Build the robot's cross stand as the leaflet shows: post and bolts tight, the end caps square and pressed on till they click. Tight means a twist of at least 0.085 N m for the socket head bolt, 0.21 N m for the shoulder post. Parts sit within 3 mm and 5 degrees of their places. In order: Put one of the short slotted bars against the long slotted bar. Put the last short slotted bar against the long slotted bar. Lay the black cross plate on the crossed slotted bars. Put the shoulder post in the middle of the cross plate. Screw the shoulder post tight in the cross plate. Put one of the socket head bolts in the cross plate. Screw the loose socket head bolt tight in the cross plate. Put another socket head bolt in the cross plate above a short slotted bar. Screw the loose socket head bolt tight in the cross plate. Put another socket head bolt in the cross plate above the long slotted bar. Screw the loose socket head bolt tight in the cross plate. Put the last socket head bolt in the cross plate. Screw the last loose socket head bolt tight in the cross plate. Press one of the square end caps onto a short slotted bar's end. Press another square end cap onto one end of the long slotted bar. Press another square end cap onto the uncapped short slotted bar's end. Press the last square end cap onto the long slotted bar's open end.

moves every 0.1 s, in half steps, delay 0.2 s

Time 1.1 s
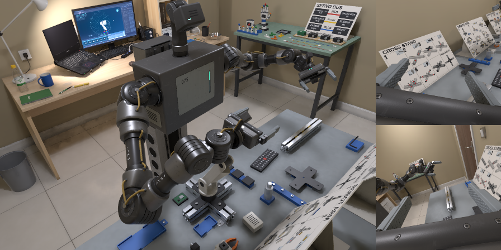C535 R554620426573507568567516427110e457656372 L643639516503507400410543500110e586649619

hold
R500496500 L500496500
R500484500e500484500 L500484500e500484500
R500466500e500466500 L500466500e500466500
R500452500e500454500 L497452500e500454500
R497444500e503448497 L497444500e503452500
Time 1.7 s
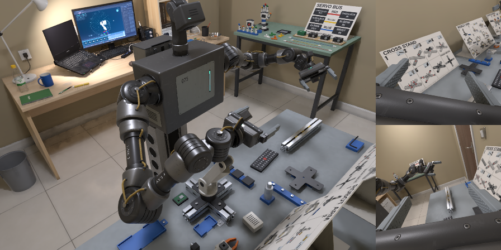C535 R554617426573507568567516427110e457652372 L643636516503507400410543500110e586646619

R497448500e503452497 L500448500e503454500
R500456500e501456498 L500456500e500458500
R501458498e500458500 L500458500e500458500
R500458500e500458500 L500458500e500458500
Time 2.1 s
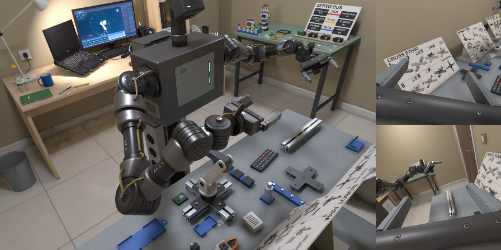C535 R554606426573507568567516427110e457642371 L643625516503507400410543500110e586636619

R499460502e499460502 L500460500e500458500
R500460500e499460502 L500460500e500458500
R500468500e497464503 L500466500e497460500
R500480500e495474503 L500478500e497470500
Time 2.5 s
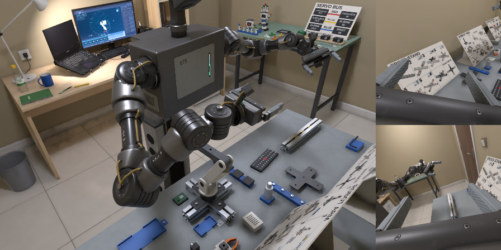C535 R554599426573507568567515427110e457636371 L643618516503507400410543500110e586630619

Re496490502
hold
hold
hold
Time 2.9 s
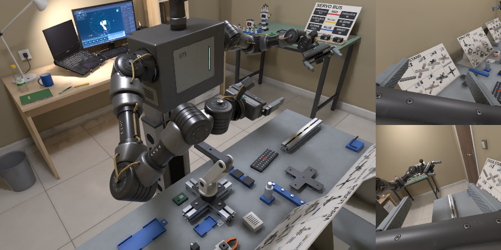C535 R554596426573507568567516427110e456631372 L643614516503507400410543500110e586624619

hold
hold
R501502498499500502500
R505508497498500506500
R511518496498500512500e504482493
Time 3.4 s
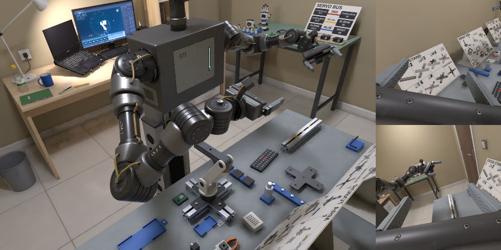C535 R554595426573507568567516427110e456631372 L643614516503507400410543500110e586624619

R515528494497502519500e503470487
R517538488495504525500e503460481
R519548480493506530500e505450478
R520558470492508535500e504442477
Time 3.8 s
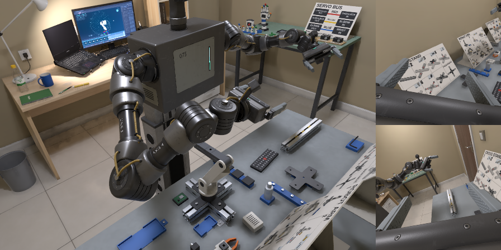C535 R557601425572518567564522426110e457625369 L643614516503507400410543500110e586624619

R520568457489512538500e499432476
R514574442488518542500e496426476
R506576424487524547500e495420478
R494578404486528548500e491414480
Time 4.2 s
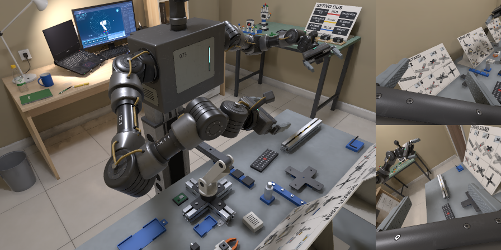C535 R561615417569540559550532420110e457612364 L643614516503507400410543500110e586624619

R483578382483534548500e486410483
R469572362483542548500e480408486
R452562345482548547500e476408488
R432550334481552544500e468410494
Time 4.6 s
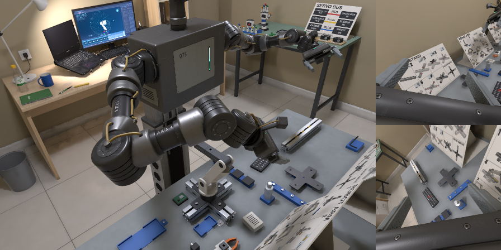C535 R558630394562568538517536408110e455595361 L643614516503507400410543500110e586624619

R416536329482554540500e464418499
R399520325482558537500e463420503
R383508328482560534500e458424507
R374496336483560530500e458432510
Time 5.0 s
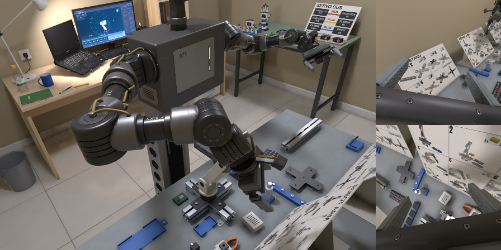C535 R541639359548587508472524407110e447578360 L643614516503507400410543500110e586624619

R367488350484560526500e457442511
R366482368486556523500e459448512
R367476385487552518500e460454514
R376476405489546514500e463462513
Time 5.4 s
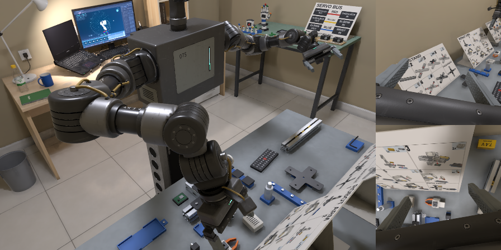C535 R514637328529594483434507425110e438566363 L643614516503507400410543500110e586624619

R388476425490540512500e466470513
R404478441492534509500e474476510
R422484456494528508500e477482509
R445488470495520506500e484488507
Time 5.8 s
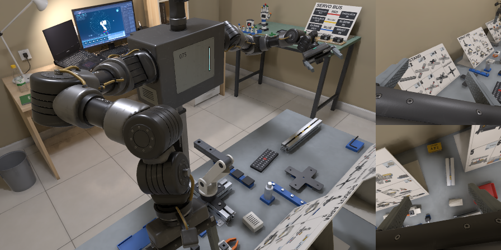C535 R490632311514594470415496448110e431559365 L643614516503507400410544500110e586624619

R467492483497512503500e492492504
R487496494 L500500500
hold
R500500500499500502500
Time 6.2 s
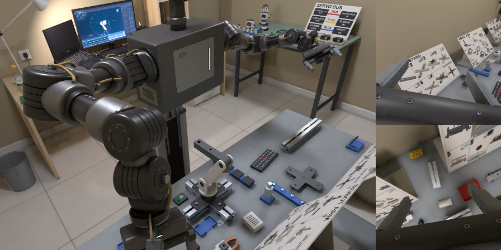C535 R482630307509594467410494457110e428557366 L643614516503507400410544500110e586624619

hold
hold
R504520495500500500460
R508542491500500497500
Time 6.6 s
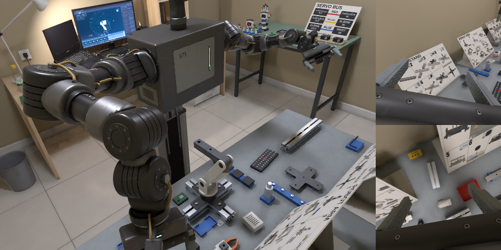C535 R482630307508594467410493457110e428557366 L643614516503507400410543500110e586624619

R511568486
R515588482499498494500e508558484
R519608477499498494500
R520622475499498492500
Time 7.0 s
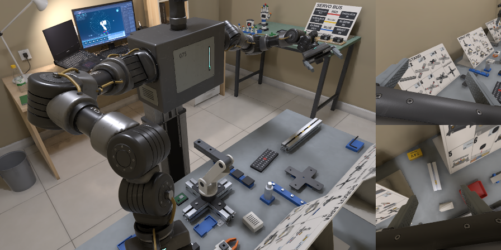C535 R485643304510594467410494457070e430565364 L643614516503507400410543500110e586624619

R523626475
R520626475498498493500
R518612481
R512594489499500494500
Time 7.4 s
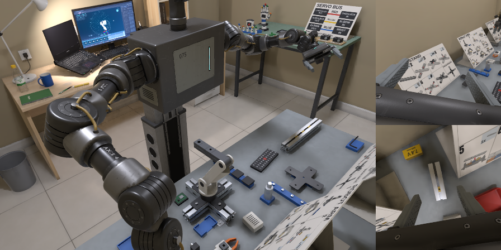C535 R489668299514593467410498456070e437580361 L643614516503507400410544500110e586624619

R507570498
R502548501
R500524503
hold
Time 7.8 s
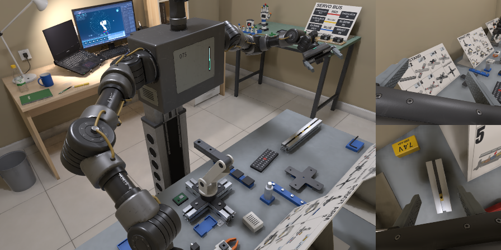C535 R490684298516593467410500456070e441590360 L643614516503507400410543500110e586624619

hold
hold
R503508490500500500490
R507520482
R509536479
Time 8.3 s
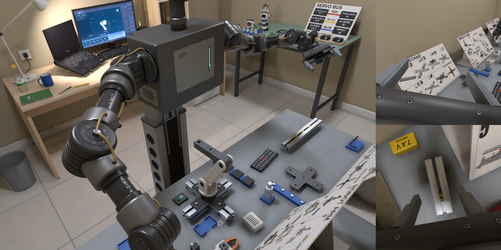C535 R490685298517593467410500456070e441591360 L643614516503507400410543500110e586624619

R508544481
R506544487
R502540494
R498534499497500500500
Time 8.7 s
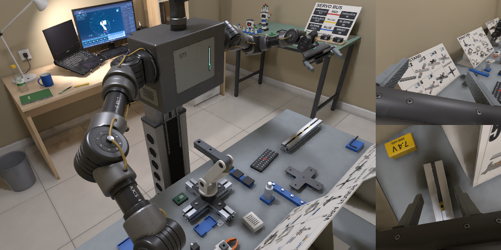C535 R492693294516593467410500456060e449598361 L643614516503507400410543500110e586624619

R499528502
R500516500
hold
R500500500
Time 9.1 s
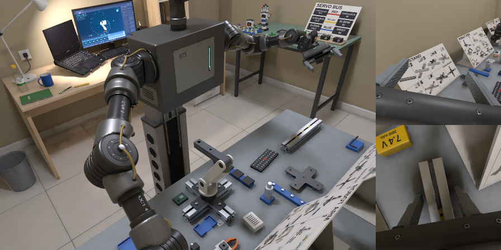C535 R492699294516593466410500456060e451602361 L643614516503507400410543500110e586624619

R499498502500500500460
R498498499500500500460
R498500499500500500460
R500500500500500500460
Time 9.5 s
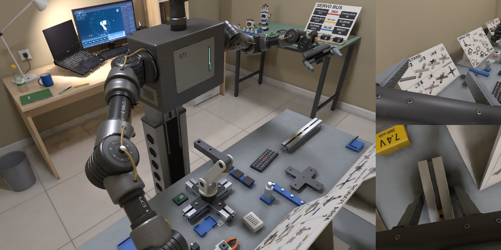C535 R492699294516593466410500456050e450602361 L643614516503507400410543500110e586624619

R499500502500500500460
hold
R500500500
hold
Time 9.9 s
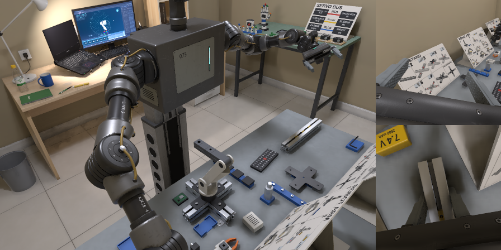C535 R492699294516593466410500456040e450602361 L643614516503507400410543500110e586624619

hold
R500484500
R500462500
R500434500
R502414507e474432494
R505400525501502498500
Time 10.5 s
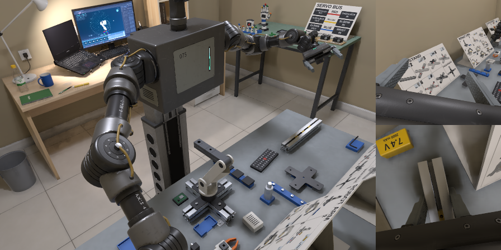C535 R492693293516593466410500456040e448597361 L643614516503507400410543500110e586624619

R507394548
R511404571503502500500
R514412587504504498500
R520418595503504497500
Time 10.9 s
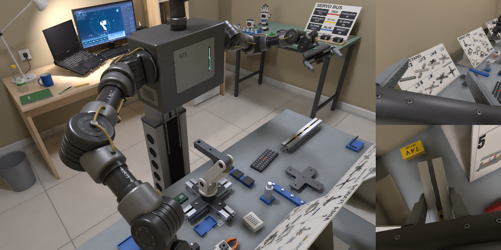C535 R493673302517593466410501457040e438582360 L643614516503507400410543500110e586624619

R527422595504506495500
R541426594507506495500
R554430594507508495500e520458504
R568436590507510495500e541454503
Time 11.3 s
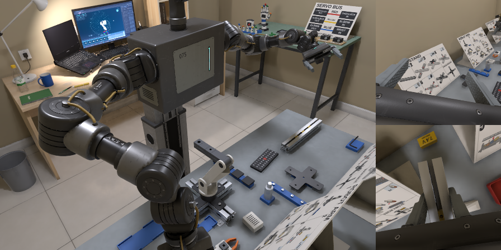C535 R499657321518593468408504461040e431573362 L643614516503507400410544500110e586624619

R576440587508512494500e554458503
R584442583509514492500e566460505
R586446582509514492500e569462508
R585448579509514492500e574462512
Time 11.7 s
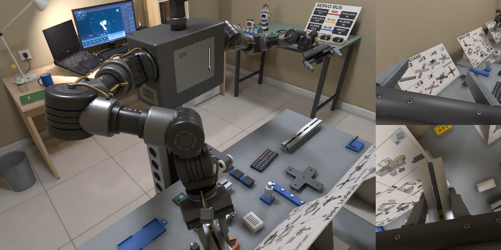C535 R513644339520593470406510469040e441565363 L643614516503507400410543500110e586624619

R581450575509514492500e573462516
R573454568508512494500e566454521
R558464556507510495500e555456522
R544472541504506495500e540468518
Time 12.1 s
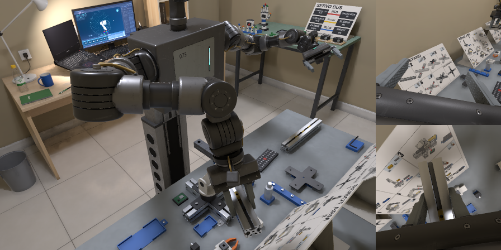C535 R530634354522594474404517479040e456556366 L643614516503507400410543500110e586624619

R530480527504504495500e527484512
R514490514
hold
R500498500500500500500
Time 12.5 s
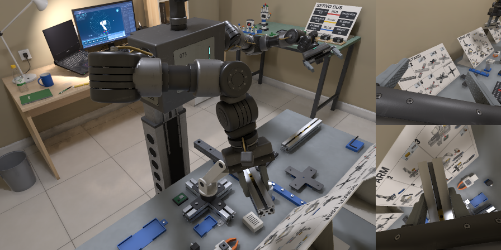C535 R537630360524594475404520483040e462552368 L643614516503507400410543500110e586624619

hold
hold
B500500502
B500500510
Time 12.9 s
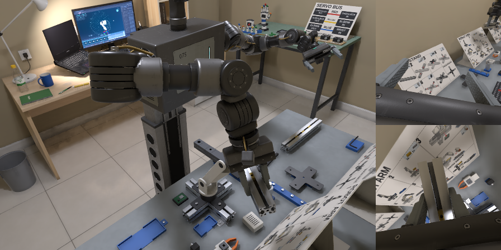C535 R537630360524594476404520483040e462552368 L643614516503507400410543500110e586624619

B500500521
L500500503 B500500533
R502498504 B500500543
L501502506 B500500553
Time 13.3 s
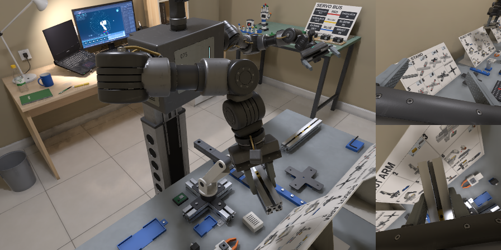C535 R543630362525594477404520479040e466552368 L643614522507507400410544497110e583624621

R503498503 B500500560
B500500568
L499498502 B500500573
B500500578
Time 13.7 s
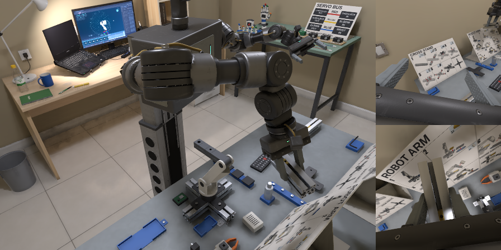C535 R566630374528594481409520464040e488552368 L639614548523507403412543482110e566624636

R500498503 B500500582
L497500503 B500500582
B500500583
B500500580
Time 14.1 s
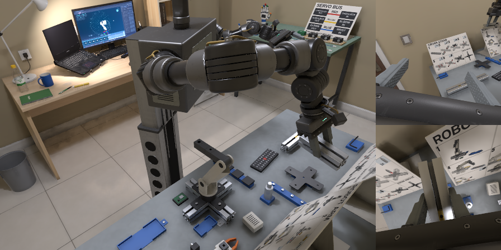C535 R596630398532594488419520445040e519552373 L627614584544507410418543463110e537624652

B500500576
B500500572
B500500566
R498498499 L501500498 B500500558
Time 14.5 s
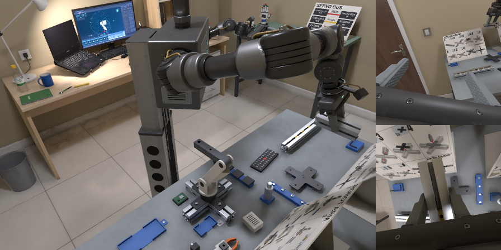C535 R621630432534594496436520426040e558552391 L604614619565507425430543443110e495624662

R497498497 B500500550
B500500539
R498498496 L500498497 B500500529
B500500517
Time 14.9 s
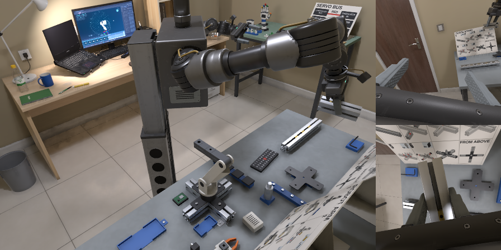C535 R631630454534594501448520417040e575552404 L587614637576507435439543433110e472624663

L503498497 B500500508
R498500496
hold
R498498499 L500500497
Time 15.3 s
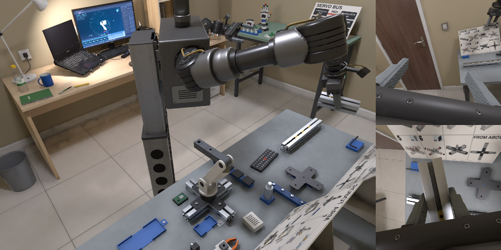C535 R633630458534594502450520415040e578552406 L583614640578507438442543431110e468624663

hold
hold
R500498500
hold
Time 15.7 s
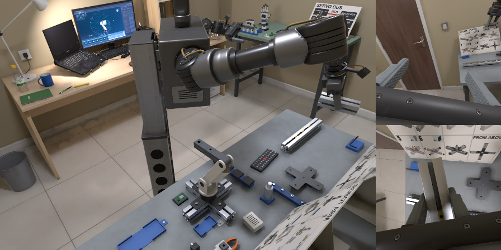C535 R633630458534594502450520415040e578552406 L583614640578507438442543431110e468624663

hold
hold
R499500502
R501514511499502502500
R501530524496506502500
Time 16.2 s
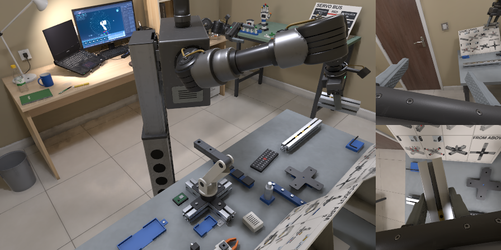C535 R633630458534594502450520416040e578552406 L583614639578507438442543432110e468624663

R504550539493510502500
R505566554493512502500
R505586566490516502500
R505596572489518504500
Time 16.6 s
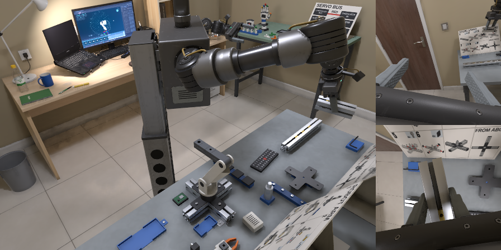C535 R634638463533595498446517418040e582554412 L583614639578507438442544432110e468624663

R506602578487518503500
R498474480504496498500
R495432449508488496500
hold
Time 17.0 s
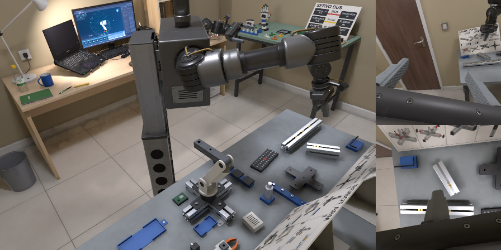C535 R635653476529595489439510422000e591565431 L584615641578507438442543431110e468624663

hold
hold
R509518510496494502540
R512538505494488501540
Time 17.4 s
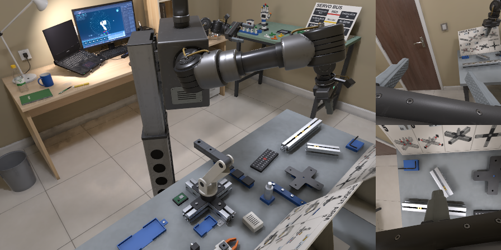C535 R634647470532595493441514420000e588561424 L583614639578507438442544432110e468624663

R513564497492480501540e513532519
R519582495490474500540
R526600503487468500540
R529610509484466500538
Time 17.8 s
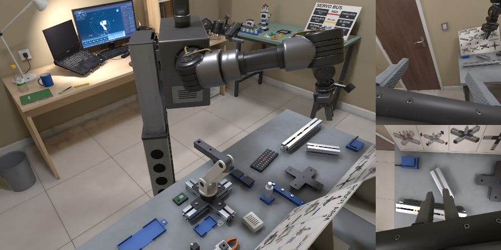C535 R637658470532594491452508413032e591567427 L583614639578507438442544432110e468624663

R522604508487472500500
R512588502491482498500
R503564500496492499500
R498544499498496499500
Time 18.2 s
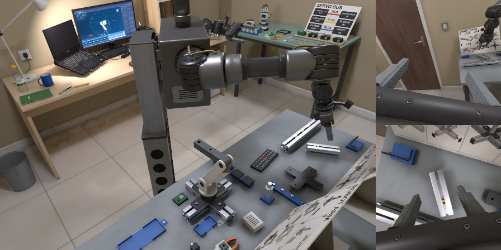C535 R642679472533594489469500405070e594581434 L583614640578507438441543431110e468624663

R499522502
R499508502
hold
hold
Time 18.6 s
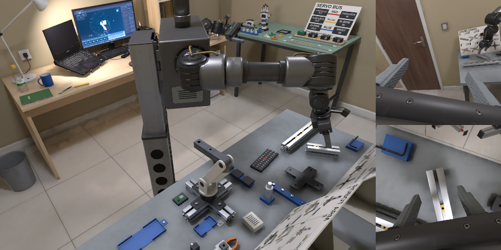C535 R641685472534594489471499404070e595586435 L583614640578507438442543432110e468624663

hold
hold
R496518502500500500490
R492538504e502522507
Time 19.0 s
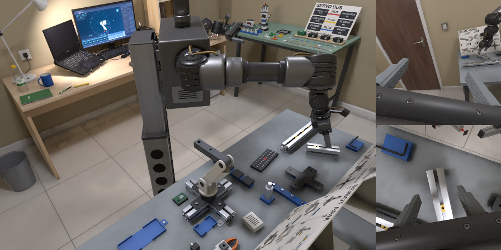C535 R641685472534593489471499404070e595586435 L583614639578507438442543432110e468624663

R490552502e501530514
R494552501
R498548499
R500540500
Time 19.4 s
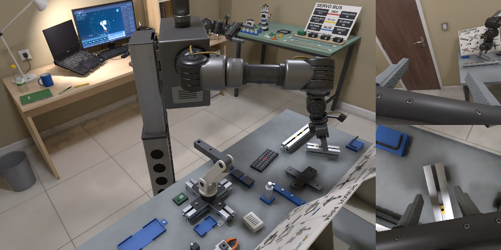C535 R640693472534594489471499404060e595589436 L583614640578507438442543432110e468624663

R500522500
hold
hold
R500498500500500500460
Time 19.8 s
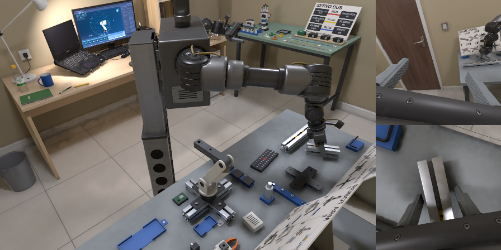C535 R640700472534594489471499404060e595595438 L583614640578507438442543432110e468624663

R500498500500500500460
R500498500500500500460
R500500500500500500460
R500500500501500498490
R500500500500500500490
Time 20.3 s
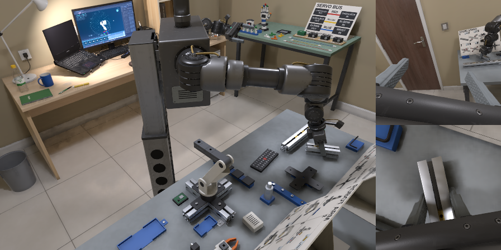C535 R640700472534593489471499404040e595595438 L583614640578507438442543432110e468624663

R500500500500500500490
hold
hold
hold
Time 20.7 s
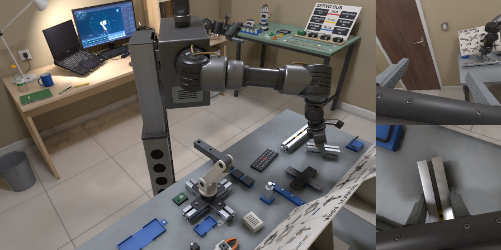C535 R640700472534593489471499404040e595595438 L583614640578507438442543432110e468624663

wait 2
R500482500
R500462500
R502438501
R498424506500504500500
R497424532502520501500
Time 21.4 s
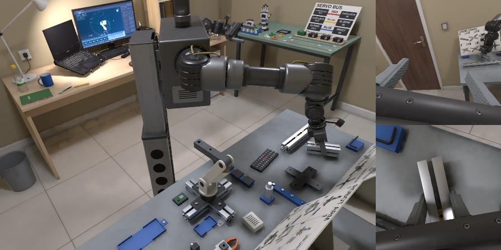C535 R640695472534593489471500404040e595591436 L583614640578507438441543432110e468624663

R494440560500538503500
R490472580500550503500
R488498586499554502500e499518624
R489510576498548499500e494526617
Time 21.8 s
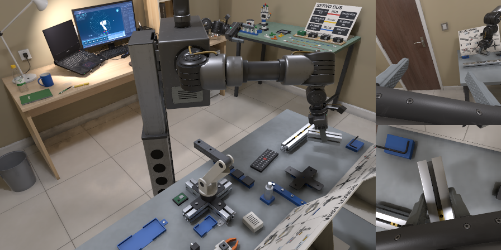C535 R639681480531594484455500411040e596585447 L583614639578507438442544432110e468624663

R492506563498540499500e486524598
R493504546498528499500e486520574
R496504530500520497500e491514555
R498502514
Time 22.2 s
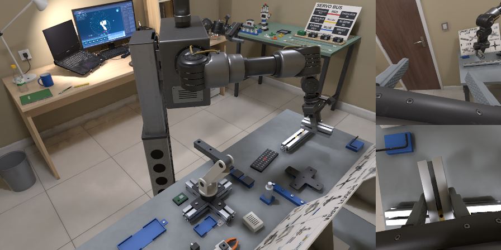C535 R638683495524594475429499430040e594590468 L583614640578507438442543431110e468624663

hold
R500498500500500500500
hold
hold
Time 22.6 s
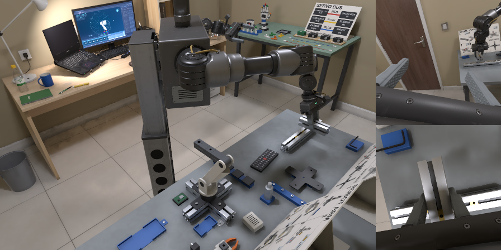C535 R637683498523593473424500434040e593591471 L583614640578507438441543431110e468624663

R507502485
R516506469
R527508449
R527512442
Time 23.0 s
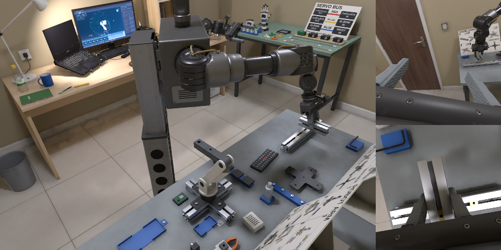C535 R638684496523593473424499435040e593592469 L583614640578507438442543431110e468624663

R524528450500502500500
R514544465
R504554485
R497554500
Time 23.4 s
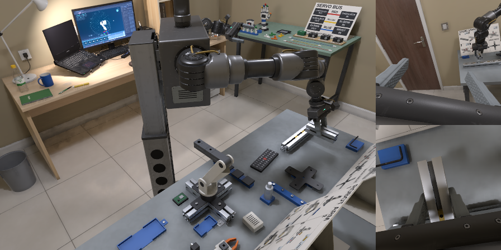C535 R643688486522594473424499435040e594595464 L583614639578507438442544432110e468624663

R492544509
R491528508
R495512506
hold
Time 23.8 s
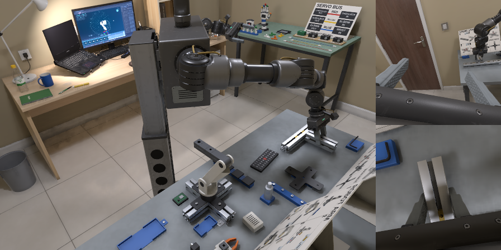C535 R643698485522593473424499435040e593602466 L583614640578507438442543431110e468624663

hold
hold
R500500500500500500520
hold
hold
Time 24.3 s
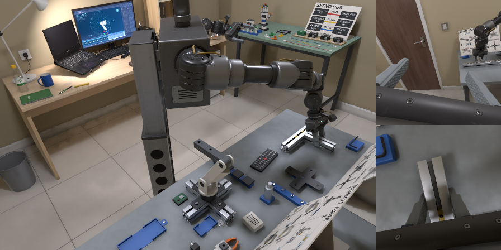C535 R642700486523593473424499435040e593603466 L583614640578507438442543432110e468624663

hold
R498490499
R498470499
R492446509
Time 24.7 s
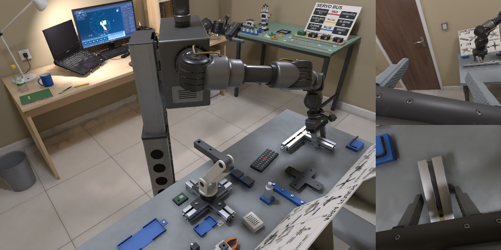C535 R642700486523593473424499435060e593602466 L583614640578507438442543432110e468624663

R478428526
R463426545e502442510
R452436554e500438526 Le498502499
R454452553e496446533 Le500500500
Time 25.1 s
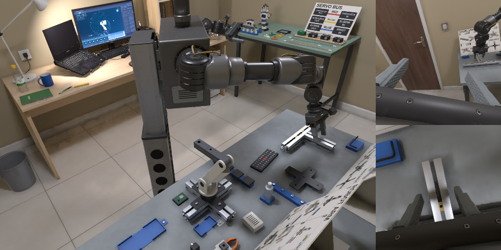C535 R639688489523593473424500435060e594593465 L583614639578507438442543432110e468624663

R464466540e493454533
R478480523e494468523
hold
R497500500
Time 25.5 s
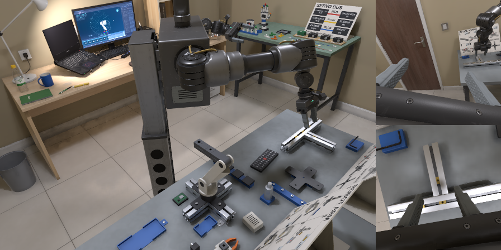C535 R632679498523593473424500435060e593585470 L583614640578507438442543431110e468624663

R500500500
hold
R500498497500500500503
R497490482500502500500
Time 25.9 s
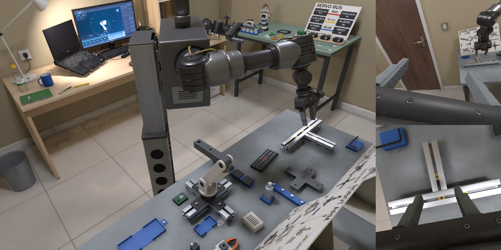C535 R631678500523593473424499435060e593583472 L583614640578507438442543432110e468624663

R492480462503506500497
R489468439503510500500e508452444
R485458418502512501500e506442427
R481448401502514501500e501432415
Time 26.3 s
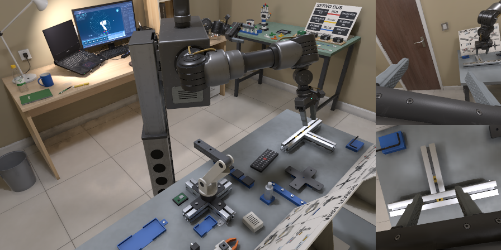C535 R629676495522594473422500437063e594578464 L583614640578507438442543431110e468624663

R478444388502516501500e494428401
R478440383502518501500e486432398
R476440381500518503500
R476438379500518503500
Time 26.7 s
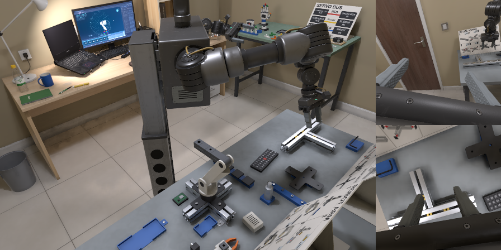C535 R626665474519594472416501445058e593564445 L583614640578507438442543431110e468624663

R477438380499518502500
R478440383500518500500e458448403
R478442386499518502500e450438417
R479446400499516502500e451448428
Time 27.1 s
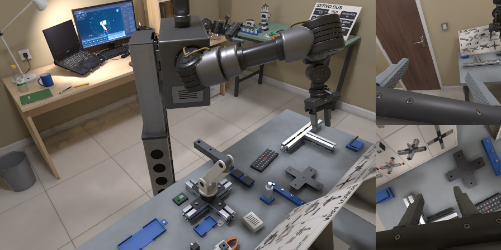C535 R621653450515594470410500456058e586554423 L583614639578507438441543432110e468624663

R484454416499512502500e457468436
R488466436500510500500e467480452
R492480457
R495490478499504502500
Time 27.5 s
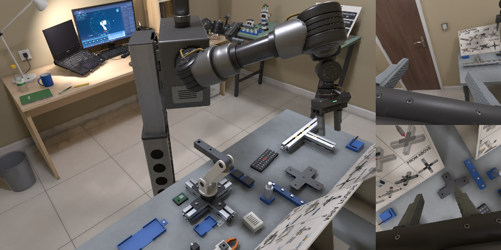C535 R617642430512594469406500466058e577546409 L583614640578507438442543432110e468624663

R499496492
hold
hold
hold
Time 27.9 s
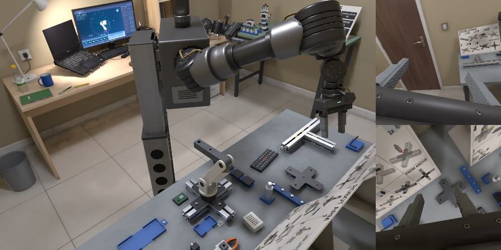C535 R616640426510594468405500468058e575545408 L583614639578507438442544432110e468624663

B500500498
B500500491
B500500482
B500500471
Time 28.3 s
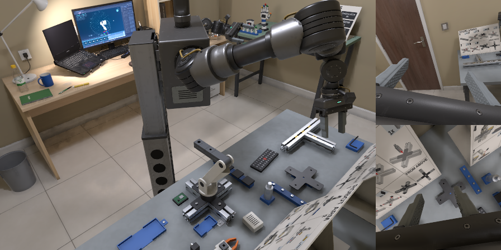C535 R616640426510594468405500469058e575545407 L583614639578507437441543432110e469624663

R500500497 L503498497 B500500462
R498500496 B500500452
L501500496 B500500444
L500500497 B500500437
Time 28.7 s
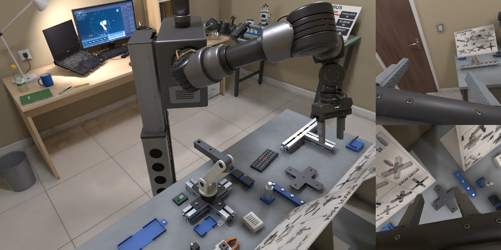C535 R607640414507594467403500477058e563545398 L594614629572507431435543437110e485624663

R498500499 B500500431
L501498498 B500500425
B500500421
B500500418
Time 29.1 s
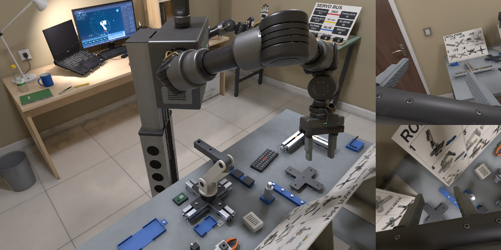C535 R586640392501594466400500496058e539545383 L614614606558507419425543450110e514624659

R498500499 B500500417
R498500499 B500500416
B500500416
B500500417
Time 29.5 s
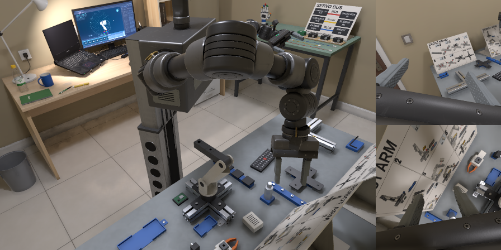C535 R559640372494594467401500516058e515545375 L631614575540507408416543467110e540624650

B500500420
B500500425
B500500430
B500500437
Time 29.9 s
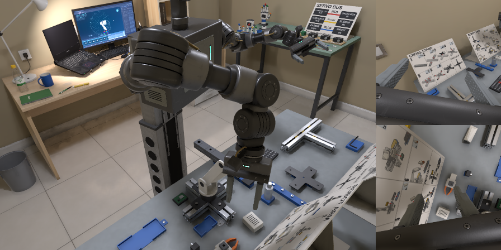C535 R523640357486594469408500539058e480545370 L641614537517507402411543488110e571624632

B500500443
R502498501 L500500503 B500500451
B500500460
B500500469
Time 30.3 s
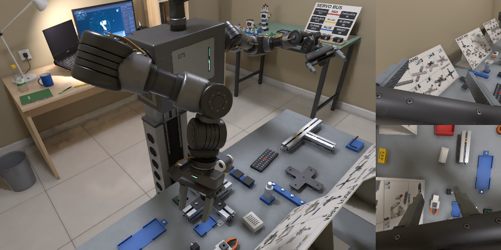C535 R490640351480594473418500558058e449545373 L643614503496507400410543507110e595624609

R502500501 L500500503 B500500479
B500500489
R504500501 L499500504
hold
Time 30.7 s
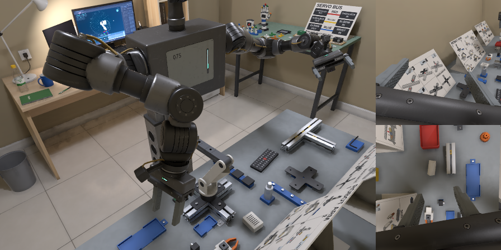C535 R477640351478594474423500564058e440545375 L641614491488507401411544514110e601624601

hold
L500500500
hold
hold
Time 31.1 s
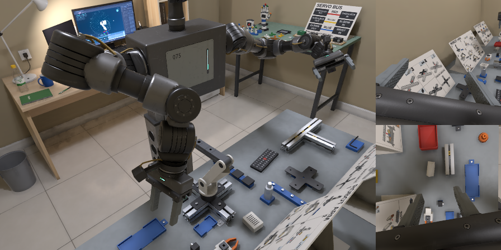C535 R477640351478594474423500564058e440545376 L641614491488507401411543514110e601624601

hold
R487514497500502500500
R472530493500504500500
R455552486500508500500
R440566481500510500500
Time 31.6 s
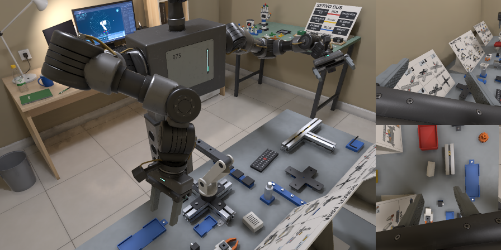C535 R475642351478594475424500565058e438547375 L642614491488507401411543514110e601624601

R427582478500512500500
R420590478500512500500
R415596477500512500500e437578482
R418592476498512499500e433586486
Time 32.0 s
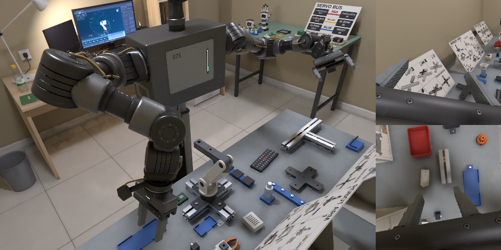C535 R463657347476594477429499570058e429559371 L641614491488507401411543514110e601624601

R427582478498512499500e440582491
R436570480497510500500e447568498
R455550486497506500500e460554501
R470534493500504500500
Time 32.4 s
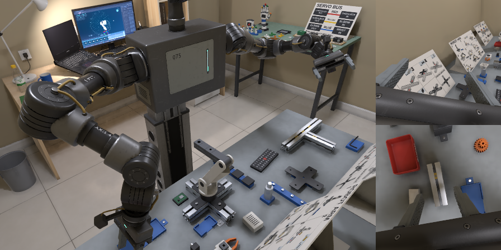C535 R448673343474594478435499576058e419571369 L641614491488507401411543514110e601624601

R485516496500502500500
hold
hold
hold
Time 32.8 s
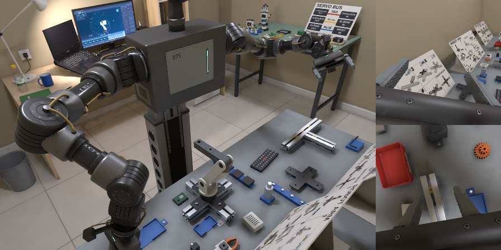C535 R441681340473594479437500578058e414579369 L641614491488507401411544514110e601624601

R512514502500498500500
R523530501500496500500
R527544499500496500500e524534494
R522548495e521544494
R515552494500498500500e517544496
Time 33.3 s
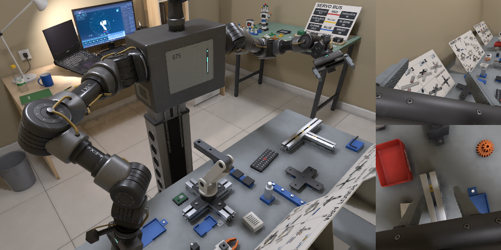C535 R444685341474594478436500577058e418583368 L641614491488507401411544514110e601624601

R509552492e514546499
R505548494e507546501
R504540495
R504522498
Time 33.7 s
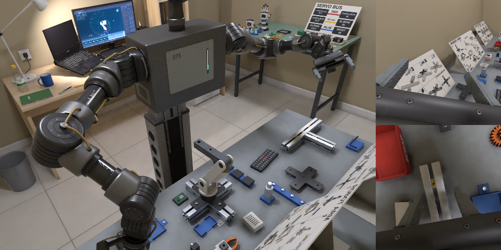C535 R447696339474594478435499576058e421593367 L641614491488507401411543514110e601624601

R501506498
R500500500
R499500502498500499460
R500500500500500500460
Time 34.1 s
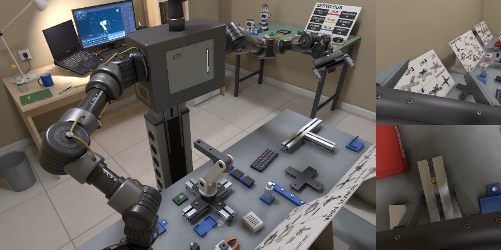C535 R448700339474594478435500576058e422595367 L641614491488507401411543514110e601624601

R500500500500500500460
R500500500500500500460
R500500500500500500460
hold
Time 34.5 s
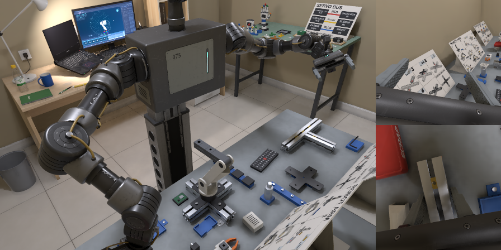C535 R447700339474594478435500576040e422595367 L641614491488507401411543514110e601624601

hold
hold
R497482503
R495462506
R495446506
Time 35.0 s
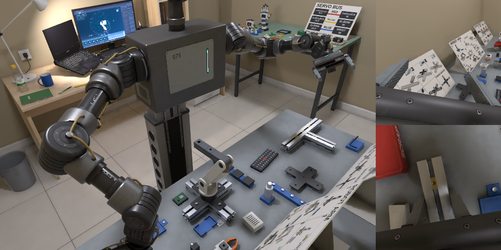C535 R447699339474594478435500576040e421594368 L641614490488507401411543514110e601624601

R492438509
R492434509
R500434510
R524430509500496500500e514448499
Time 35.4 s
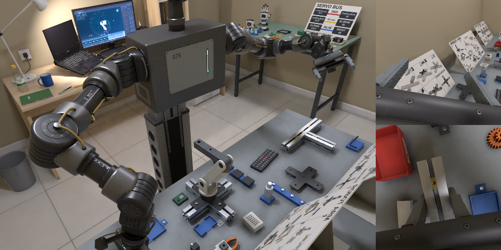C535 R446689340474594478435500576040e417589368 L641614491488507401411543514110e601624601

R553426508500494500500e542434496
R579420505500492500500e568424497
R591416506502492501500e581426500
R598412504502490501500e586420506
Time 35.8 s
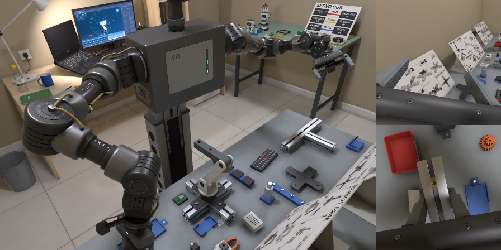C535 R455672342475594477432501574040e422576368 L641614490488507401411544514110e601625601

R596416504500490500500e584428512
R594416503500490500500e584424521
R590418504500490500500e580430525
R581428505500492500500e568444525
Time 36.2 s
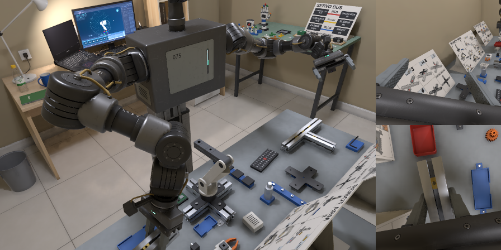C535 R475655343477594475427500569040e440560370 L641614490488507401411543514110e601624601

R570438503500494500500e559454526
R551456501500494500500e546460526
R533468501e533470520
R516484500e515484510
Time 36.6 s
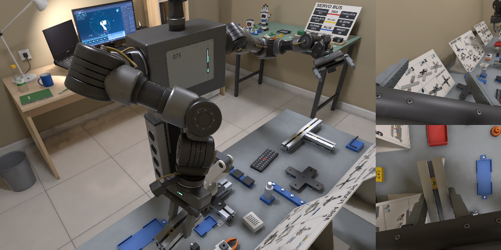C535 R489642343478594474424500565040e452550375 L642614491488507401411543514110e601624601

hold
R500500500
hold
hold
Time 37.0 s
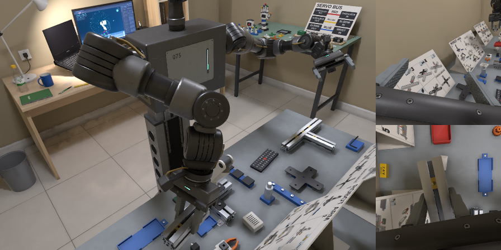C535 R491640343478594474423500564040e454548376 L641614491488507401411543514110e601624601

B500500502
B499500507
B497500515
B495500523
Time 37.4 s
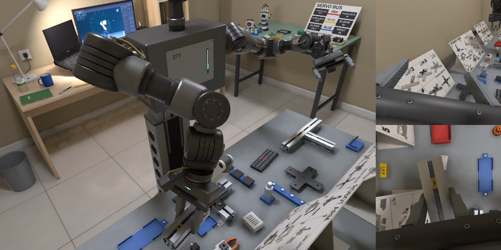C535 R492640343478594474423500564040e455548376 L641614492488507401411543513110e600624602

R500496503 L501500506 B494500532
B493500540
R503496503 B492500547
L499500502 B490500553
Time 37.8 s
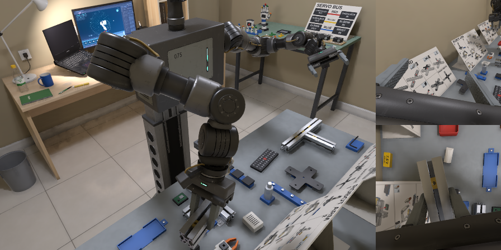C535 R503640346480594473419500558040e462548377 L641614505495507400410544507110e594624610

B489499559
L497498503 B488499565
L499498504 B487499570
R502498501 B486499575
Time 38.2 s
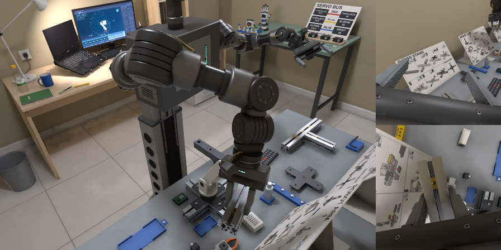C535 R527640356485594470410500545040e480548379 L638614534511507401410543493110e576624629

R500498503498498499500 B486499578
B485499581
B484499584
L496498502 B484499586
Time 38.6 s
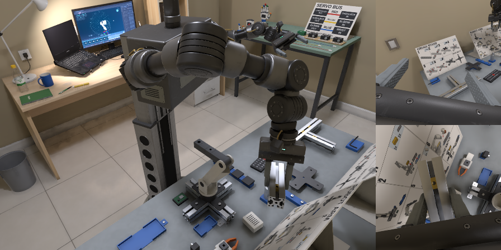C535 R557640375492594467403500523040e505548386 L626614573533507406414543473110e545624651

B484499588
R500498500 B484499588
B484499587
B485499584
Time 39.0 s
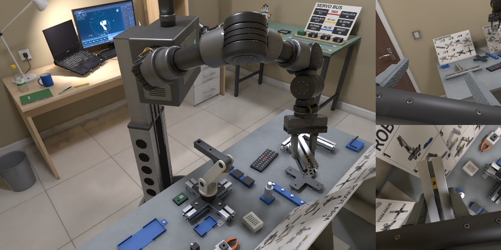C535 R584640403501594466400500498040e531548401 L601614613555507417423543453110e504624668

B485499582
B485499580
B485499577
B487499571
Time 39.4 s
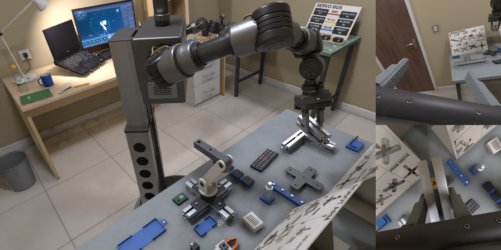C535 R605640441510594467404500471040e557548428 L565614647576507435439543434110e451624674

L501500498 B488499566
B489499560
R500500497 B490499553
B491499547
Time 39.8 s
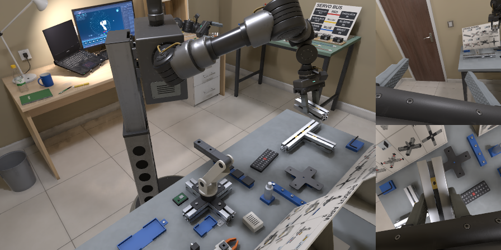C535 R612640468516594470411500455040e566548444 L537614664586507449451543424110e424624671

R500498497 B493499540
L501500498 B494499533
L503500497 B495499524
R500500497 B497499516
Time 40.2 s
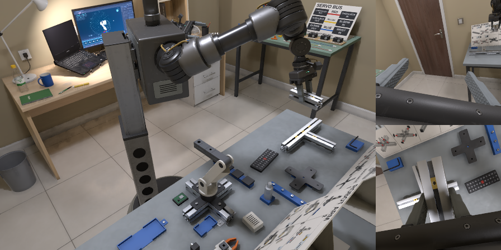C535 R615640490520594472418501443040e573548463 L512614673592507462463543418110e396624663

R499500494500502500500 L503498497 B499499509
hold
L503500500
hold
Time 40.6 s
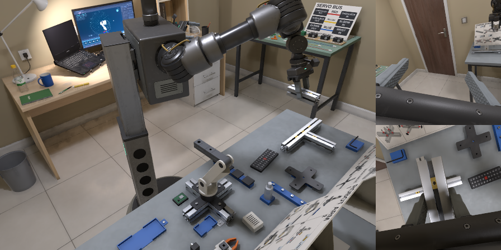C535 R615640494521594473419500441040e574548466 L507614675593507465465544417110e391624661

hold
R499500502 B500500500
R499514507
R501530514500498500500
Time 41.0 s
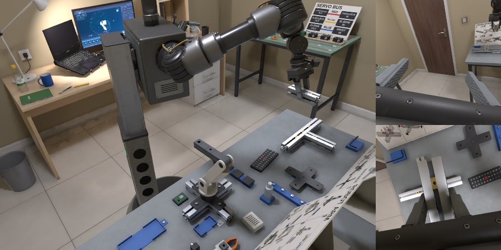C535 R615640494521594473419500441040e574548466 L507614675593507465465543417110e391624661

R504552524
R504568532500496500500
R505586541500494500500
R505594544
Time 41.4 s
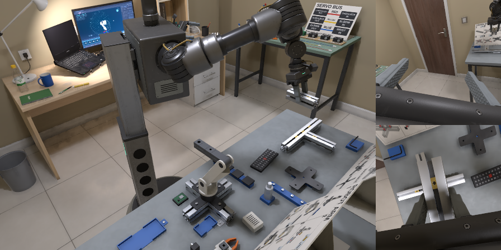C535 R616650499521594473420500440040e577555471 L507614675593507465465544417110e391624661

R506602546500494500500
R506600546
R504588539501496498500e508580540
R503570534501496498500e503566534
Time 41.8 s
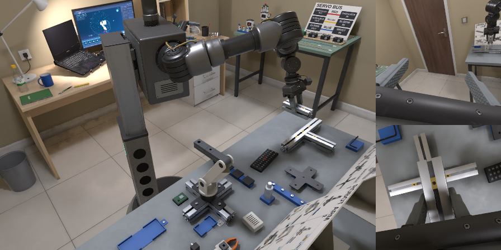C535 R617671508521594473423499437040e580570482 L507614675593507465465543417110e391624661

R502550523
R502534517
R501516508500498500500
hold
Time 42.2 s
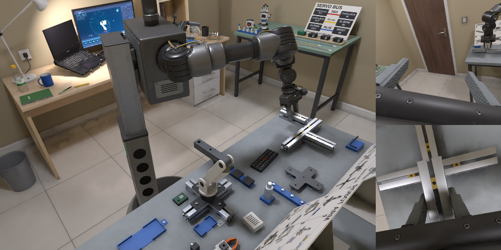C535 R618682513522594474424500436040e581580487 L508614675593507465465543417110e391624661

R500498500
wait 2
R487504513
R475512526
R472530534
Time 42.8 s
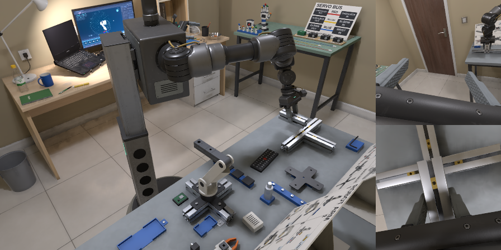C535 R618683514522594474424500435040e581582489 L507614675593507465465543417110e391624661

R477546528
R490556512e497558510
R503558497e498562496
R507548488e499552492
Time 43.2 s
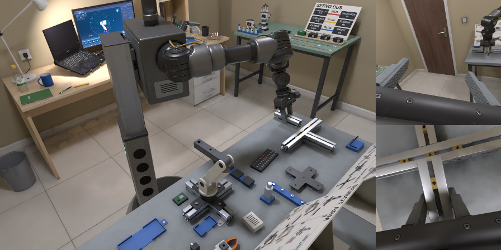C535 R613691520522594474424500435040e579590494 L507614675593507465465543417110e391624661

R508530491e499534494
R504512495
hold
hold
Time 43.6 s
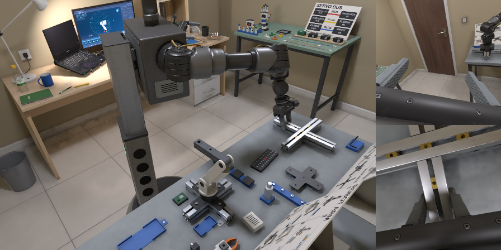C535 R614700518522594474424500435040e579598493 L508614675593507465465543417110e391624661

hold
hold
R500500500500500500520
hold
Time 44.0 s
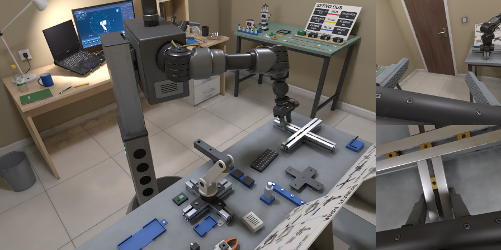C535 R614700518522594474424500435040e579598492 L507614675593507465465543417110e391624661

hold
hold
R498492499
R498474499
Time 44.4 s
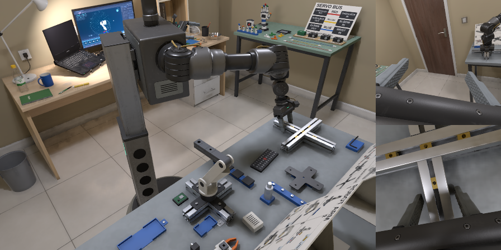C535 R614700518522594474424500435060e579598492 L507614675593507465465543417110e391624661

R504452495
R512434489
R519428477
R526434469
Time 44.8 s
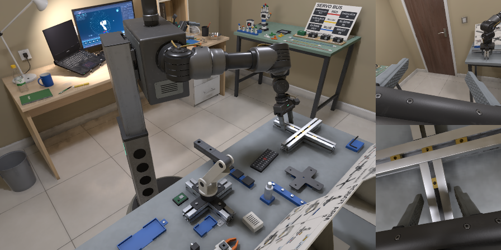C535 R615693518522594474424500435060e580592490 L507614675593507465465543417110e391624661

R527448468
R520462475500500500500
R513476485
hold
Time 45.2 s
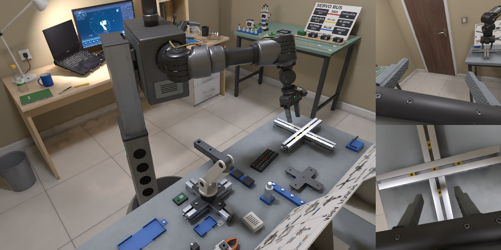C535 R620681512522594474424500435060e582584483 L507614675593507465465544417110e391624661

R501498498
hold
hold
R498498483504494498535
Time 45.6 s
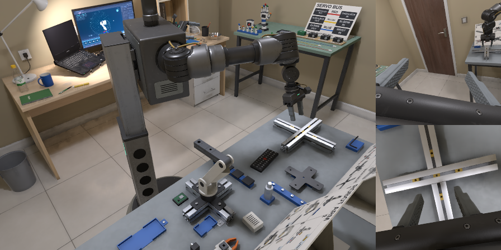C535 R621678511522594474424500435060e582583482 L507614675593507465465543417110e391624661

R497494466510488498500
R495488441517480496500e505470382
R492486425524474494500e496468351
R487484406522470492500
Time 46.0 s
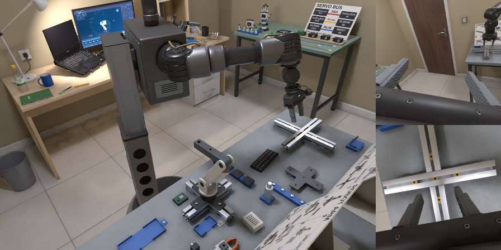C535 R620677505526595482430505429060e583580470 L507614675593507465465543417110e391624661

R483484395518466494500
R482486387509464495500e451510327
R482488381498466496500e445516350
R482494378490468500500e443508380
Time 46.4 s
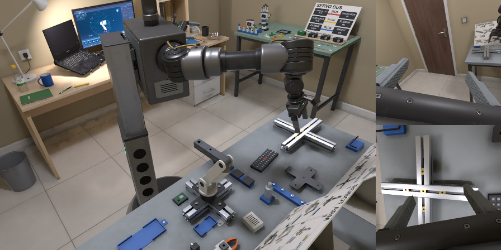C535 R618674487532595499446517418095e579576444 L507614675593507465465543417110e391624661

R480498377485468506500e444514399
R479502378483468514500
R476506379485468524500
R475510380493468533500
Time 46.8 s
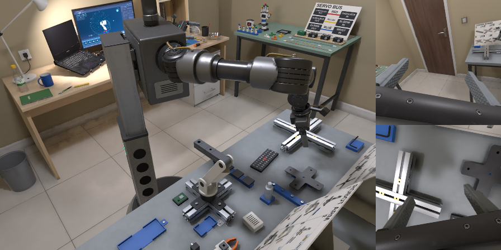C535 R613673459529596499469508405095e565580413 L507614675593507465465543417110e391624661

R472518386498470540500
R478530414500476534500
R485544443499482523500
R490546471498490512500e508526509
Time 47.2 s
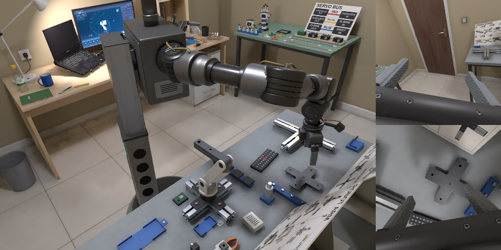C535 R607677437506600500488501401095e559581405 L507614675593507465465544417110e391624661

R495538491
R497520500
hold
R500500500
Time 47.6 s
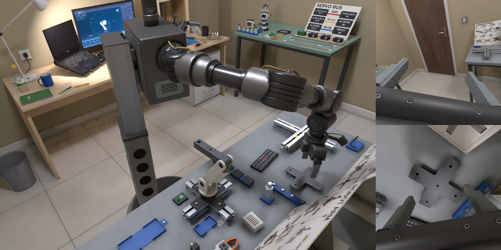C535 R606685433500600500493500400095e560585406 L507614675593507465465543417110e391624661

hold
hold
R496518502500500500493
R493538505
R492554504
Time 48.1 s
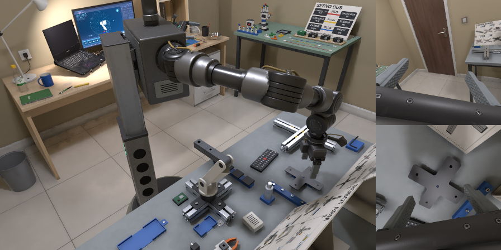C535 R606685433501600500492500400095e560586406 L507614675593507465465543417110e391624661

R495558503
R496552502500502500500
R499538502
R500520500500500500500
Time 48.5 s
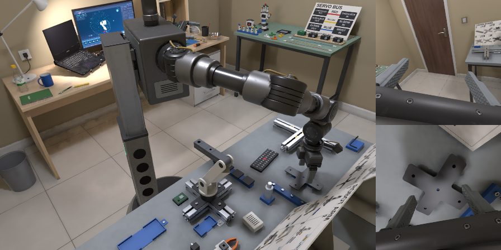C535 R605695434500600500493500400088e561590408 L507614675593507465465543417110e391624661

hold
hold
R498500499500500500460
R500500500500500500460
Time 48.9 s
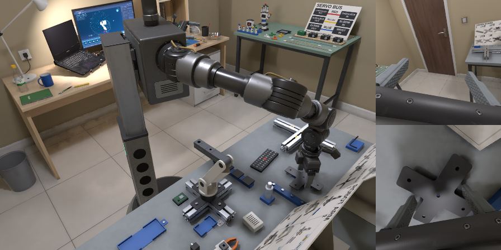C535 R605700434500600500492500400088e562593410 L507614675593507465465543417110e391624661

R500500500500500500460
R500500500500500500460
R500500500500500500490
R500500500500500500490
R500500500500500500490
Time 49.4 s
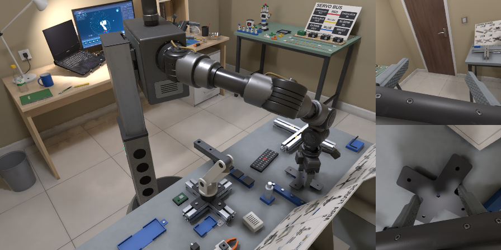C535 R605700434500600500492500400072e562593410 L507614675593507465465543417110e391624661

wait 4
R500482500
R500462500
R500436503
R503422513500500497500
R517422542500500487500
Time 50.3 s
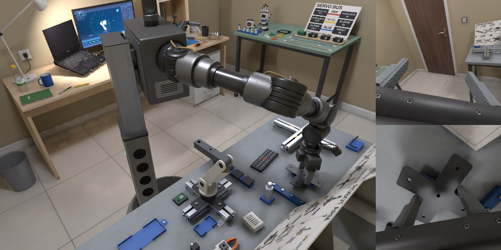C535 R605695434500600500492500400072e562591408 L508614675593507465465543417110e391624661

R531436575501500480500e510472513
R541458601500500474500e526482532
R546478616500500472500e537490549
R544492619500500474500e548494568
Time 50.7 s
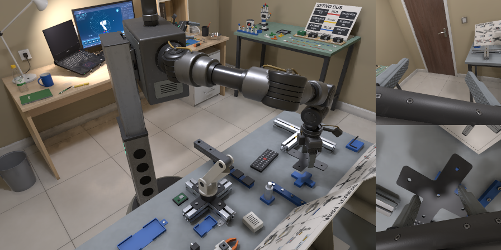C535 R610680447513599500492501400072e562584409 L507614675593507465466544417110e391624661

R542496618501500483500e553500583
R539498618501500496500e556502601
R534504616499500507500e553504612
R534508616500498518500e550506627
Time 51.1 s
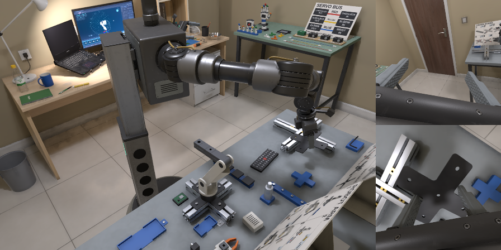C535 R619679471524597500492502400072e573584426 L507614675593507465465544417110e391624661

R529512610500498526500e543510637
R526510597500500526500
R520508582501500521500
R514504558500500516500
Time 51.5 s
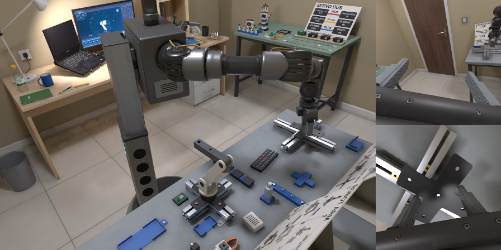C535 R625681494509600500492500400072e582586453 L507614675593507465465543417110e391624661

R508504540500500510500
R505502519
hold
hold
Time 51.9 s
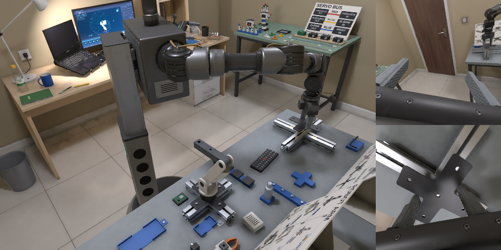C535 R628682503500600500492500400072e583589468 L507614675593507465465543417110e391624661

hold
hold
R500512500
R498526499
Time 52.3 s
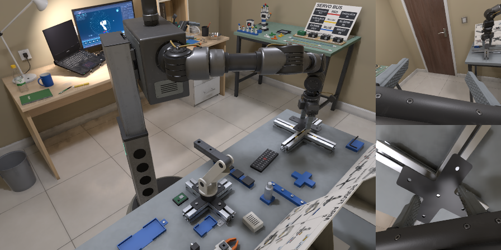C535 R628682503501600500492500400072e583589468 L507614675593507465465544417110e391624661

R498538499500500503500
R498538499
R500532500
R500522500
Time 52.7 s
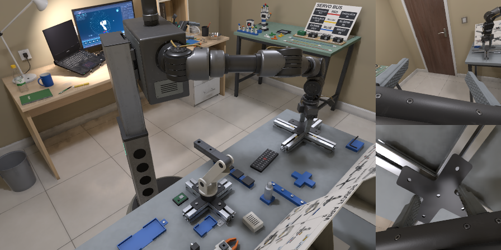C535 R628688503499600500492500400072e583592470 L507614675593507465465543417110e391624661

R500514500
R500512500
hold
hold
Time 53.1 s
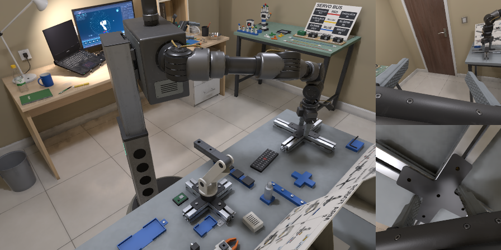C535 R628692503499600500492500400072e583595471 L507614675593507465465543417110e391624661

hold
R498500499500500500518
hold
hold
hold
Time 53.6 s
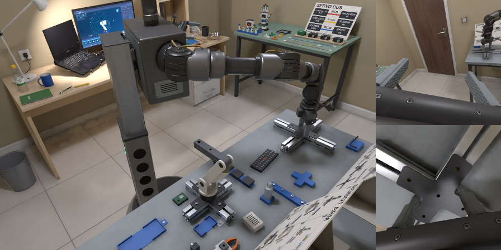C535 R627693503499600500492500400074e582596471 L507614675593507465465543417110e391624661

hold
hold
R500492500
R500480500
R503462500
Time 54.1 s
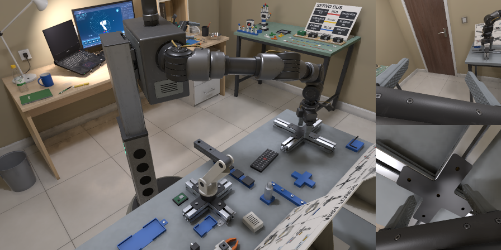C535 R627693503499600500492500400090e582596471 L507614675593507465465543417110e391624661

R504448498
R508438499
R508440499
R508450499
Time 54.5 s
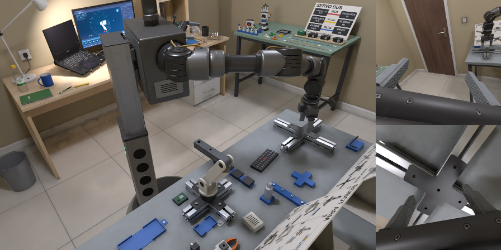C535 R628683503500600500492500400090e583590469 L507614675593507465465543417110e391624661

R508460499
R506476499
hold
hold
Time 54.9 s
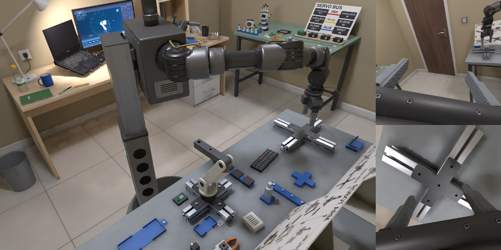C535 R630675503500600500492500400090e583585470 L507614675593507465465543417110e391624661

hold
hold
L501504498496500502500
L505510497490500502500
L509516495485500506500
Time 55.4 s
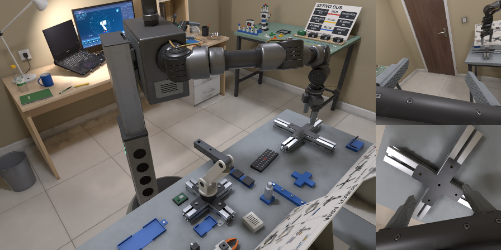C535 R630675503499600500492500400090e583585470 L507614675593507465465543416110e391624661

L512522495478500508500e513520497
L516530490471500510500e518528497
L523538485464502512500e522534495
L528544479459502515500e528534497
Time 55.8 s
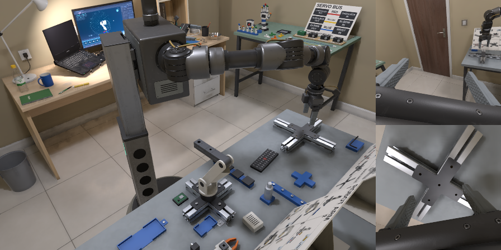C535 R630675503499600500492500400090e583585470 L509618674593506464464531412110e392626661

L534548471453504519500e534536497
L541552464448506519500e539540496
L547554456445508522500e545540499
L555556447441510527500e554542498
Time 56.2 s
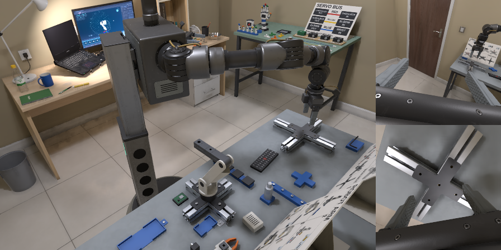C535 R630674503499600500492500400090e583584470 L517629668591505459459493409110e400635660

L562554432439514530500
L566552420439516533500
L571550408440520538500
L573546397439522543500e587532502
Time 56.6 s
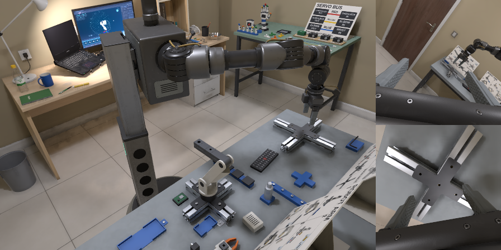C535 R630675503500600500492500400090e583584470 L529640654586503449458448426110e413644660

L573540387442526548500e591524503
L572536375445528551500e600518502
L567530369452530554500e605510502
L558528364459530559500e609502500
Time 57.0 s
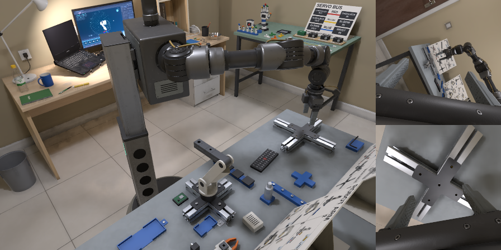C535 R630675503500600500492500400090e583585470 L544649631574505432471412463110e432650660

L548524363466532563500e614492501
L540524364474530566500e615482499
L529526374483528567500e614470501
L519528380492526569500e613462498
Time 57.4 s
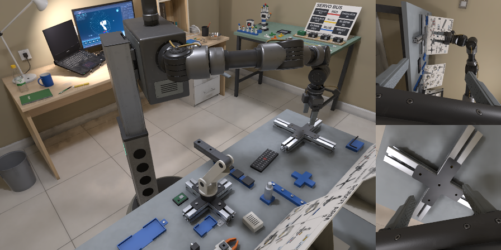C535 R630675503499600500492500400090e583585470 L555654603553513416508401490110e455649659

L510530394502522569500e609452497
L503534409511518569500e605444496
L496536429519512565500e598436495
L492538450524506562500e589434493
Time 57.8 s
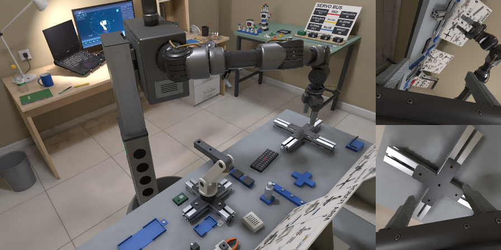C535 R630675503499600500492500400090e583585470 L558659583531529409547413488110e472643659

L491540470531502557500e582428492
L490540487533496554500e576426490
L493536502537492546500e567426488
L494532516538488542500e557428488
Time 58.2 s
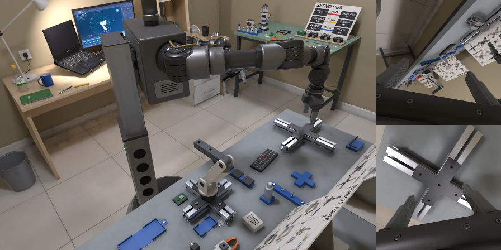C535 R630675503499600500492500400090e583585470 L556669573508557418581448472110e494626656

L497530529537486536500e550430487
L498524537537484531500e541434488
L500520541535484524500e536438488
L501514543533482520500e530446489
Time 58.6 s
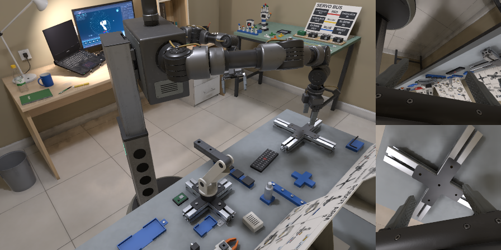C535 R630675503499600500492500400090e583585470 L555674577498575433592476470110e503615654

L502508541528484516500e525452489
L503506537524486512500e518460491
L503504531519490508500e515468492
L502502523513492506500e511480493
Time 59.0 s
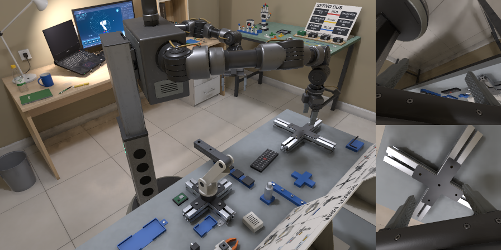C535 R630675503499600500492500400090e583585470 L556677586494587451598495479110e509604652

L503500515509494502500e508486496
L499500507504498501500
hold
hold
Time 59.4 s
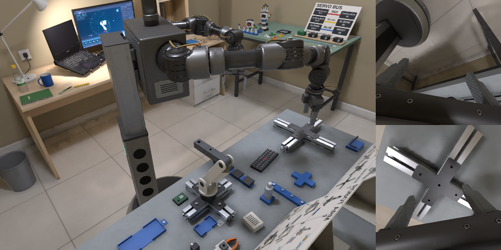C535 R630675503499600500492500400090e583585470 L556678590493591458599500484110e511599651

hold
R486498489500494500470
R472498477500486500500 L500500500
R455498460501476498500
R441500449501468498500e490478411
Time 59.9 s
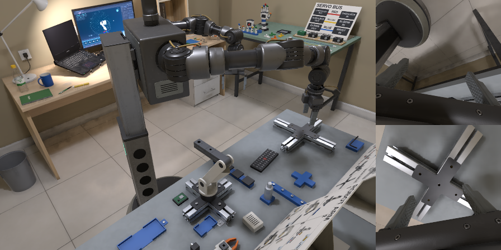C535 R628675502499600500495500400083e583584465 L556678590493591458599500483110e511599651

R427498434500460500500
R417500428499456502500
R412498424502454501500
R414500426502454501500
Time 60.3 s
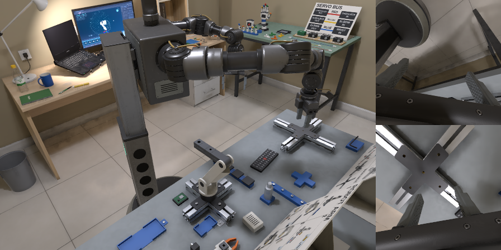C535 R618674492500600500515500401060e581580450 L556678590493591458599500483110e511599651

R426500436499460502500
R438500446499466502500
R457498461499474502500
R469500474499484502500
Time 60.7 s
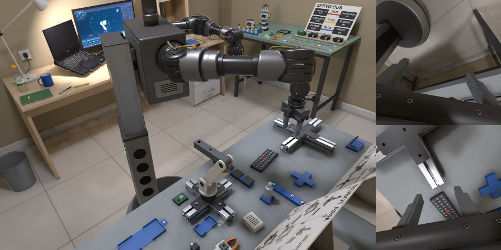C535 R599674476500600500548500412060e573578427 L556677590493591458599500483110e511599651

R485500487500492500500
hold
hold
hold
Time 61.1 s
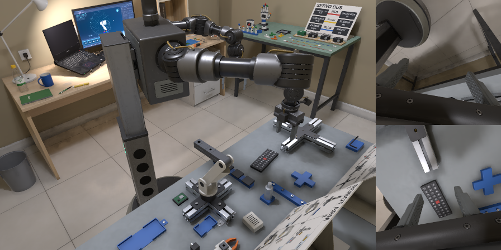C535 R594674472501600500557500418060e571578422 L556678590493591458599500483110e511599651

B503500500
B512500500
B525500500
B538500501
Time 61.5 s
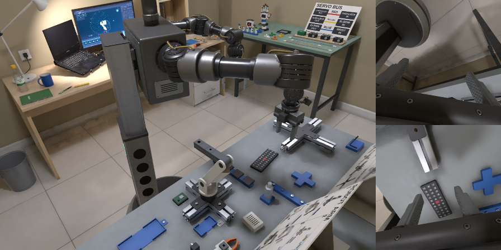C535 R594674472500600500557500418060e571578422 L556677590493591458599500483110e511599651

B550500501
B558500501
B562500501
B564500502
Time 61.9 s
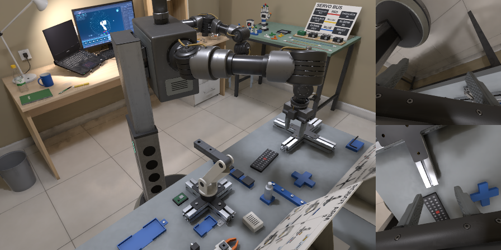C535 R607674477501600500557500418060e585578428 L569677596493591459599500484110e524599657

B565500502
B560500502
B554500501
B544500501
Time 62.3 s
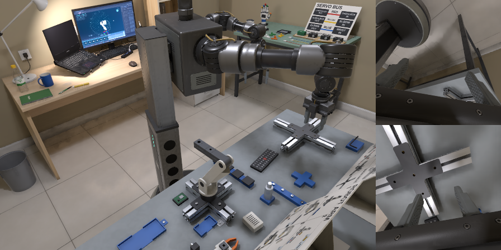C535 R635674489500600500557500418060e615578441 L597678608493591458599500484110e554599669

B531500501
B518500500
B506500497
B500500490
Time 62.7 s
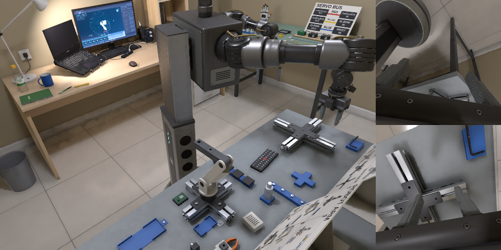C535 R652675496500600500558500418060e629578447 L613678614493591458599500484110e567599675

B499500478
R500500497 B500500465
L505500497 B500500453
R501502496 L504500495 B500500443
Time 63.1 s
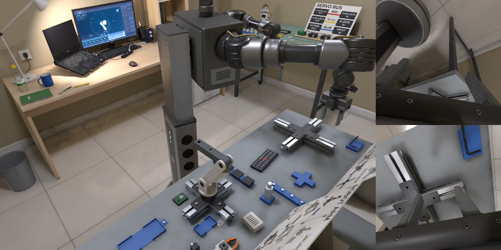C535 R650674492500600500555500417060e626578443 L614677611492591458598500481110e571599673

B500500434
R495498496 B500500427
B500500423
B500500421
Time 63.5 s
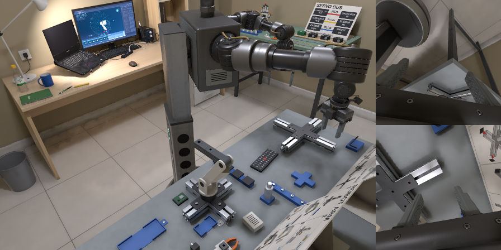C535 R638674466500600500539500408060e601578419 L625678590485591461593500464110e596599656

B500500419
B500500422
L500500500 B500500424
B500500432
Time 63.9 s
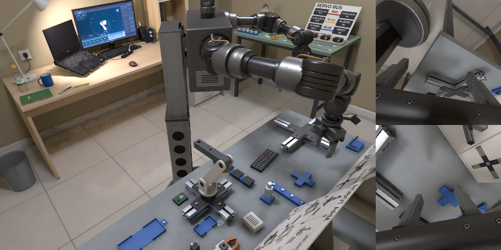C535 R616674437500600500517500401060e569578400 L632678561476591465582500443110e619599632

B500500440
B500500448
L500500503 B500500459
R503500503 B500500470
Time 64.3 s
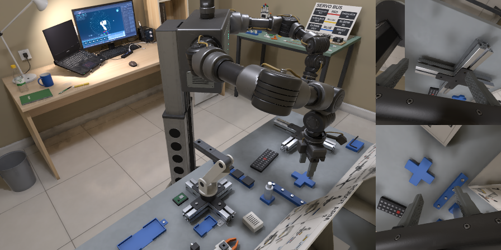C535 R593674418500600500498500400060e542579391 L633678536470591471570500428110e633599609

L500500503 B500500484
R505498504 L501500506
L501500506
hold
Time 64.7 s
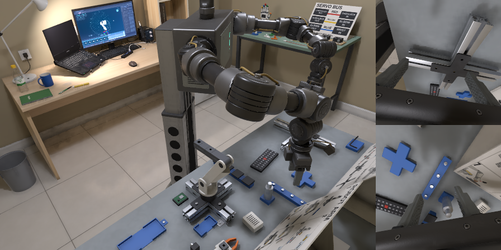C535 R583675412500600500490500401060e533579389 L632678526468591473564500423110e637599602

hold
hold
R486500498500494500500 L515500497500500500460
R472500500500486500500 L534500497
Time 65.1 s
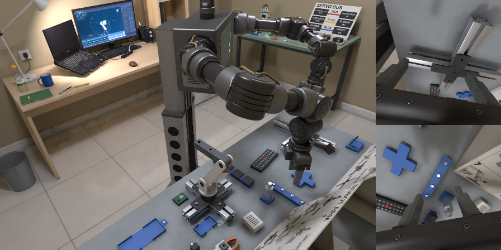C535 R584674412500600500490500400060e534578390 L632678527468591473564500423110e637599602

R454500499500480500500 L553500492
R443500497500474500500 L566498490
R439500496500472500500 L569498489
R442500498500474500500 L566498490
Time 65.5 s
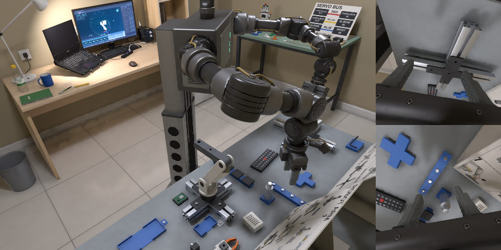C535 R577674412500600500501500400060e527579387 L640678526467590473564500423077e637597597

R454500499500480500500 L553502492
R469500500502486501500 L538500495
R484500500 L520500498
L507500501
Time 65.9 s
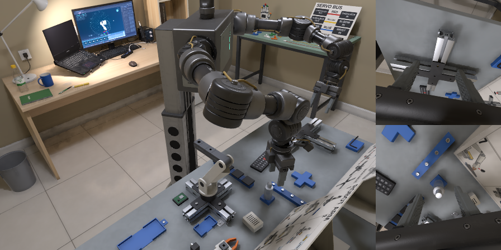C535 R566674412501600500518500402060e517580385 L652678524467590473564500423070e636595587

hold
R500500500
hold
hold
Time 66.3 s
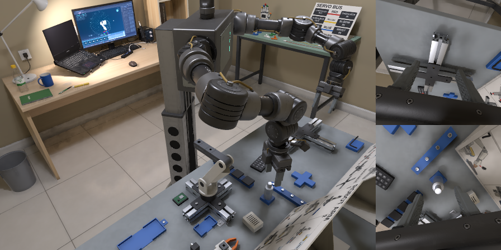C535 R565674412500600500519500402060e517580385 L654678524468591473564500423070e636595586

R497518500500500500486 L496518499500498500486
R492538501 L493538499
R492556501 L490560500
R494564501 L491570498
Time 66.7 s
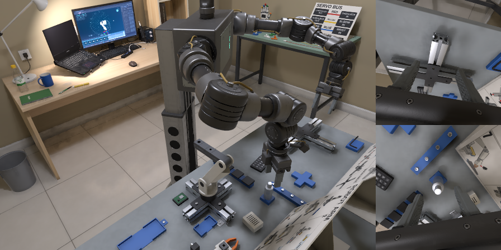C535 R565677412500600500519500402060e517581385 L653680524468591473565500424070e636596586

R497568500 L493568499
R497564500 L496560499
R497552500 L497548500
R497538500 L500536500
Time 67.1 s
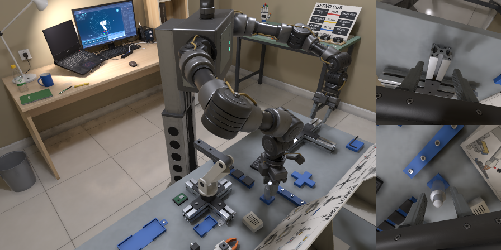C535 R564692412500600500519500402046e520589385 L652695523468591473565500424056e634606583

R500522500498500499500 L500520500
hold
hold
R499498502500500500460 L500500503500498500460
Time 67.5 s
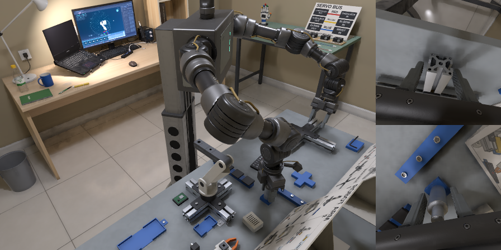C535 R564697411500600500519500402046e521592386 L651700523468591473565500424056e632609581

R500498500500500500460 L499500502500498500460
R500498500500500500460 L500500500500500500460
R500500500500500500465
hold
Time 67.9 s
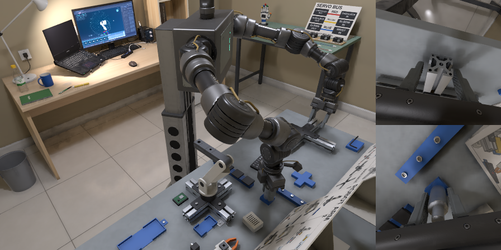C535 R564697412500600500519500402029e521592386 L651700523468591472566500424056e633609582

L499500502500500500460
L500500500500500500460
hold
hold
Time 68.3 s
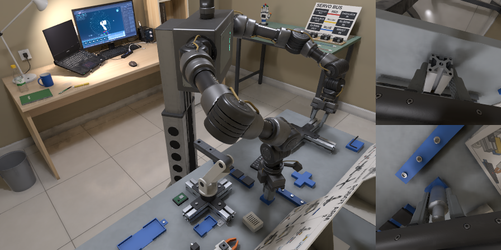C535 R564697412500600500519500402029e521592386 L651700523468591472565500424040e632609581

hold
R500480500
R500458500
R503432505498496499500
R510418513495490496500
R529424537492476488500
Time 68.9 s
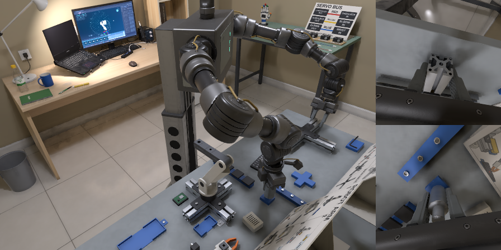C535 R563691412500600500520500402029e519588385 L651700523468591472565500424040e632609581

R547442562485460480500
R560460578479450478500
R563474584480446481500
R564484589482444485500
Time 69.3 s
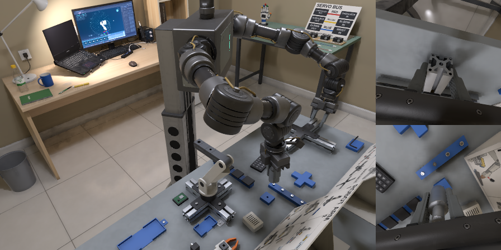C535 R570677420511599493539489409029e527583387 L651700523468591472565500424040e632609581

R564488592485442490500e620490556
R564492598487440494500e620490566
R563492599490440500500e604490568
R563496602492438501500
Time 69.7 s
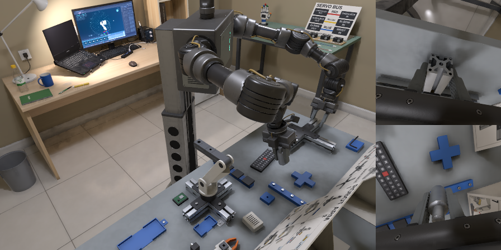C535 R584674439525596488570473433029e551581397 L651700523468591472565500424040e632609581

R565494601493438502500
R565494601492438501500
R563494599493440499500
R562496601492440501500e564498576
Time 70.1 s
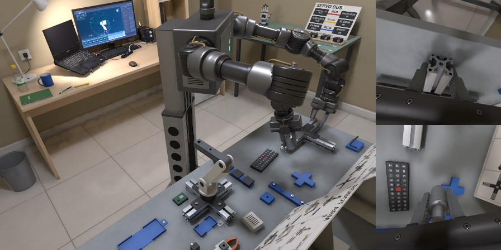C535 R597673459528596493591471471029e569581412 L651700523468591473565500424040e633609581

R562498601490440502500e562492582
R559500598489442507500
R556502596490442515500
R549506588491444521500
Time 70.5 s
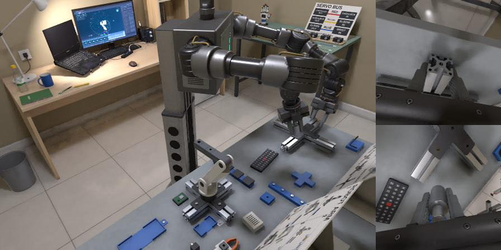C535 R610673480528596499595472514029e582580429 L651700523468591473565500424040e632609581

R546506582491448526500
R538508570494456526500
R530506558495464525500
R521506541496472517500
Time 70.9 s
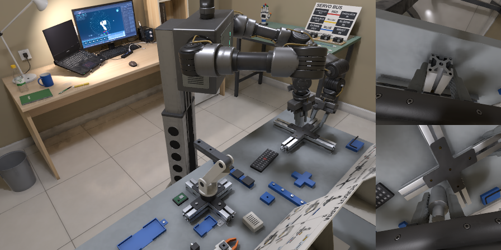C535 R620674498512599501586489550029e591580449 L651700523468591473565500424040e632609581

R514502527498482512500
R510500513501490506500
hold
R500500500
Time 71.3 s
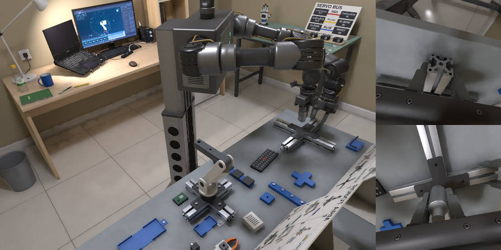C535 R625675505500600500576500565029e594581460 L651700523468591473565500424040e632609581

hold
hold
R504512495
R509528489
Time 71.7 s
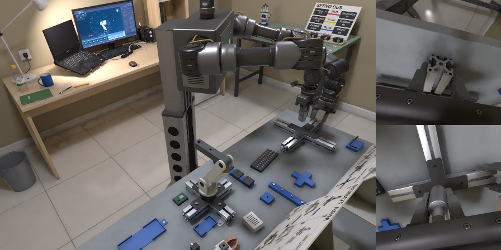C535 R625675506500600500575500566029e594581460 L651700523468591473565500424040e632609581

R511538486
R511540486
R508536491
R505526497
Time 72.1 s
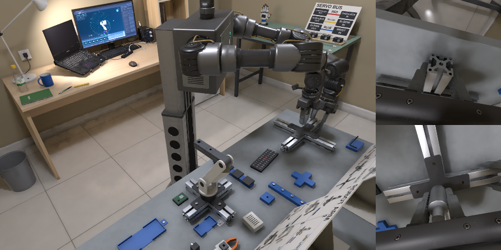C535 R627681504500600500576500565029e594586460 L651700523468591473565500424040e632609581

R501512498
R500504500498500499500
hold
hold
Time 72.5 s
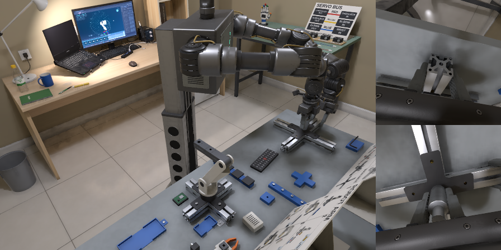C535 R627686503500600500576500566029e594588460 L651700523468591473565500424040e632609581

hold
R500500500
R500502500
R500506500
R500506500
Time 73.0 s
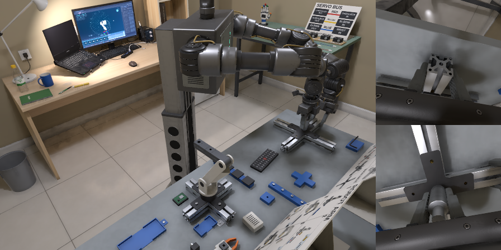C535 R627686503500600499576500565029e594588461 L651700523468591472565500424040e632609581

R500506500
R500504500
R500504500
hold
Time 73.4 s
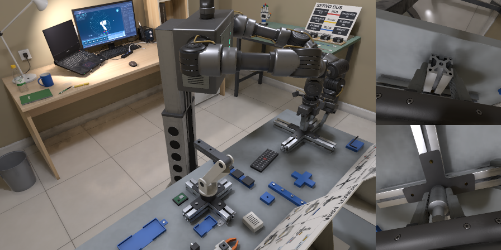C535 R628688503500600499576500565029e594589461 L651700523468591472565500424040e632609581

R500502500500500500500
R500504500
R500500500 L500500500
hold
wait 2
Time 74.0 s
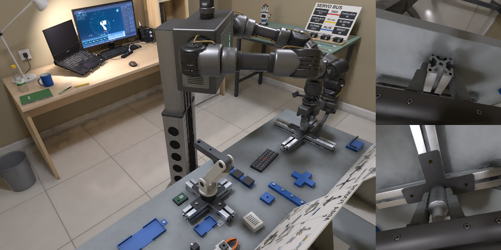C535 R628688503500600500576500566029e594590461 L651700523468591472565500424040e632609581

hold
hold
R498500499500546500500
R498500499502590501500
R498502499502612501500
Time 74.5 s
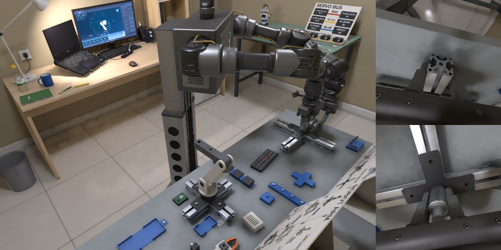C535 R628688503500600500582500557029e594590460 L651700523468591472565500424040e632609581

R500502500500614500500e497518495
R500502500500616500500e500508500
R500502500500616500500e498502499
R500502500500614500500e498500499
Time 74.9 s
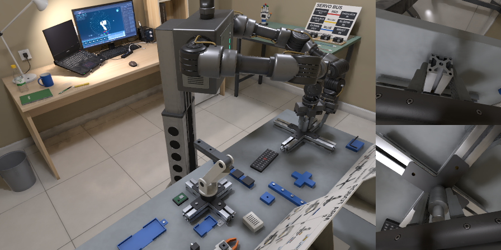C535 R628688503500600500600500490029e594594459 L651700523468591472565500424040e632609581

R500502500500612500500e498500499
R500502500500614500500e498498499
R500502500500616500500e498498499
R501502498500614500500e500500500
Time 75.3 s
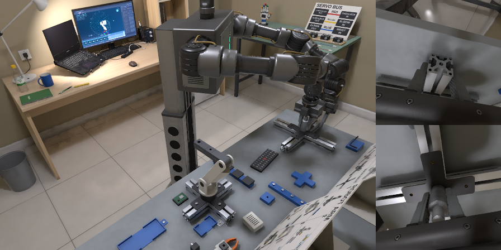C535 R627688503500600500553500415029e594594459 L651700523468591472565500424040e632609581

R501502498500616500500e500500500
R501502498500616500500e498506496
R501502498500614500500e498506496
R501502498500614500500e498506496
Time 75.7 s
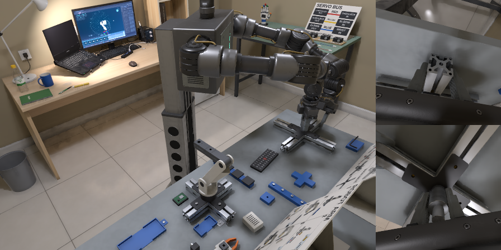C535 R627688503500600500485500401029e594594459 L651700523468591472565500424040e632609581

R501502498500616500500e498498499
R500502497500614500500e500500497
R500502497500616500500e502496501
R500502497500614500500e502496501
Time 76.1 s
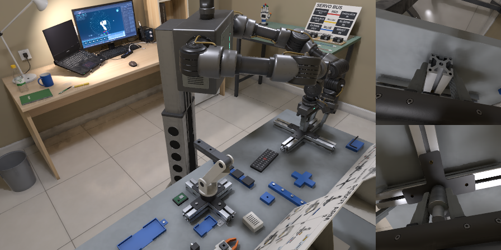C535 R627688503500600500413500451029e593594459 L651700523468591472565500424040e632609581

R500502497500614500500
R500502497500616500500e500502497
R500502497500614500500e502498501
R500502497500612500500e503496503
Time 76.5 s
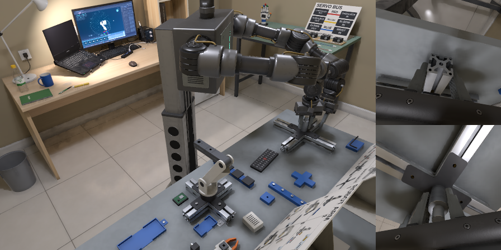C535 R628688503500600500405500531029e593595459 L651700523468591473565500424040e632609581

R500502497500614500500e502498501
R500502497500616500500e500504497
R500502497500616500500
R498502499500614500500
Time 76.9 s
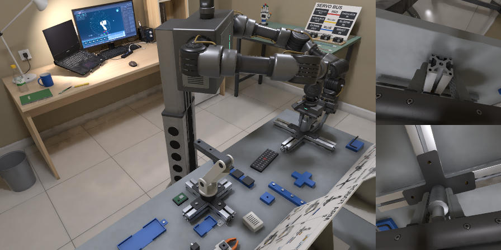C535 R628688503500600500456500590029e593594459 L651700523468591472565500424040e632609581

R498502499500606500514
R498502499500570500511
hold
R502500501500504500500
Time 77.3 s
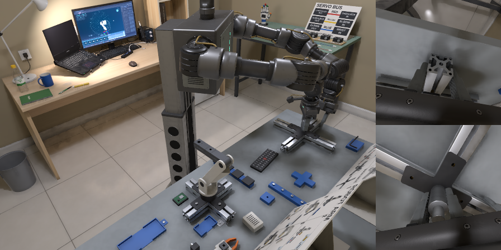C535 R627688503500600500524500597041e593600458 L651700523468591472565500424040e632609581

R500500500502492501500e502492501
R500498500500454500500e502480501
R500496500500412500500
R499498502500388500500
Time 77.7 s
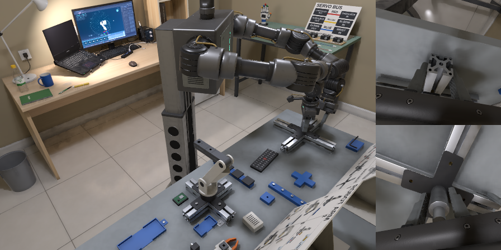C535 R628688502500600500515500599040e593598458 L651700523468591472565500424040e632609581

R499500502500384500500
R502500501500384500500e504468511
R500500500500382500500
R501498498500382500500
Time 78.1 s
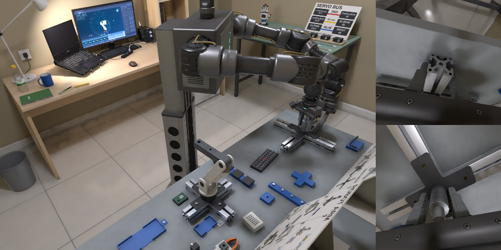C535 R627688503500600500439500579040e594593460 L651700523468591472565500424040e632609581

R500498500500382500500e504466514
R500500500500384500500
R500500500500386500500
R500500500500384500500
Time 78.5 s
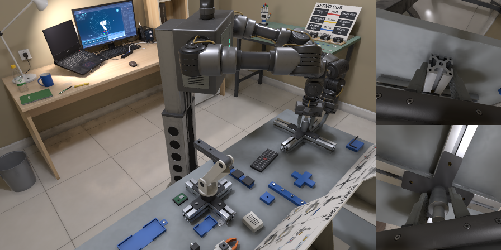C535 R628688503500600500402500518040e594588462 L651700523468591472565500424040e632609581

R500498500500384500500e501480511
R500498500500384500500e501492498
R500500500500384500500
R500502500500382500500e501496498
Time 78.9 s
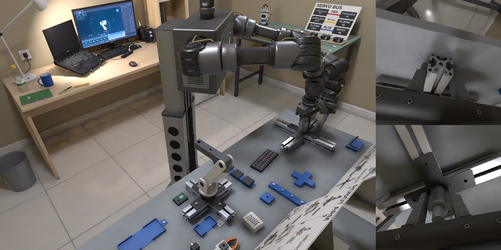C535 R628688503500600500427500432040e595582465 L651700523468591472565500424040e632609581

R500500500500384500500e501502493
R500500500500384500500e500506490
R500500500500386500500
R500500500500384500500e500498500
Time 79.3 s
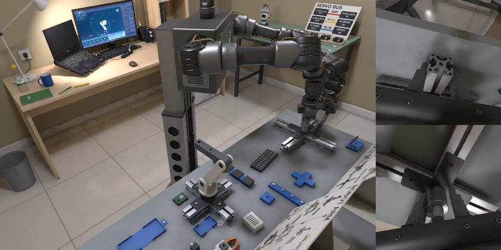C535 R628688503500600500501500400040e595582464 L651700523468591472565500424040e632609581

R500500500500382500500e500504497
R500500500502384501500e500504497
R500500500500384500500e500502500
R500500500500384500500e501502496
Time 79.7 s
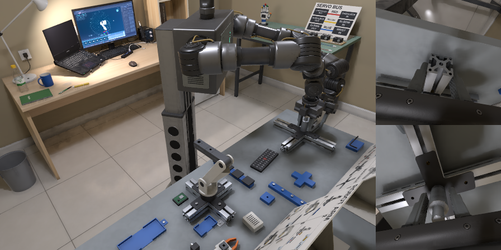C535 R627688503500600500567500426040e595582465 L651700523468591472565500424040e632609581

R500500500500386500500e500498500
R500500500500384500500e500496503
R500500500500382500500e500500500
R500498500500382500500
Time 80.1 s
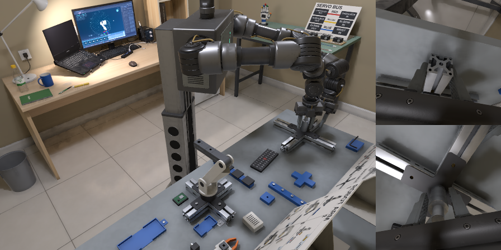C535 R628688503500600500600500498040e595582465 L651700523468591472565500424040e632609581

R500500500500392500500
R500500500500430500500
R499500502502472501500
hold
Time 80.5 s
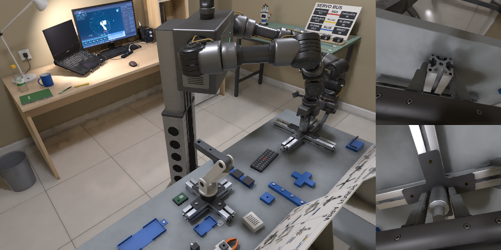C535 R628688503500600500570500572040e595579467 L651700523468591472565500424040e632609581

hold
R500500500500500500460
hold
hold
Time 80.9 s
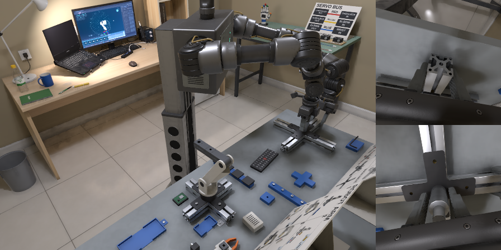C535 R627688503500600500568500573040e595579467 L651700523468591472565500424040e632609581

hold
R500500500500508500500
R500500500500548500500
R500500500500590500500
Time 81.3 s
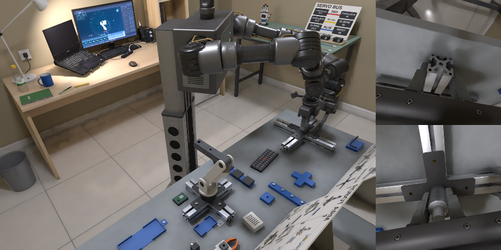C535 R628688503500600500569500572029e595579467 L651700523468591472565500424040e632609581

R500502500500612500500
R500502500500614500500
R500502500500616500500
R500502500499616502500
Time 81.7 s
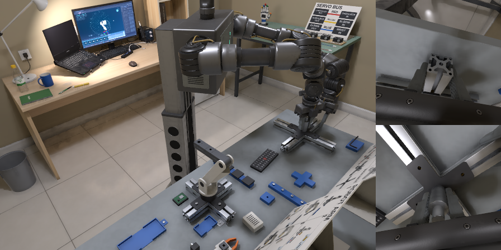C535 R628688503500600500600500510029e594585463 L651700523468591472565500424040e632609581

R500502500499618502500
R498502499499616502500
R498502499500616500500
R498502499500616500500e496522492
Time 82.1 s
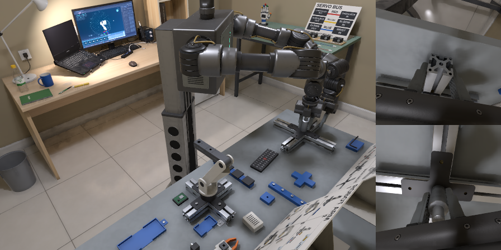C535 R628688503500600500574500433029e594592460 L651700523468591472565500424040e632609581

R500502500502616501500e498512496
R500502500502616501500e500502500
R500502500500618500500e498504499
R500502500500614500500e498504499
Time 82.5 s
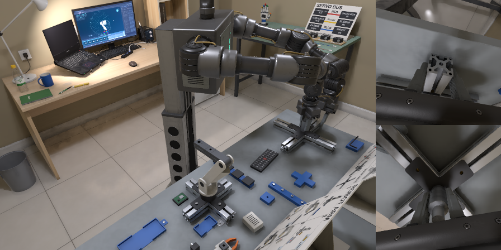C535 R628688503500600500511500401029e593594459 L651700523468591472565500424040e632609581

R500502500502616501500e502498501
R500502500502616501500e500500500
R498502499500616500500e502500501
R498502499500618500500e498504496
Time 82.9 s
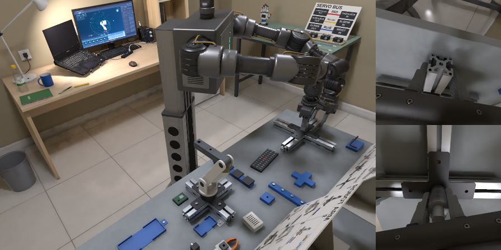C535 R628688503500600500428500431029e593594459 L651700523468591473565500424040e632609581

R500502500502616501500e498504496
R500502500502616501500e500500500
R500502500500614500500e497502497
R498502499500616500500e498502496
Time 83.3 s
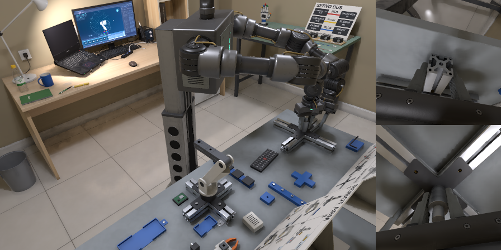C535 R628688503500600500400500507029e594595459 L651700523468591473565500424040e632609581

R498502499500618500500e500502497
R498502499500616500500e498500496
R498502499500616500500e500498500
R498502499500616500500e498504496
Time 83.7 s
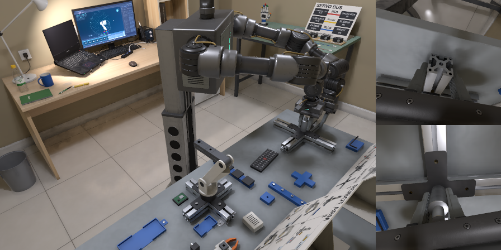C535 R628688503500600500430500572029e593595459 L651700523468591472565500424040e632609581

R500502500500616500500
R498502499500608500515e495524491
R498502499500572500511
hold
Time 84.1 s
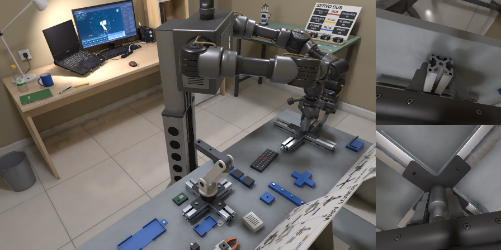C535 R628688503500600500505500600029e593596459 L651700523468591472565500424040e632610581

R500502500
R502498501501492498500
R502498501500454500500
R500496500500412500500
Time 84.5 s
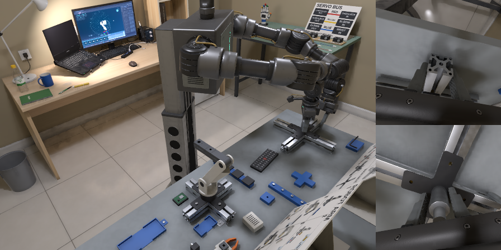C535 R627689502500600500526500597040e593598458 L651700523468591472565500424040e632609581

R499498502500388500500e504466508
R500498500500384500500
R500500500500384500500
R500500500500384500500
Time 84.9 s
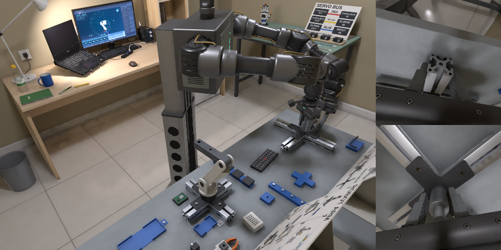C535 R627688503500600500465500594040e593594459 L651700523468591472565500424040e632609581

R500500500501384498500e504464511
R500498500500384500500
R500498500500384500500
R499500502500384500500
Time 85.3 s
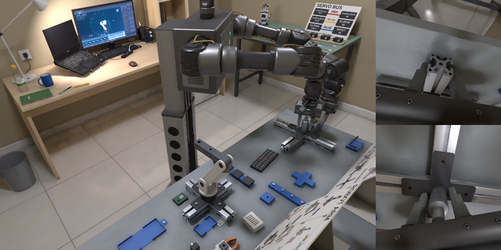C535 R628688502500600500404500529040e594586462 L651700523468591472565500424040e632609581

R500500500500384500500e501482511
R500500500500382500500e501492506
R500500500500384500500e501498496
R500500500501384498500e499500494
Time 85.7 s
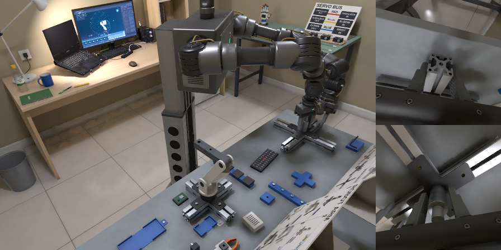C535 R627688503500600500414500448040e595582465 L651700523468591472565500424040e632609581

R500500500500384500500e501498496
R500500500500382500500e500498503
R502500501500382500500e500500503
R500500500500384500500e500502500
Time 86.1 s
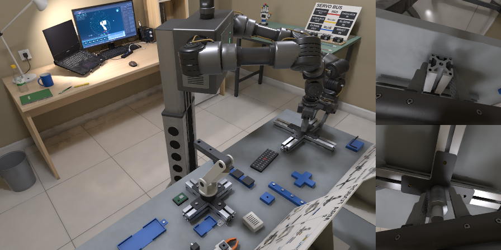C535 R627688503500600500470500405040e595582464 L651700523468591472565500424040e632609581

R500500500500386500500e501504493
R500500500500384500500
R500500500500384500500e500500500
R500498500500382500500e500502497
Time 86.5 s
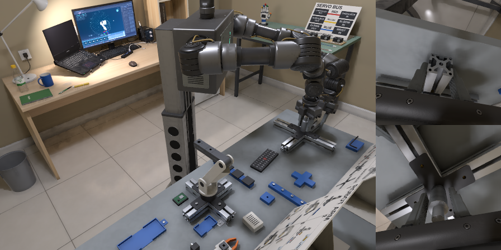C535 R628688503500600500550500413040e595582465 L651700523468591472565500424040e632609581

R500500500500382500500e501502493
R500500500500384500500e500498503
R500500500500384500500e500502500
R500500500500384500500
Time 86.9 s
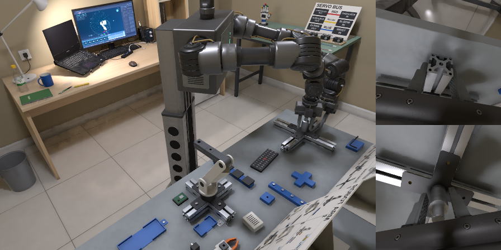C535 R628688503500600500599500489040e595582465 L651700523468591472565500424040e632609581

R500500500502384501500
R499500502500390500500
R500498500500430500500
R500498500500472500500
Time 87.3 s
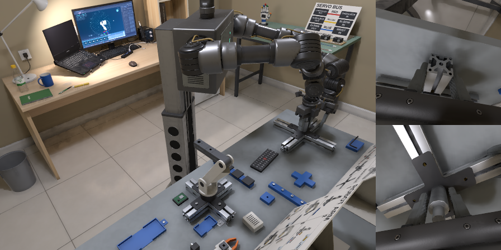C535 R628688503500600500576500565040e595579467 L651700523468591472565500424040e632609581

hold
hold
R500500500500502500460
hold
hold
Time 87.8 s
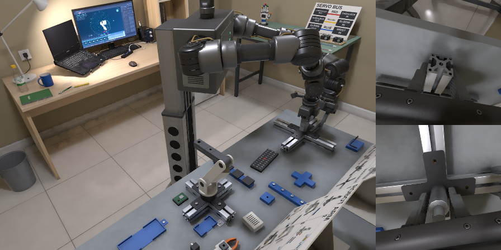C535 R628688503500600500568500573040e595578468 L651700523468591472565500424040e632609581

hold
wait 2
R500500500500508500500
R500502500500546500500
R500502500500588500500
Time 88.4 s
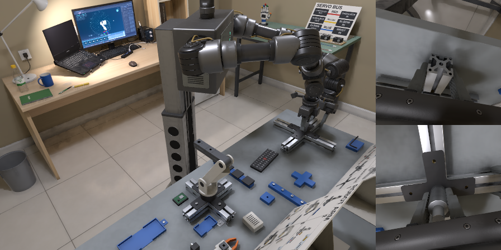C535 R628688503500600500568500573029e595578468 L651700523468591472565500424040e632609581

R500502500500610500500
R500502500500616500500
R500504500500618500500
R500504500500618500500
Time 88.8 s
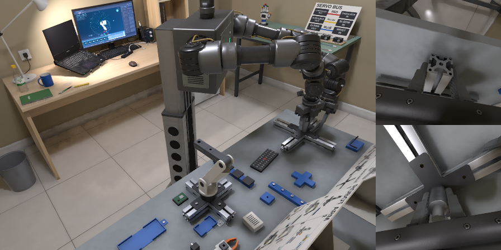C535 R628688503500600500598500521029e595583464 L651700523468591472565500424040e632609581

R500504500500618500500
R500504500500618500500
R500504500500618500500
R500504500500616500500
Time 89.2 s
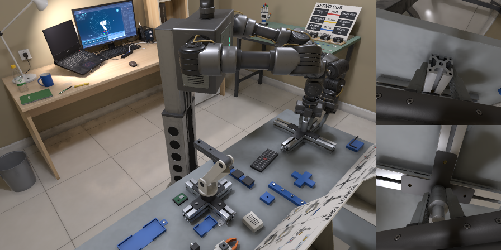C535 R628688503500600500581500442029e594590461 L651700523468591472565500424040e632609581

R500504500500616500500e498518496
R500504500500616500500e500508500
R500504500500618500500e500502500
R500504500500620500500e498502499
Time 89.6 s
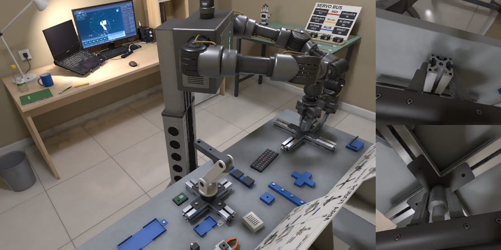C535 R628688503500600500513500401029e594594459 L651700523468591472565500424040e632609581

R500504500500620500500e498504499
R500504500500616500500e498502499
R500504500500616500500e498502499
R498504499500616500500e500500500
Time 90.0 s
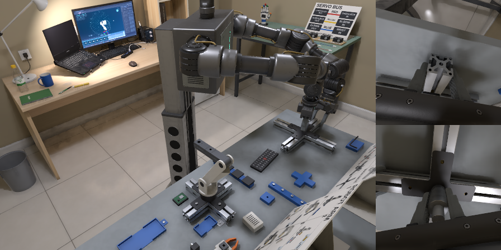C535 R628688503500600500435500424029e593594459 L651700523468591472565500424040e632609581

R498504499500618500500e500500500
R498504499500618500500e498508496
R498504499500618500500e498506496
R498504499500618500500e500502500
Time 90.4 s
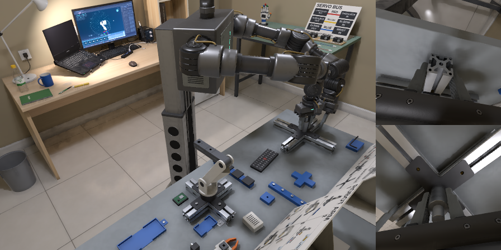C535 R628688503500600500401500486029e594594459 L651700523468591472565500424040e632609581

R498504499500616500500e498500499
R498504499500618500500e500500500
R498504499500616500500e500504500
R498504499500618500500
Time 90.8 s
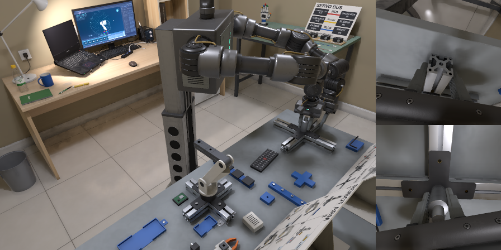C535 R628688503500600500430500571029e594594459 L651700523468591472565500424040e632609581

R498504499500618500500
R498504499500610500515
R498502499500570500511
R498502499500528500500
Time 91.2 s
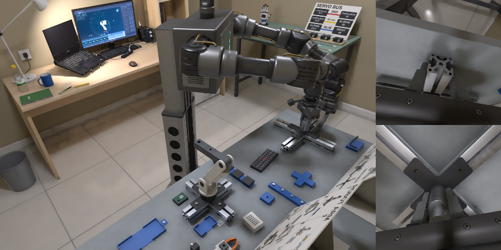C535 R628689503500600500505500600029e593599458 L651700523468591472565500424040e632609581

hold
R499500502500492500500
R499498502500454500500e503482503
R500498500500412500500
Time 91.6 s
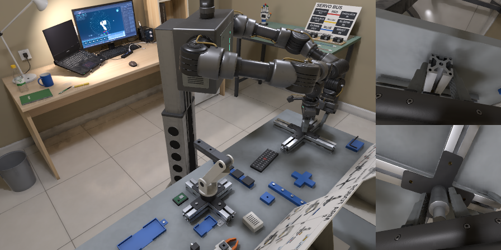C535 R628689502500600500527500596040e593600458 L651700523468591472565500424040e632609581

R502498501500388500500
R502498501500384500500e505468509
R500498500500382500500
R500500500500384500500
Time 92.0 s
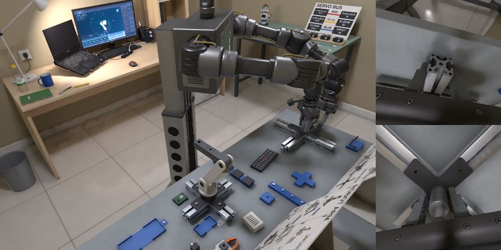C535 R627689503500600500476500597040e593596459 L651700523468591472565500424040e632609581

R500500500500384500500e505470512
R500500500500384500500
R500498500500384500500
R500500500500386500500e503468515
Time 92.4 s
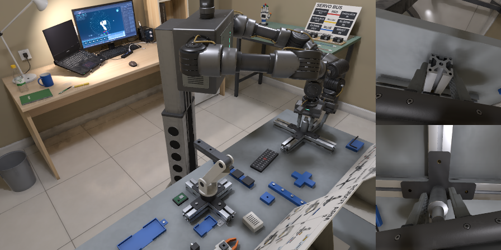C535 R628689503500600500407500537040e594588462 L651700523468591472565500424040e632609581

R500500500500384500500
R500500500500384500500e502480507
R500498500500384500500e500496500
R500500500500384500500e500500500
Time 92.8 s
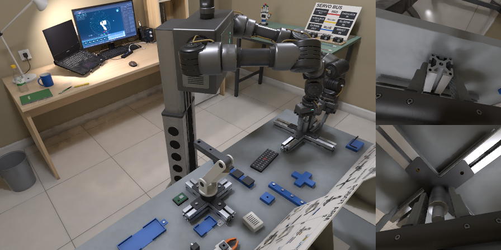C535 R627689503500600500410500457040e595583465 L651700523468591472565500424040e632609581

R500500500500382500500e500500500
R500500500500384500500e501498496
R500500500500384500500e500498503
R500500500500386500500e500498503
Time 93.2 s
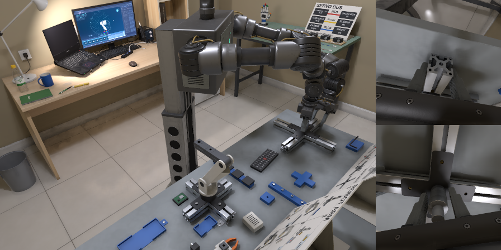C535 R628688503500600500471500404040e595583465 L651700523468591472565500424040e632610581

R500500500500384500500e500504497
R500500500500382500500e500504497
R500500500500384500500e501498496
R500500500500384500500e500498503
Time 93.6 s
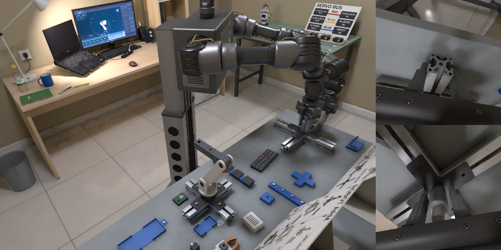C535 R627689503500600500541500409040e595583465 L651700523468591472565500424040e632609581

R500500500500384500500e500500500
R500500500500382500500e500498500
R500500500502384501500e500502497
R500500500500384500500e500502500
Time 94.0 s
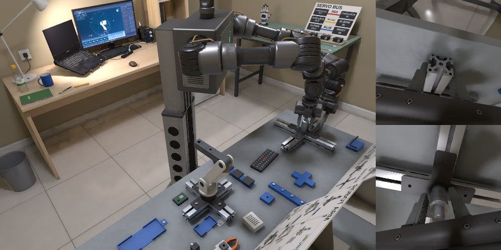C535 R628689503500600500598500478040e595582465 L651700523468591472565500424040e632610581

R500500500500382500500
R500498500500390500500
R500500500500428500500
hold
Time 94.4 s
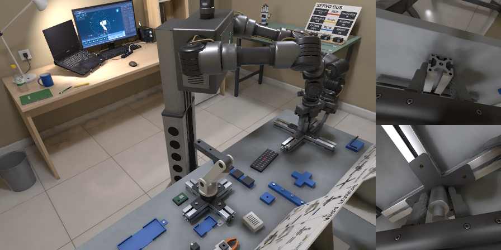C535 R628689503500600500588500548040e595582465 L651700523468591472565500424040e632609581

hold
hold
R499500502500500500460
hold
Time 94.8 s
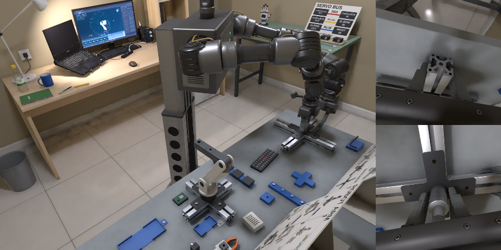C535 R628689503500600500568500573040e595579467 L651700523468591472565500424040e632609581

hold
hold
hold
hold
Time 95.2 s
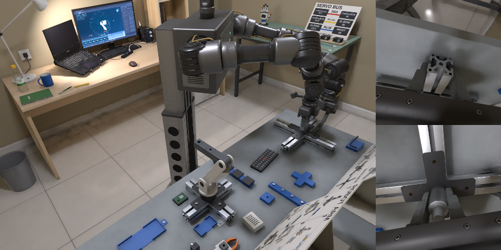C535 R628689503500600500568500573029e595579467 L651700523468591472565500424040e632609581

R498500499500526500500
R500500500500570500500
R500502500500602500500
R498502499500616500500
R498502499500618500500
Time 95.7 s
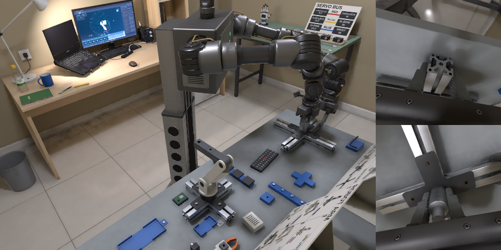C535 R628689503500600500591500541029e595582465 L651700523468591472565500424040e632609581

R498502499500616500500
R498502499500616500500
R498502499500618500500
R498502499500618500500
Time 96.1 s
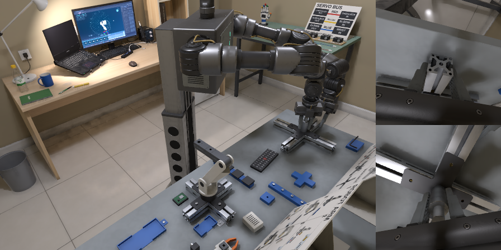C535 R628689503500600500595500470029e594587462 L651700523468591472565500424040e632609581

R498502499500618500500
R498502499500618500500e496520492
R498502499500616500500e498508496
R498502499500616500500e498504496
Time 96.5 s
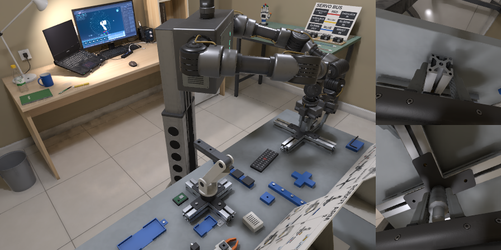C535 R628689503500600500542500409029e594594459 L651700523468591472565500424040e632609581

R498502499500618500500e500498500
R498502499500618500500e500500500
R500502500500616500500e498500499
R500502500500616500500e500502500
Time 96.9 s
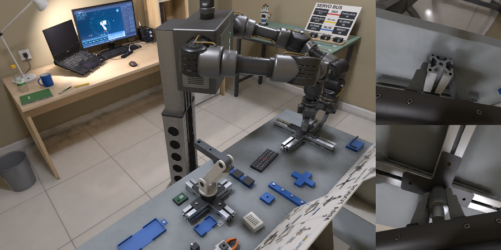C535 R628689503500600500452500412029e593595459 L651700523468590472565500424040e632609581

R500502500500616500500e500502500
R500502500500616500500e500500500
R500502500500616500500e500502500
R500502500500616500500e500500500
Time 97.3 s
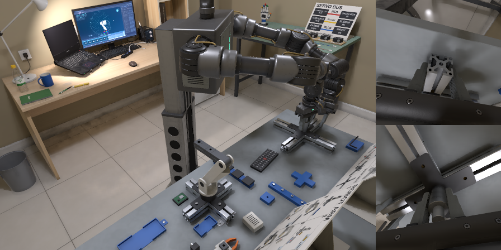C535 R628689503500600500403500477029e593595459 L651700523468591472565500424040e632610581

R500502500500618500500e500500500
R500502500500616500500e500502500
R500502500500616500500e500500500
R500502500500614500500e500502500
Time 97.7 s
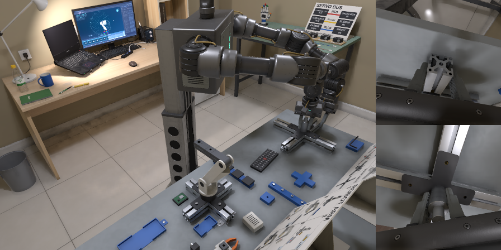C535 R627689503500600500417500556029e593595459 L651700523468591472565500424040e632610581

R500502500500616500500e500500500
R500502500500616500500
R500502500500618500500e497520495
R500502500500594500515
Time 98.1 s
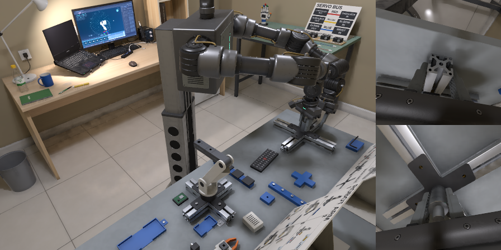C535 R627689503500600500484500599029e593596459 L651700523468591472565500424040e632610581

R500502500500550500511
hold
hold
R500498500500474500500
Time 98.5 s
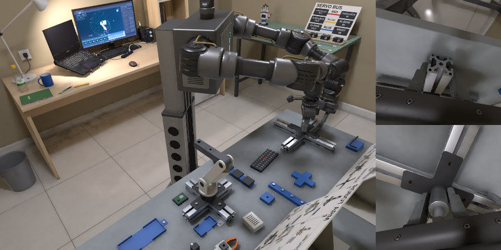C535 R627689503500600500527500596040e593599458 L651700523468591472565500424040e632610581

R500498500500430500500
R502498501500396500500e505470509
R500498500500386500500
R500498500500382500500
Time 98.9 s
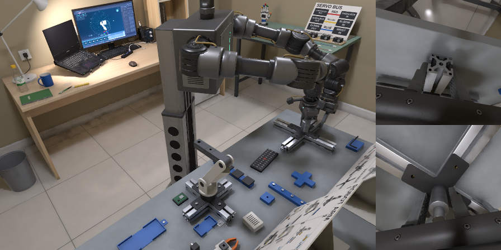C535 R627689503500600500486500599040e593596459 L651700523468591472565500424040e632610581

R500500500500384500500
R500500500500384500500e504466514
R500500500500384500500
R500498500500384500500
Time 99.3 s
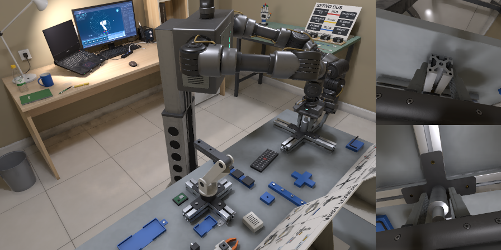C535 R628689503500600500417500556040e594589461 L651700523468591472565500424040e632609581

R500498500500384500500
R500500500500384500500
R500500500500384500500e501482511
R500500500500384500500e500494503
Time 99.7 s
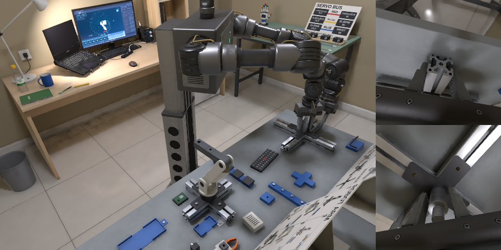C535 R627689503500600500403500477040e595584464 L651700523468591472565500424040e632609581

R500500500500384500500e500504497
R500500500500382500500
R500500500500384500500e501496498
R502498501500384500500e501500496
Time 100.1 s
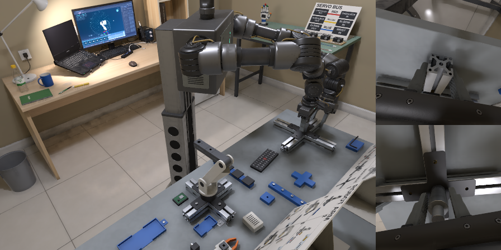C535 R627689503500600500443500418040e595583465 L651700523468591472565500424040e632610581

R500500500500384500500e501504493
R500502500500384500500e500502500
R500500500500384500500e500498500
R500500500500384500500e500500500
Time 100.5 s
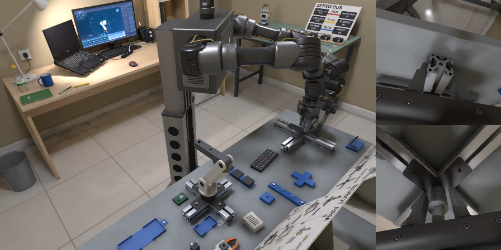C535 R627689503500600500522500402040e595583465 L651700523468590472565500424040e632610581

R500498500500384500500e501496496
R500500500502384501500e501500496
R500500500500386500500e500504497
R500500500500386500500e500500500
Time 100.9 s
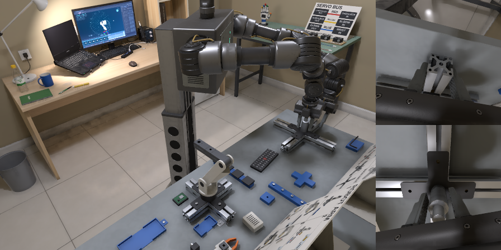C535 R627689503500600500591500459040e595582465 L651700523468590472565500424040e632609581

R500500500500382500500e500496503
R500500500500382500500
R500500500500384500500
R500500500500410500500
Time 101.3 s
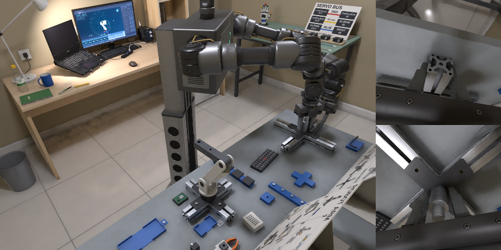C535 R628689503500600500592500540040e595581465 L651700523468590472565500424040e632610581

R500500500500452500500
hold
R500498500
hold
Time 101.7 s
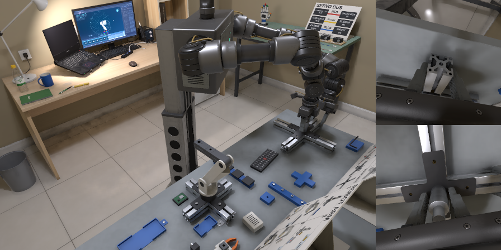C535 R628689503500600500568500574040e595578468 L651700523468590472565500424040e632610581

hold
hold
R500500500500500500460
hold
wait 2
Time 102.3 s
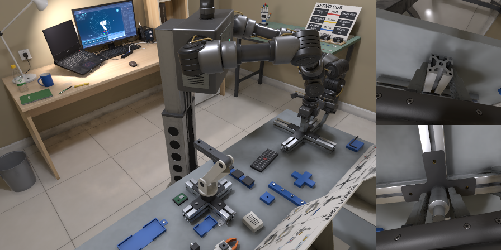C535 R628689503500600500568500573037e595578468 L651700523468590472565500424040e632610581

hold
hold
R498500499500526500500
R500500500500570500500
R500500500500602500500
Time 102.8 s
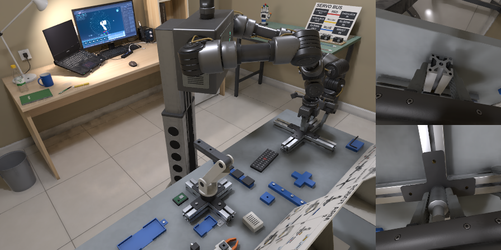C535 R628689503500600500568500573029e595578468 L651700523468591472565500424040e632610581

R500500500500614500500
R500500500500616500500
R500500500500616500500
R500500500500616500500
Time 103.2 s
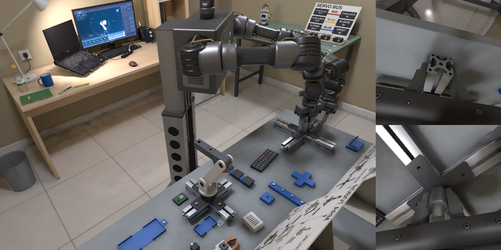C535 R628689503500600500600500510029e595585463 L651700523468591472565500424040e632610581

R500500500500614500500
R500500500500616500500
R500500500500616500500
R500500500500616500500e496524492
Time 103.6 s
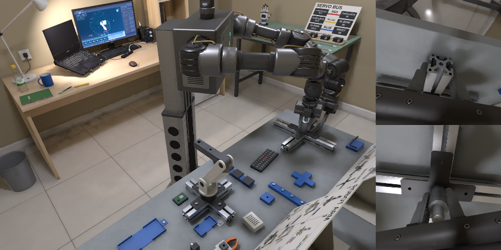C535 R628689503500600500581500442029e594590461 L651700523468591472565500424040e632610581

R500500500500616500500e498514496
R500500500500616500500e500500500
R500500500500616500500e500500500
R500500500500618500500e500498500
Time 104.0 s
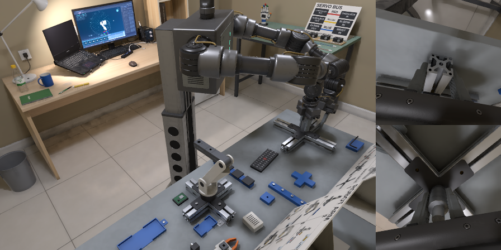C535 R628689503500600500502500400029e593595459 L651700523468591472565500424040e632610581

R498500499500616500500e500500497
R498500499500618500500e500500497
R498500499500616500500e502496501
R498500499500616500500
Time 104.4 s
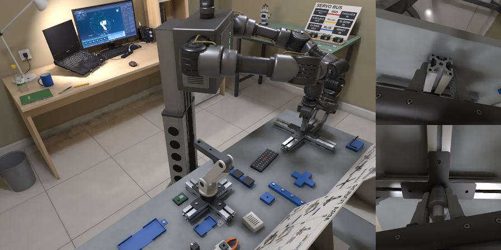C535 R628689503500600500427500432029e593595459 L651700523468591472565500424040e632610581

R498500499500616500500e502498501
R498500499500616500500e502496501
R498500499500616500500e500498497
R498500499500616500500e500502497
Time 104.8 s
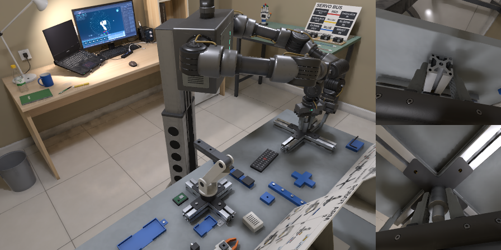C535 R628689503500600500400500507029e593594459 L651700523468590472565500424040e632609581

R498500499500616500500e502500501
R498500499500616500500e500498500
R498500499500616500500
R498500499500616500500e498520496
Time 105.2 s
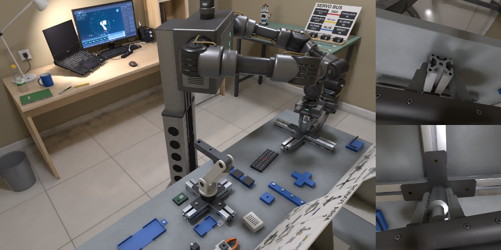C535 R628689503500600500438500578029e593595459 L651700523468590472565500424040e632610581

R498500499500616500500
R498500499500592500514
R497500500502548501511
R497500500500514500500
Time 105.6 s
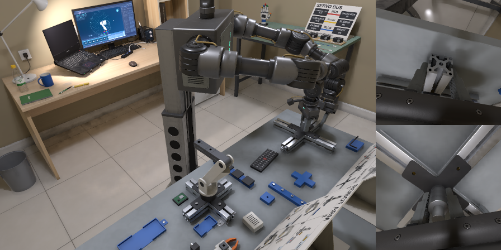C535 R628689503500600500514500599029e593599458 L651700523468590472565500424040e632610581

hold
R502500501
R502500501
R502500501502476501500
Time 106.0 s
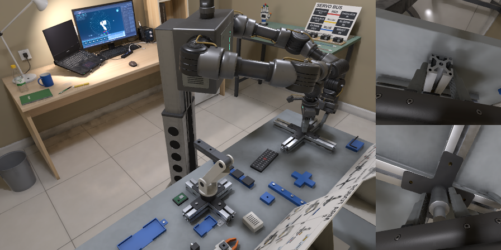C535 R627689502500600500526500596040e593600458 L651700523468590472565500424040e632610581

R499500502500436500500
R500500500500406500500e505474507
R500498500500394500500
R500498500500392500500
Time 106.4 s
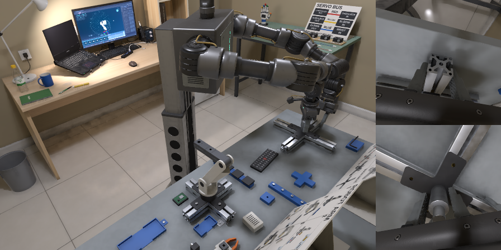C535 R627689503500600500498500600040e593597459 L651700523468590472565500424040e632610581

R500500500500390500500
R500500500500392500500e505468512
R500498500500392500500
R500498500500392500500
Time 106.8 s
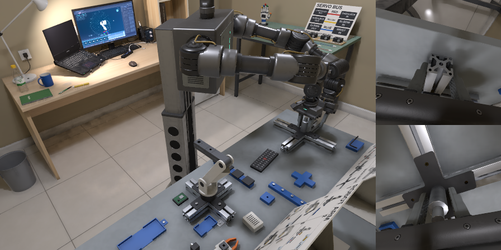C535 R628689503500600500429500571040e594592460 L651700523468590472565500424040e632610581

R500500500500394500500
R500500500500392500500e504470514
R500500500500390500500
R500498500500392500500
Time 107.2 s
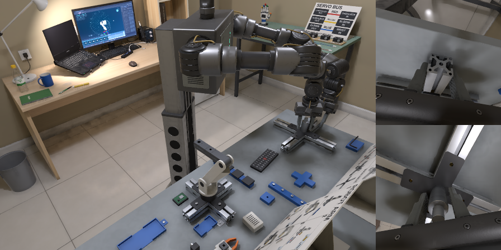C535 R628689503500600500401500512040e594587462 L651700523468590472565500424040e632610581

R500500500500394500500e501490506
R500500500501392498500e499500494
R500500500500392500500e501506493
R500500500500392500500
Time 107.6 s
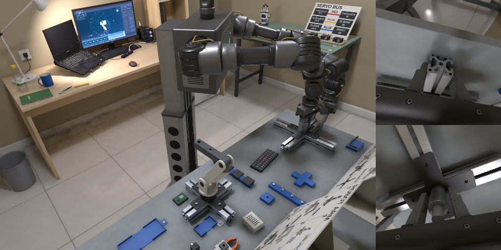C535 R627689503500600500427500432040e595583465 L651700523468590472565500424040e632610581

R500500500500394500500e500500500
R500500500500392500500e501504493
R500500500500392500500
R500500500500392500500e501496498
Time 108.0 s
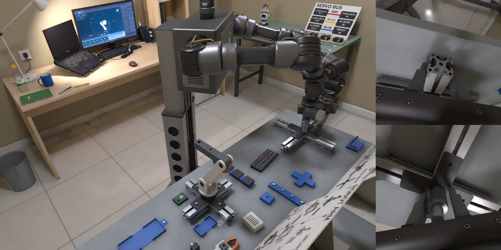C535 R628689503500600500486500401040e595582465 L651700523468590472565500424040e632610581

R500500500500392500500e500500500
R500500500500416500500e501504493
R502498501500454500500
R500500500
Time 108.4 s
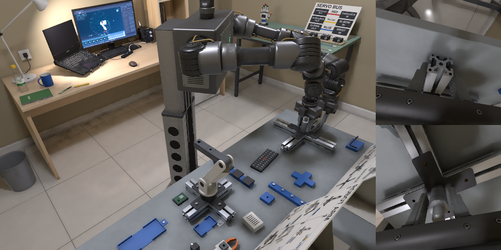C535 R627689503500600500558500419040e595583465 L651700523468590472565500424040e632610581

hold
R500500500
R500500500500500500493
hold
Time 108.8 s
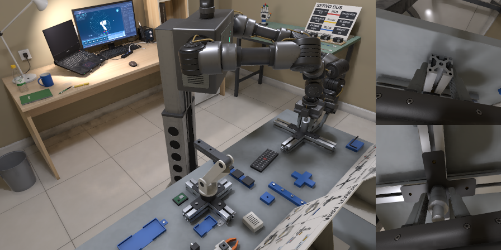C535 R627689503500600500574500432040e595583465 L651700523468590472565500424040e632610581

R500500500500500500493
hold
R500498500500502500493
hold
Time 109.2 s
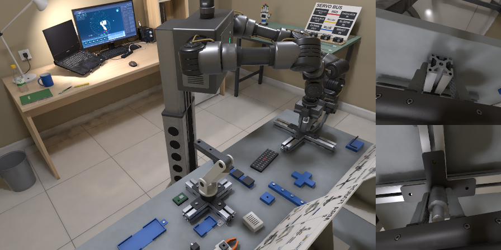C535 R627689503500600500574500432030e595583465 L651700523468590472565500424040e632610581

R500498500500508500493
R500500500500542500500
R500500500500582500500
R500500500500604500500
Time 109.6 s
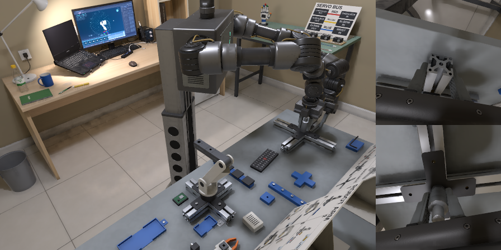C535 R627689503500600500572500431029e595583465 L651700523468591472565500424040e632610581

R500500500500610500500
R500500500500610500500
R500500500500610500500
R500500500500610500500
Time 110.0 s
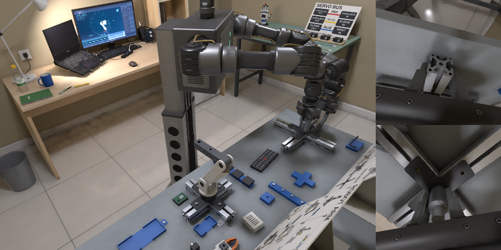C535 R627689503500600500504500400029e594590461 L651700523468591472565500424040e632610581

R500500500500610500500
R500500500500610500500e497508495
R500500500500610500500e500496500
R498500499500610500500e502492501
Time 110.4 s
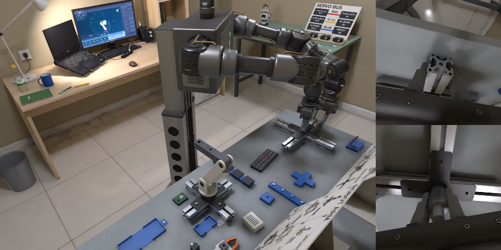C535 R628689503500600500433500426029e593595459 L651700523468591472565500424040e632610581

R498500499500608500500e502494501
R498500499500610500500
R498500499500610500500e500504497
R498498499500610500500e500502497
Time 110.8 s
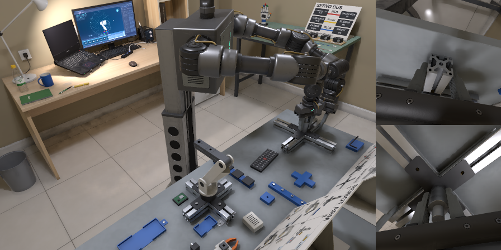C535 R628689503500600500400500495029e593595459 L651700523468591472565500424040e632610581

R498498499500602500500e502492501
R498498499500566500500
R498500499500528500500
hold
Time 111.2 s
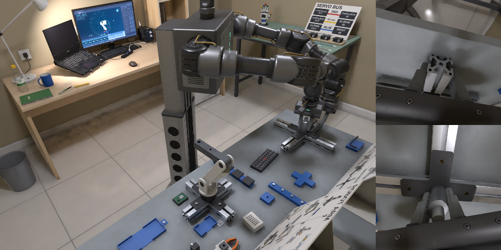C535 R628689503500600500422500563029e593594459 L651700523468591472565500424040e632610581

hold
R500498500500502500516
hold
hold
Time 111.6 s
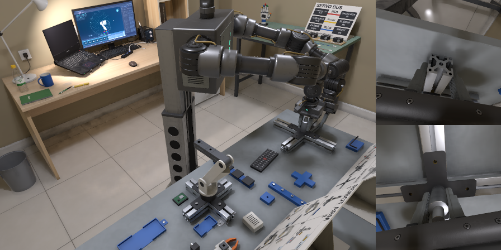C535 R628689503500600500425500567029e593595459 L651700523468591472565500424040e632610580

hold
R499498502
R499482502
R500462500e501466496
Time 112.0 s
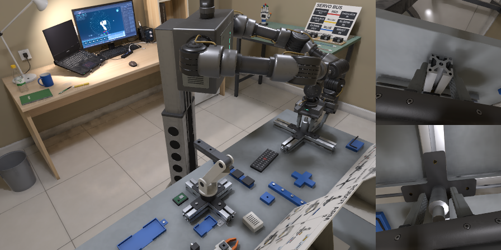C535 R628689503500600500426500567045e593595459 L651700523468591472565500424040e632610581

R500436500e503434497 Le500502500
R497418497500498500500e498424493
R487404481500490500500e489408473
R474404460500482500500e479402454
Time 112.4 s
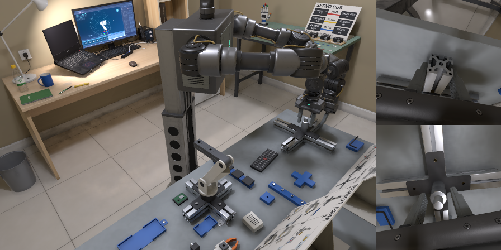C535 R628680503500600500426500567045e594588458 L651700523468590472565500424040e632610581

R455428429500468500500
R438462409500456503500
R429486394500450503500
R429496392499448502500e445480394
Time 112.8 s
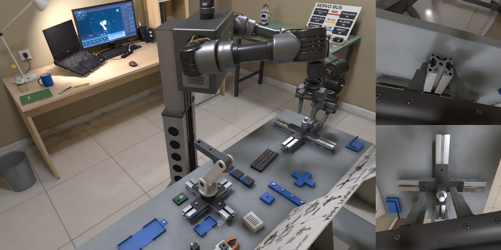C535 R619663490501600500414500550045e587568444 L651700523468590472565500424040e632610581

R429500394500450500500e438484399
R428502396500450500500e431496398
R428500393500448503500
R428500393499448502500
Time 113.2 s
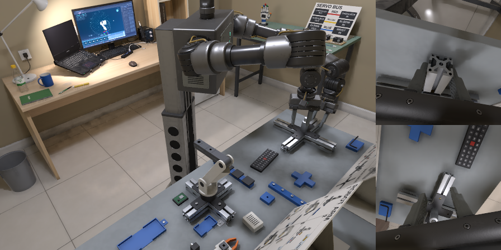C535 R606662471501600500402501521045e578565428 L651700523468590472565500424040e632610581

R429500394499450502500
R428504396500450500487
R429514397500450500500e401508425
R432530400500452500500
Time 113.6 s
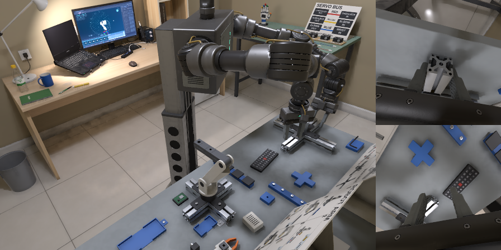C535 R589662447500600500402500480041e556566404 L651700523468590472565500424040e632610581

R442558416499460502500
R454580433499468502500e442572460
R469586453499476502500e463574472 Le502494501
R478580466500484500500e477558484
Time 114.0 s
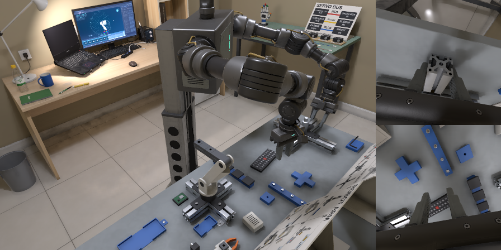C535 R577673429500600501412500452032e539574392 L651700523468590472565500424040e632610581

R487562479498490499500e492536494
R490542487498494499500e491530495
R497520495e497514497
Le502500501
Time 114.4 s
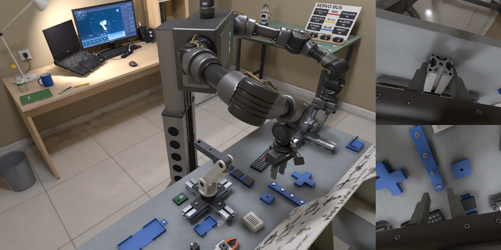C535 R574685424499600500416500445032e536583390 L651700523468591472565500424040e632609581

hold
hold
hold
hold
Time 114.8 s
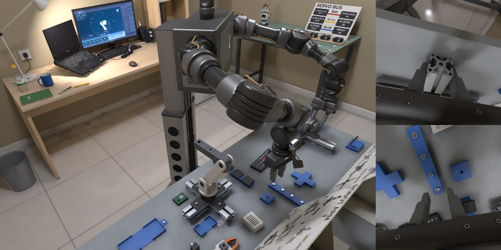C535 R574687424500600500417500445032e535585390 L651700523468590472565500424040e632609581

R498516506500500500490
R495532512
R496544515
R497548513
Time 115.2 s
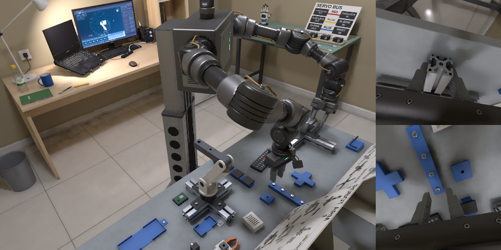C535 R573690425500600500417500445022e536587390 L651700523468590472565500424040e632609581

R499542507
R500530503e500532503
R500516500
hold
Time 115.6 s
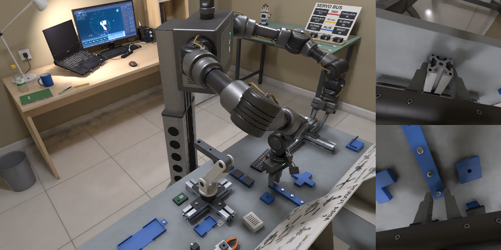C535 R573699427500600500417500445022e539593391 L651700523468591472565500424040e632609581

hold
R499500502500500500478
hold
R500500500
hold
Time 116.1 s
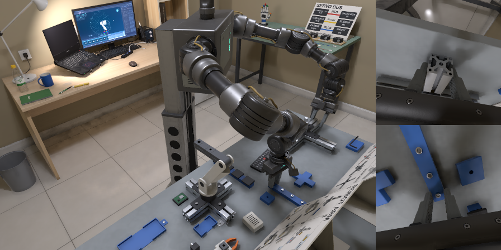C535 R573699427500600500417500445022e538595391 L651700523468591472565500424040e632609581

hold
hold
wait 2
R500480500
R500456503500498500500
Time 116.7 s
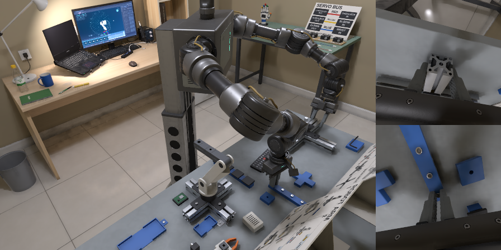C535 R573700427500600500417500445008e538595391 L651700523468591472565500424040e633609581

R507430511500488497500
R512420523498474496500
R524424543498452493500
R533438561496434489500e545456521
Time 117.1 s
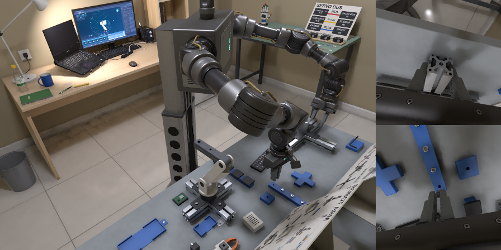C535 R574689428501600500420501440008e537590390 L651700523468591472565500424040e632609581

R539448569495424488500
R541452570493422486500
R538454570490420487500
R538454570489422488500
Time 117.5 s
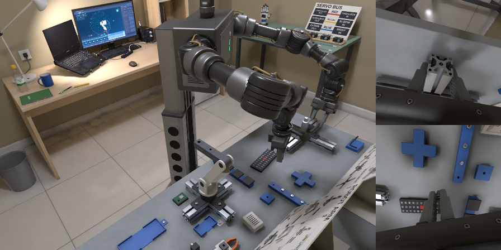C535 R582675442511599499463503407008e547580395 L651700523468591472565500424040e632609581

R541456570486422489500
R541460570485424490500e565464556
R539466572485424493500e562466560
R538472573484422494500e561472564
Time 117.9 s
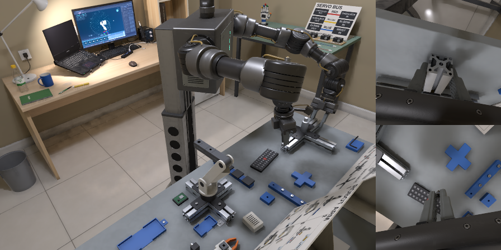C535 R590667456520598498518494402008e560573405 L651700523468591472565500424040e632609581

R538480573484422497500e559480567
R537488572484422500500
R535496571485422503500
R535500571483422504500
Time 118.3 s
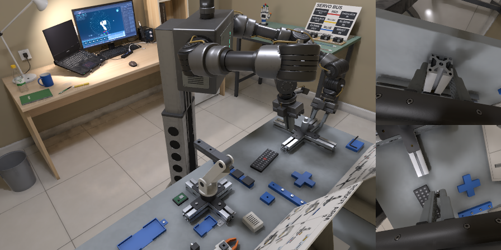C535 R597662469522597498562484423008e570569415 L651700523468591472565500424040e632609581

R532508571484424507500
R534514572485424508500
R532520571488422511500e540506574
R532524571490420512500
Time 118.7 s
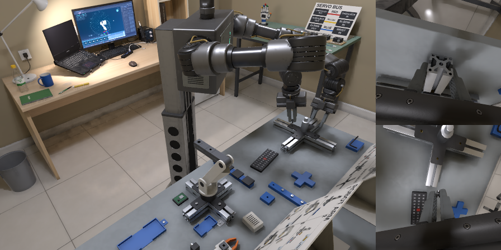C535 R605664486518598498595482476008e583570433 L651700523468591472565500424040e632609581

R532524571491420514500
R532526571491422514500
R532528571494422513500
R529528568497424513500
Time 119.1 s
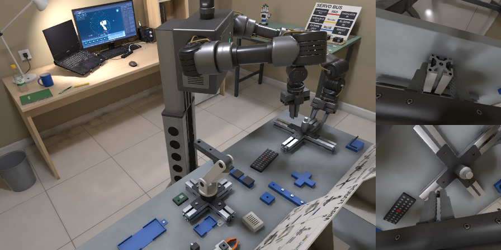C535 R611668498510599499596490525008e588571445 L651700523468591472565500424040e632609581

R524536562500434510500
R516544552501448508500
R504544532502470504500
R497538516
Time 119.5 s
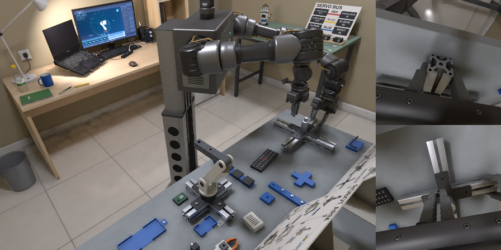C535 R617675512501600500573499568008e593575461 L651700523468591472565500424040e632609581

R495524503500498500500
hold
R500500500
hold
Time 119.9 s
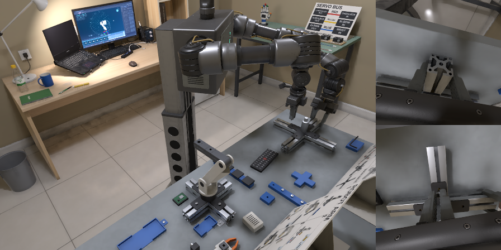C535 R616682515500600500566500575008e595581467 L651700523468591472565500424040e632609581

hold
R505516494
R510530491498500499500
R509536492
R507530495
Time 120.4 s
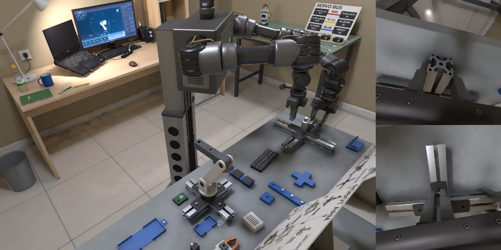C535 R617685514500600500566500575008e595583467 L651700523468591472565500424040e632609581

R503518497
hold
hold
hold
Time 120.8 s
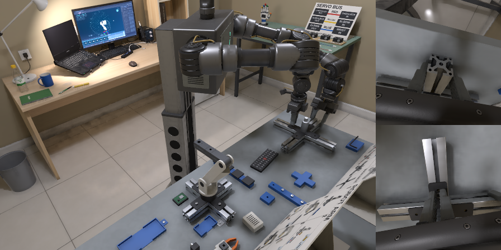C535 R618689513500600500566500575008e595586468 L651700523468591472565500424040e632609581

R500502500
R500506500
R500508500
R500508500
R500506500
R500506500
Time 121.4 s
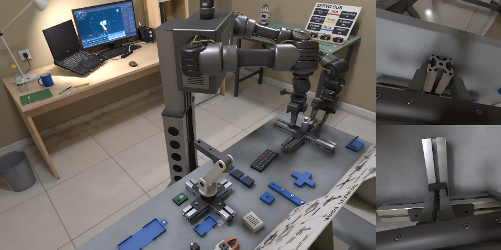C535 R618690513500600500566500575008e595587468 L651700523468591472565500424040e632609581

R500504500
R500504500
R500504500
hold
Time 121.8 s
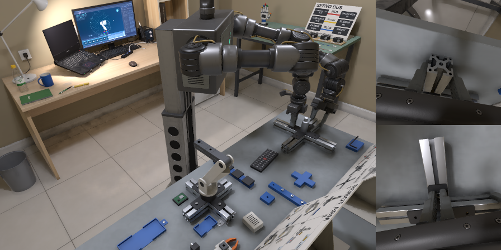C535 R618691513500600500566500575008e595587468 L651700523468591472565500424040e632609581

R500500500 L500500500
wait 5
R500500500501544498500
R500502500501588498500
R500502500502612501500
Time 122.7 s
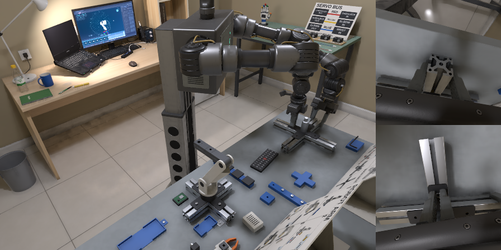C535 R618691513500600500568500573008e595587468 L651700523468591472565500424040e632609581

R500502500502612501500
R500502500500612500500
R500502500500614500500
R500502500500614500500
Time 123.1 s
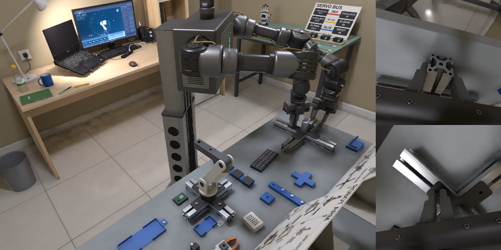C535 R618691513500600500600500505008e595593465 L651700523468591472565500424040e632609581

R500502500500612500500e498510496
R502502501500612500500e498504499
R502502501500614500500e502498504
R500502500500614500500e500504500
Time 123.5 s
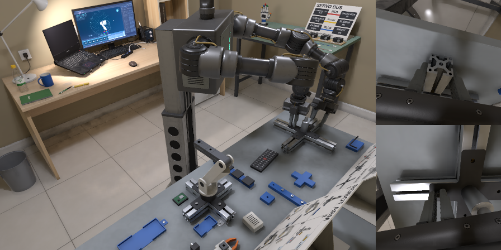C535 R618691513500600500566501425008e594598463 L651700523468591472565500424040e632609581

R500502500500612500500e500502500
R500502500500612500500e500504500
R501502498500614500500e500500500
R501502498500612500500e502496501
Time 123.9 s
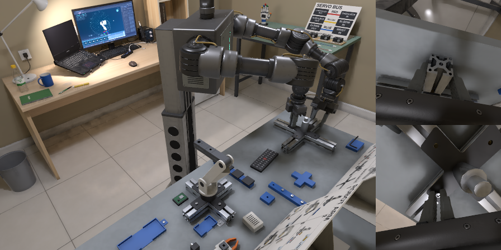C535 R618691514500600501491501400008e594598463 L651700523468591472565500424040e632609581

R501502498500612500500e500498500
R501502498500614500500e500500500
R501502498499614502500e499504502
R500502497499614502500e500502503
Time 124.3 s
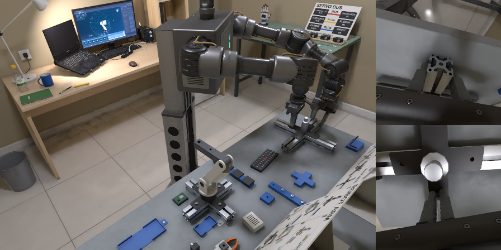C535 R618691514500600501423501437008e594598463 L651700523468591472565500424040e632609581

R500502497500612500500e502502501
R500502497500612500500e500502500
R500502497500612500500e500504500
R500502497499614502500e500496503
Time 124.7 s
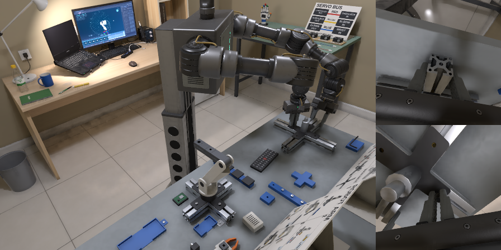C535 R618691514501600501400501501008e594598464 L651700523468591472565500424040e632609581

R498502496502612501500e501500498
R497502497500612500500e500498500
R497502497500612500500
R497502497500612503500e498516499
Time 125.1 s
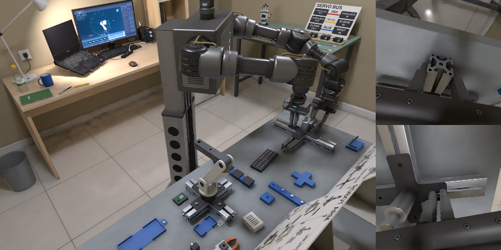C535 R619691514501600501440500580008e594598463 L651700523468591472565500424040e632609581

R498502499500606503514
R498502499502568501511
R497502500500528500500
R498500499
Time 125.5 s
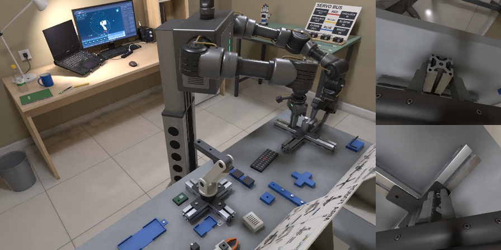C535 R618691514500600500504500600019e593601463 L652700523468591472565500424040e633609581

R500500500500492500500
R500498500500452500500
R500496500500410500500
R500498500500390500500e505468507
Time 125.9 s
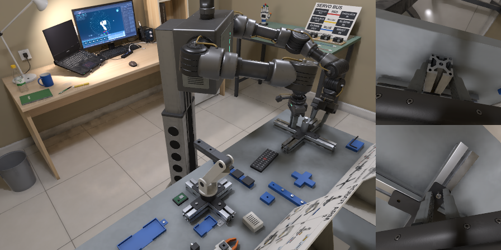C535 R618691513500600500493500600019e593601463 L652700523468591472565500424040e632609581

R500500500500386500500
R499498502500382500500
R499498502500382500500
R500500500500384500500e503468513
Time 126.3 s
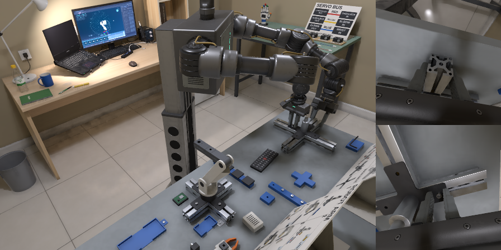C535 R618691513500600500424500565019e594595464 L652700523468591472565500424040e633609581

R500500500500384500500
R500500500500382500500
R500500500501384498500e499466517
R500498500501384498500
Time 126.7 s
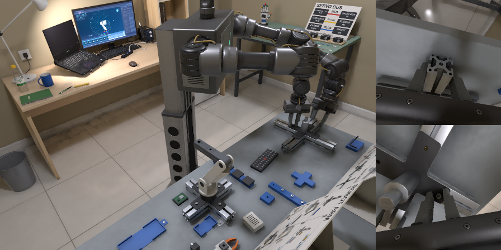C535 R618691513500600500400500497019e595590467 L652700523468591472565500424040e632609581

R500498500500384500500e502484507
R500498500500384500500e499500504
R500500497500384500500e500500500
R498502499500382500500e501500498
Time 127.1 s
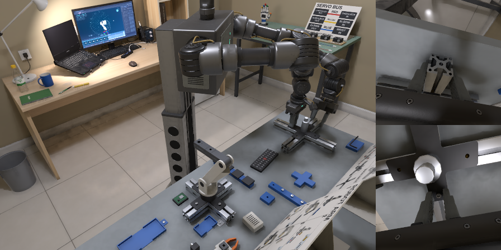C535 R618691513500600500442500418019e595585469 L652700523468591472565500424040e632609581

R500500500500384500500e501500498
R499500502501384498500e500500497
R500498500501384498500e500498497
R500500500500384500500e500500503
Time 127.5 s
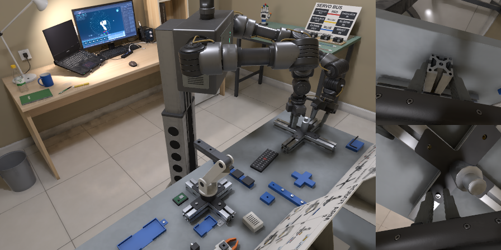C535 R618691514500600501522501402019e595584469 L652700523468591472565500424040e632609581

R500500500498382499500e502498501
R500500500500384500500e501500498
R500500500500384500500e501498498
R500500500500384500500e501500498
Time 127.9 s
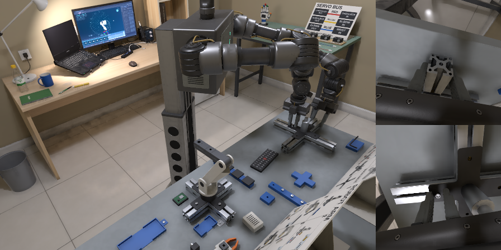C535 R618691513500600500586500450019e595584470 L652700523468591472565500424040e632609581

R500500500501384498500e500500497
R500500500500384500500e501498498
R498500499500384500500e500500500
R499500502500384500500
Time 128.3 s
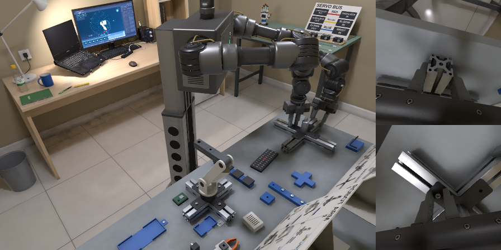C535 R618691513500600501598500520019e595584469 L652700523468591472565500424040e632609581

R500500500500392500500
R500498500500428500500
hold
hold
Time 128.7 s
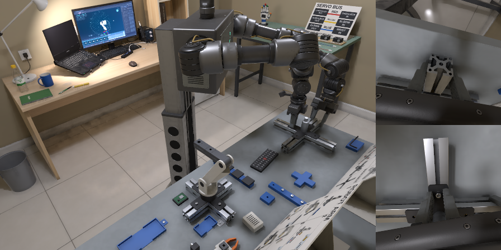C535 R618691513500600500556500583019e595582471 L652700523468591472565500424040e632609581

R500500500
R500500500500500500500
hold
hold
R500500500500500500481
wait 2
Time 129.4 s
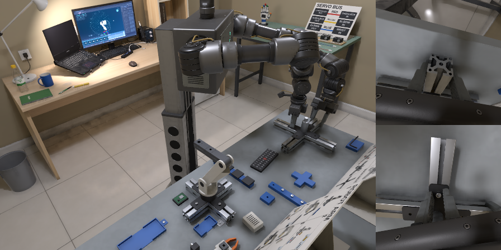C535 R618691513500600500551500586019e595581472 L652700523468591472565500424040e632609581

hold
hold
hold
R500500500500526500500
R500500500500570500500
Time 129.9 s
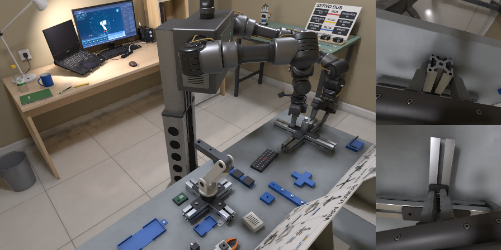C535 R618691513500600500551500586009e595581472 L652700523468591472565500424040e632609581

R500502500500602500500
R499502502500612500500
R499502502500618500500
R500502500500616500500
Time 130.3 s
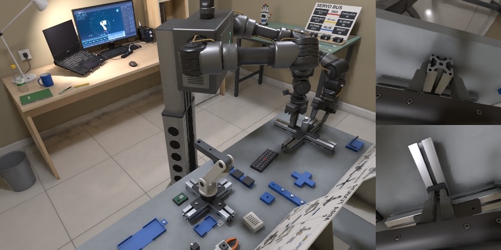C535 R618691513500600500592500540009e595586469 L652700523468591472565500424040e632609581

R500502500501616498500
R500502500501616498500
R500502500500616500500
R502502501500618500500
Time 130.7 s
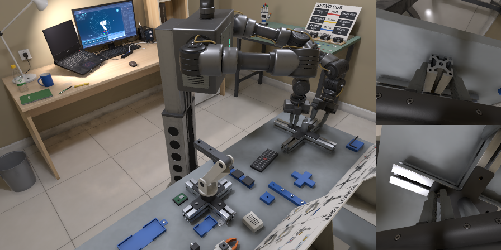C535 R618691513500600500592500460009e595593465 L652700523468591472565500424040e632609581

R502502501500618500500
R500502500500614500500e498514496
R500502500500616500500e498502496
R501502498500616500500e502498501
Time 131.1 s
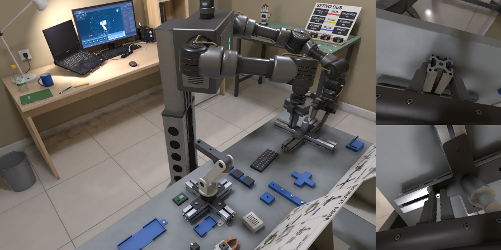C535 R618691513500600500532500405009e594598463 L652700523468591472565500424040e632609581

R501502498500618500500e500500500
R501502498500618500500e500502500
R501502498500618500500e500496500
R501502498500618500500
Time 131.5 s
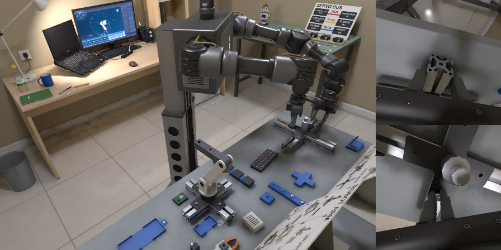C535 R618691514500600501462501408009e594598463 L652700523468591472565500424040e632609581

R501502498500616500500e500500500
R500502497500616500500e500502500
R500502497499616502500e502494504
R500502497499616502500e498504499
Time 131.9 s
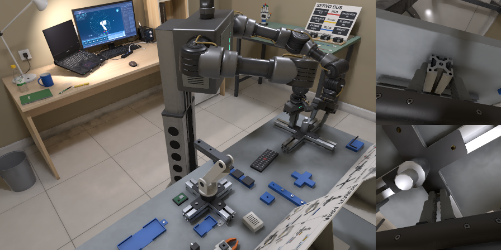C535 R618691514500600501403501476009e594598463 L652700523468591472565500424040e632609581

R500502497499616502500e498500499
R500502497500618500500e500498500
R500502497500616500500e500498500
R498502499499614502500e500502503
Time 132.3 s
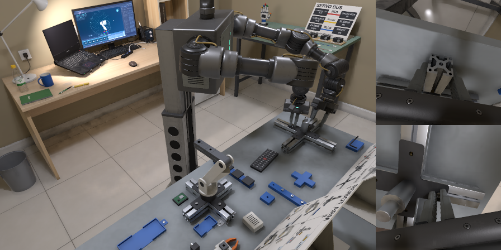C535 R618691514500600501412500547009e594599463 L652700523468591472565500424040e632609581

R498502499500616503500e500502500
R498502499502618501500
R498502499500592500515
R498502499500546500510
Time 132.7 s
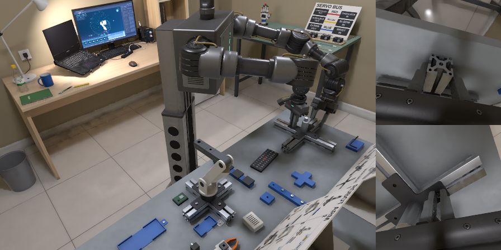C535 R619691514500600500475500597009e594598464 L652700523468591472565500424040e633609581

hold
hold
R499500502500476500500
R500498500500432500500e503476505
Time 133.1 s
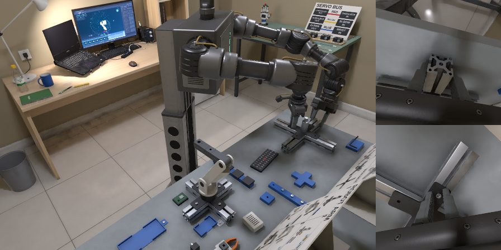C535 R618692513500600500505500600019e593601463 L652700523468591472565500424040e633609581

R500496500500398500500
R500496500500386500500
R497500500500382500500e504468508
R500500500500382500500
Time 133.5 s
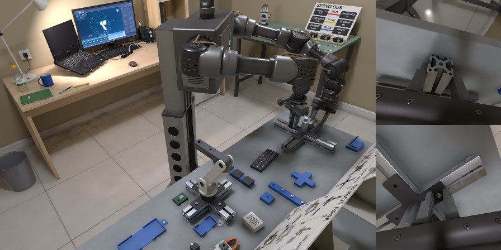C535 R618691513500600500447500585019e594596464 L652700523468591472565500424040e632609581

R500500500500384500500
R500498500500384500500e504466517
R498498499500384500500
R500498500500382500500
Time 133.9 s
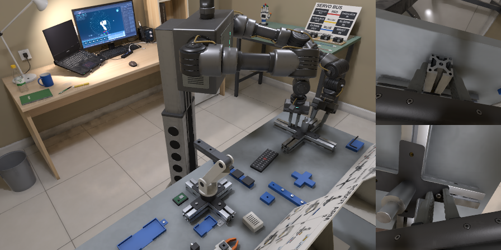C535 R618691513500600501402500518019e595590467 L652700523468591472565500424040e632609581

R500500500501384498500
R500500500501386498500e501486506
R500500500501386498500e499500502
R500500500500384500500e501502498
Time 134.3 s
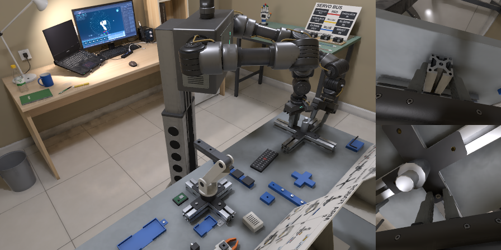C535 R618691513500600501421500439019e595584469 L652700523468591472565500424040e632609581

R500500500498382499500e502498501
R500500500498384499500e501504498
R500498500500384500500e501502496
R498500499500384500500e501496498
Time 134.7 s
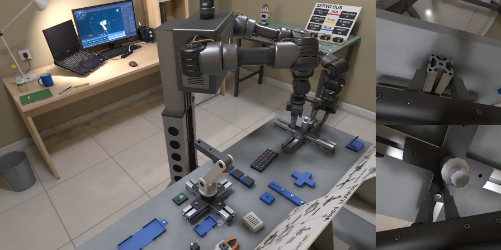C535 R618691513500600500491500400019e595585470 L652700523468591472565500424040e632609581

R500500500501384498500e500496500
R499500502500384500500e502496501
R500500500500384500500e500500500
R500500500500382500500e501498498
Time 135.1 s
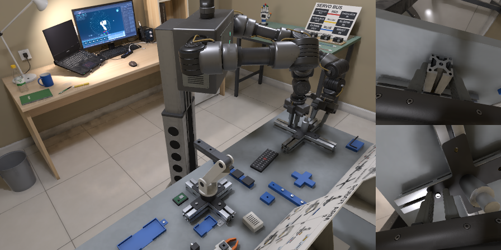C535 R618691513500600500558500419019e595584469 L652700523468591472565500424040e632609581

R500498500500384500500e501502496
R500500500500382500500e500504500
R500502500500382500500e501502498
R500500500501384498500e500494500
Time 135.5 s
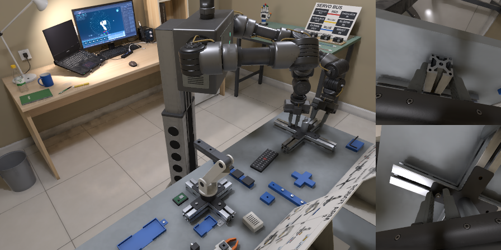C535 R618691513500600500600500500019e595585470 L652700523468591472565500424040e632609581

R500500500500384500500
R500498500500384500500
R500498500500408500500
R499500502500452500500
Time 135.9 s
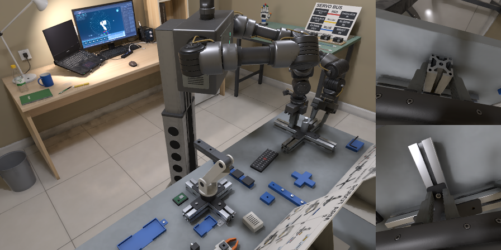C535 R618691513500600500569500573019e595582472 L652700523468591472565500424040e632609581

R500500500500488500500
hold
hold
R498500499500500500481
hold
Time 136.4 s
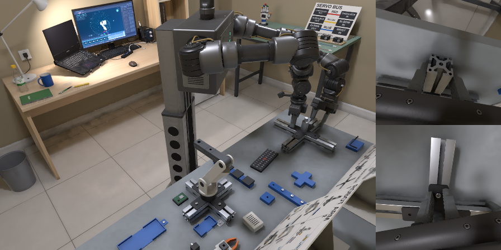C535 R618691513500600500552500586019e595580473 L652700523468591472565500424040e632609581

R500500500
hold
R500500500500508500500
R500500500500546500500
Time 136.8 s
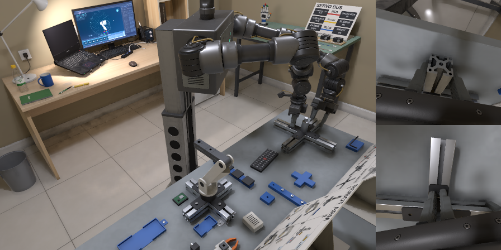C535 R618691513500600500551500586008e595580473 L652700523468591472565500424040e632609581

R500500500500588500500
R500502500500610500500
R500502500500616500500
R500502500500618500500
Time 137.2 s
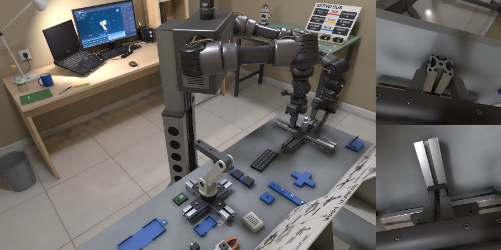C535 R618691513500600500587500550008e595584470 L652700523468591472565500424040e632609581

R500502500500618500500
R500502500500616500500
R500502500500616500500
R500502500500616500500
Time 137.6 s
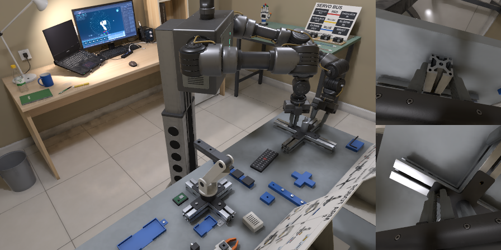C535 R618691513500600500595500469008e595591466 L652700523468591472565500424040e632609581

R500502500500618500500
R500502500500616500500
R500502500500616500500e497514495
R500502500500616500500
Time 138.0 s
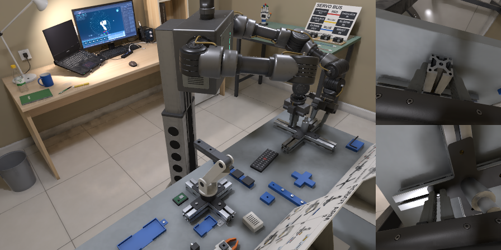C535 R618691513500600500541500409008e594598464 L652700523468591472565500424040e632609581

R500502500500616500500e500498500
R500502500500616500500e500496500
R500502500500616500500e500494500
R500502500500616500500e500502500
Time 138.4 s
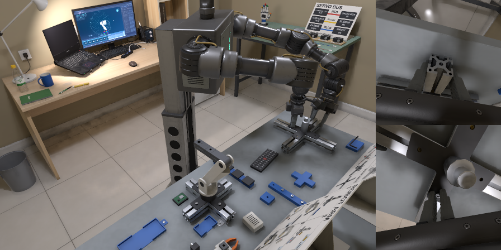C535 R618691513500600500461500408008e594598463 L652700523468591472565500424040e632609581

R500502500500616500500e498504499
R500502500500614500500e498498499
R500502500500616500500e498502499
R500502500500618500500e500500500
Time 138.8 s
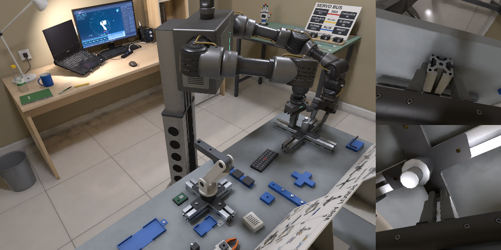C535 R618691513500600500406500466008e594598463 L652700523468591472565500424040e632609581

R500502500502616501500e502500501
R500502500502616501500e502496501
R500502500500616500500
R500502500500616500500e500502500
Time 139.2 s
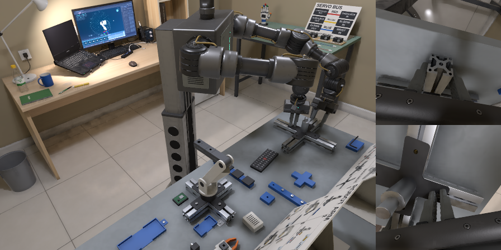C535 R618691513500600501411500546008e594598464 L652700523468591472565500424040e632609581

R500502500500616500500
R500502500500616500500e497512495
R500502500500610500514
R500502500500570500511
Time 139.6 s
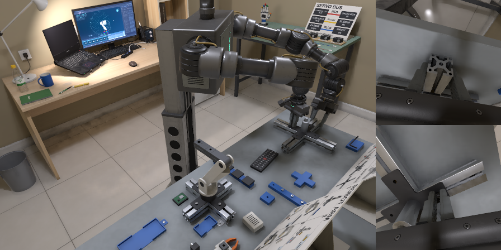C535 R618692513500600500475500597008e594600463 L652700523468591472565500424040e632609581

hold
hold
R500500500501492498500
R500498500500454500500
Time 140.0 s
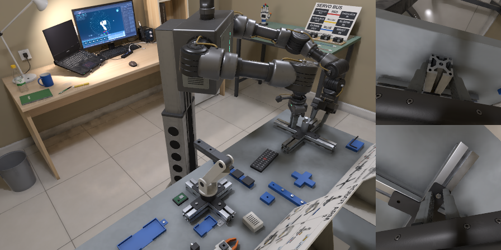C535 R618692513500600500505500600019e593602463 L652700523468591472565500424040e632609581

R500496500500412500500
R500496500500388500500e505468507
R499498502500384500500
R499498502500384500500
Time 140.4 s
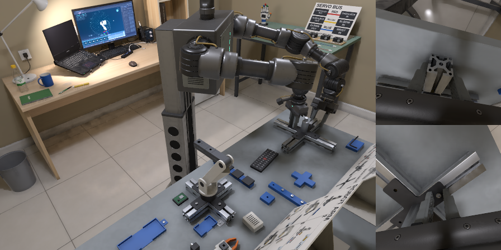C535 R618692513500600500456500590019e594599463 L652700523468591472565500424040e632609581

R499500502500382500500e504468511
R500500500500384500500
R500500500500384500500
R500500500500382500500e504468517
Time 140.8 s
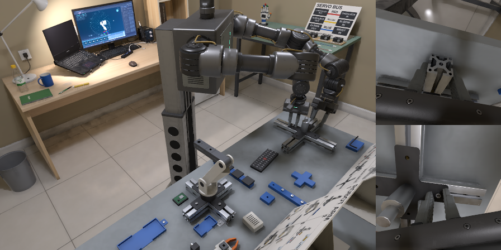C535 R618691513500600500404500528019e595592466 L652700523468591472565500424040e632609581

R500498500500384500500
R500498500500384500500
R500500500501384498500e500482510
R500500500501382498500e501492498
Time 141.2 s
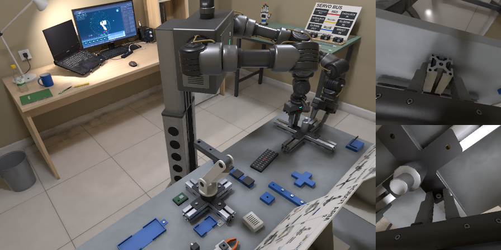C535 R618691513500600500414500449019e595586469 L652700523468591472565500424040e632609581

R498500499500384500500e501496498
R498500499500384500500e500500500
R500500500500384500500e501500498
R500500500500382500500e501500498
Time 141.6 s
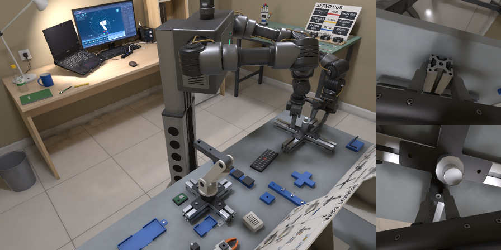C535 R618691513500600500480500402019e595585470 L652700523468591472565500424040e632609581

R500500500498384499500e502498501
R500498500501384498500e499498502
R500500500500384500500e500502500
R500500500500384500500e501506496
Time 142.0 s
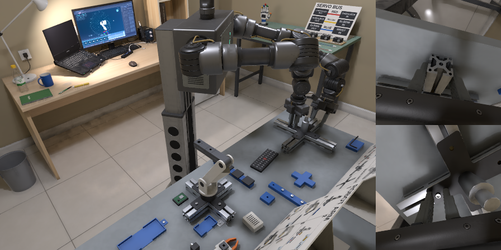C535 R618691513500600500550500414019e595585470 L652700523468591472565500424040e632609581

R499500502500384500500
R498500499500384500500e501498498
R500498500501386498500e499506492
R500500500501386498500e501500493
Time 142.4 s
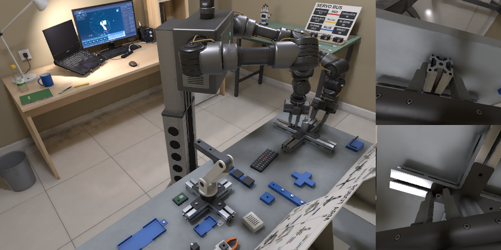C535 R618692513500600500598500479019e595584470 L652700523468591472565500424040e632609581

R500500500500384500500e501502498
R499500502500384500500
R500500500500392500500
R500500500498430499500
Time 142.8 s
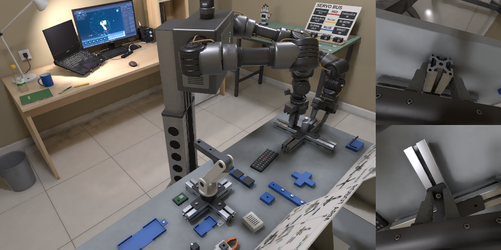C535 R618691514500600501582500558019e595585469 L652700523468591472565500424040e632609581

R500498500500472500500
hold
hold
hold
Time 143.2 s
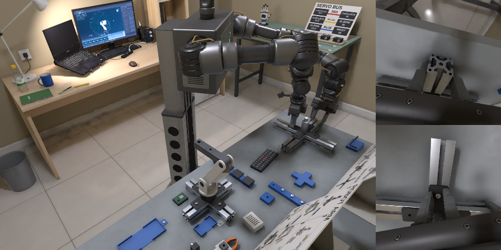C535 R618691513500600501551499586019e595582471 L652700523468591472565500424040e632609581

R500500500500500500481
hold
hold
hold
R500500500500526500500
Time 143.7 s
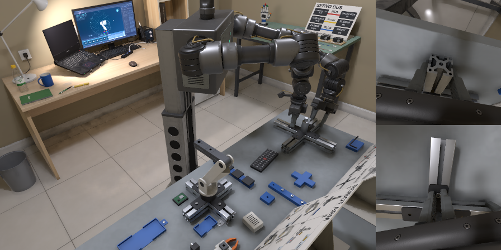C535 R618691513500600501551499586009e595582471 L652700523468591472565500424040e632609581

R500502500500568500500
R500502500500602500500
R500502500500616500500
R500504500500616500500
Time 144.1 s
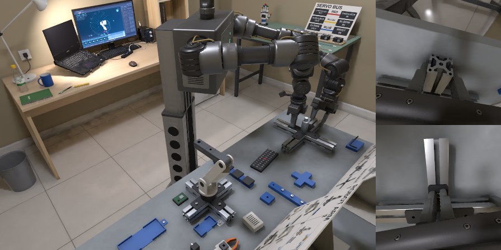C535 R618691513500600501568500573009e595584470 L652700523468591472565500424040e632609581

R500504500500616500500
R500504500500618500500
R500504500502618501500
R500504500502616501500
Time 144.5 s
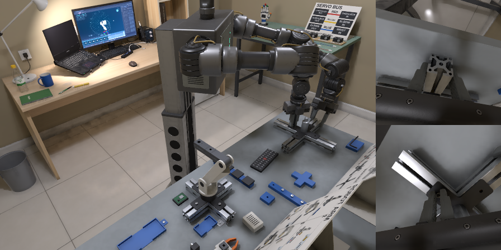C535 R618691513500600500600500500009e595590466 L652700523468591472565500424040e632609581

R500504500500616500500
R500504500500618500500e497524495
R500504500500618500500e498510499
R500504500500618500500e498508499
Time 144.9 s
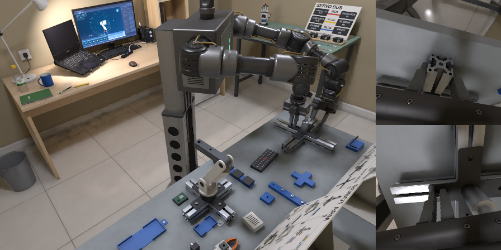C535 R618691513500600500568500426009e594597464 L652700523468591472565500424040e632609581

R500504500500616500500e500504500
R500504500502616501500e502498501
R500504500502616501500
R500504500500616500500e500504503
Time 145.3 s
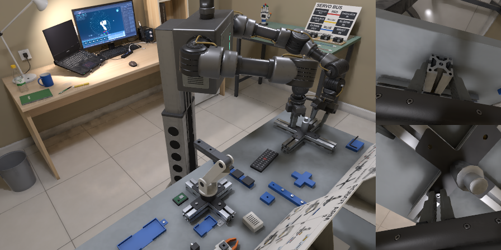C535 R618691513500600500491500400009e594598463 L652700523468591472566500424040e632609581

R500504500500618500500e500502503
R500504500500618500500e502492504
R500504500502616501500
R500504500502616501500e500504500
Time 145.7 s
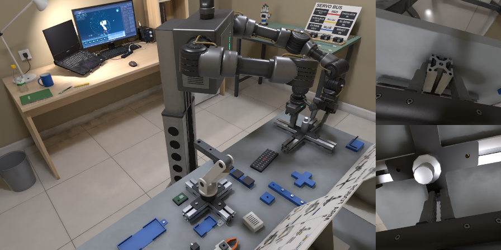C535 R618691514500600500415501448009e594598464 L652700523468591472566500424040e632609581

R500504500502618501500e502500504
R500504500499616502500e499498502
R500504500499618502500e499506502
R498504499500616500500e500504500
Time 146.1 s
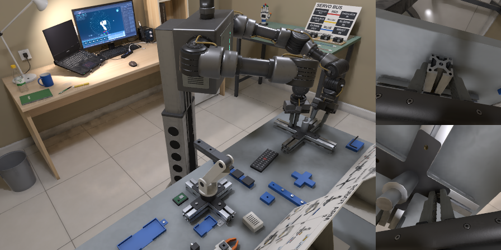C535 R618692514500600501404500527009e594598464 L652700523468591472566500424040e632609581

R498504499500616500500e500498500
R498504499502618501500e500502497
R498504499502618501500
R498504499500592500514
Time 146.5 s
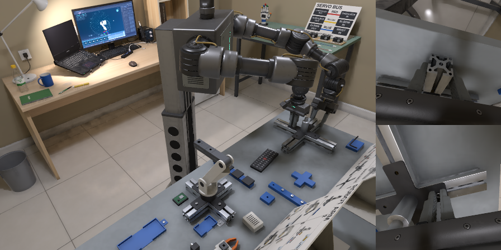C535 R618692513500600500455500589009e594598463 L652700523468591472566500424040e632609581

R500502500500546500510
hold
R499500502502502501500
R497500500502476501500
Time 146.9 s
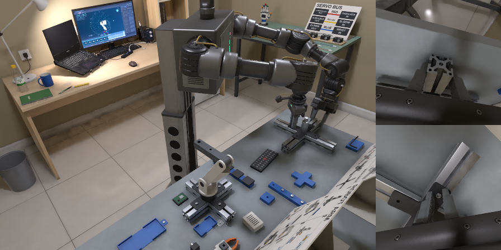C535 R618692513501600500506500600019e593601463 L652700523468591472566500424040e632609581

R500498500500432500500
R501496498498396499500e507468511
R500498500498384499500
R500498500500384500500
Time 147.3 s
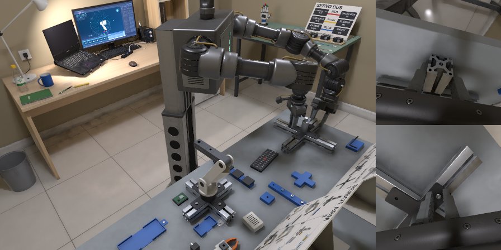C535 R618692513500600501475499597019e594598463 L652700523468591472565500424040e632609581

R499500502500384500500e502466510
R500500500500382500500
R500500500500384500500
R500500500500384500500
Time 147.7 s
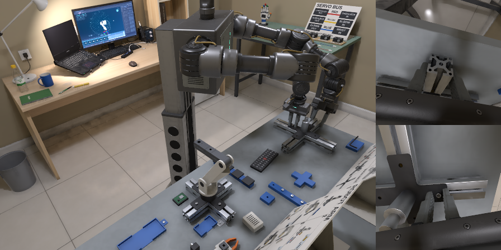C535 R618692513500600500412500547019e595592466 L652700523468591472565500424040e632610581

R500500500500384500500e505464519
R498498499500384500500e503468515
R500498500500384500500e501484508 Le500500497
R500500500501384498500e500500497
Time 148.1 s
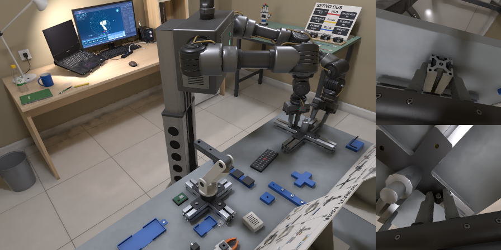C535 R618692513500600500406500467019e595585469 L652700523468591472565500424040e632609581

R500500500501384498500
R498500499498384499500e502496501
R499500502498384499500e501506498
R500500500500382500500e501504496
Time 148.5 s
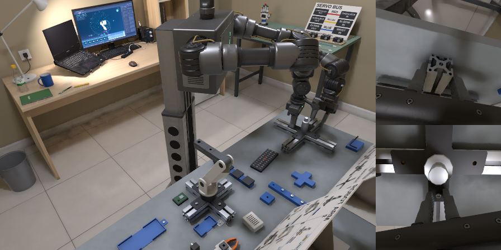C535 R618692513500600501460501408019e595584470 L652700523468591472565500424040e632610581

R501500498500384500500e500500500
R500500500500384500500e502496501
R499500502500384500500e503500497
R500498500501384498500e499502494 Le501498496
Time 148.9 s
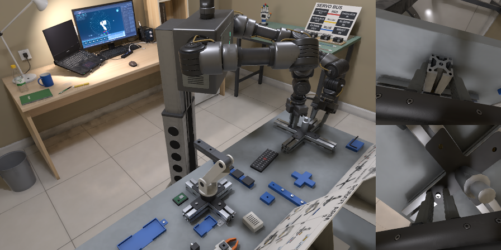C535 R618692513500600500541500409019e595585470 L652700523468591472565500424040e632610581

R500500500500382500500e501504496
R498500499500384500500e501498498
R500500500500384500500e501500498
R500500500500384500500e500502500
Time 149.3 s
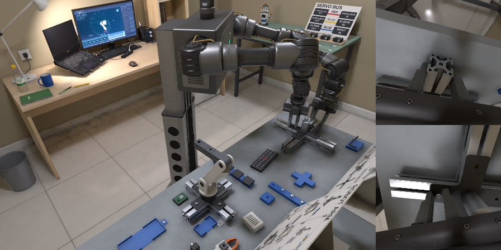C535 R618692513500600500591500459019e595585469 L652700523468591472565500424040e632610581

R500502500500382500500e502498501
R500500500500384500500
R500498500500384500500
R499498502500408500500
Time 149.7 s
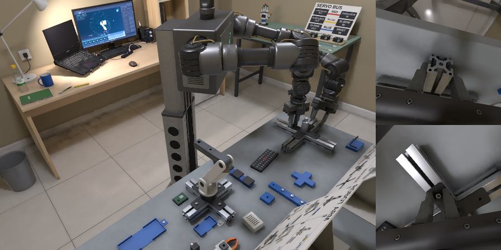C535 R618692513500600500587500549019e595584470 L652700523468591472565500424040e632609581

R499498502501452498500
hold
R501500498500500500500
hold
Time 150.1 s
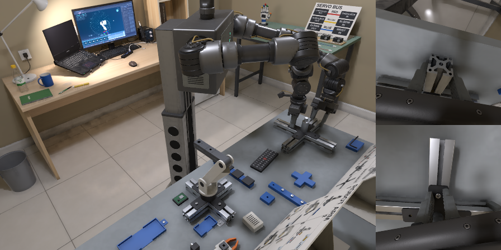C535 R618692514500600501551499586019e595581472 L652700523468591472566500424040e632609581

hold
R497500500500500500481
hold
R500500500
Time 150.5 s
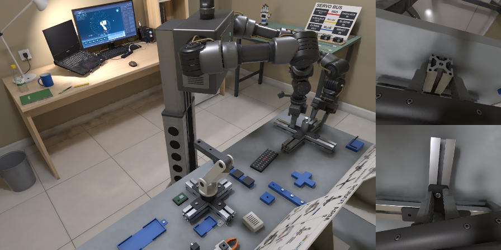C535 R618692513500600500552500586019e595581473 L652700523468591472565500424040e632609581

hold
R500500500500508500500
R500500500500546500500
R500500500500588500500
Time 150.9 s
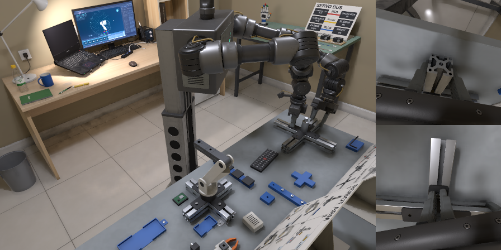C535 R618692513500600500552500586009e595581473 L652700523468591472565500424040e632609581

R500500500500612500500
R500500500500616500500
R500500500500618500500
R500500500500616500500
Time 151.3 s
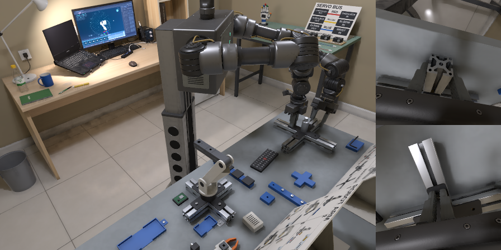C535 R618692513500600500587500550008e595585470 L652700523468591472566500424040e632609581

R500500500500616500500
R500500500500616500500
R500500500500616500500
R500500500500616500500
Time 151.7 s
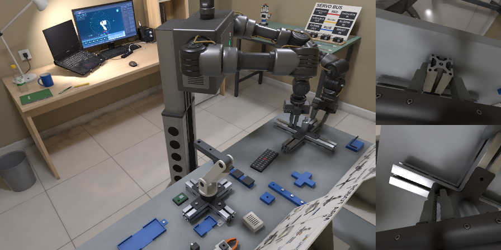C535 R618692513500600500592500460008e595593465 L652700523468591472566500424040e632609581

R500500500500616500500
R500500500500616500500e497514495
R500500500500616500500e500502500
R500500500500616500500e500494500
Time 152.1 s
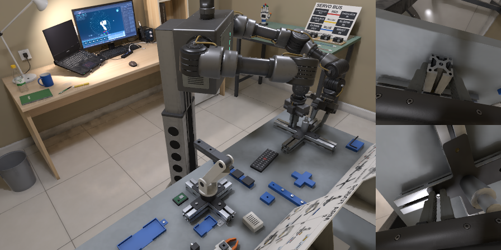C535 R618692513500600500532500405008e594599464 L652700523468591472566500424040e632609581

R499500502500616500500e500500500
R499500502500616500500e500500500
R499500502500616500500e500498500
R499500502500618500500e498502499
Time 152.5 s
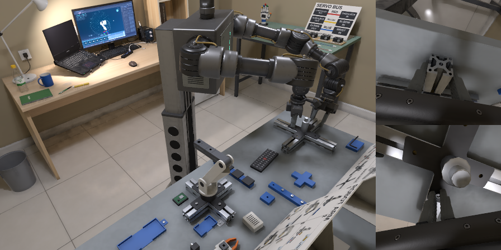C535 R618692513500600500452500412008e594599464 L652700523468591472566500424040e632609581

R499500502500618500500e498502499
R499500502502616501500e498504496
R500500500502616501500e500494497
R500500500500616500500
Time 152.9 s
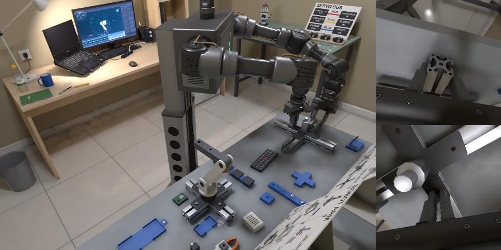C535 R618692513500600500403500477008e594599464 L652700523468591472565500424040e632609581

R500500500500616500500e502498501
R500500500500616500500e500498500
R500500500500618500500e500496500
R500500500500616500500
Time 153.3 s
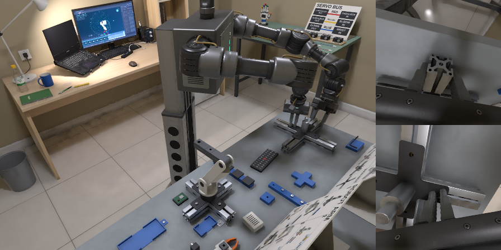C535 R618692513500600500417500555008e594598464 L652700523468591472565500424040e632609581

R500500500500616500500e497518495
R500500500500610500514e497514495
R500500500500572500511
hold
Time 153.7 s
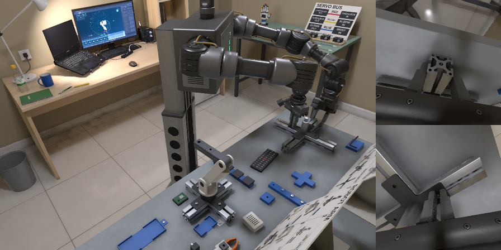C535 R618692513500600500484500599008e593601463 L652700523468591472566500424040e632609581

hold
R500500500500492500500
R500500500500456500500
R500498500500416500500e505474507
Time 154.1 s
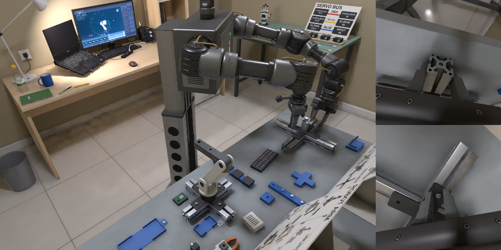C535 R618692513500600500506500600019e593602463 L652700523468591472566500424040e632609581

R499498502501394498500
R499500502500390500500
R499500502500390500500e504470511
R500498500500388500500
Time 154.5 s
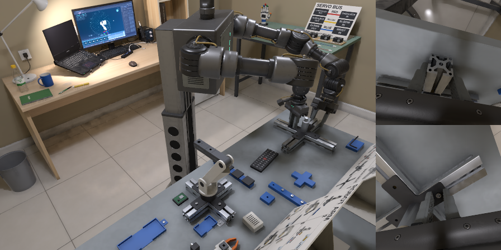C535 R618692513500600501450500586019e594597464 L652700523468591472566500424040e632610581

R498498499500388500500
R500500500500390500500e503468515
R500500500500388500500
R500498500500390500500
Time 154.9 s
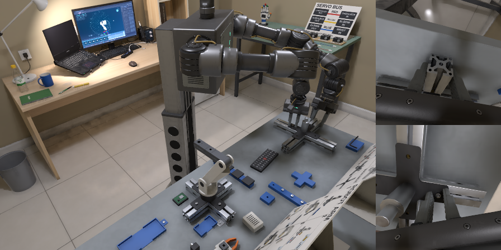C535 R618692513500600500403500525019e595590467 L652700523468591472566500424040e632610581

R500498500501390498500
R500500500501388498500e501486506
R500500500500390500500e500500500 Le497500497
R500500500500390500500e501502498
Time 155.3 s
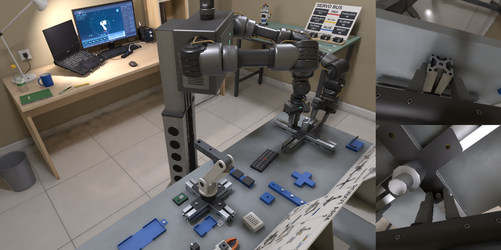C535 R618692513500600501414500448019e595585469 L652700523468591472566500424040e633610581

R500500500500388500500e501502498
R500500500500390497500e501502498 Le500500497
R500500500501390498500e500496500
R500500500500390500500e501500498
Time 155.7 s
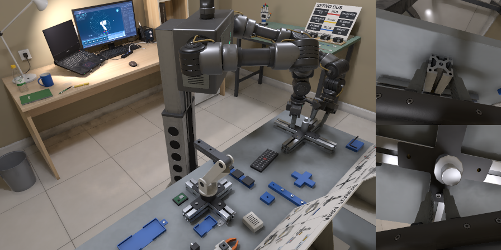C535 R618692513500600500477500403019e595586469 L652700523468591472566500424040e632610581

R498500499500388500500e500500503 Le502494501
R497500500500390500500e501500498
R500498500500390500500e501500498
R500500500500390500500e502498501
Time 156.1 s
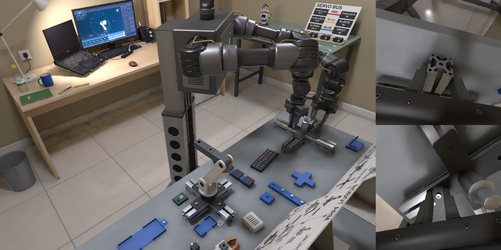C535 R618692513500600501552501415019e595585469 L652700523468590472566500424040e633609581

R500500500501390498500e500500497
R500500500501396498500
R498502499500434500500
R500498500500472500500
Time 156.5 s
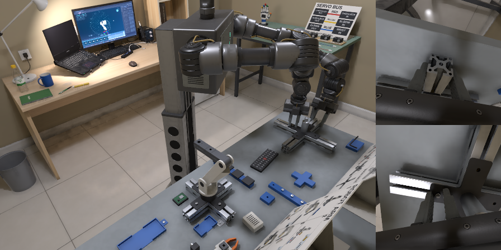C535 R618692513500600501597500476019e595585469 L652700523468590472566500424040e632609581

hold
hold
hold
R500500500500500500481
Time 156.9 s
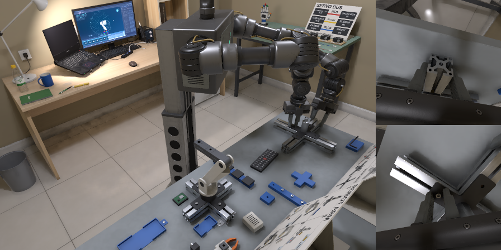C535 R618692513500600501600500497019e595584470 L652700523468590472566500424040e632609581

hold
hold
hold
hold
hold
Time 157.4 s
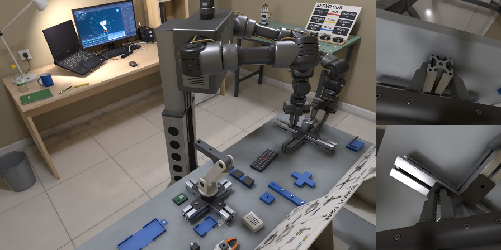C535 R618692513500600501600500497009e595584470 L652700523468591472566500424040e632609581

R500500500500522500500
R500500500500560500500
R500500500500588500500
R500500500500598500500
R500500500500600500500
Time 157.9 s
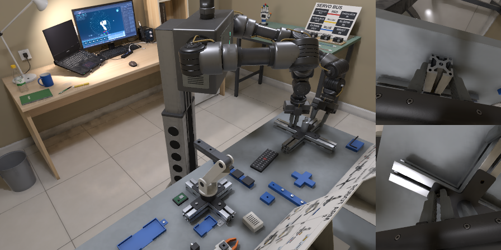C535 R618692513500600501595500470009e595587468 L652700523468591472566500424040e632609581

R500500500500598500500
R500500500500600500500
R500500500500598500500
R500500500500600500500
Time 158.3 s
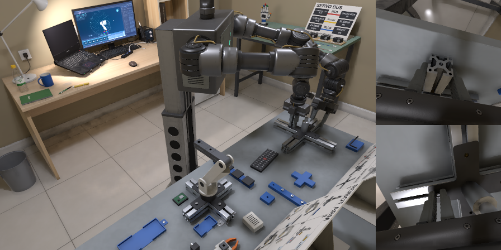C535 R618692513500600501553500415009e595593465 L652700523468591472566500424040e632609581

R500500500500600500500
R500500500500598500500
R500500500502598501500e502504501
R500500500502578501500
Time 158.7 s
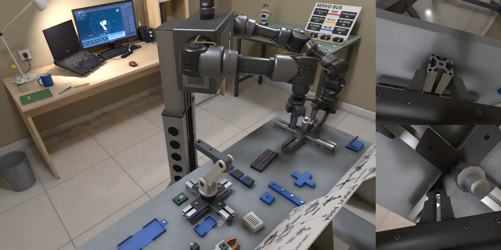C535 R618692513500600500485500401009e594599463 L652700523468591472566500425040e632609581

R500500500500542500500
hold
hold
hold
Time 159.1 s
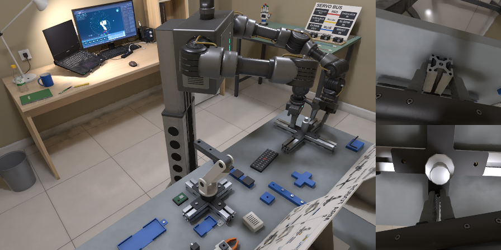C535 R618692513500600501443501418009e594599463 L652700523468591472566500425040e633609581

R500500500500510500500
R500500500500524500500
R500498500500538500500e500500500
R500498500500550500500e500490500
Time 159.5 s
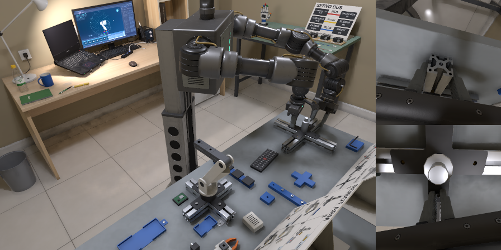C535 R618692513500600500442501419009e594599463 L652700523468591472566500425040e633609581

R500498500500564500500
R500498500500574500500e500498500
R500498500500580500500e500496500
R500498500500582500500
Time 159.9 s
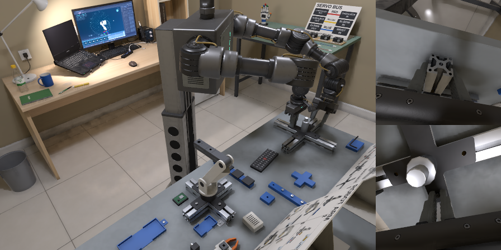C535 R618692513500600500417501444009e594599463 L652700523468591472566500425040e632609581

R500498500500584500500e500498500
R500498500502584501500e502498501
R500498500502584501500e500496497
R500500500500496500500e500500500 L500500500500500500500
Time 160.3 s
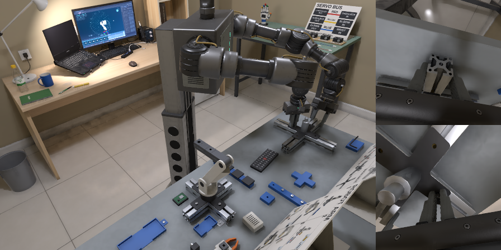C535 R618692513500600500400500506009e594599463 L652700523468591472566500424040e632609581

hold
hold
hold
hold
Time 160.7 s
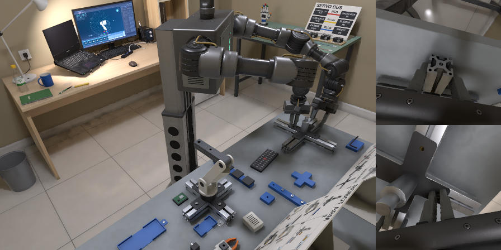C535 R618692513500600501401500512008e594599463 L652700523468591472566500424040e632609581

R500500500498544499500e500498503
R500498500498590499500e500500503
R500498500500610500500e500496500
R499498502500612500500e498502499
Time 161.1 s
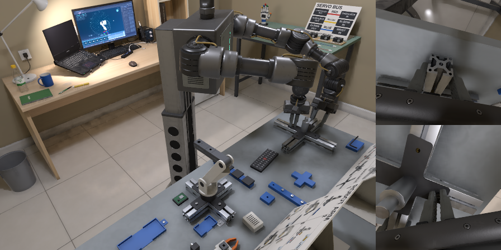C535 R618692513501600500405500531008e594599464 L652700523468591472566500424040e632609581

R499498502500614500500e502496504
R499498502500614500500
R500498500500614500500e497512495
R500498500503608500500
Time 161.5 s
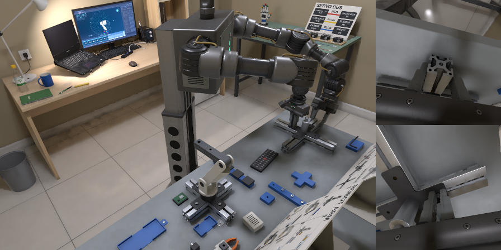C535 R618692513500600499464501593009e594599464 L652700523468591472565500424040e632609581

R500500500501570498500
R498500499500528500500
hold
hold
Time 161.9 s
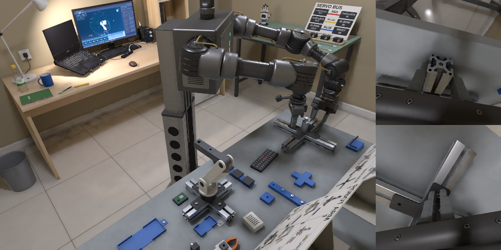C535 R618692513501600500514500599008e593602463 L652700523468591472565500424040e632609581

R498500499500500500516
hold
hold
hold
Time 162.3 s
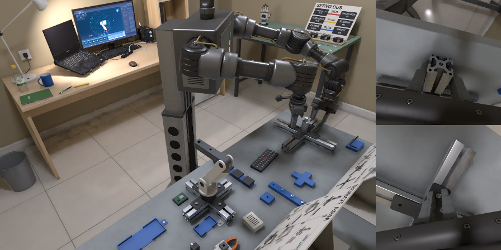C535 R618692513500600500515500599024e593602463 L652700523468591472565500424040e632609581

R502494501500494500500
R500486500500484500500
R499472502500468500500e506460502
R499462502500452500500e507442504
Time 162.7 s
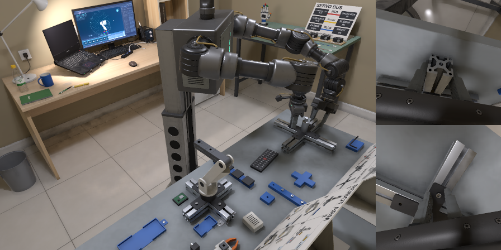C535 R618691513501600500510500600024e593601463 L652700523468591472565500424040e632609581

R497454497500438500500e507436501
R493450489500430500500
R481458466497426497500
R460476433495428493500
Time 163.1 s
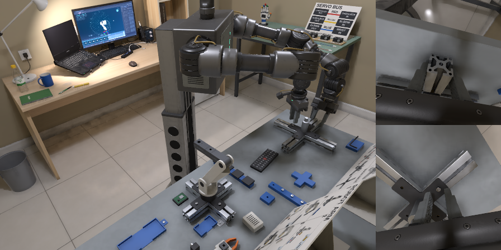C535 R618683513501600500476500597024e594592463 L652700523468591472565500424040e632609581

R441492405492432491500
R433502390492436491500e468476401
R431506388489436491500
R431506388489436491500
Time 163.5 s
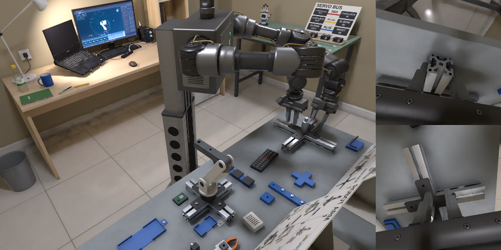C535 R609679498507600497432507573024e591584450 L652700523468591472565500424040e632609581

R430506390486438491500
R430506387485438493500
R433506387484438494500
R434508385484438494500
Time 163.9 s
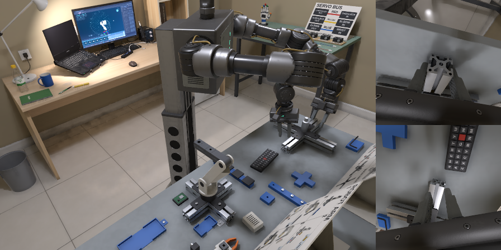C535 R593680473517598494406518529024e579581425 L652700523468591472565500424040e632609581

R442510385486442498508
R453512381488446505500
R470514374493450512500
R487516375499458520500
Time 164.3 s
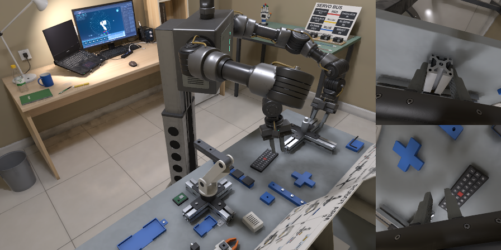C535 R581682449521598492403519487031e557585402 L652700523468591472565500424040e632609581

R501516383504466524500
R508516400505474522500e451492478
R510512422506480518500
R509508445504486514500
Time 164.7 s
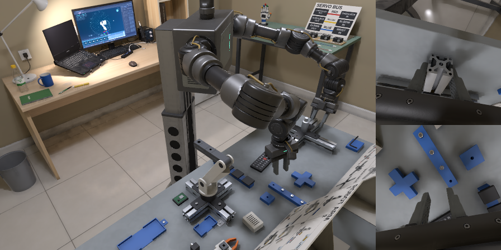C535 R579685427509600497407507465032e539586391 L652700523468591472565500424040e632609581

R507504467504492508500
hold
R500500497
hold
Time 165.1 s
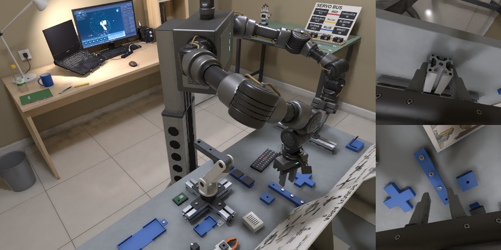C535 R581687417500600501410501457032e536585390 L652700523468591472565500424040e633609581

hold
R499516504499500502490
R495532509
R494546511
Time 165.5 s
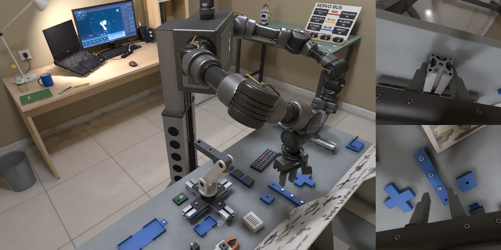C535 R581687417501600500410501457032e536585390 L652700523468591472565500424040e632609581

R495548509
R496542507
R497532503
R500518500
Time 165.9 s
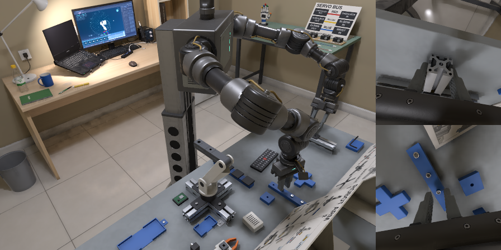C535 R580697419500600500410500457022e539591391 L652700523468591472565500424040e633609581

hold
hold
R500498500500500500478
hold
hold
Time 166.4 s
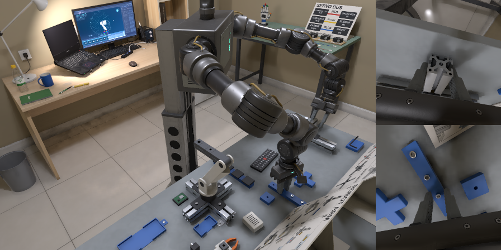C535 R580700419500600500410500457022e540593392 L652700523468591472565500424040e632609581

hold
hold
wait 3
R500482500
R500460503498498499500
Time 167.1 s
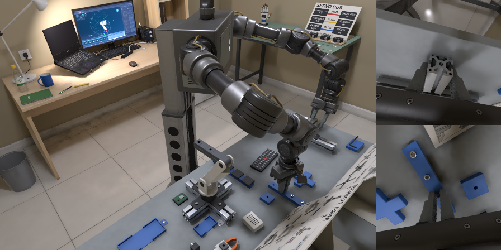C535 R580699419500600500410500457009e540593392 L652700523468591472565500424040e632609581

R508436509498490496500e492458494
R516426518496476492500e502450501
R530438533492456488500
R541460547486438483500
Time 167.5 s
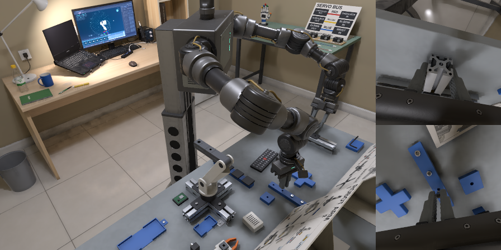C535 R580692419501600499411501454009e538588391 L652700523468591472565500424040e632609581

R551474555483430480500
R552478556481428482500
R551480558480426486500
R550482559479426491500e557484537
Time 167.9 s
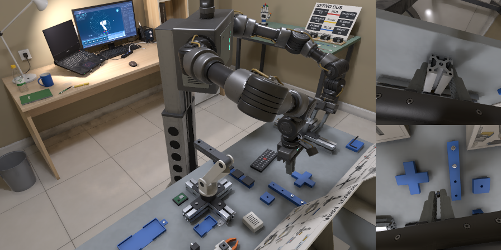C535 R589682429516598493441504419009e546582395 L652700523468591472565500424040e632609581

R551484561480428493500e561484543
R551486561480426496500e561488545
R550486562480426499500e557486547
R547490562482426500500
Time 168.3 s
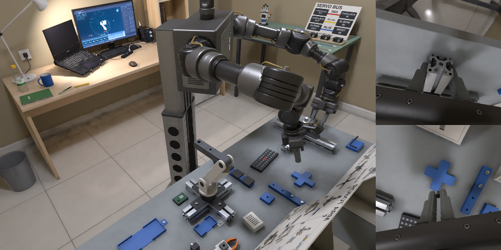C535 R600678441527596490490492401009e559579403 L652700523468591472565500424040e632609581

R549490564483426502500
R550488562482426503500
R550490562482426503500
R549490564482424503500e545484555
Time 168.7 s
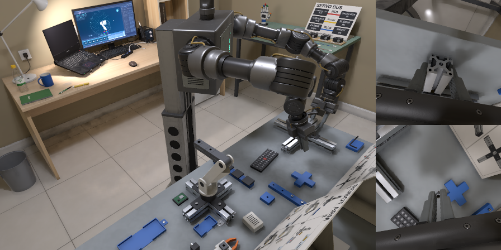C535 R609676453531595492536481409009e567577411 L652700523468591472565500424040e633609581

R547490562482426503500
R545492561482426506500
R544494563483426512500
R544496563482426516500
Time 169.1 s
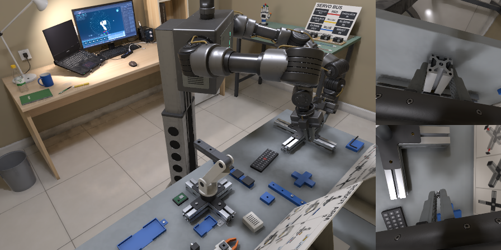C535 R620674467531595496581472448009e578574425 L652700523468591472565500424040e632609581

R541498560483426520500
R538500558486428523500
R538502558490428525500
R536504556494432526500
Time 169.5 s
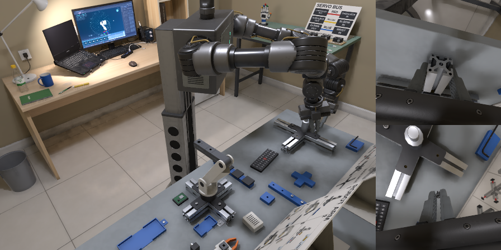C535 R628674478522598498597478493009e585572436 L652700523468591472565500424040e632609581

R529516550496440523500
R520528542499454517500
R508536528498472509500
R498534514
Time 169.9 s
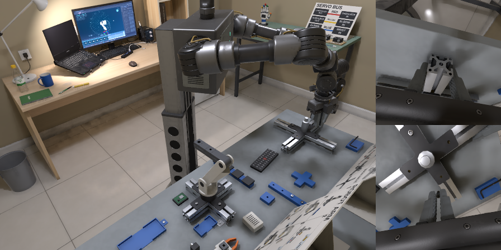C535 R636676490503600500590497544009e593574459 L652700523468591472565500424040e632609581

R496522505
hold
hold
hold
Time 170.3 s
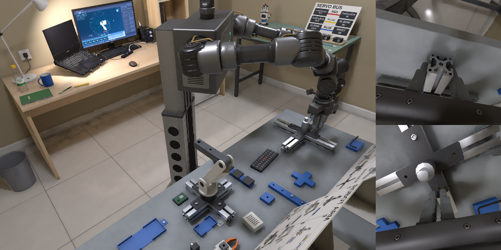C535 R636682493501600499586500551009e594578462 L652700523468591472565500424040e632609581

R504514495502500501500
R509530489
R506536489
R504530495
R501516498
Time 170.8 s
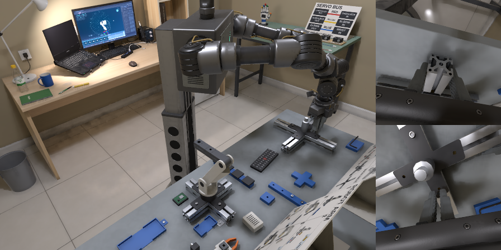C535 R637686492500600500586500551009e594582462 L652700523468591472565500424040e632609581

hold
hold
R500500500
R500504500
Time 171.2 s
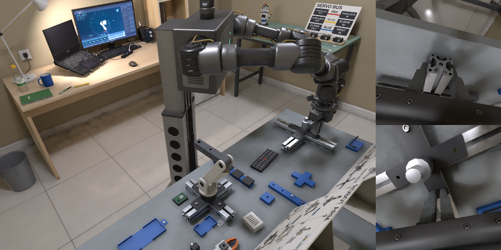C535 R637688492500600500586500551009e594584463 L652700523468591472565500424040e632609581

R498506499
R498508499
R500508500
R500506500
R499504502
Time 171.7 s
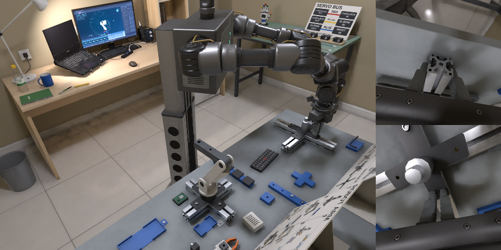C535 R637690491500600500586500551009e594585463 L652700523468591472565500424040e632609581

R500504500
R500504500
R500504500
R500500500
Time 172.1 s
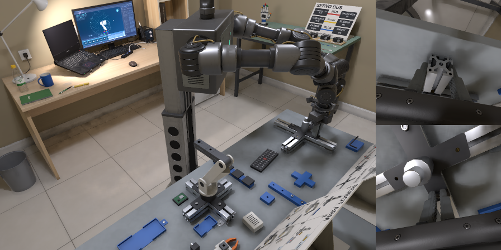C535 R637691492500600500586500551009e594585463 L652700523468591472565500424040e632609581

hold
hold
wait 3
R500500500500544500500
R500502500500588500500
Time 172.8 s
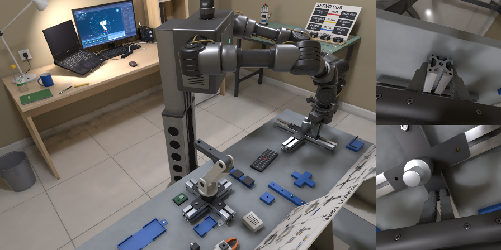C535 R637691492500600500586500551009e594585463 L652700523468591472565500424040e632609581

R500502500500610500500
R500502500498610499500
R500502500500612500500
R501502498500614500500
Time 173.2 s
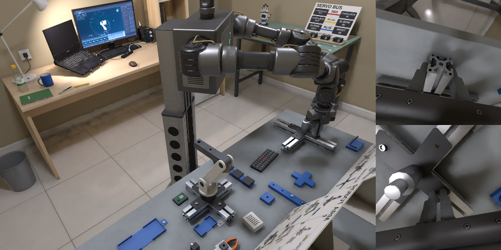C535 R637691492500600500600500504009e594589461 L652700523468591472565500424040e632609581

R501502498500612500500
R501502498498612499500
R501502498498612499500
R501502498500612500500e497512497
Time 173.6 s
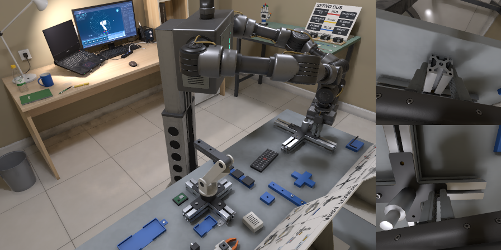C535 R637691492500600500565500424009e593596459 L652700523468591472565500424040e632609581

R501502498500610500500e499496502
R500502500498610499500
R500502500498612499500e500504500
R500502500500612500500e500498500
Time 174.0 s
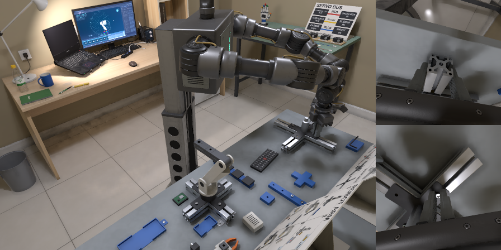C535 R637691491499600500502500400009e593598458 L652700523468591472565500424040e632609581

R500502500500612500500e498500499
R500502500498612499500e500502500
R500502500498612499500e502498504
R500502500500612500500e502500504
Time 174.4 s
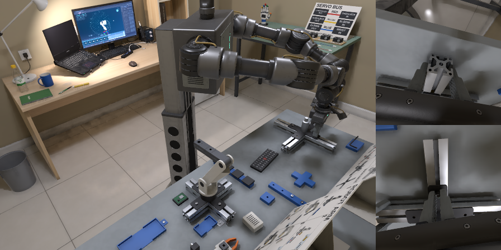C535 R637691491500600500430500429009e593598458 L652700523468591472566500424040e632609581

R500502500500610500500e500504500
R500502500500612500500e500500500
R500502500500612500500e500500500
R500502500498612499500e500500503
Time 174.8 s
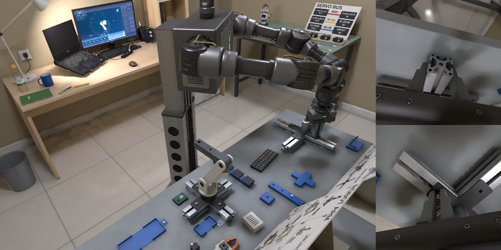C535 R637691491500600500400500510009e593598458 L652700523468591472566500424040e632609581

R500502500498612499500e499498502
R500502500500612500500e500502500
R500502500500610500500e498504499
R500502500500610500500e500502500
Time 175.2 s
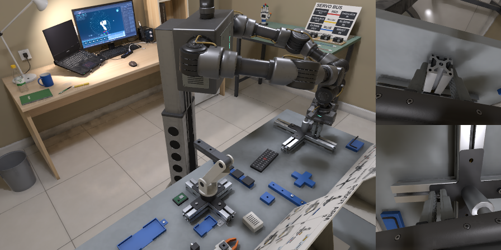C535 R637691491500600499430500572009e593598458 L652700523468591472566500424040e632609581

R500502500498612499500e499504502
R500502500498606499515
R500502500500568500510
R500502500500528500500
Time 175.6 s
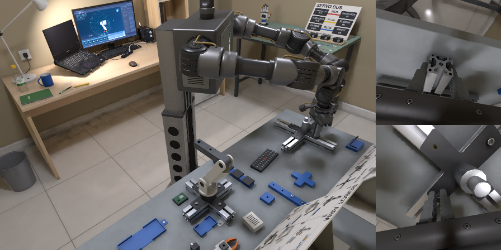C535 R637691491500600499511501599009e593599458 L652700523468591472566500424040e632609581

hold
R500500500500492500500
R500498500500452500500
R502496501500410500500e503476503
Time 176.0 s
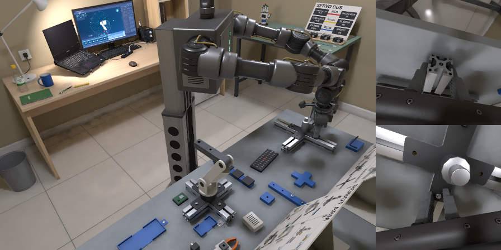C535 R637691491500600499532501595019e593600458 L652700523468591472566500424040e632609581

R499496502502388501500
R500498500502384501500e505466507
R500500500500384500500
R500500500500384500500
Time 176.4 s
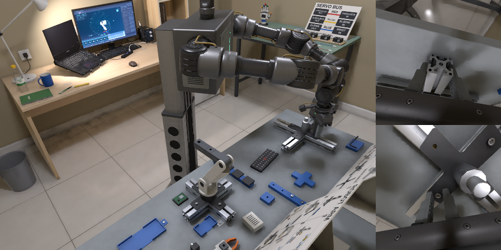C535 R637691492500600500471500596019e593595459 L652700523468591472565500424040e632609581

R500500500500384500500
R500498500500384500500
R500498500500384500500
R500500500500384500500e503488505
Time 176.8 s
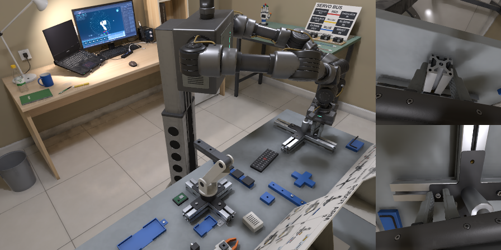C535 R637691491500600499410500543019e594590461 L652700523468591472565500424040e632609581

R500500500502384501500e500494503
R498500499500384500500e501500498
R500500500500384500500e500502500 Le502498501
R500500500500384500500e501502498
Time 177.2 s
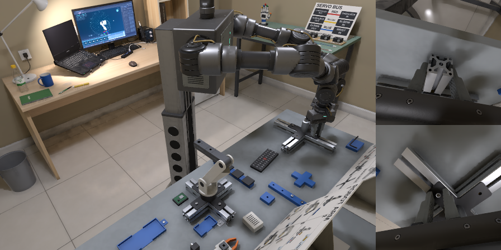C535 R637691491500600500407500463019e594588462 L652700523468591472565500424040e632609580

R500502500499384502500e500504503
R503496500500382500500e500498500
R500500500500382500500e500500500
R498500499500384500500e501500498
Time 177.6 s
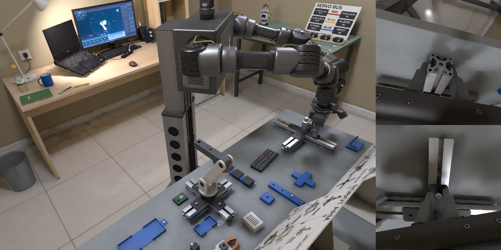C535 R637691492500600499465499406019e594588462 L652700523468591472565500424040e633609581

R497502500500384500500e501502498
R500498500502382501500e500500497
R500500500502382501500e499496502
R500502500500384500500e499500502
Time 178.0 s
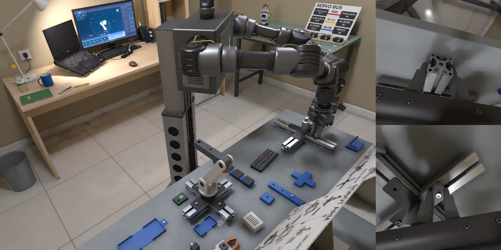C535 R637691492500600500545500411019e594588462 L652700523468591472565500424040e632608581

R502498501500382500500e500498503
R500500500500384500500e500500500
R500500500500386500500e500500500
R500500500500384500500e502496501
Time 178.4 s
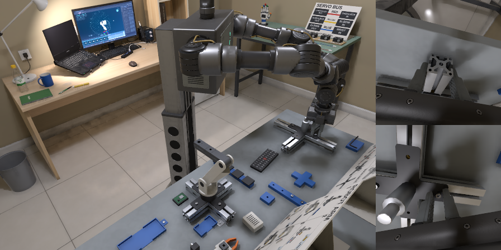C535 R637691492500600500593500464019e594587462 L652700523468591472565500424040e632609581

R500498500500382500500
R500500500500390500500
R500498500499430502500
R498500499499472502500
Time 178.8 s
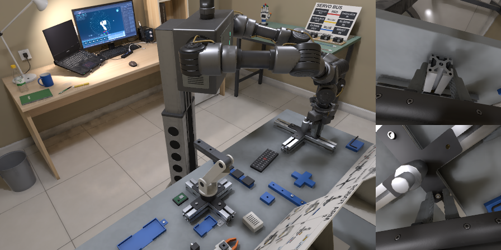C535 R637691492500600500585500552019e595585464 L652700523468591472565500424040e632609581

hold
hold
hold
R500500500500500500481
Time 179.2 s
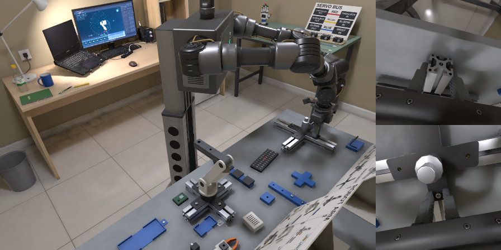C535 R637691491500600499572501569019e595584465 L652700523468591472565500424040e633609581

hold
hold
hold
R500500500500524500500
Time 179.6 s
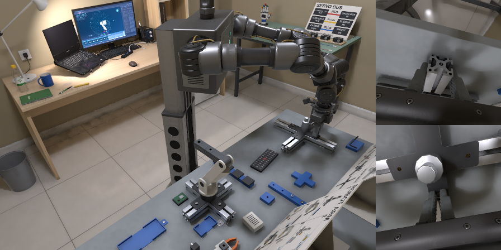C535 R637691491500600499572501569009e595584465 L652700523468591472565500424040e633609581

R500500500501568498500
R500502500501602498500
R500502500501614498500
R500502500500616500500
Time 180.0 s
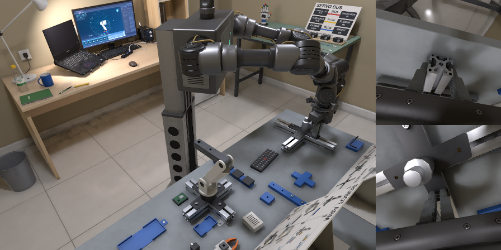C535 R637691491500600499594500535009e594587463 L652700523468591472565500424040e633609581

R500502500500616500500
R500502500501616498500
R500502500501618498500
R500502500500618500500
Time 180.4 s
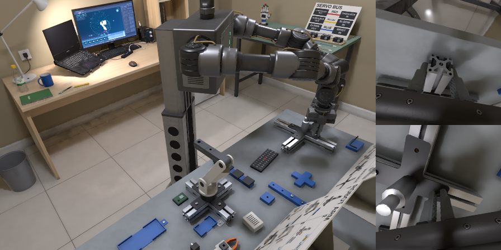C535 R637691491500600500589500455009e594593460 L652700523468591472565500424040e632609581

R500502500500616500500
R500502500498618499500e498514499
R500502500498616499500e500502503
R500502500498616499500e499498502
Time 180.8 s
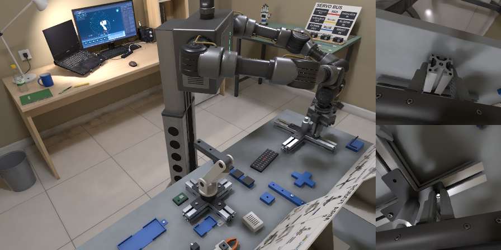C535 R637691491500600500536500407009e593598458 L652700523468591472565500424040e632609581

R500502500500616500500e500504500
R500502500500618500500e500502500
R500502500498616499500e502498501
R500502500498616499500
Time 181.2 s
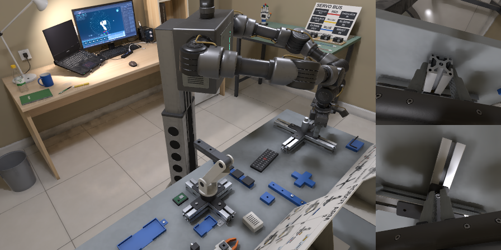C535 R637691491500600500447500415009e593598458 L652700523468591472565500424040e632609581

R500502500500614500500e498504499
R500502500500618500500e499498502
R500502500500616500500e500498503
R500502500500618500500e500502500
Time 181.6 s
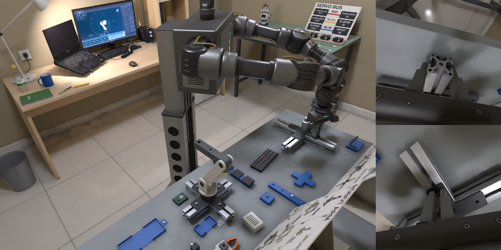C535 R637691491500600500404500471009e593599458 L652700523468591472565500424040e633609581

R500502500500618500500e502500504
R500502500500616500500e500500500
R500502500500616500500e500502500
R500502500500616500500e500502500
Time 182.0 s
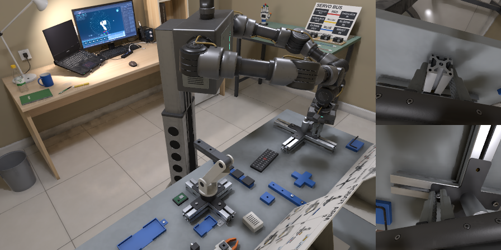C535 R637691491500600500414500551009e593598458 L652700523468591472566500424040e633609581

R500502500500616500500e502500504
R500502500498616499500e500502503
R500502500498618499500
R500502500500590500515
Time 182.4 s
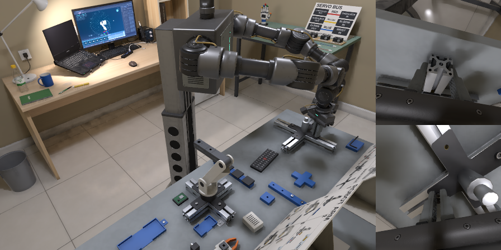C535 R637691491500600499491501600009e593598459 L652700523468591472566500424040e632609581

R500502500500548500510
hold
hold
hold
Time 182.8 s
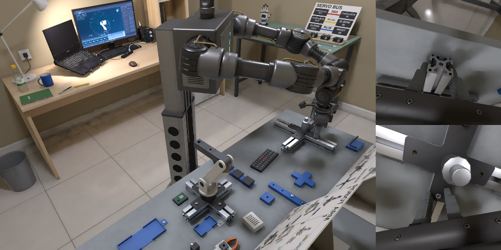C535 R637692491500600499532501595019e593601458 L652700523468591472565500424040e632609581

hold
R500498500500474500500
R500498500500432500500
R499498502502398501500e503468503
R499498502502386501500
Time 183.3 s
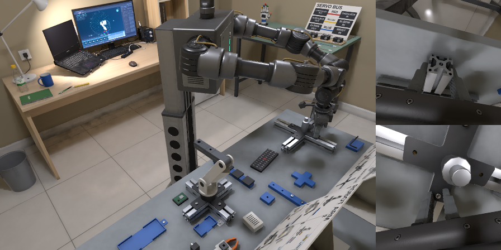C535 R637691491500600499520501598019e593600458 L652700523468591472565500424040e632609581

R500498500500384500500
R500498500500384500500
R500500500500384500500
R500498500502384501500e505468512
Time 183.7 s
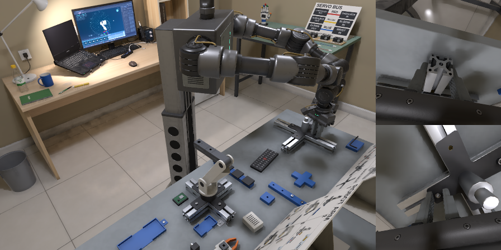C535 R637691492500600499443500582019e594594460 L652700523468591472565500424040e632609581

R500500500500382500500
R500498500500384500500e502478510
R498500499500384500500e502492501
R498500499500384500500e501498498
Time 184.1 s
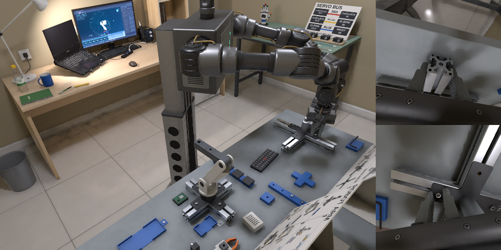C535 R637691492500600500401500513019e594588462 L652700523468591472565500424040e632609581

R500500500500384500500e501504498
R502500501500384500500e500504500
R500500500500384500500e501502498
R498500499500384500500e500500497
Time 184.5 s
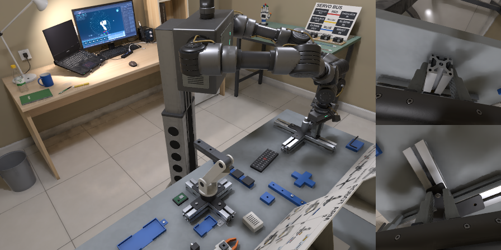C535 R637691492500600500423500436019e594588462 L652700523468591472565500424040e632609581

R500500500500384500500e502498501
R500500500500384500500e502500501
R500498500500382500500e502498501
R500500500500384500500e500502500 Le502504501
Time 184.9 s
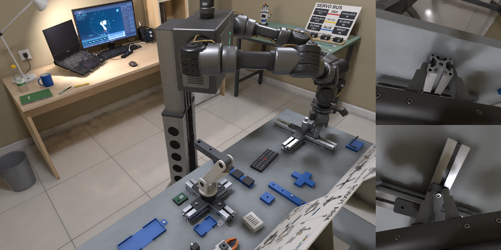C535 R637691492500600500495500400019e594588462 L652700523468591472565500424040e632608581

R500500500500384500500e501502498
R500500500499384502500e500500503
R501498498500384500500e502492501
R497502500500382500500e498500499
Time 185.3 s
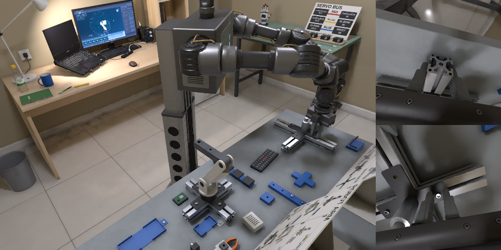C535 R637691492500600500563500422019e594588462 L652700523468591472565500424040e632609581

R500496500500382500500e500500497
R499502502499384502500
R502500501500384503500
R500498500502384501500
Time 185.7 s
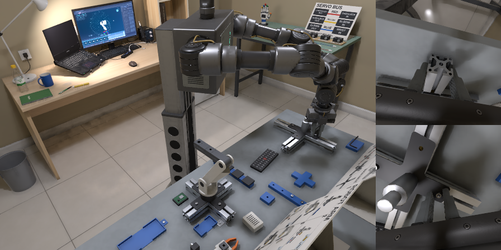C535 R637691491500600499600500493019e594588462 L652700523468591472566500424040e632609581

R498500499500408500500
R498500499500452500500
hold
hold
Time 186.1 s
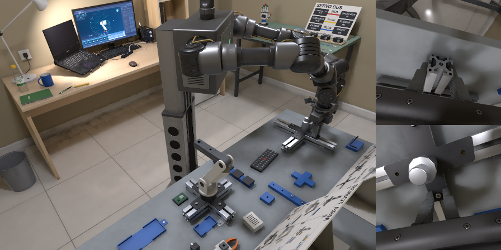C535 R637691492500600499573500568019e595583466 L652700523468591472566500424040e633609581

hold
R501500498500500500481
hold
R500500500
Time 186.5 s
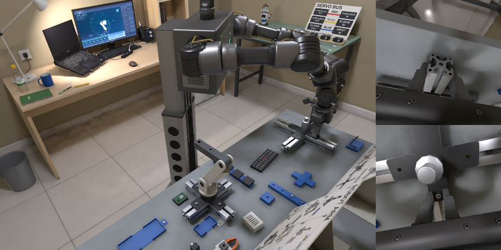C535 R637691491500600500572501569019e595583466 L652700523468591472565500424040e633609581

hold
R499500502500508500500
R499500502500546500500
R499500502500588500500
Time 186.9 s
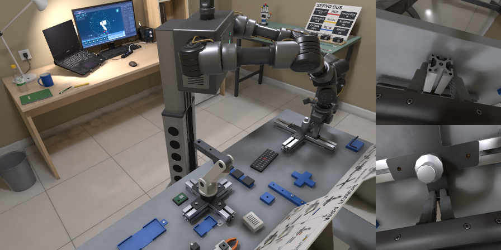C535 R637691491500600499573501568009e595583465 L652700523468591472565500424040e633609581

R499502502500612500500
R499502502500616500500
R499502502501616498500
R500502500501616498500
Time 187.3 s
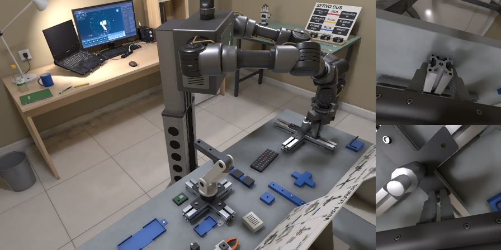C535 R637691491500600499599500514009e594586463 L652700523468591472565500424040e633609581

R500502500500618500500
R500502500500618500500
R500502500498616499500
R500502500498616499500
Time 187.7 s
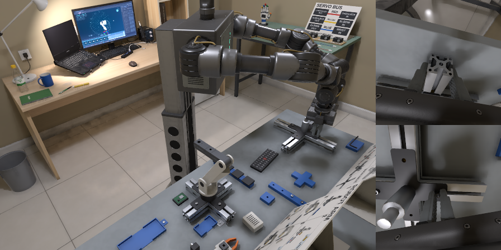C535 R637691491500600500571500429009e594594459 L652700523468591472565500424040e632609581

R500502500500616500500e497518497
R500502500501616498500e501506498
R500502500498616499500
R500502500498616499500e500506500
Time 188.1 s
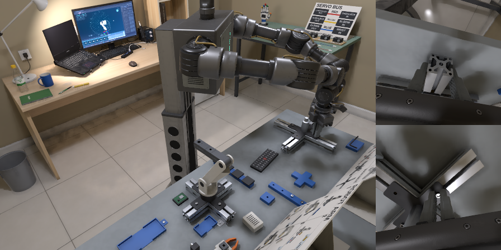C535 R637691491500600500496500400009e593598458 L652700523468591472565500424040e632609581

R500502500500616500500e502496501
R500502500500616500500e502496504
R500502500500616500500e502500504
R500502500498618499500e500502503
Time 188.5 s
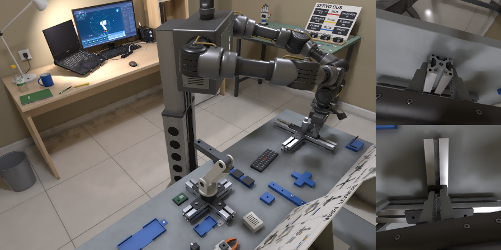C535 R637691492500600500424500435009e593598458 L652700523468591472565500424040e632609581

R500502500500618500500e500502500
R500502500500616500500e500502500
R500502500500616500500e498500499
R500502500500614500500e500504500
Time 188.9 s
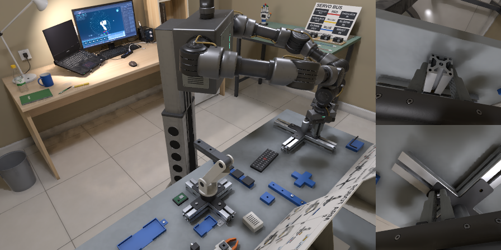C535 R637691492500600500400500503009e593598458 L652700523468591472565500424040e632609581

R500502500500616500500e500502503
R500502500500616500500e500498503
R500502500500616500500e500502500
R500502500500616500500e500506500
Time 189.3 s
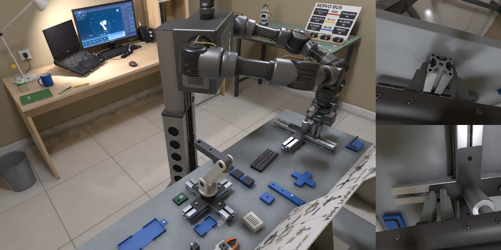C535 R637691492500600500442500582009e593598459 L652700523468591472565500424040e632609581

R500502500500616500500
R500502500498608499514
R500502500500570500510
R500502500500528500500
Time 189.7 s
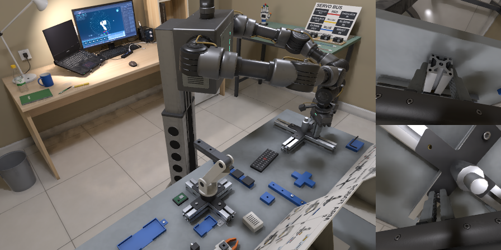C535 R637691491500600499519501598009e592601458 L652700523468591472566500424040e632609581

hold
R499498502500492500500
R499498502500454500500e501482498
R500496500500412500500
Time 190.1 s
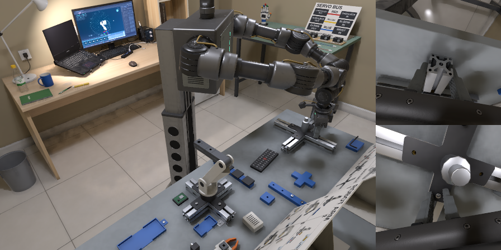C535 R637692492500600499530501595019e592602458 L652700523468591472565500424040e632609581

R500496500500388500500
R500498500502382501500
R498500499502384501500e505470507
R500498500500384500500
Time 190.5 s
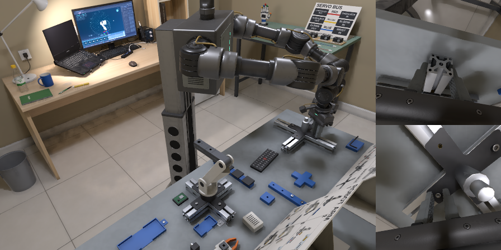C535 R637691492500600500461500592019e593597459 L652700523468591472565500424040e633609581

R500498500500384500500
R500500500500384500500
R500500500500384500500
R500500500500384500500
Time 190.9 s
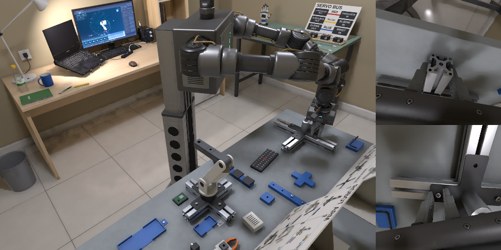C535 R637691492500600500410500543019e594592460 L652700523468591472565500424040e632609581

R500500500500384500500e501488506
R500500500500386500500e503500500
R500500500500382500500e501502498
R500500500500382500500e500500500
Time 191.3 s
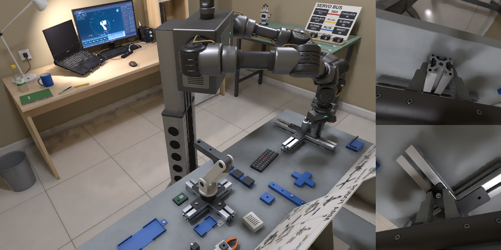C535 R637691492500600500411500454019e594588462 L652700523468591472565500424040e632609581

R500500500500384500500e502496501
R500500500500384500500e501502498
R500498500500384500500e503502497
R498500499500384500500e500500497
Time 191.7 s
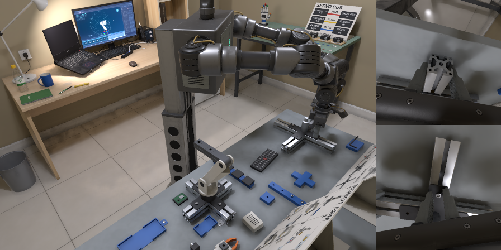C535 R637691492500600500475500403019e594588462 L652700523468591472565500424040e632609581

R498500499499382502500e502498504
R500498500500384500500e502496501
R500500503502382501500e499500502
R500500500502384501500e501504498
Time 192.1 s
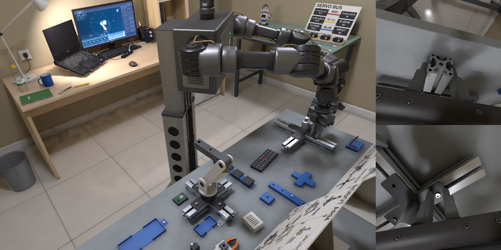C535 R637691492500600499554499416019e594588462 L652700523468591472565500424040e632609581

R498502499500382500500e501502498
R501498498500384500500e499494502
R500500500500382500500e503502500
R499500502500386500500
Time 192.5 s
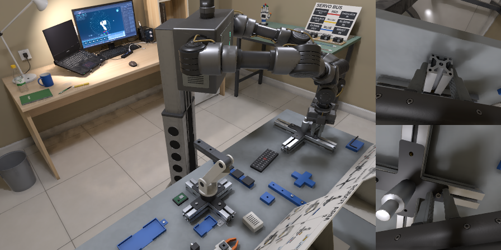C535 R637691491500600500599500484019e594587462 L652700523468591472565500424040e632609581

R500498500500384500500
R500500500499390502500
R500498500500430500500
R500500500500472500500
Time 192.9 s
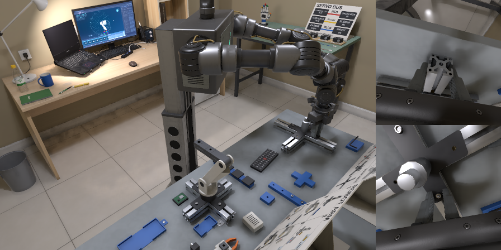C535 R637691492500600500585500553019e595586463 L652700523468591472565500424040e632609581

hold
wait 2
R500500500500502500481
hold
R498500499500500500500
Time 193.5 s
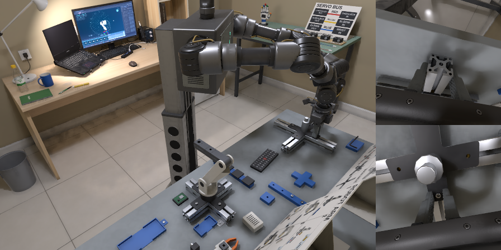C535 R637691492500600499572500570019e595584465 L652700523468591472565500424040e632609581

hold
hold
hold
R500500500500524500500
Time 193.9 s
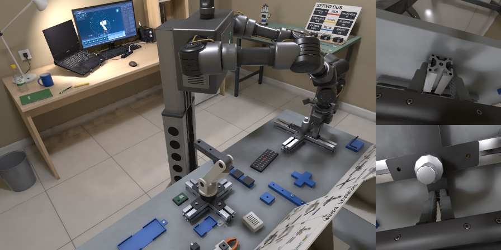C535 R637691491500600499572500569009e595583465 L652700523468591472565500424040e632609581

R500500500500568500500
R500500500500602500500
R500502500500614500500
R500502500501618498500
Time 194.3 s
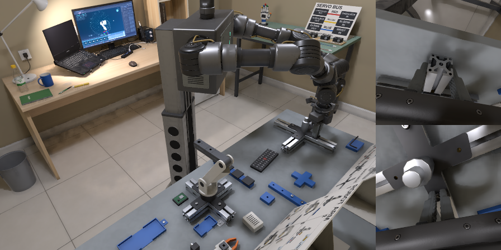C535 R637691491500600499590500544008e595585464 L652700523468591472565500424040e632609581

R500502500501616498500
R500502500500616500500
R500502500500616500500
R500502500498618499500
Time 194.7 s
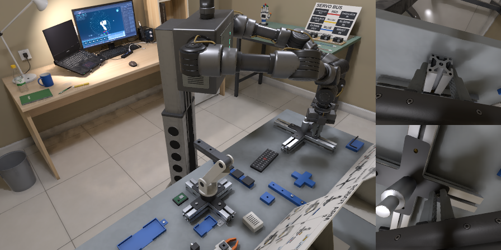C535 R637691491500600500593500464008e594591460 L652700523468591472565500424040e632609581

R500502500498616499500
R500502500500614500500e497520497
R500502500501616498500e498508493
R500502500498618499500e497502497
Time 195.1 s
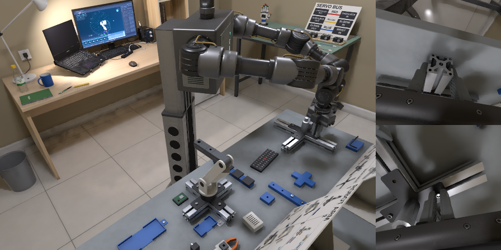C535 R637691491499600500527500404008e593598459 L652700523468591472565500424040e632609581

R500502500498618499500e500502500
R500502500500618500500e500502500
R500502500500616500500e500502503
R500502500498616499500e500500503
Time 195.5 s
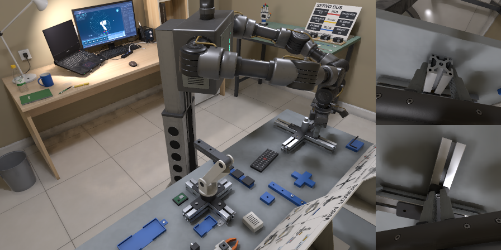C535 R637691491500600500447500415008e593598458 L652700523468591472565500424040e632609581

R500502500498614499500e502496501
R500502500500616500500
R500502500500614500500e500504503
R500502500500616500500e500498503
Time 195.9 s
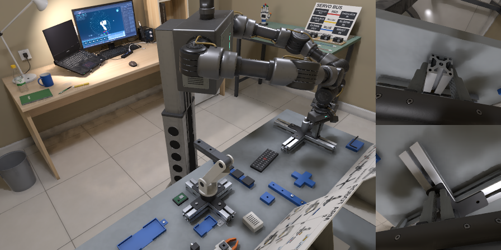C535 R637692491500600500404500472008e593598458 L652700523468591472565500424040e632609581

R500502500500618500500e502494504
R500502500500618500500e500502500
R500502500500616500500e500500500
R500502500500616500500e498502499
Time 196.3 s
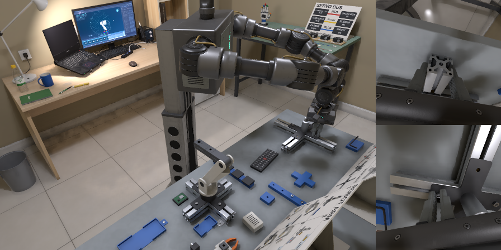C535 R637692491500600500420500560008e593598458 L652700523468591472565500424040e632609581

R500502500500616500500e500502503
R500502500500616500500e500502500
R500502500500616500500
R500502500498592499515e497512497
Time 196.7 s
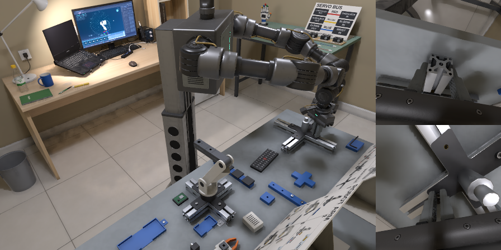C535 R637692491500600500491500600008e593598458 L652700523468591472566500424040e632609581

R500502500500548500511
hold
hold
hold
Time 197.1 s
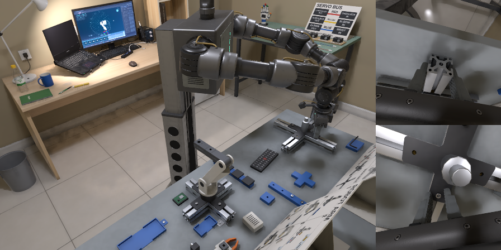C535 R637692491500600500532500595019e593600458 L652700523468591472566500424040e632609581

hold
R500498500500476500500
R500498500500432500500
R499496502500396500500
R500498500500384500500e505470507
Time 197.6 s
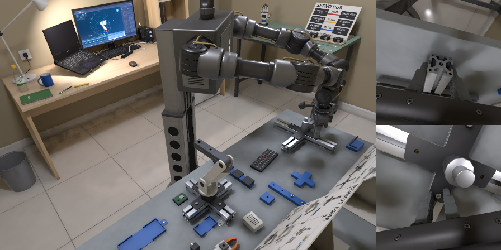C535 R637692491500600500521500598019e593600458 L652700523468591472565500424040e632609581

R500500500500384500500
R500500500500384500500
R500498500500384500500e504468511
R500498500500384500500
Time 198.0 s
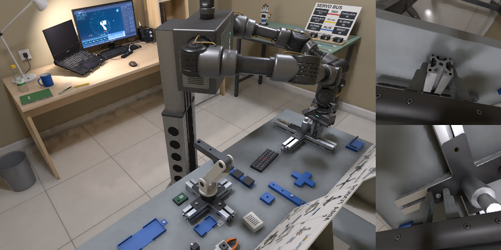C535 R637692492500600500434500575019e594593460 L652700523468591472565500424040e632609581

R500498500500384500500
R498500499500386500500e502488504
R501500498500384500500e502496501
R500502500500386500500e503502500
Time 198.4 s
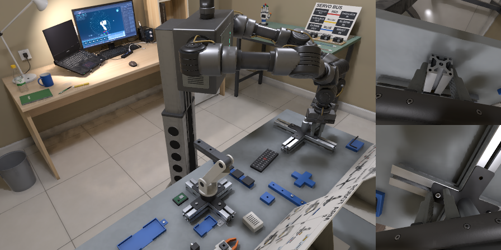C535 R637691492500600500401500513019e594589462 L652700523468591472565500424040e632609581

R499500502499384502500e502506501
R502496501500384500500
R498500499500382500500e501500498
R500500497500384500500e503502497
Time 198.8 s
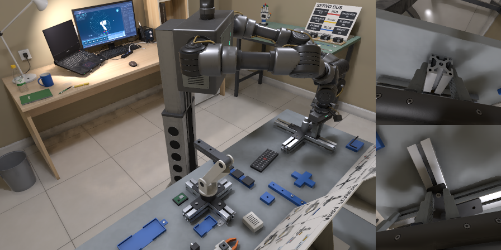C535 R637691492500600499423500436019e594588462 L652700523468591472565500424040e632609581

R500502500500384500500e501504498
R500502500500384500500e500500500
R502498501500384500500e502496501
R500500500499382502500e502500504
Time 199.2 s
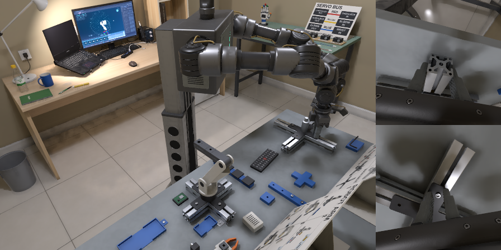C535 R637692492500600500505500400019e594588462 L652700523468591472565500424040e632609581

R500500500499382502500e500502500 Le500498500
R500498500502384501500e503502497
R500498500502384501500e498498499
R497504500500384500500e501504498
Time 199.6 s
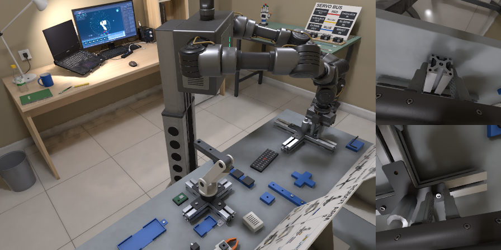C535 R638691492500600500577500437019e594588462 L652700523468591472565500424040e632609581

R500500500500382500500e502496501
R500498500500382500500e501498498
R500498500500384500500
R500500500500384500500
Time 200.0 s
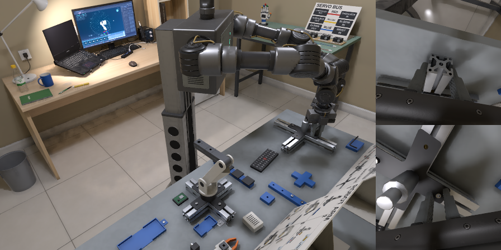C535 R637692491500600500600500504019e594588462 L652700523468591472565500424040e632609581

R500500500499410502500
R500500500499452502500
hold
hold
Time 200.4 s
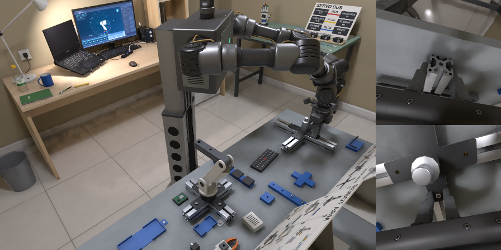C535 R637692492500600499572501569019e595584465 L652700523468591472565500424040e632609581

hold
R500498500500500500481
hold
hold
hold
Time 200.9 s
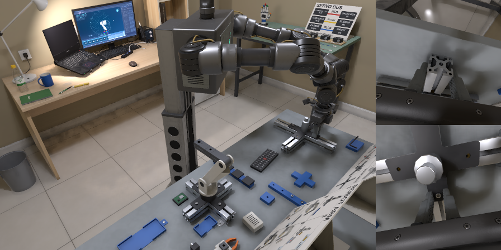C535 R637691492500600499572501570019e595584465 L652700523468591472565500424040e632609581

hold
hold
hold
hold
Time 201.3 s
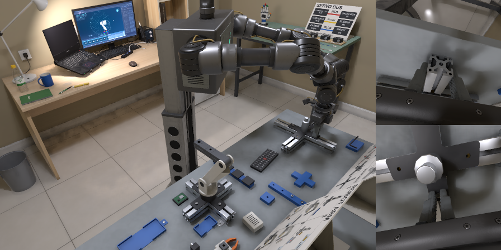C535 R637691491500600499572501570009e595584465 L652700523468591472565500424040e632609581

R500500500501526498500
R500502500501570498500
R500502500500602500500
R500502500500614500500
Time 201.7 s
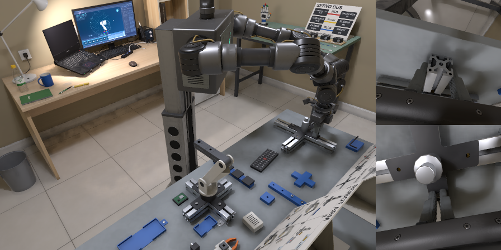C535 R637691491500600499580500560008e595586463 L652700523468591472565500424040e632609581

R500502500501616498500
R500502500501616498500
R500502500500616500500
R500502500500618500500
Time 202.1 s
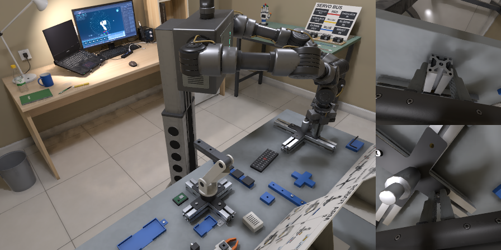C535 R637691491500600499599500484008e594592460 L652700523468591472565500424040e632609581

R500502500500618500500
R500502500501618498500
R500502500498616499500e495516496
R500502500500618500500e500502500
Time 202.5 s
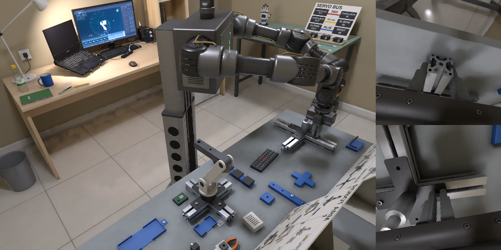C535 R637691491499600500563500422008e593596459 L652700523468591472565500424040e632609581

R500502500500616500500
R500502500498616499500e497504497
R500502500498616499500e502496504
R500502500500616500500e502494504
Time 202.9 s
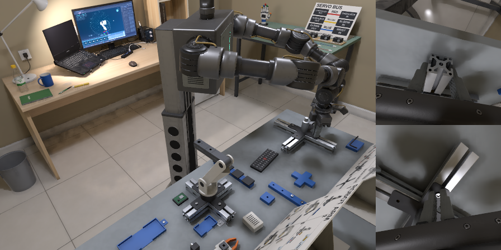C535 R637691491500600500486500401008e593599458 L652700523468591472565500424040e632609581

R500502500500616500500e500502500
R500502500500616500500e500502500
R500502500500616500500e500502500
R500502500500616500500e500500500
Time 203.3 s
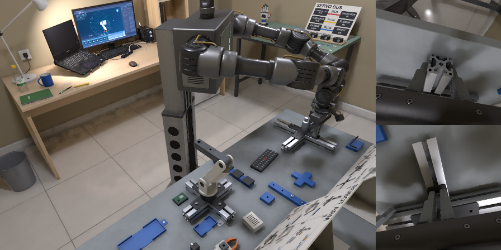C535 R637691491500600500417500444008e593598458 L652700523468591472565500424040e632609581

R500502500498616499500e502498504
R500502500498614499500e500502503
R500502500500616500500e498506499
R500502500500618500500e500502503
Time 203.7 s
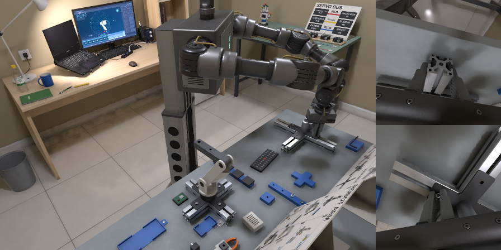C535 R637691491500600499405500532008e593598459 L652700523468591472565500424040e632609581

R500502500500618500500e502498504
R500502500500616500500e498502499
R500502500501616498500e499504494
R500502500500616500500
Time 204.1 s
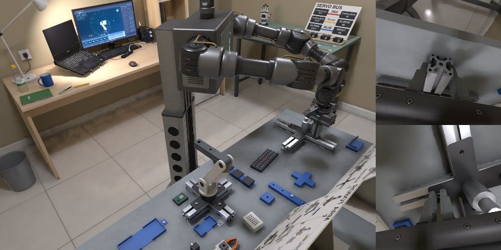C535 R637692491500600499461500592008e593598459 L652700523468591472565500424040e632609581

R500502500500594500514
R500502500500548500511
hold
hold
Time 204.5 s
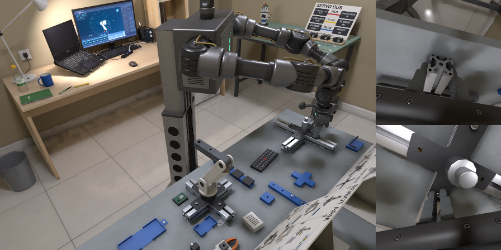C535 R637692491500600500530500595010e592601458 L652700523468591472565500424040e632609581

R500498500500474500500
R500498500500432500500e502480501
R499498502500402500500
R499498502500390500500
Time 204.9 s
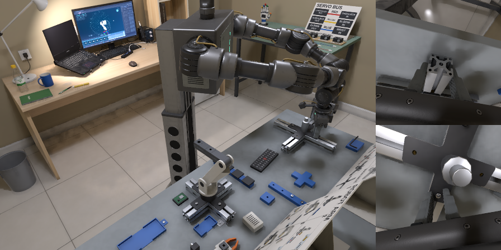C535 R637692491499600500526500596019e593601458 L652700523468591472565500424040e632609581

R500500500500388500500e504468508
R500500500500388500500
R500500500500388500500
R500500500500390500500
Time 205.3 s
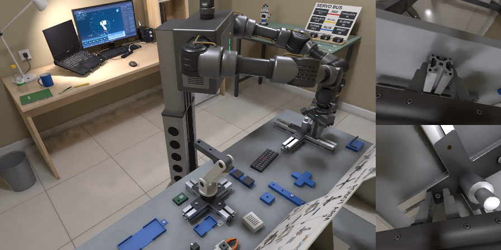C535 R637692492500600499445500584019e594593460 L652700523468591472565500424040e632609581

R498498499500388500500
R500498500500388500500
R500500500499390502500e501492508
R500500500499388502500e502500504
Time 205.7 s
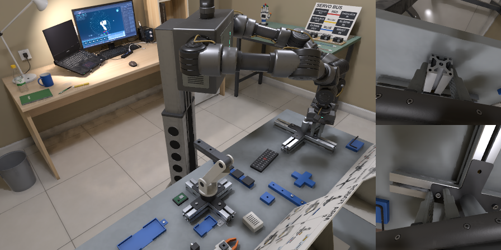C535 R637692492500600500402500520019e594589462 L652700523468591472565500424040e632609581

R500500500502388501500e501500498
R500498500502388501500e500498500
R500500500500388500500e500502500
R499502502500388500500e500504500
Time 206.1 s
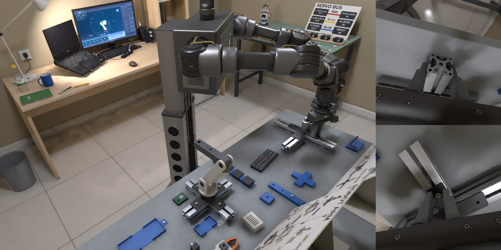C535 R637692491500600500417499444019e594588462 L652700523468591472565500424040e632609581

R500500500500388500500e500498500
R501498498500388500500e500496500
R500498500500388500500e498500499
R500500500502390501500e498502499
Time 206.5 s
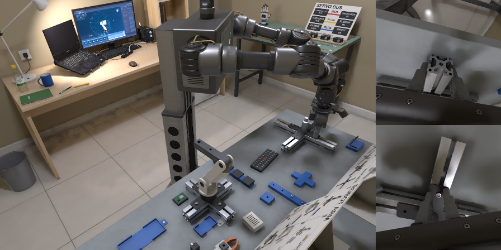C535 R637692492500600499483499401019e594588462 L652700523468591472565500424040e632609581

R500500500502388501500e500504497
R498500499500388500500e500500497
R498500499500388500500e501500498
R498500499500388500500e501500498
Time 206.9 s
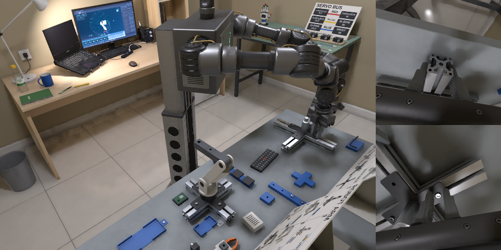C535 R637692492500600500558500419019e594588462 L652700523468591472565500424040e632609581

R500500500500412500500
R500500500500454500500
hold
hold
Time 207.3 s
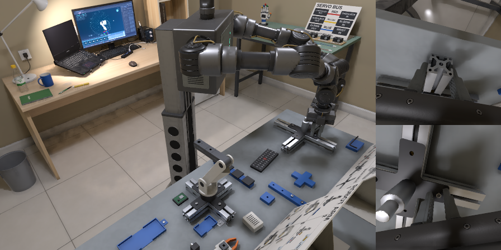C535 R637692491500600499597500474019e594588462 L652700523468591472565500424040e632609581

R500500500500500500481
hold
hold
hold
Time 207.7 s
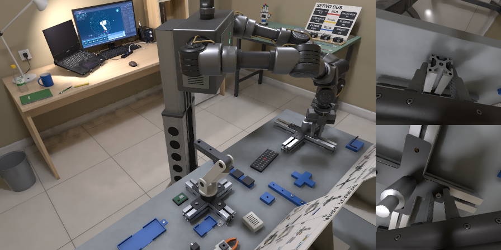C535 R637692491500600500597500476009e594588462 L652700523468591472565500424040e632609581

R500500500500508500500
R500500500500542500500
R500500500500578500500
R500500500500598500500
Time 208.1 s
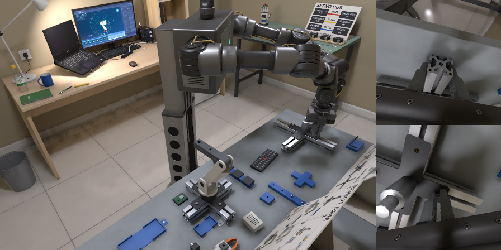C535 R637692491500600499596500471009e594589462 L652700523468591472565500424040e632609581

R500500500500602500500
R500500500500602500500
R500500500498602499500
R499500502498602499500
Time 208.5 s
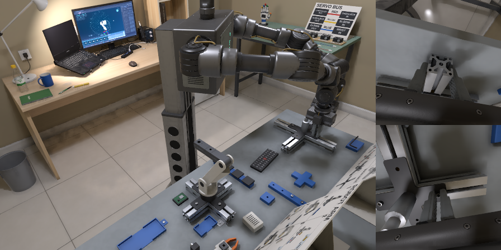C535 R637692491499600500563500422009e594593460 L652700523468591472565500424040e632609581

R499500502501600498500
R499500502501600498500e496512492
R500500500500602500500e500502503
R500500500500602500500
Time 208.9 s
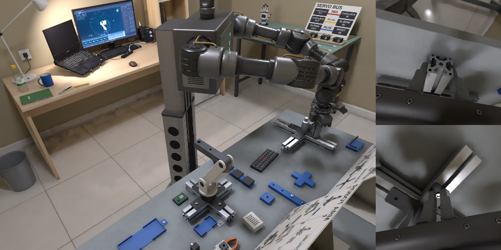C535 R637692491500600500487500401009e593598458 L652700523468591472565500424040e632609581

R499500502500596500500e500498500
R500500500500562500500
R500500500500524500500
hold
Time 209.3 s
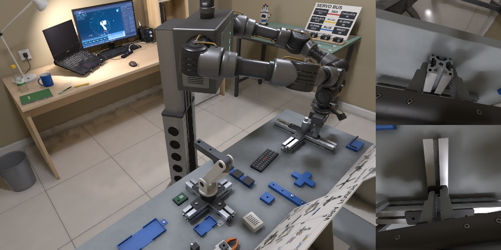C535 R637692491500600500431500427009e593599458 L652700523468591472565500424040e632609581

hold
R500500500500510500500
R500500500500524500500
R500500500498540499500e500502500
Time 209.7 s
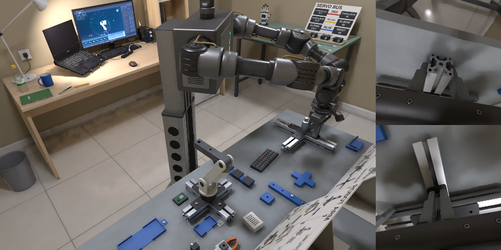C535 R637692491500600500424500435009e593598458 L652700523468591472565500424040e632609581

R500500500500552500500e500496500
R500500500500562500500
R499500502500572500500e500496500
R500500500500578500500
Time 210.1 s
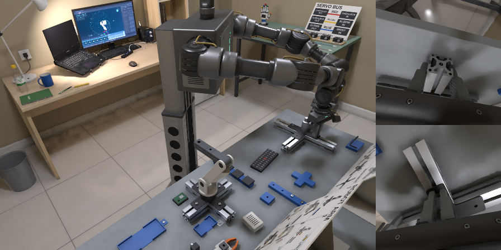C535 R637692491500600500408500462009e593599458 L652700523468591472565500424040e632609581

R500500500500584500500e502494504
R500500500500584500500
R500500500500580500500e500498500
R500500500500562500500
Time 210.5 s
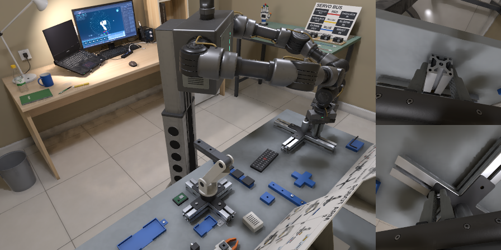C535 R637692491500600500401500517009e593598459 L652700523468591472565500424040e632609581

R500500500500478500500e498502499
R500500500500456500500
hold
hold
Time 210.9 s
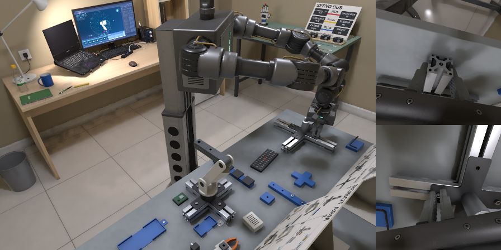C535 R637692491500600500408500539008e593599458 L652700523468591472565500424040e632609581

hold
R500500500500540500500e498496499
R499500502501580498500e499498494
R499500502500600500500e497500497
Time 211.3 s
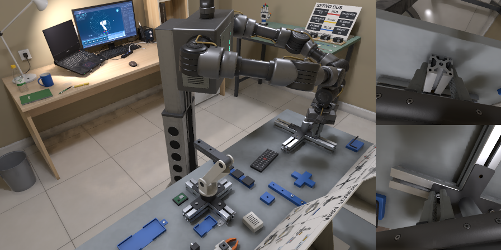C535 R637692491500600500407500538008e593599458 L652700523468591472565500424040e632609581

R497500500500602500500e500500500
R497500500500604500500e500502500
R499500502500604500500e500500503
R499500502502604501500
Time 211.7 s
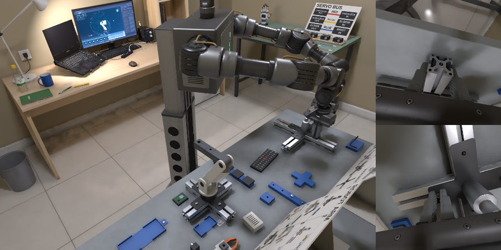C535 R637692491500600500454501589009e593599458 L652700523468591472565500424040e632609581

R500500500500604500500
R500500500500602500500e495520496
R500500500501596498500
R500500500501562498500
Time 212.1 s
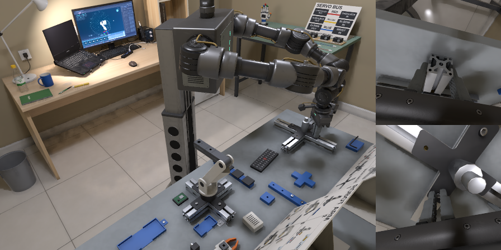C535 R637692491500600499517501598009e592601458 L652700523468591472565500424040e632609580

R500500500500526500500
hold
hold
R500500500500500500516
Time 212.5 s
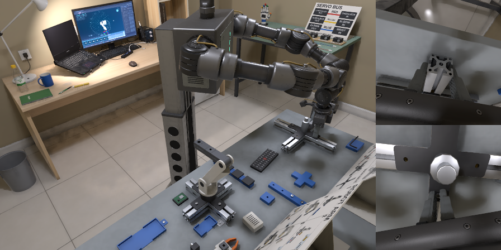C535 R637692491500600500551500586008e592603458 L652700523468591472565500424040e632609580

hold
hold
hold
R497498500500498500500
R497490500500488500500
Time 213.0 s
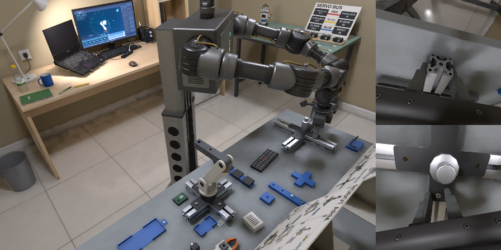C535 R637692492500600500551500586024e592603458 L652700523468591472565500424040e632609580

R500478500500476500500
R501464498500460500500e504456493
R498454499500446500500e505442491
R493446489499436494500e501436470
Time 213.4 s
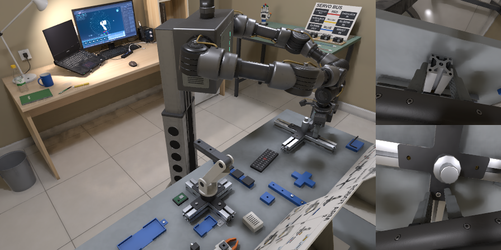C535 R637689492500600500541500591024e592599457 L652700523468591472565500424040e632609581

R486448473496430489500
R471462437492432475500
R458478410491438464500
R442490392488446464500
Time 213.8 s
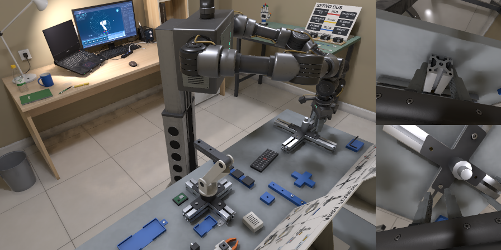C535 R636679488506600499496502600024e590587445 L652700523468591472565500424040e632609581

R437496388485448472500
R434504388480448483500
R433508387475450495500
R430510384473450504500
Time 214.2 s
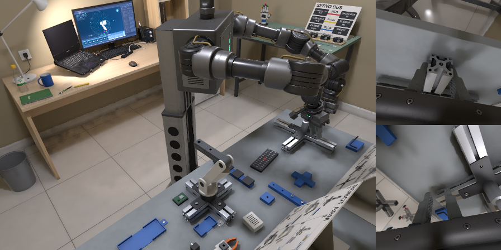C535 R626677469529596497463514592024e578585423 L652700523468591472565500424040e632609581

R431512386475450508500
R428516386477448512500e418494429
R427518385480448517508e415490437
R426520389487448525500
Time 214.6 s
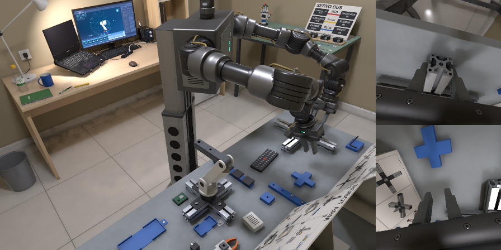C535 R610679442530595491430529566024e557585401 L652700523468591472565500424040e632609581

R428524393494450532500
R433524408504454532500
R443522421509460530500
R456518440508470525500
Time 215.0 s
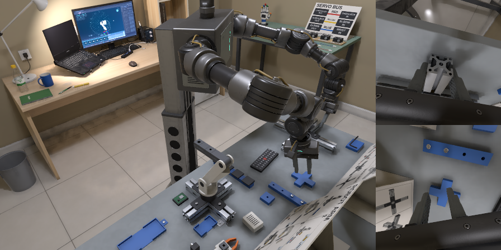C535 R596683423518598491410520538032e544584394 L652700523468591472565500424040e632609580

R471512460506480518500
R483506480502488510500e500496500
Re503492500
R500498500
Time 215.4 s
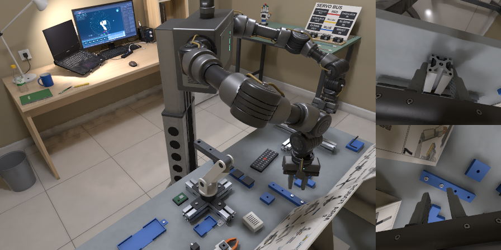C535 R587687410502600500401502517032e538585391 L652700523468591472565500424040e632609581

hold
hold
R501516506500500500490
R501532511
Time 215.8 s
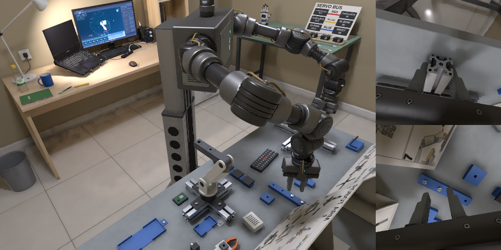C535 R586687409500600500401500514032e538584391 L652700523468591472565500424040e632608580

R501546514
R501548511
R501542506
R500532503
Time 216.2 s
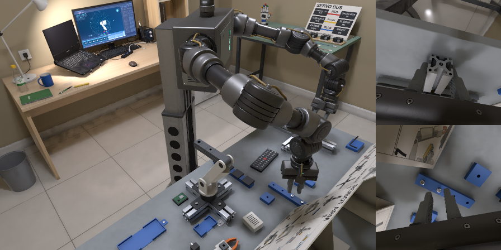C535 R586693410500600500401500514022e540587392 L652700523468591472565500424040e632608580

hold
R500506500
R500500500
R499500502500500500478
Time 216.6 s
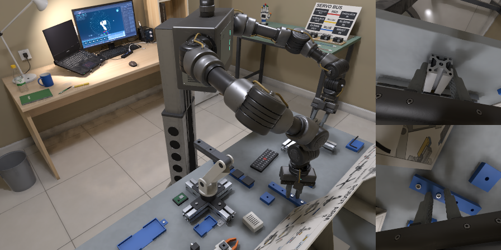C535 R586700411500600500401500514022e542592393 L652700523468591472565500424040e632608580

hold
hold
hold
hold
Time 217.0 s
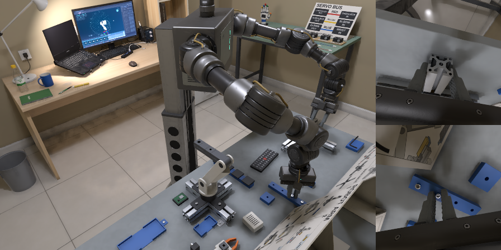C535 R586700411500600500401500514009e542592393 L652700523468591472565500424040e632608580

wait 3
R500480500
R502460501500498500500
R505436507500490497500
R507428516497476495500e491450495
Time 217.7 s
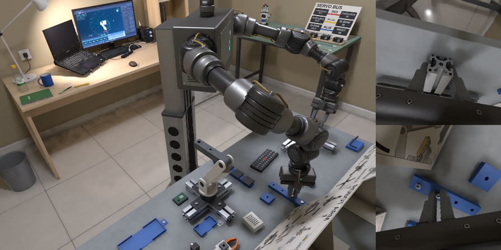C535 R586699411500600500401500514008e542591393 L652700523468591472565500424040e632608580

R514440530492454491500
R521462543489436488500
R523478550486426486500
R525482552483426486500
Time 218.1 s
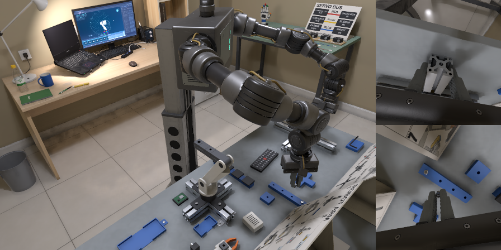C535 R588686414505600498400504497008e540582392 L652700523468591472565500424040e632608580

R523484550482426487500e528484516
R525484552481426489500
R522486552481426492500
R522484555481424495500
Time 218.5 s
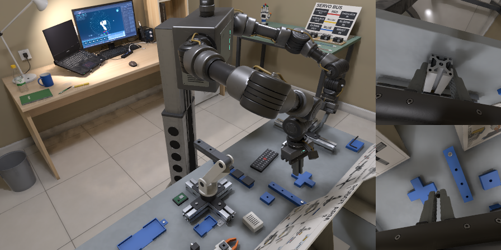C535 R593681426518598491420509441008e547579395 L652700523468591472565500424040e632608580

R522486555480424499500
R523488553480426499500e547484534
R522490555480428502500
R519490555482426503500
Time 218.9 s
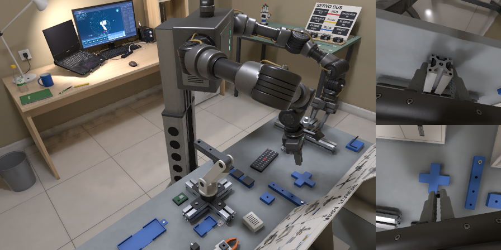C535 R598678437526596489462500407008e556577401 L652700523468591472565500424040e632608580

R519492555481424505500
R519492555482424503500
R519492555483426504500
R519492555483426504500e540484543
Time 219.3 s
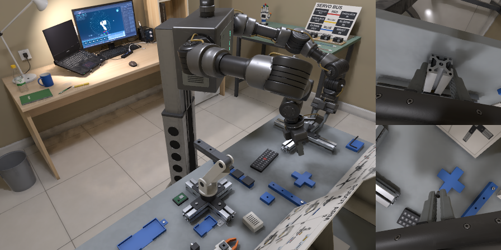C535 R602677447529595491508488401008e562575406 L652700523468591472565500424040e632608580

R522492555481424505500e541480547
R521492556481424505500e538486545
R519494555482426506500
R518494554481426507500
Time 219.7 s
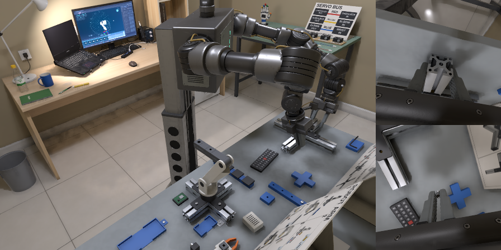C535 R606675458530595494558477422008e570572415 L652700523468591472565500424040e632608580

R518496554482426509500
R518496557483424512500
R516498555484424516500e534486559
R515498554486424517500e531482560
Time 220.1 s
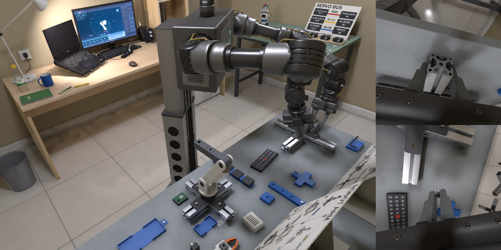C535 R611674471526596497592474471008e579570427 L652700523468591472565500424040e632608580

R513500553487426518500
R513502553490428518500
R515502551493428520500
R513502550496428520500
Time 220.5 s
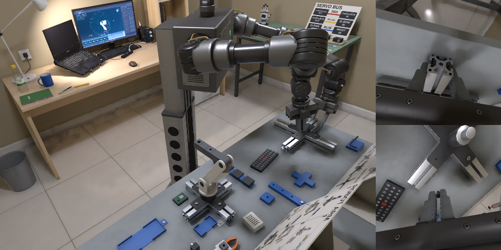C535 R614674482515599499596486526008e586567439 L652700523468591472566500424040e632608580

R509514546497438516500
R502528538498452512500
R497536526499472507500
R495534512
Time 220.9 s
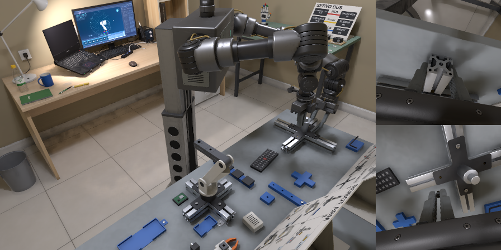C535 R616676492503600500575498567008e590569451 L652700523468591472566500424040e632608580

R495522503500498500500
hold
hold
hold
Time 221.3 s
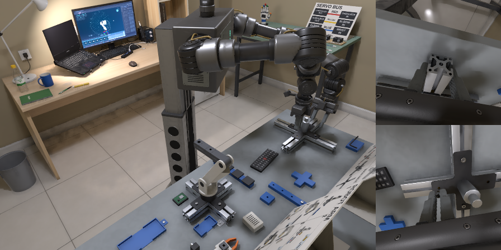C535 R616682494500600500569500573008e591572453 L652700523468591472566500424040e632608580

R507514495
R510530491
R509536492
R504528495
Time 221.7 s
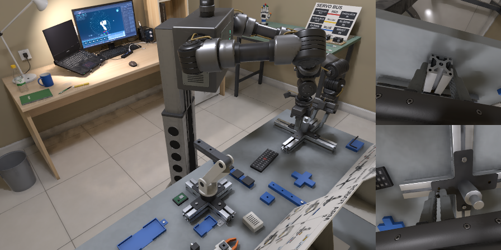C535 R617685493500600500569500573008e592575453 L652700523468591472566500424040e632608580

R501516498
hold
hold
hold
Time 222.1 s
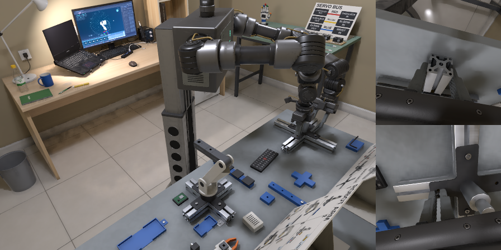C535 R617689493500600500569500573008e592578454 L652700523468591472566500424040e632608580

R499500502
R499504502
R499508502
R500508500
R500506500
R500504500
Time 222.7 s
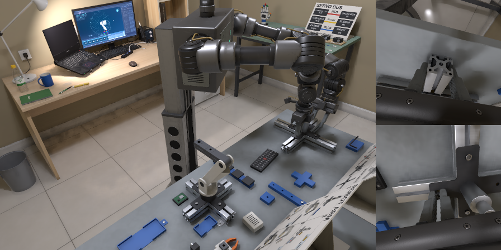C535 R617690493500600500569500573008e592579454 L652700523468591472566500424040e632608580

R500504500
R498504499
R498504499
R500500500
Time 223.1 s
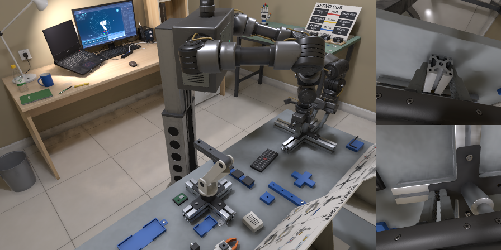C535 R617691493500600500569500573008e592580454 L652700523468591472566500424040e632608580

hold
hold
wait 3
R498500499500544500500
R498500499502590501500
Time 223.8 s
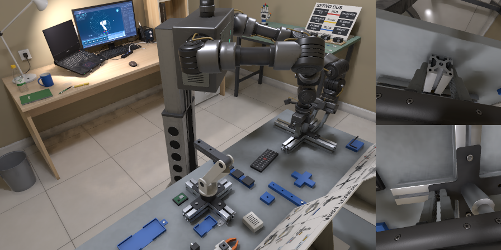C535 R617691493500600500569500573008e592580454 L652700523468591472566500425040e632608580

R498502499502612501500
R498502499500612500500
R498502499500612500500
R498502499500614500500
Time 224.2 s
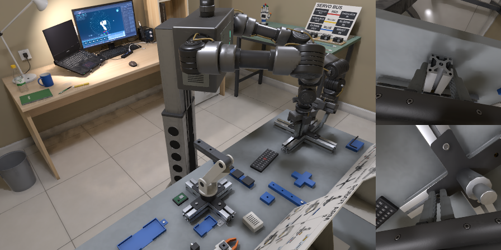C535 R617691493500600500599500512008e592585450 L652700523468591472566500425040e632608580

R498502499500612500500
R498502499500612500500
R498502499500614500500
R497502500499614502500
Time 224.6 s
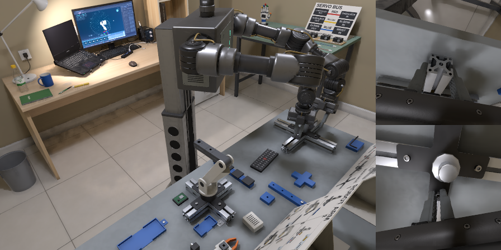C535 R617691493500600500577500437008e590592447 L652700523468590472566500425040e632608580

R497502500499614502500e497522497
R499502502502614501500
R499502502502614501500e498514499
R499502502500612500500e498504499
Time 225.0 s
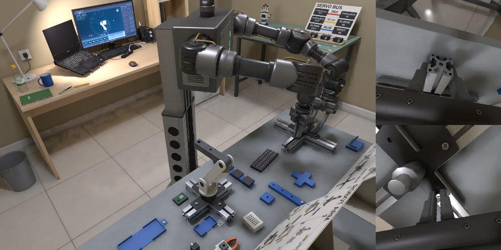C535 R617691493500600500507500400008e589597445 L652700523468590472566500425040e632608580

R499502502500612500500e500498500
R499502502500614500500e500500500
R499502502502614501500
R499502502502612501500e500502500
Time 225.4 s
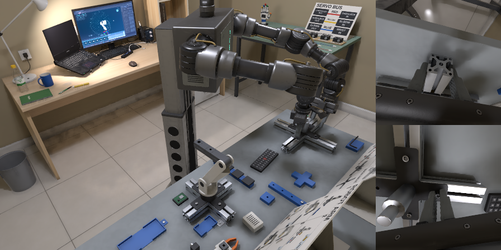C535 R617691493500600500433500426008e589597445 L652700523468590472566500425040e632608580

R499502502502614501500e500500500
R500502500499612502500e502494504
R500502500499614502500
R500502500500614500500e500500500
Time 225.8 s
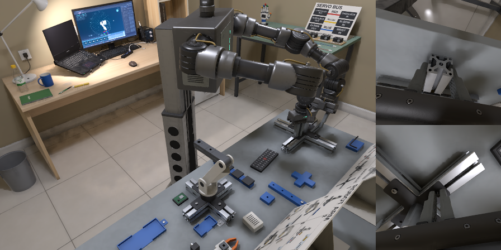C535 R617691493500600500400500496008e589597445 L652700523468590472566500425040e632609580

R500502500500614500500
R500502500500612500500e500496500
R500502500500614500500e500498500
R500502500500614500500e500496500
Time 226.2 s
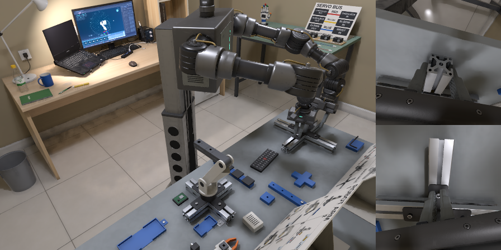C535 R617691493500600500428500569008e589598445 L652700523468591472566500425040e632609580

R500502500502614501500e500504500
R500502500502606501514
R500502500500568500511
R500502500500526500500
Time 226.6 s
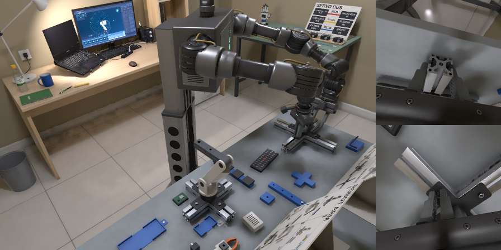C535 R617691493500600500499500600008e589598445 L652700523468590472566500425040e632609580

hold
R500498500500492500500
R500498500500454500500
R500496500500412500500e505472504
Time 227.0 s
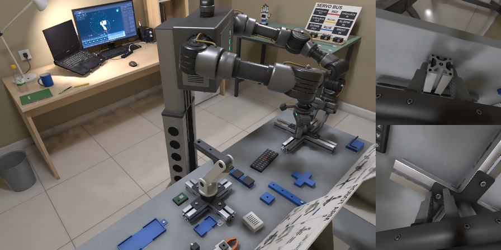C535 R617691493500600500509500600019e589599445 L652700523468591472566500425040e632608580

R499498502500390500500
R499498502500384500500
R499500502500382500500
R500498500501382498500e508466512
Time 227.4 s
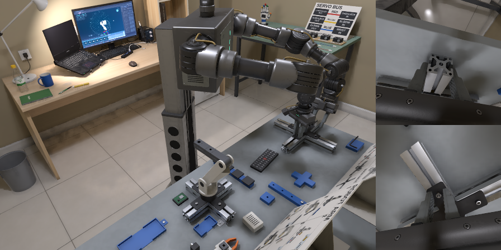C535 R617691493499600500443500582019e590594446 L652700523468591472566500425040e632608580

R500500500500384500500
R500498500500384500500
R500500500500384500500
R500500500500382500500e507470514
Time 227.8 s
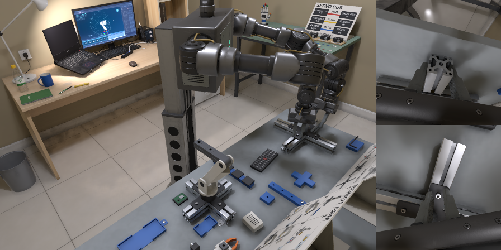C535 R617691493500600500401500513019e591588449 L652700523468591472566500425040e632608580

R500500500500384500500
R500498500500386500500
R500498500502384501500e503480505
R498500499502384501500e502488504
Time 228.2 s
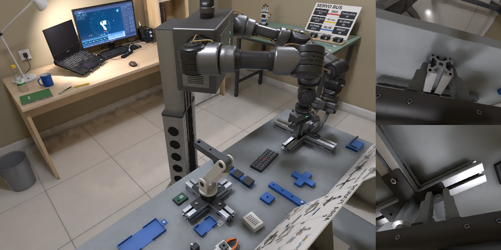C535 R617691493500600500424500435019e592583452 L652700523468591472566500425040e632609581

R500500500501384498500e500498500
R500500500501382498500
R500498500500384500500e500500500
R500500500500382500500e500504497
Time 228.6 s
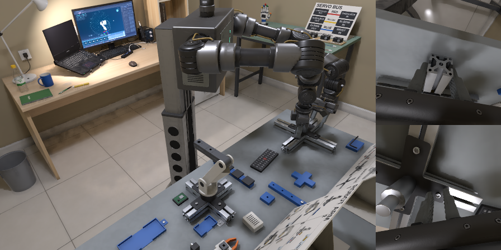C535 R617691493500600500495500400019e592581453 L652700523468591472566500425040e632608580

R499502502500384500500e501500496
R500500500501382498500e500498497
R500498500501384498500e500496500
R500500500500384500500e500502497 Le502500501
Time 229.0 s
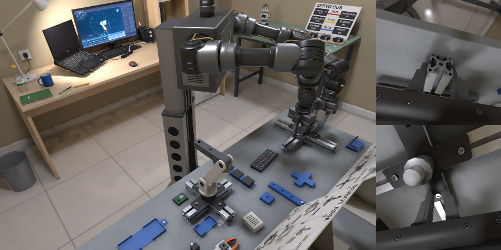C535 R617691493500600500571500429019e592581453 L652700523468591472566500425040e632608580

R500500500500384500500e500502500
R499500502500384500500e500502500
R501496498500384500500e500498497
R498500499500384500500
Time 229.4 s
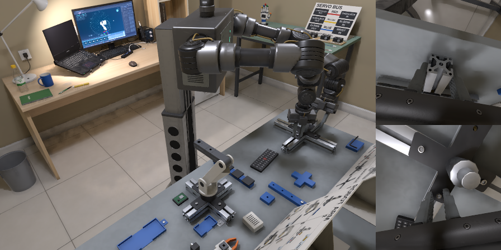C535 R617691493500600500600500504019e592581453 L652700523468591472566500425040e632608580

R498502499500384500500
R499500502500390500500
R499500502500430500500
R500498500500472500500
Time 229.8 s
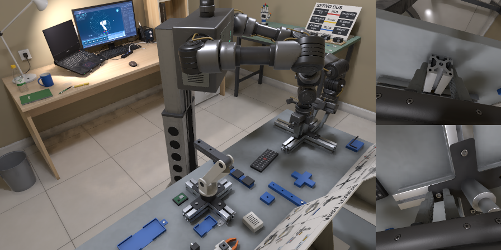C535 R617691493500600500565500576019e593578456 L652700523468591472566500425040e632608580

hold
hold
hold
R500500500500502500481
hold
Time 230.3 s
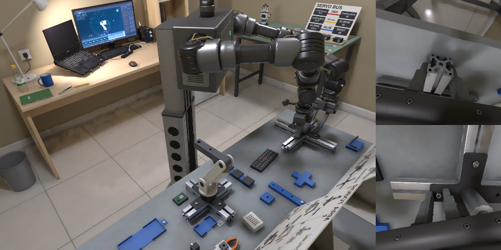C535 R617691493500600500555500583019e593577456 L652700523468591472566500425040e632608580

hold
hold
R498500499500524500500
R498502499500568500500
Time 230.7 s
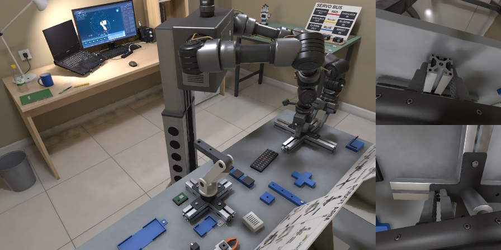C535 R617691493500600500556500583009e593577456 L652700523468591472566500425040e632608580

R500502500500602500500
R500502500500616500500
R500502500500618500500
R500502500500616500500
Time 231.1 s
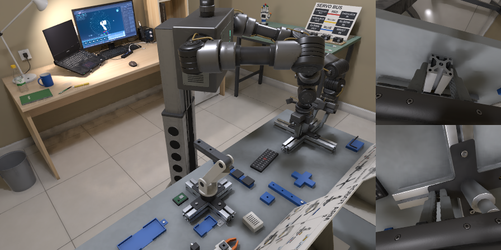C535 R617691493500600500589500545009e592582453 L652700523468591472566500425040e632608580

R500502500500616500500
R498502499500616500500
R498502499500616500500
R498502499500616500500
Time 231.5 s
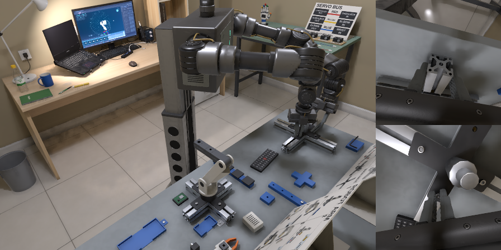C535 R617691493499600500593501464009e591588449 L652700523468591472566500425040e632608580

R500502500500616500500
R500502500500616500500
R499502502499618502500
R499502502499618502500e495520496
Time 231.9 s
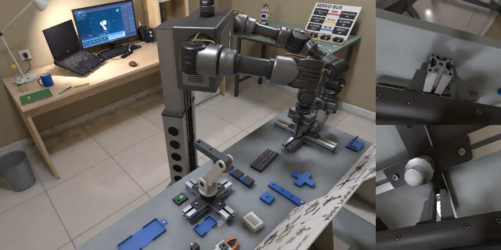C535 R617691493500600501537501407009e590595446 L652700523468590472566500425040e632608580

R499502502500618500500e500502500
R499502502500616500500
R500502500499616502500e500504503
R500502500499616502500e499506502
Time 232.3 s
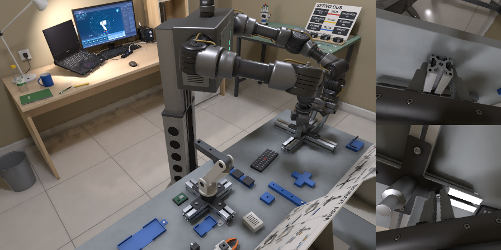C535 R617691493500600500456500410009e589597445 L652700523468590472566500425040e632608580

R499502502500616500500e500496500
R500502500500618500500e500502500
R500502500502616501500e502498501
R500502500500616500500e498504499
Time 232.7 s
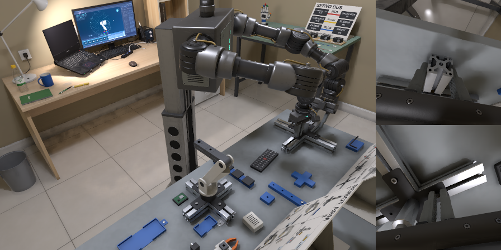C535 R617691493500600500408500461009e589598445 L652700523468591472566500425040e632608580

R500502500500618500500e500498500
R500502500500618500500e500500500
R499502502502616501500e500502500
R500502500502616501500e500504500
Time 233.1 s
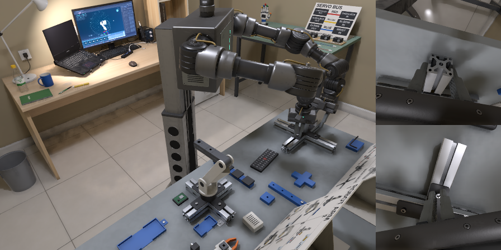C535 R617691493500600500414500551009e589597445 L652700523468591472566500425040e632608580

R500502500502616501500
R500502500500616500500
R500502500500592500514
R500502500500548500510e497510497
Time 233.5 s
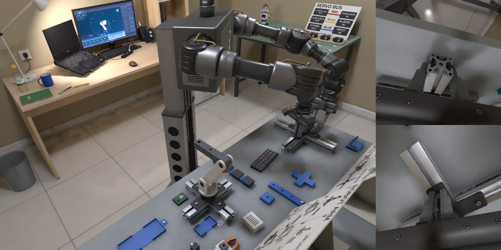C535 R617691493500600500479500598009e588600445 L652700523468590472566500425040e632608580

R499502502500514500500
R499500502
R499498502502474501500
R500498500502430501500
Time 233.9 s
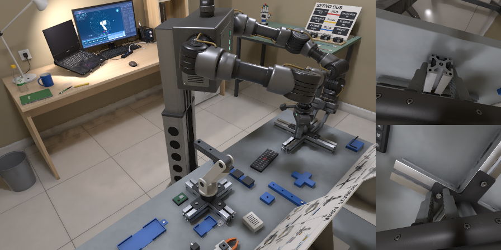C535 R617692493500600500511500599019e588601445 L652700523468591472566500425040e632608580

R500498500500396500500e506470505
R500498500501384498500
R500498500500386500500
R500498500500384500500
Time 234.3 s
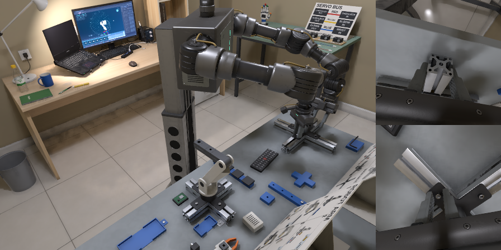C535 R617691493500600500460500592019e589597446 L652700523468591472566500425040e632608580

R500500500500384500500e505466509
R500498500501384498500
R500500500500382500500
R500500500500384500500
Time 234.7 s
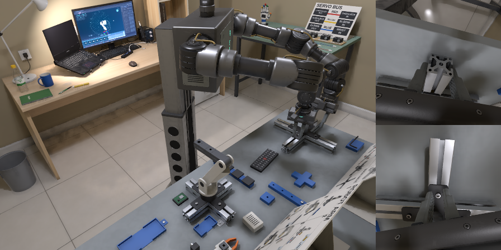C535 R617691493500600500406500533019e590591448 L652700523468591472566500425040e632608580

R500500500500384500500e504470517
R500498500501386498500
R499498502501384498500
R497500500500384500500
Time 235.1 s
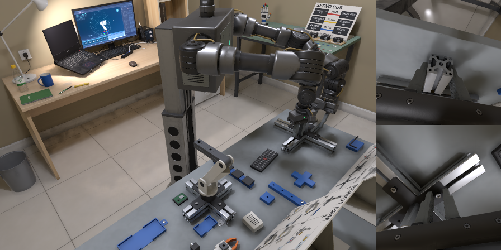C535 R617691493500600500412500452019e592585451 L652700523468591472566500425040e632608580

R500500500500382500500e504482511
R500500500500384500500e502490504
R500498500500384500500e501496498
R498500499500382500500e500500500
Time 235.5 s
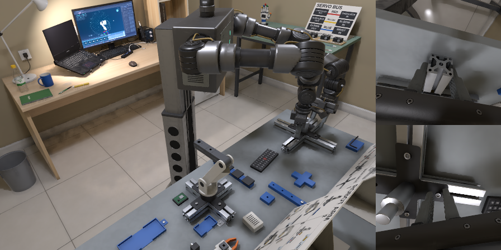C535 R617691493500600500475500403019e592582453 L652700523468591472566500425040e632608580

R500500500501382498500e500496500
R500500500501382498500e500498497
R500498500500382500500e500498503
R500500500500384500500e500504497
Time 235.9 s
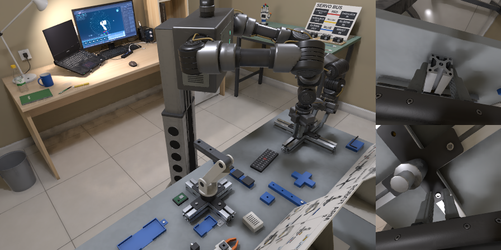C535 R617691493500600500555500416019e592581453 L652700523468591472566500425040e632608580

R500500500500384500500e500502500
R500498500500384500500e500500500
R498502499500382500500e500504497
R500500500500384500500
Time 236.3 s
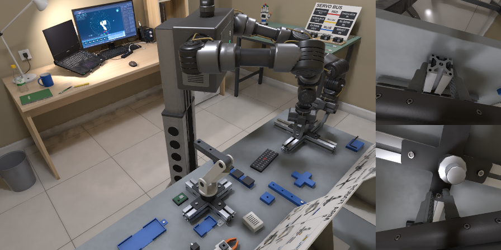C535 R617691493500600500599500484019e592581453 L652700523468590472566500425040e632608580

R500500500500382500500
R499498502500382500500
R499498502500410500500
R500498500500454500500
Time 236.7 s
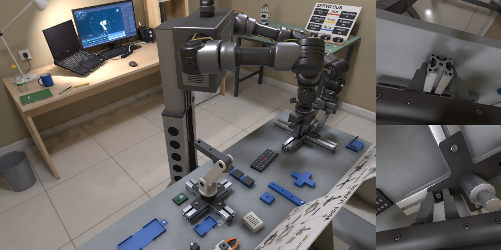C535 R617691493500600500578500562019e593578456 L652700523468591472566500425040e632608580

hold
hold
R500500500
R500500500500500500481
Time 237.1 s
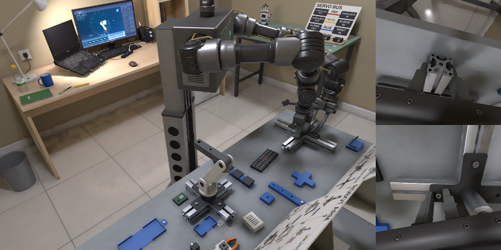C535 R617691493500600500556500583019e593577457 L652700523468591472566500425040e632608580

hold
hold
hold
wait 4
R498500499500508500500
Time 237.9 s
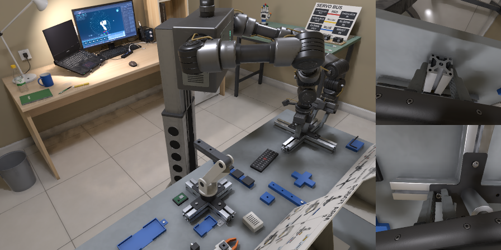C535 R617691493500600500556500583009e593577457 L652700523468591472566500425040e632608580

R498500499500546500500
R500502500500588500500
R500502500500612500500
R498502499500616500500
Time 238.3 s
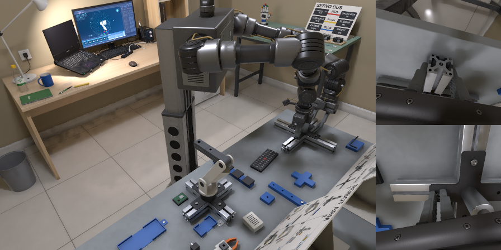C535 R617691493500600500572500570008e593579455 L652700523468591472566500425040e632608580

R498502499500616500500
R498502499500618500500
R498502499500616500500
R498502499500616500500
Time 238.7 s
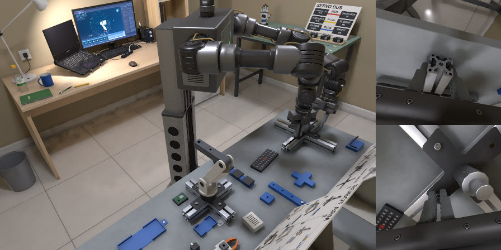C535 R617691493500600500600500494008e592586450 L652700523468590472566500425040e632608580

R498502499500618500500
R497502500500616500500
R497502500499616502500
R497502500499616502500
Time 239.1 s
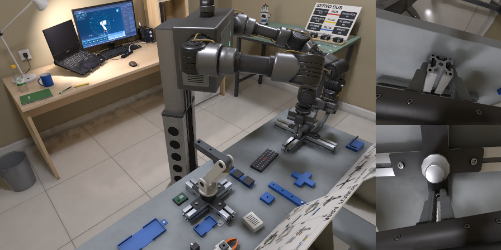C535 R617691493500600500563500423008e590592447 L652700523468590472566500425040e632608580

R497502500500616500500e495526493
R499502502500616500500
R499502502499616502500e499508502
R499502502500616503500e500504503
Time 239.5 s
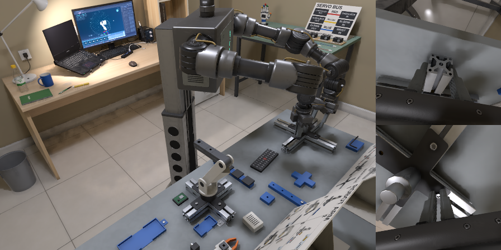C535 R617691493500600500496500400008e589596446 L652700523468590472566500425040e632608580

R499502502500616500500e500496500
R499502502500616500500e498506499
R499502502500616500500e500498500
R499502502502616501500e500502500
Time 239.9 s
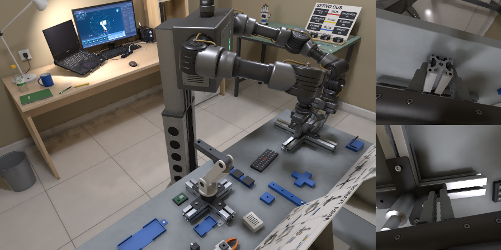C535 R617691493500600500424500435008e589598445 L652700523468590472566500425040e632608580

R499502502500616500500e503496505
R499502502499616502500e500502503
R499502502502616501500e502498501
R499502502502616501500
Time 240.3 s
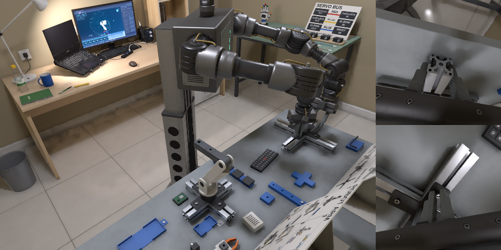C535 R617691493500600500401500512008e589598445 L652700523468591472566500425040e632608580

R500502500500616500500e498504499
R500502500500616500500e498502499
R500502500500618500500
R500502500502610501515
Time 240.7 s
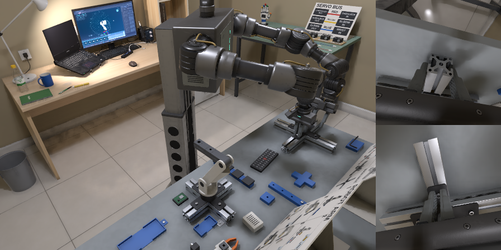C535 R617691493500600500450500587008e589598445 L652700523468591472566500425040e632608580

R500502500502570501511e497514497
hold
hold
R499500502500492500500
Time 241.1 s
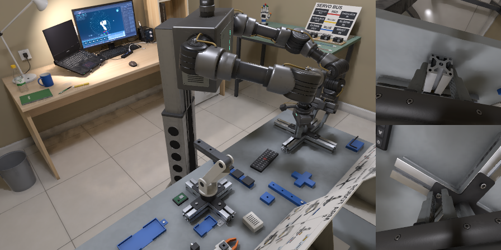C535 R617692493500600500509500600021e588601445 L652700523468591472566500425040e632608580

R500498500500454500500
R500496500500412500500
R500496500501388498500
R500498500501384498500e508470506
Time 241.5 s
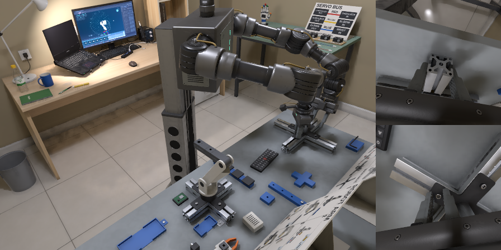C535 R617692493499600500490500599019e589599445 L652700523468591472566500425040e632608580

R500500500500384500500
R500500500500382500500
R499500502500384500500e507470514
R499500502500386500500
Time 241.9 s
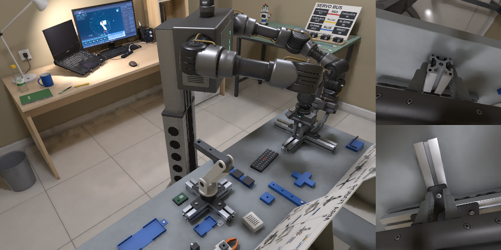C535 R617691493500600500420499560019e590593447 L652700523468591472566500425040e632609580

R500498500501386498500
R500500500501384498500
R500498500500384500500e507466519
R499500502500384500500
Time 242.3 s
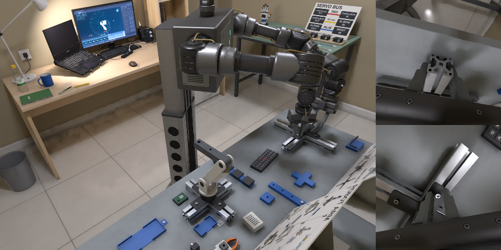C535 R617691493500600501402500482019e591588449 L652700523468591472566500425040e632608580

R500498500500384500500
R500498500500384500500e503484505
R500498500500384500500
R500500500501384498500e500500497
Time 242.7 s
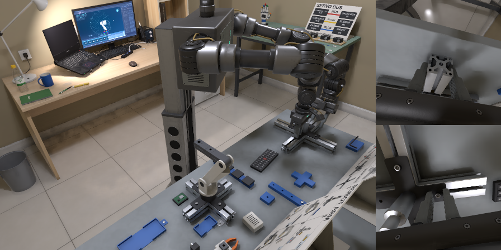C535 R617691493500600500438500421019e592583452 L652700523468591472566500425040e632608580

R500500500501384498500e498506493
R500500500500384500500
R500500500500382500500e500500503
R502498501500384500500
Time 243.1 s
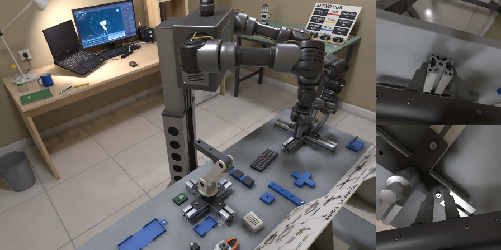C535 R617692493500600500526500403019e592582453 L652700523468591472566500425040e632609580

R498502499500384500500e499504494
R498500499500382500500e500502497
R498500499502384501500e499502494
R500498500500384500500e500500497
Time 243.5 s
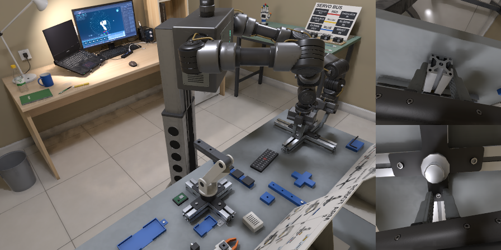C535 R617691493500600500589500454019e592582453 L652700523468591472566500425040e632609580

R500500500500384500500
R500500500500384500500
R500498500500382500500
R499500502500392500500
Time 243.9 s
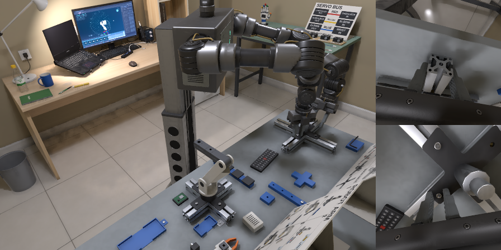C535 R617691493500600500594500535019e593580455 L652700523468591472566500425040e632609580

R500500500500428500500
hold
hold
hold
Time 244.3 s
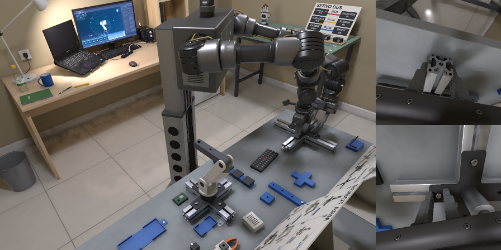C535 R617691493500600500556500583019e593576458 L652700523468591472566500425040e632609580

R498500499500500500481
hold
hold
hold
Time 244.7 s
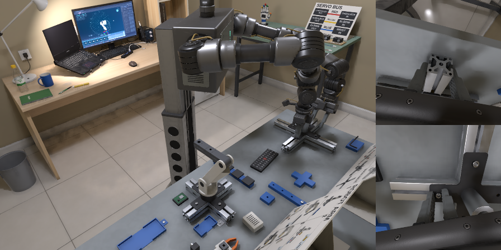C535 R617691493500600500556500583009e593577458 L652700523468591472566500425040e632609580

R500500500500526500500
R500500500500568500500
R500500500500602500500
R500502500500616500500
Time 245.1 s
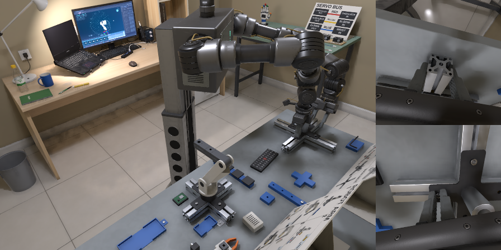C535 R617691493500600500565500576009e593577457 L652700523468591472566500425040e632609580

R500502500500616500500
R500502500500616500500
R500502500500616500500
R498502499500616500500
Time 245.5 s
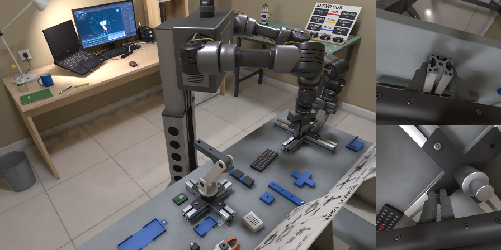C535 R617692493499600500600501494009e592584451 L652700523468590472566500425040e632609580

R497502500500618500500
R497502500500618500500
R499502502500616500500
R499502502500614500500
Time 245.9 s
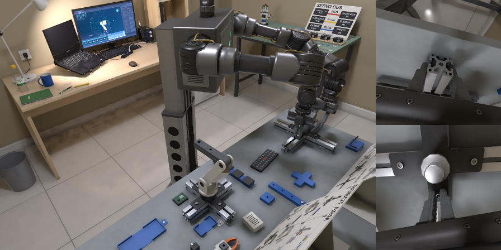C535 R617692493500600500571500429009e591589448 L652700523468590472566500425040e632609580

R499502502499616502500
R499502502499616502500
R499502502500616500500e495522496
R499502502500616500500e498502499
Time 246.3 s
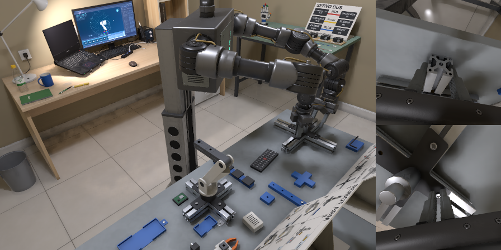C535 R617692493500600500486500401009e589597446 L652700523468590472566500425040e632609580

R499502502500618500500
R499502502500616500500e500498500
R499502502502616501500e502498501
R499502502500614503500e502496504
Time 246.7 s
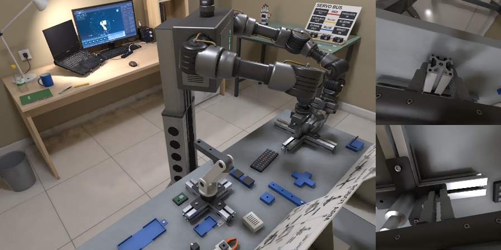C535 R617692493500600500423500436009e589598445 L652700523468590472566500425040e632609580

R499502502499616502500e500502503
R499502502500616500500e500500500
R499502502500616500500e498506499
R500502500502618501500e502496501
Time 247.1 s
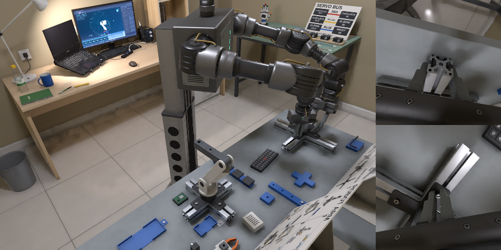C535 R617692493500600500402500522009e589598446 L652700523468591472566500425040e632609580

R500502500502616501500
R500502500500616500500e500502500
R500502500500616500500e498504499
R500502500500618500500
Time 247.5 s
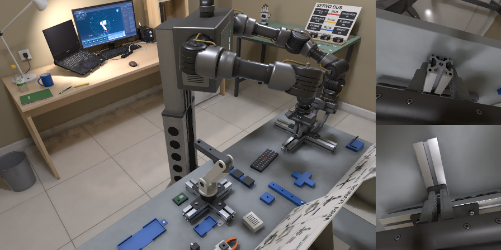C535 R617692493500600500442500581009e589598445 L652700523468591472566500425040e632609580

R500502500502592501514
R500502500502548501510
hold
hold
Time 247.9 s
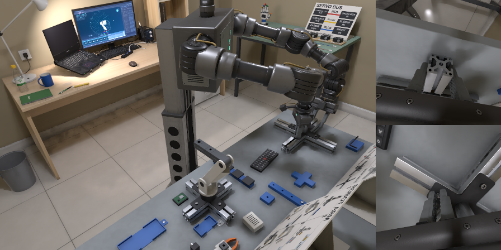C535 R617692493500600500511500599011e588601445 L652700523468591472566500425040e632609580

hold
hold
R499498502500474500500
R499496502500432500500e505480504
R500496500500398500500
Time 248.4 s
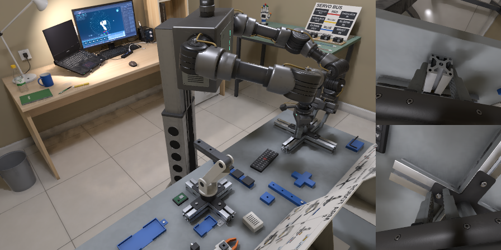C535 R617692493499600501510500600019e588601445 L652700523468591472566500425040e632608580

R501498498501384498500e508466506
R500500500501382498500
R500498500501384498500
R499498502500384500500
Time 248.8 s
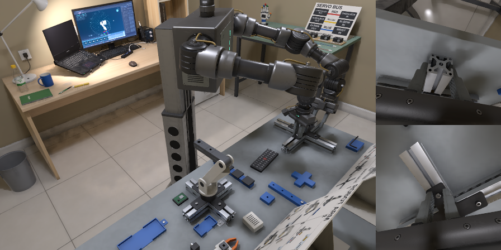C535 R617692493500600501442499582019e590595446 L652700523468591472566500425040e632609580

R500500500500384500500e507472514
R500500500500384500500
R500500500500384500500e506468518
R499498502501384498500
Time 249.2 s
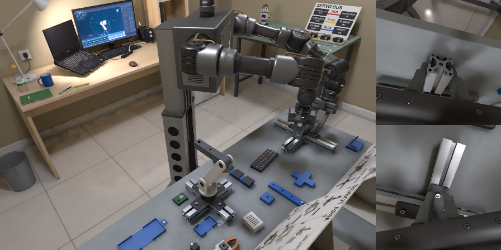C535 R617692493499600500401499513019e591589449 L652700523468591472566500425040e632609580

R500498500501384498500
R500500500501384498500e504470517
R500500500500384500500e504480514
R500498500500384500500e502490504
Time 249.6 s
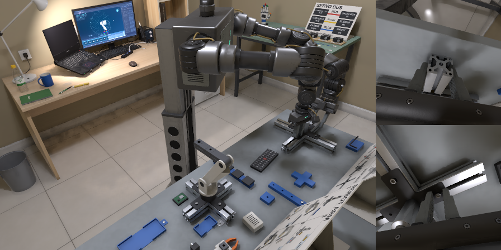C535 R617692493500600501424500436019e592583452 L652700523468591472566500425040e632609580

R500498500500382500500e500502500
R498500499501384498500e499504502
R500500500501384498500e500500497
R500500500501384498500e499500494
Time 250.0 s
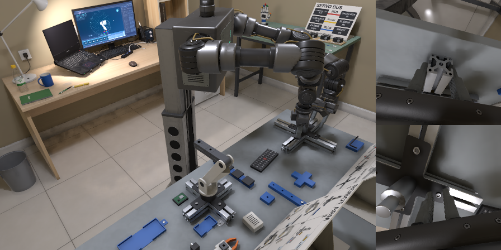C535 R617692493499600500496500400019e592582453 L652700523468591472566500425040e632609580

R500500500500384500500
R497502500500384500500e501500506
R502498501500384500500e500500503
R500500500500384500500e500504497
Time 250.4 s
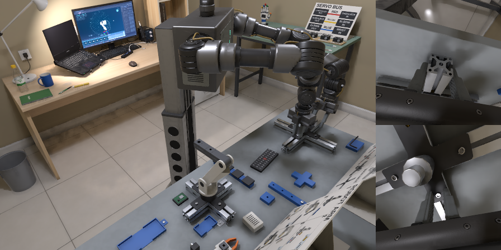C535 R617692493500600500571500429019e592581453 L652700523468591472566500425040e632609580

R501498498500384500500e500502500
R498500499500384500500e501496498
R499500502500382500500e501500496
R500500500501382498500
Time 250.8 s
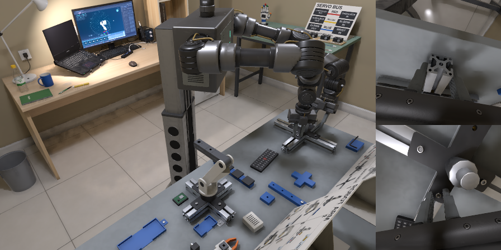C535 R617692493500600500600500493019e592582453 L652700523468591472566500425040e632608580

R500500500500384500500
R500498500500408500500
R499500502500452500500
R498500499500486500500
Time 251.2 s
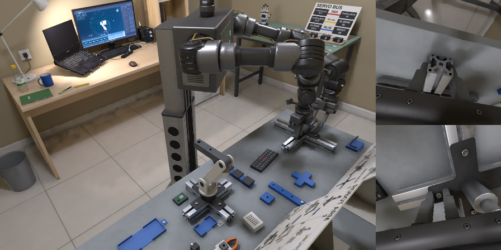C535 R617692493500600500566500576019e593579455 L652700523468591472566500425040e632609580

hold
hold
R499498502500500500481
hold
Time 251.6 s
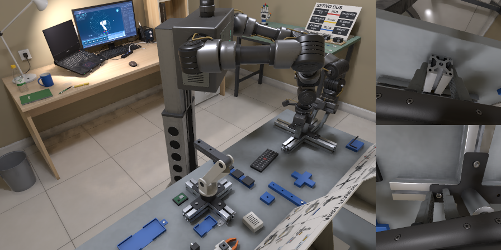C535 R617692493500600500556500583019e593579455 L652700523468591472566500425040e632609580

R500500500
hold
hold
hold
R500500500500508500500
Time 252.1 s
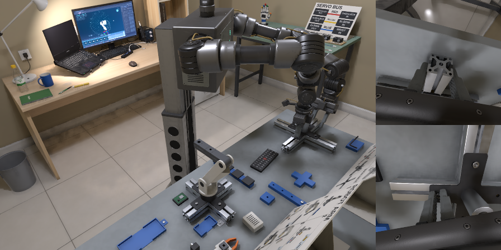C535 R617691493500600500556500583008e593579456 L652700523468591472566500425040e632609580

R500500500500546500500
R500500500500588500500
R500500500500612500500
R498500499500618500500
R498500499500618500500
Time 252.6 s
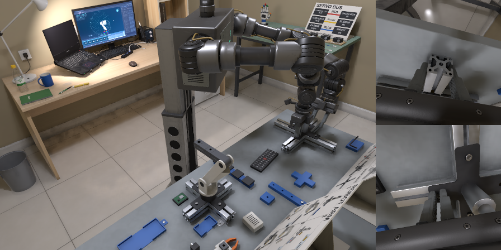C535 R617691493500600500584500554008e592582453 L652700523468590472566500425040e632609580

R498500499500616500500
R498500499500616500500
R498500499500614500500
R498500499500618503500
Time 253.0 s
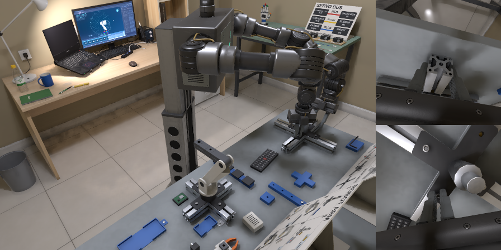C535 R617692493500600500597500474008e591589449 L652700523468590472566500425040e632609580

R498500499500616503500
R497500500500618500500
R497500500500616500500
R497500500499616502500
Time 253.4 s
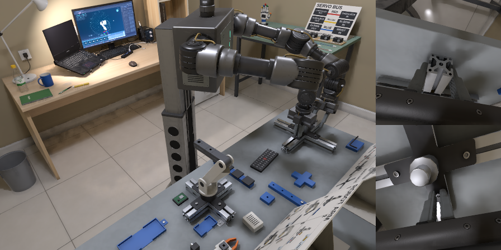C535 R617692493499600501555501417008e590594447 L652700523468590472566500425040e632609580

R499500502499616502500e500504503
R499500502500616500500
R499500502500618500500e502494501
R499500502502616501500
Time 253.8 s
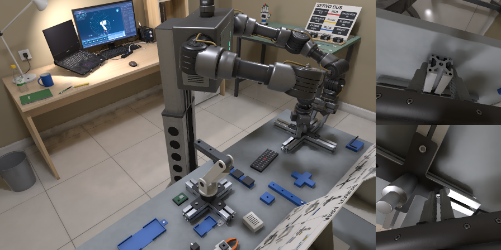C535 R617692493500600500466500406008e589598445 L652700523468590472566500425040e632609580

R499500502500616500500e500496500
R499500502500616500500e500498500
R499502502500616500500e503494505
R500500500502616501500e502500501
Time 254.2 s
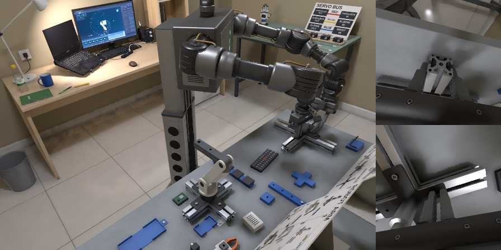C535 R617692493500600500408500462008e589598445 L652700523468590472566500424040e632609580

R502500501502616501500e502496501
R502500501500618500500
R502500501500616500500e500504500
R502500501500616500500e500502500
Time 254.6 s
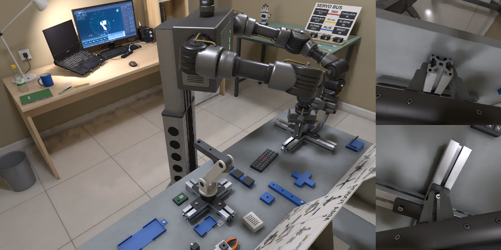C535 R617692493499600500409499542008e589598446 L652700523468590472566500424040e632609580

R502502501500616500500e500496500
R502500501500618500500e500500500
R500500500500608500515
R501500498500570500511
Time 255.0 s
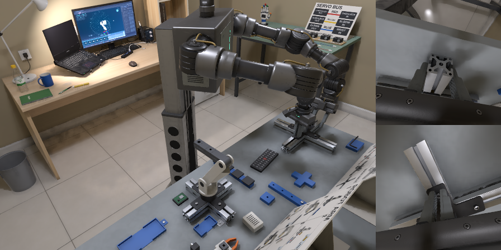C535 R617692493500600500470500595008e589598446 L652700523468591472566500425040e632609580

R501500498500528500500
hold
R499500502500492500500
R499500502500456500500
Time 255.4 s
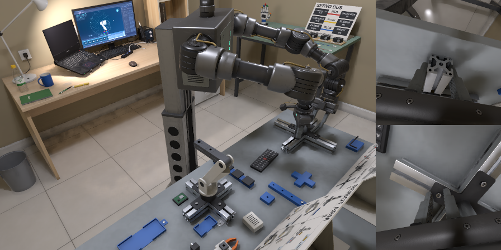C535 R617692493500600500511500599020e589600445 L652700523468591472566500425040e632609580

R500500500500416500500e506478508
R500500500500394500500
R500500500500390500500
R500498500501388498500e506468508
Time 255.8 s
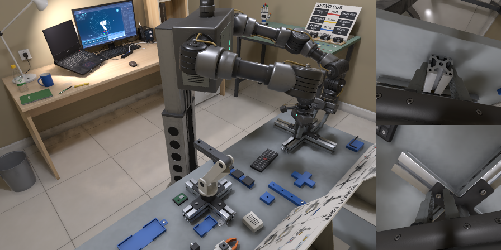C535 R617692493500600500482500598019e589598446 L652700523468591472566500424040e632609580

R499498502501388498500
R499498502500390500500
R500500500500392500500
R500500500500390500500e504470514
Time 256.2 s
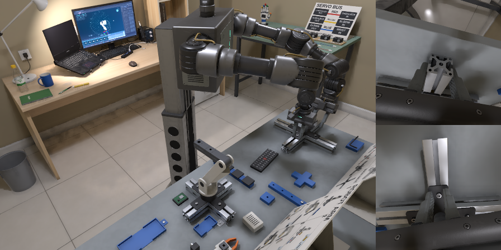C535 R617692493500600500417500556019e590592447 L652700523468591472566500425040e632608580

R500500500500390500500
R500498500500390500500
R500498500500390500500
R499500502500388500500
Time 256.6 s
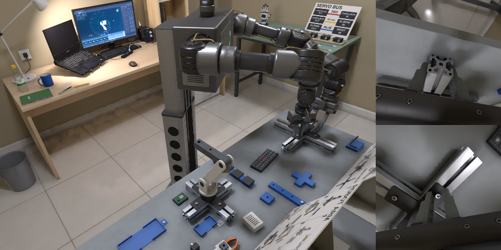C535 R617692493500600500404500473019e592585451 L652700523468591472566500425040e632609580

R500500500500388500500e504482508
R498500499500390500500e501494498
R500500500501390498500e499500494
R500500500502390501500e501502493
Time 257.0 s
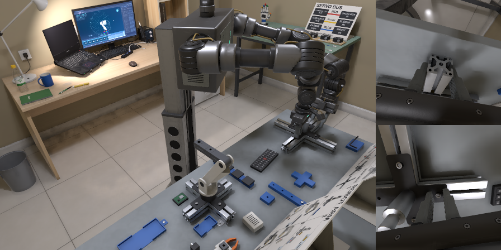C535 R617692493500600500444500417019e592582453 L652700523468591472566500425040e632609580

R500500500500388500500
R500500500500390500500e500502500
R500498500500390500500
R498500499500392500500e500502497
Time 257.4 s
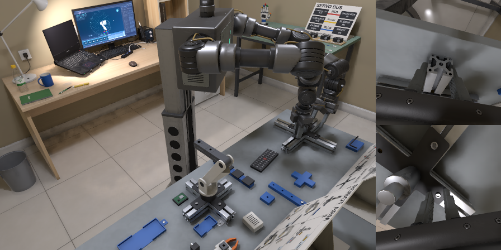C535 R617692493499600500519500402019e592582453 L652700523468591472566500425040e632609580

R500498500501390498500e500496497
R499500502501388498500e499500494
R500500500500396500500e500500503
R500500500500434500500
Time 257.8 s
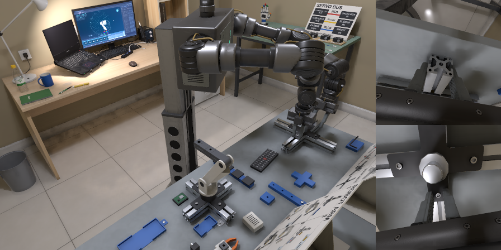C535 R617692493500600500588500452019e592582453 L652700523468591472566500425040e632608580

R500500500500472500500
R500498500
hold
hold
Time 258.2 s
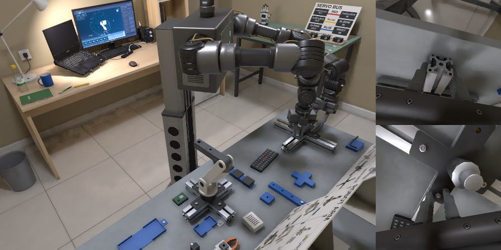C535 R617692493500600500599500490019e592581453 L652700523468591472566500425040e632609580

R500500500500502500481
hold
hold
hold
hold
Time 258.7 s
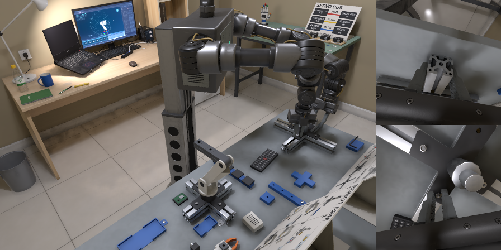C535 R617692493500600500599500489009e592582453 L652700523468591472566500425040e632609580

hold
R500500500500520500500
R500500500500558500500
R500500500500588500500
R500500500500598500500
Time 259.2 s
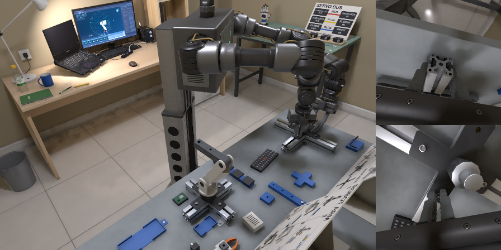C535 R617692493500600500598500479009e592583452 L652700523468591472566500425040e632609580

R500500500500598500500
R500500500500598500500
R500500500500598500500
R500500500500600500500
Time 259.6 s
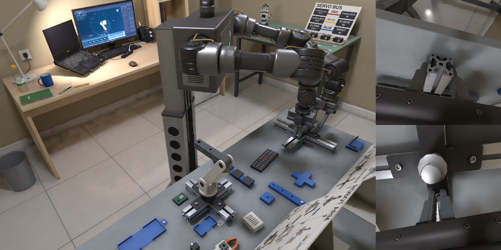C535 R617692493500600500563500422009e591589449 L652700523468591472566500425040e632609580

R500500500500598500500
R500500500500598500500
R500500500500600500500
R500500500500600500500
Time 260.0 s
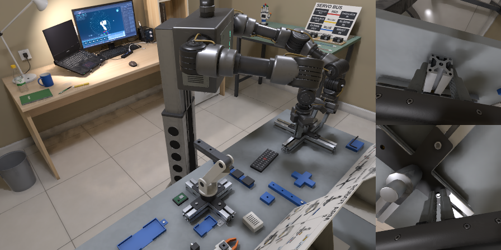C535 R617692493500600500497500400009e590594447 L652700523468591472566500425040e632609580

R500500500500578500500e498510499
R499500502500540500500
hold
hold
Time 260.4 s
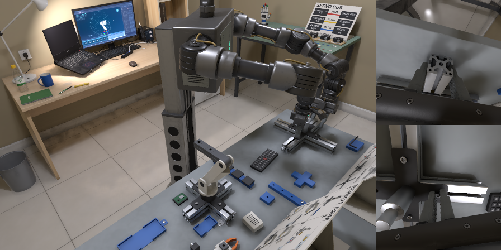C535 R617692493500600500441500419009e589597446 L652700523468591472566500425040e632609580

hold
hold
R498500499500510500500
R498500499500524500500
R498500499500538500500
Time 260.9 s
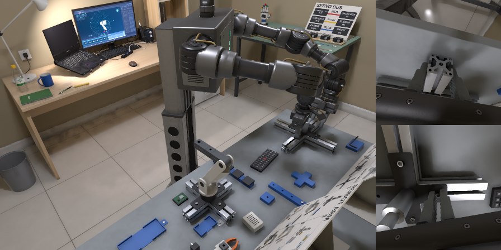C535 R617692493500600500439500421009e589597446 L652700523468591472566500425040e632609580

R500500500502550501500e500502500
R500500500502564501500e502496501
R498500499499574502500
R498500499499580502500e498504499
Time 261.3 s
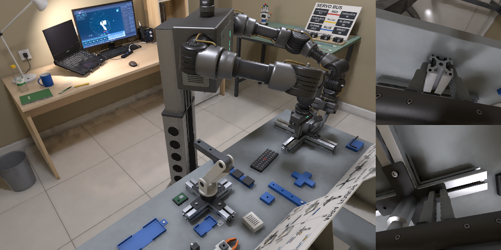C535 R617692493500600501415500448009e589598445 L652700523468590472566500425040e632609580

R498498499500582500500e502496501
R498498499500584500500
R498498499499580502500e502502504
R500500500500480500500e500498500
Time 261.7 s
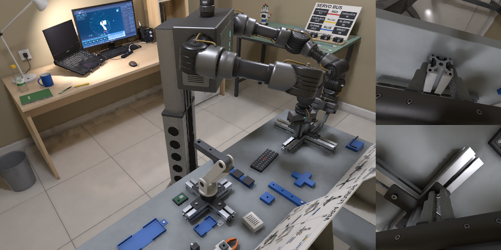C535 R617692493500600501400500504009e589598445 L652700523468590472566500425040e632609580

hold
hold
hold
hold
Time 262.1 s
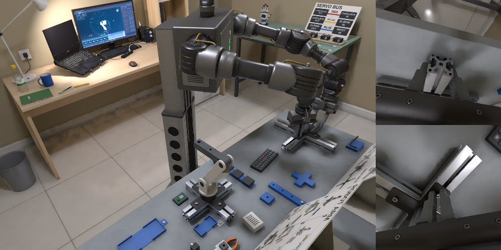C535 R617692493500600501400500495008e589598445 L652700523468590472566500425040e632609580

R499500502498542499500e498502499
R499500502498582499500e502498504
R499500502500604500500
R499500502500606500500e500494500
R499500502500606500500
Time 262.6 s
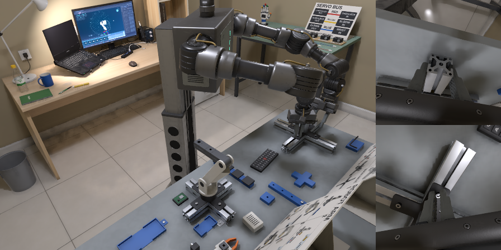C535 R617692493501600500405501531009e589599446 L652700523468590472566500425040e632609580

R499498502500606500500e500496500
R499498502502606501500e500500500
R499500502503606500500
R499500502500606500500
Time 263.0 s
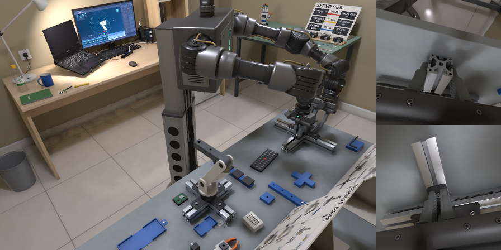C535 R617692493501600500451501587009e589598446 L652700523468590472565500424040e632609580

R500500500500600500500e494522495
R500500500500566500500
R500500500501528498500
hold
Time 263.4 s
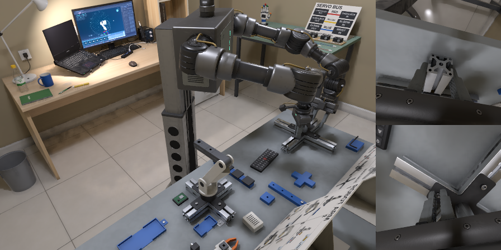C535 R617692493500600500520500598009e588602445 L652700523468591472565500424040e632609580

hold
R500500500500500500515 L500500500500498500520
hold
hold
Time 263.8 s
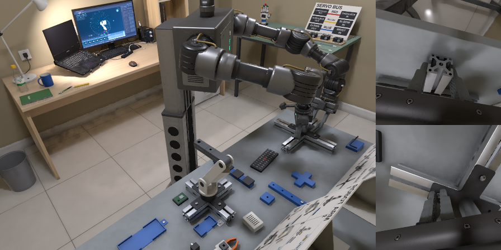C535 R617692493501600500525500597009e588602445 L652700523468591472565500424040e632609580

hold
R499498502500498500500 L500496500
R499490502500488500500 L500480500
R500480500500476500500e506464499 L500460500
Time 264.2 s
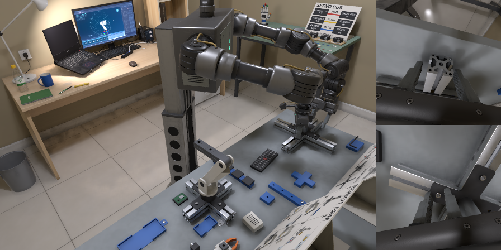C535 R617692493501600500525500597024e588602445 L652700523468591472566500425060e632609580

R500468500500460500500e509446502 L502436501
R498456499500446500500e509442502 L502418504
R496448492498434499500e502444491 L505410507
R495448478496430492500e492446472 L505416507
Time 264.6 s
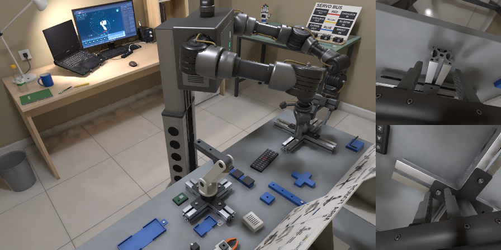C535 R617687493501600500504500600024e589593445 L652690523468591472566500425060e634601585

R489460439494436479500e472456430 L505434504
R485474399491446467500e446468390 L504452501
R477488374489456463500e432484376 L500478500
R474496369487462469500e418500377 L498490499
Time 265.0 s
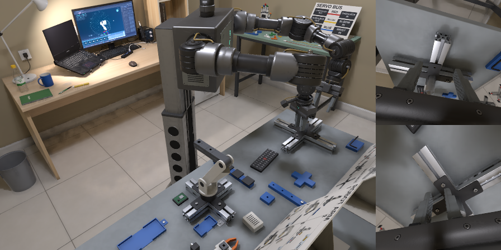C535 R616679488508600499463504593024e587585438 L653676524468591472566500425060e636594588

R471502369484464482500e413508389
R468508372480466493500
R467510371477466502500
R467510371478466505500
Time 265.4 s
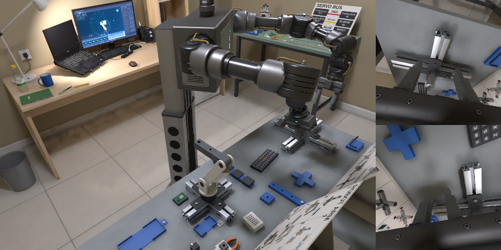C535 R610678458530595495438524575024e566585409 L653673524468591472566500425060e636593589

R464514371481464510500e417494437
R463518373486464517508
R464520377494464523500
R461526382500464528500
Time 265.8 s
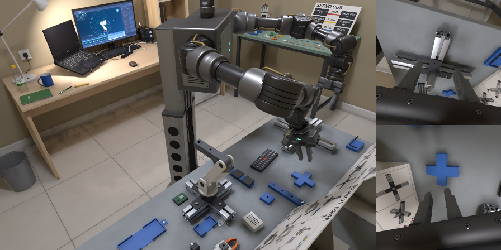C535 R603680432528595489421529553024e549584396 L653672524468591472566500425060e636592589

R466522397507468529500
R469522412510474529500
R479516438509480523500e506498502
R485510459507486516500e512494505
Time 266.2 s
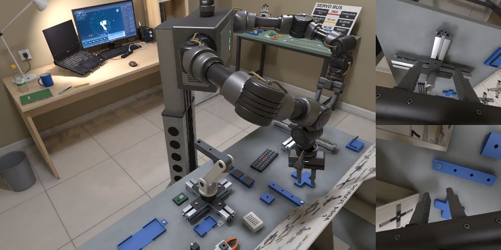C535 R595685409510599495406511533032e540585392 L653673524468591472566500425060e636592589

R493504481e507494504
R497500495500498503500e503500503
hold
R500500500
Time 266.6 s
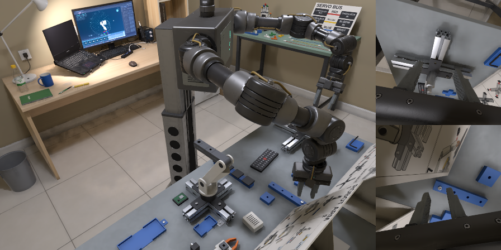C535 R592687401501600500403501525032e541584392 L653673524468591472566500425060e636592589

hold
R500508503500500500490
R501524508
R501540511
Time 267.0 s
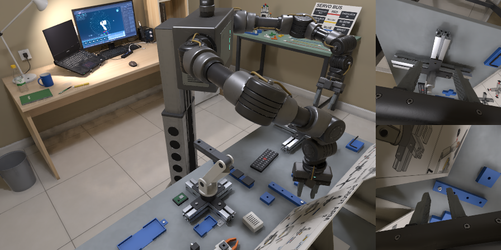C535 R592687401501600500403501525032e541584392 L653673524468591472566500425060e636592589

R502548510
R502546507
R501538506
R499524502
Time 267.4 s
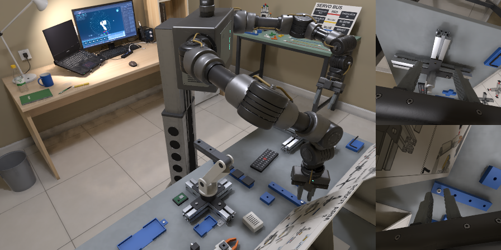C535 R593694403500600500403500525022e543589393 L653673524468591472566500425060e636592589

hold
R500502500
hold
R500500500499500502478
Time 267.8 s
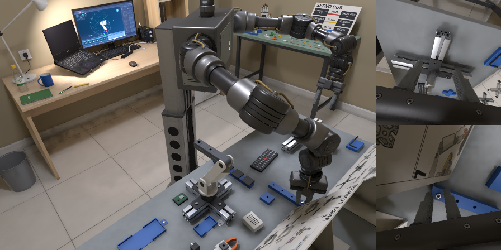C535 R593700404500600500403500525022e545592394 L653673524468591472566500425060e636592589

hold
R500500500500500500500
hold
hold
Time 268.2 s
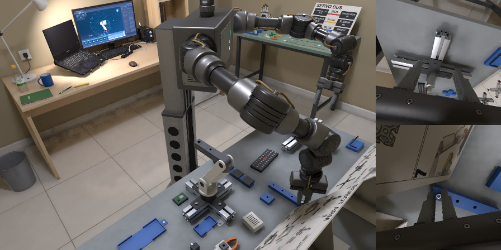C535 R593700404500600500403500525009e545592395 L653673524468591472566500425060e636592589

hold
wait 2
R500480500 L511500515502500491500
R502458501500498500500 L524502530505498481500
R508434512500488497500 L539502553508496468500
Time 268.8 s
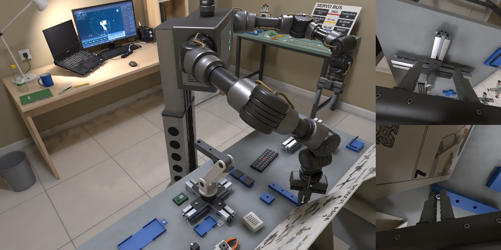C535 R593700404500600500403500525008e545592394 L653673525468591472566500425060e636592590

R515428526500474497500e501450498 L549502569510496459500
R531444547498452496500 L563500584512496451500
R543468564498434493500 L571500590515494445500
R549484572498424493500 L566500583514494449500
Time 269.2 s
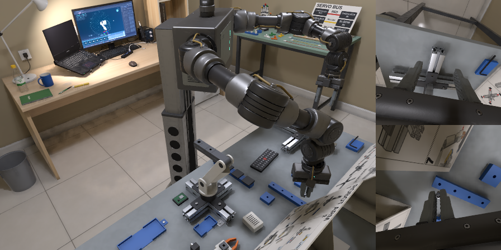C535 R595687407502600500401502513008e545583394 L662673536492597478566488426060e637589604

R551488571496422492500 L555498572511496455500
R551488571495422491500 L539498550510496466500
R549488572495422491500e547482534 L527498536506498477500
R549488572493422489500e544492534 L513498519503498487500
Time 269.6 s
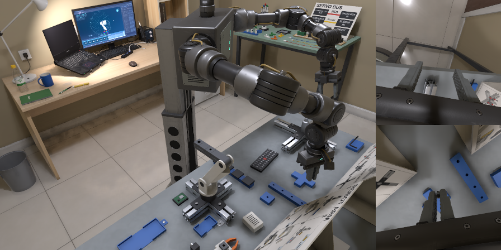C535 R605683421507600500409507460008e554580400 L675673552526596486562472426060e636588616

R551488573493422489500e543498536 L505500507501500496500
R549490572491424490500e542500537 Le498494499
R551486571488424490500
R549488572488424490500 L500498500
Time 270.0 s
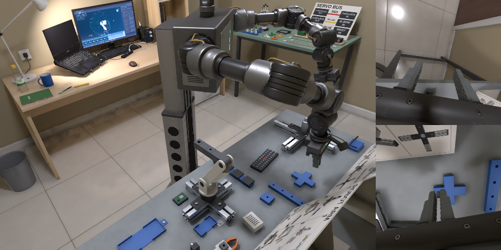C535 R614681434514599501439509421008e561579405 L677673555534593488560469427060e636588618

R549488572488422490500
R549488572485424490500
R551488571483424489500
R551486571482426487500
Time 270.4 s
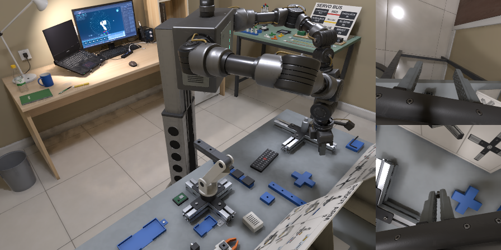C535 R625679449520598501489504401008e571577415 L678673555534594489560469426060e636587618

R551486573481424489500e538492558
R549486572481424489500e538498560
R548488571479424491500
R549488572478424489500
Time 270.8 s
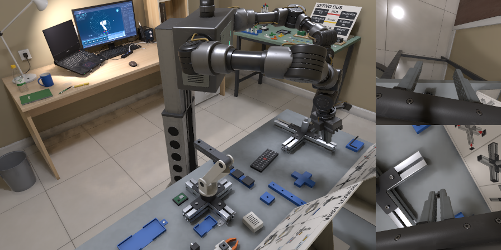C535 R636676465527596501548488413008e582575430 L678673555534594488560469426060e636587618

R548488574478426489500e532500565
R540490574477426494500e529500568
R527492577474426500500e529492581
R508496584475426508500
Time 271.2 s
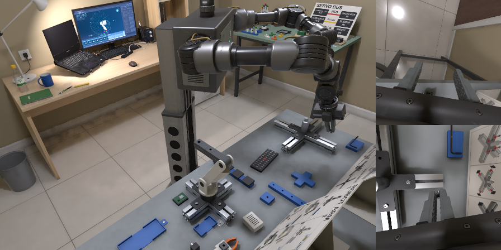C535 R647673480532595502584472452008e588574443 L678673556533594488560469426060e636587618

R488500589478428518500
R467504590481432529500e519498599
R453510588485436537500e516518597
R452520577490448534500e512536586
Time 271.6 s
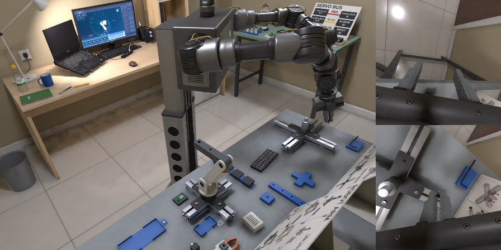C535 R648673495526597502597474499008e593571458 L678673555533594488560469426060e636587618

R460532563495460527500e509546570
R475538539497478516500e506548546
R488536521e504542524
R495524506500498500500
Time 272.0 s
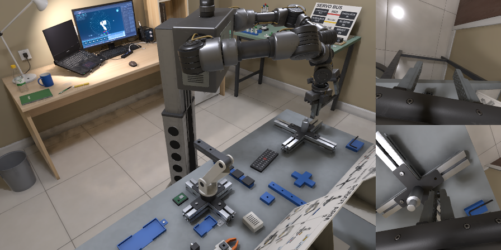C535 R639678512501600500592499539008e596580478 L678673556533594488560469426060e636587618

hold
hold
hold
hold
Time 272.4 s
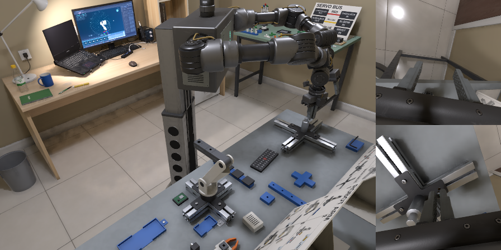C535 R638682514500600500591500541008e596583478 L678673555533594488560469426060e636587618

R505516494
R507530488
R506536489
R505528494
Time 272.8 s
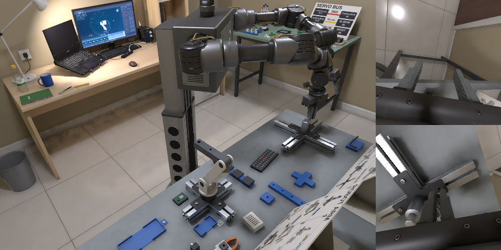C535 R638685513500600500591500541008e596585479 L678673555533594488560469426060e636587618

R501516498
hold
hold
hold
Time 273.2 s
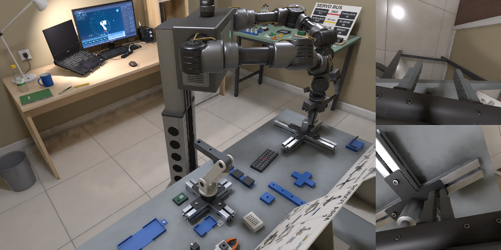C535 R639689512500600500591500541008e596588479 L678673555533594488560469426060e636587618

hold
R498502499
R498506499
R498508499
R501508498
R501508498
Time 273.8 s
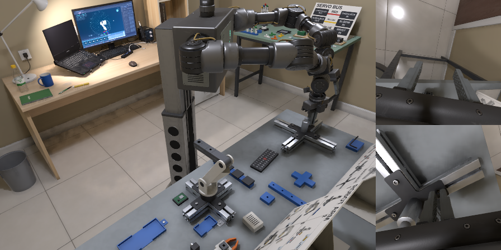C535 R639689512500600500591500541008e596589479 L678673555533594488560469426060e636587618

R501506498
R501504498
R501504498
R500500500
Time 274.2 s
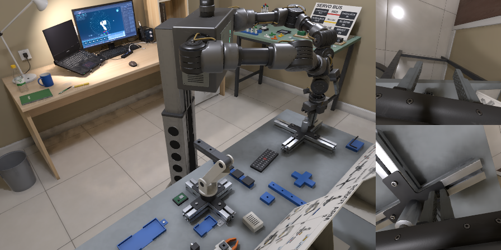C535 R639691512500600500591500541008e596590480 L678673556533594488560469426060e636587618

hold
hold
hold
hold
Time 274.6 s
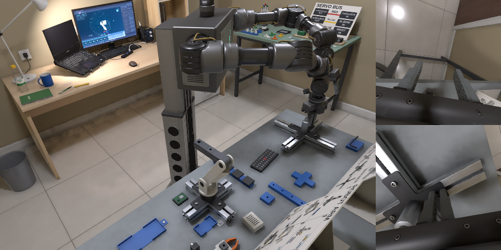C535 R639691512500600500591500541008e596590480 L678673555533594488560469426060e636587618

hold
R501500498500544500500
R501500498500586500500
R501502498500606500500
R500502500500610500500
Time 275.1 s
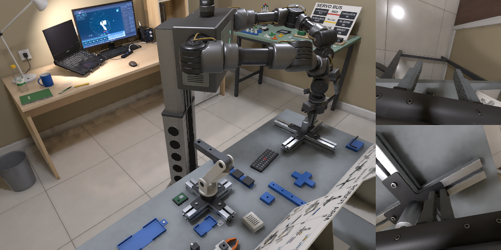C535 R639691512500600500595500531008e595591480 L678673555533594488560469426060e636587618

R500502500500610500500
R500502500500610500500
R498502499500610500500
R498502499500608500500e497516495
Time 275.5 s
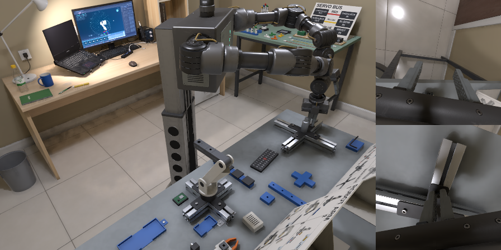C535 R639691512499600500585500447008e595598478 L678673555533594488560469426060e636587618

R498502499500608500500e500506497
R498502499500610500500e500502497
R498502499498610499500e502502501
R498502499500610500500e503500503
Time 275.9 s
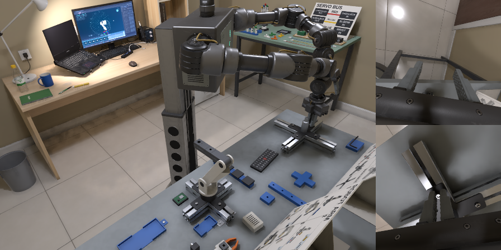C535 R639691512500600500524500403008e595600477 L678673555533594488560469426060e636587618

R498502499500610500500
R498502499500608500500e502504501
R498502499499608502500e501498506
R498502499499608502500e501496506
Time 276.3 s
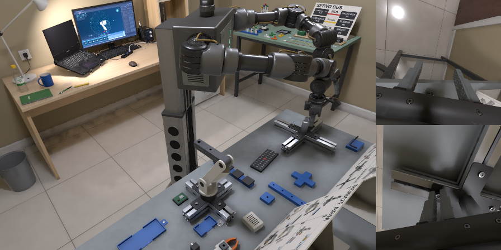C535 R639691512500600500457500409008e594600477 L678673555533594488560469426060e636587618

R498502499500610500500e501500498
R498502499500610500500e502504501
R500502500500610500500e500500503
R500502500500610500500
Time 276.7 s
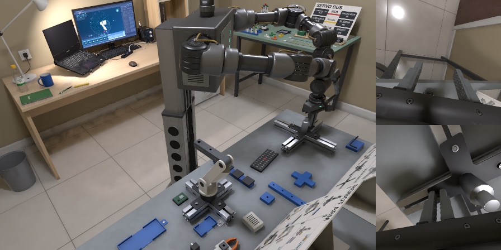C535 R639691512500600500403500474008e594600477 L678673556533594488560469426060e636587618

R500502500500610500500e500504500
R500502500500608500500e498498499
R500502500500608500500e500496500
R500502500500608500500e500500503
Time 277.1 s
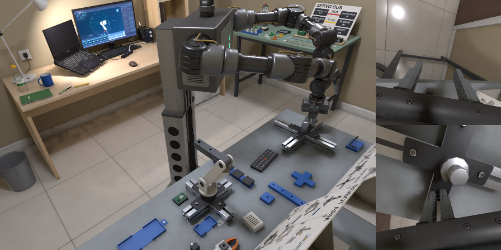C535 R639691512500600500409500542008e594600477 L678673555534594488560469426060e636587618

R500502500500608500500e499500502
R500502500500610500500e498500499
R500502500500608500500
R500502500500602500515
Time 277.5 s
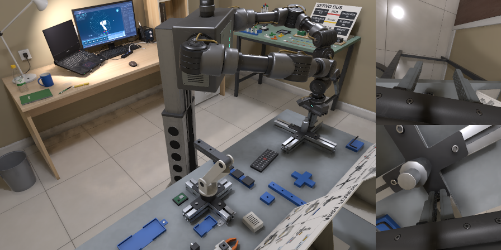C535 R639691512500600500473500596008e595600478 L678673555533594488560469426060e636587618

R500502500500566500511
R500502500500528500500
hold
R500498500500492500500
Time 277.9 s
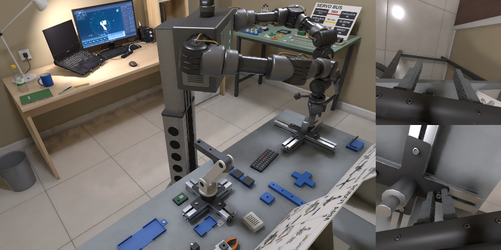C535 R639691512500600500531500595019e594603478 L678673555533594488560469426060e636587618

R500498500500452500500e500482497
R500498500500412500500
R500496500500390500500
R500498500502382501500
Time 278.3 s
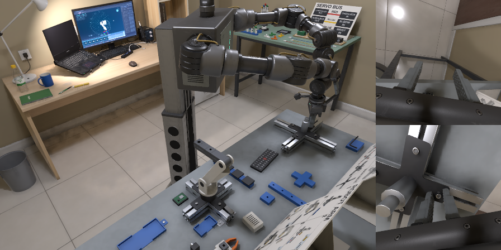C535 R639691512500600500511500599019e595600478 L678673555533594488560469426060e636587618

R500498500502384501500
R500500500500384500500e501468506
R500500500501384498500
R498500499500384500500e500482503
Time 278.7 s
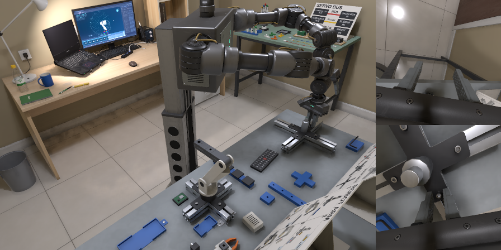C535 R639691512499600500442500582019e595596478 L678673555533594488560469426060e636587618

R498500499500384500500e502494501
R500498500500382500500e500502500
R500498500500386500500e500500500
R500500500500386500500e498502499
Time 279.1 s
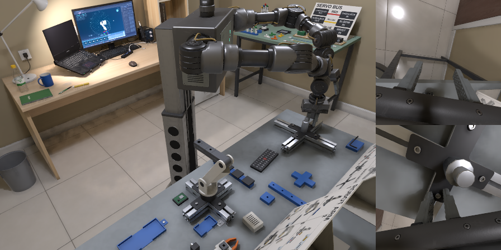C535 R639691512500600500400500502019e595592479 L678673555533594488560469426060e636587618

R500500500500384500500e498504499
R500500500500382500500
R500500500500384500500e499494502
R500500500500382500500e498502499
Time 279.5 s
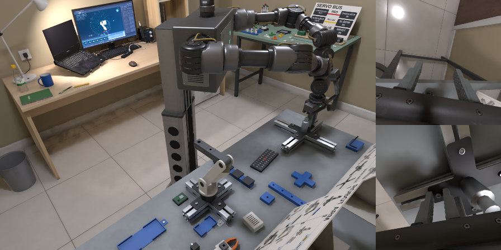C535 R639691512500600500424500436019e595593479 L678673555533594488560469426060e636587618

R497500500502382501500e500502497
R500500500500384500500e498500499
R501498498500384500500e498502499
R500500500500386500500e498502499
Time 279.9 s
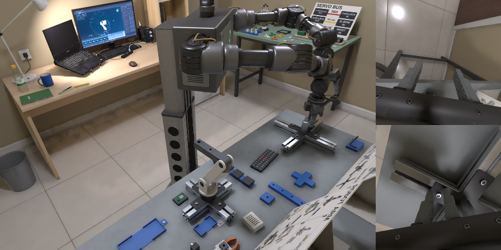C535 R639691512500600500507500400019e595592479 L678673555533594488560469426060e636587618

R501500498500384500500e500500500
R500500500500384500500e498500499
R500500500502382501500e500500500
R498498499502384501500e501498498
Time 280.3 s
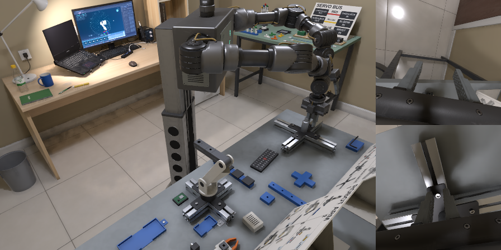C535 R639691512500600500570500429019e595592479 L678673555533594488560469426060e636587618

R498500499500384500500e500498500
R499500502500382500500
R499500502500382500500
R500500500500390500500
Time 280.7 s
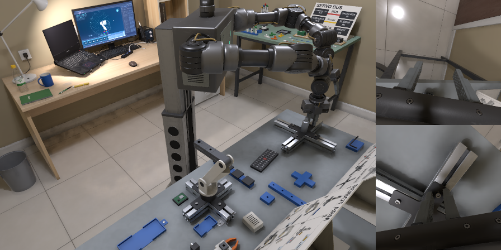C535 R639691512500600500600500504019e595592479 L678673555533594488560469426060e636587618

R500500500500430500500
hold
hold
hold
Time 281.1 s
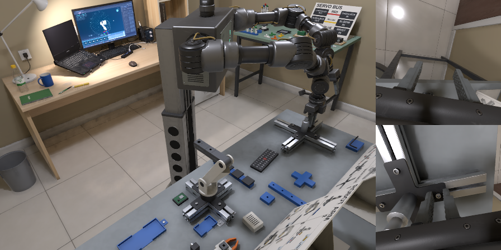C535 R639691512500600500573500569019e596588482 L678673556533594488560469426060e636587618

R500500500500500500481
hold
hold
hold
hold
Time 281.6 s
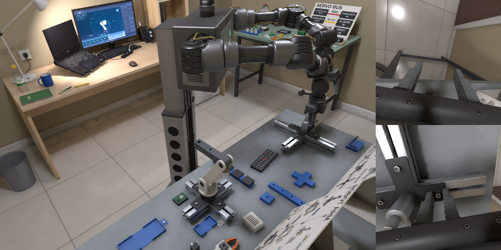C535 R639691512500600499571500570009e596587482 L678673555533594488560469426060e636587618

hold
R500500500500526500500
R500500500500570500500
R500500500500604500500
R500502500501614498500
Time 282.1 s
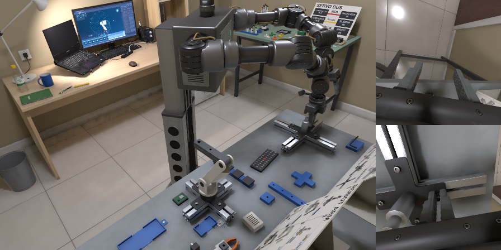C535 R639691512500600499580500561009e596589481 L678673555533594488560469426060e636587618

R500502500501616498500
R500502500500616500500
R500502500500618500500
R500502500500618500500
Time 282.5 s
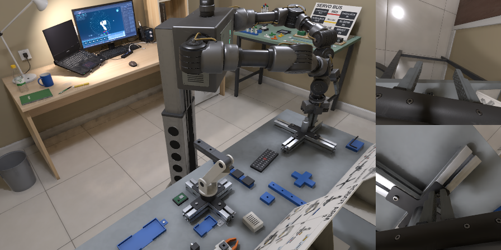C535 R639691512500600500600500495009e595593479 L678673555533594488560469426060e636587618

R500502500500616500500
R500502500500614500500
R500502500500616500500e498508496
R500502500500618500500e501498498
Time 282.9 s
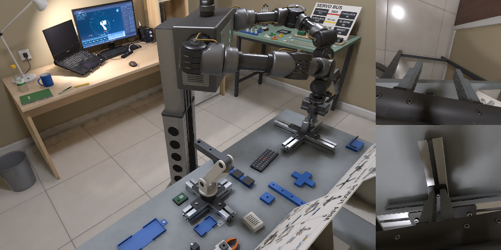C535 R639691512499600500556500417009e594600478 L678673555533594488560469426060e636587618

R500502500498616499500e500494500
R500502500498614499500e500498500
R500502500500616500500e500502500
R500502500500618500500e500502503
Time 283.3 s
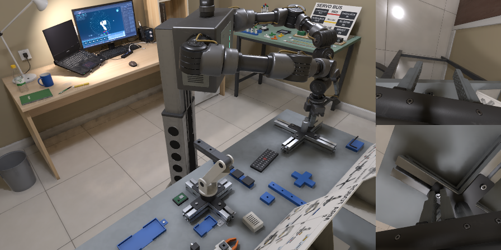C535 R639691512500600500476500403009e595600478 L678673555534593488560469426060e636587618

R500502500500618500500e500500500
R500502500500616500500e500500500
R498502499500618500500e502504501
R498502499499616502500e499502504
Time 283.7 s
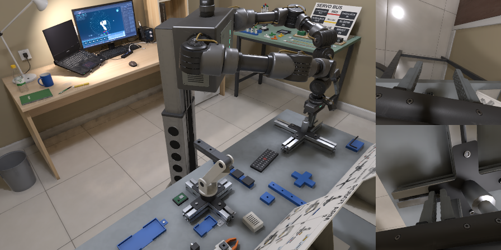C535 R639691512500600500412500452009e595600477 L678673555533594488560469426060e636587618

R498502499499616502500e499502504
R498502499500616500500e503502503
R498502499500616500500e500502500
R498502499500616500500e500502500
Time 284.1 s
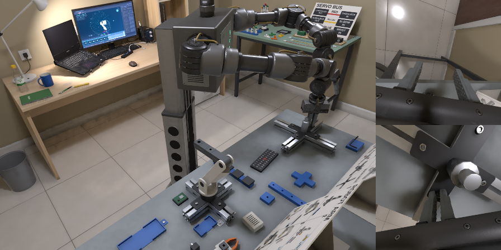C535 R639691512500600500405500532009e594600478 L678673555533594488560469426060e636587618

R498502499500618500500e502502501
R498502499500618500500e502502501
R498502499502616501500e502504501
R498502499502614501500
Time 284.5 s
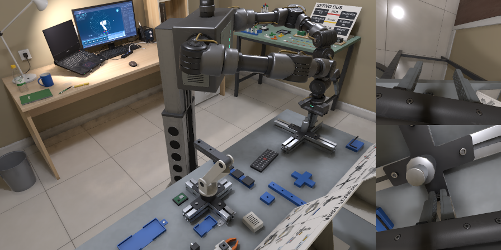C535 R639691512500600500451500587009e594600477 L678673555533594488560469426060e636587618

R498502499500592500514
R498502499500548500510
hold
R500500500
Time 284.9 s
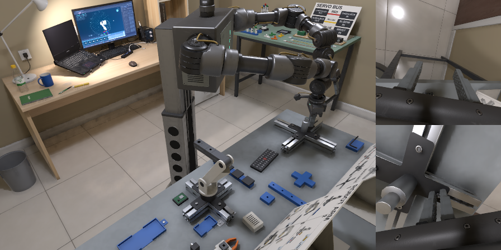C535 R639691512500600500529500596011e594603477 L678673555533594488560469426060e636587618

R499498502500474500500
R499496502500430500500
R500496500500398500500
R500498500500386500500e506470505
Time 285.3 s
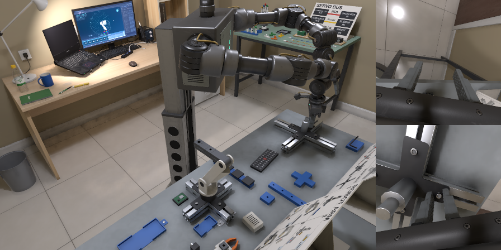C535 R639692512500600500526500597019e594602477 L678673555533594488560469426060e636587618

R500500500500384500500
R500498500500384500500
R500498500500384500500
R500500500500382500500
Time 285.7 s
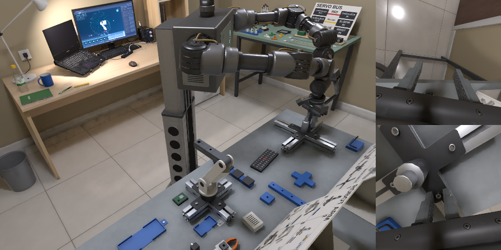C535 R639691512500600500443500582019e595596478 L678673555533594488560469426060e636587618

R500500500500384500500
R500500500500384500500e502494504
R500498500500384500500e500500500
R498500499500384500500e501502498
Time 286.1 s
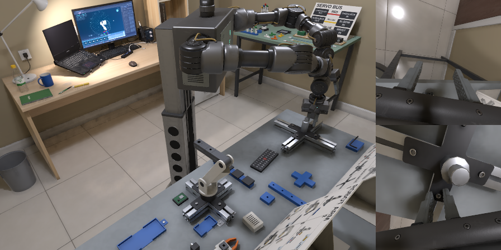C535 R639691512500600500403500523019e595592479 L678673555533594488560469426060e636587618

R500500497500386500500e500500500
R500500500500384500500e499498502
R499500502500384500500e498504499
R500498500500384500500e498506496
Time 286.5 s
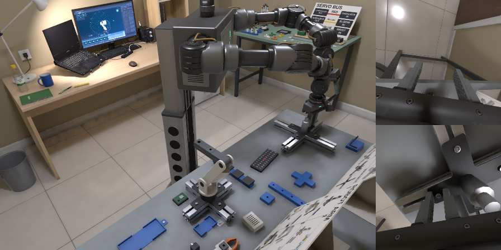C535 R639691512500600500418500443019e595592479 L678673555533594488560469426060e636587618

R501500498500384500500
R501500498500384500500e499496502
R500500500500384500500e499498502
R497500500502384501500e500504497
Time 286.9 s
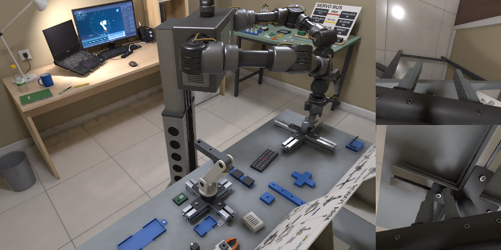C535 R639691512500600500496500400019e595592480 L678673555533594488560469426060e636587618

R500500500500384500500e498500499
R500500500500384500500e497500497
R500500500500384500500e500502500
R500498500502384501500e500500500
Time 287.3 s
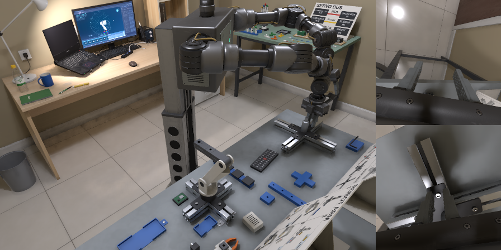C535 R639691512500600500563500423019e595592479 L678673555533594488560469426060e636587618

R500500500500384500500e498500499
R500500500500384500500e500498503
R499500502500384500500
R500498500500384500500
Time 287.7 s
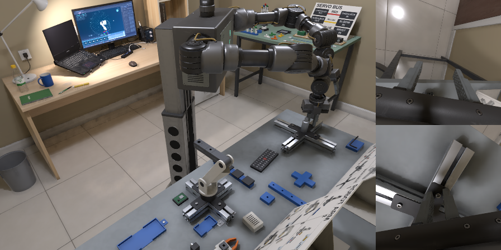C535 R639691512500600500600500494019e595592479 L678673555533594488560469426060e636587618

R498500499500410500500
R498500499502452501500
hold
R500498500
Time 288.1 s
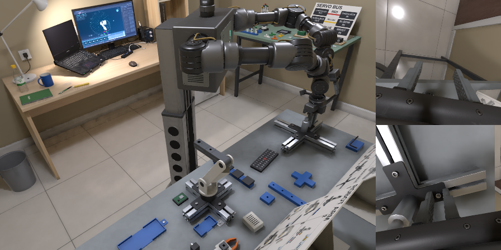C535 R639691512500600500573500568019e596588481 L678673556533594488560469426060e636587618

hold
hold
hold
R500500500500500500481
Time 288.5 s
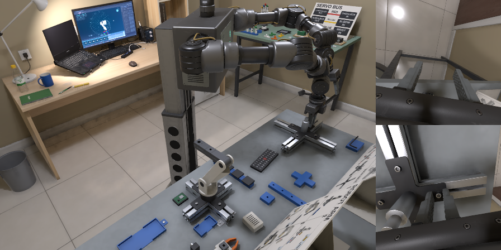C535 R639691512500600500571500570019e596588481 L678673555533594488560469426060e636587618

hold
hold
hold
hold
hold
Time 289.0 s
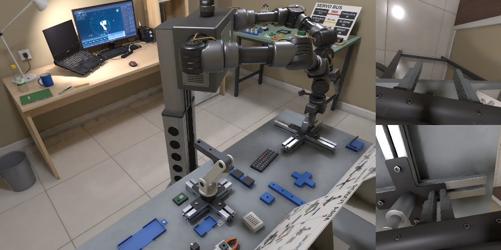C535 R639691512500600500571500570008e596588481 L678673555533594488560469426060e636587618

R500500500500526500500
R500500500500570500500
R500502500500602500500
R500502500500612500500
R500502500498616499500
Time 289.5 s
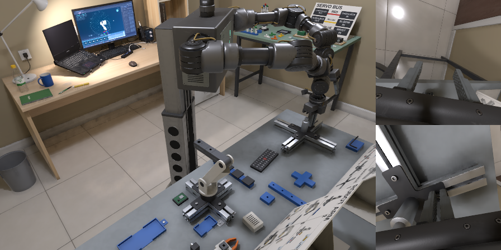C535 R639691512499600500590500544008e596590480 L678673555533594488560469426060e636587618

R500502500500616500500
R500502500500618500500
R500502500500616500500
R500502500500616500500
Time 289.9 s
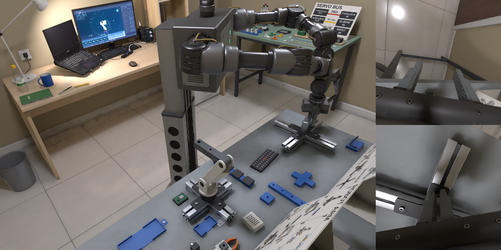C535 R639691512500600500594500465008e595595479 L678673555533594488560469426060e636587618

R500502500500616500500e497516497
R500502500500616500500e498506499
R500502500498616499500e500500500
R500502500498616499500e500500500
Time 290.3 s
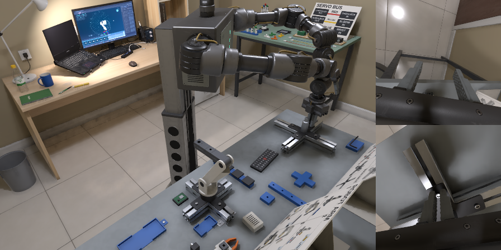C535 R639691512500600500527500404008e594600478 L678673555533594488560469426060e636587618

R500502500500616500500e500498500
R500502500500616500500e500498503
R500502500500614500500e500500500
R500502500500616500500e500502500
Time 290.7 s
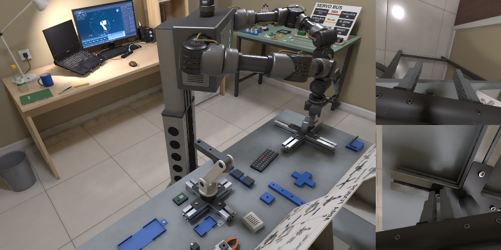C535 R639691512500600500456500410008e594600478 L678673555534594488560469426060e636587618

R500502500500618500500e500502500
R498502499500616500500e503502503
R498502499500616500500e502502501
R500502500500618500500e502504504
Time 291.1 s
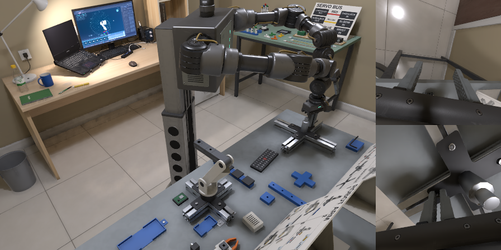C535 R639691512500600500402500481008e594600477 L678673555533594488560469426060e636587618

R500502500500618500500e502504504
R500502500500616500500e502504504
R500502500500616500500e500502503
R500502500500616500500e498500499
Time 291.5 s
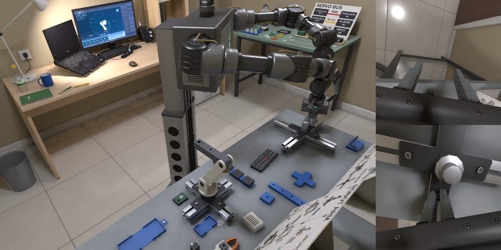C535 R639691512500600500420500560008e594600478 L678673555534594488560469426060e636587618

R500502500500616500500e500500500
R500502500500616500500
R500502500500616500500e496516499
R500502500500592500514
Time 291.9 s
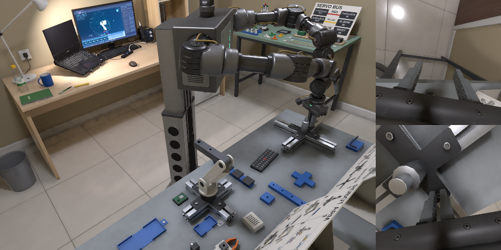C535 R639691512500600499490501599008e594601478 L678673555534593488560469426060e636587618

R500502500500548500511
hold
hold
hold
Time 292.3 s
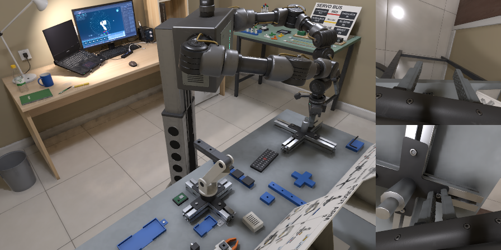C535 R639692512500600500531501595019e594603478 L678673555533594488560469426060e636587618

hold
R498498499500476500500
R498498499500432500500
R500498500500398500500
R499498502502384501500e503470500
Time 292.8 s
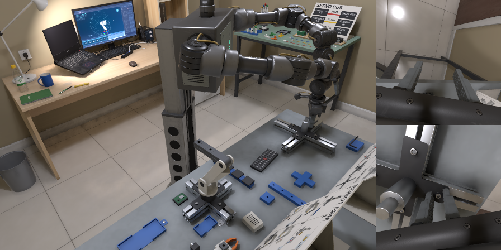C535 R639692512500600500526501597019e594603478 L678673555533594488560469426060e636587618

R499498502502384501500
R500498500500382500500
R500498500501384498500
R500500500500384500500
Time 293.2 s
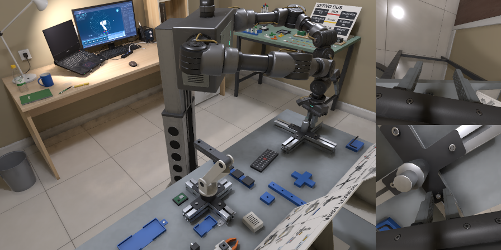C535 R639691512499600500451500587019e595598478 L678673555533594488560469426060e636587618

R500500500500384500500
R499500502500384500500e502486507
R500498500500384500500e498498499
R500500500500384500500e498502499
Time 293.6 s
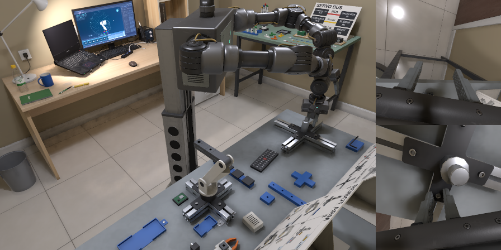C535 R639692512500600500403500523019e595593479 L678673555533594488560469426060e636587618

R500500497500384500500e500502497
R501500498500384500500e498500499
R500500500500382500500e500500500
R500500500500384500500e500500500
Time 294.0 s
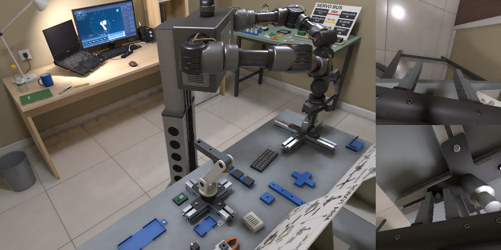C535 R639691512500600500424500436019e595593479 L678673555533594488560469426060e636587618

R500498500500384500500e500498500
R500500500500384500500e500502500
R500500500502384501500e498504499
R498500499502382501500e501500498
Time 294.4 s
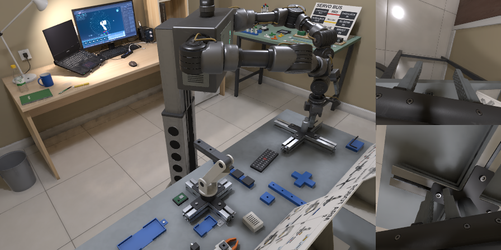C535 R639691512500600500496500400019e595592479 L678673555533594488560469426060e636587618

R498500499500384500500e498500496
R500500500500386500500
R500500500500384500500e499498502
R500498500500382500500e498500499
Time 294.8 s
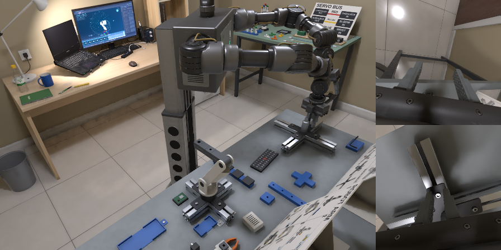C535 R639692512500600500571500429019e595592480 L678673555533594488560469426060e636587618

R497500500500384500500e501506496
R500500500502384501500
R501500498502382501500
R500498500500384500500
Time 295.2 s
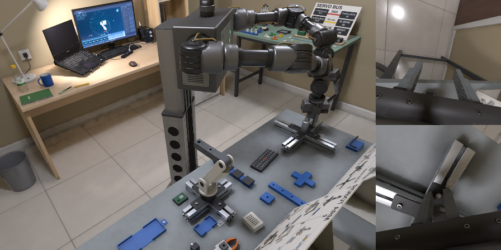C535 R639691512500600500600500504019e595592480 L678673555533594488560469426060e636587618

R499498502500408500500
R499500502500452500500
hold
hold
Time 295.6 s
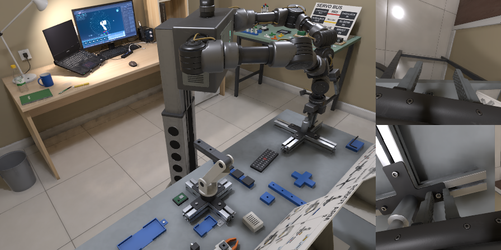C535 R639691512500600500573500569019e596587482 L678673556534594488560469426060e636587618

hold
R498498499500502500481
hold
R500500500500500500500
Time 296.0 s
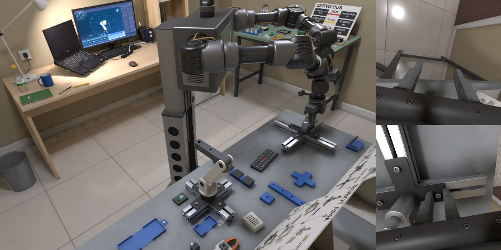C535 R639692512500600500572500570019e596587482 L678673555533594488560469426060e636587618

hold
R500500500500508500500
R500502500500546500500
R500502500500588500500
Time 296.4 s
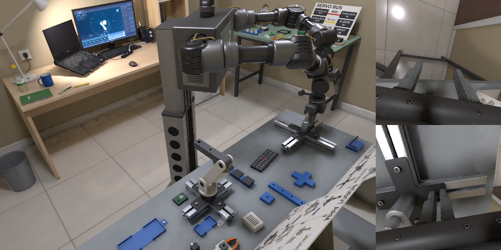C535 R639691512500600500572500570009e596587482 L678673555534594488560469426060e636587618

R500502500500612500500
R500504500500616500500
R500504500500618500500
R500504500501616498500
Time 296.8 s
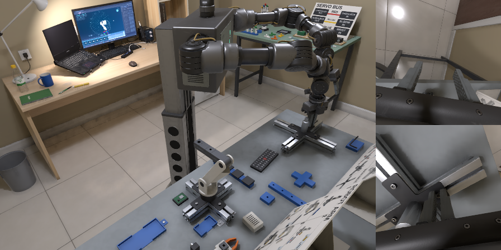C535 R639691512499600500599501515009e595592480 L678673555533594488560469426060e636587618

R500504500500618500500
R500504500500618500500
R500504500500618500500
R500504500500618500500e497516497
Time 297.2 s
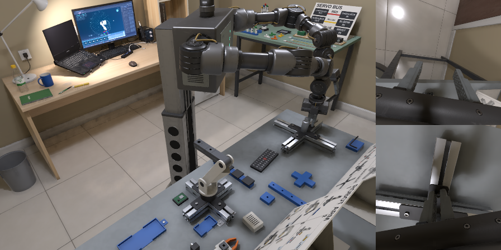C535 R639691512499600500579501438009e595598478 L678673555533594488560469426060e636587618

R500504500500618500500e499506502
R500504500498616499500e499502502
R500504500500616500500e502504501
R500504500500618500500e500504500
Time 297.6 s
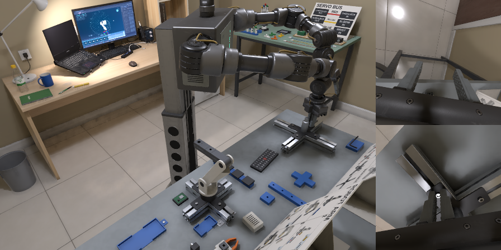C535 R639691512500600500507500400009e594600478 L678673555534594488560469426060e636587618

R500504500500616500500e500502500
R500504500500618500500e500502500
R500504500500618500500e502504504
R500504500499620502500e497504503
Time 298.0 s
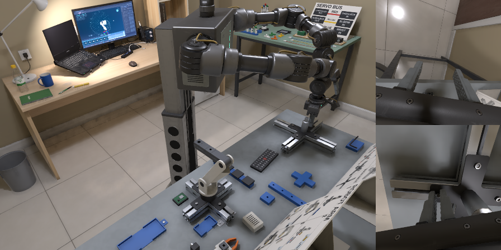C535 R639691512500600500432500427009e594600477 L678673555534594488560469426060e636587618

R500504500500616500500e502506504
R500504500500616500500e498502499
R500504500500618500500e499500502
R500504500500616500500e500502503
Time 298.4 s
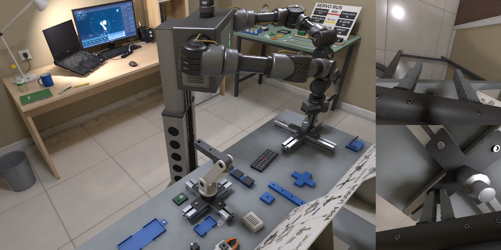C535 R639691512500600500400500491009e594600478 L677673555534594488560469426060e636587618

R500504500500616500500e498504499
R500504500500618500500e498502499
R500504500500618500500e500502503
R500504500500618500500e500502503
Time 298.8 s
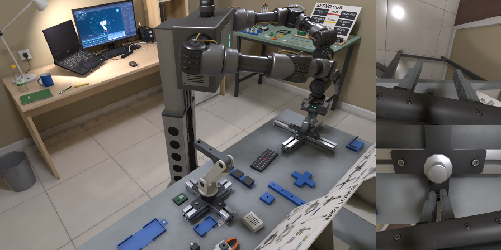C535 R639691512500600500433500575009e594600477 L677673556534594488560469426060e636587618

R500504500500618500500e499504502
R500504500500608500515
R500504500500572500510
hold
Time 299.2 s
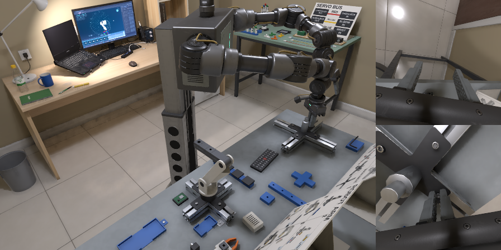C535 R639691512500600500510500600009e594601478 L678673555534593488560469426060e636587618

R500500500500506500500
R500498500500492500500
R500496500500454500500
R500496500500412500500
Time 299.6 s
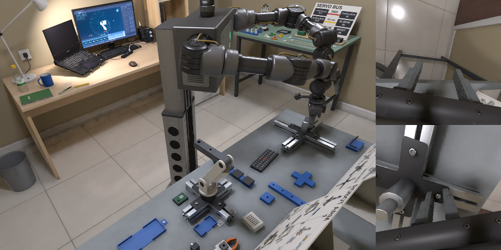C535 R639692512500600500531501595019e594602478 L678673555533594488560469426060e636587618

R500498500502388501500e503470500
R500500500502382501500
R500498500500384500500
R499498502500384500500
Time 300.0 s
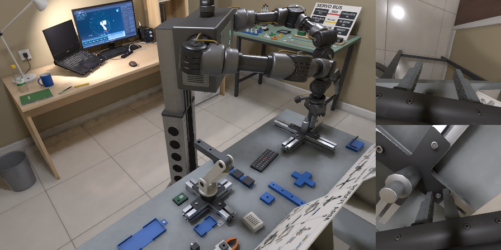C535 R639692512499600500470500595019e595597478 L678673555533594488560469426060e636587618

R497500500500384500500
R498500499500382500500
R498500499500384500500e500494500
R501498498502384501500e498502499
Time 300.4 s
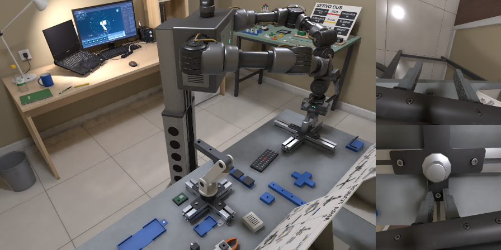C535 R639692512500600500414500552019e595594479 L678673555533594488560469426060e636587618

R500500500502386501500e498502499
R501500498500382500500e498504499
R500500500500384500500
R500500500500384500500e498502499
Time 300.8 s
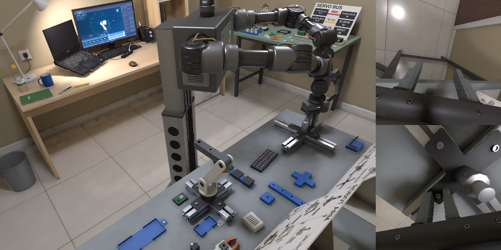C535 R639692512499600500408499462019e595593479 L678673555533594488560469426060e636587618

R500498500501384498500
R497500500500384500500e500502497
R501500498500382500500e499500502
R499502502502384501500e498506499
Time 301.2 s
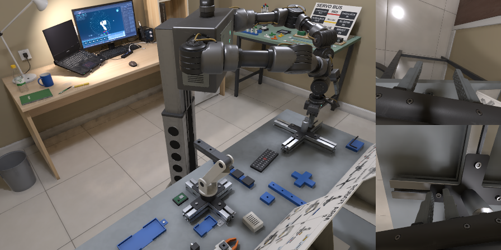C535 R639692512500600500465500406019e595592479 L678673555533594488560469426060e636587618

R500500500500384500500e498500499
R500500500500384500500e500502500
R500500500500382500500e499498502
R500500500500384500500e500500500
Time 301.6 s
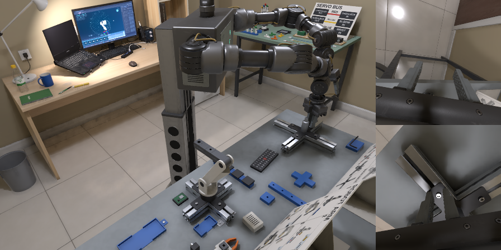C535 R639692512500600500536500407019e595593479 L678673555533594488560469426060e636587618

R500498500500384500500e497498497
R500500500502384501500e498502499
R500498500502382501500e500498500
R498500499500384500500
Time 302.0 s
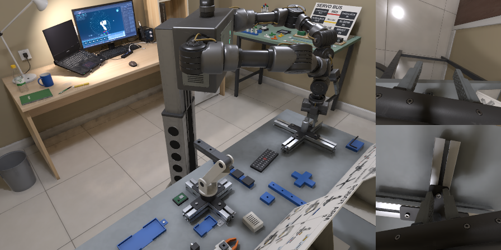C535 R639692512500600500593500463019e595593480 L678673555533594488560469426060e636587618

R500500500500384500500
R500500500500390500500
R499498502500430500500
R498498499500472500500
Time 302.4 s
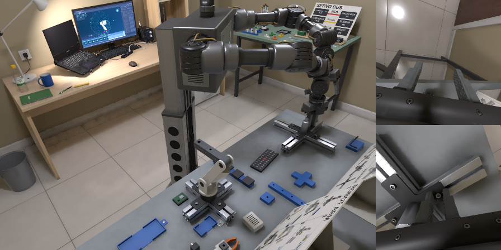C535 R639692512500600500585500553019e596589481 L678673555533594488560469426060e636587618

hold
hold
hold
R500500500500500500481
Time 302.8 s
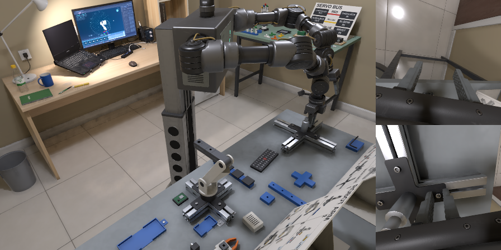C535 R639691512500600500571500570019e596588482 L678673555533594488560469426060e636587618

hold
hold
hold
hold
hold
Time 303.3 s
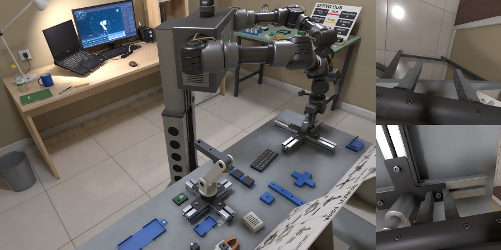C535 R639692512500600500571500570010e596588482 L678673555533594488560469426060e636587618

hold
hold
R499500502500526500500
R499500502500570500500
R499500502500602500500
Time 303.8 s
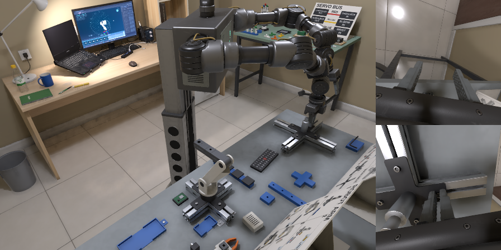C535 R639692512500600499576500566008e596588482 L678673555533594488560469426060e636587618

R500500500501614498500
R500500500501616498500
R500500500500616500500
R500500500500616500500
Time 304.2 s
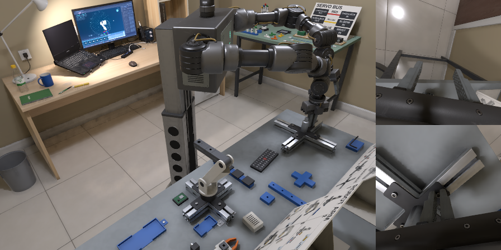C535 R639692512500600500600500505008e595592480 L678673555533594488560469426060e636587618

R500500500500618500500
R500500500500616500500
R500500500500616500500e497516497
R500500500498616499500e497506497
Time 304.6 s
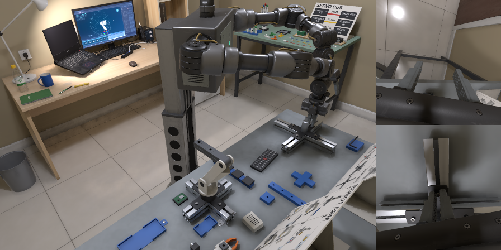C535 R639692512499600500571500430008e595598478 L678673555533594488560469426060e636587618

R500500500498616499500e500500500
R500500500498616499500e500500500
R500500500500616500500e500502500
R500500500500616500500e498502499
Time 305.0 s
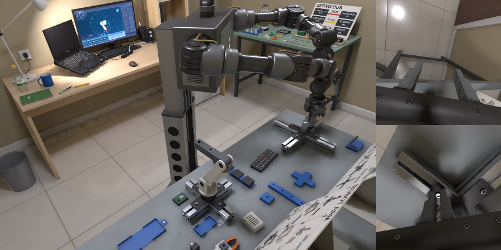C535 R639692512500600500486500401008e594600478 L678673555533594488560469426060e636587618

R500500500500616500500e500498500
R500500500498616499500e498498499
R500500500500616500500e502502501
R500500500500614500500e502504504
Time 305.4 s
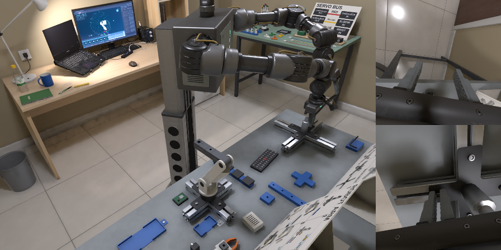C535 R639692512500600500417500444008e594600477 L678673555533594488560469426060e636587618

R500500500500618500500e500500503
R498500499500616500500e503500503
R498500499500616500500e500500497
R498500499500616500500e503502503
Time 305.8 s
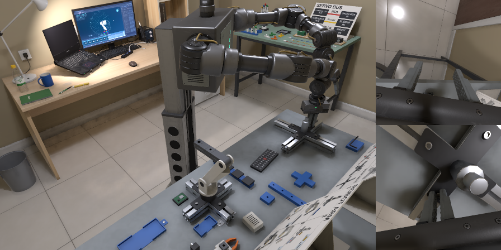C535 R639692512500600500401500512008e594600478 L678673555533594488560469426060e636587618

R498500499500618500500e503500503
R498500499500618500500e500500500
R498500499500616500500e500502500
R498500499502616501500e503502503
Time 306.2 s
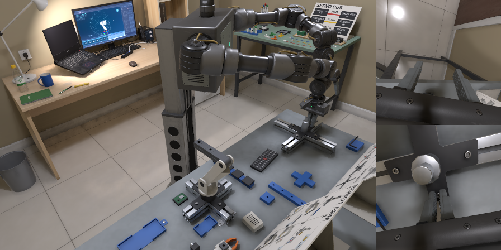C535 R639692512500600500450500587008e594600477 L678673555533594488560469426060e636587618

R499500502500616500500
R499500502500590500514
R499500502500548500511
R500500500502514501500
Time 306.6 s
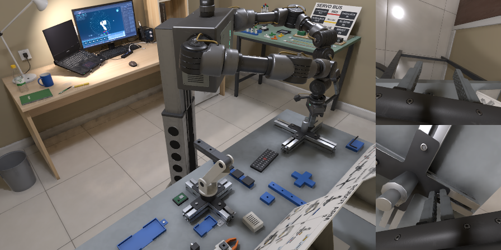C535 R639692512500600500525500597008e594602478 L678673555533594488560469426060e636587618

hold
hold
hold
R498500499500474500500
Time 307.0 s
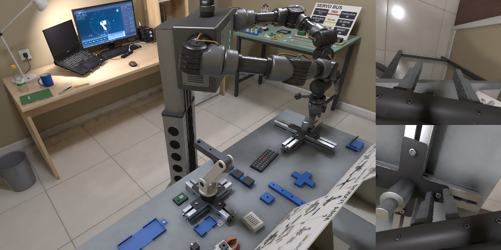C535 R639692512499600500531500595019e594603478 L678673555533594488560469426060e636587618

R498500499500432500500
R500500500500398500500e502474501
R500498500500388500500
R500498500500386500500
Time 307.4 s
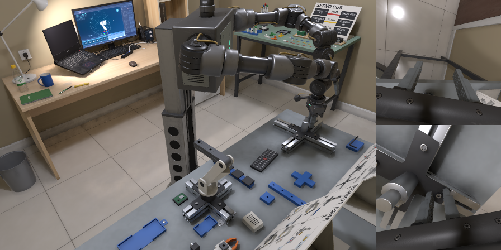C535 R639692512499600500501500600019e594602478 L678673555533594488560469426060e636587618

R499498502501384498500
R500500500500384500500
R500500497500386500500
R500500500500386500500
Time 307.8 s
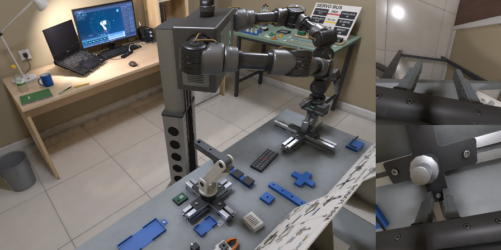C535 R639692512500600500421500561019e595595479 L678673555533594488560469426060e636587618

R500498500500386500500e500488503
R500498500500384500500e500500500
R500500500500386500500e498502499
R500500500500386500500e498502499
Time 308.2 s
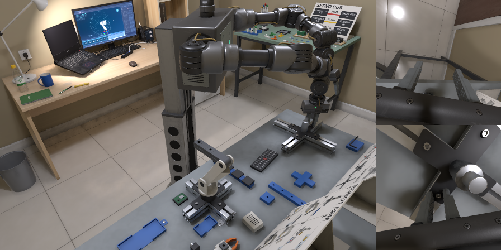C535 R639692512500600500401500485019e595593480 L678673556533594488560469426060e636587618

R500500500500386500500e500502500
R500500500500386500500e498500499
R500500500500384500500e498500499
R500500500500386500500e500500500
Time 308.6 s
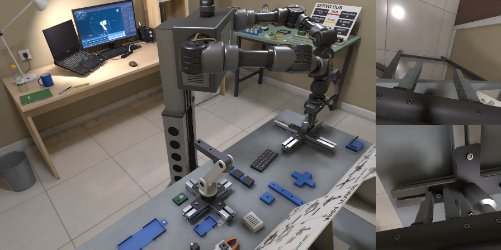C535 R639692512500600500435500424019e595593480 L678673555533594488560469426060e636587618

R498500499502386501500e500500497
R500498500502386501500e498498499
R500498500500384500500e498500499
R500500500500384500500e499500502
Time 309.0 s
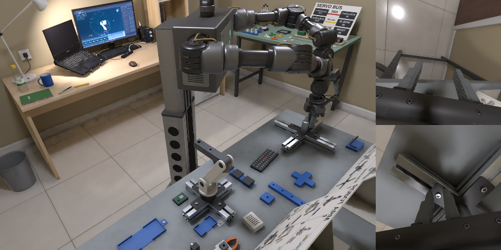C535 R639692512499600500521500402019e595593479 L678673555533594488560469426060e636587618

R498500499500384500500e500502497
R500500500500386500500e498502499
R500500500500384500500e498500499
R500500500500408500500
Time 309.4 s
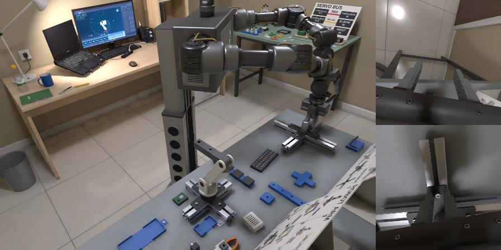C535 R639692512500600500586500448019e595593479 L678673555533594488560469426060e636587618

R500500500500454500500
hold
hold
R498500499502500501481
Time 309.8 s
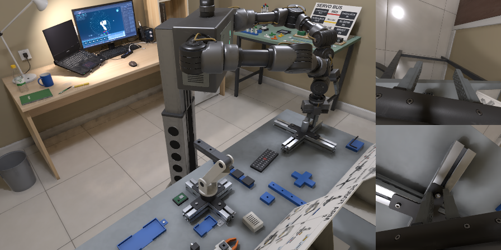C535 R639692512500600499599500488019e595592480 L678673555533594488560469426060e636587618

hold
hold
hold
R500500500500508500500
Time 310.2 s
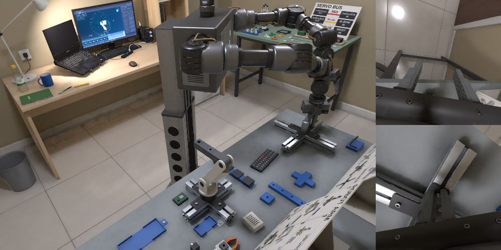C535 R639692512499600500599501488009e595592480 L678673555533594488560469426060e636587618

R500500500500544500500
R500500500500582500500
R500500500500602500500
R500500500498608499500
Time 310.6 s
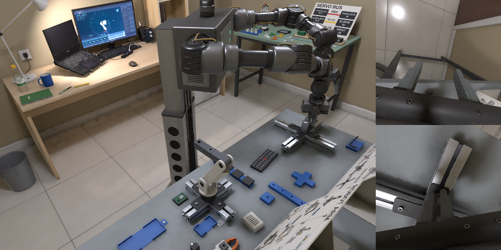C535 R639692512499600500592501460009e595594479 L678673555533594488560469426060e636587618

R502500501498608499500
R502500501500606500500
R500500500500606500500e497516497
R500500500500606500500e500508500
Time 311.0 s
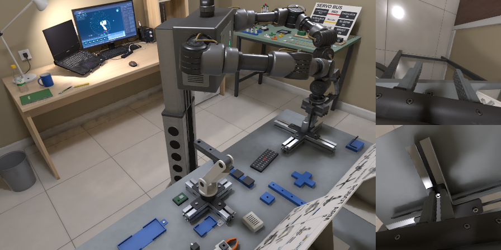C535 R639692512499600500538500407009e595600478 L678673555533594488560469426060e636587618

R500500500498608499500e500502500
R500500500498608499500e500500500
R500500500500608500500e502498501
R500500500500600500500
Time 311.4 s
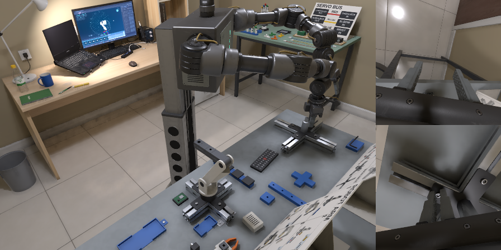C535 R639692512500600500463500407009e594601477 L678673555533594488560469426060e636587618

R500500500500566500500e500498500
R500500500500526500500
hold
hold
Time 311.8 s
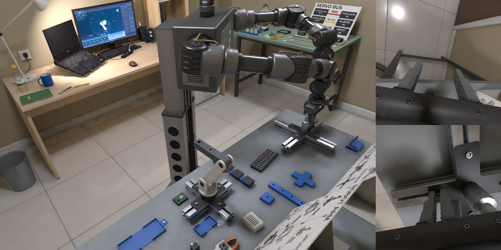C535 R639692512500600500424500435009e594600477 L678673555533594488560469426060e636587618

R500500500499510502500
R500500500500524500500
R500500500500540500500e500500500
R498500499500550500500
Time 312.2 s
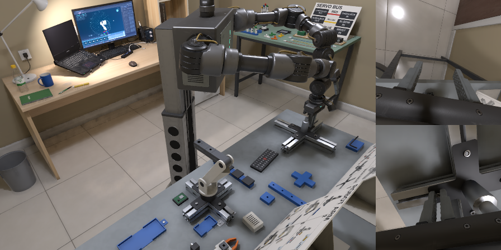C535 R639692512500600500421500438009e594600478 L678673555533594488560469426060e636587618

R498500499499564502500e499498504
R498500499500572500500
R498500499500580500500e503496503
R498500499500584500500
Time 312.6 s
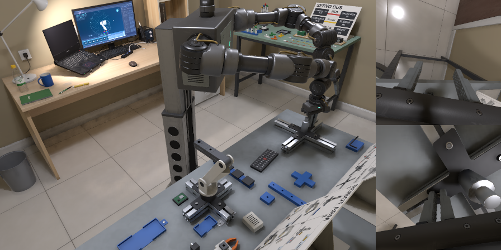C535 R639692512500600500404500473009e594601478 L678673555533594488560469426060e636587618

R498500499499584502500e497498503
R498500499500580500500
R498500499500562500500e502498501
R500500500500492500500e500500503
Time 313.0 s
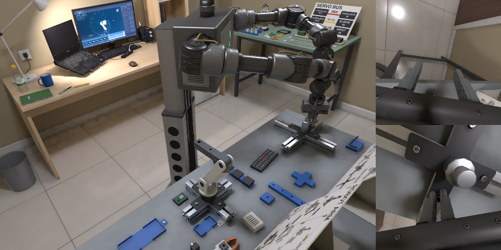C535 R639692512500600500405500530009e594601478 L678673556533594488560469426060e636587618

hold
hold
R500500500500498500500
hold
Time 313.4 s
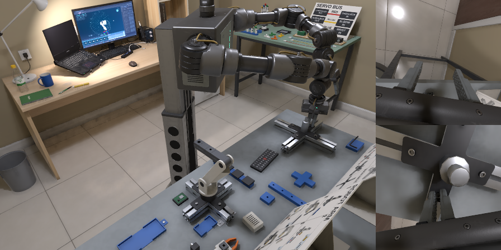C535 R639692512500600500406500534009e594601478 L678673555533594488560469426060e636587618

R500500500500504500500
R497500500500534500500e500496497
R497500500500572500500e500496497
R497500500502594501500e500500497
R497500500502602501500e500500500
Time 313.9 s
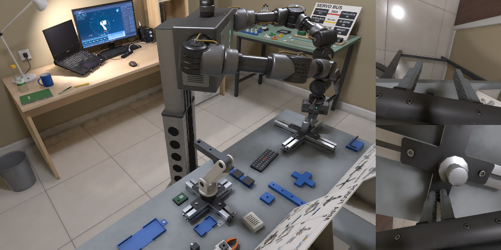C535 R639692512501600500412501547009e594600477 L678673555533594488560469426060e636587618

R497500500502602501500
R499500502500600500500e499502502
R499500502500598500500
R499500502500600500500
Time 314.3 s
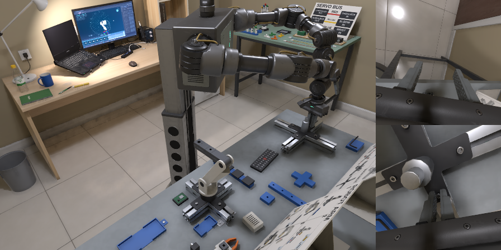C535 R639692512500600500463500593009e594601477 L678673555533594488560469426060e636587618

R499500502502602501500
R499500502502596501500
R499500502500566500500
hold
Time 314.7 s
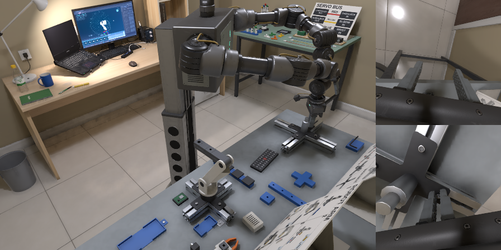C535 R639692512500600500532500595009e594605478 L678673555533594488560469426060e636587618

hold
hold
R500500500500500500515 L500486500
R500498500 L500470500
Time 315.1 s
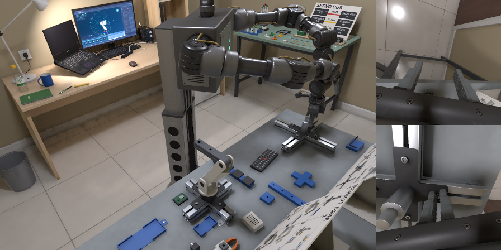C535 R639692512500600500550500587009e593605478 L678673555533594488560469426060e636587618

R500492500501492498500 L500454500
R500482500501480498500 L499450502
R498470499500468500500e508472494 L498454499
R500460500500460500500e508460491 L498466499
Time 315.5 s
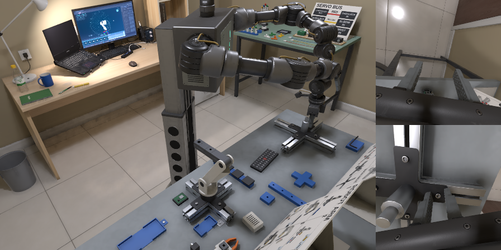C535 R639691512500600500547500588024e594605477 L678666556534593488560469426060e636584618

R500450500500450500500e509442489 L500482500
R498442499500442500500e507420488
R490426497498440496500e508400475
R480416493496440492500e499404460
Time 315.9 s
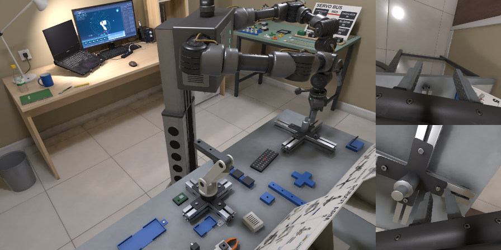C535 R639681512501600500512500599024e595593474 L678660555533594488560469426060e636580619

R471428491495440491500e495424456
R469450490495440488500
R468474492492442488500 L500498500
R468490492490442487500
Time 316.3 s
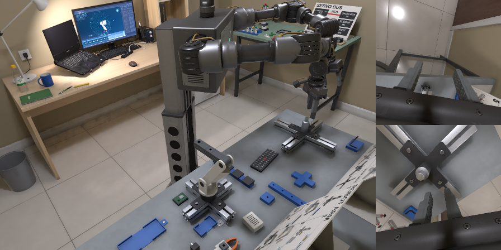C535 R634667511508600498470504595024e594576466 L678660555533594488560469426060e636580619

R468498492487442487500
R468500492486442486500
R466500490485444487500
R466498490483444489500e495474496
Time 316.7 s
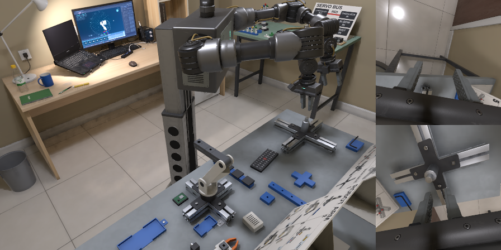C535 R627666509519598495435516574024e593572461 L678661556533594488560469426060e636580619

R466498490482444490500
R466500490481444489500
R468500492479444488500
R468498492478446489500
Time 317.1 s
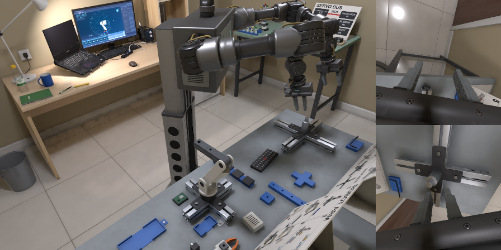C535 R620665507530595493413530539024e592568461 L678660556533594488560469426060e636580619

R465498492475446490500
R466500490472446490500e501482530
R468508492472448490500
R468518492472450493500
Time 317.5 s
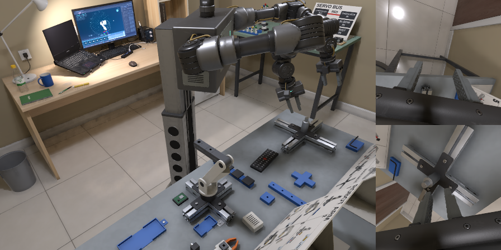C535 R614665505540591491409540498024e592565464 L678660555533594488560469426060e636580619

R471536491475456492500
R475548492477464494500
R481550495483472496500
R488538498490482497500e507548516
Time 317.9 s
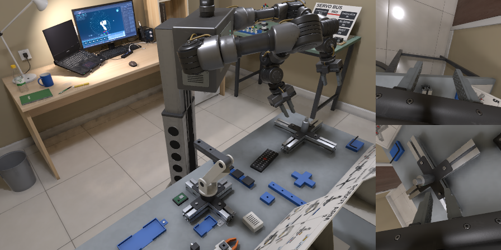C535 R608672503549587489417541462024e594569472 L678660555533594488560469426060e636580619

R494522498494490498500
hold
hold
hold
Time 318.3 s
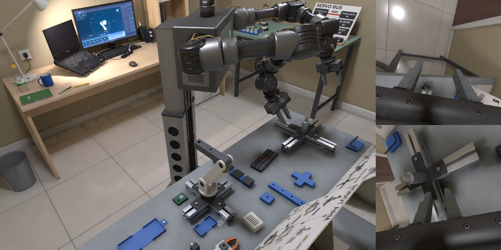C535 R606677503551585489422540452024e595576474 L678660555533594488560469426060e636580619

hold
B496500493
R500500500 B489500482
B481501468
L493494496 B474501455
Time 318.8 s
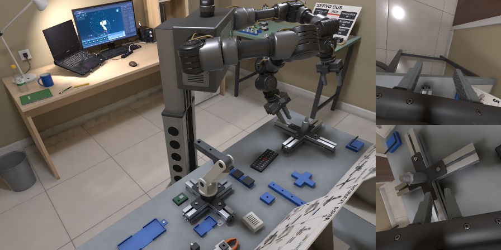C535 R605677502551585488421540453024e592576473 L677661554533594488560469426060e635580617

R493498496 L494494495 B468502444
B462502435
R497500497500502500500 L497498497 B458503428
L497498500 B455503424
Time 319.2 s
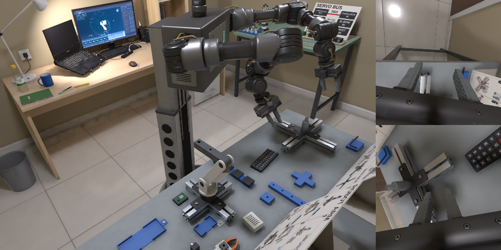C535 R587677493548585481416540464024e568576465 L666660534531594483549469418060e633580600

L497498500 B454503422
B453503422
B455503424
B459503430
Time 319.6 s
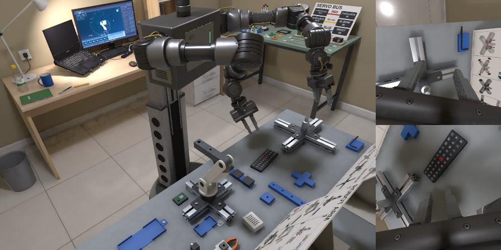C535 R556677484543585471410540485024e531576461 L642660506527594477529469409060e625580578

B463502437
B468502447
R503500503 B475501459
L503500503 B483501471
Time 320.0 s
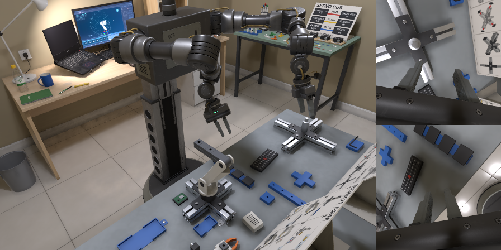C535 R530677482537585463408540501024e507576463 L619660489523593473513469406060e617580564

B491501484
R507502498 L507504501
L506504499
R503500500500498500500
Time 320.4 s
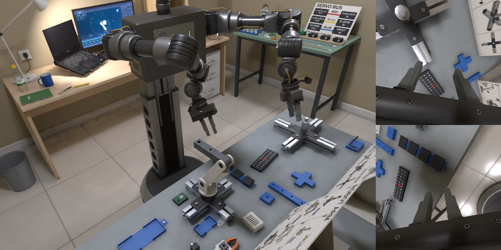C535 R517677483534585460409540510024e492576467 L606660482520593471504469405060e611580557

hold
hold
hold
hold
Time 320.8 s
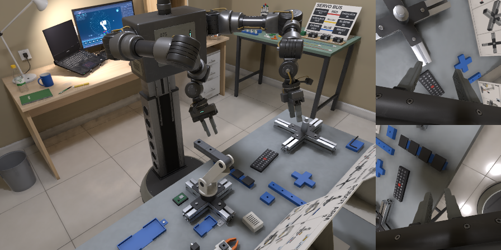C535 R518677483534585460409540509024e492576467 L606660482520594471504469405060e611580558

hold
R501502493496492502538 L503502503499492504500 B500500500
R499506486489484504500 L505502507499482507500
R498510477481474507500 L507502511498470512500
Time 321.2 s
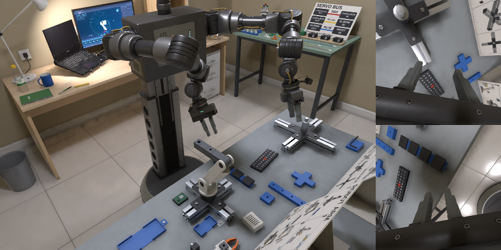C535 R518677483534585460409540508024e492576466 L606661482520594471504469405060e611580558

R500512472475466511500 L508504512497462513500
R502516463471460513500 L513506516496452517500
R502518457469456516500 L516506518497446519500
R500518456465454517500 L516506518499442520500
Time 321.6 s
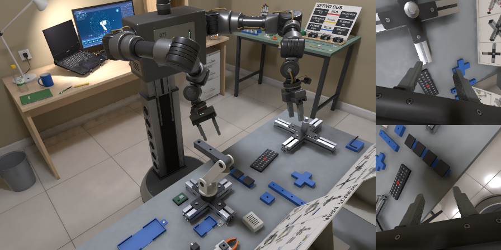C535 R518679478537581456407534484062e492579466 L608661484518595473528469409060e612582559

R500516459465456517500e489534485 L514508517499442520500e503498505
R499516463469462516500e486534483 L516506518497442519500e505488504
R498514467473468514500e492522491 L517504520499442517500e505494504
R499510476478476511500e500514497 L516506518500440516500e503496503
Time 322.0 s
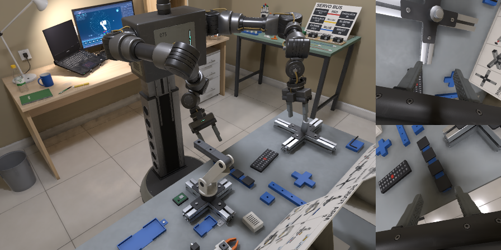C535 R518683470542576450414517453062e490583464 L611663487515597478562474426060e612583560

R502506486485484508500 L516508518500440516500e500492500
R501502493492492504500 L516506518501442514500
L516506518501442514500e500496503
L515508520501440514500e498488499
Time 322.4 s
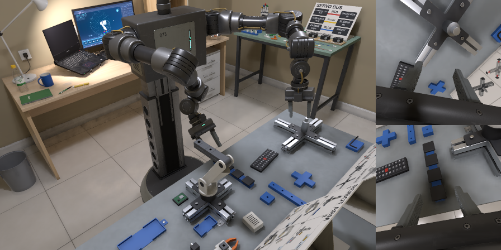C535 R518685464545571446423500436062e489586463 L615664491511598484592484464060e612581561

R500498500 L516504518503440513500e498480499
L514502517503440513500e497486495
L515508520504438511500e497492495
L516506518505440509500
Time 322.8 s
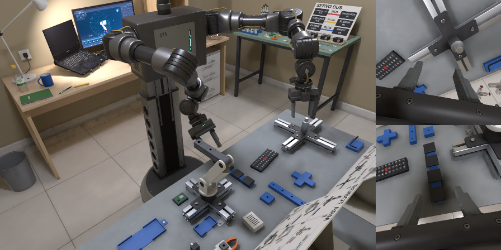C535 R518685464546571446424500435062e489587463 L618665495507599489600493506060e612579560

L517506520505440509500e498498496
L516508521505440509500e498500496
L516504518505442507500e498502496
L513504516506448505500e498500496
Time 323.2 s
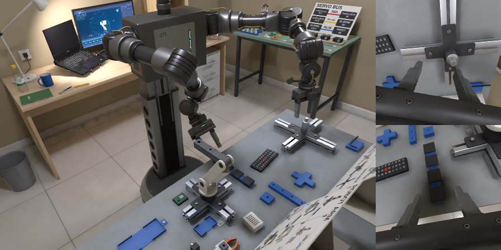C535 R518685464546571446424500435062e489587463 L622667499503600495588500547060e612578560

L510506513505456504500e497496495
L508504509503468503500e497494495
L506500505503478503500
hold
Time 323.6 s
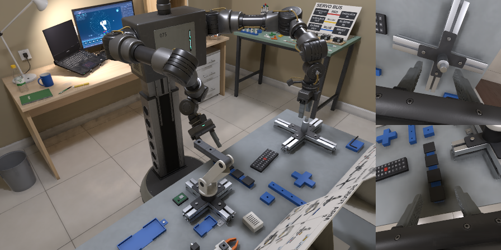C535 R518685464546571446424500436062e489587463 L624668502501600499566500575060e611578559

L500500503500496500500
L500500500
hold
hold
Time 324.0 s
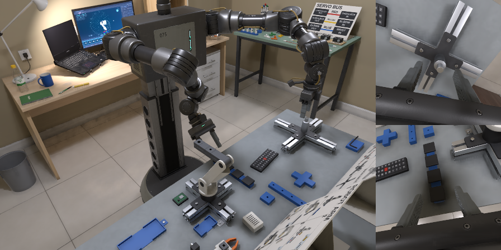C535 R518685464546571446424500436062e489587463 L625668503500600500560500580060e611578559

L507516498500500500486
R501502498500500500488 L515532497
R512516495e483522483 L517552498
R522532489500498500500e466540466 L513562497
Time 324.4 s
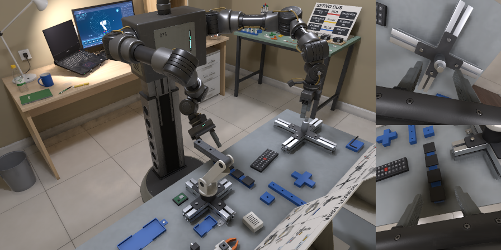C535 R518685464546571446424500436062e489587463 L625669503500600500560500580060e611579558

R523542485e457552461 L507566498
R521544484500498500500e458550466 L503560497
R515538489e469540477 L500550500
R508528494e479528485 L499538502
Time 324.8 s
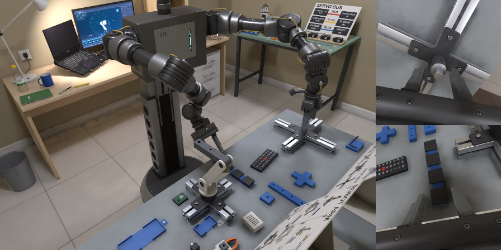C535 R522690463546571446424500435050e484593458 L628681502500600500560500580046e610586555

R503514500e485518490 L499520502
Re494506495
L500498500
R500500500500500500460 L500500500500500500460
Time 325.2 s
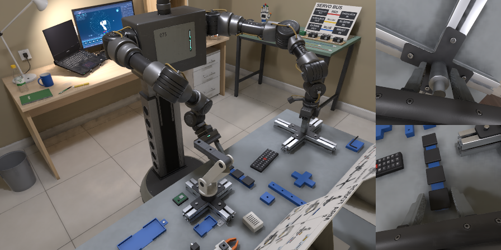C535 R524696461546571446424500435050e479600455 L628689502500600500560500580046e609592554

R500500500500500500460 L500500500500500500460
R500500500500500500460 L500500500500500500460
R500498500500500500460 L500498500500500500464
R500498500500500500490
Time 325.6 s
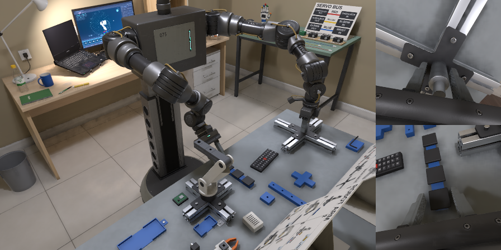C535 R524697461546571446424500435040e479600455 L628689502500600500560500580030e609592554

R500500500500500500490
R498500499500500500490
hold
hold
hold
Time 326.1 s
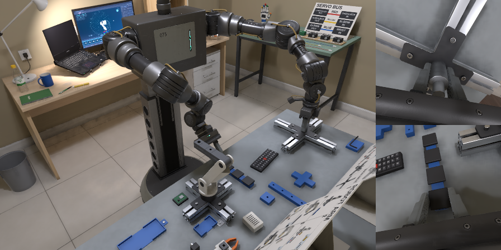C535 R524696461546571446424500435038e479600455 L628689502500600500560500580029e609592554

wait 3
R499480502e489500491 L500492500
R500458503501500498500e480494483 L500488500500502500500
R505434504505504497500e484476482 L498484499500506500500
R514424509510508491500e496456489 L497482500500512500500
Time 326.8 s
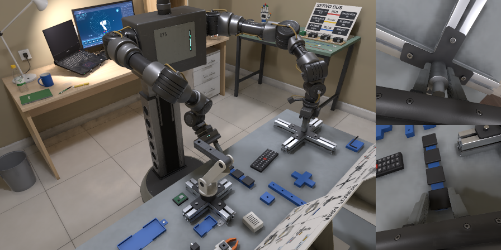C535 R524695461546571446424500435038e478600454 L628689502500600500561500580029e609592554

R526442519522518482500e494468492 L497484500500522500500
R539470528533528473500e488494490 L499490502500532500500
R547494531541534469500 L497492500500540500500
R550504534544534469500 L498484499498546499500
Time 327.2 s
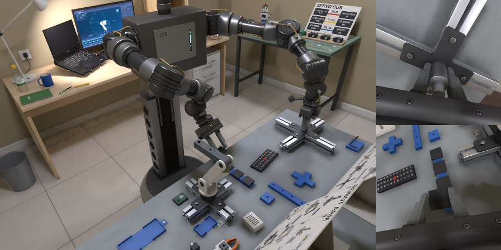C535 R528682464548573451419514443038e475594451 L628688502500600500570500571029e608590553

R547506534546534470500 L498484499498548499500
R547504534544534472500 L499486502500548500500
R547502534544534472500 L496492502500548500500
R547504534545534475500e490534502 L499492502500546500500
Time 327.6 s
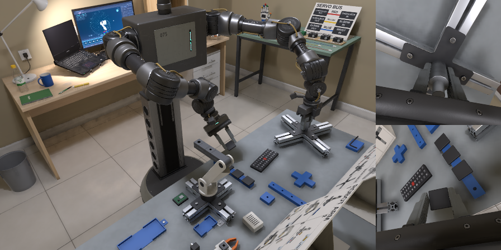C535 R539682470553576461415545473038e471601449 L628687502500600500590500544029e609588553

R548506532546536476500 L499492502500548500500
R549504535546534479500 L498490499500548500500e500494497
R547504534548536480500e496526502 L499490502500548497500e502506501
R547504534548536480500e494542511 L497490500500548500500e503506503
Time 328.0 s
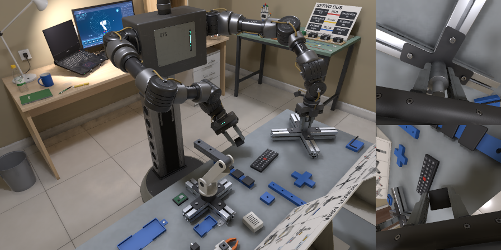C535 R549684476557577471422562512038e470608450 L628688502499600500600501510029e608587552

R547504534548536480500 L499492502500548500500
R546506536548536483500 L499494502500548500500
R547500531548534486500 L498490499498548499500
R547502534550534487500 L497490500500548500500
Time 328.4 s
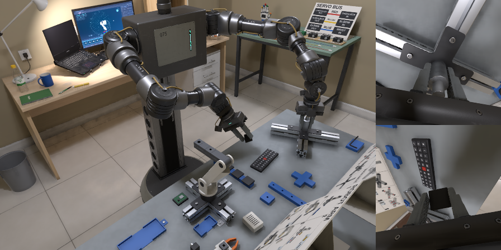C535 R559685483562577482439561552038e470617453 L628688502500600500597500474029e608587553

R547502534550534487500 L499490502500548500500e502500501
R547502534549534488500 L497490500500548500500e503504503
R547502531550534490500e510538532 L497492500500548500500e502504504
R546502533550532492500e513534534 L497490500498550499500e502502501
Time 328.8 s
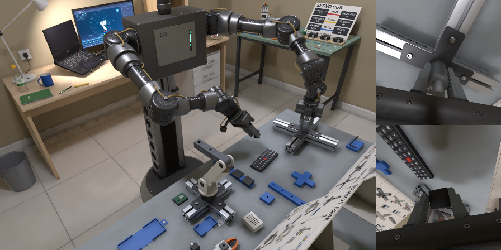C535 R570685490566575493461541582038e471627459 L628687502500600500581501442029e608587553

R539502528545528493500e512530533 L499490502498548499500e502498501
R532502527538524495500 L497492503500548500500e501490498
R523500519527518496500 L497490500500542500500e500490497
R515498513520512498500 L497490500500538500500e500498503
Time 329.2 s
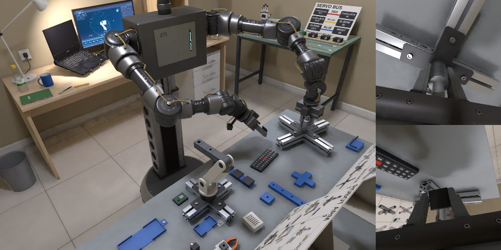C535 R578686495568573503480515597038e473632464 L628687502500600500559500419029e609588553

L498490499498526499500
R500498503503502500500 L499494502500516500500
L497496500500508500500
L497502500
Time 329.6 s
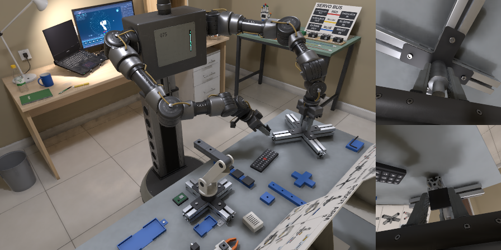C535 R582687498570571507490500599038e474635468 L628688502500600500533500406029e608588553

L497504500
L499502502
hold
L497496500
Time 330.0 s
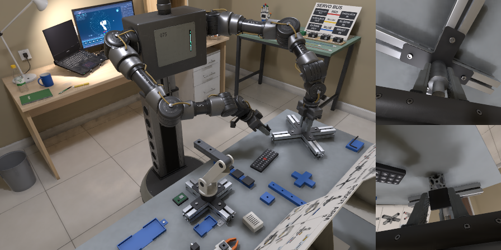C535 R582687498570571507490500600038e474635468 L628689502500600500531500405029e608589552

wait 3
L499496502
R497498500
hold
hold
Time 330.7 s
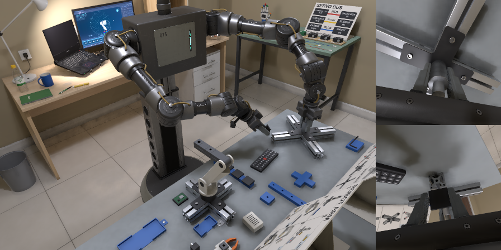C535 R582686498570571507490500599038e474635468 L628689502500600500531500405029e608589552

R499498502
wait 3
R500518500
R501538498
R501554498
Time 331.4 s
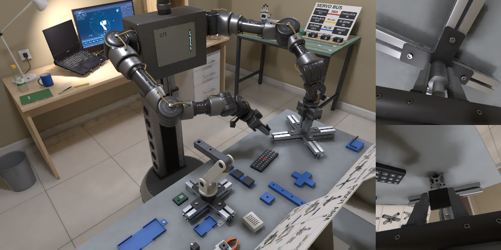C535 R582687498570571507490500599038e474635468 L628689502500600500531500405029e608589552

R503556497501498498500
R507546498
R513526500
R509510502
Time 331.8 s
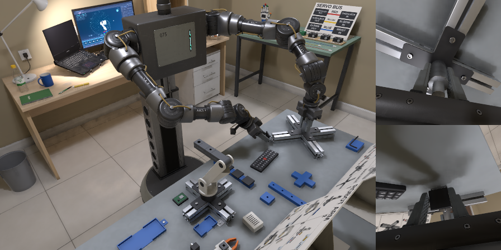C535 R583698497570571508489500599038e474639472 L628689502500600500531500405029e608589553

hold
hold
hold
R500498500
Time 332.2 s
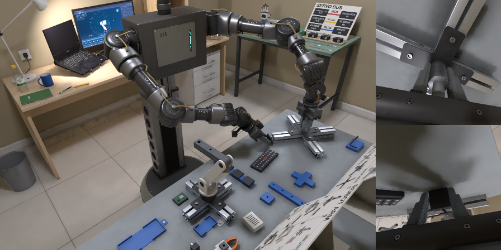C535 R585700497570571508489500599038e475640474 L628689502500600500531500405029e608589552

R504500501
R506500502
R509498502
R510498500
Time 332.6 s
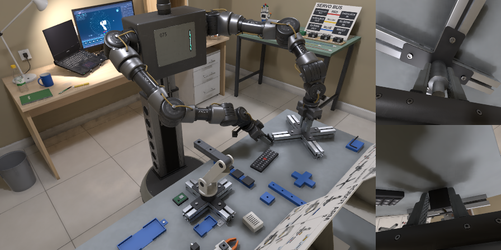C535 R585700498570571508489500599038e476639474 L628689502500600500531500405029e608589552

R510498500
R510498500
R510500500
R509500502
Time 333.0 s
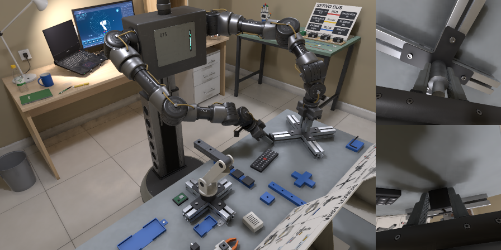C535 R587700498570571508489500599038e478639475 L628689502500600500531500405029e608589552

R509498502
R507498501
hold
hold
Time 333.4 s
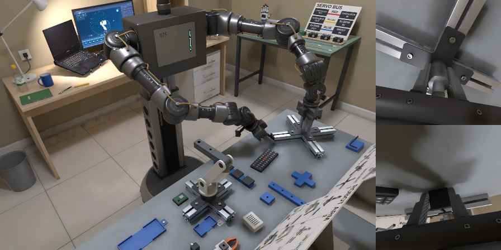C535 R589700498570571508489500599038e480638477 L628689502500600500531500405029e608589552

hold
R500498500
R497498500
R494498501
R494498501500500500514
R494498501500500500512
hold
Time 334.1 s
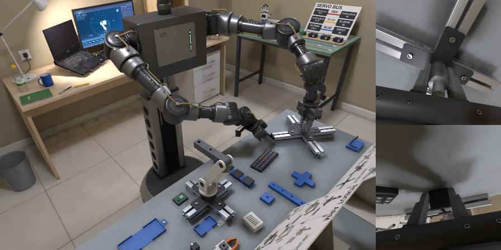C535 R589700498570571508489500599038e479638477 L628689502500600500531500405029e608589552

hold
R497498500
R488484498
R477468496497498500512e482490469
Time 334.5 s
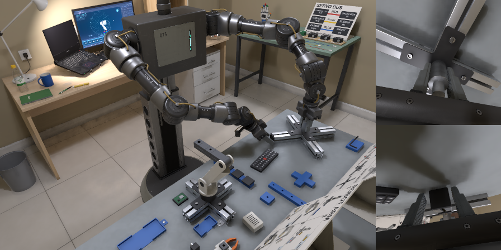C535 R588700498570571508489500599050e479638476 L628689502500600500531500405029e608589552

R462458487487492500500e474480453
R451458480476486501500
R449470473463476503500
R453484469455470504500
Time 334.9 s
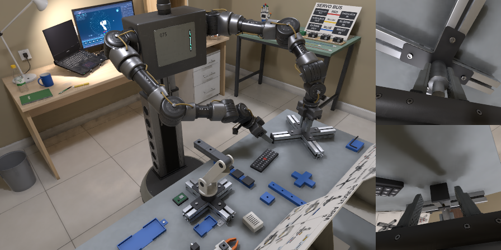C535 R583693496570571506486505599062e474635468 L628689502500600500531500405029e608589552

R456494466450466508500
R455496463450466508500
R455494463448466509500
R454496464450468510500e497452469
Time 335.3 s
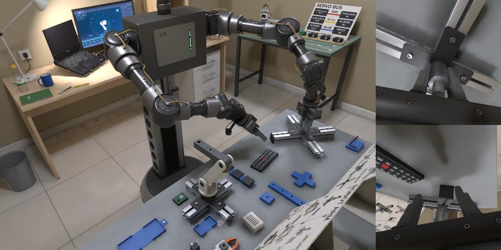C535 R574690491567574499468531590062e471630461 L628689502500600500531500405029e608589552

R457494467451466512500
R457494464453466513500
R457494464452466514500
R454494464453466516500
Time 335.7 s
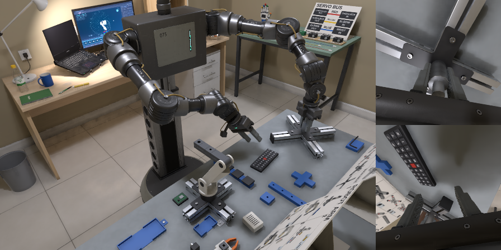C535 R565689484564576487446556563062e470621455 L628689502500600500531500405029e608589552

R456494466453466519500
R457494464453466519500
R456494466453466519500e509452492
R456496466455466523500
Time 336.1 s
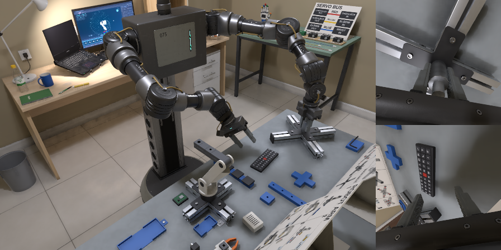C535 R556688476559577477428564527062e469612451 L628689502500600500531500405029e608589552

R456494466455466523500
R456494466457466524500
R455494463455466525500
R457494464457468527500
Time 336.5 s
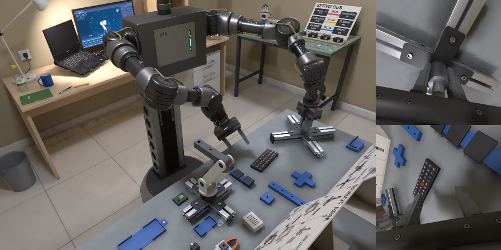C535 R547687469555576466417555487062e471603449 L628689502500600500531500405029e608589552

R457494467459468528500e519464508
R457492467459470528500
R462492471464474525500
R466496475471478523500e505494507
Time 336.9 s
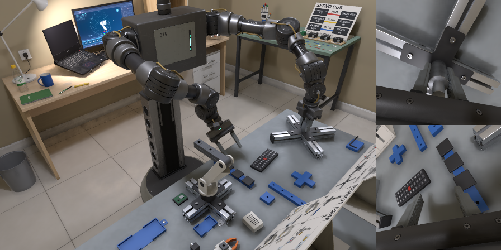C535 R538686462551574456416529454062e473596450 L628689502500600500531500405029e608589552

R477496481478484518500e500504497
R483498486485490511500e494510498
R491498495492494506500e495508496
R496500499e500502500
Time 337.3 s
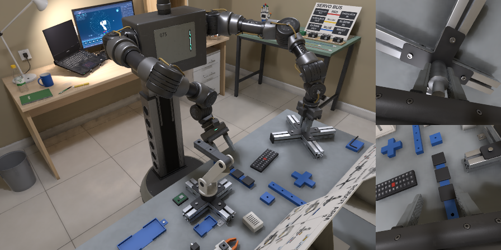C535 R531685456547571447423503436062e474593450 L628689502500600500531500405029e608589552

Re502500501
hold
hold
R505514491500502500488
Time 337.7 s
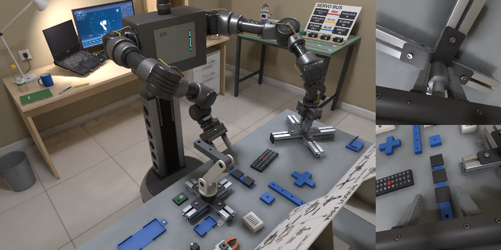C535 R530685456546571447425500434062e474594450 L628689502500600500531500405029e608589553

R507532482
R508544478e479536491
R507544480e472542487
R504536485
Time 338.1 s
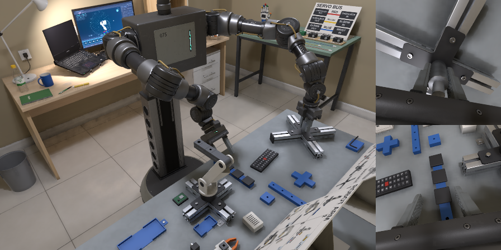C535 R531689453546571446424499435051e473598449 L628689502500600500531500405029e608589553

R504526493
R501514498
hold
hold
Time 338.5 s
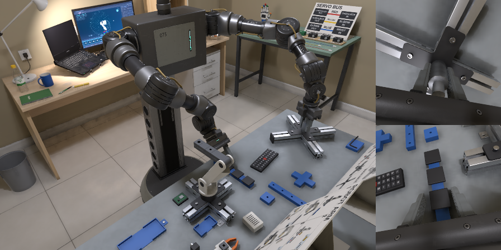C535 R532696451545571446424499435050e470602449 L628689502500600500531500405029e608589552

R500498500501500498460
R500498500501500498460
R500500500500500500460
R499500502500500500460
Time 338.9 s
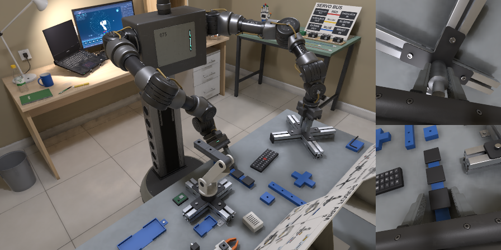C535 R533696451546571447424500435048e470603449 L628689502500600500531500405029e608589552

hold
hold
hold
hold
hold
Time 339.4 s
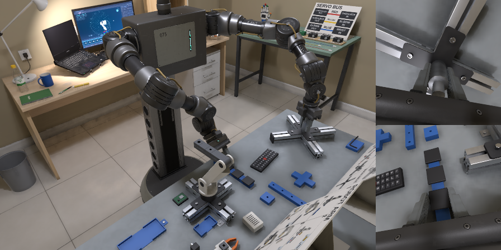C535 R533696451546571447424500435038e470603449 L628689502500600500531500405029e608589552

R498480499 L498490499
R500458500 L498484499500500500500
R505432504504504495500 L500480500500504500500
R510424513510510491500 L497480500500512500500
R522440524524520481500e496476492 L496484502500522500500
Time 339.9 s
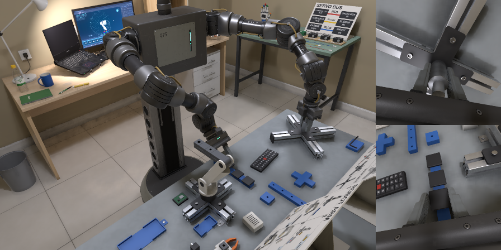C535 R533691451546571447424501435038e469600448 L628689502500600500531500405029e608589553

R533470535535528474500 L497488500498532499500
R539494540540532471500 L500490500498540499500
R541502542541534469500 L500492500500546500500e502500501
R541504542544534469500 L498492499500546500500e502506501
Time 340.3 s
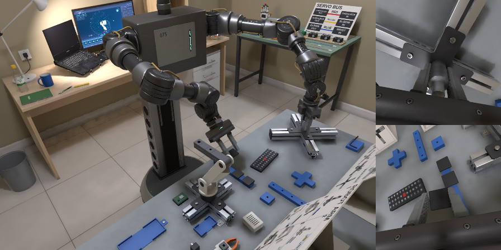C535 R540681457549574454416527453038e468598447 L628688502500600500508500400029e608586553

R541504542544534472500 L497492500500546500500e500504503
R541504542546534473500 L499490502500546500500
R540504543545534475500 L497490500500546500500
R538504542545534477500e497528503 L499490502498546499500e502502501
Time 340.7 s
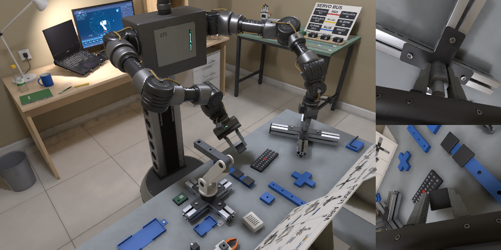C535 R549682465554576465417554488038e467606448 L628688502499600500473500404029e608587552

R538502542545534477500e500540513 L497490500498546499500e502502501
R541502542546536479500e500546516 L499492502500546500500
R540504543548536480500 L497492500500548500500
R541502542548536483500 L497490500500548500500e500492500
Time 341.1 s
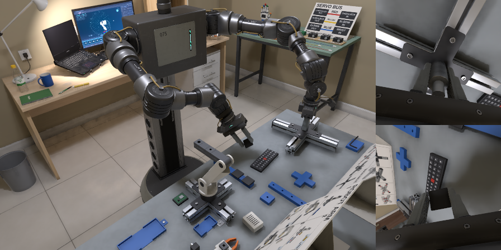C535 R557684474559577475428564527038e467615451 L628688502500600500442500418029e608588553

R539502540548534483500e506526515 L497490500500546500500e500504503
R540502543550534484500e504546527 L499492502500546500500e502508504
R539502540548534486500e500554531 L499492502498546499500e503498503
R540504543551536488500e505554535 L499492502500542500500e500492500
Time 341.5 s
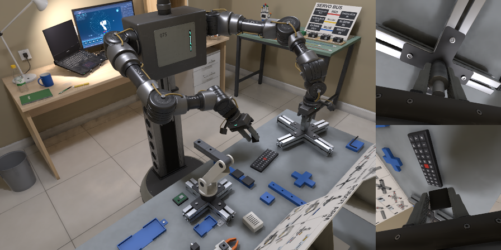C535 R566684482563576487447555564038e469622455 L628688502500600500418500443029e608588553

R541500542551536488500 L497490500500536500500e500490497
R538502542550534490500 L497490500500526500500
R538502542549532491500 L497490500498516499500
R533502535544528495500 L499496502500508500500e502506501
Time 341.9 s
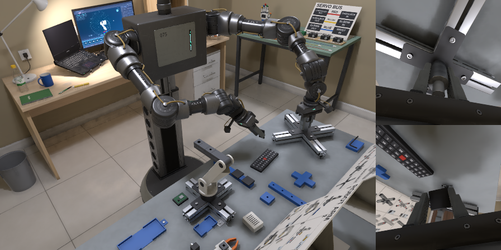C535 R575685490567574498471529591038e470632463 L628688502500600500406500467029e608587552

R527500530538524495500 L499502502
R521500522528518497500 L497504500
R513500516518512497500 L497502500
R504498508508506499500 L496498502500500500500
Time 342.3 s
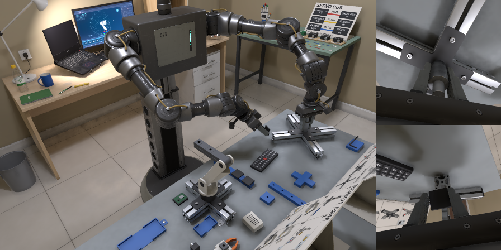C535 R581686496570572505487506599038e472637468 L628689502499600500404500471029e608589552

R499498504
hold
hold
hold
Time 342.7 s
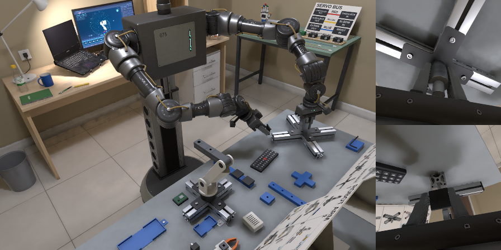C535 R582686498570571506491500600038e473639471 L628689502500600500404500471029e608589552

R500516500
R500538500
R500556500501500498500
R502560501
R507548501
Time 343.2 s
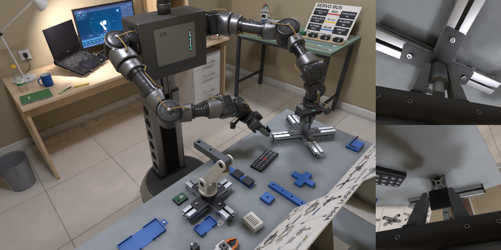C535 R582690497570571506491500600038e473640472 L628689502500600500404500471029e608589552

R512528502
R509510502
hold
R498500499
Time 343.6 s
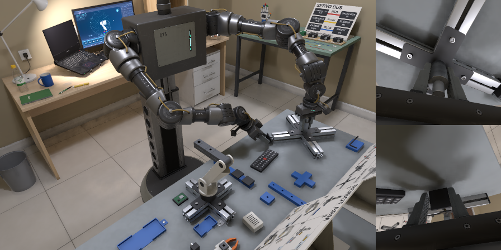C535 R584700498571571507491500600038e474644476 L628689502500600500404500471029e608589552

hold
hold
hold
hold
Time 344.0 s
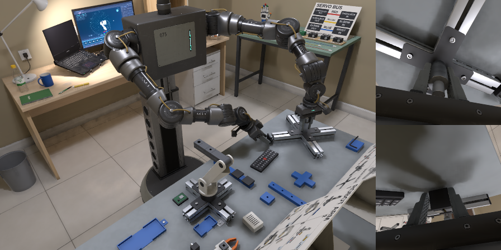C535 R584700498571571507491500600038e474644476 L628689502500600500404500471029e608589552

R502498501
R504498501
R509498502
R510500500
R510500500
R510498500
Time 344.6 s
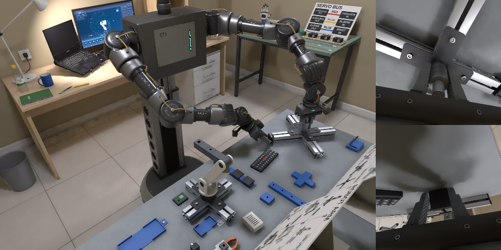C535 R586700498571571507491500600038e475643477 L628689502500600500404500471029e608589552

R510498500
R510498500
R510498500
R509498502 L500498500
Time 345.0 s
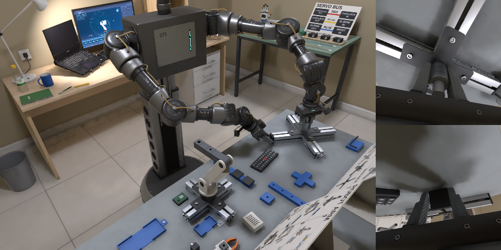C535 R588700498570571507490500600038e477642479 L628689502500600500404500471029e608589552

R507498501
hold
hold
R502498501500500500500
R497498500
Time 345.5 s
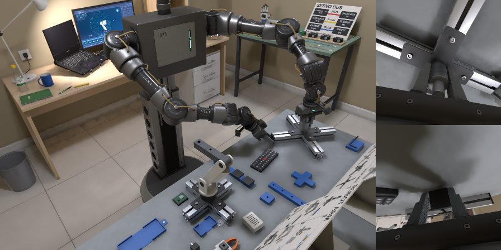C535 R589700498570571507491500600038e478642479 L628689502500600500404500470029e608589552

hold
R494498501500500500514
R494498501500500500512
hold
hold
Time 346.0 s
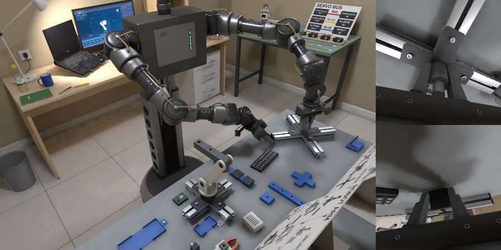C535 R589700498570571507491500600038e478642479 L628689502500600500404500471029e608589552

R497498500 L500506500500502500514
R490484500e493494484 L500506500500502500513
R478470495497498500512 L500506500500498500500
R464460483489492501500 L500504500500484500500
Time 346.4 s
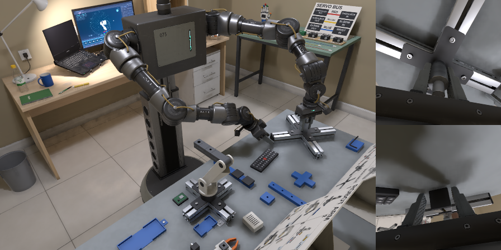C535 R588699498570571507491500600050e477642478 L628689502500600500404500471029e608590552

R455458476476484501500 L498500499500466500500
R456468466463476503500 L497498500500444500500
R458484460454470506500 L499498502500428500500
R462494455450466508500 L502500501500420500500
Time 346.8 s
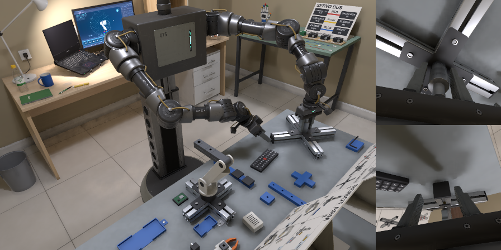C535 R581692495570572505485508599062e472640470 L628690502500600500408500460042e608591552

R463498454448466509500 L503500500500418500500
R465496455450466510500e495452462 L500500500500418500500
R463496454450466510500e495452465 L497500500500418500500
R463494454451466512500e496452468 L497500500500418500500
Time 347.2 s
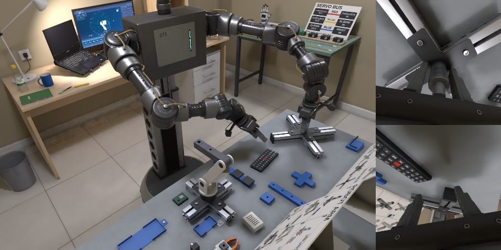C535 R573690487566575495463538585062e469632462 L628690502499600500442500419042e608594553

R462496455452466514500e496454471 L500500500500418500500
R465494455453466516500e498454475 L501498498501418498500
R465494455453466516500e498456477 L500500500500422500500
R463494454453466516500e499452479 L499500502500436500500
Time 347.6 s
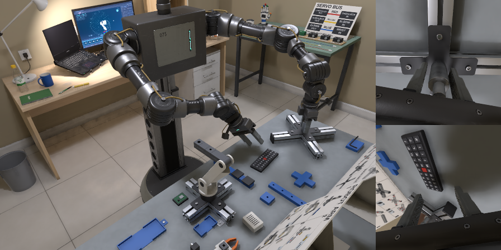C535 R565689477562577483439561551062e468620454 L628690502500600500504500400042e608598555

R462496455453466519500e500456482 L499500502500452500460
R463494457454466521500e502456486 L498500499500474500460e500496497
R463494457455466523500e505456488 L500500500500490500462
R463494454457466524500
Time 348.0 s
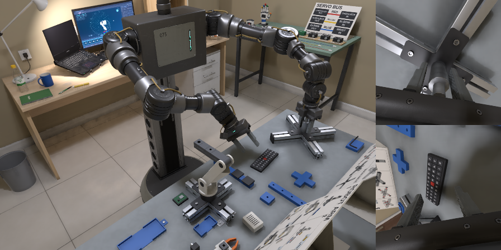C535 R557688467558576472423563512062e468611450 L628690502500600500545500411031e608599555

R463494454455466525500
R463494457455466525500
R463494457457466527500
R463494457459468528500
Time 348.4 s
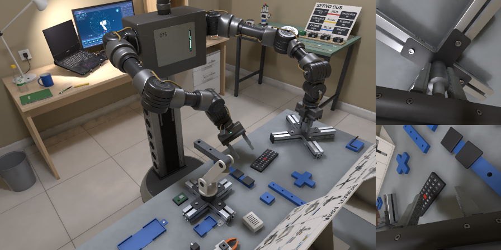C535 R549687458553575461415546474062e468602448 L628690502500600500546500411029e609599555

R463492457461470528500e512458502
R467494462465472526500
R474494468471478523500
R481498476478484518500
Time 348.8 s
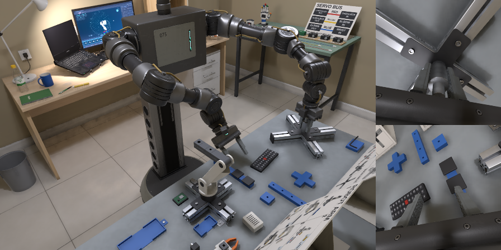C535 R542685449549573452419518445062e470594447 L628690502500600500546500411029e609599555

R487498484484488513500
hold
R497498497
hold
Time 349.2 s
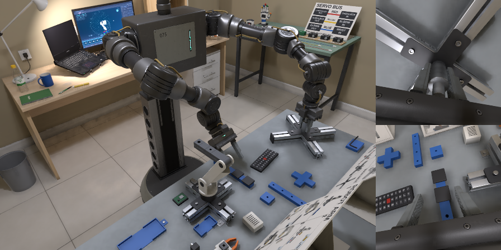C535 R538685445547571447424500434062e471592448 L628690502500600500546500411029e609599555

hold
hold
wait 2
R502502501
hold
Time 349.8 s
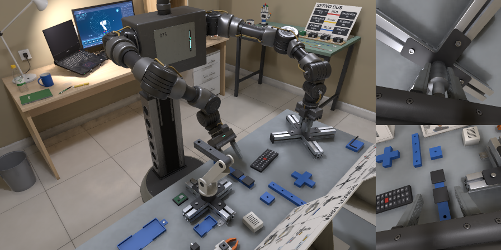C535 R538685444546571447424500435062e471592447 L628690502500600500546500411029e609599555

hold
hold
R505516494500500500488e493522499
R510532485e486542498
R511544481
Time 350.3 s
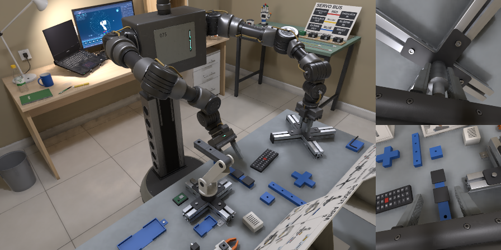C535 R538685445546571447424500435062e471593448 L628690502500600500546500411029e609599555

R513542482
R510538491
R507526495e497524503
R501514498e493518499
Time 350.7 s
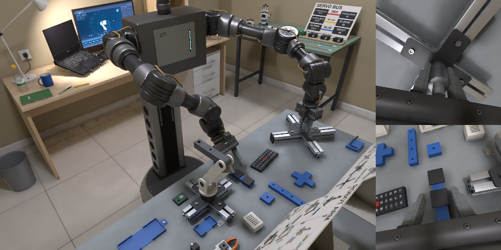C535 R541694441546571447424500435050e470601448 L628690502500600500546500411029e609599555

hold
hold
R499500502500500500460
R500500500500500500460
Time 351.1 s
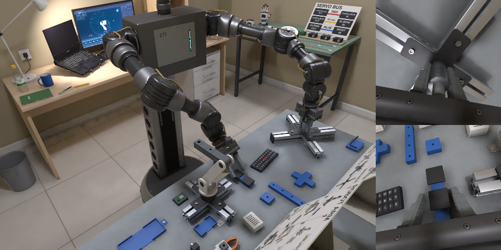C535 R541696440546571447424500435050e469603448 L628690502500600500546500411029e609599555

R500500500500500500460
hold
R499500502500500500462
hold
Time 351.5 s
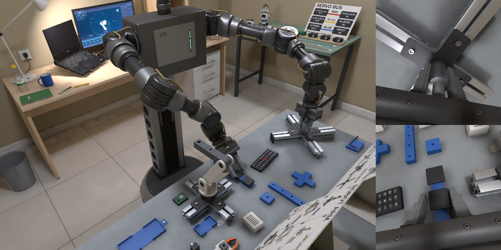C535 R541696440546571447424500435038e469603448 L628690502500600500546500411029e609599555

hold
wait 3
R500480500 L500494500
R502458501 L500490500500502500500
R505432507504504495500 L500486500500506500500
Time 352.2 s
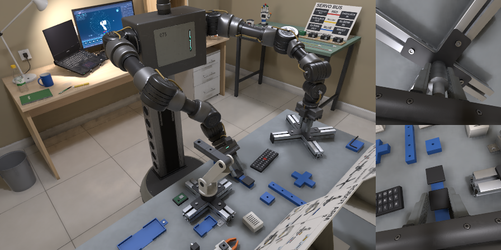C535 R541695440546571447424500435038e469602448 L628690502500600500546500411029e609599555

R508422515510510491500 L498484499500512500500
R518438528524520481500 L497484500500522500500
R527470543535528474500 L497486500498530499500
R532496550540532471500e501528506 L500490500498538499500
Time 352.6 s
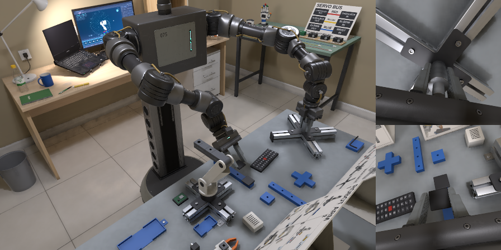C535 R544682443548572449420511441038e467596445 L628689502499600500538500408029e609598555

R534502549544534469500e498532506 L498492499500544500500
R534504549544534469500 L497492500500548500500
R532504550544534472500 L497490500501548498500
R530504551545534475500 L497488500501546498500
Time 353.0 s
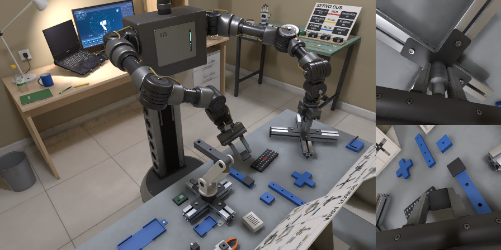C535 R551682453552575459415542469038e466603447 L628689502499600500507500400029e609596555

R532504552546534476500 L498490499500546500500
R533504551545534477500 L499492502500546500500
R535504552545536477500 L499492502500546500500
R533504551546536479500 L497490500498546499500
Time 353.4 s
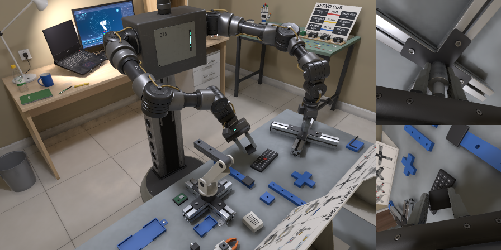C535 R558683463557577471421561507038e466612449 L628689502500600500473500404029e609594554

R532504550548536480500 L499490502498546499500
R530502551548534483500e505540522 L497490500500546500500
R532502552548534483500e508540525 L497490500500546500500
R533502551550534484500 L498490499500546500500
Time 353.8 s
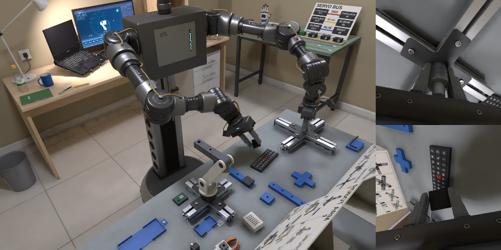C535 R565684474561577481437562547038e467622454 L628689502500600500442500419029e609593554

R532504550550536487500 L499492502500546500500
R533502551549536488500 L498490499500542500500
R533502551549534488500 L499490502500536497500
R532500550550532490500 L499490502500524497500
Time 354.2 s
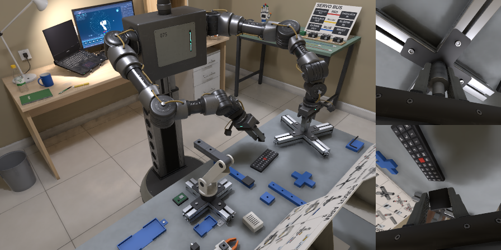C535 R573685484565576492458544580038e469631461 L628689502499600500418500442029e608591553

R529502547549532491500 L497492503500516500500
R525502545544530495500 L497498500
R522502539538524495500 L497502500
R515498528528516497500 L497504500
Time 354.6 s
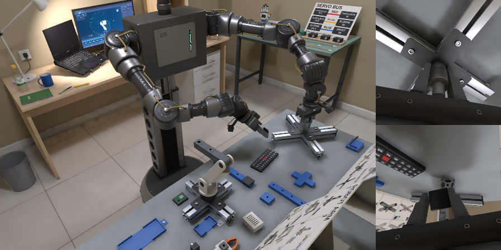C535 R579686493569573502481515597038e471639469 L628690502500600500411500454029e608591553

R509500518520512498500 L499504502
R505498509
R503500503503502500500
L499504502
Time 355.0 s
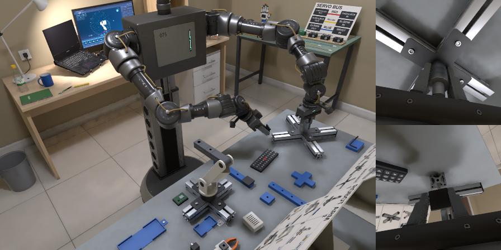C535 R582686498570571507490500600038e472642473 L628690502500600500411500454029e608591552

hold
hold
R500518500
R501540498e495508506
R501558498e497512510
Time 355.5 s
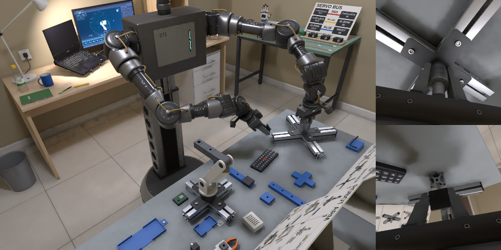C535 R582686498570571507490500600038e472643473 L628690502500600500411500454029e608591552

R504560498
R508548499501500498500
R513528500
R510512500
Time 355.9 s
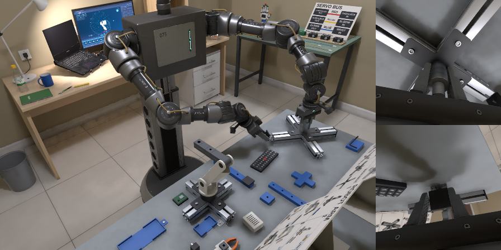C535 R583696497570571507490500599038e472645475 L628690502500600500411500454029e608591552

hold
hold
hold
hold
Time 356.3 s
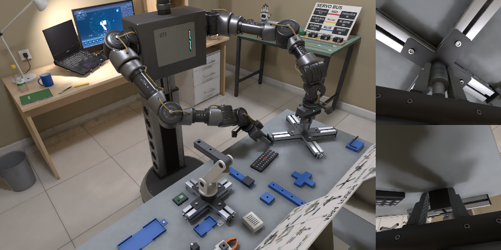C535 R584700497571570507490500599038e473645478 L628690502500600500411500454029e608591552

R502500501
R504498501
R509498502
R510500500
R512500502
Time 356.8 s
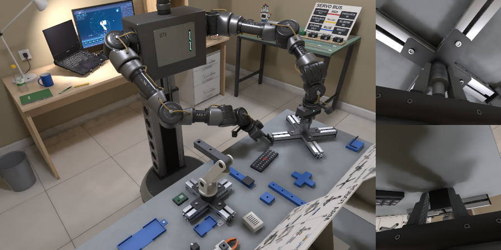C535 R585700497571570507490500599038e474645478 L628690502500600500411500454029e608591552

R512500502
R513498500
R511500499
R510500500
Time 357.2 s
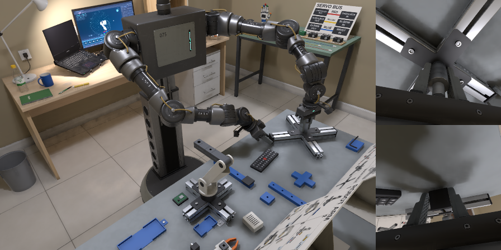C535 R587700498571571507490500599038e476644479 L628690502500600500411500454029e608591552

R510500500
R510498500
hold
hold
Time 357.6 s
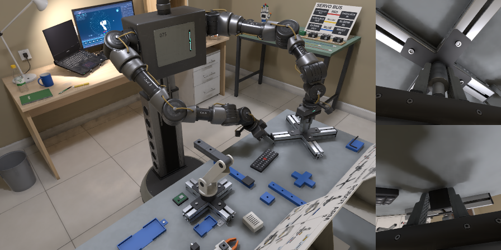C535 R589700498570571507490500600038e478643480 L628690502500600500412500453029e608591552

L497504500
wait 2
R502500501
R497500500500500500500
hold
R494500501500500500514
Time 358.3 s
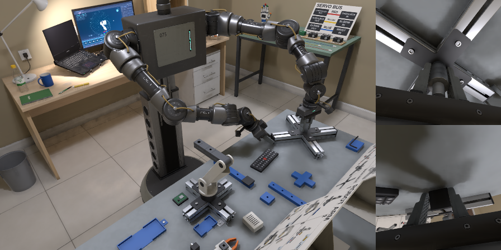C535 R589700498570571507490500600038e478643481 L628690502500600500412500453029e608591553

R494500501500500500512
hold
hold
R498498499
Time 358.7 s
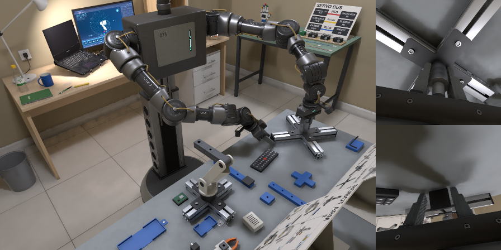C535 R588700498570571507491500600050e477644480 L628690502500600500411500454029e608591553

R491484498
R478468495497498500512
R466458485489492501500
R459458471476484501500
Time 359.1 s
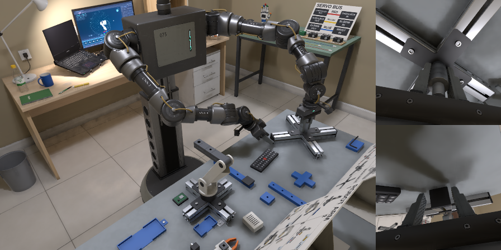C535 R586697498570571507490501600050e475644478 L628690502500600500411500454029e608591552

R462470458463476503500
R466486451454470506500e488458449
R471494444450468508500
R471496444450466508500
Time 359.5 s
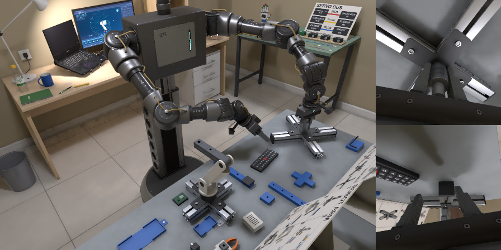C535 R578691490568573500475523594062e470639468 L628690502500600500411500454029e608591553

R471496447450466510500
R471496447450466510500
R472496446451466512500
R472496446452466514500
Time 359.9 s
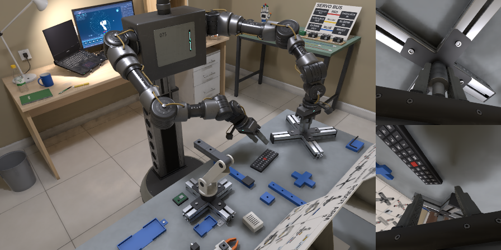C535 R572690479565575489452551571062e469630459 L628690502500600500411500454029e608591552

R471494444450466516500
R471494447452466517500e500450474
R469494446453466519500e502448476
R471494447455466520500e502448478
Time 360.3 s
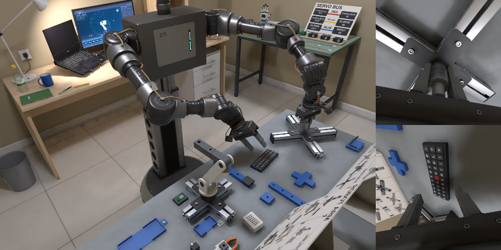C535 R566689468561576478432564536062e468620454 L628690502500600500411500454029e608591552

R471496447455466520500
R471494447457466521500
R471494444455466523500
R471494447457466524500
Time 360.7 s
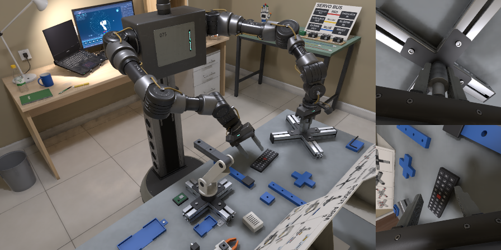C535 R560688458557576469420560502062e468613450 L628690502500600500411500454029e608591552

R471496447457466527500
R471494447456468528500
R471494447457468530500
R471494450460468529500e510458498
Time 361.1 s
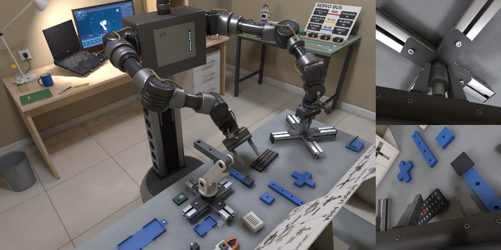C535 R553686446552574457415537461062e469602448 L628690502500600500411500454029e608591552

R476494454465472526500e512462502
R479494462471478523500
R485496472479484516500
R488498480485488511500
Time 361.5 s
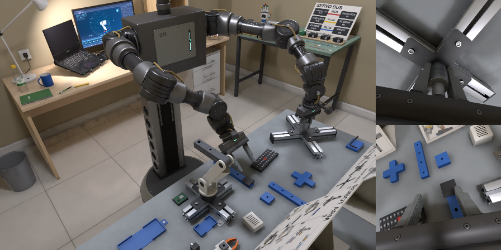C535 R549685438548572450420511441062e470596447 L628690502500600500411500454029e608591552

R493500489492494506500
hold
hold
hold
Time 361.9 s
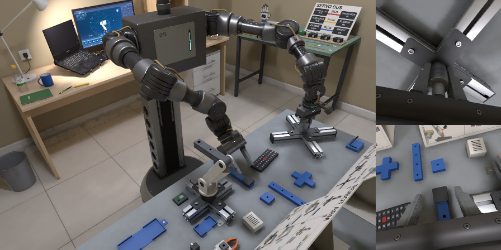C535 R546685434546571446425500434062e471593448 L628690502500600500411500454029e608591552

hold
R508516494500500500488
R514534486
R517546483e505540509
R516546484e496552507
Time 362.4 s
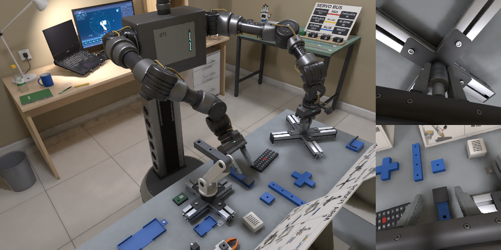C535 R547687433546571446424500434061e472596449 L628690502500600500411500454029e608591552

R510538491
R505528494500502500500
hold
R500506500
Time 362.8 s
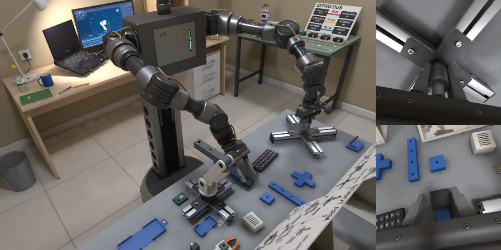C535 R550695430546571446424500435050e472603450 L628690502500600500411500454029e608591552

hold
R498500499500500500460
R500498500500500500460
R502498501500500500460
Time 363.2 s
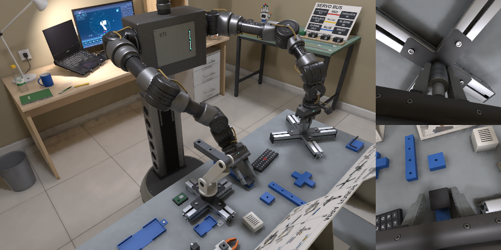C535 R550697430546571446424500435050e472605451 L628690502500600500411500454029e608591552

R502500501500500500460
hold
hold
R500482500 L500494500
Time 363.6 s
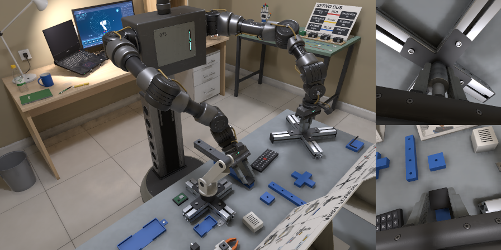C535 R550696430546571446424500435038e472605451 L628690502500600500411500454029e608591552

R500458500501500498500 L500488500
R503432505507504495500 L501484498500504500500
R506424518512508492500 L498482499500512500500
R513442534522518482500 L496482499498522499500
R522470549533528473500 L497486500498532499500
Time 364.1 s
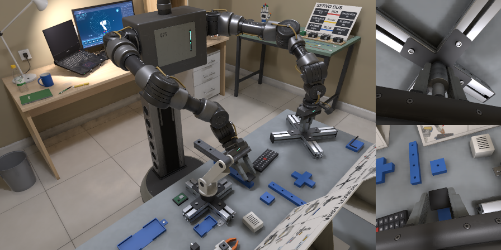C535 R551687431546571447423503436038e470598447 L628690502499600501410500456029e608590552

R524494559541534469500e496526502 L500490500500540500500
R527502559544534469500 L501484498500544500500
R527506559544534472500 L498484499498546499500
R524504559544534472500 L497486500498546499500
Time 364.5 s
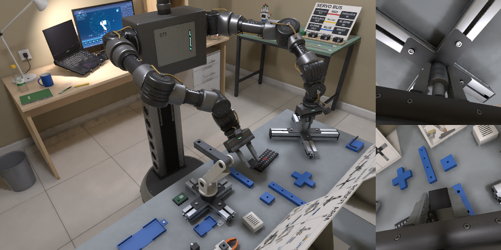C535 R556681441550574455415531457038e469601447 L628689502499600501402499480029e608588552

R523502560543534473500 L497492503501546498500e500502500
R524504559545534475500 L500490500500546500500e500504503
R527506559546536476500 L497492500500546500500e502502504
R527506559546536479500 L497492500500546500500e502498501
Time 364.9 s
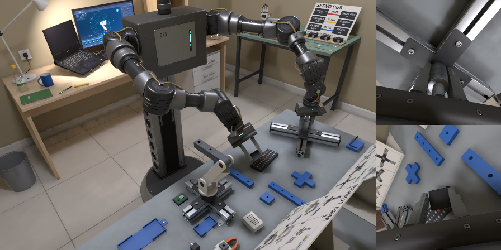C535 R561682451554576465417554487038e468608449 L628688502500600500400500510029e608587552

R525504560546534479500 L497490500500546500500
R523502560548534480500 L497490500500546500500
R524502559548534483500e497528510 L497490500498546499500e502502501
R524502559547534484500e507540526 L497492500500546500500
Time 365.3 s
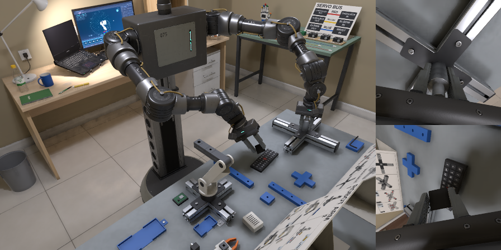C535 R567684465560577477430564532038e468620454 L628688502500600500412499547029e608587552

R525504560548536486500 L500492503500546500500
R524504562550536487500 L499492502500546500500
R525502557550534487500 L497490500498542499500
R524502559549534488500 L497490500500534500500
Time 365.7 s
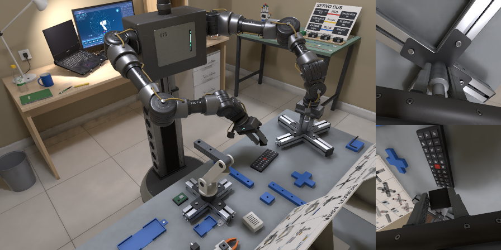C535 R573685477564576488450553569038e469630460 L628689502500600500433500574029e608587552

R524502559549534491500 L497490500500524500500
R522502558550532492500 L499492502500516500500
R520500551545528493500 L499496502498508499500
R517500542538524495500 L499502502
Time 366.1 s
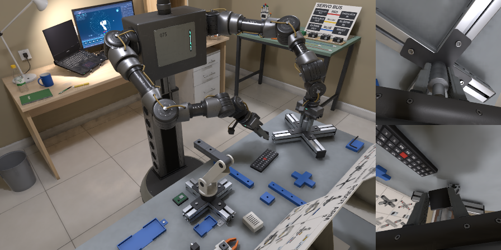C535 R578686487567574497470530591038e471637466 L628688502500600500451500587029e608586552

R512500533528518497500 L497504500
R508500522518512497500 L497502500
R503498513508506499500
L497496500500500500500
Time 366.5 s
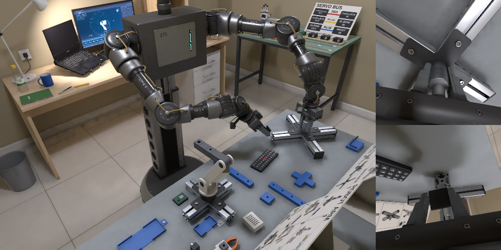C535 R582686497570571506489502599038e472644474 L628690502500600500454500589029e608588551

hold
R498500499
hold
R498510499
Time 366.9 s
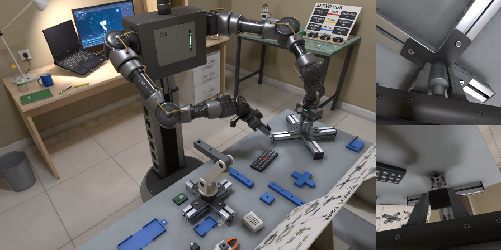C535 R582686498570571506491500600038e472644475 L628690502500600500454500589029e607588551

R499526502
R499546502
R500558500e495512512
R504554501501500498500e501508511
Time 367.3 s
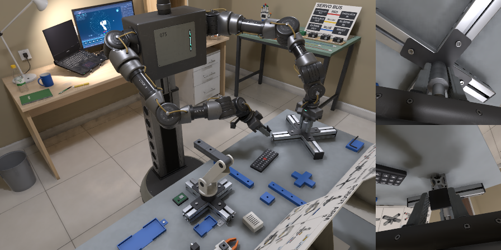C535 R583690498570571507490500600038e471646476 L628690502500600500454500589029e607588551

R510538500e510504513
R510518503
R506504502
hold
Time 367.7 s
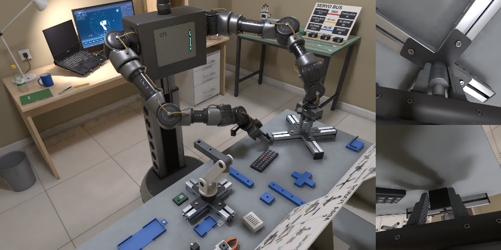C535 R584700497570571507490500600038e473647479 L628690502500600500454500589029e607588551

hold
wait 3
R500498500
R503498500
R506498502
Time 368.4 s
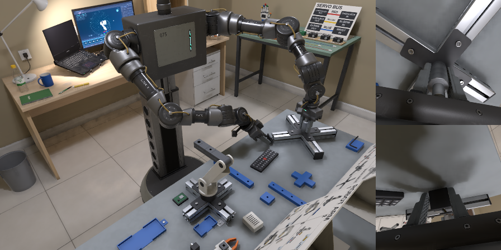C535 R585700498570571507490500600038e473647479 L628690502500600500454500589029e607588551

R509500502
R509500502
R510498500
R513498500
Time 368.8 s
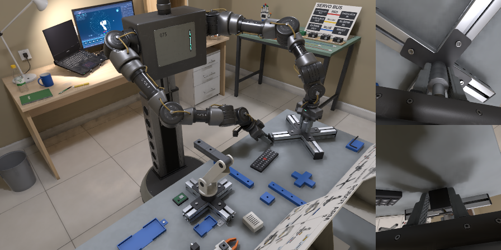C535 R586700498570571507490500600038e474646480 L628690502500600500454500589029e607588551

R514498502
R512500502 L497496500500502500500
R509498502
R507500501
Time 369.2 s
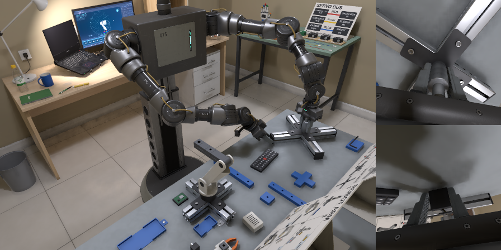C535 R589700498570571507490500600038e477645481 L628690502500600500454500589029e607588551

hold
hold
hold
R500500500500500500500
R496500499
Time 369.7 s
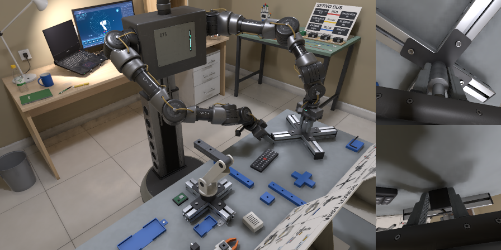C535 R589700498570571507490500600038e477644482 L629690502500600500454500589029e607588551

R493500499
R493500499500500500515
R494500501500500500512
R496500499
hold
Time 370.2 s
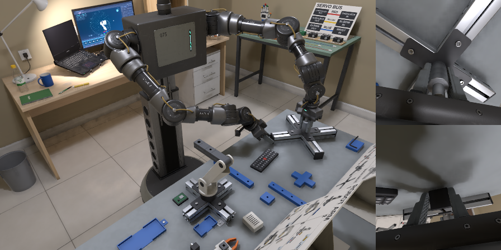C535 R588700498570571507490500599038e477645481 L628690502500600500454500589029e607588551

R497496500
R490482500
R475466495
R458454481497500503500
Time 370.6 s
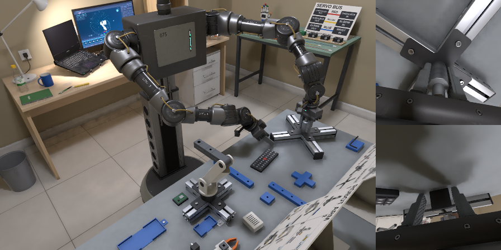C535 R588700498570571507490500599050e476645480 L628690502500600500454500589029e607588551

R443448463495502509500
R429452436492502516500e469474443
R418462414489504522500e473464439
R414466400487504525500
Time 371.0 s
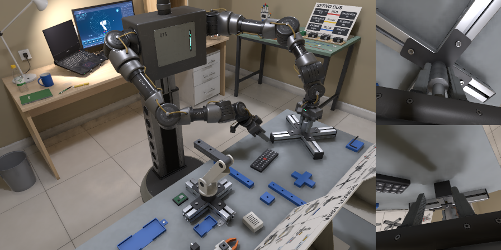C535 R578690493568574505491502600050e469643471 L628690502500600500454500589029e607588551

R412468396485504527500 L498494499
R414468397484504528500 L498488499
R412466399484506528500e486422436 L497480500
R411464400484506526500e480394424 L499478502500494500500
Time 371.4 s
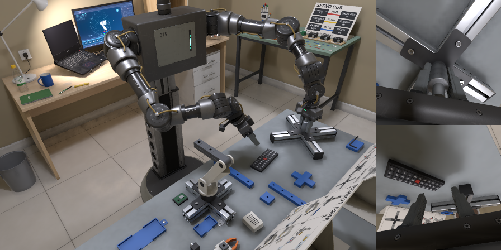C535 R561683473554584496493510599050e464635460 L628690502500600500454500589029e607587551

R411464400485506527500e477378424 L499480502500490500500
R419470412488504524500e480390442 L497486500500480500500
R432472425491504521500e480410458 L498488499498472499500
R448480447493502515500e488432474 L500490500498468499500
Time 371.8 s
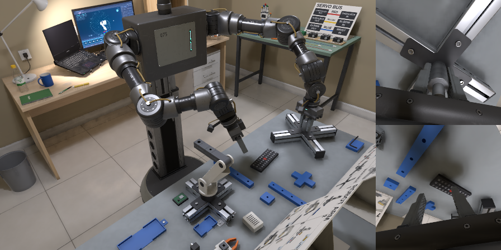C535 R544676453538591485494519598050e459613445 L628689502500600501450499586029e608587552

R465484463494502511500e493448484 L497492500499470502500
R481492482e501468493 L497492500500476500500
Re500488497 L497492500500486500500
L499496502500494500500
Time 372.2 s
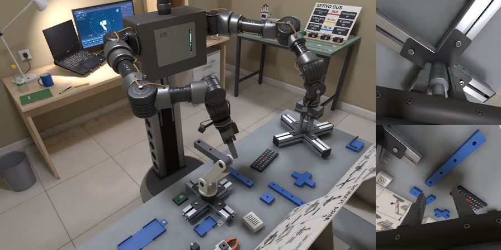C535 R535673443530593480494523597050e457603441 L628689502500600500432500573029e608588552

R497498500 L497500500
L499504502
L499510502498500499531
hold
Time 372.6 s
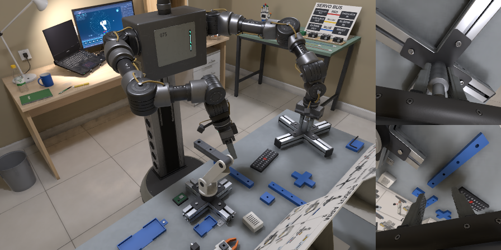C535 R535673443529593480493523597050e456603441 L628690502500600500428500570029e608589552

L496502502500500500500
hold
L500502500
hold
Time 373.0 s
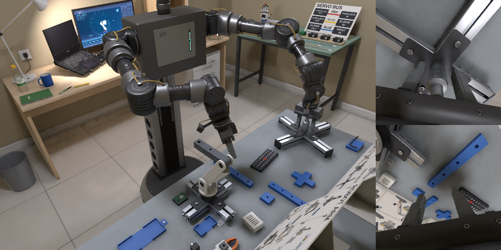C535 R534673443529593479494523597050e456603441 L628691502500600500428500570060e608590552

L499498502
L499484502
L500466500
L500444500
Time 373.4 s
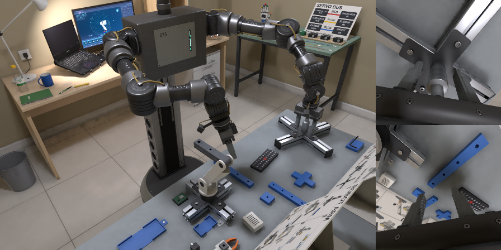C535 R534673443529593480494523597050e456603441 L628691502500600500428500570060e608589552

L498428499
L497408497497500497500
L497394495492500491500
L495392491481500482500
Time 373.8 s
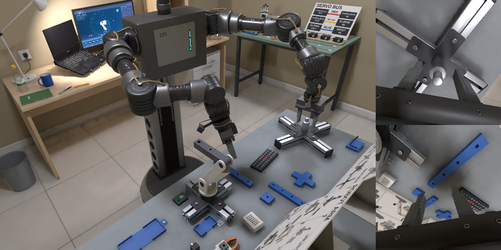C535 R535673443529593480493523597050e456603441 L628678502500600500428501570060e610579556

L492394485474500475500
L490408484474500475500
L490424487478500479500
L493444486483500483500
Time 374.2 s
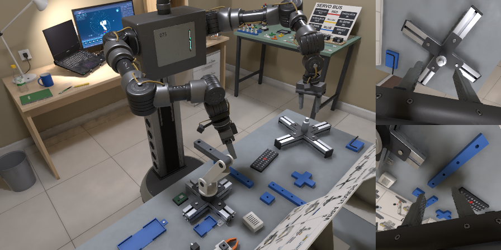C535 R534673443529593480493523597050e456603441 L627656500514598485430520568060e614566568

L495460491489500488500
L498480496494500495500
hold
hold
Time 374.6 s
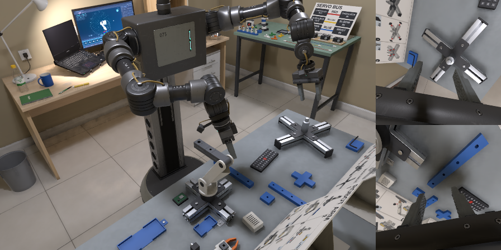C535 R534673443529593480494523597050e456603441 L625647498524594475433534565060e614563572

hold
hold
hold
hold
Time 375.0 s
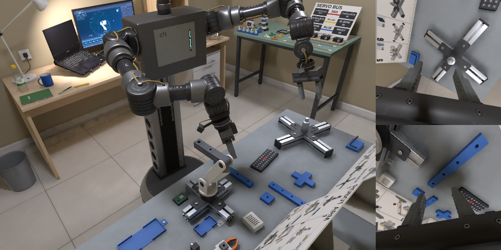C535 R534673443529593480494523597050e456603441 L626646498524594474433535565060e614562573

hold
hold
hold
hold
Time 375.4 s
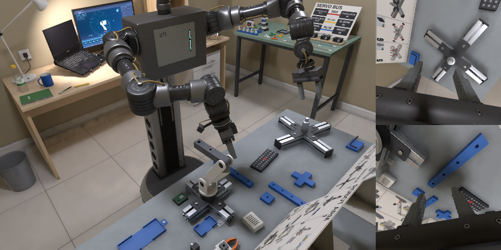C535 R534673443529593480493523597050e456603441 L625646498524594474433535565060e614562573

hold
hold
hold
hold
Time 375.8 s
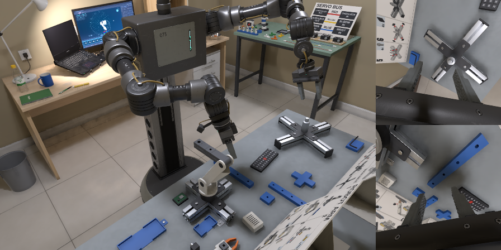C535 R534673443529593480493523597050e456603441 L625646498524594474433535565060e614562573

done
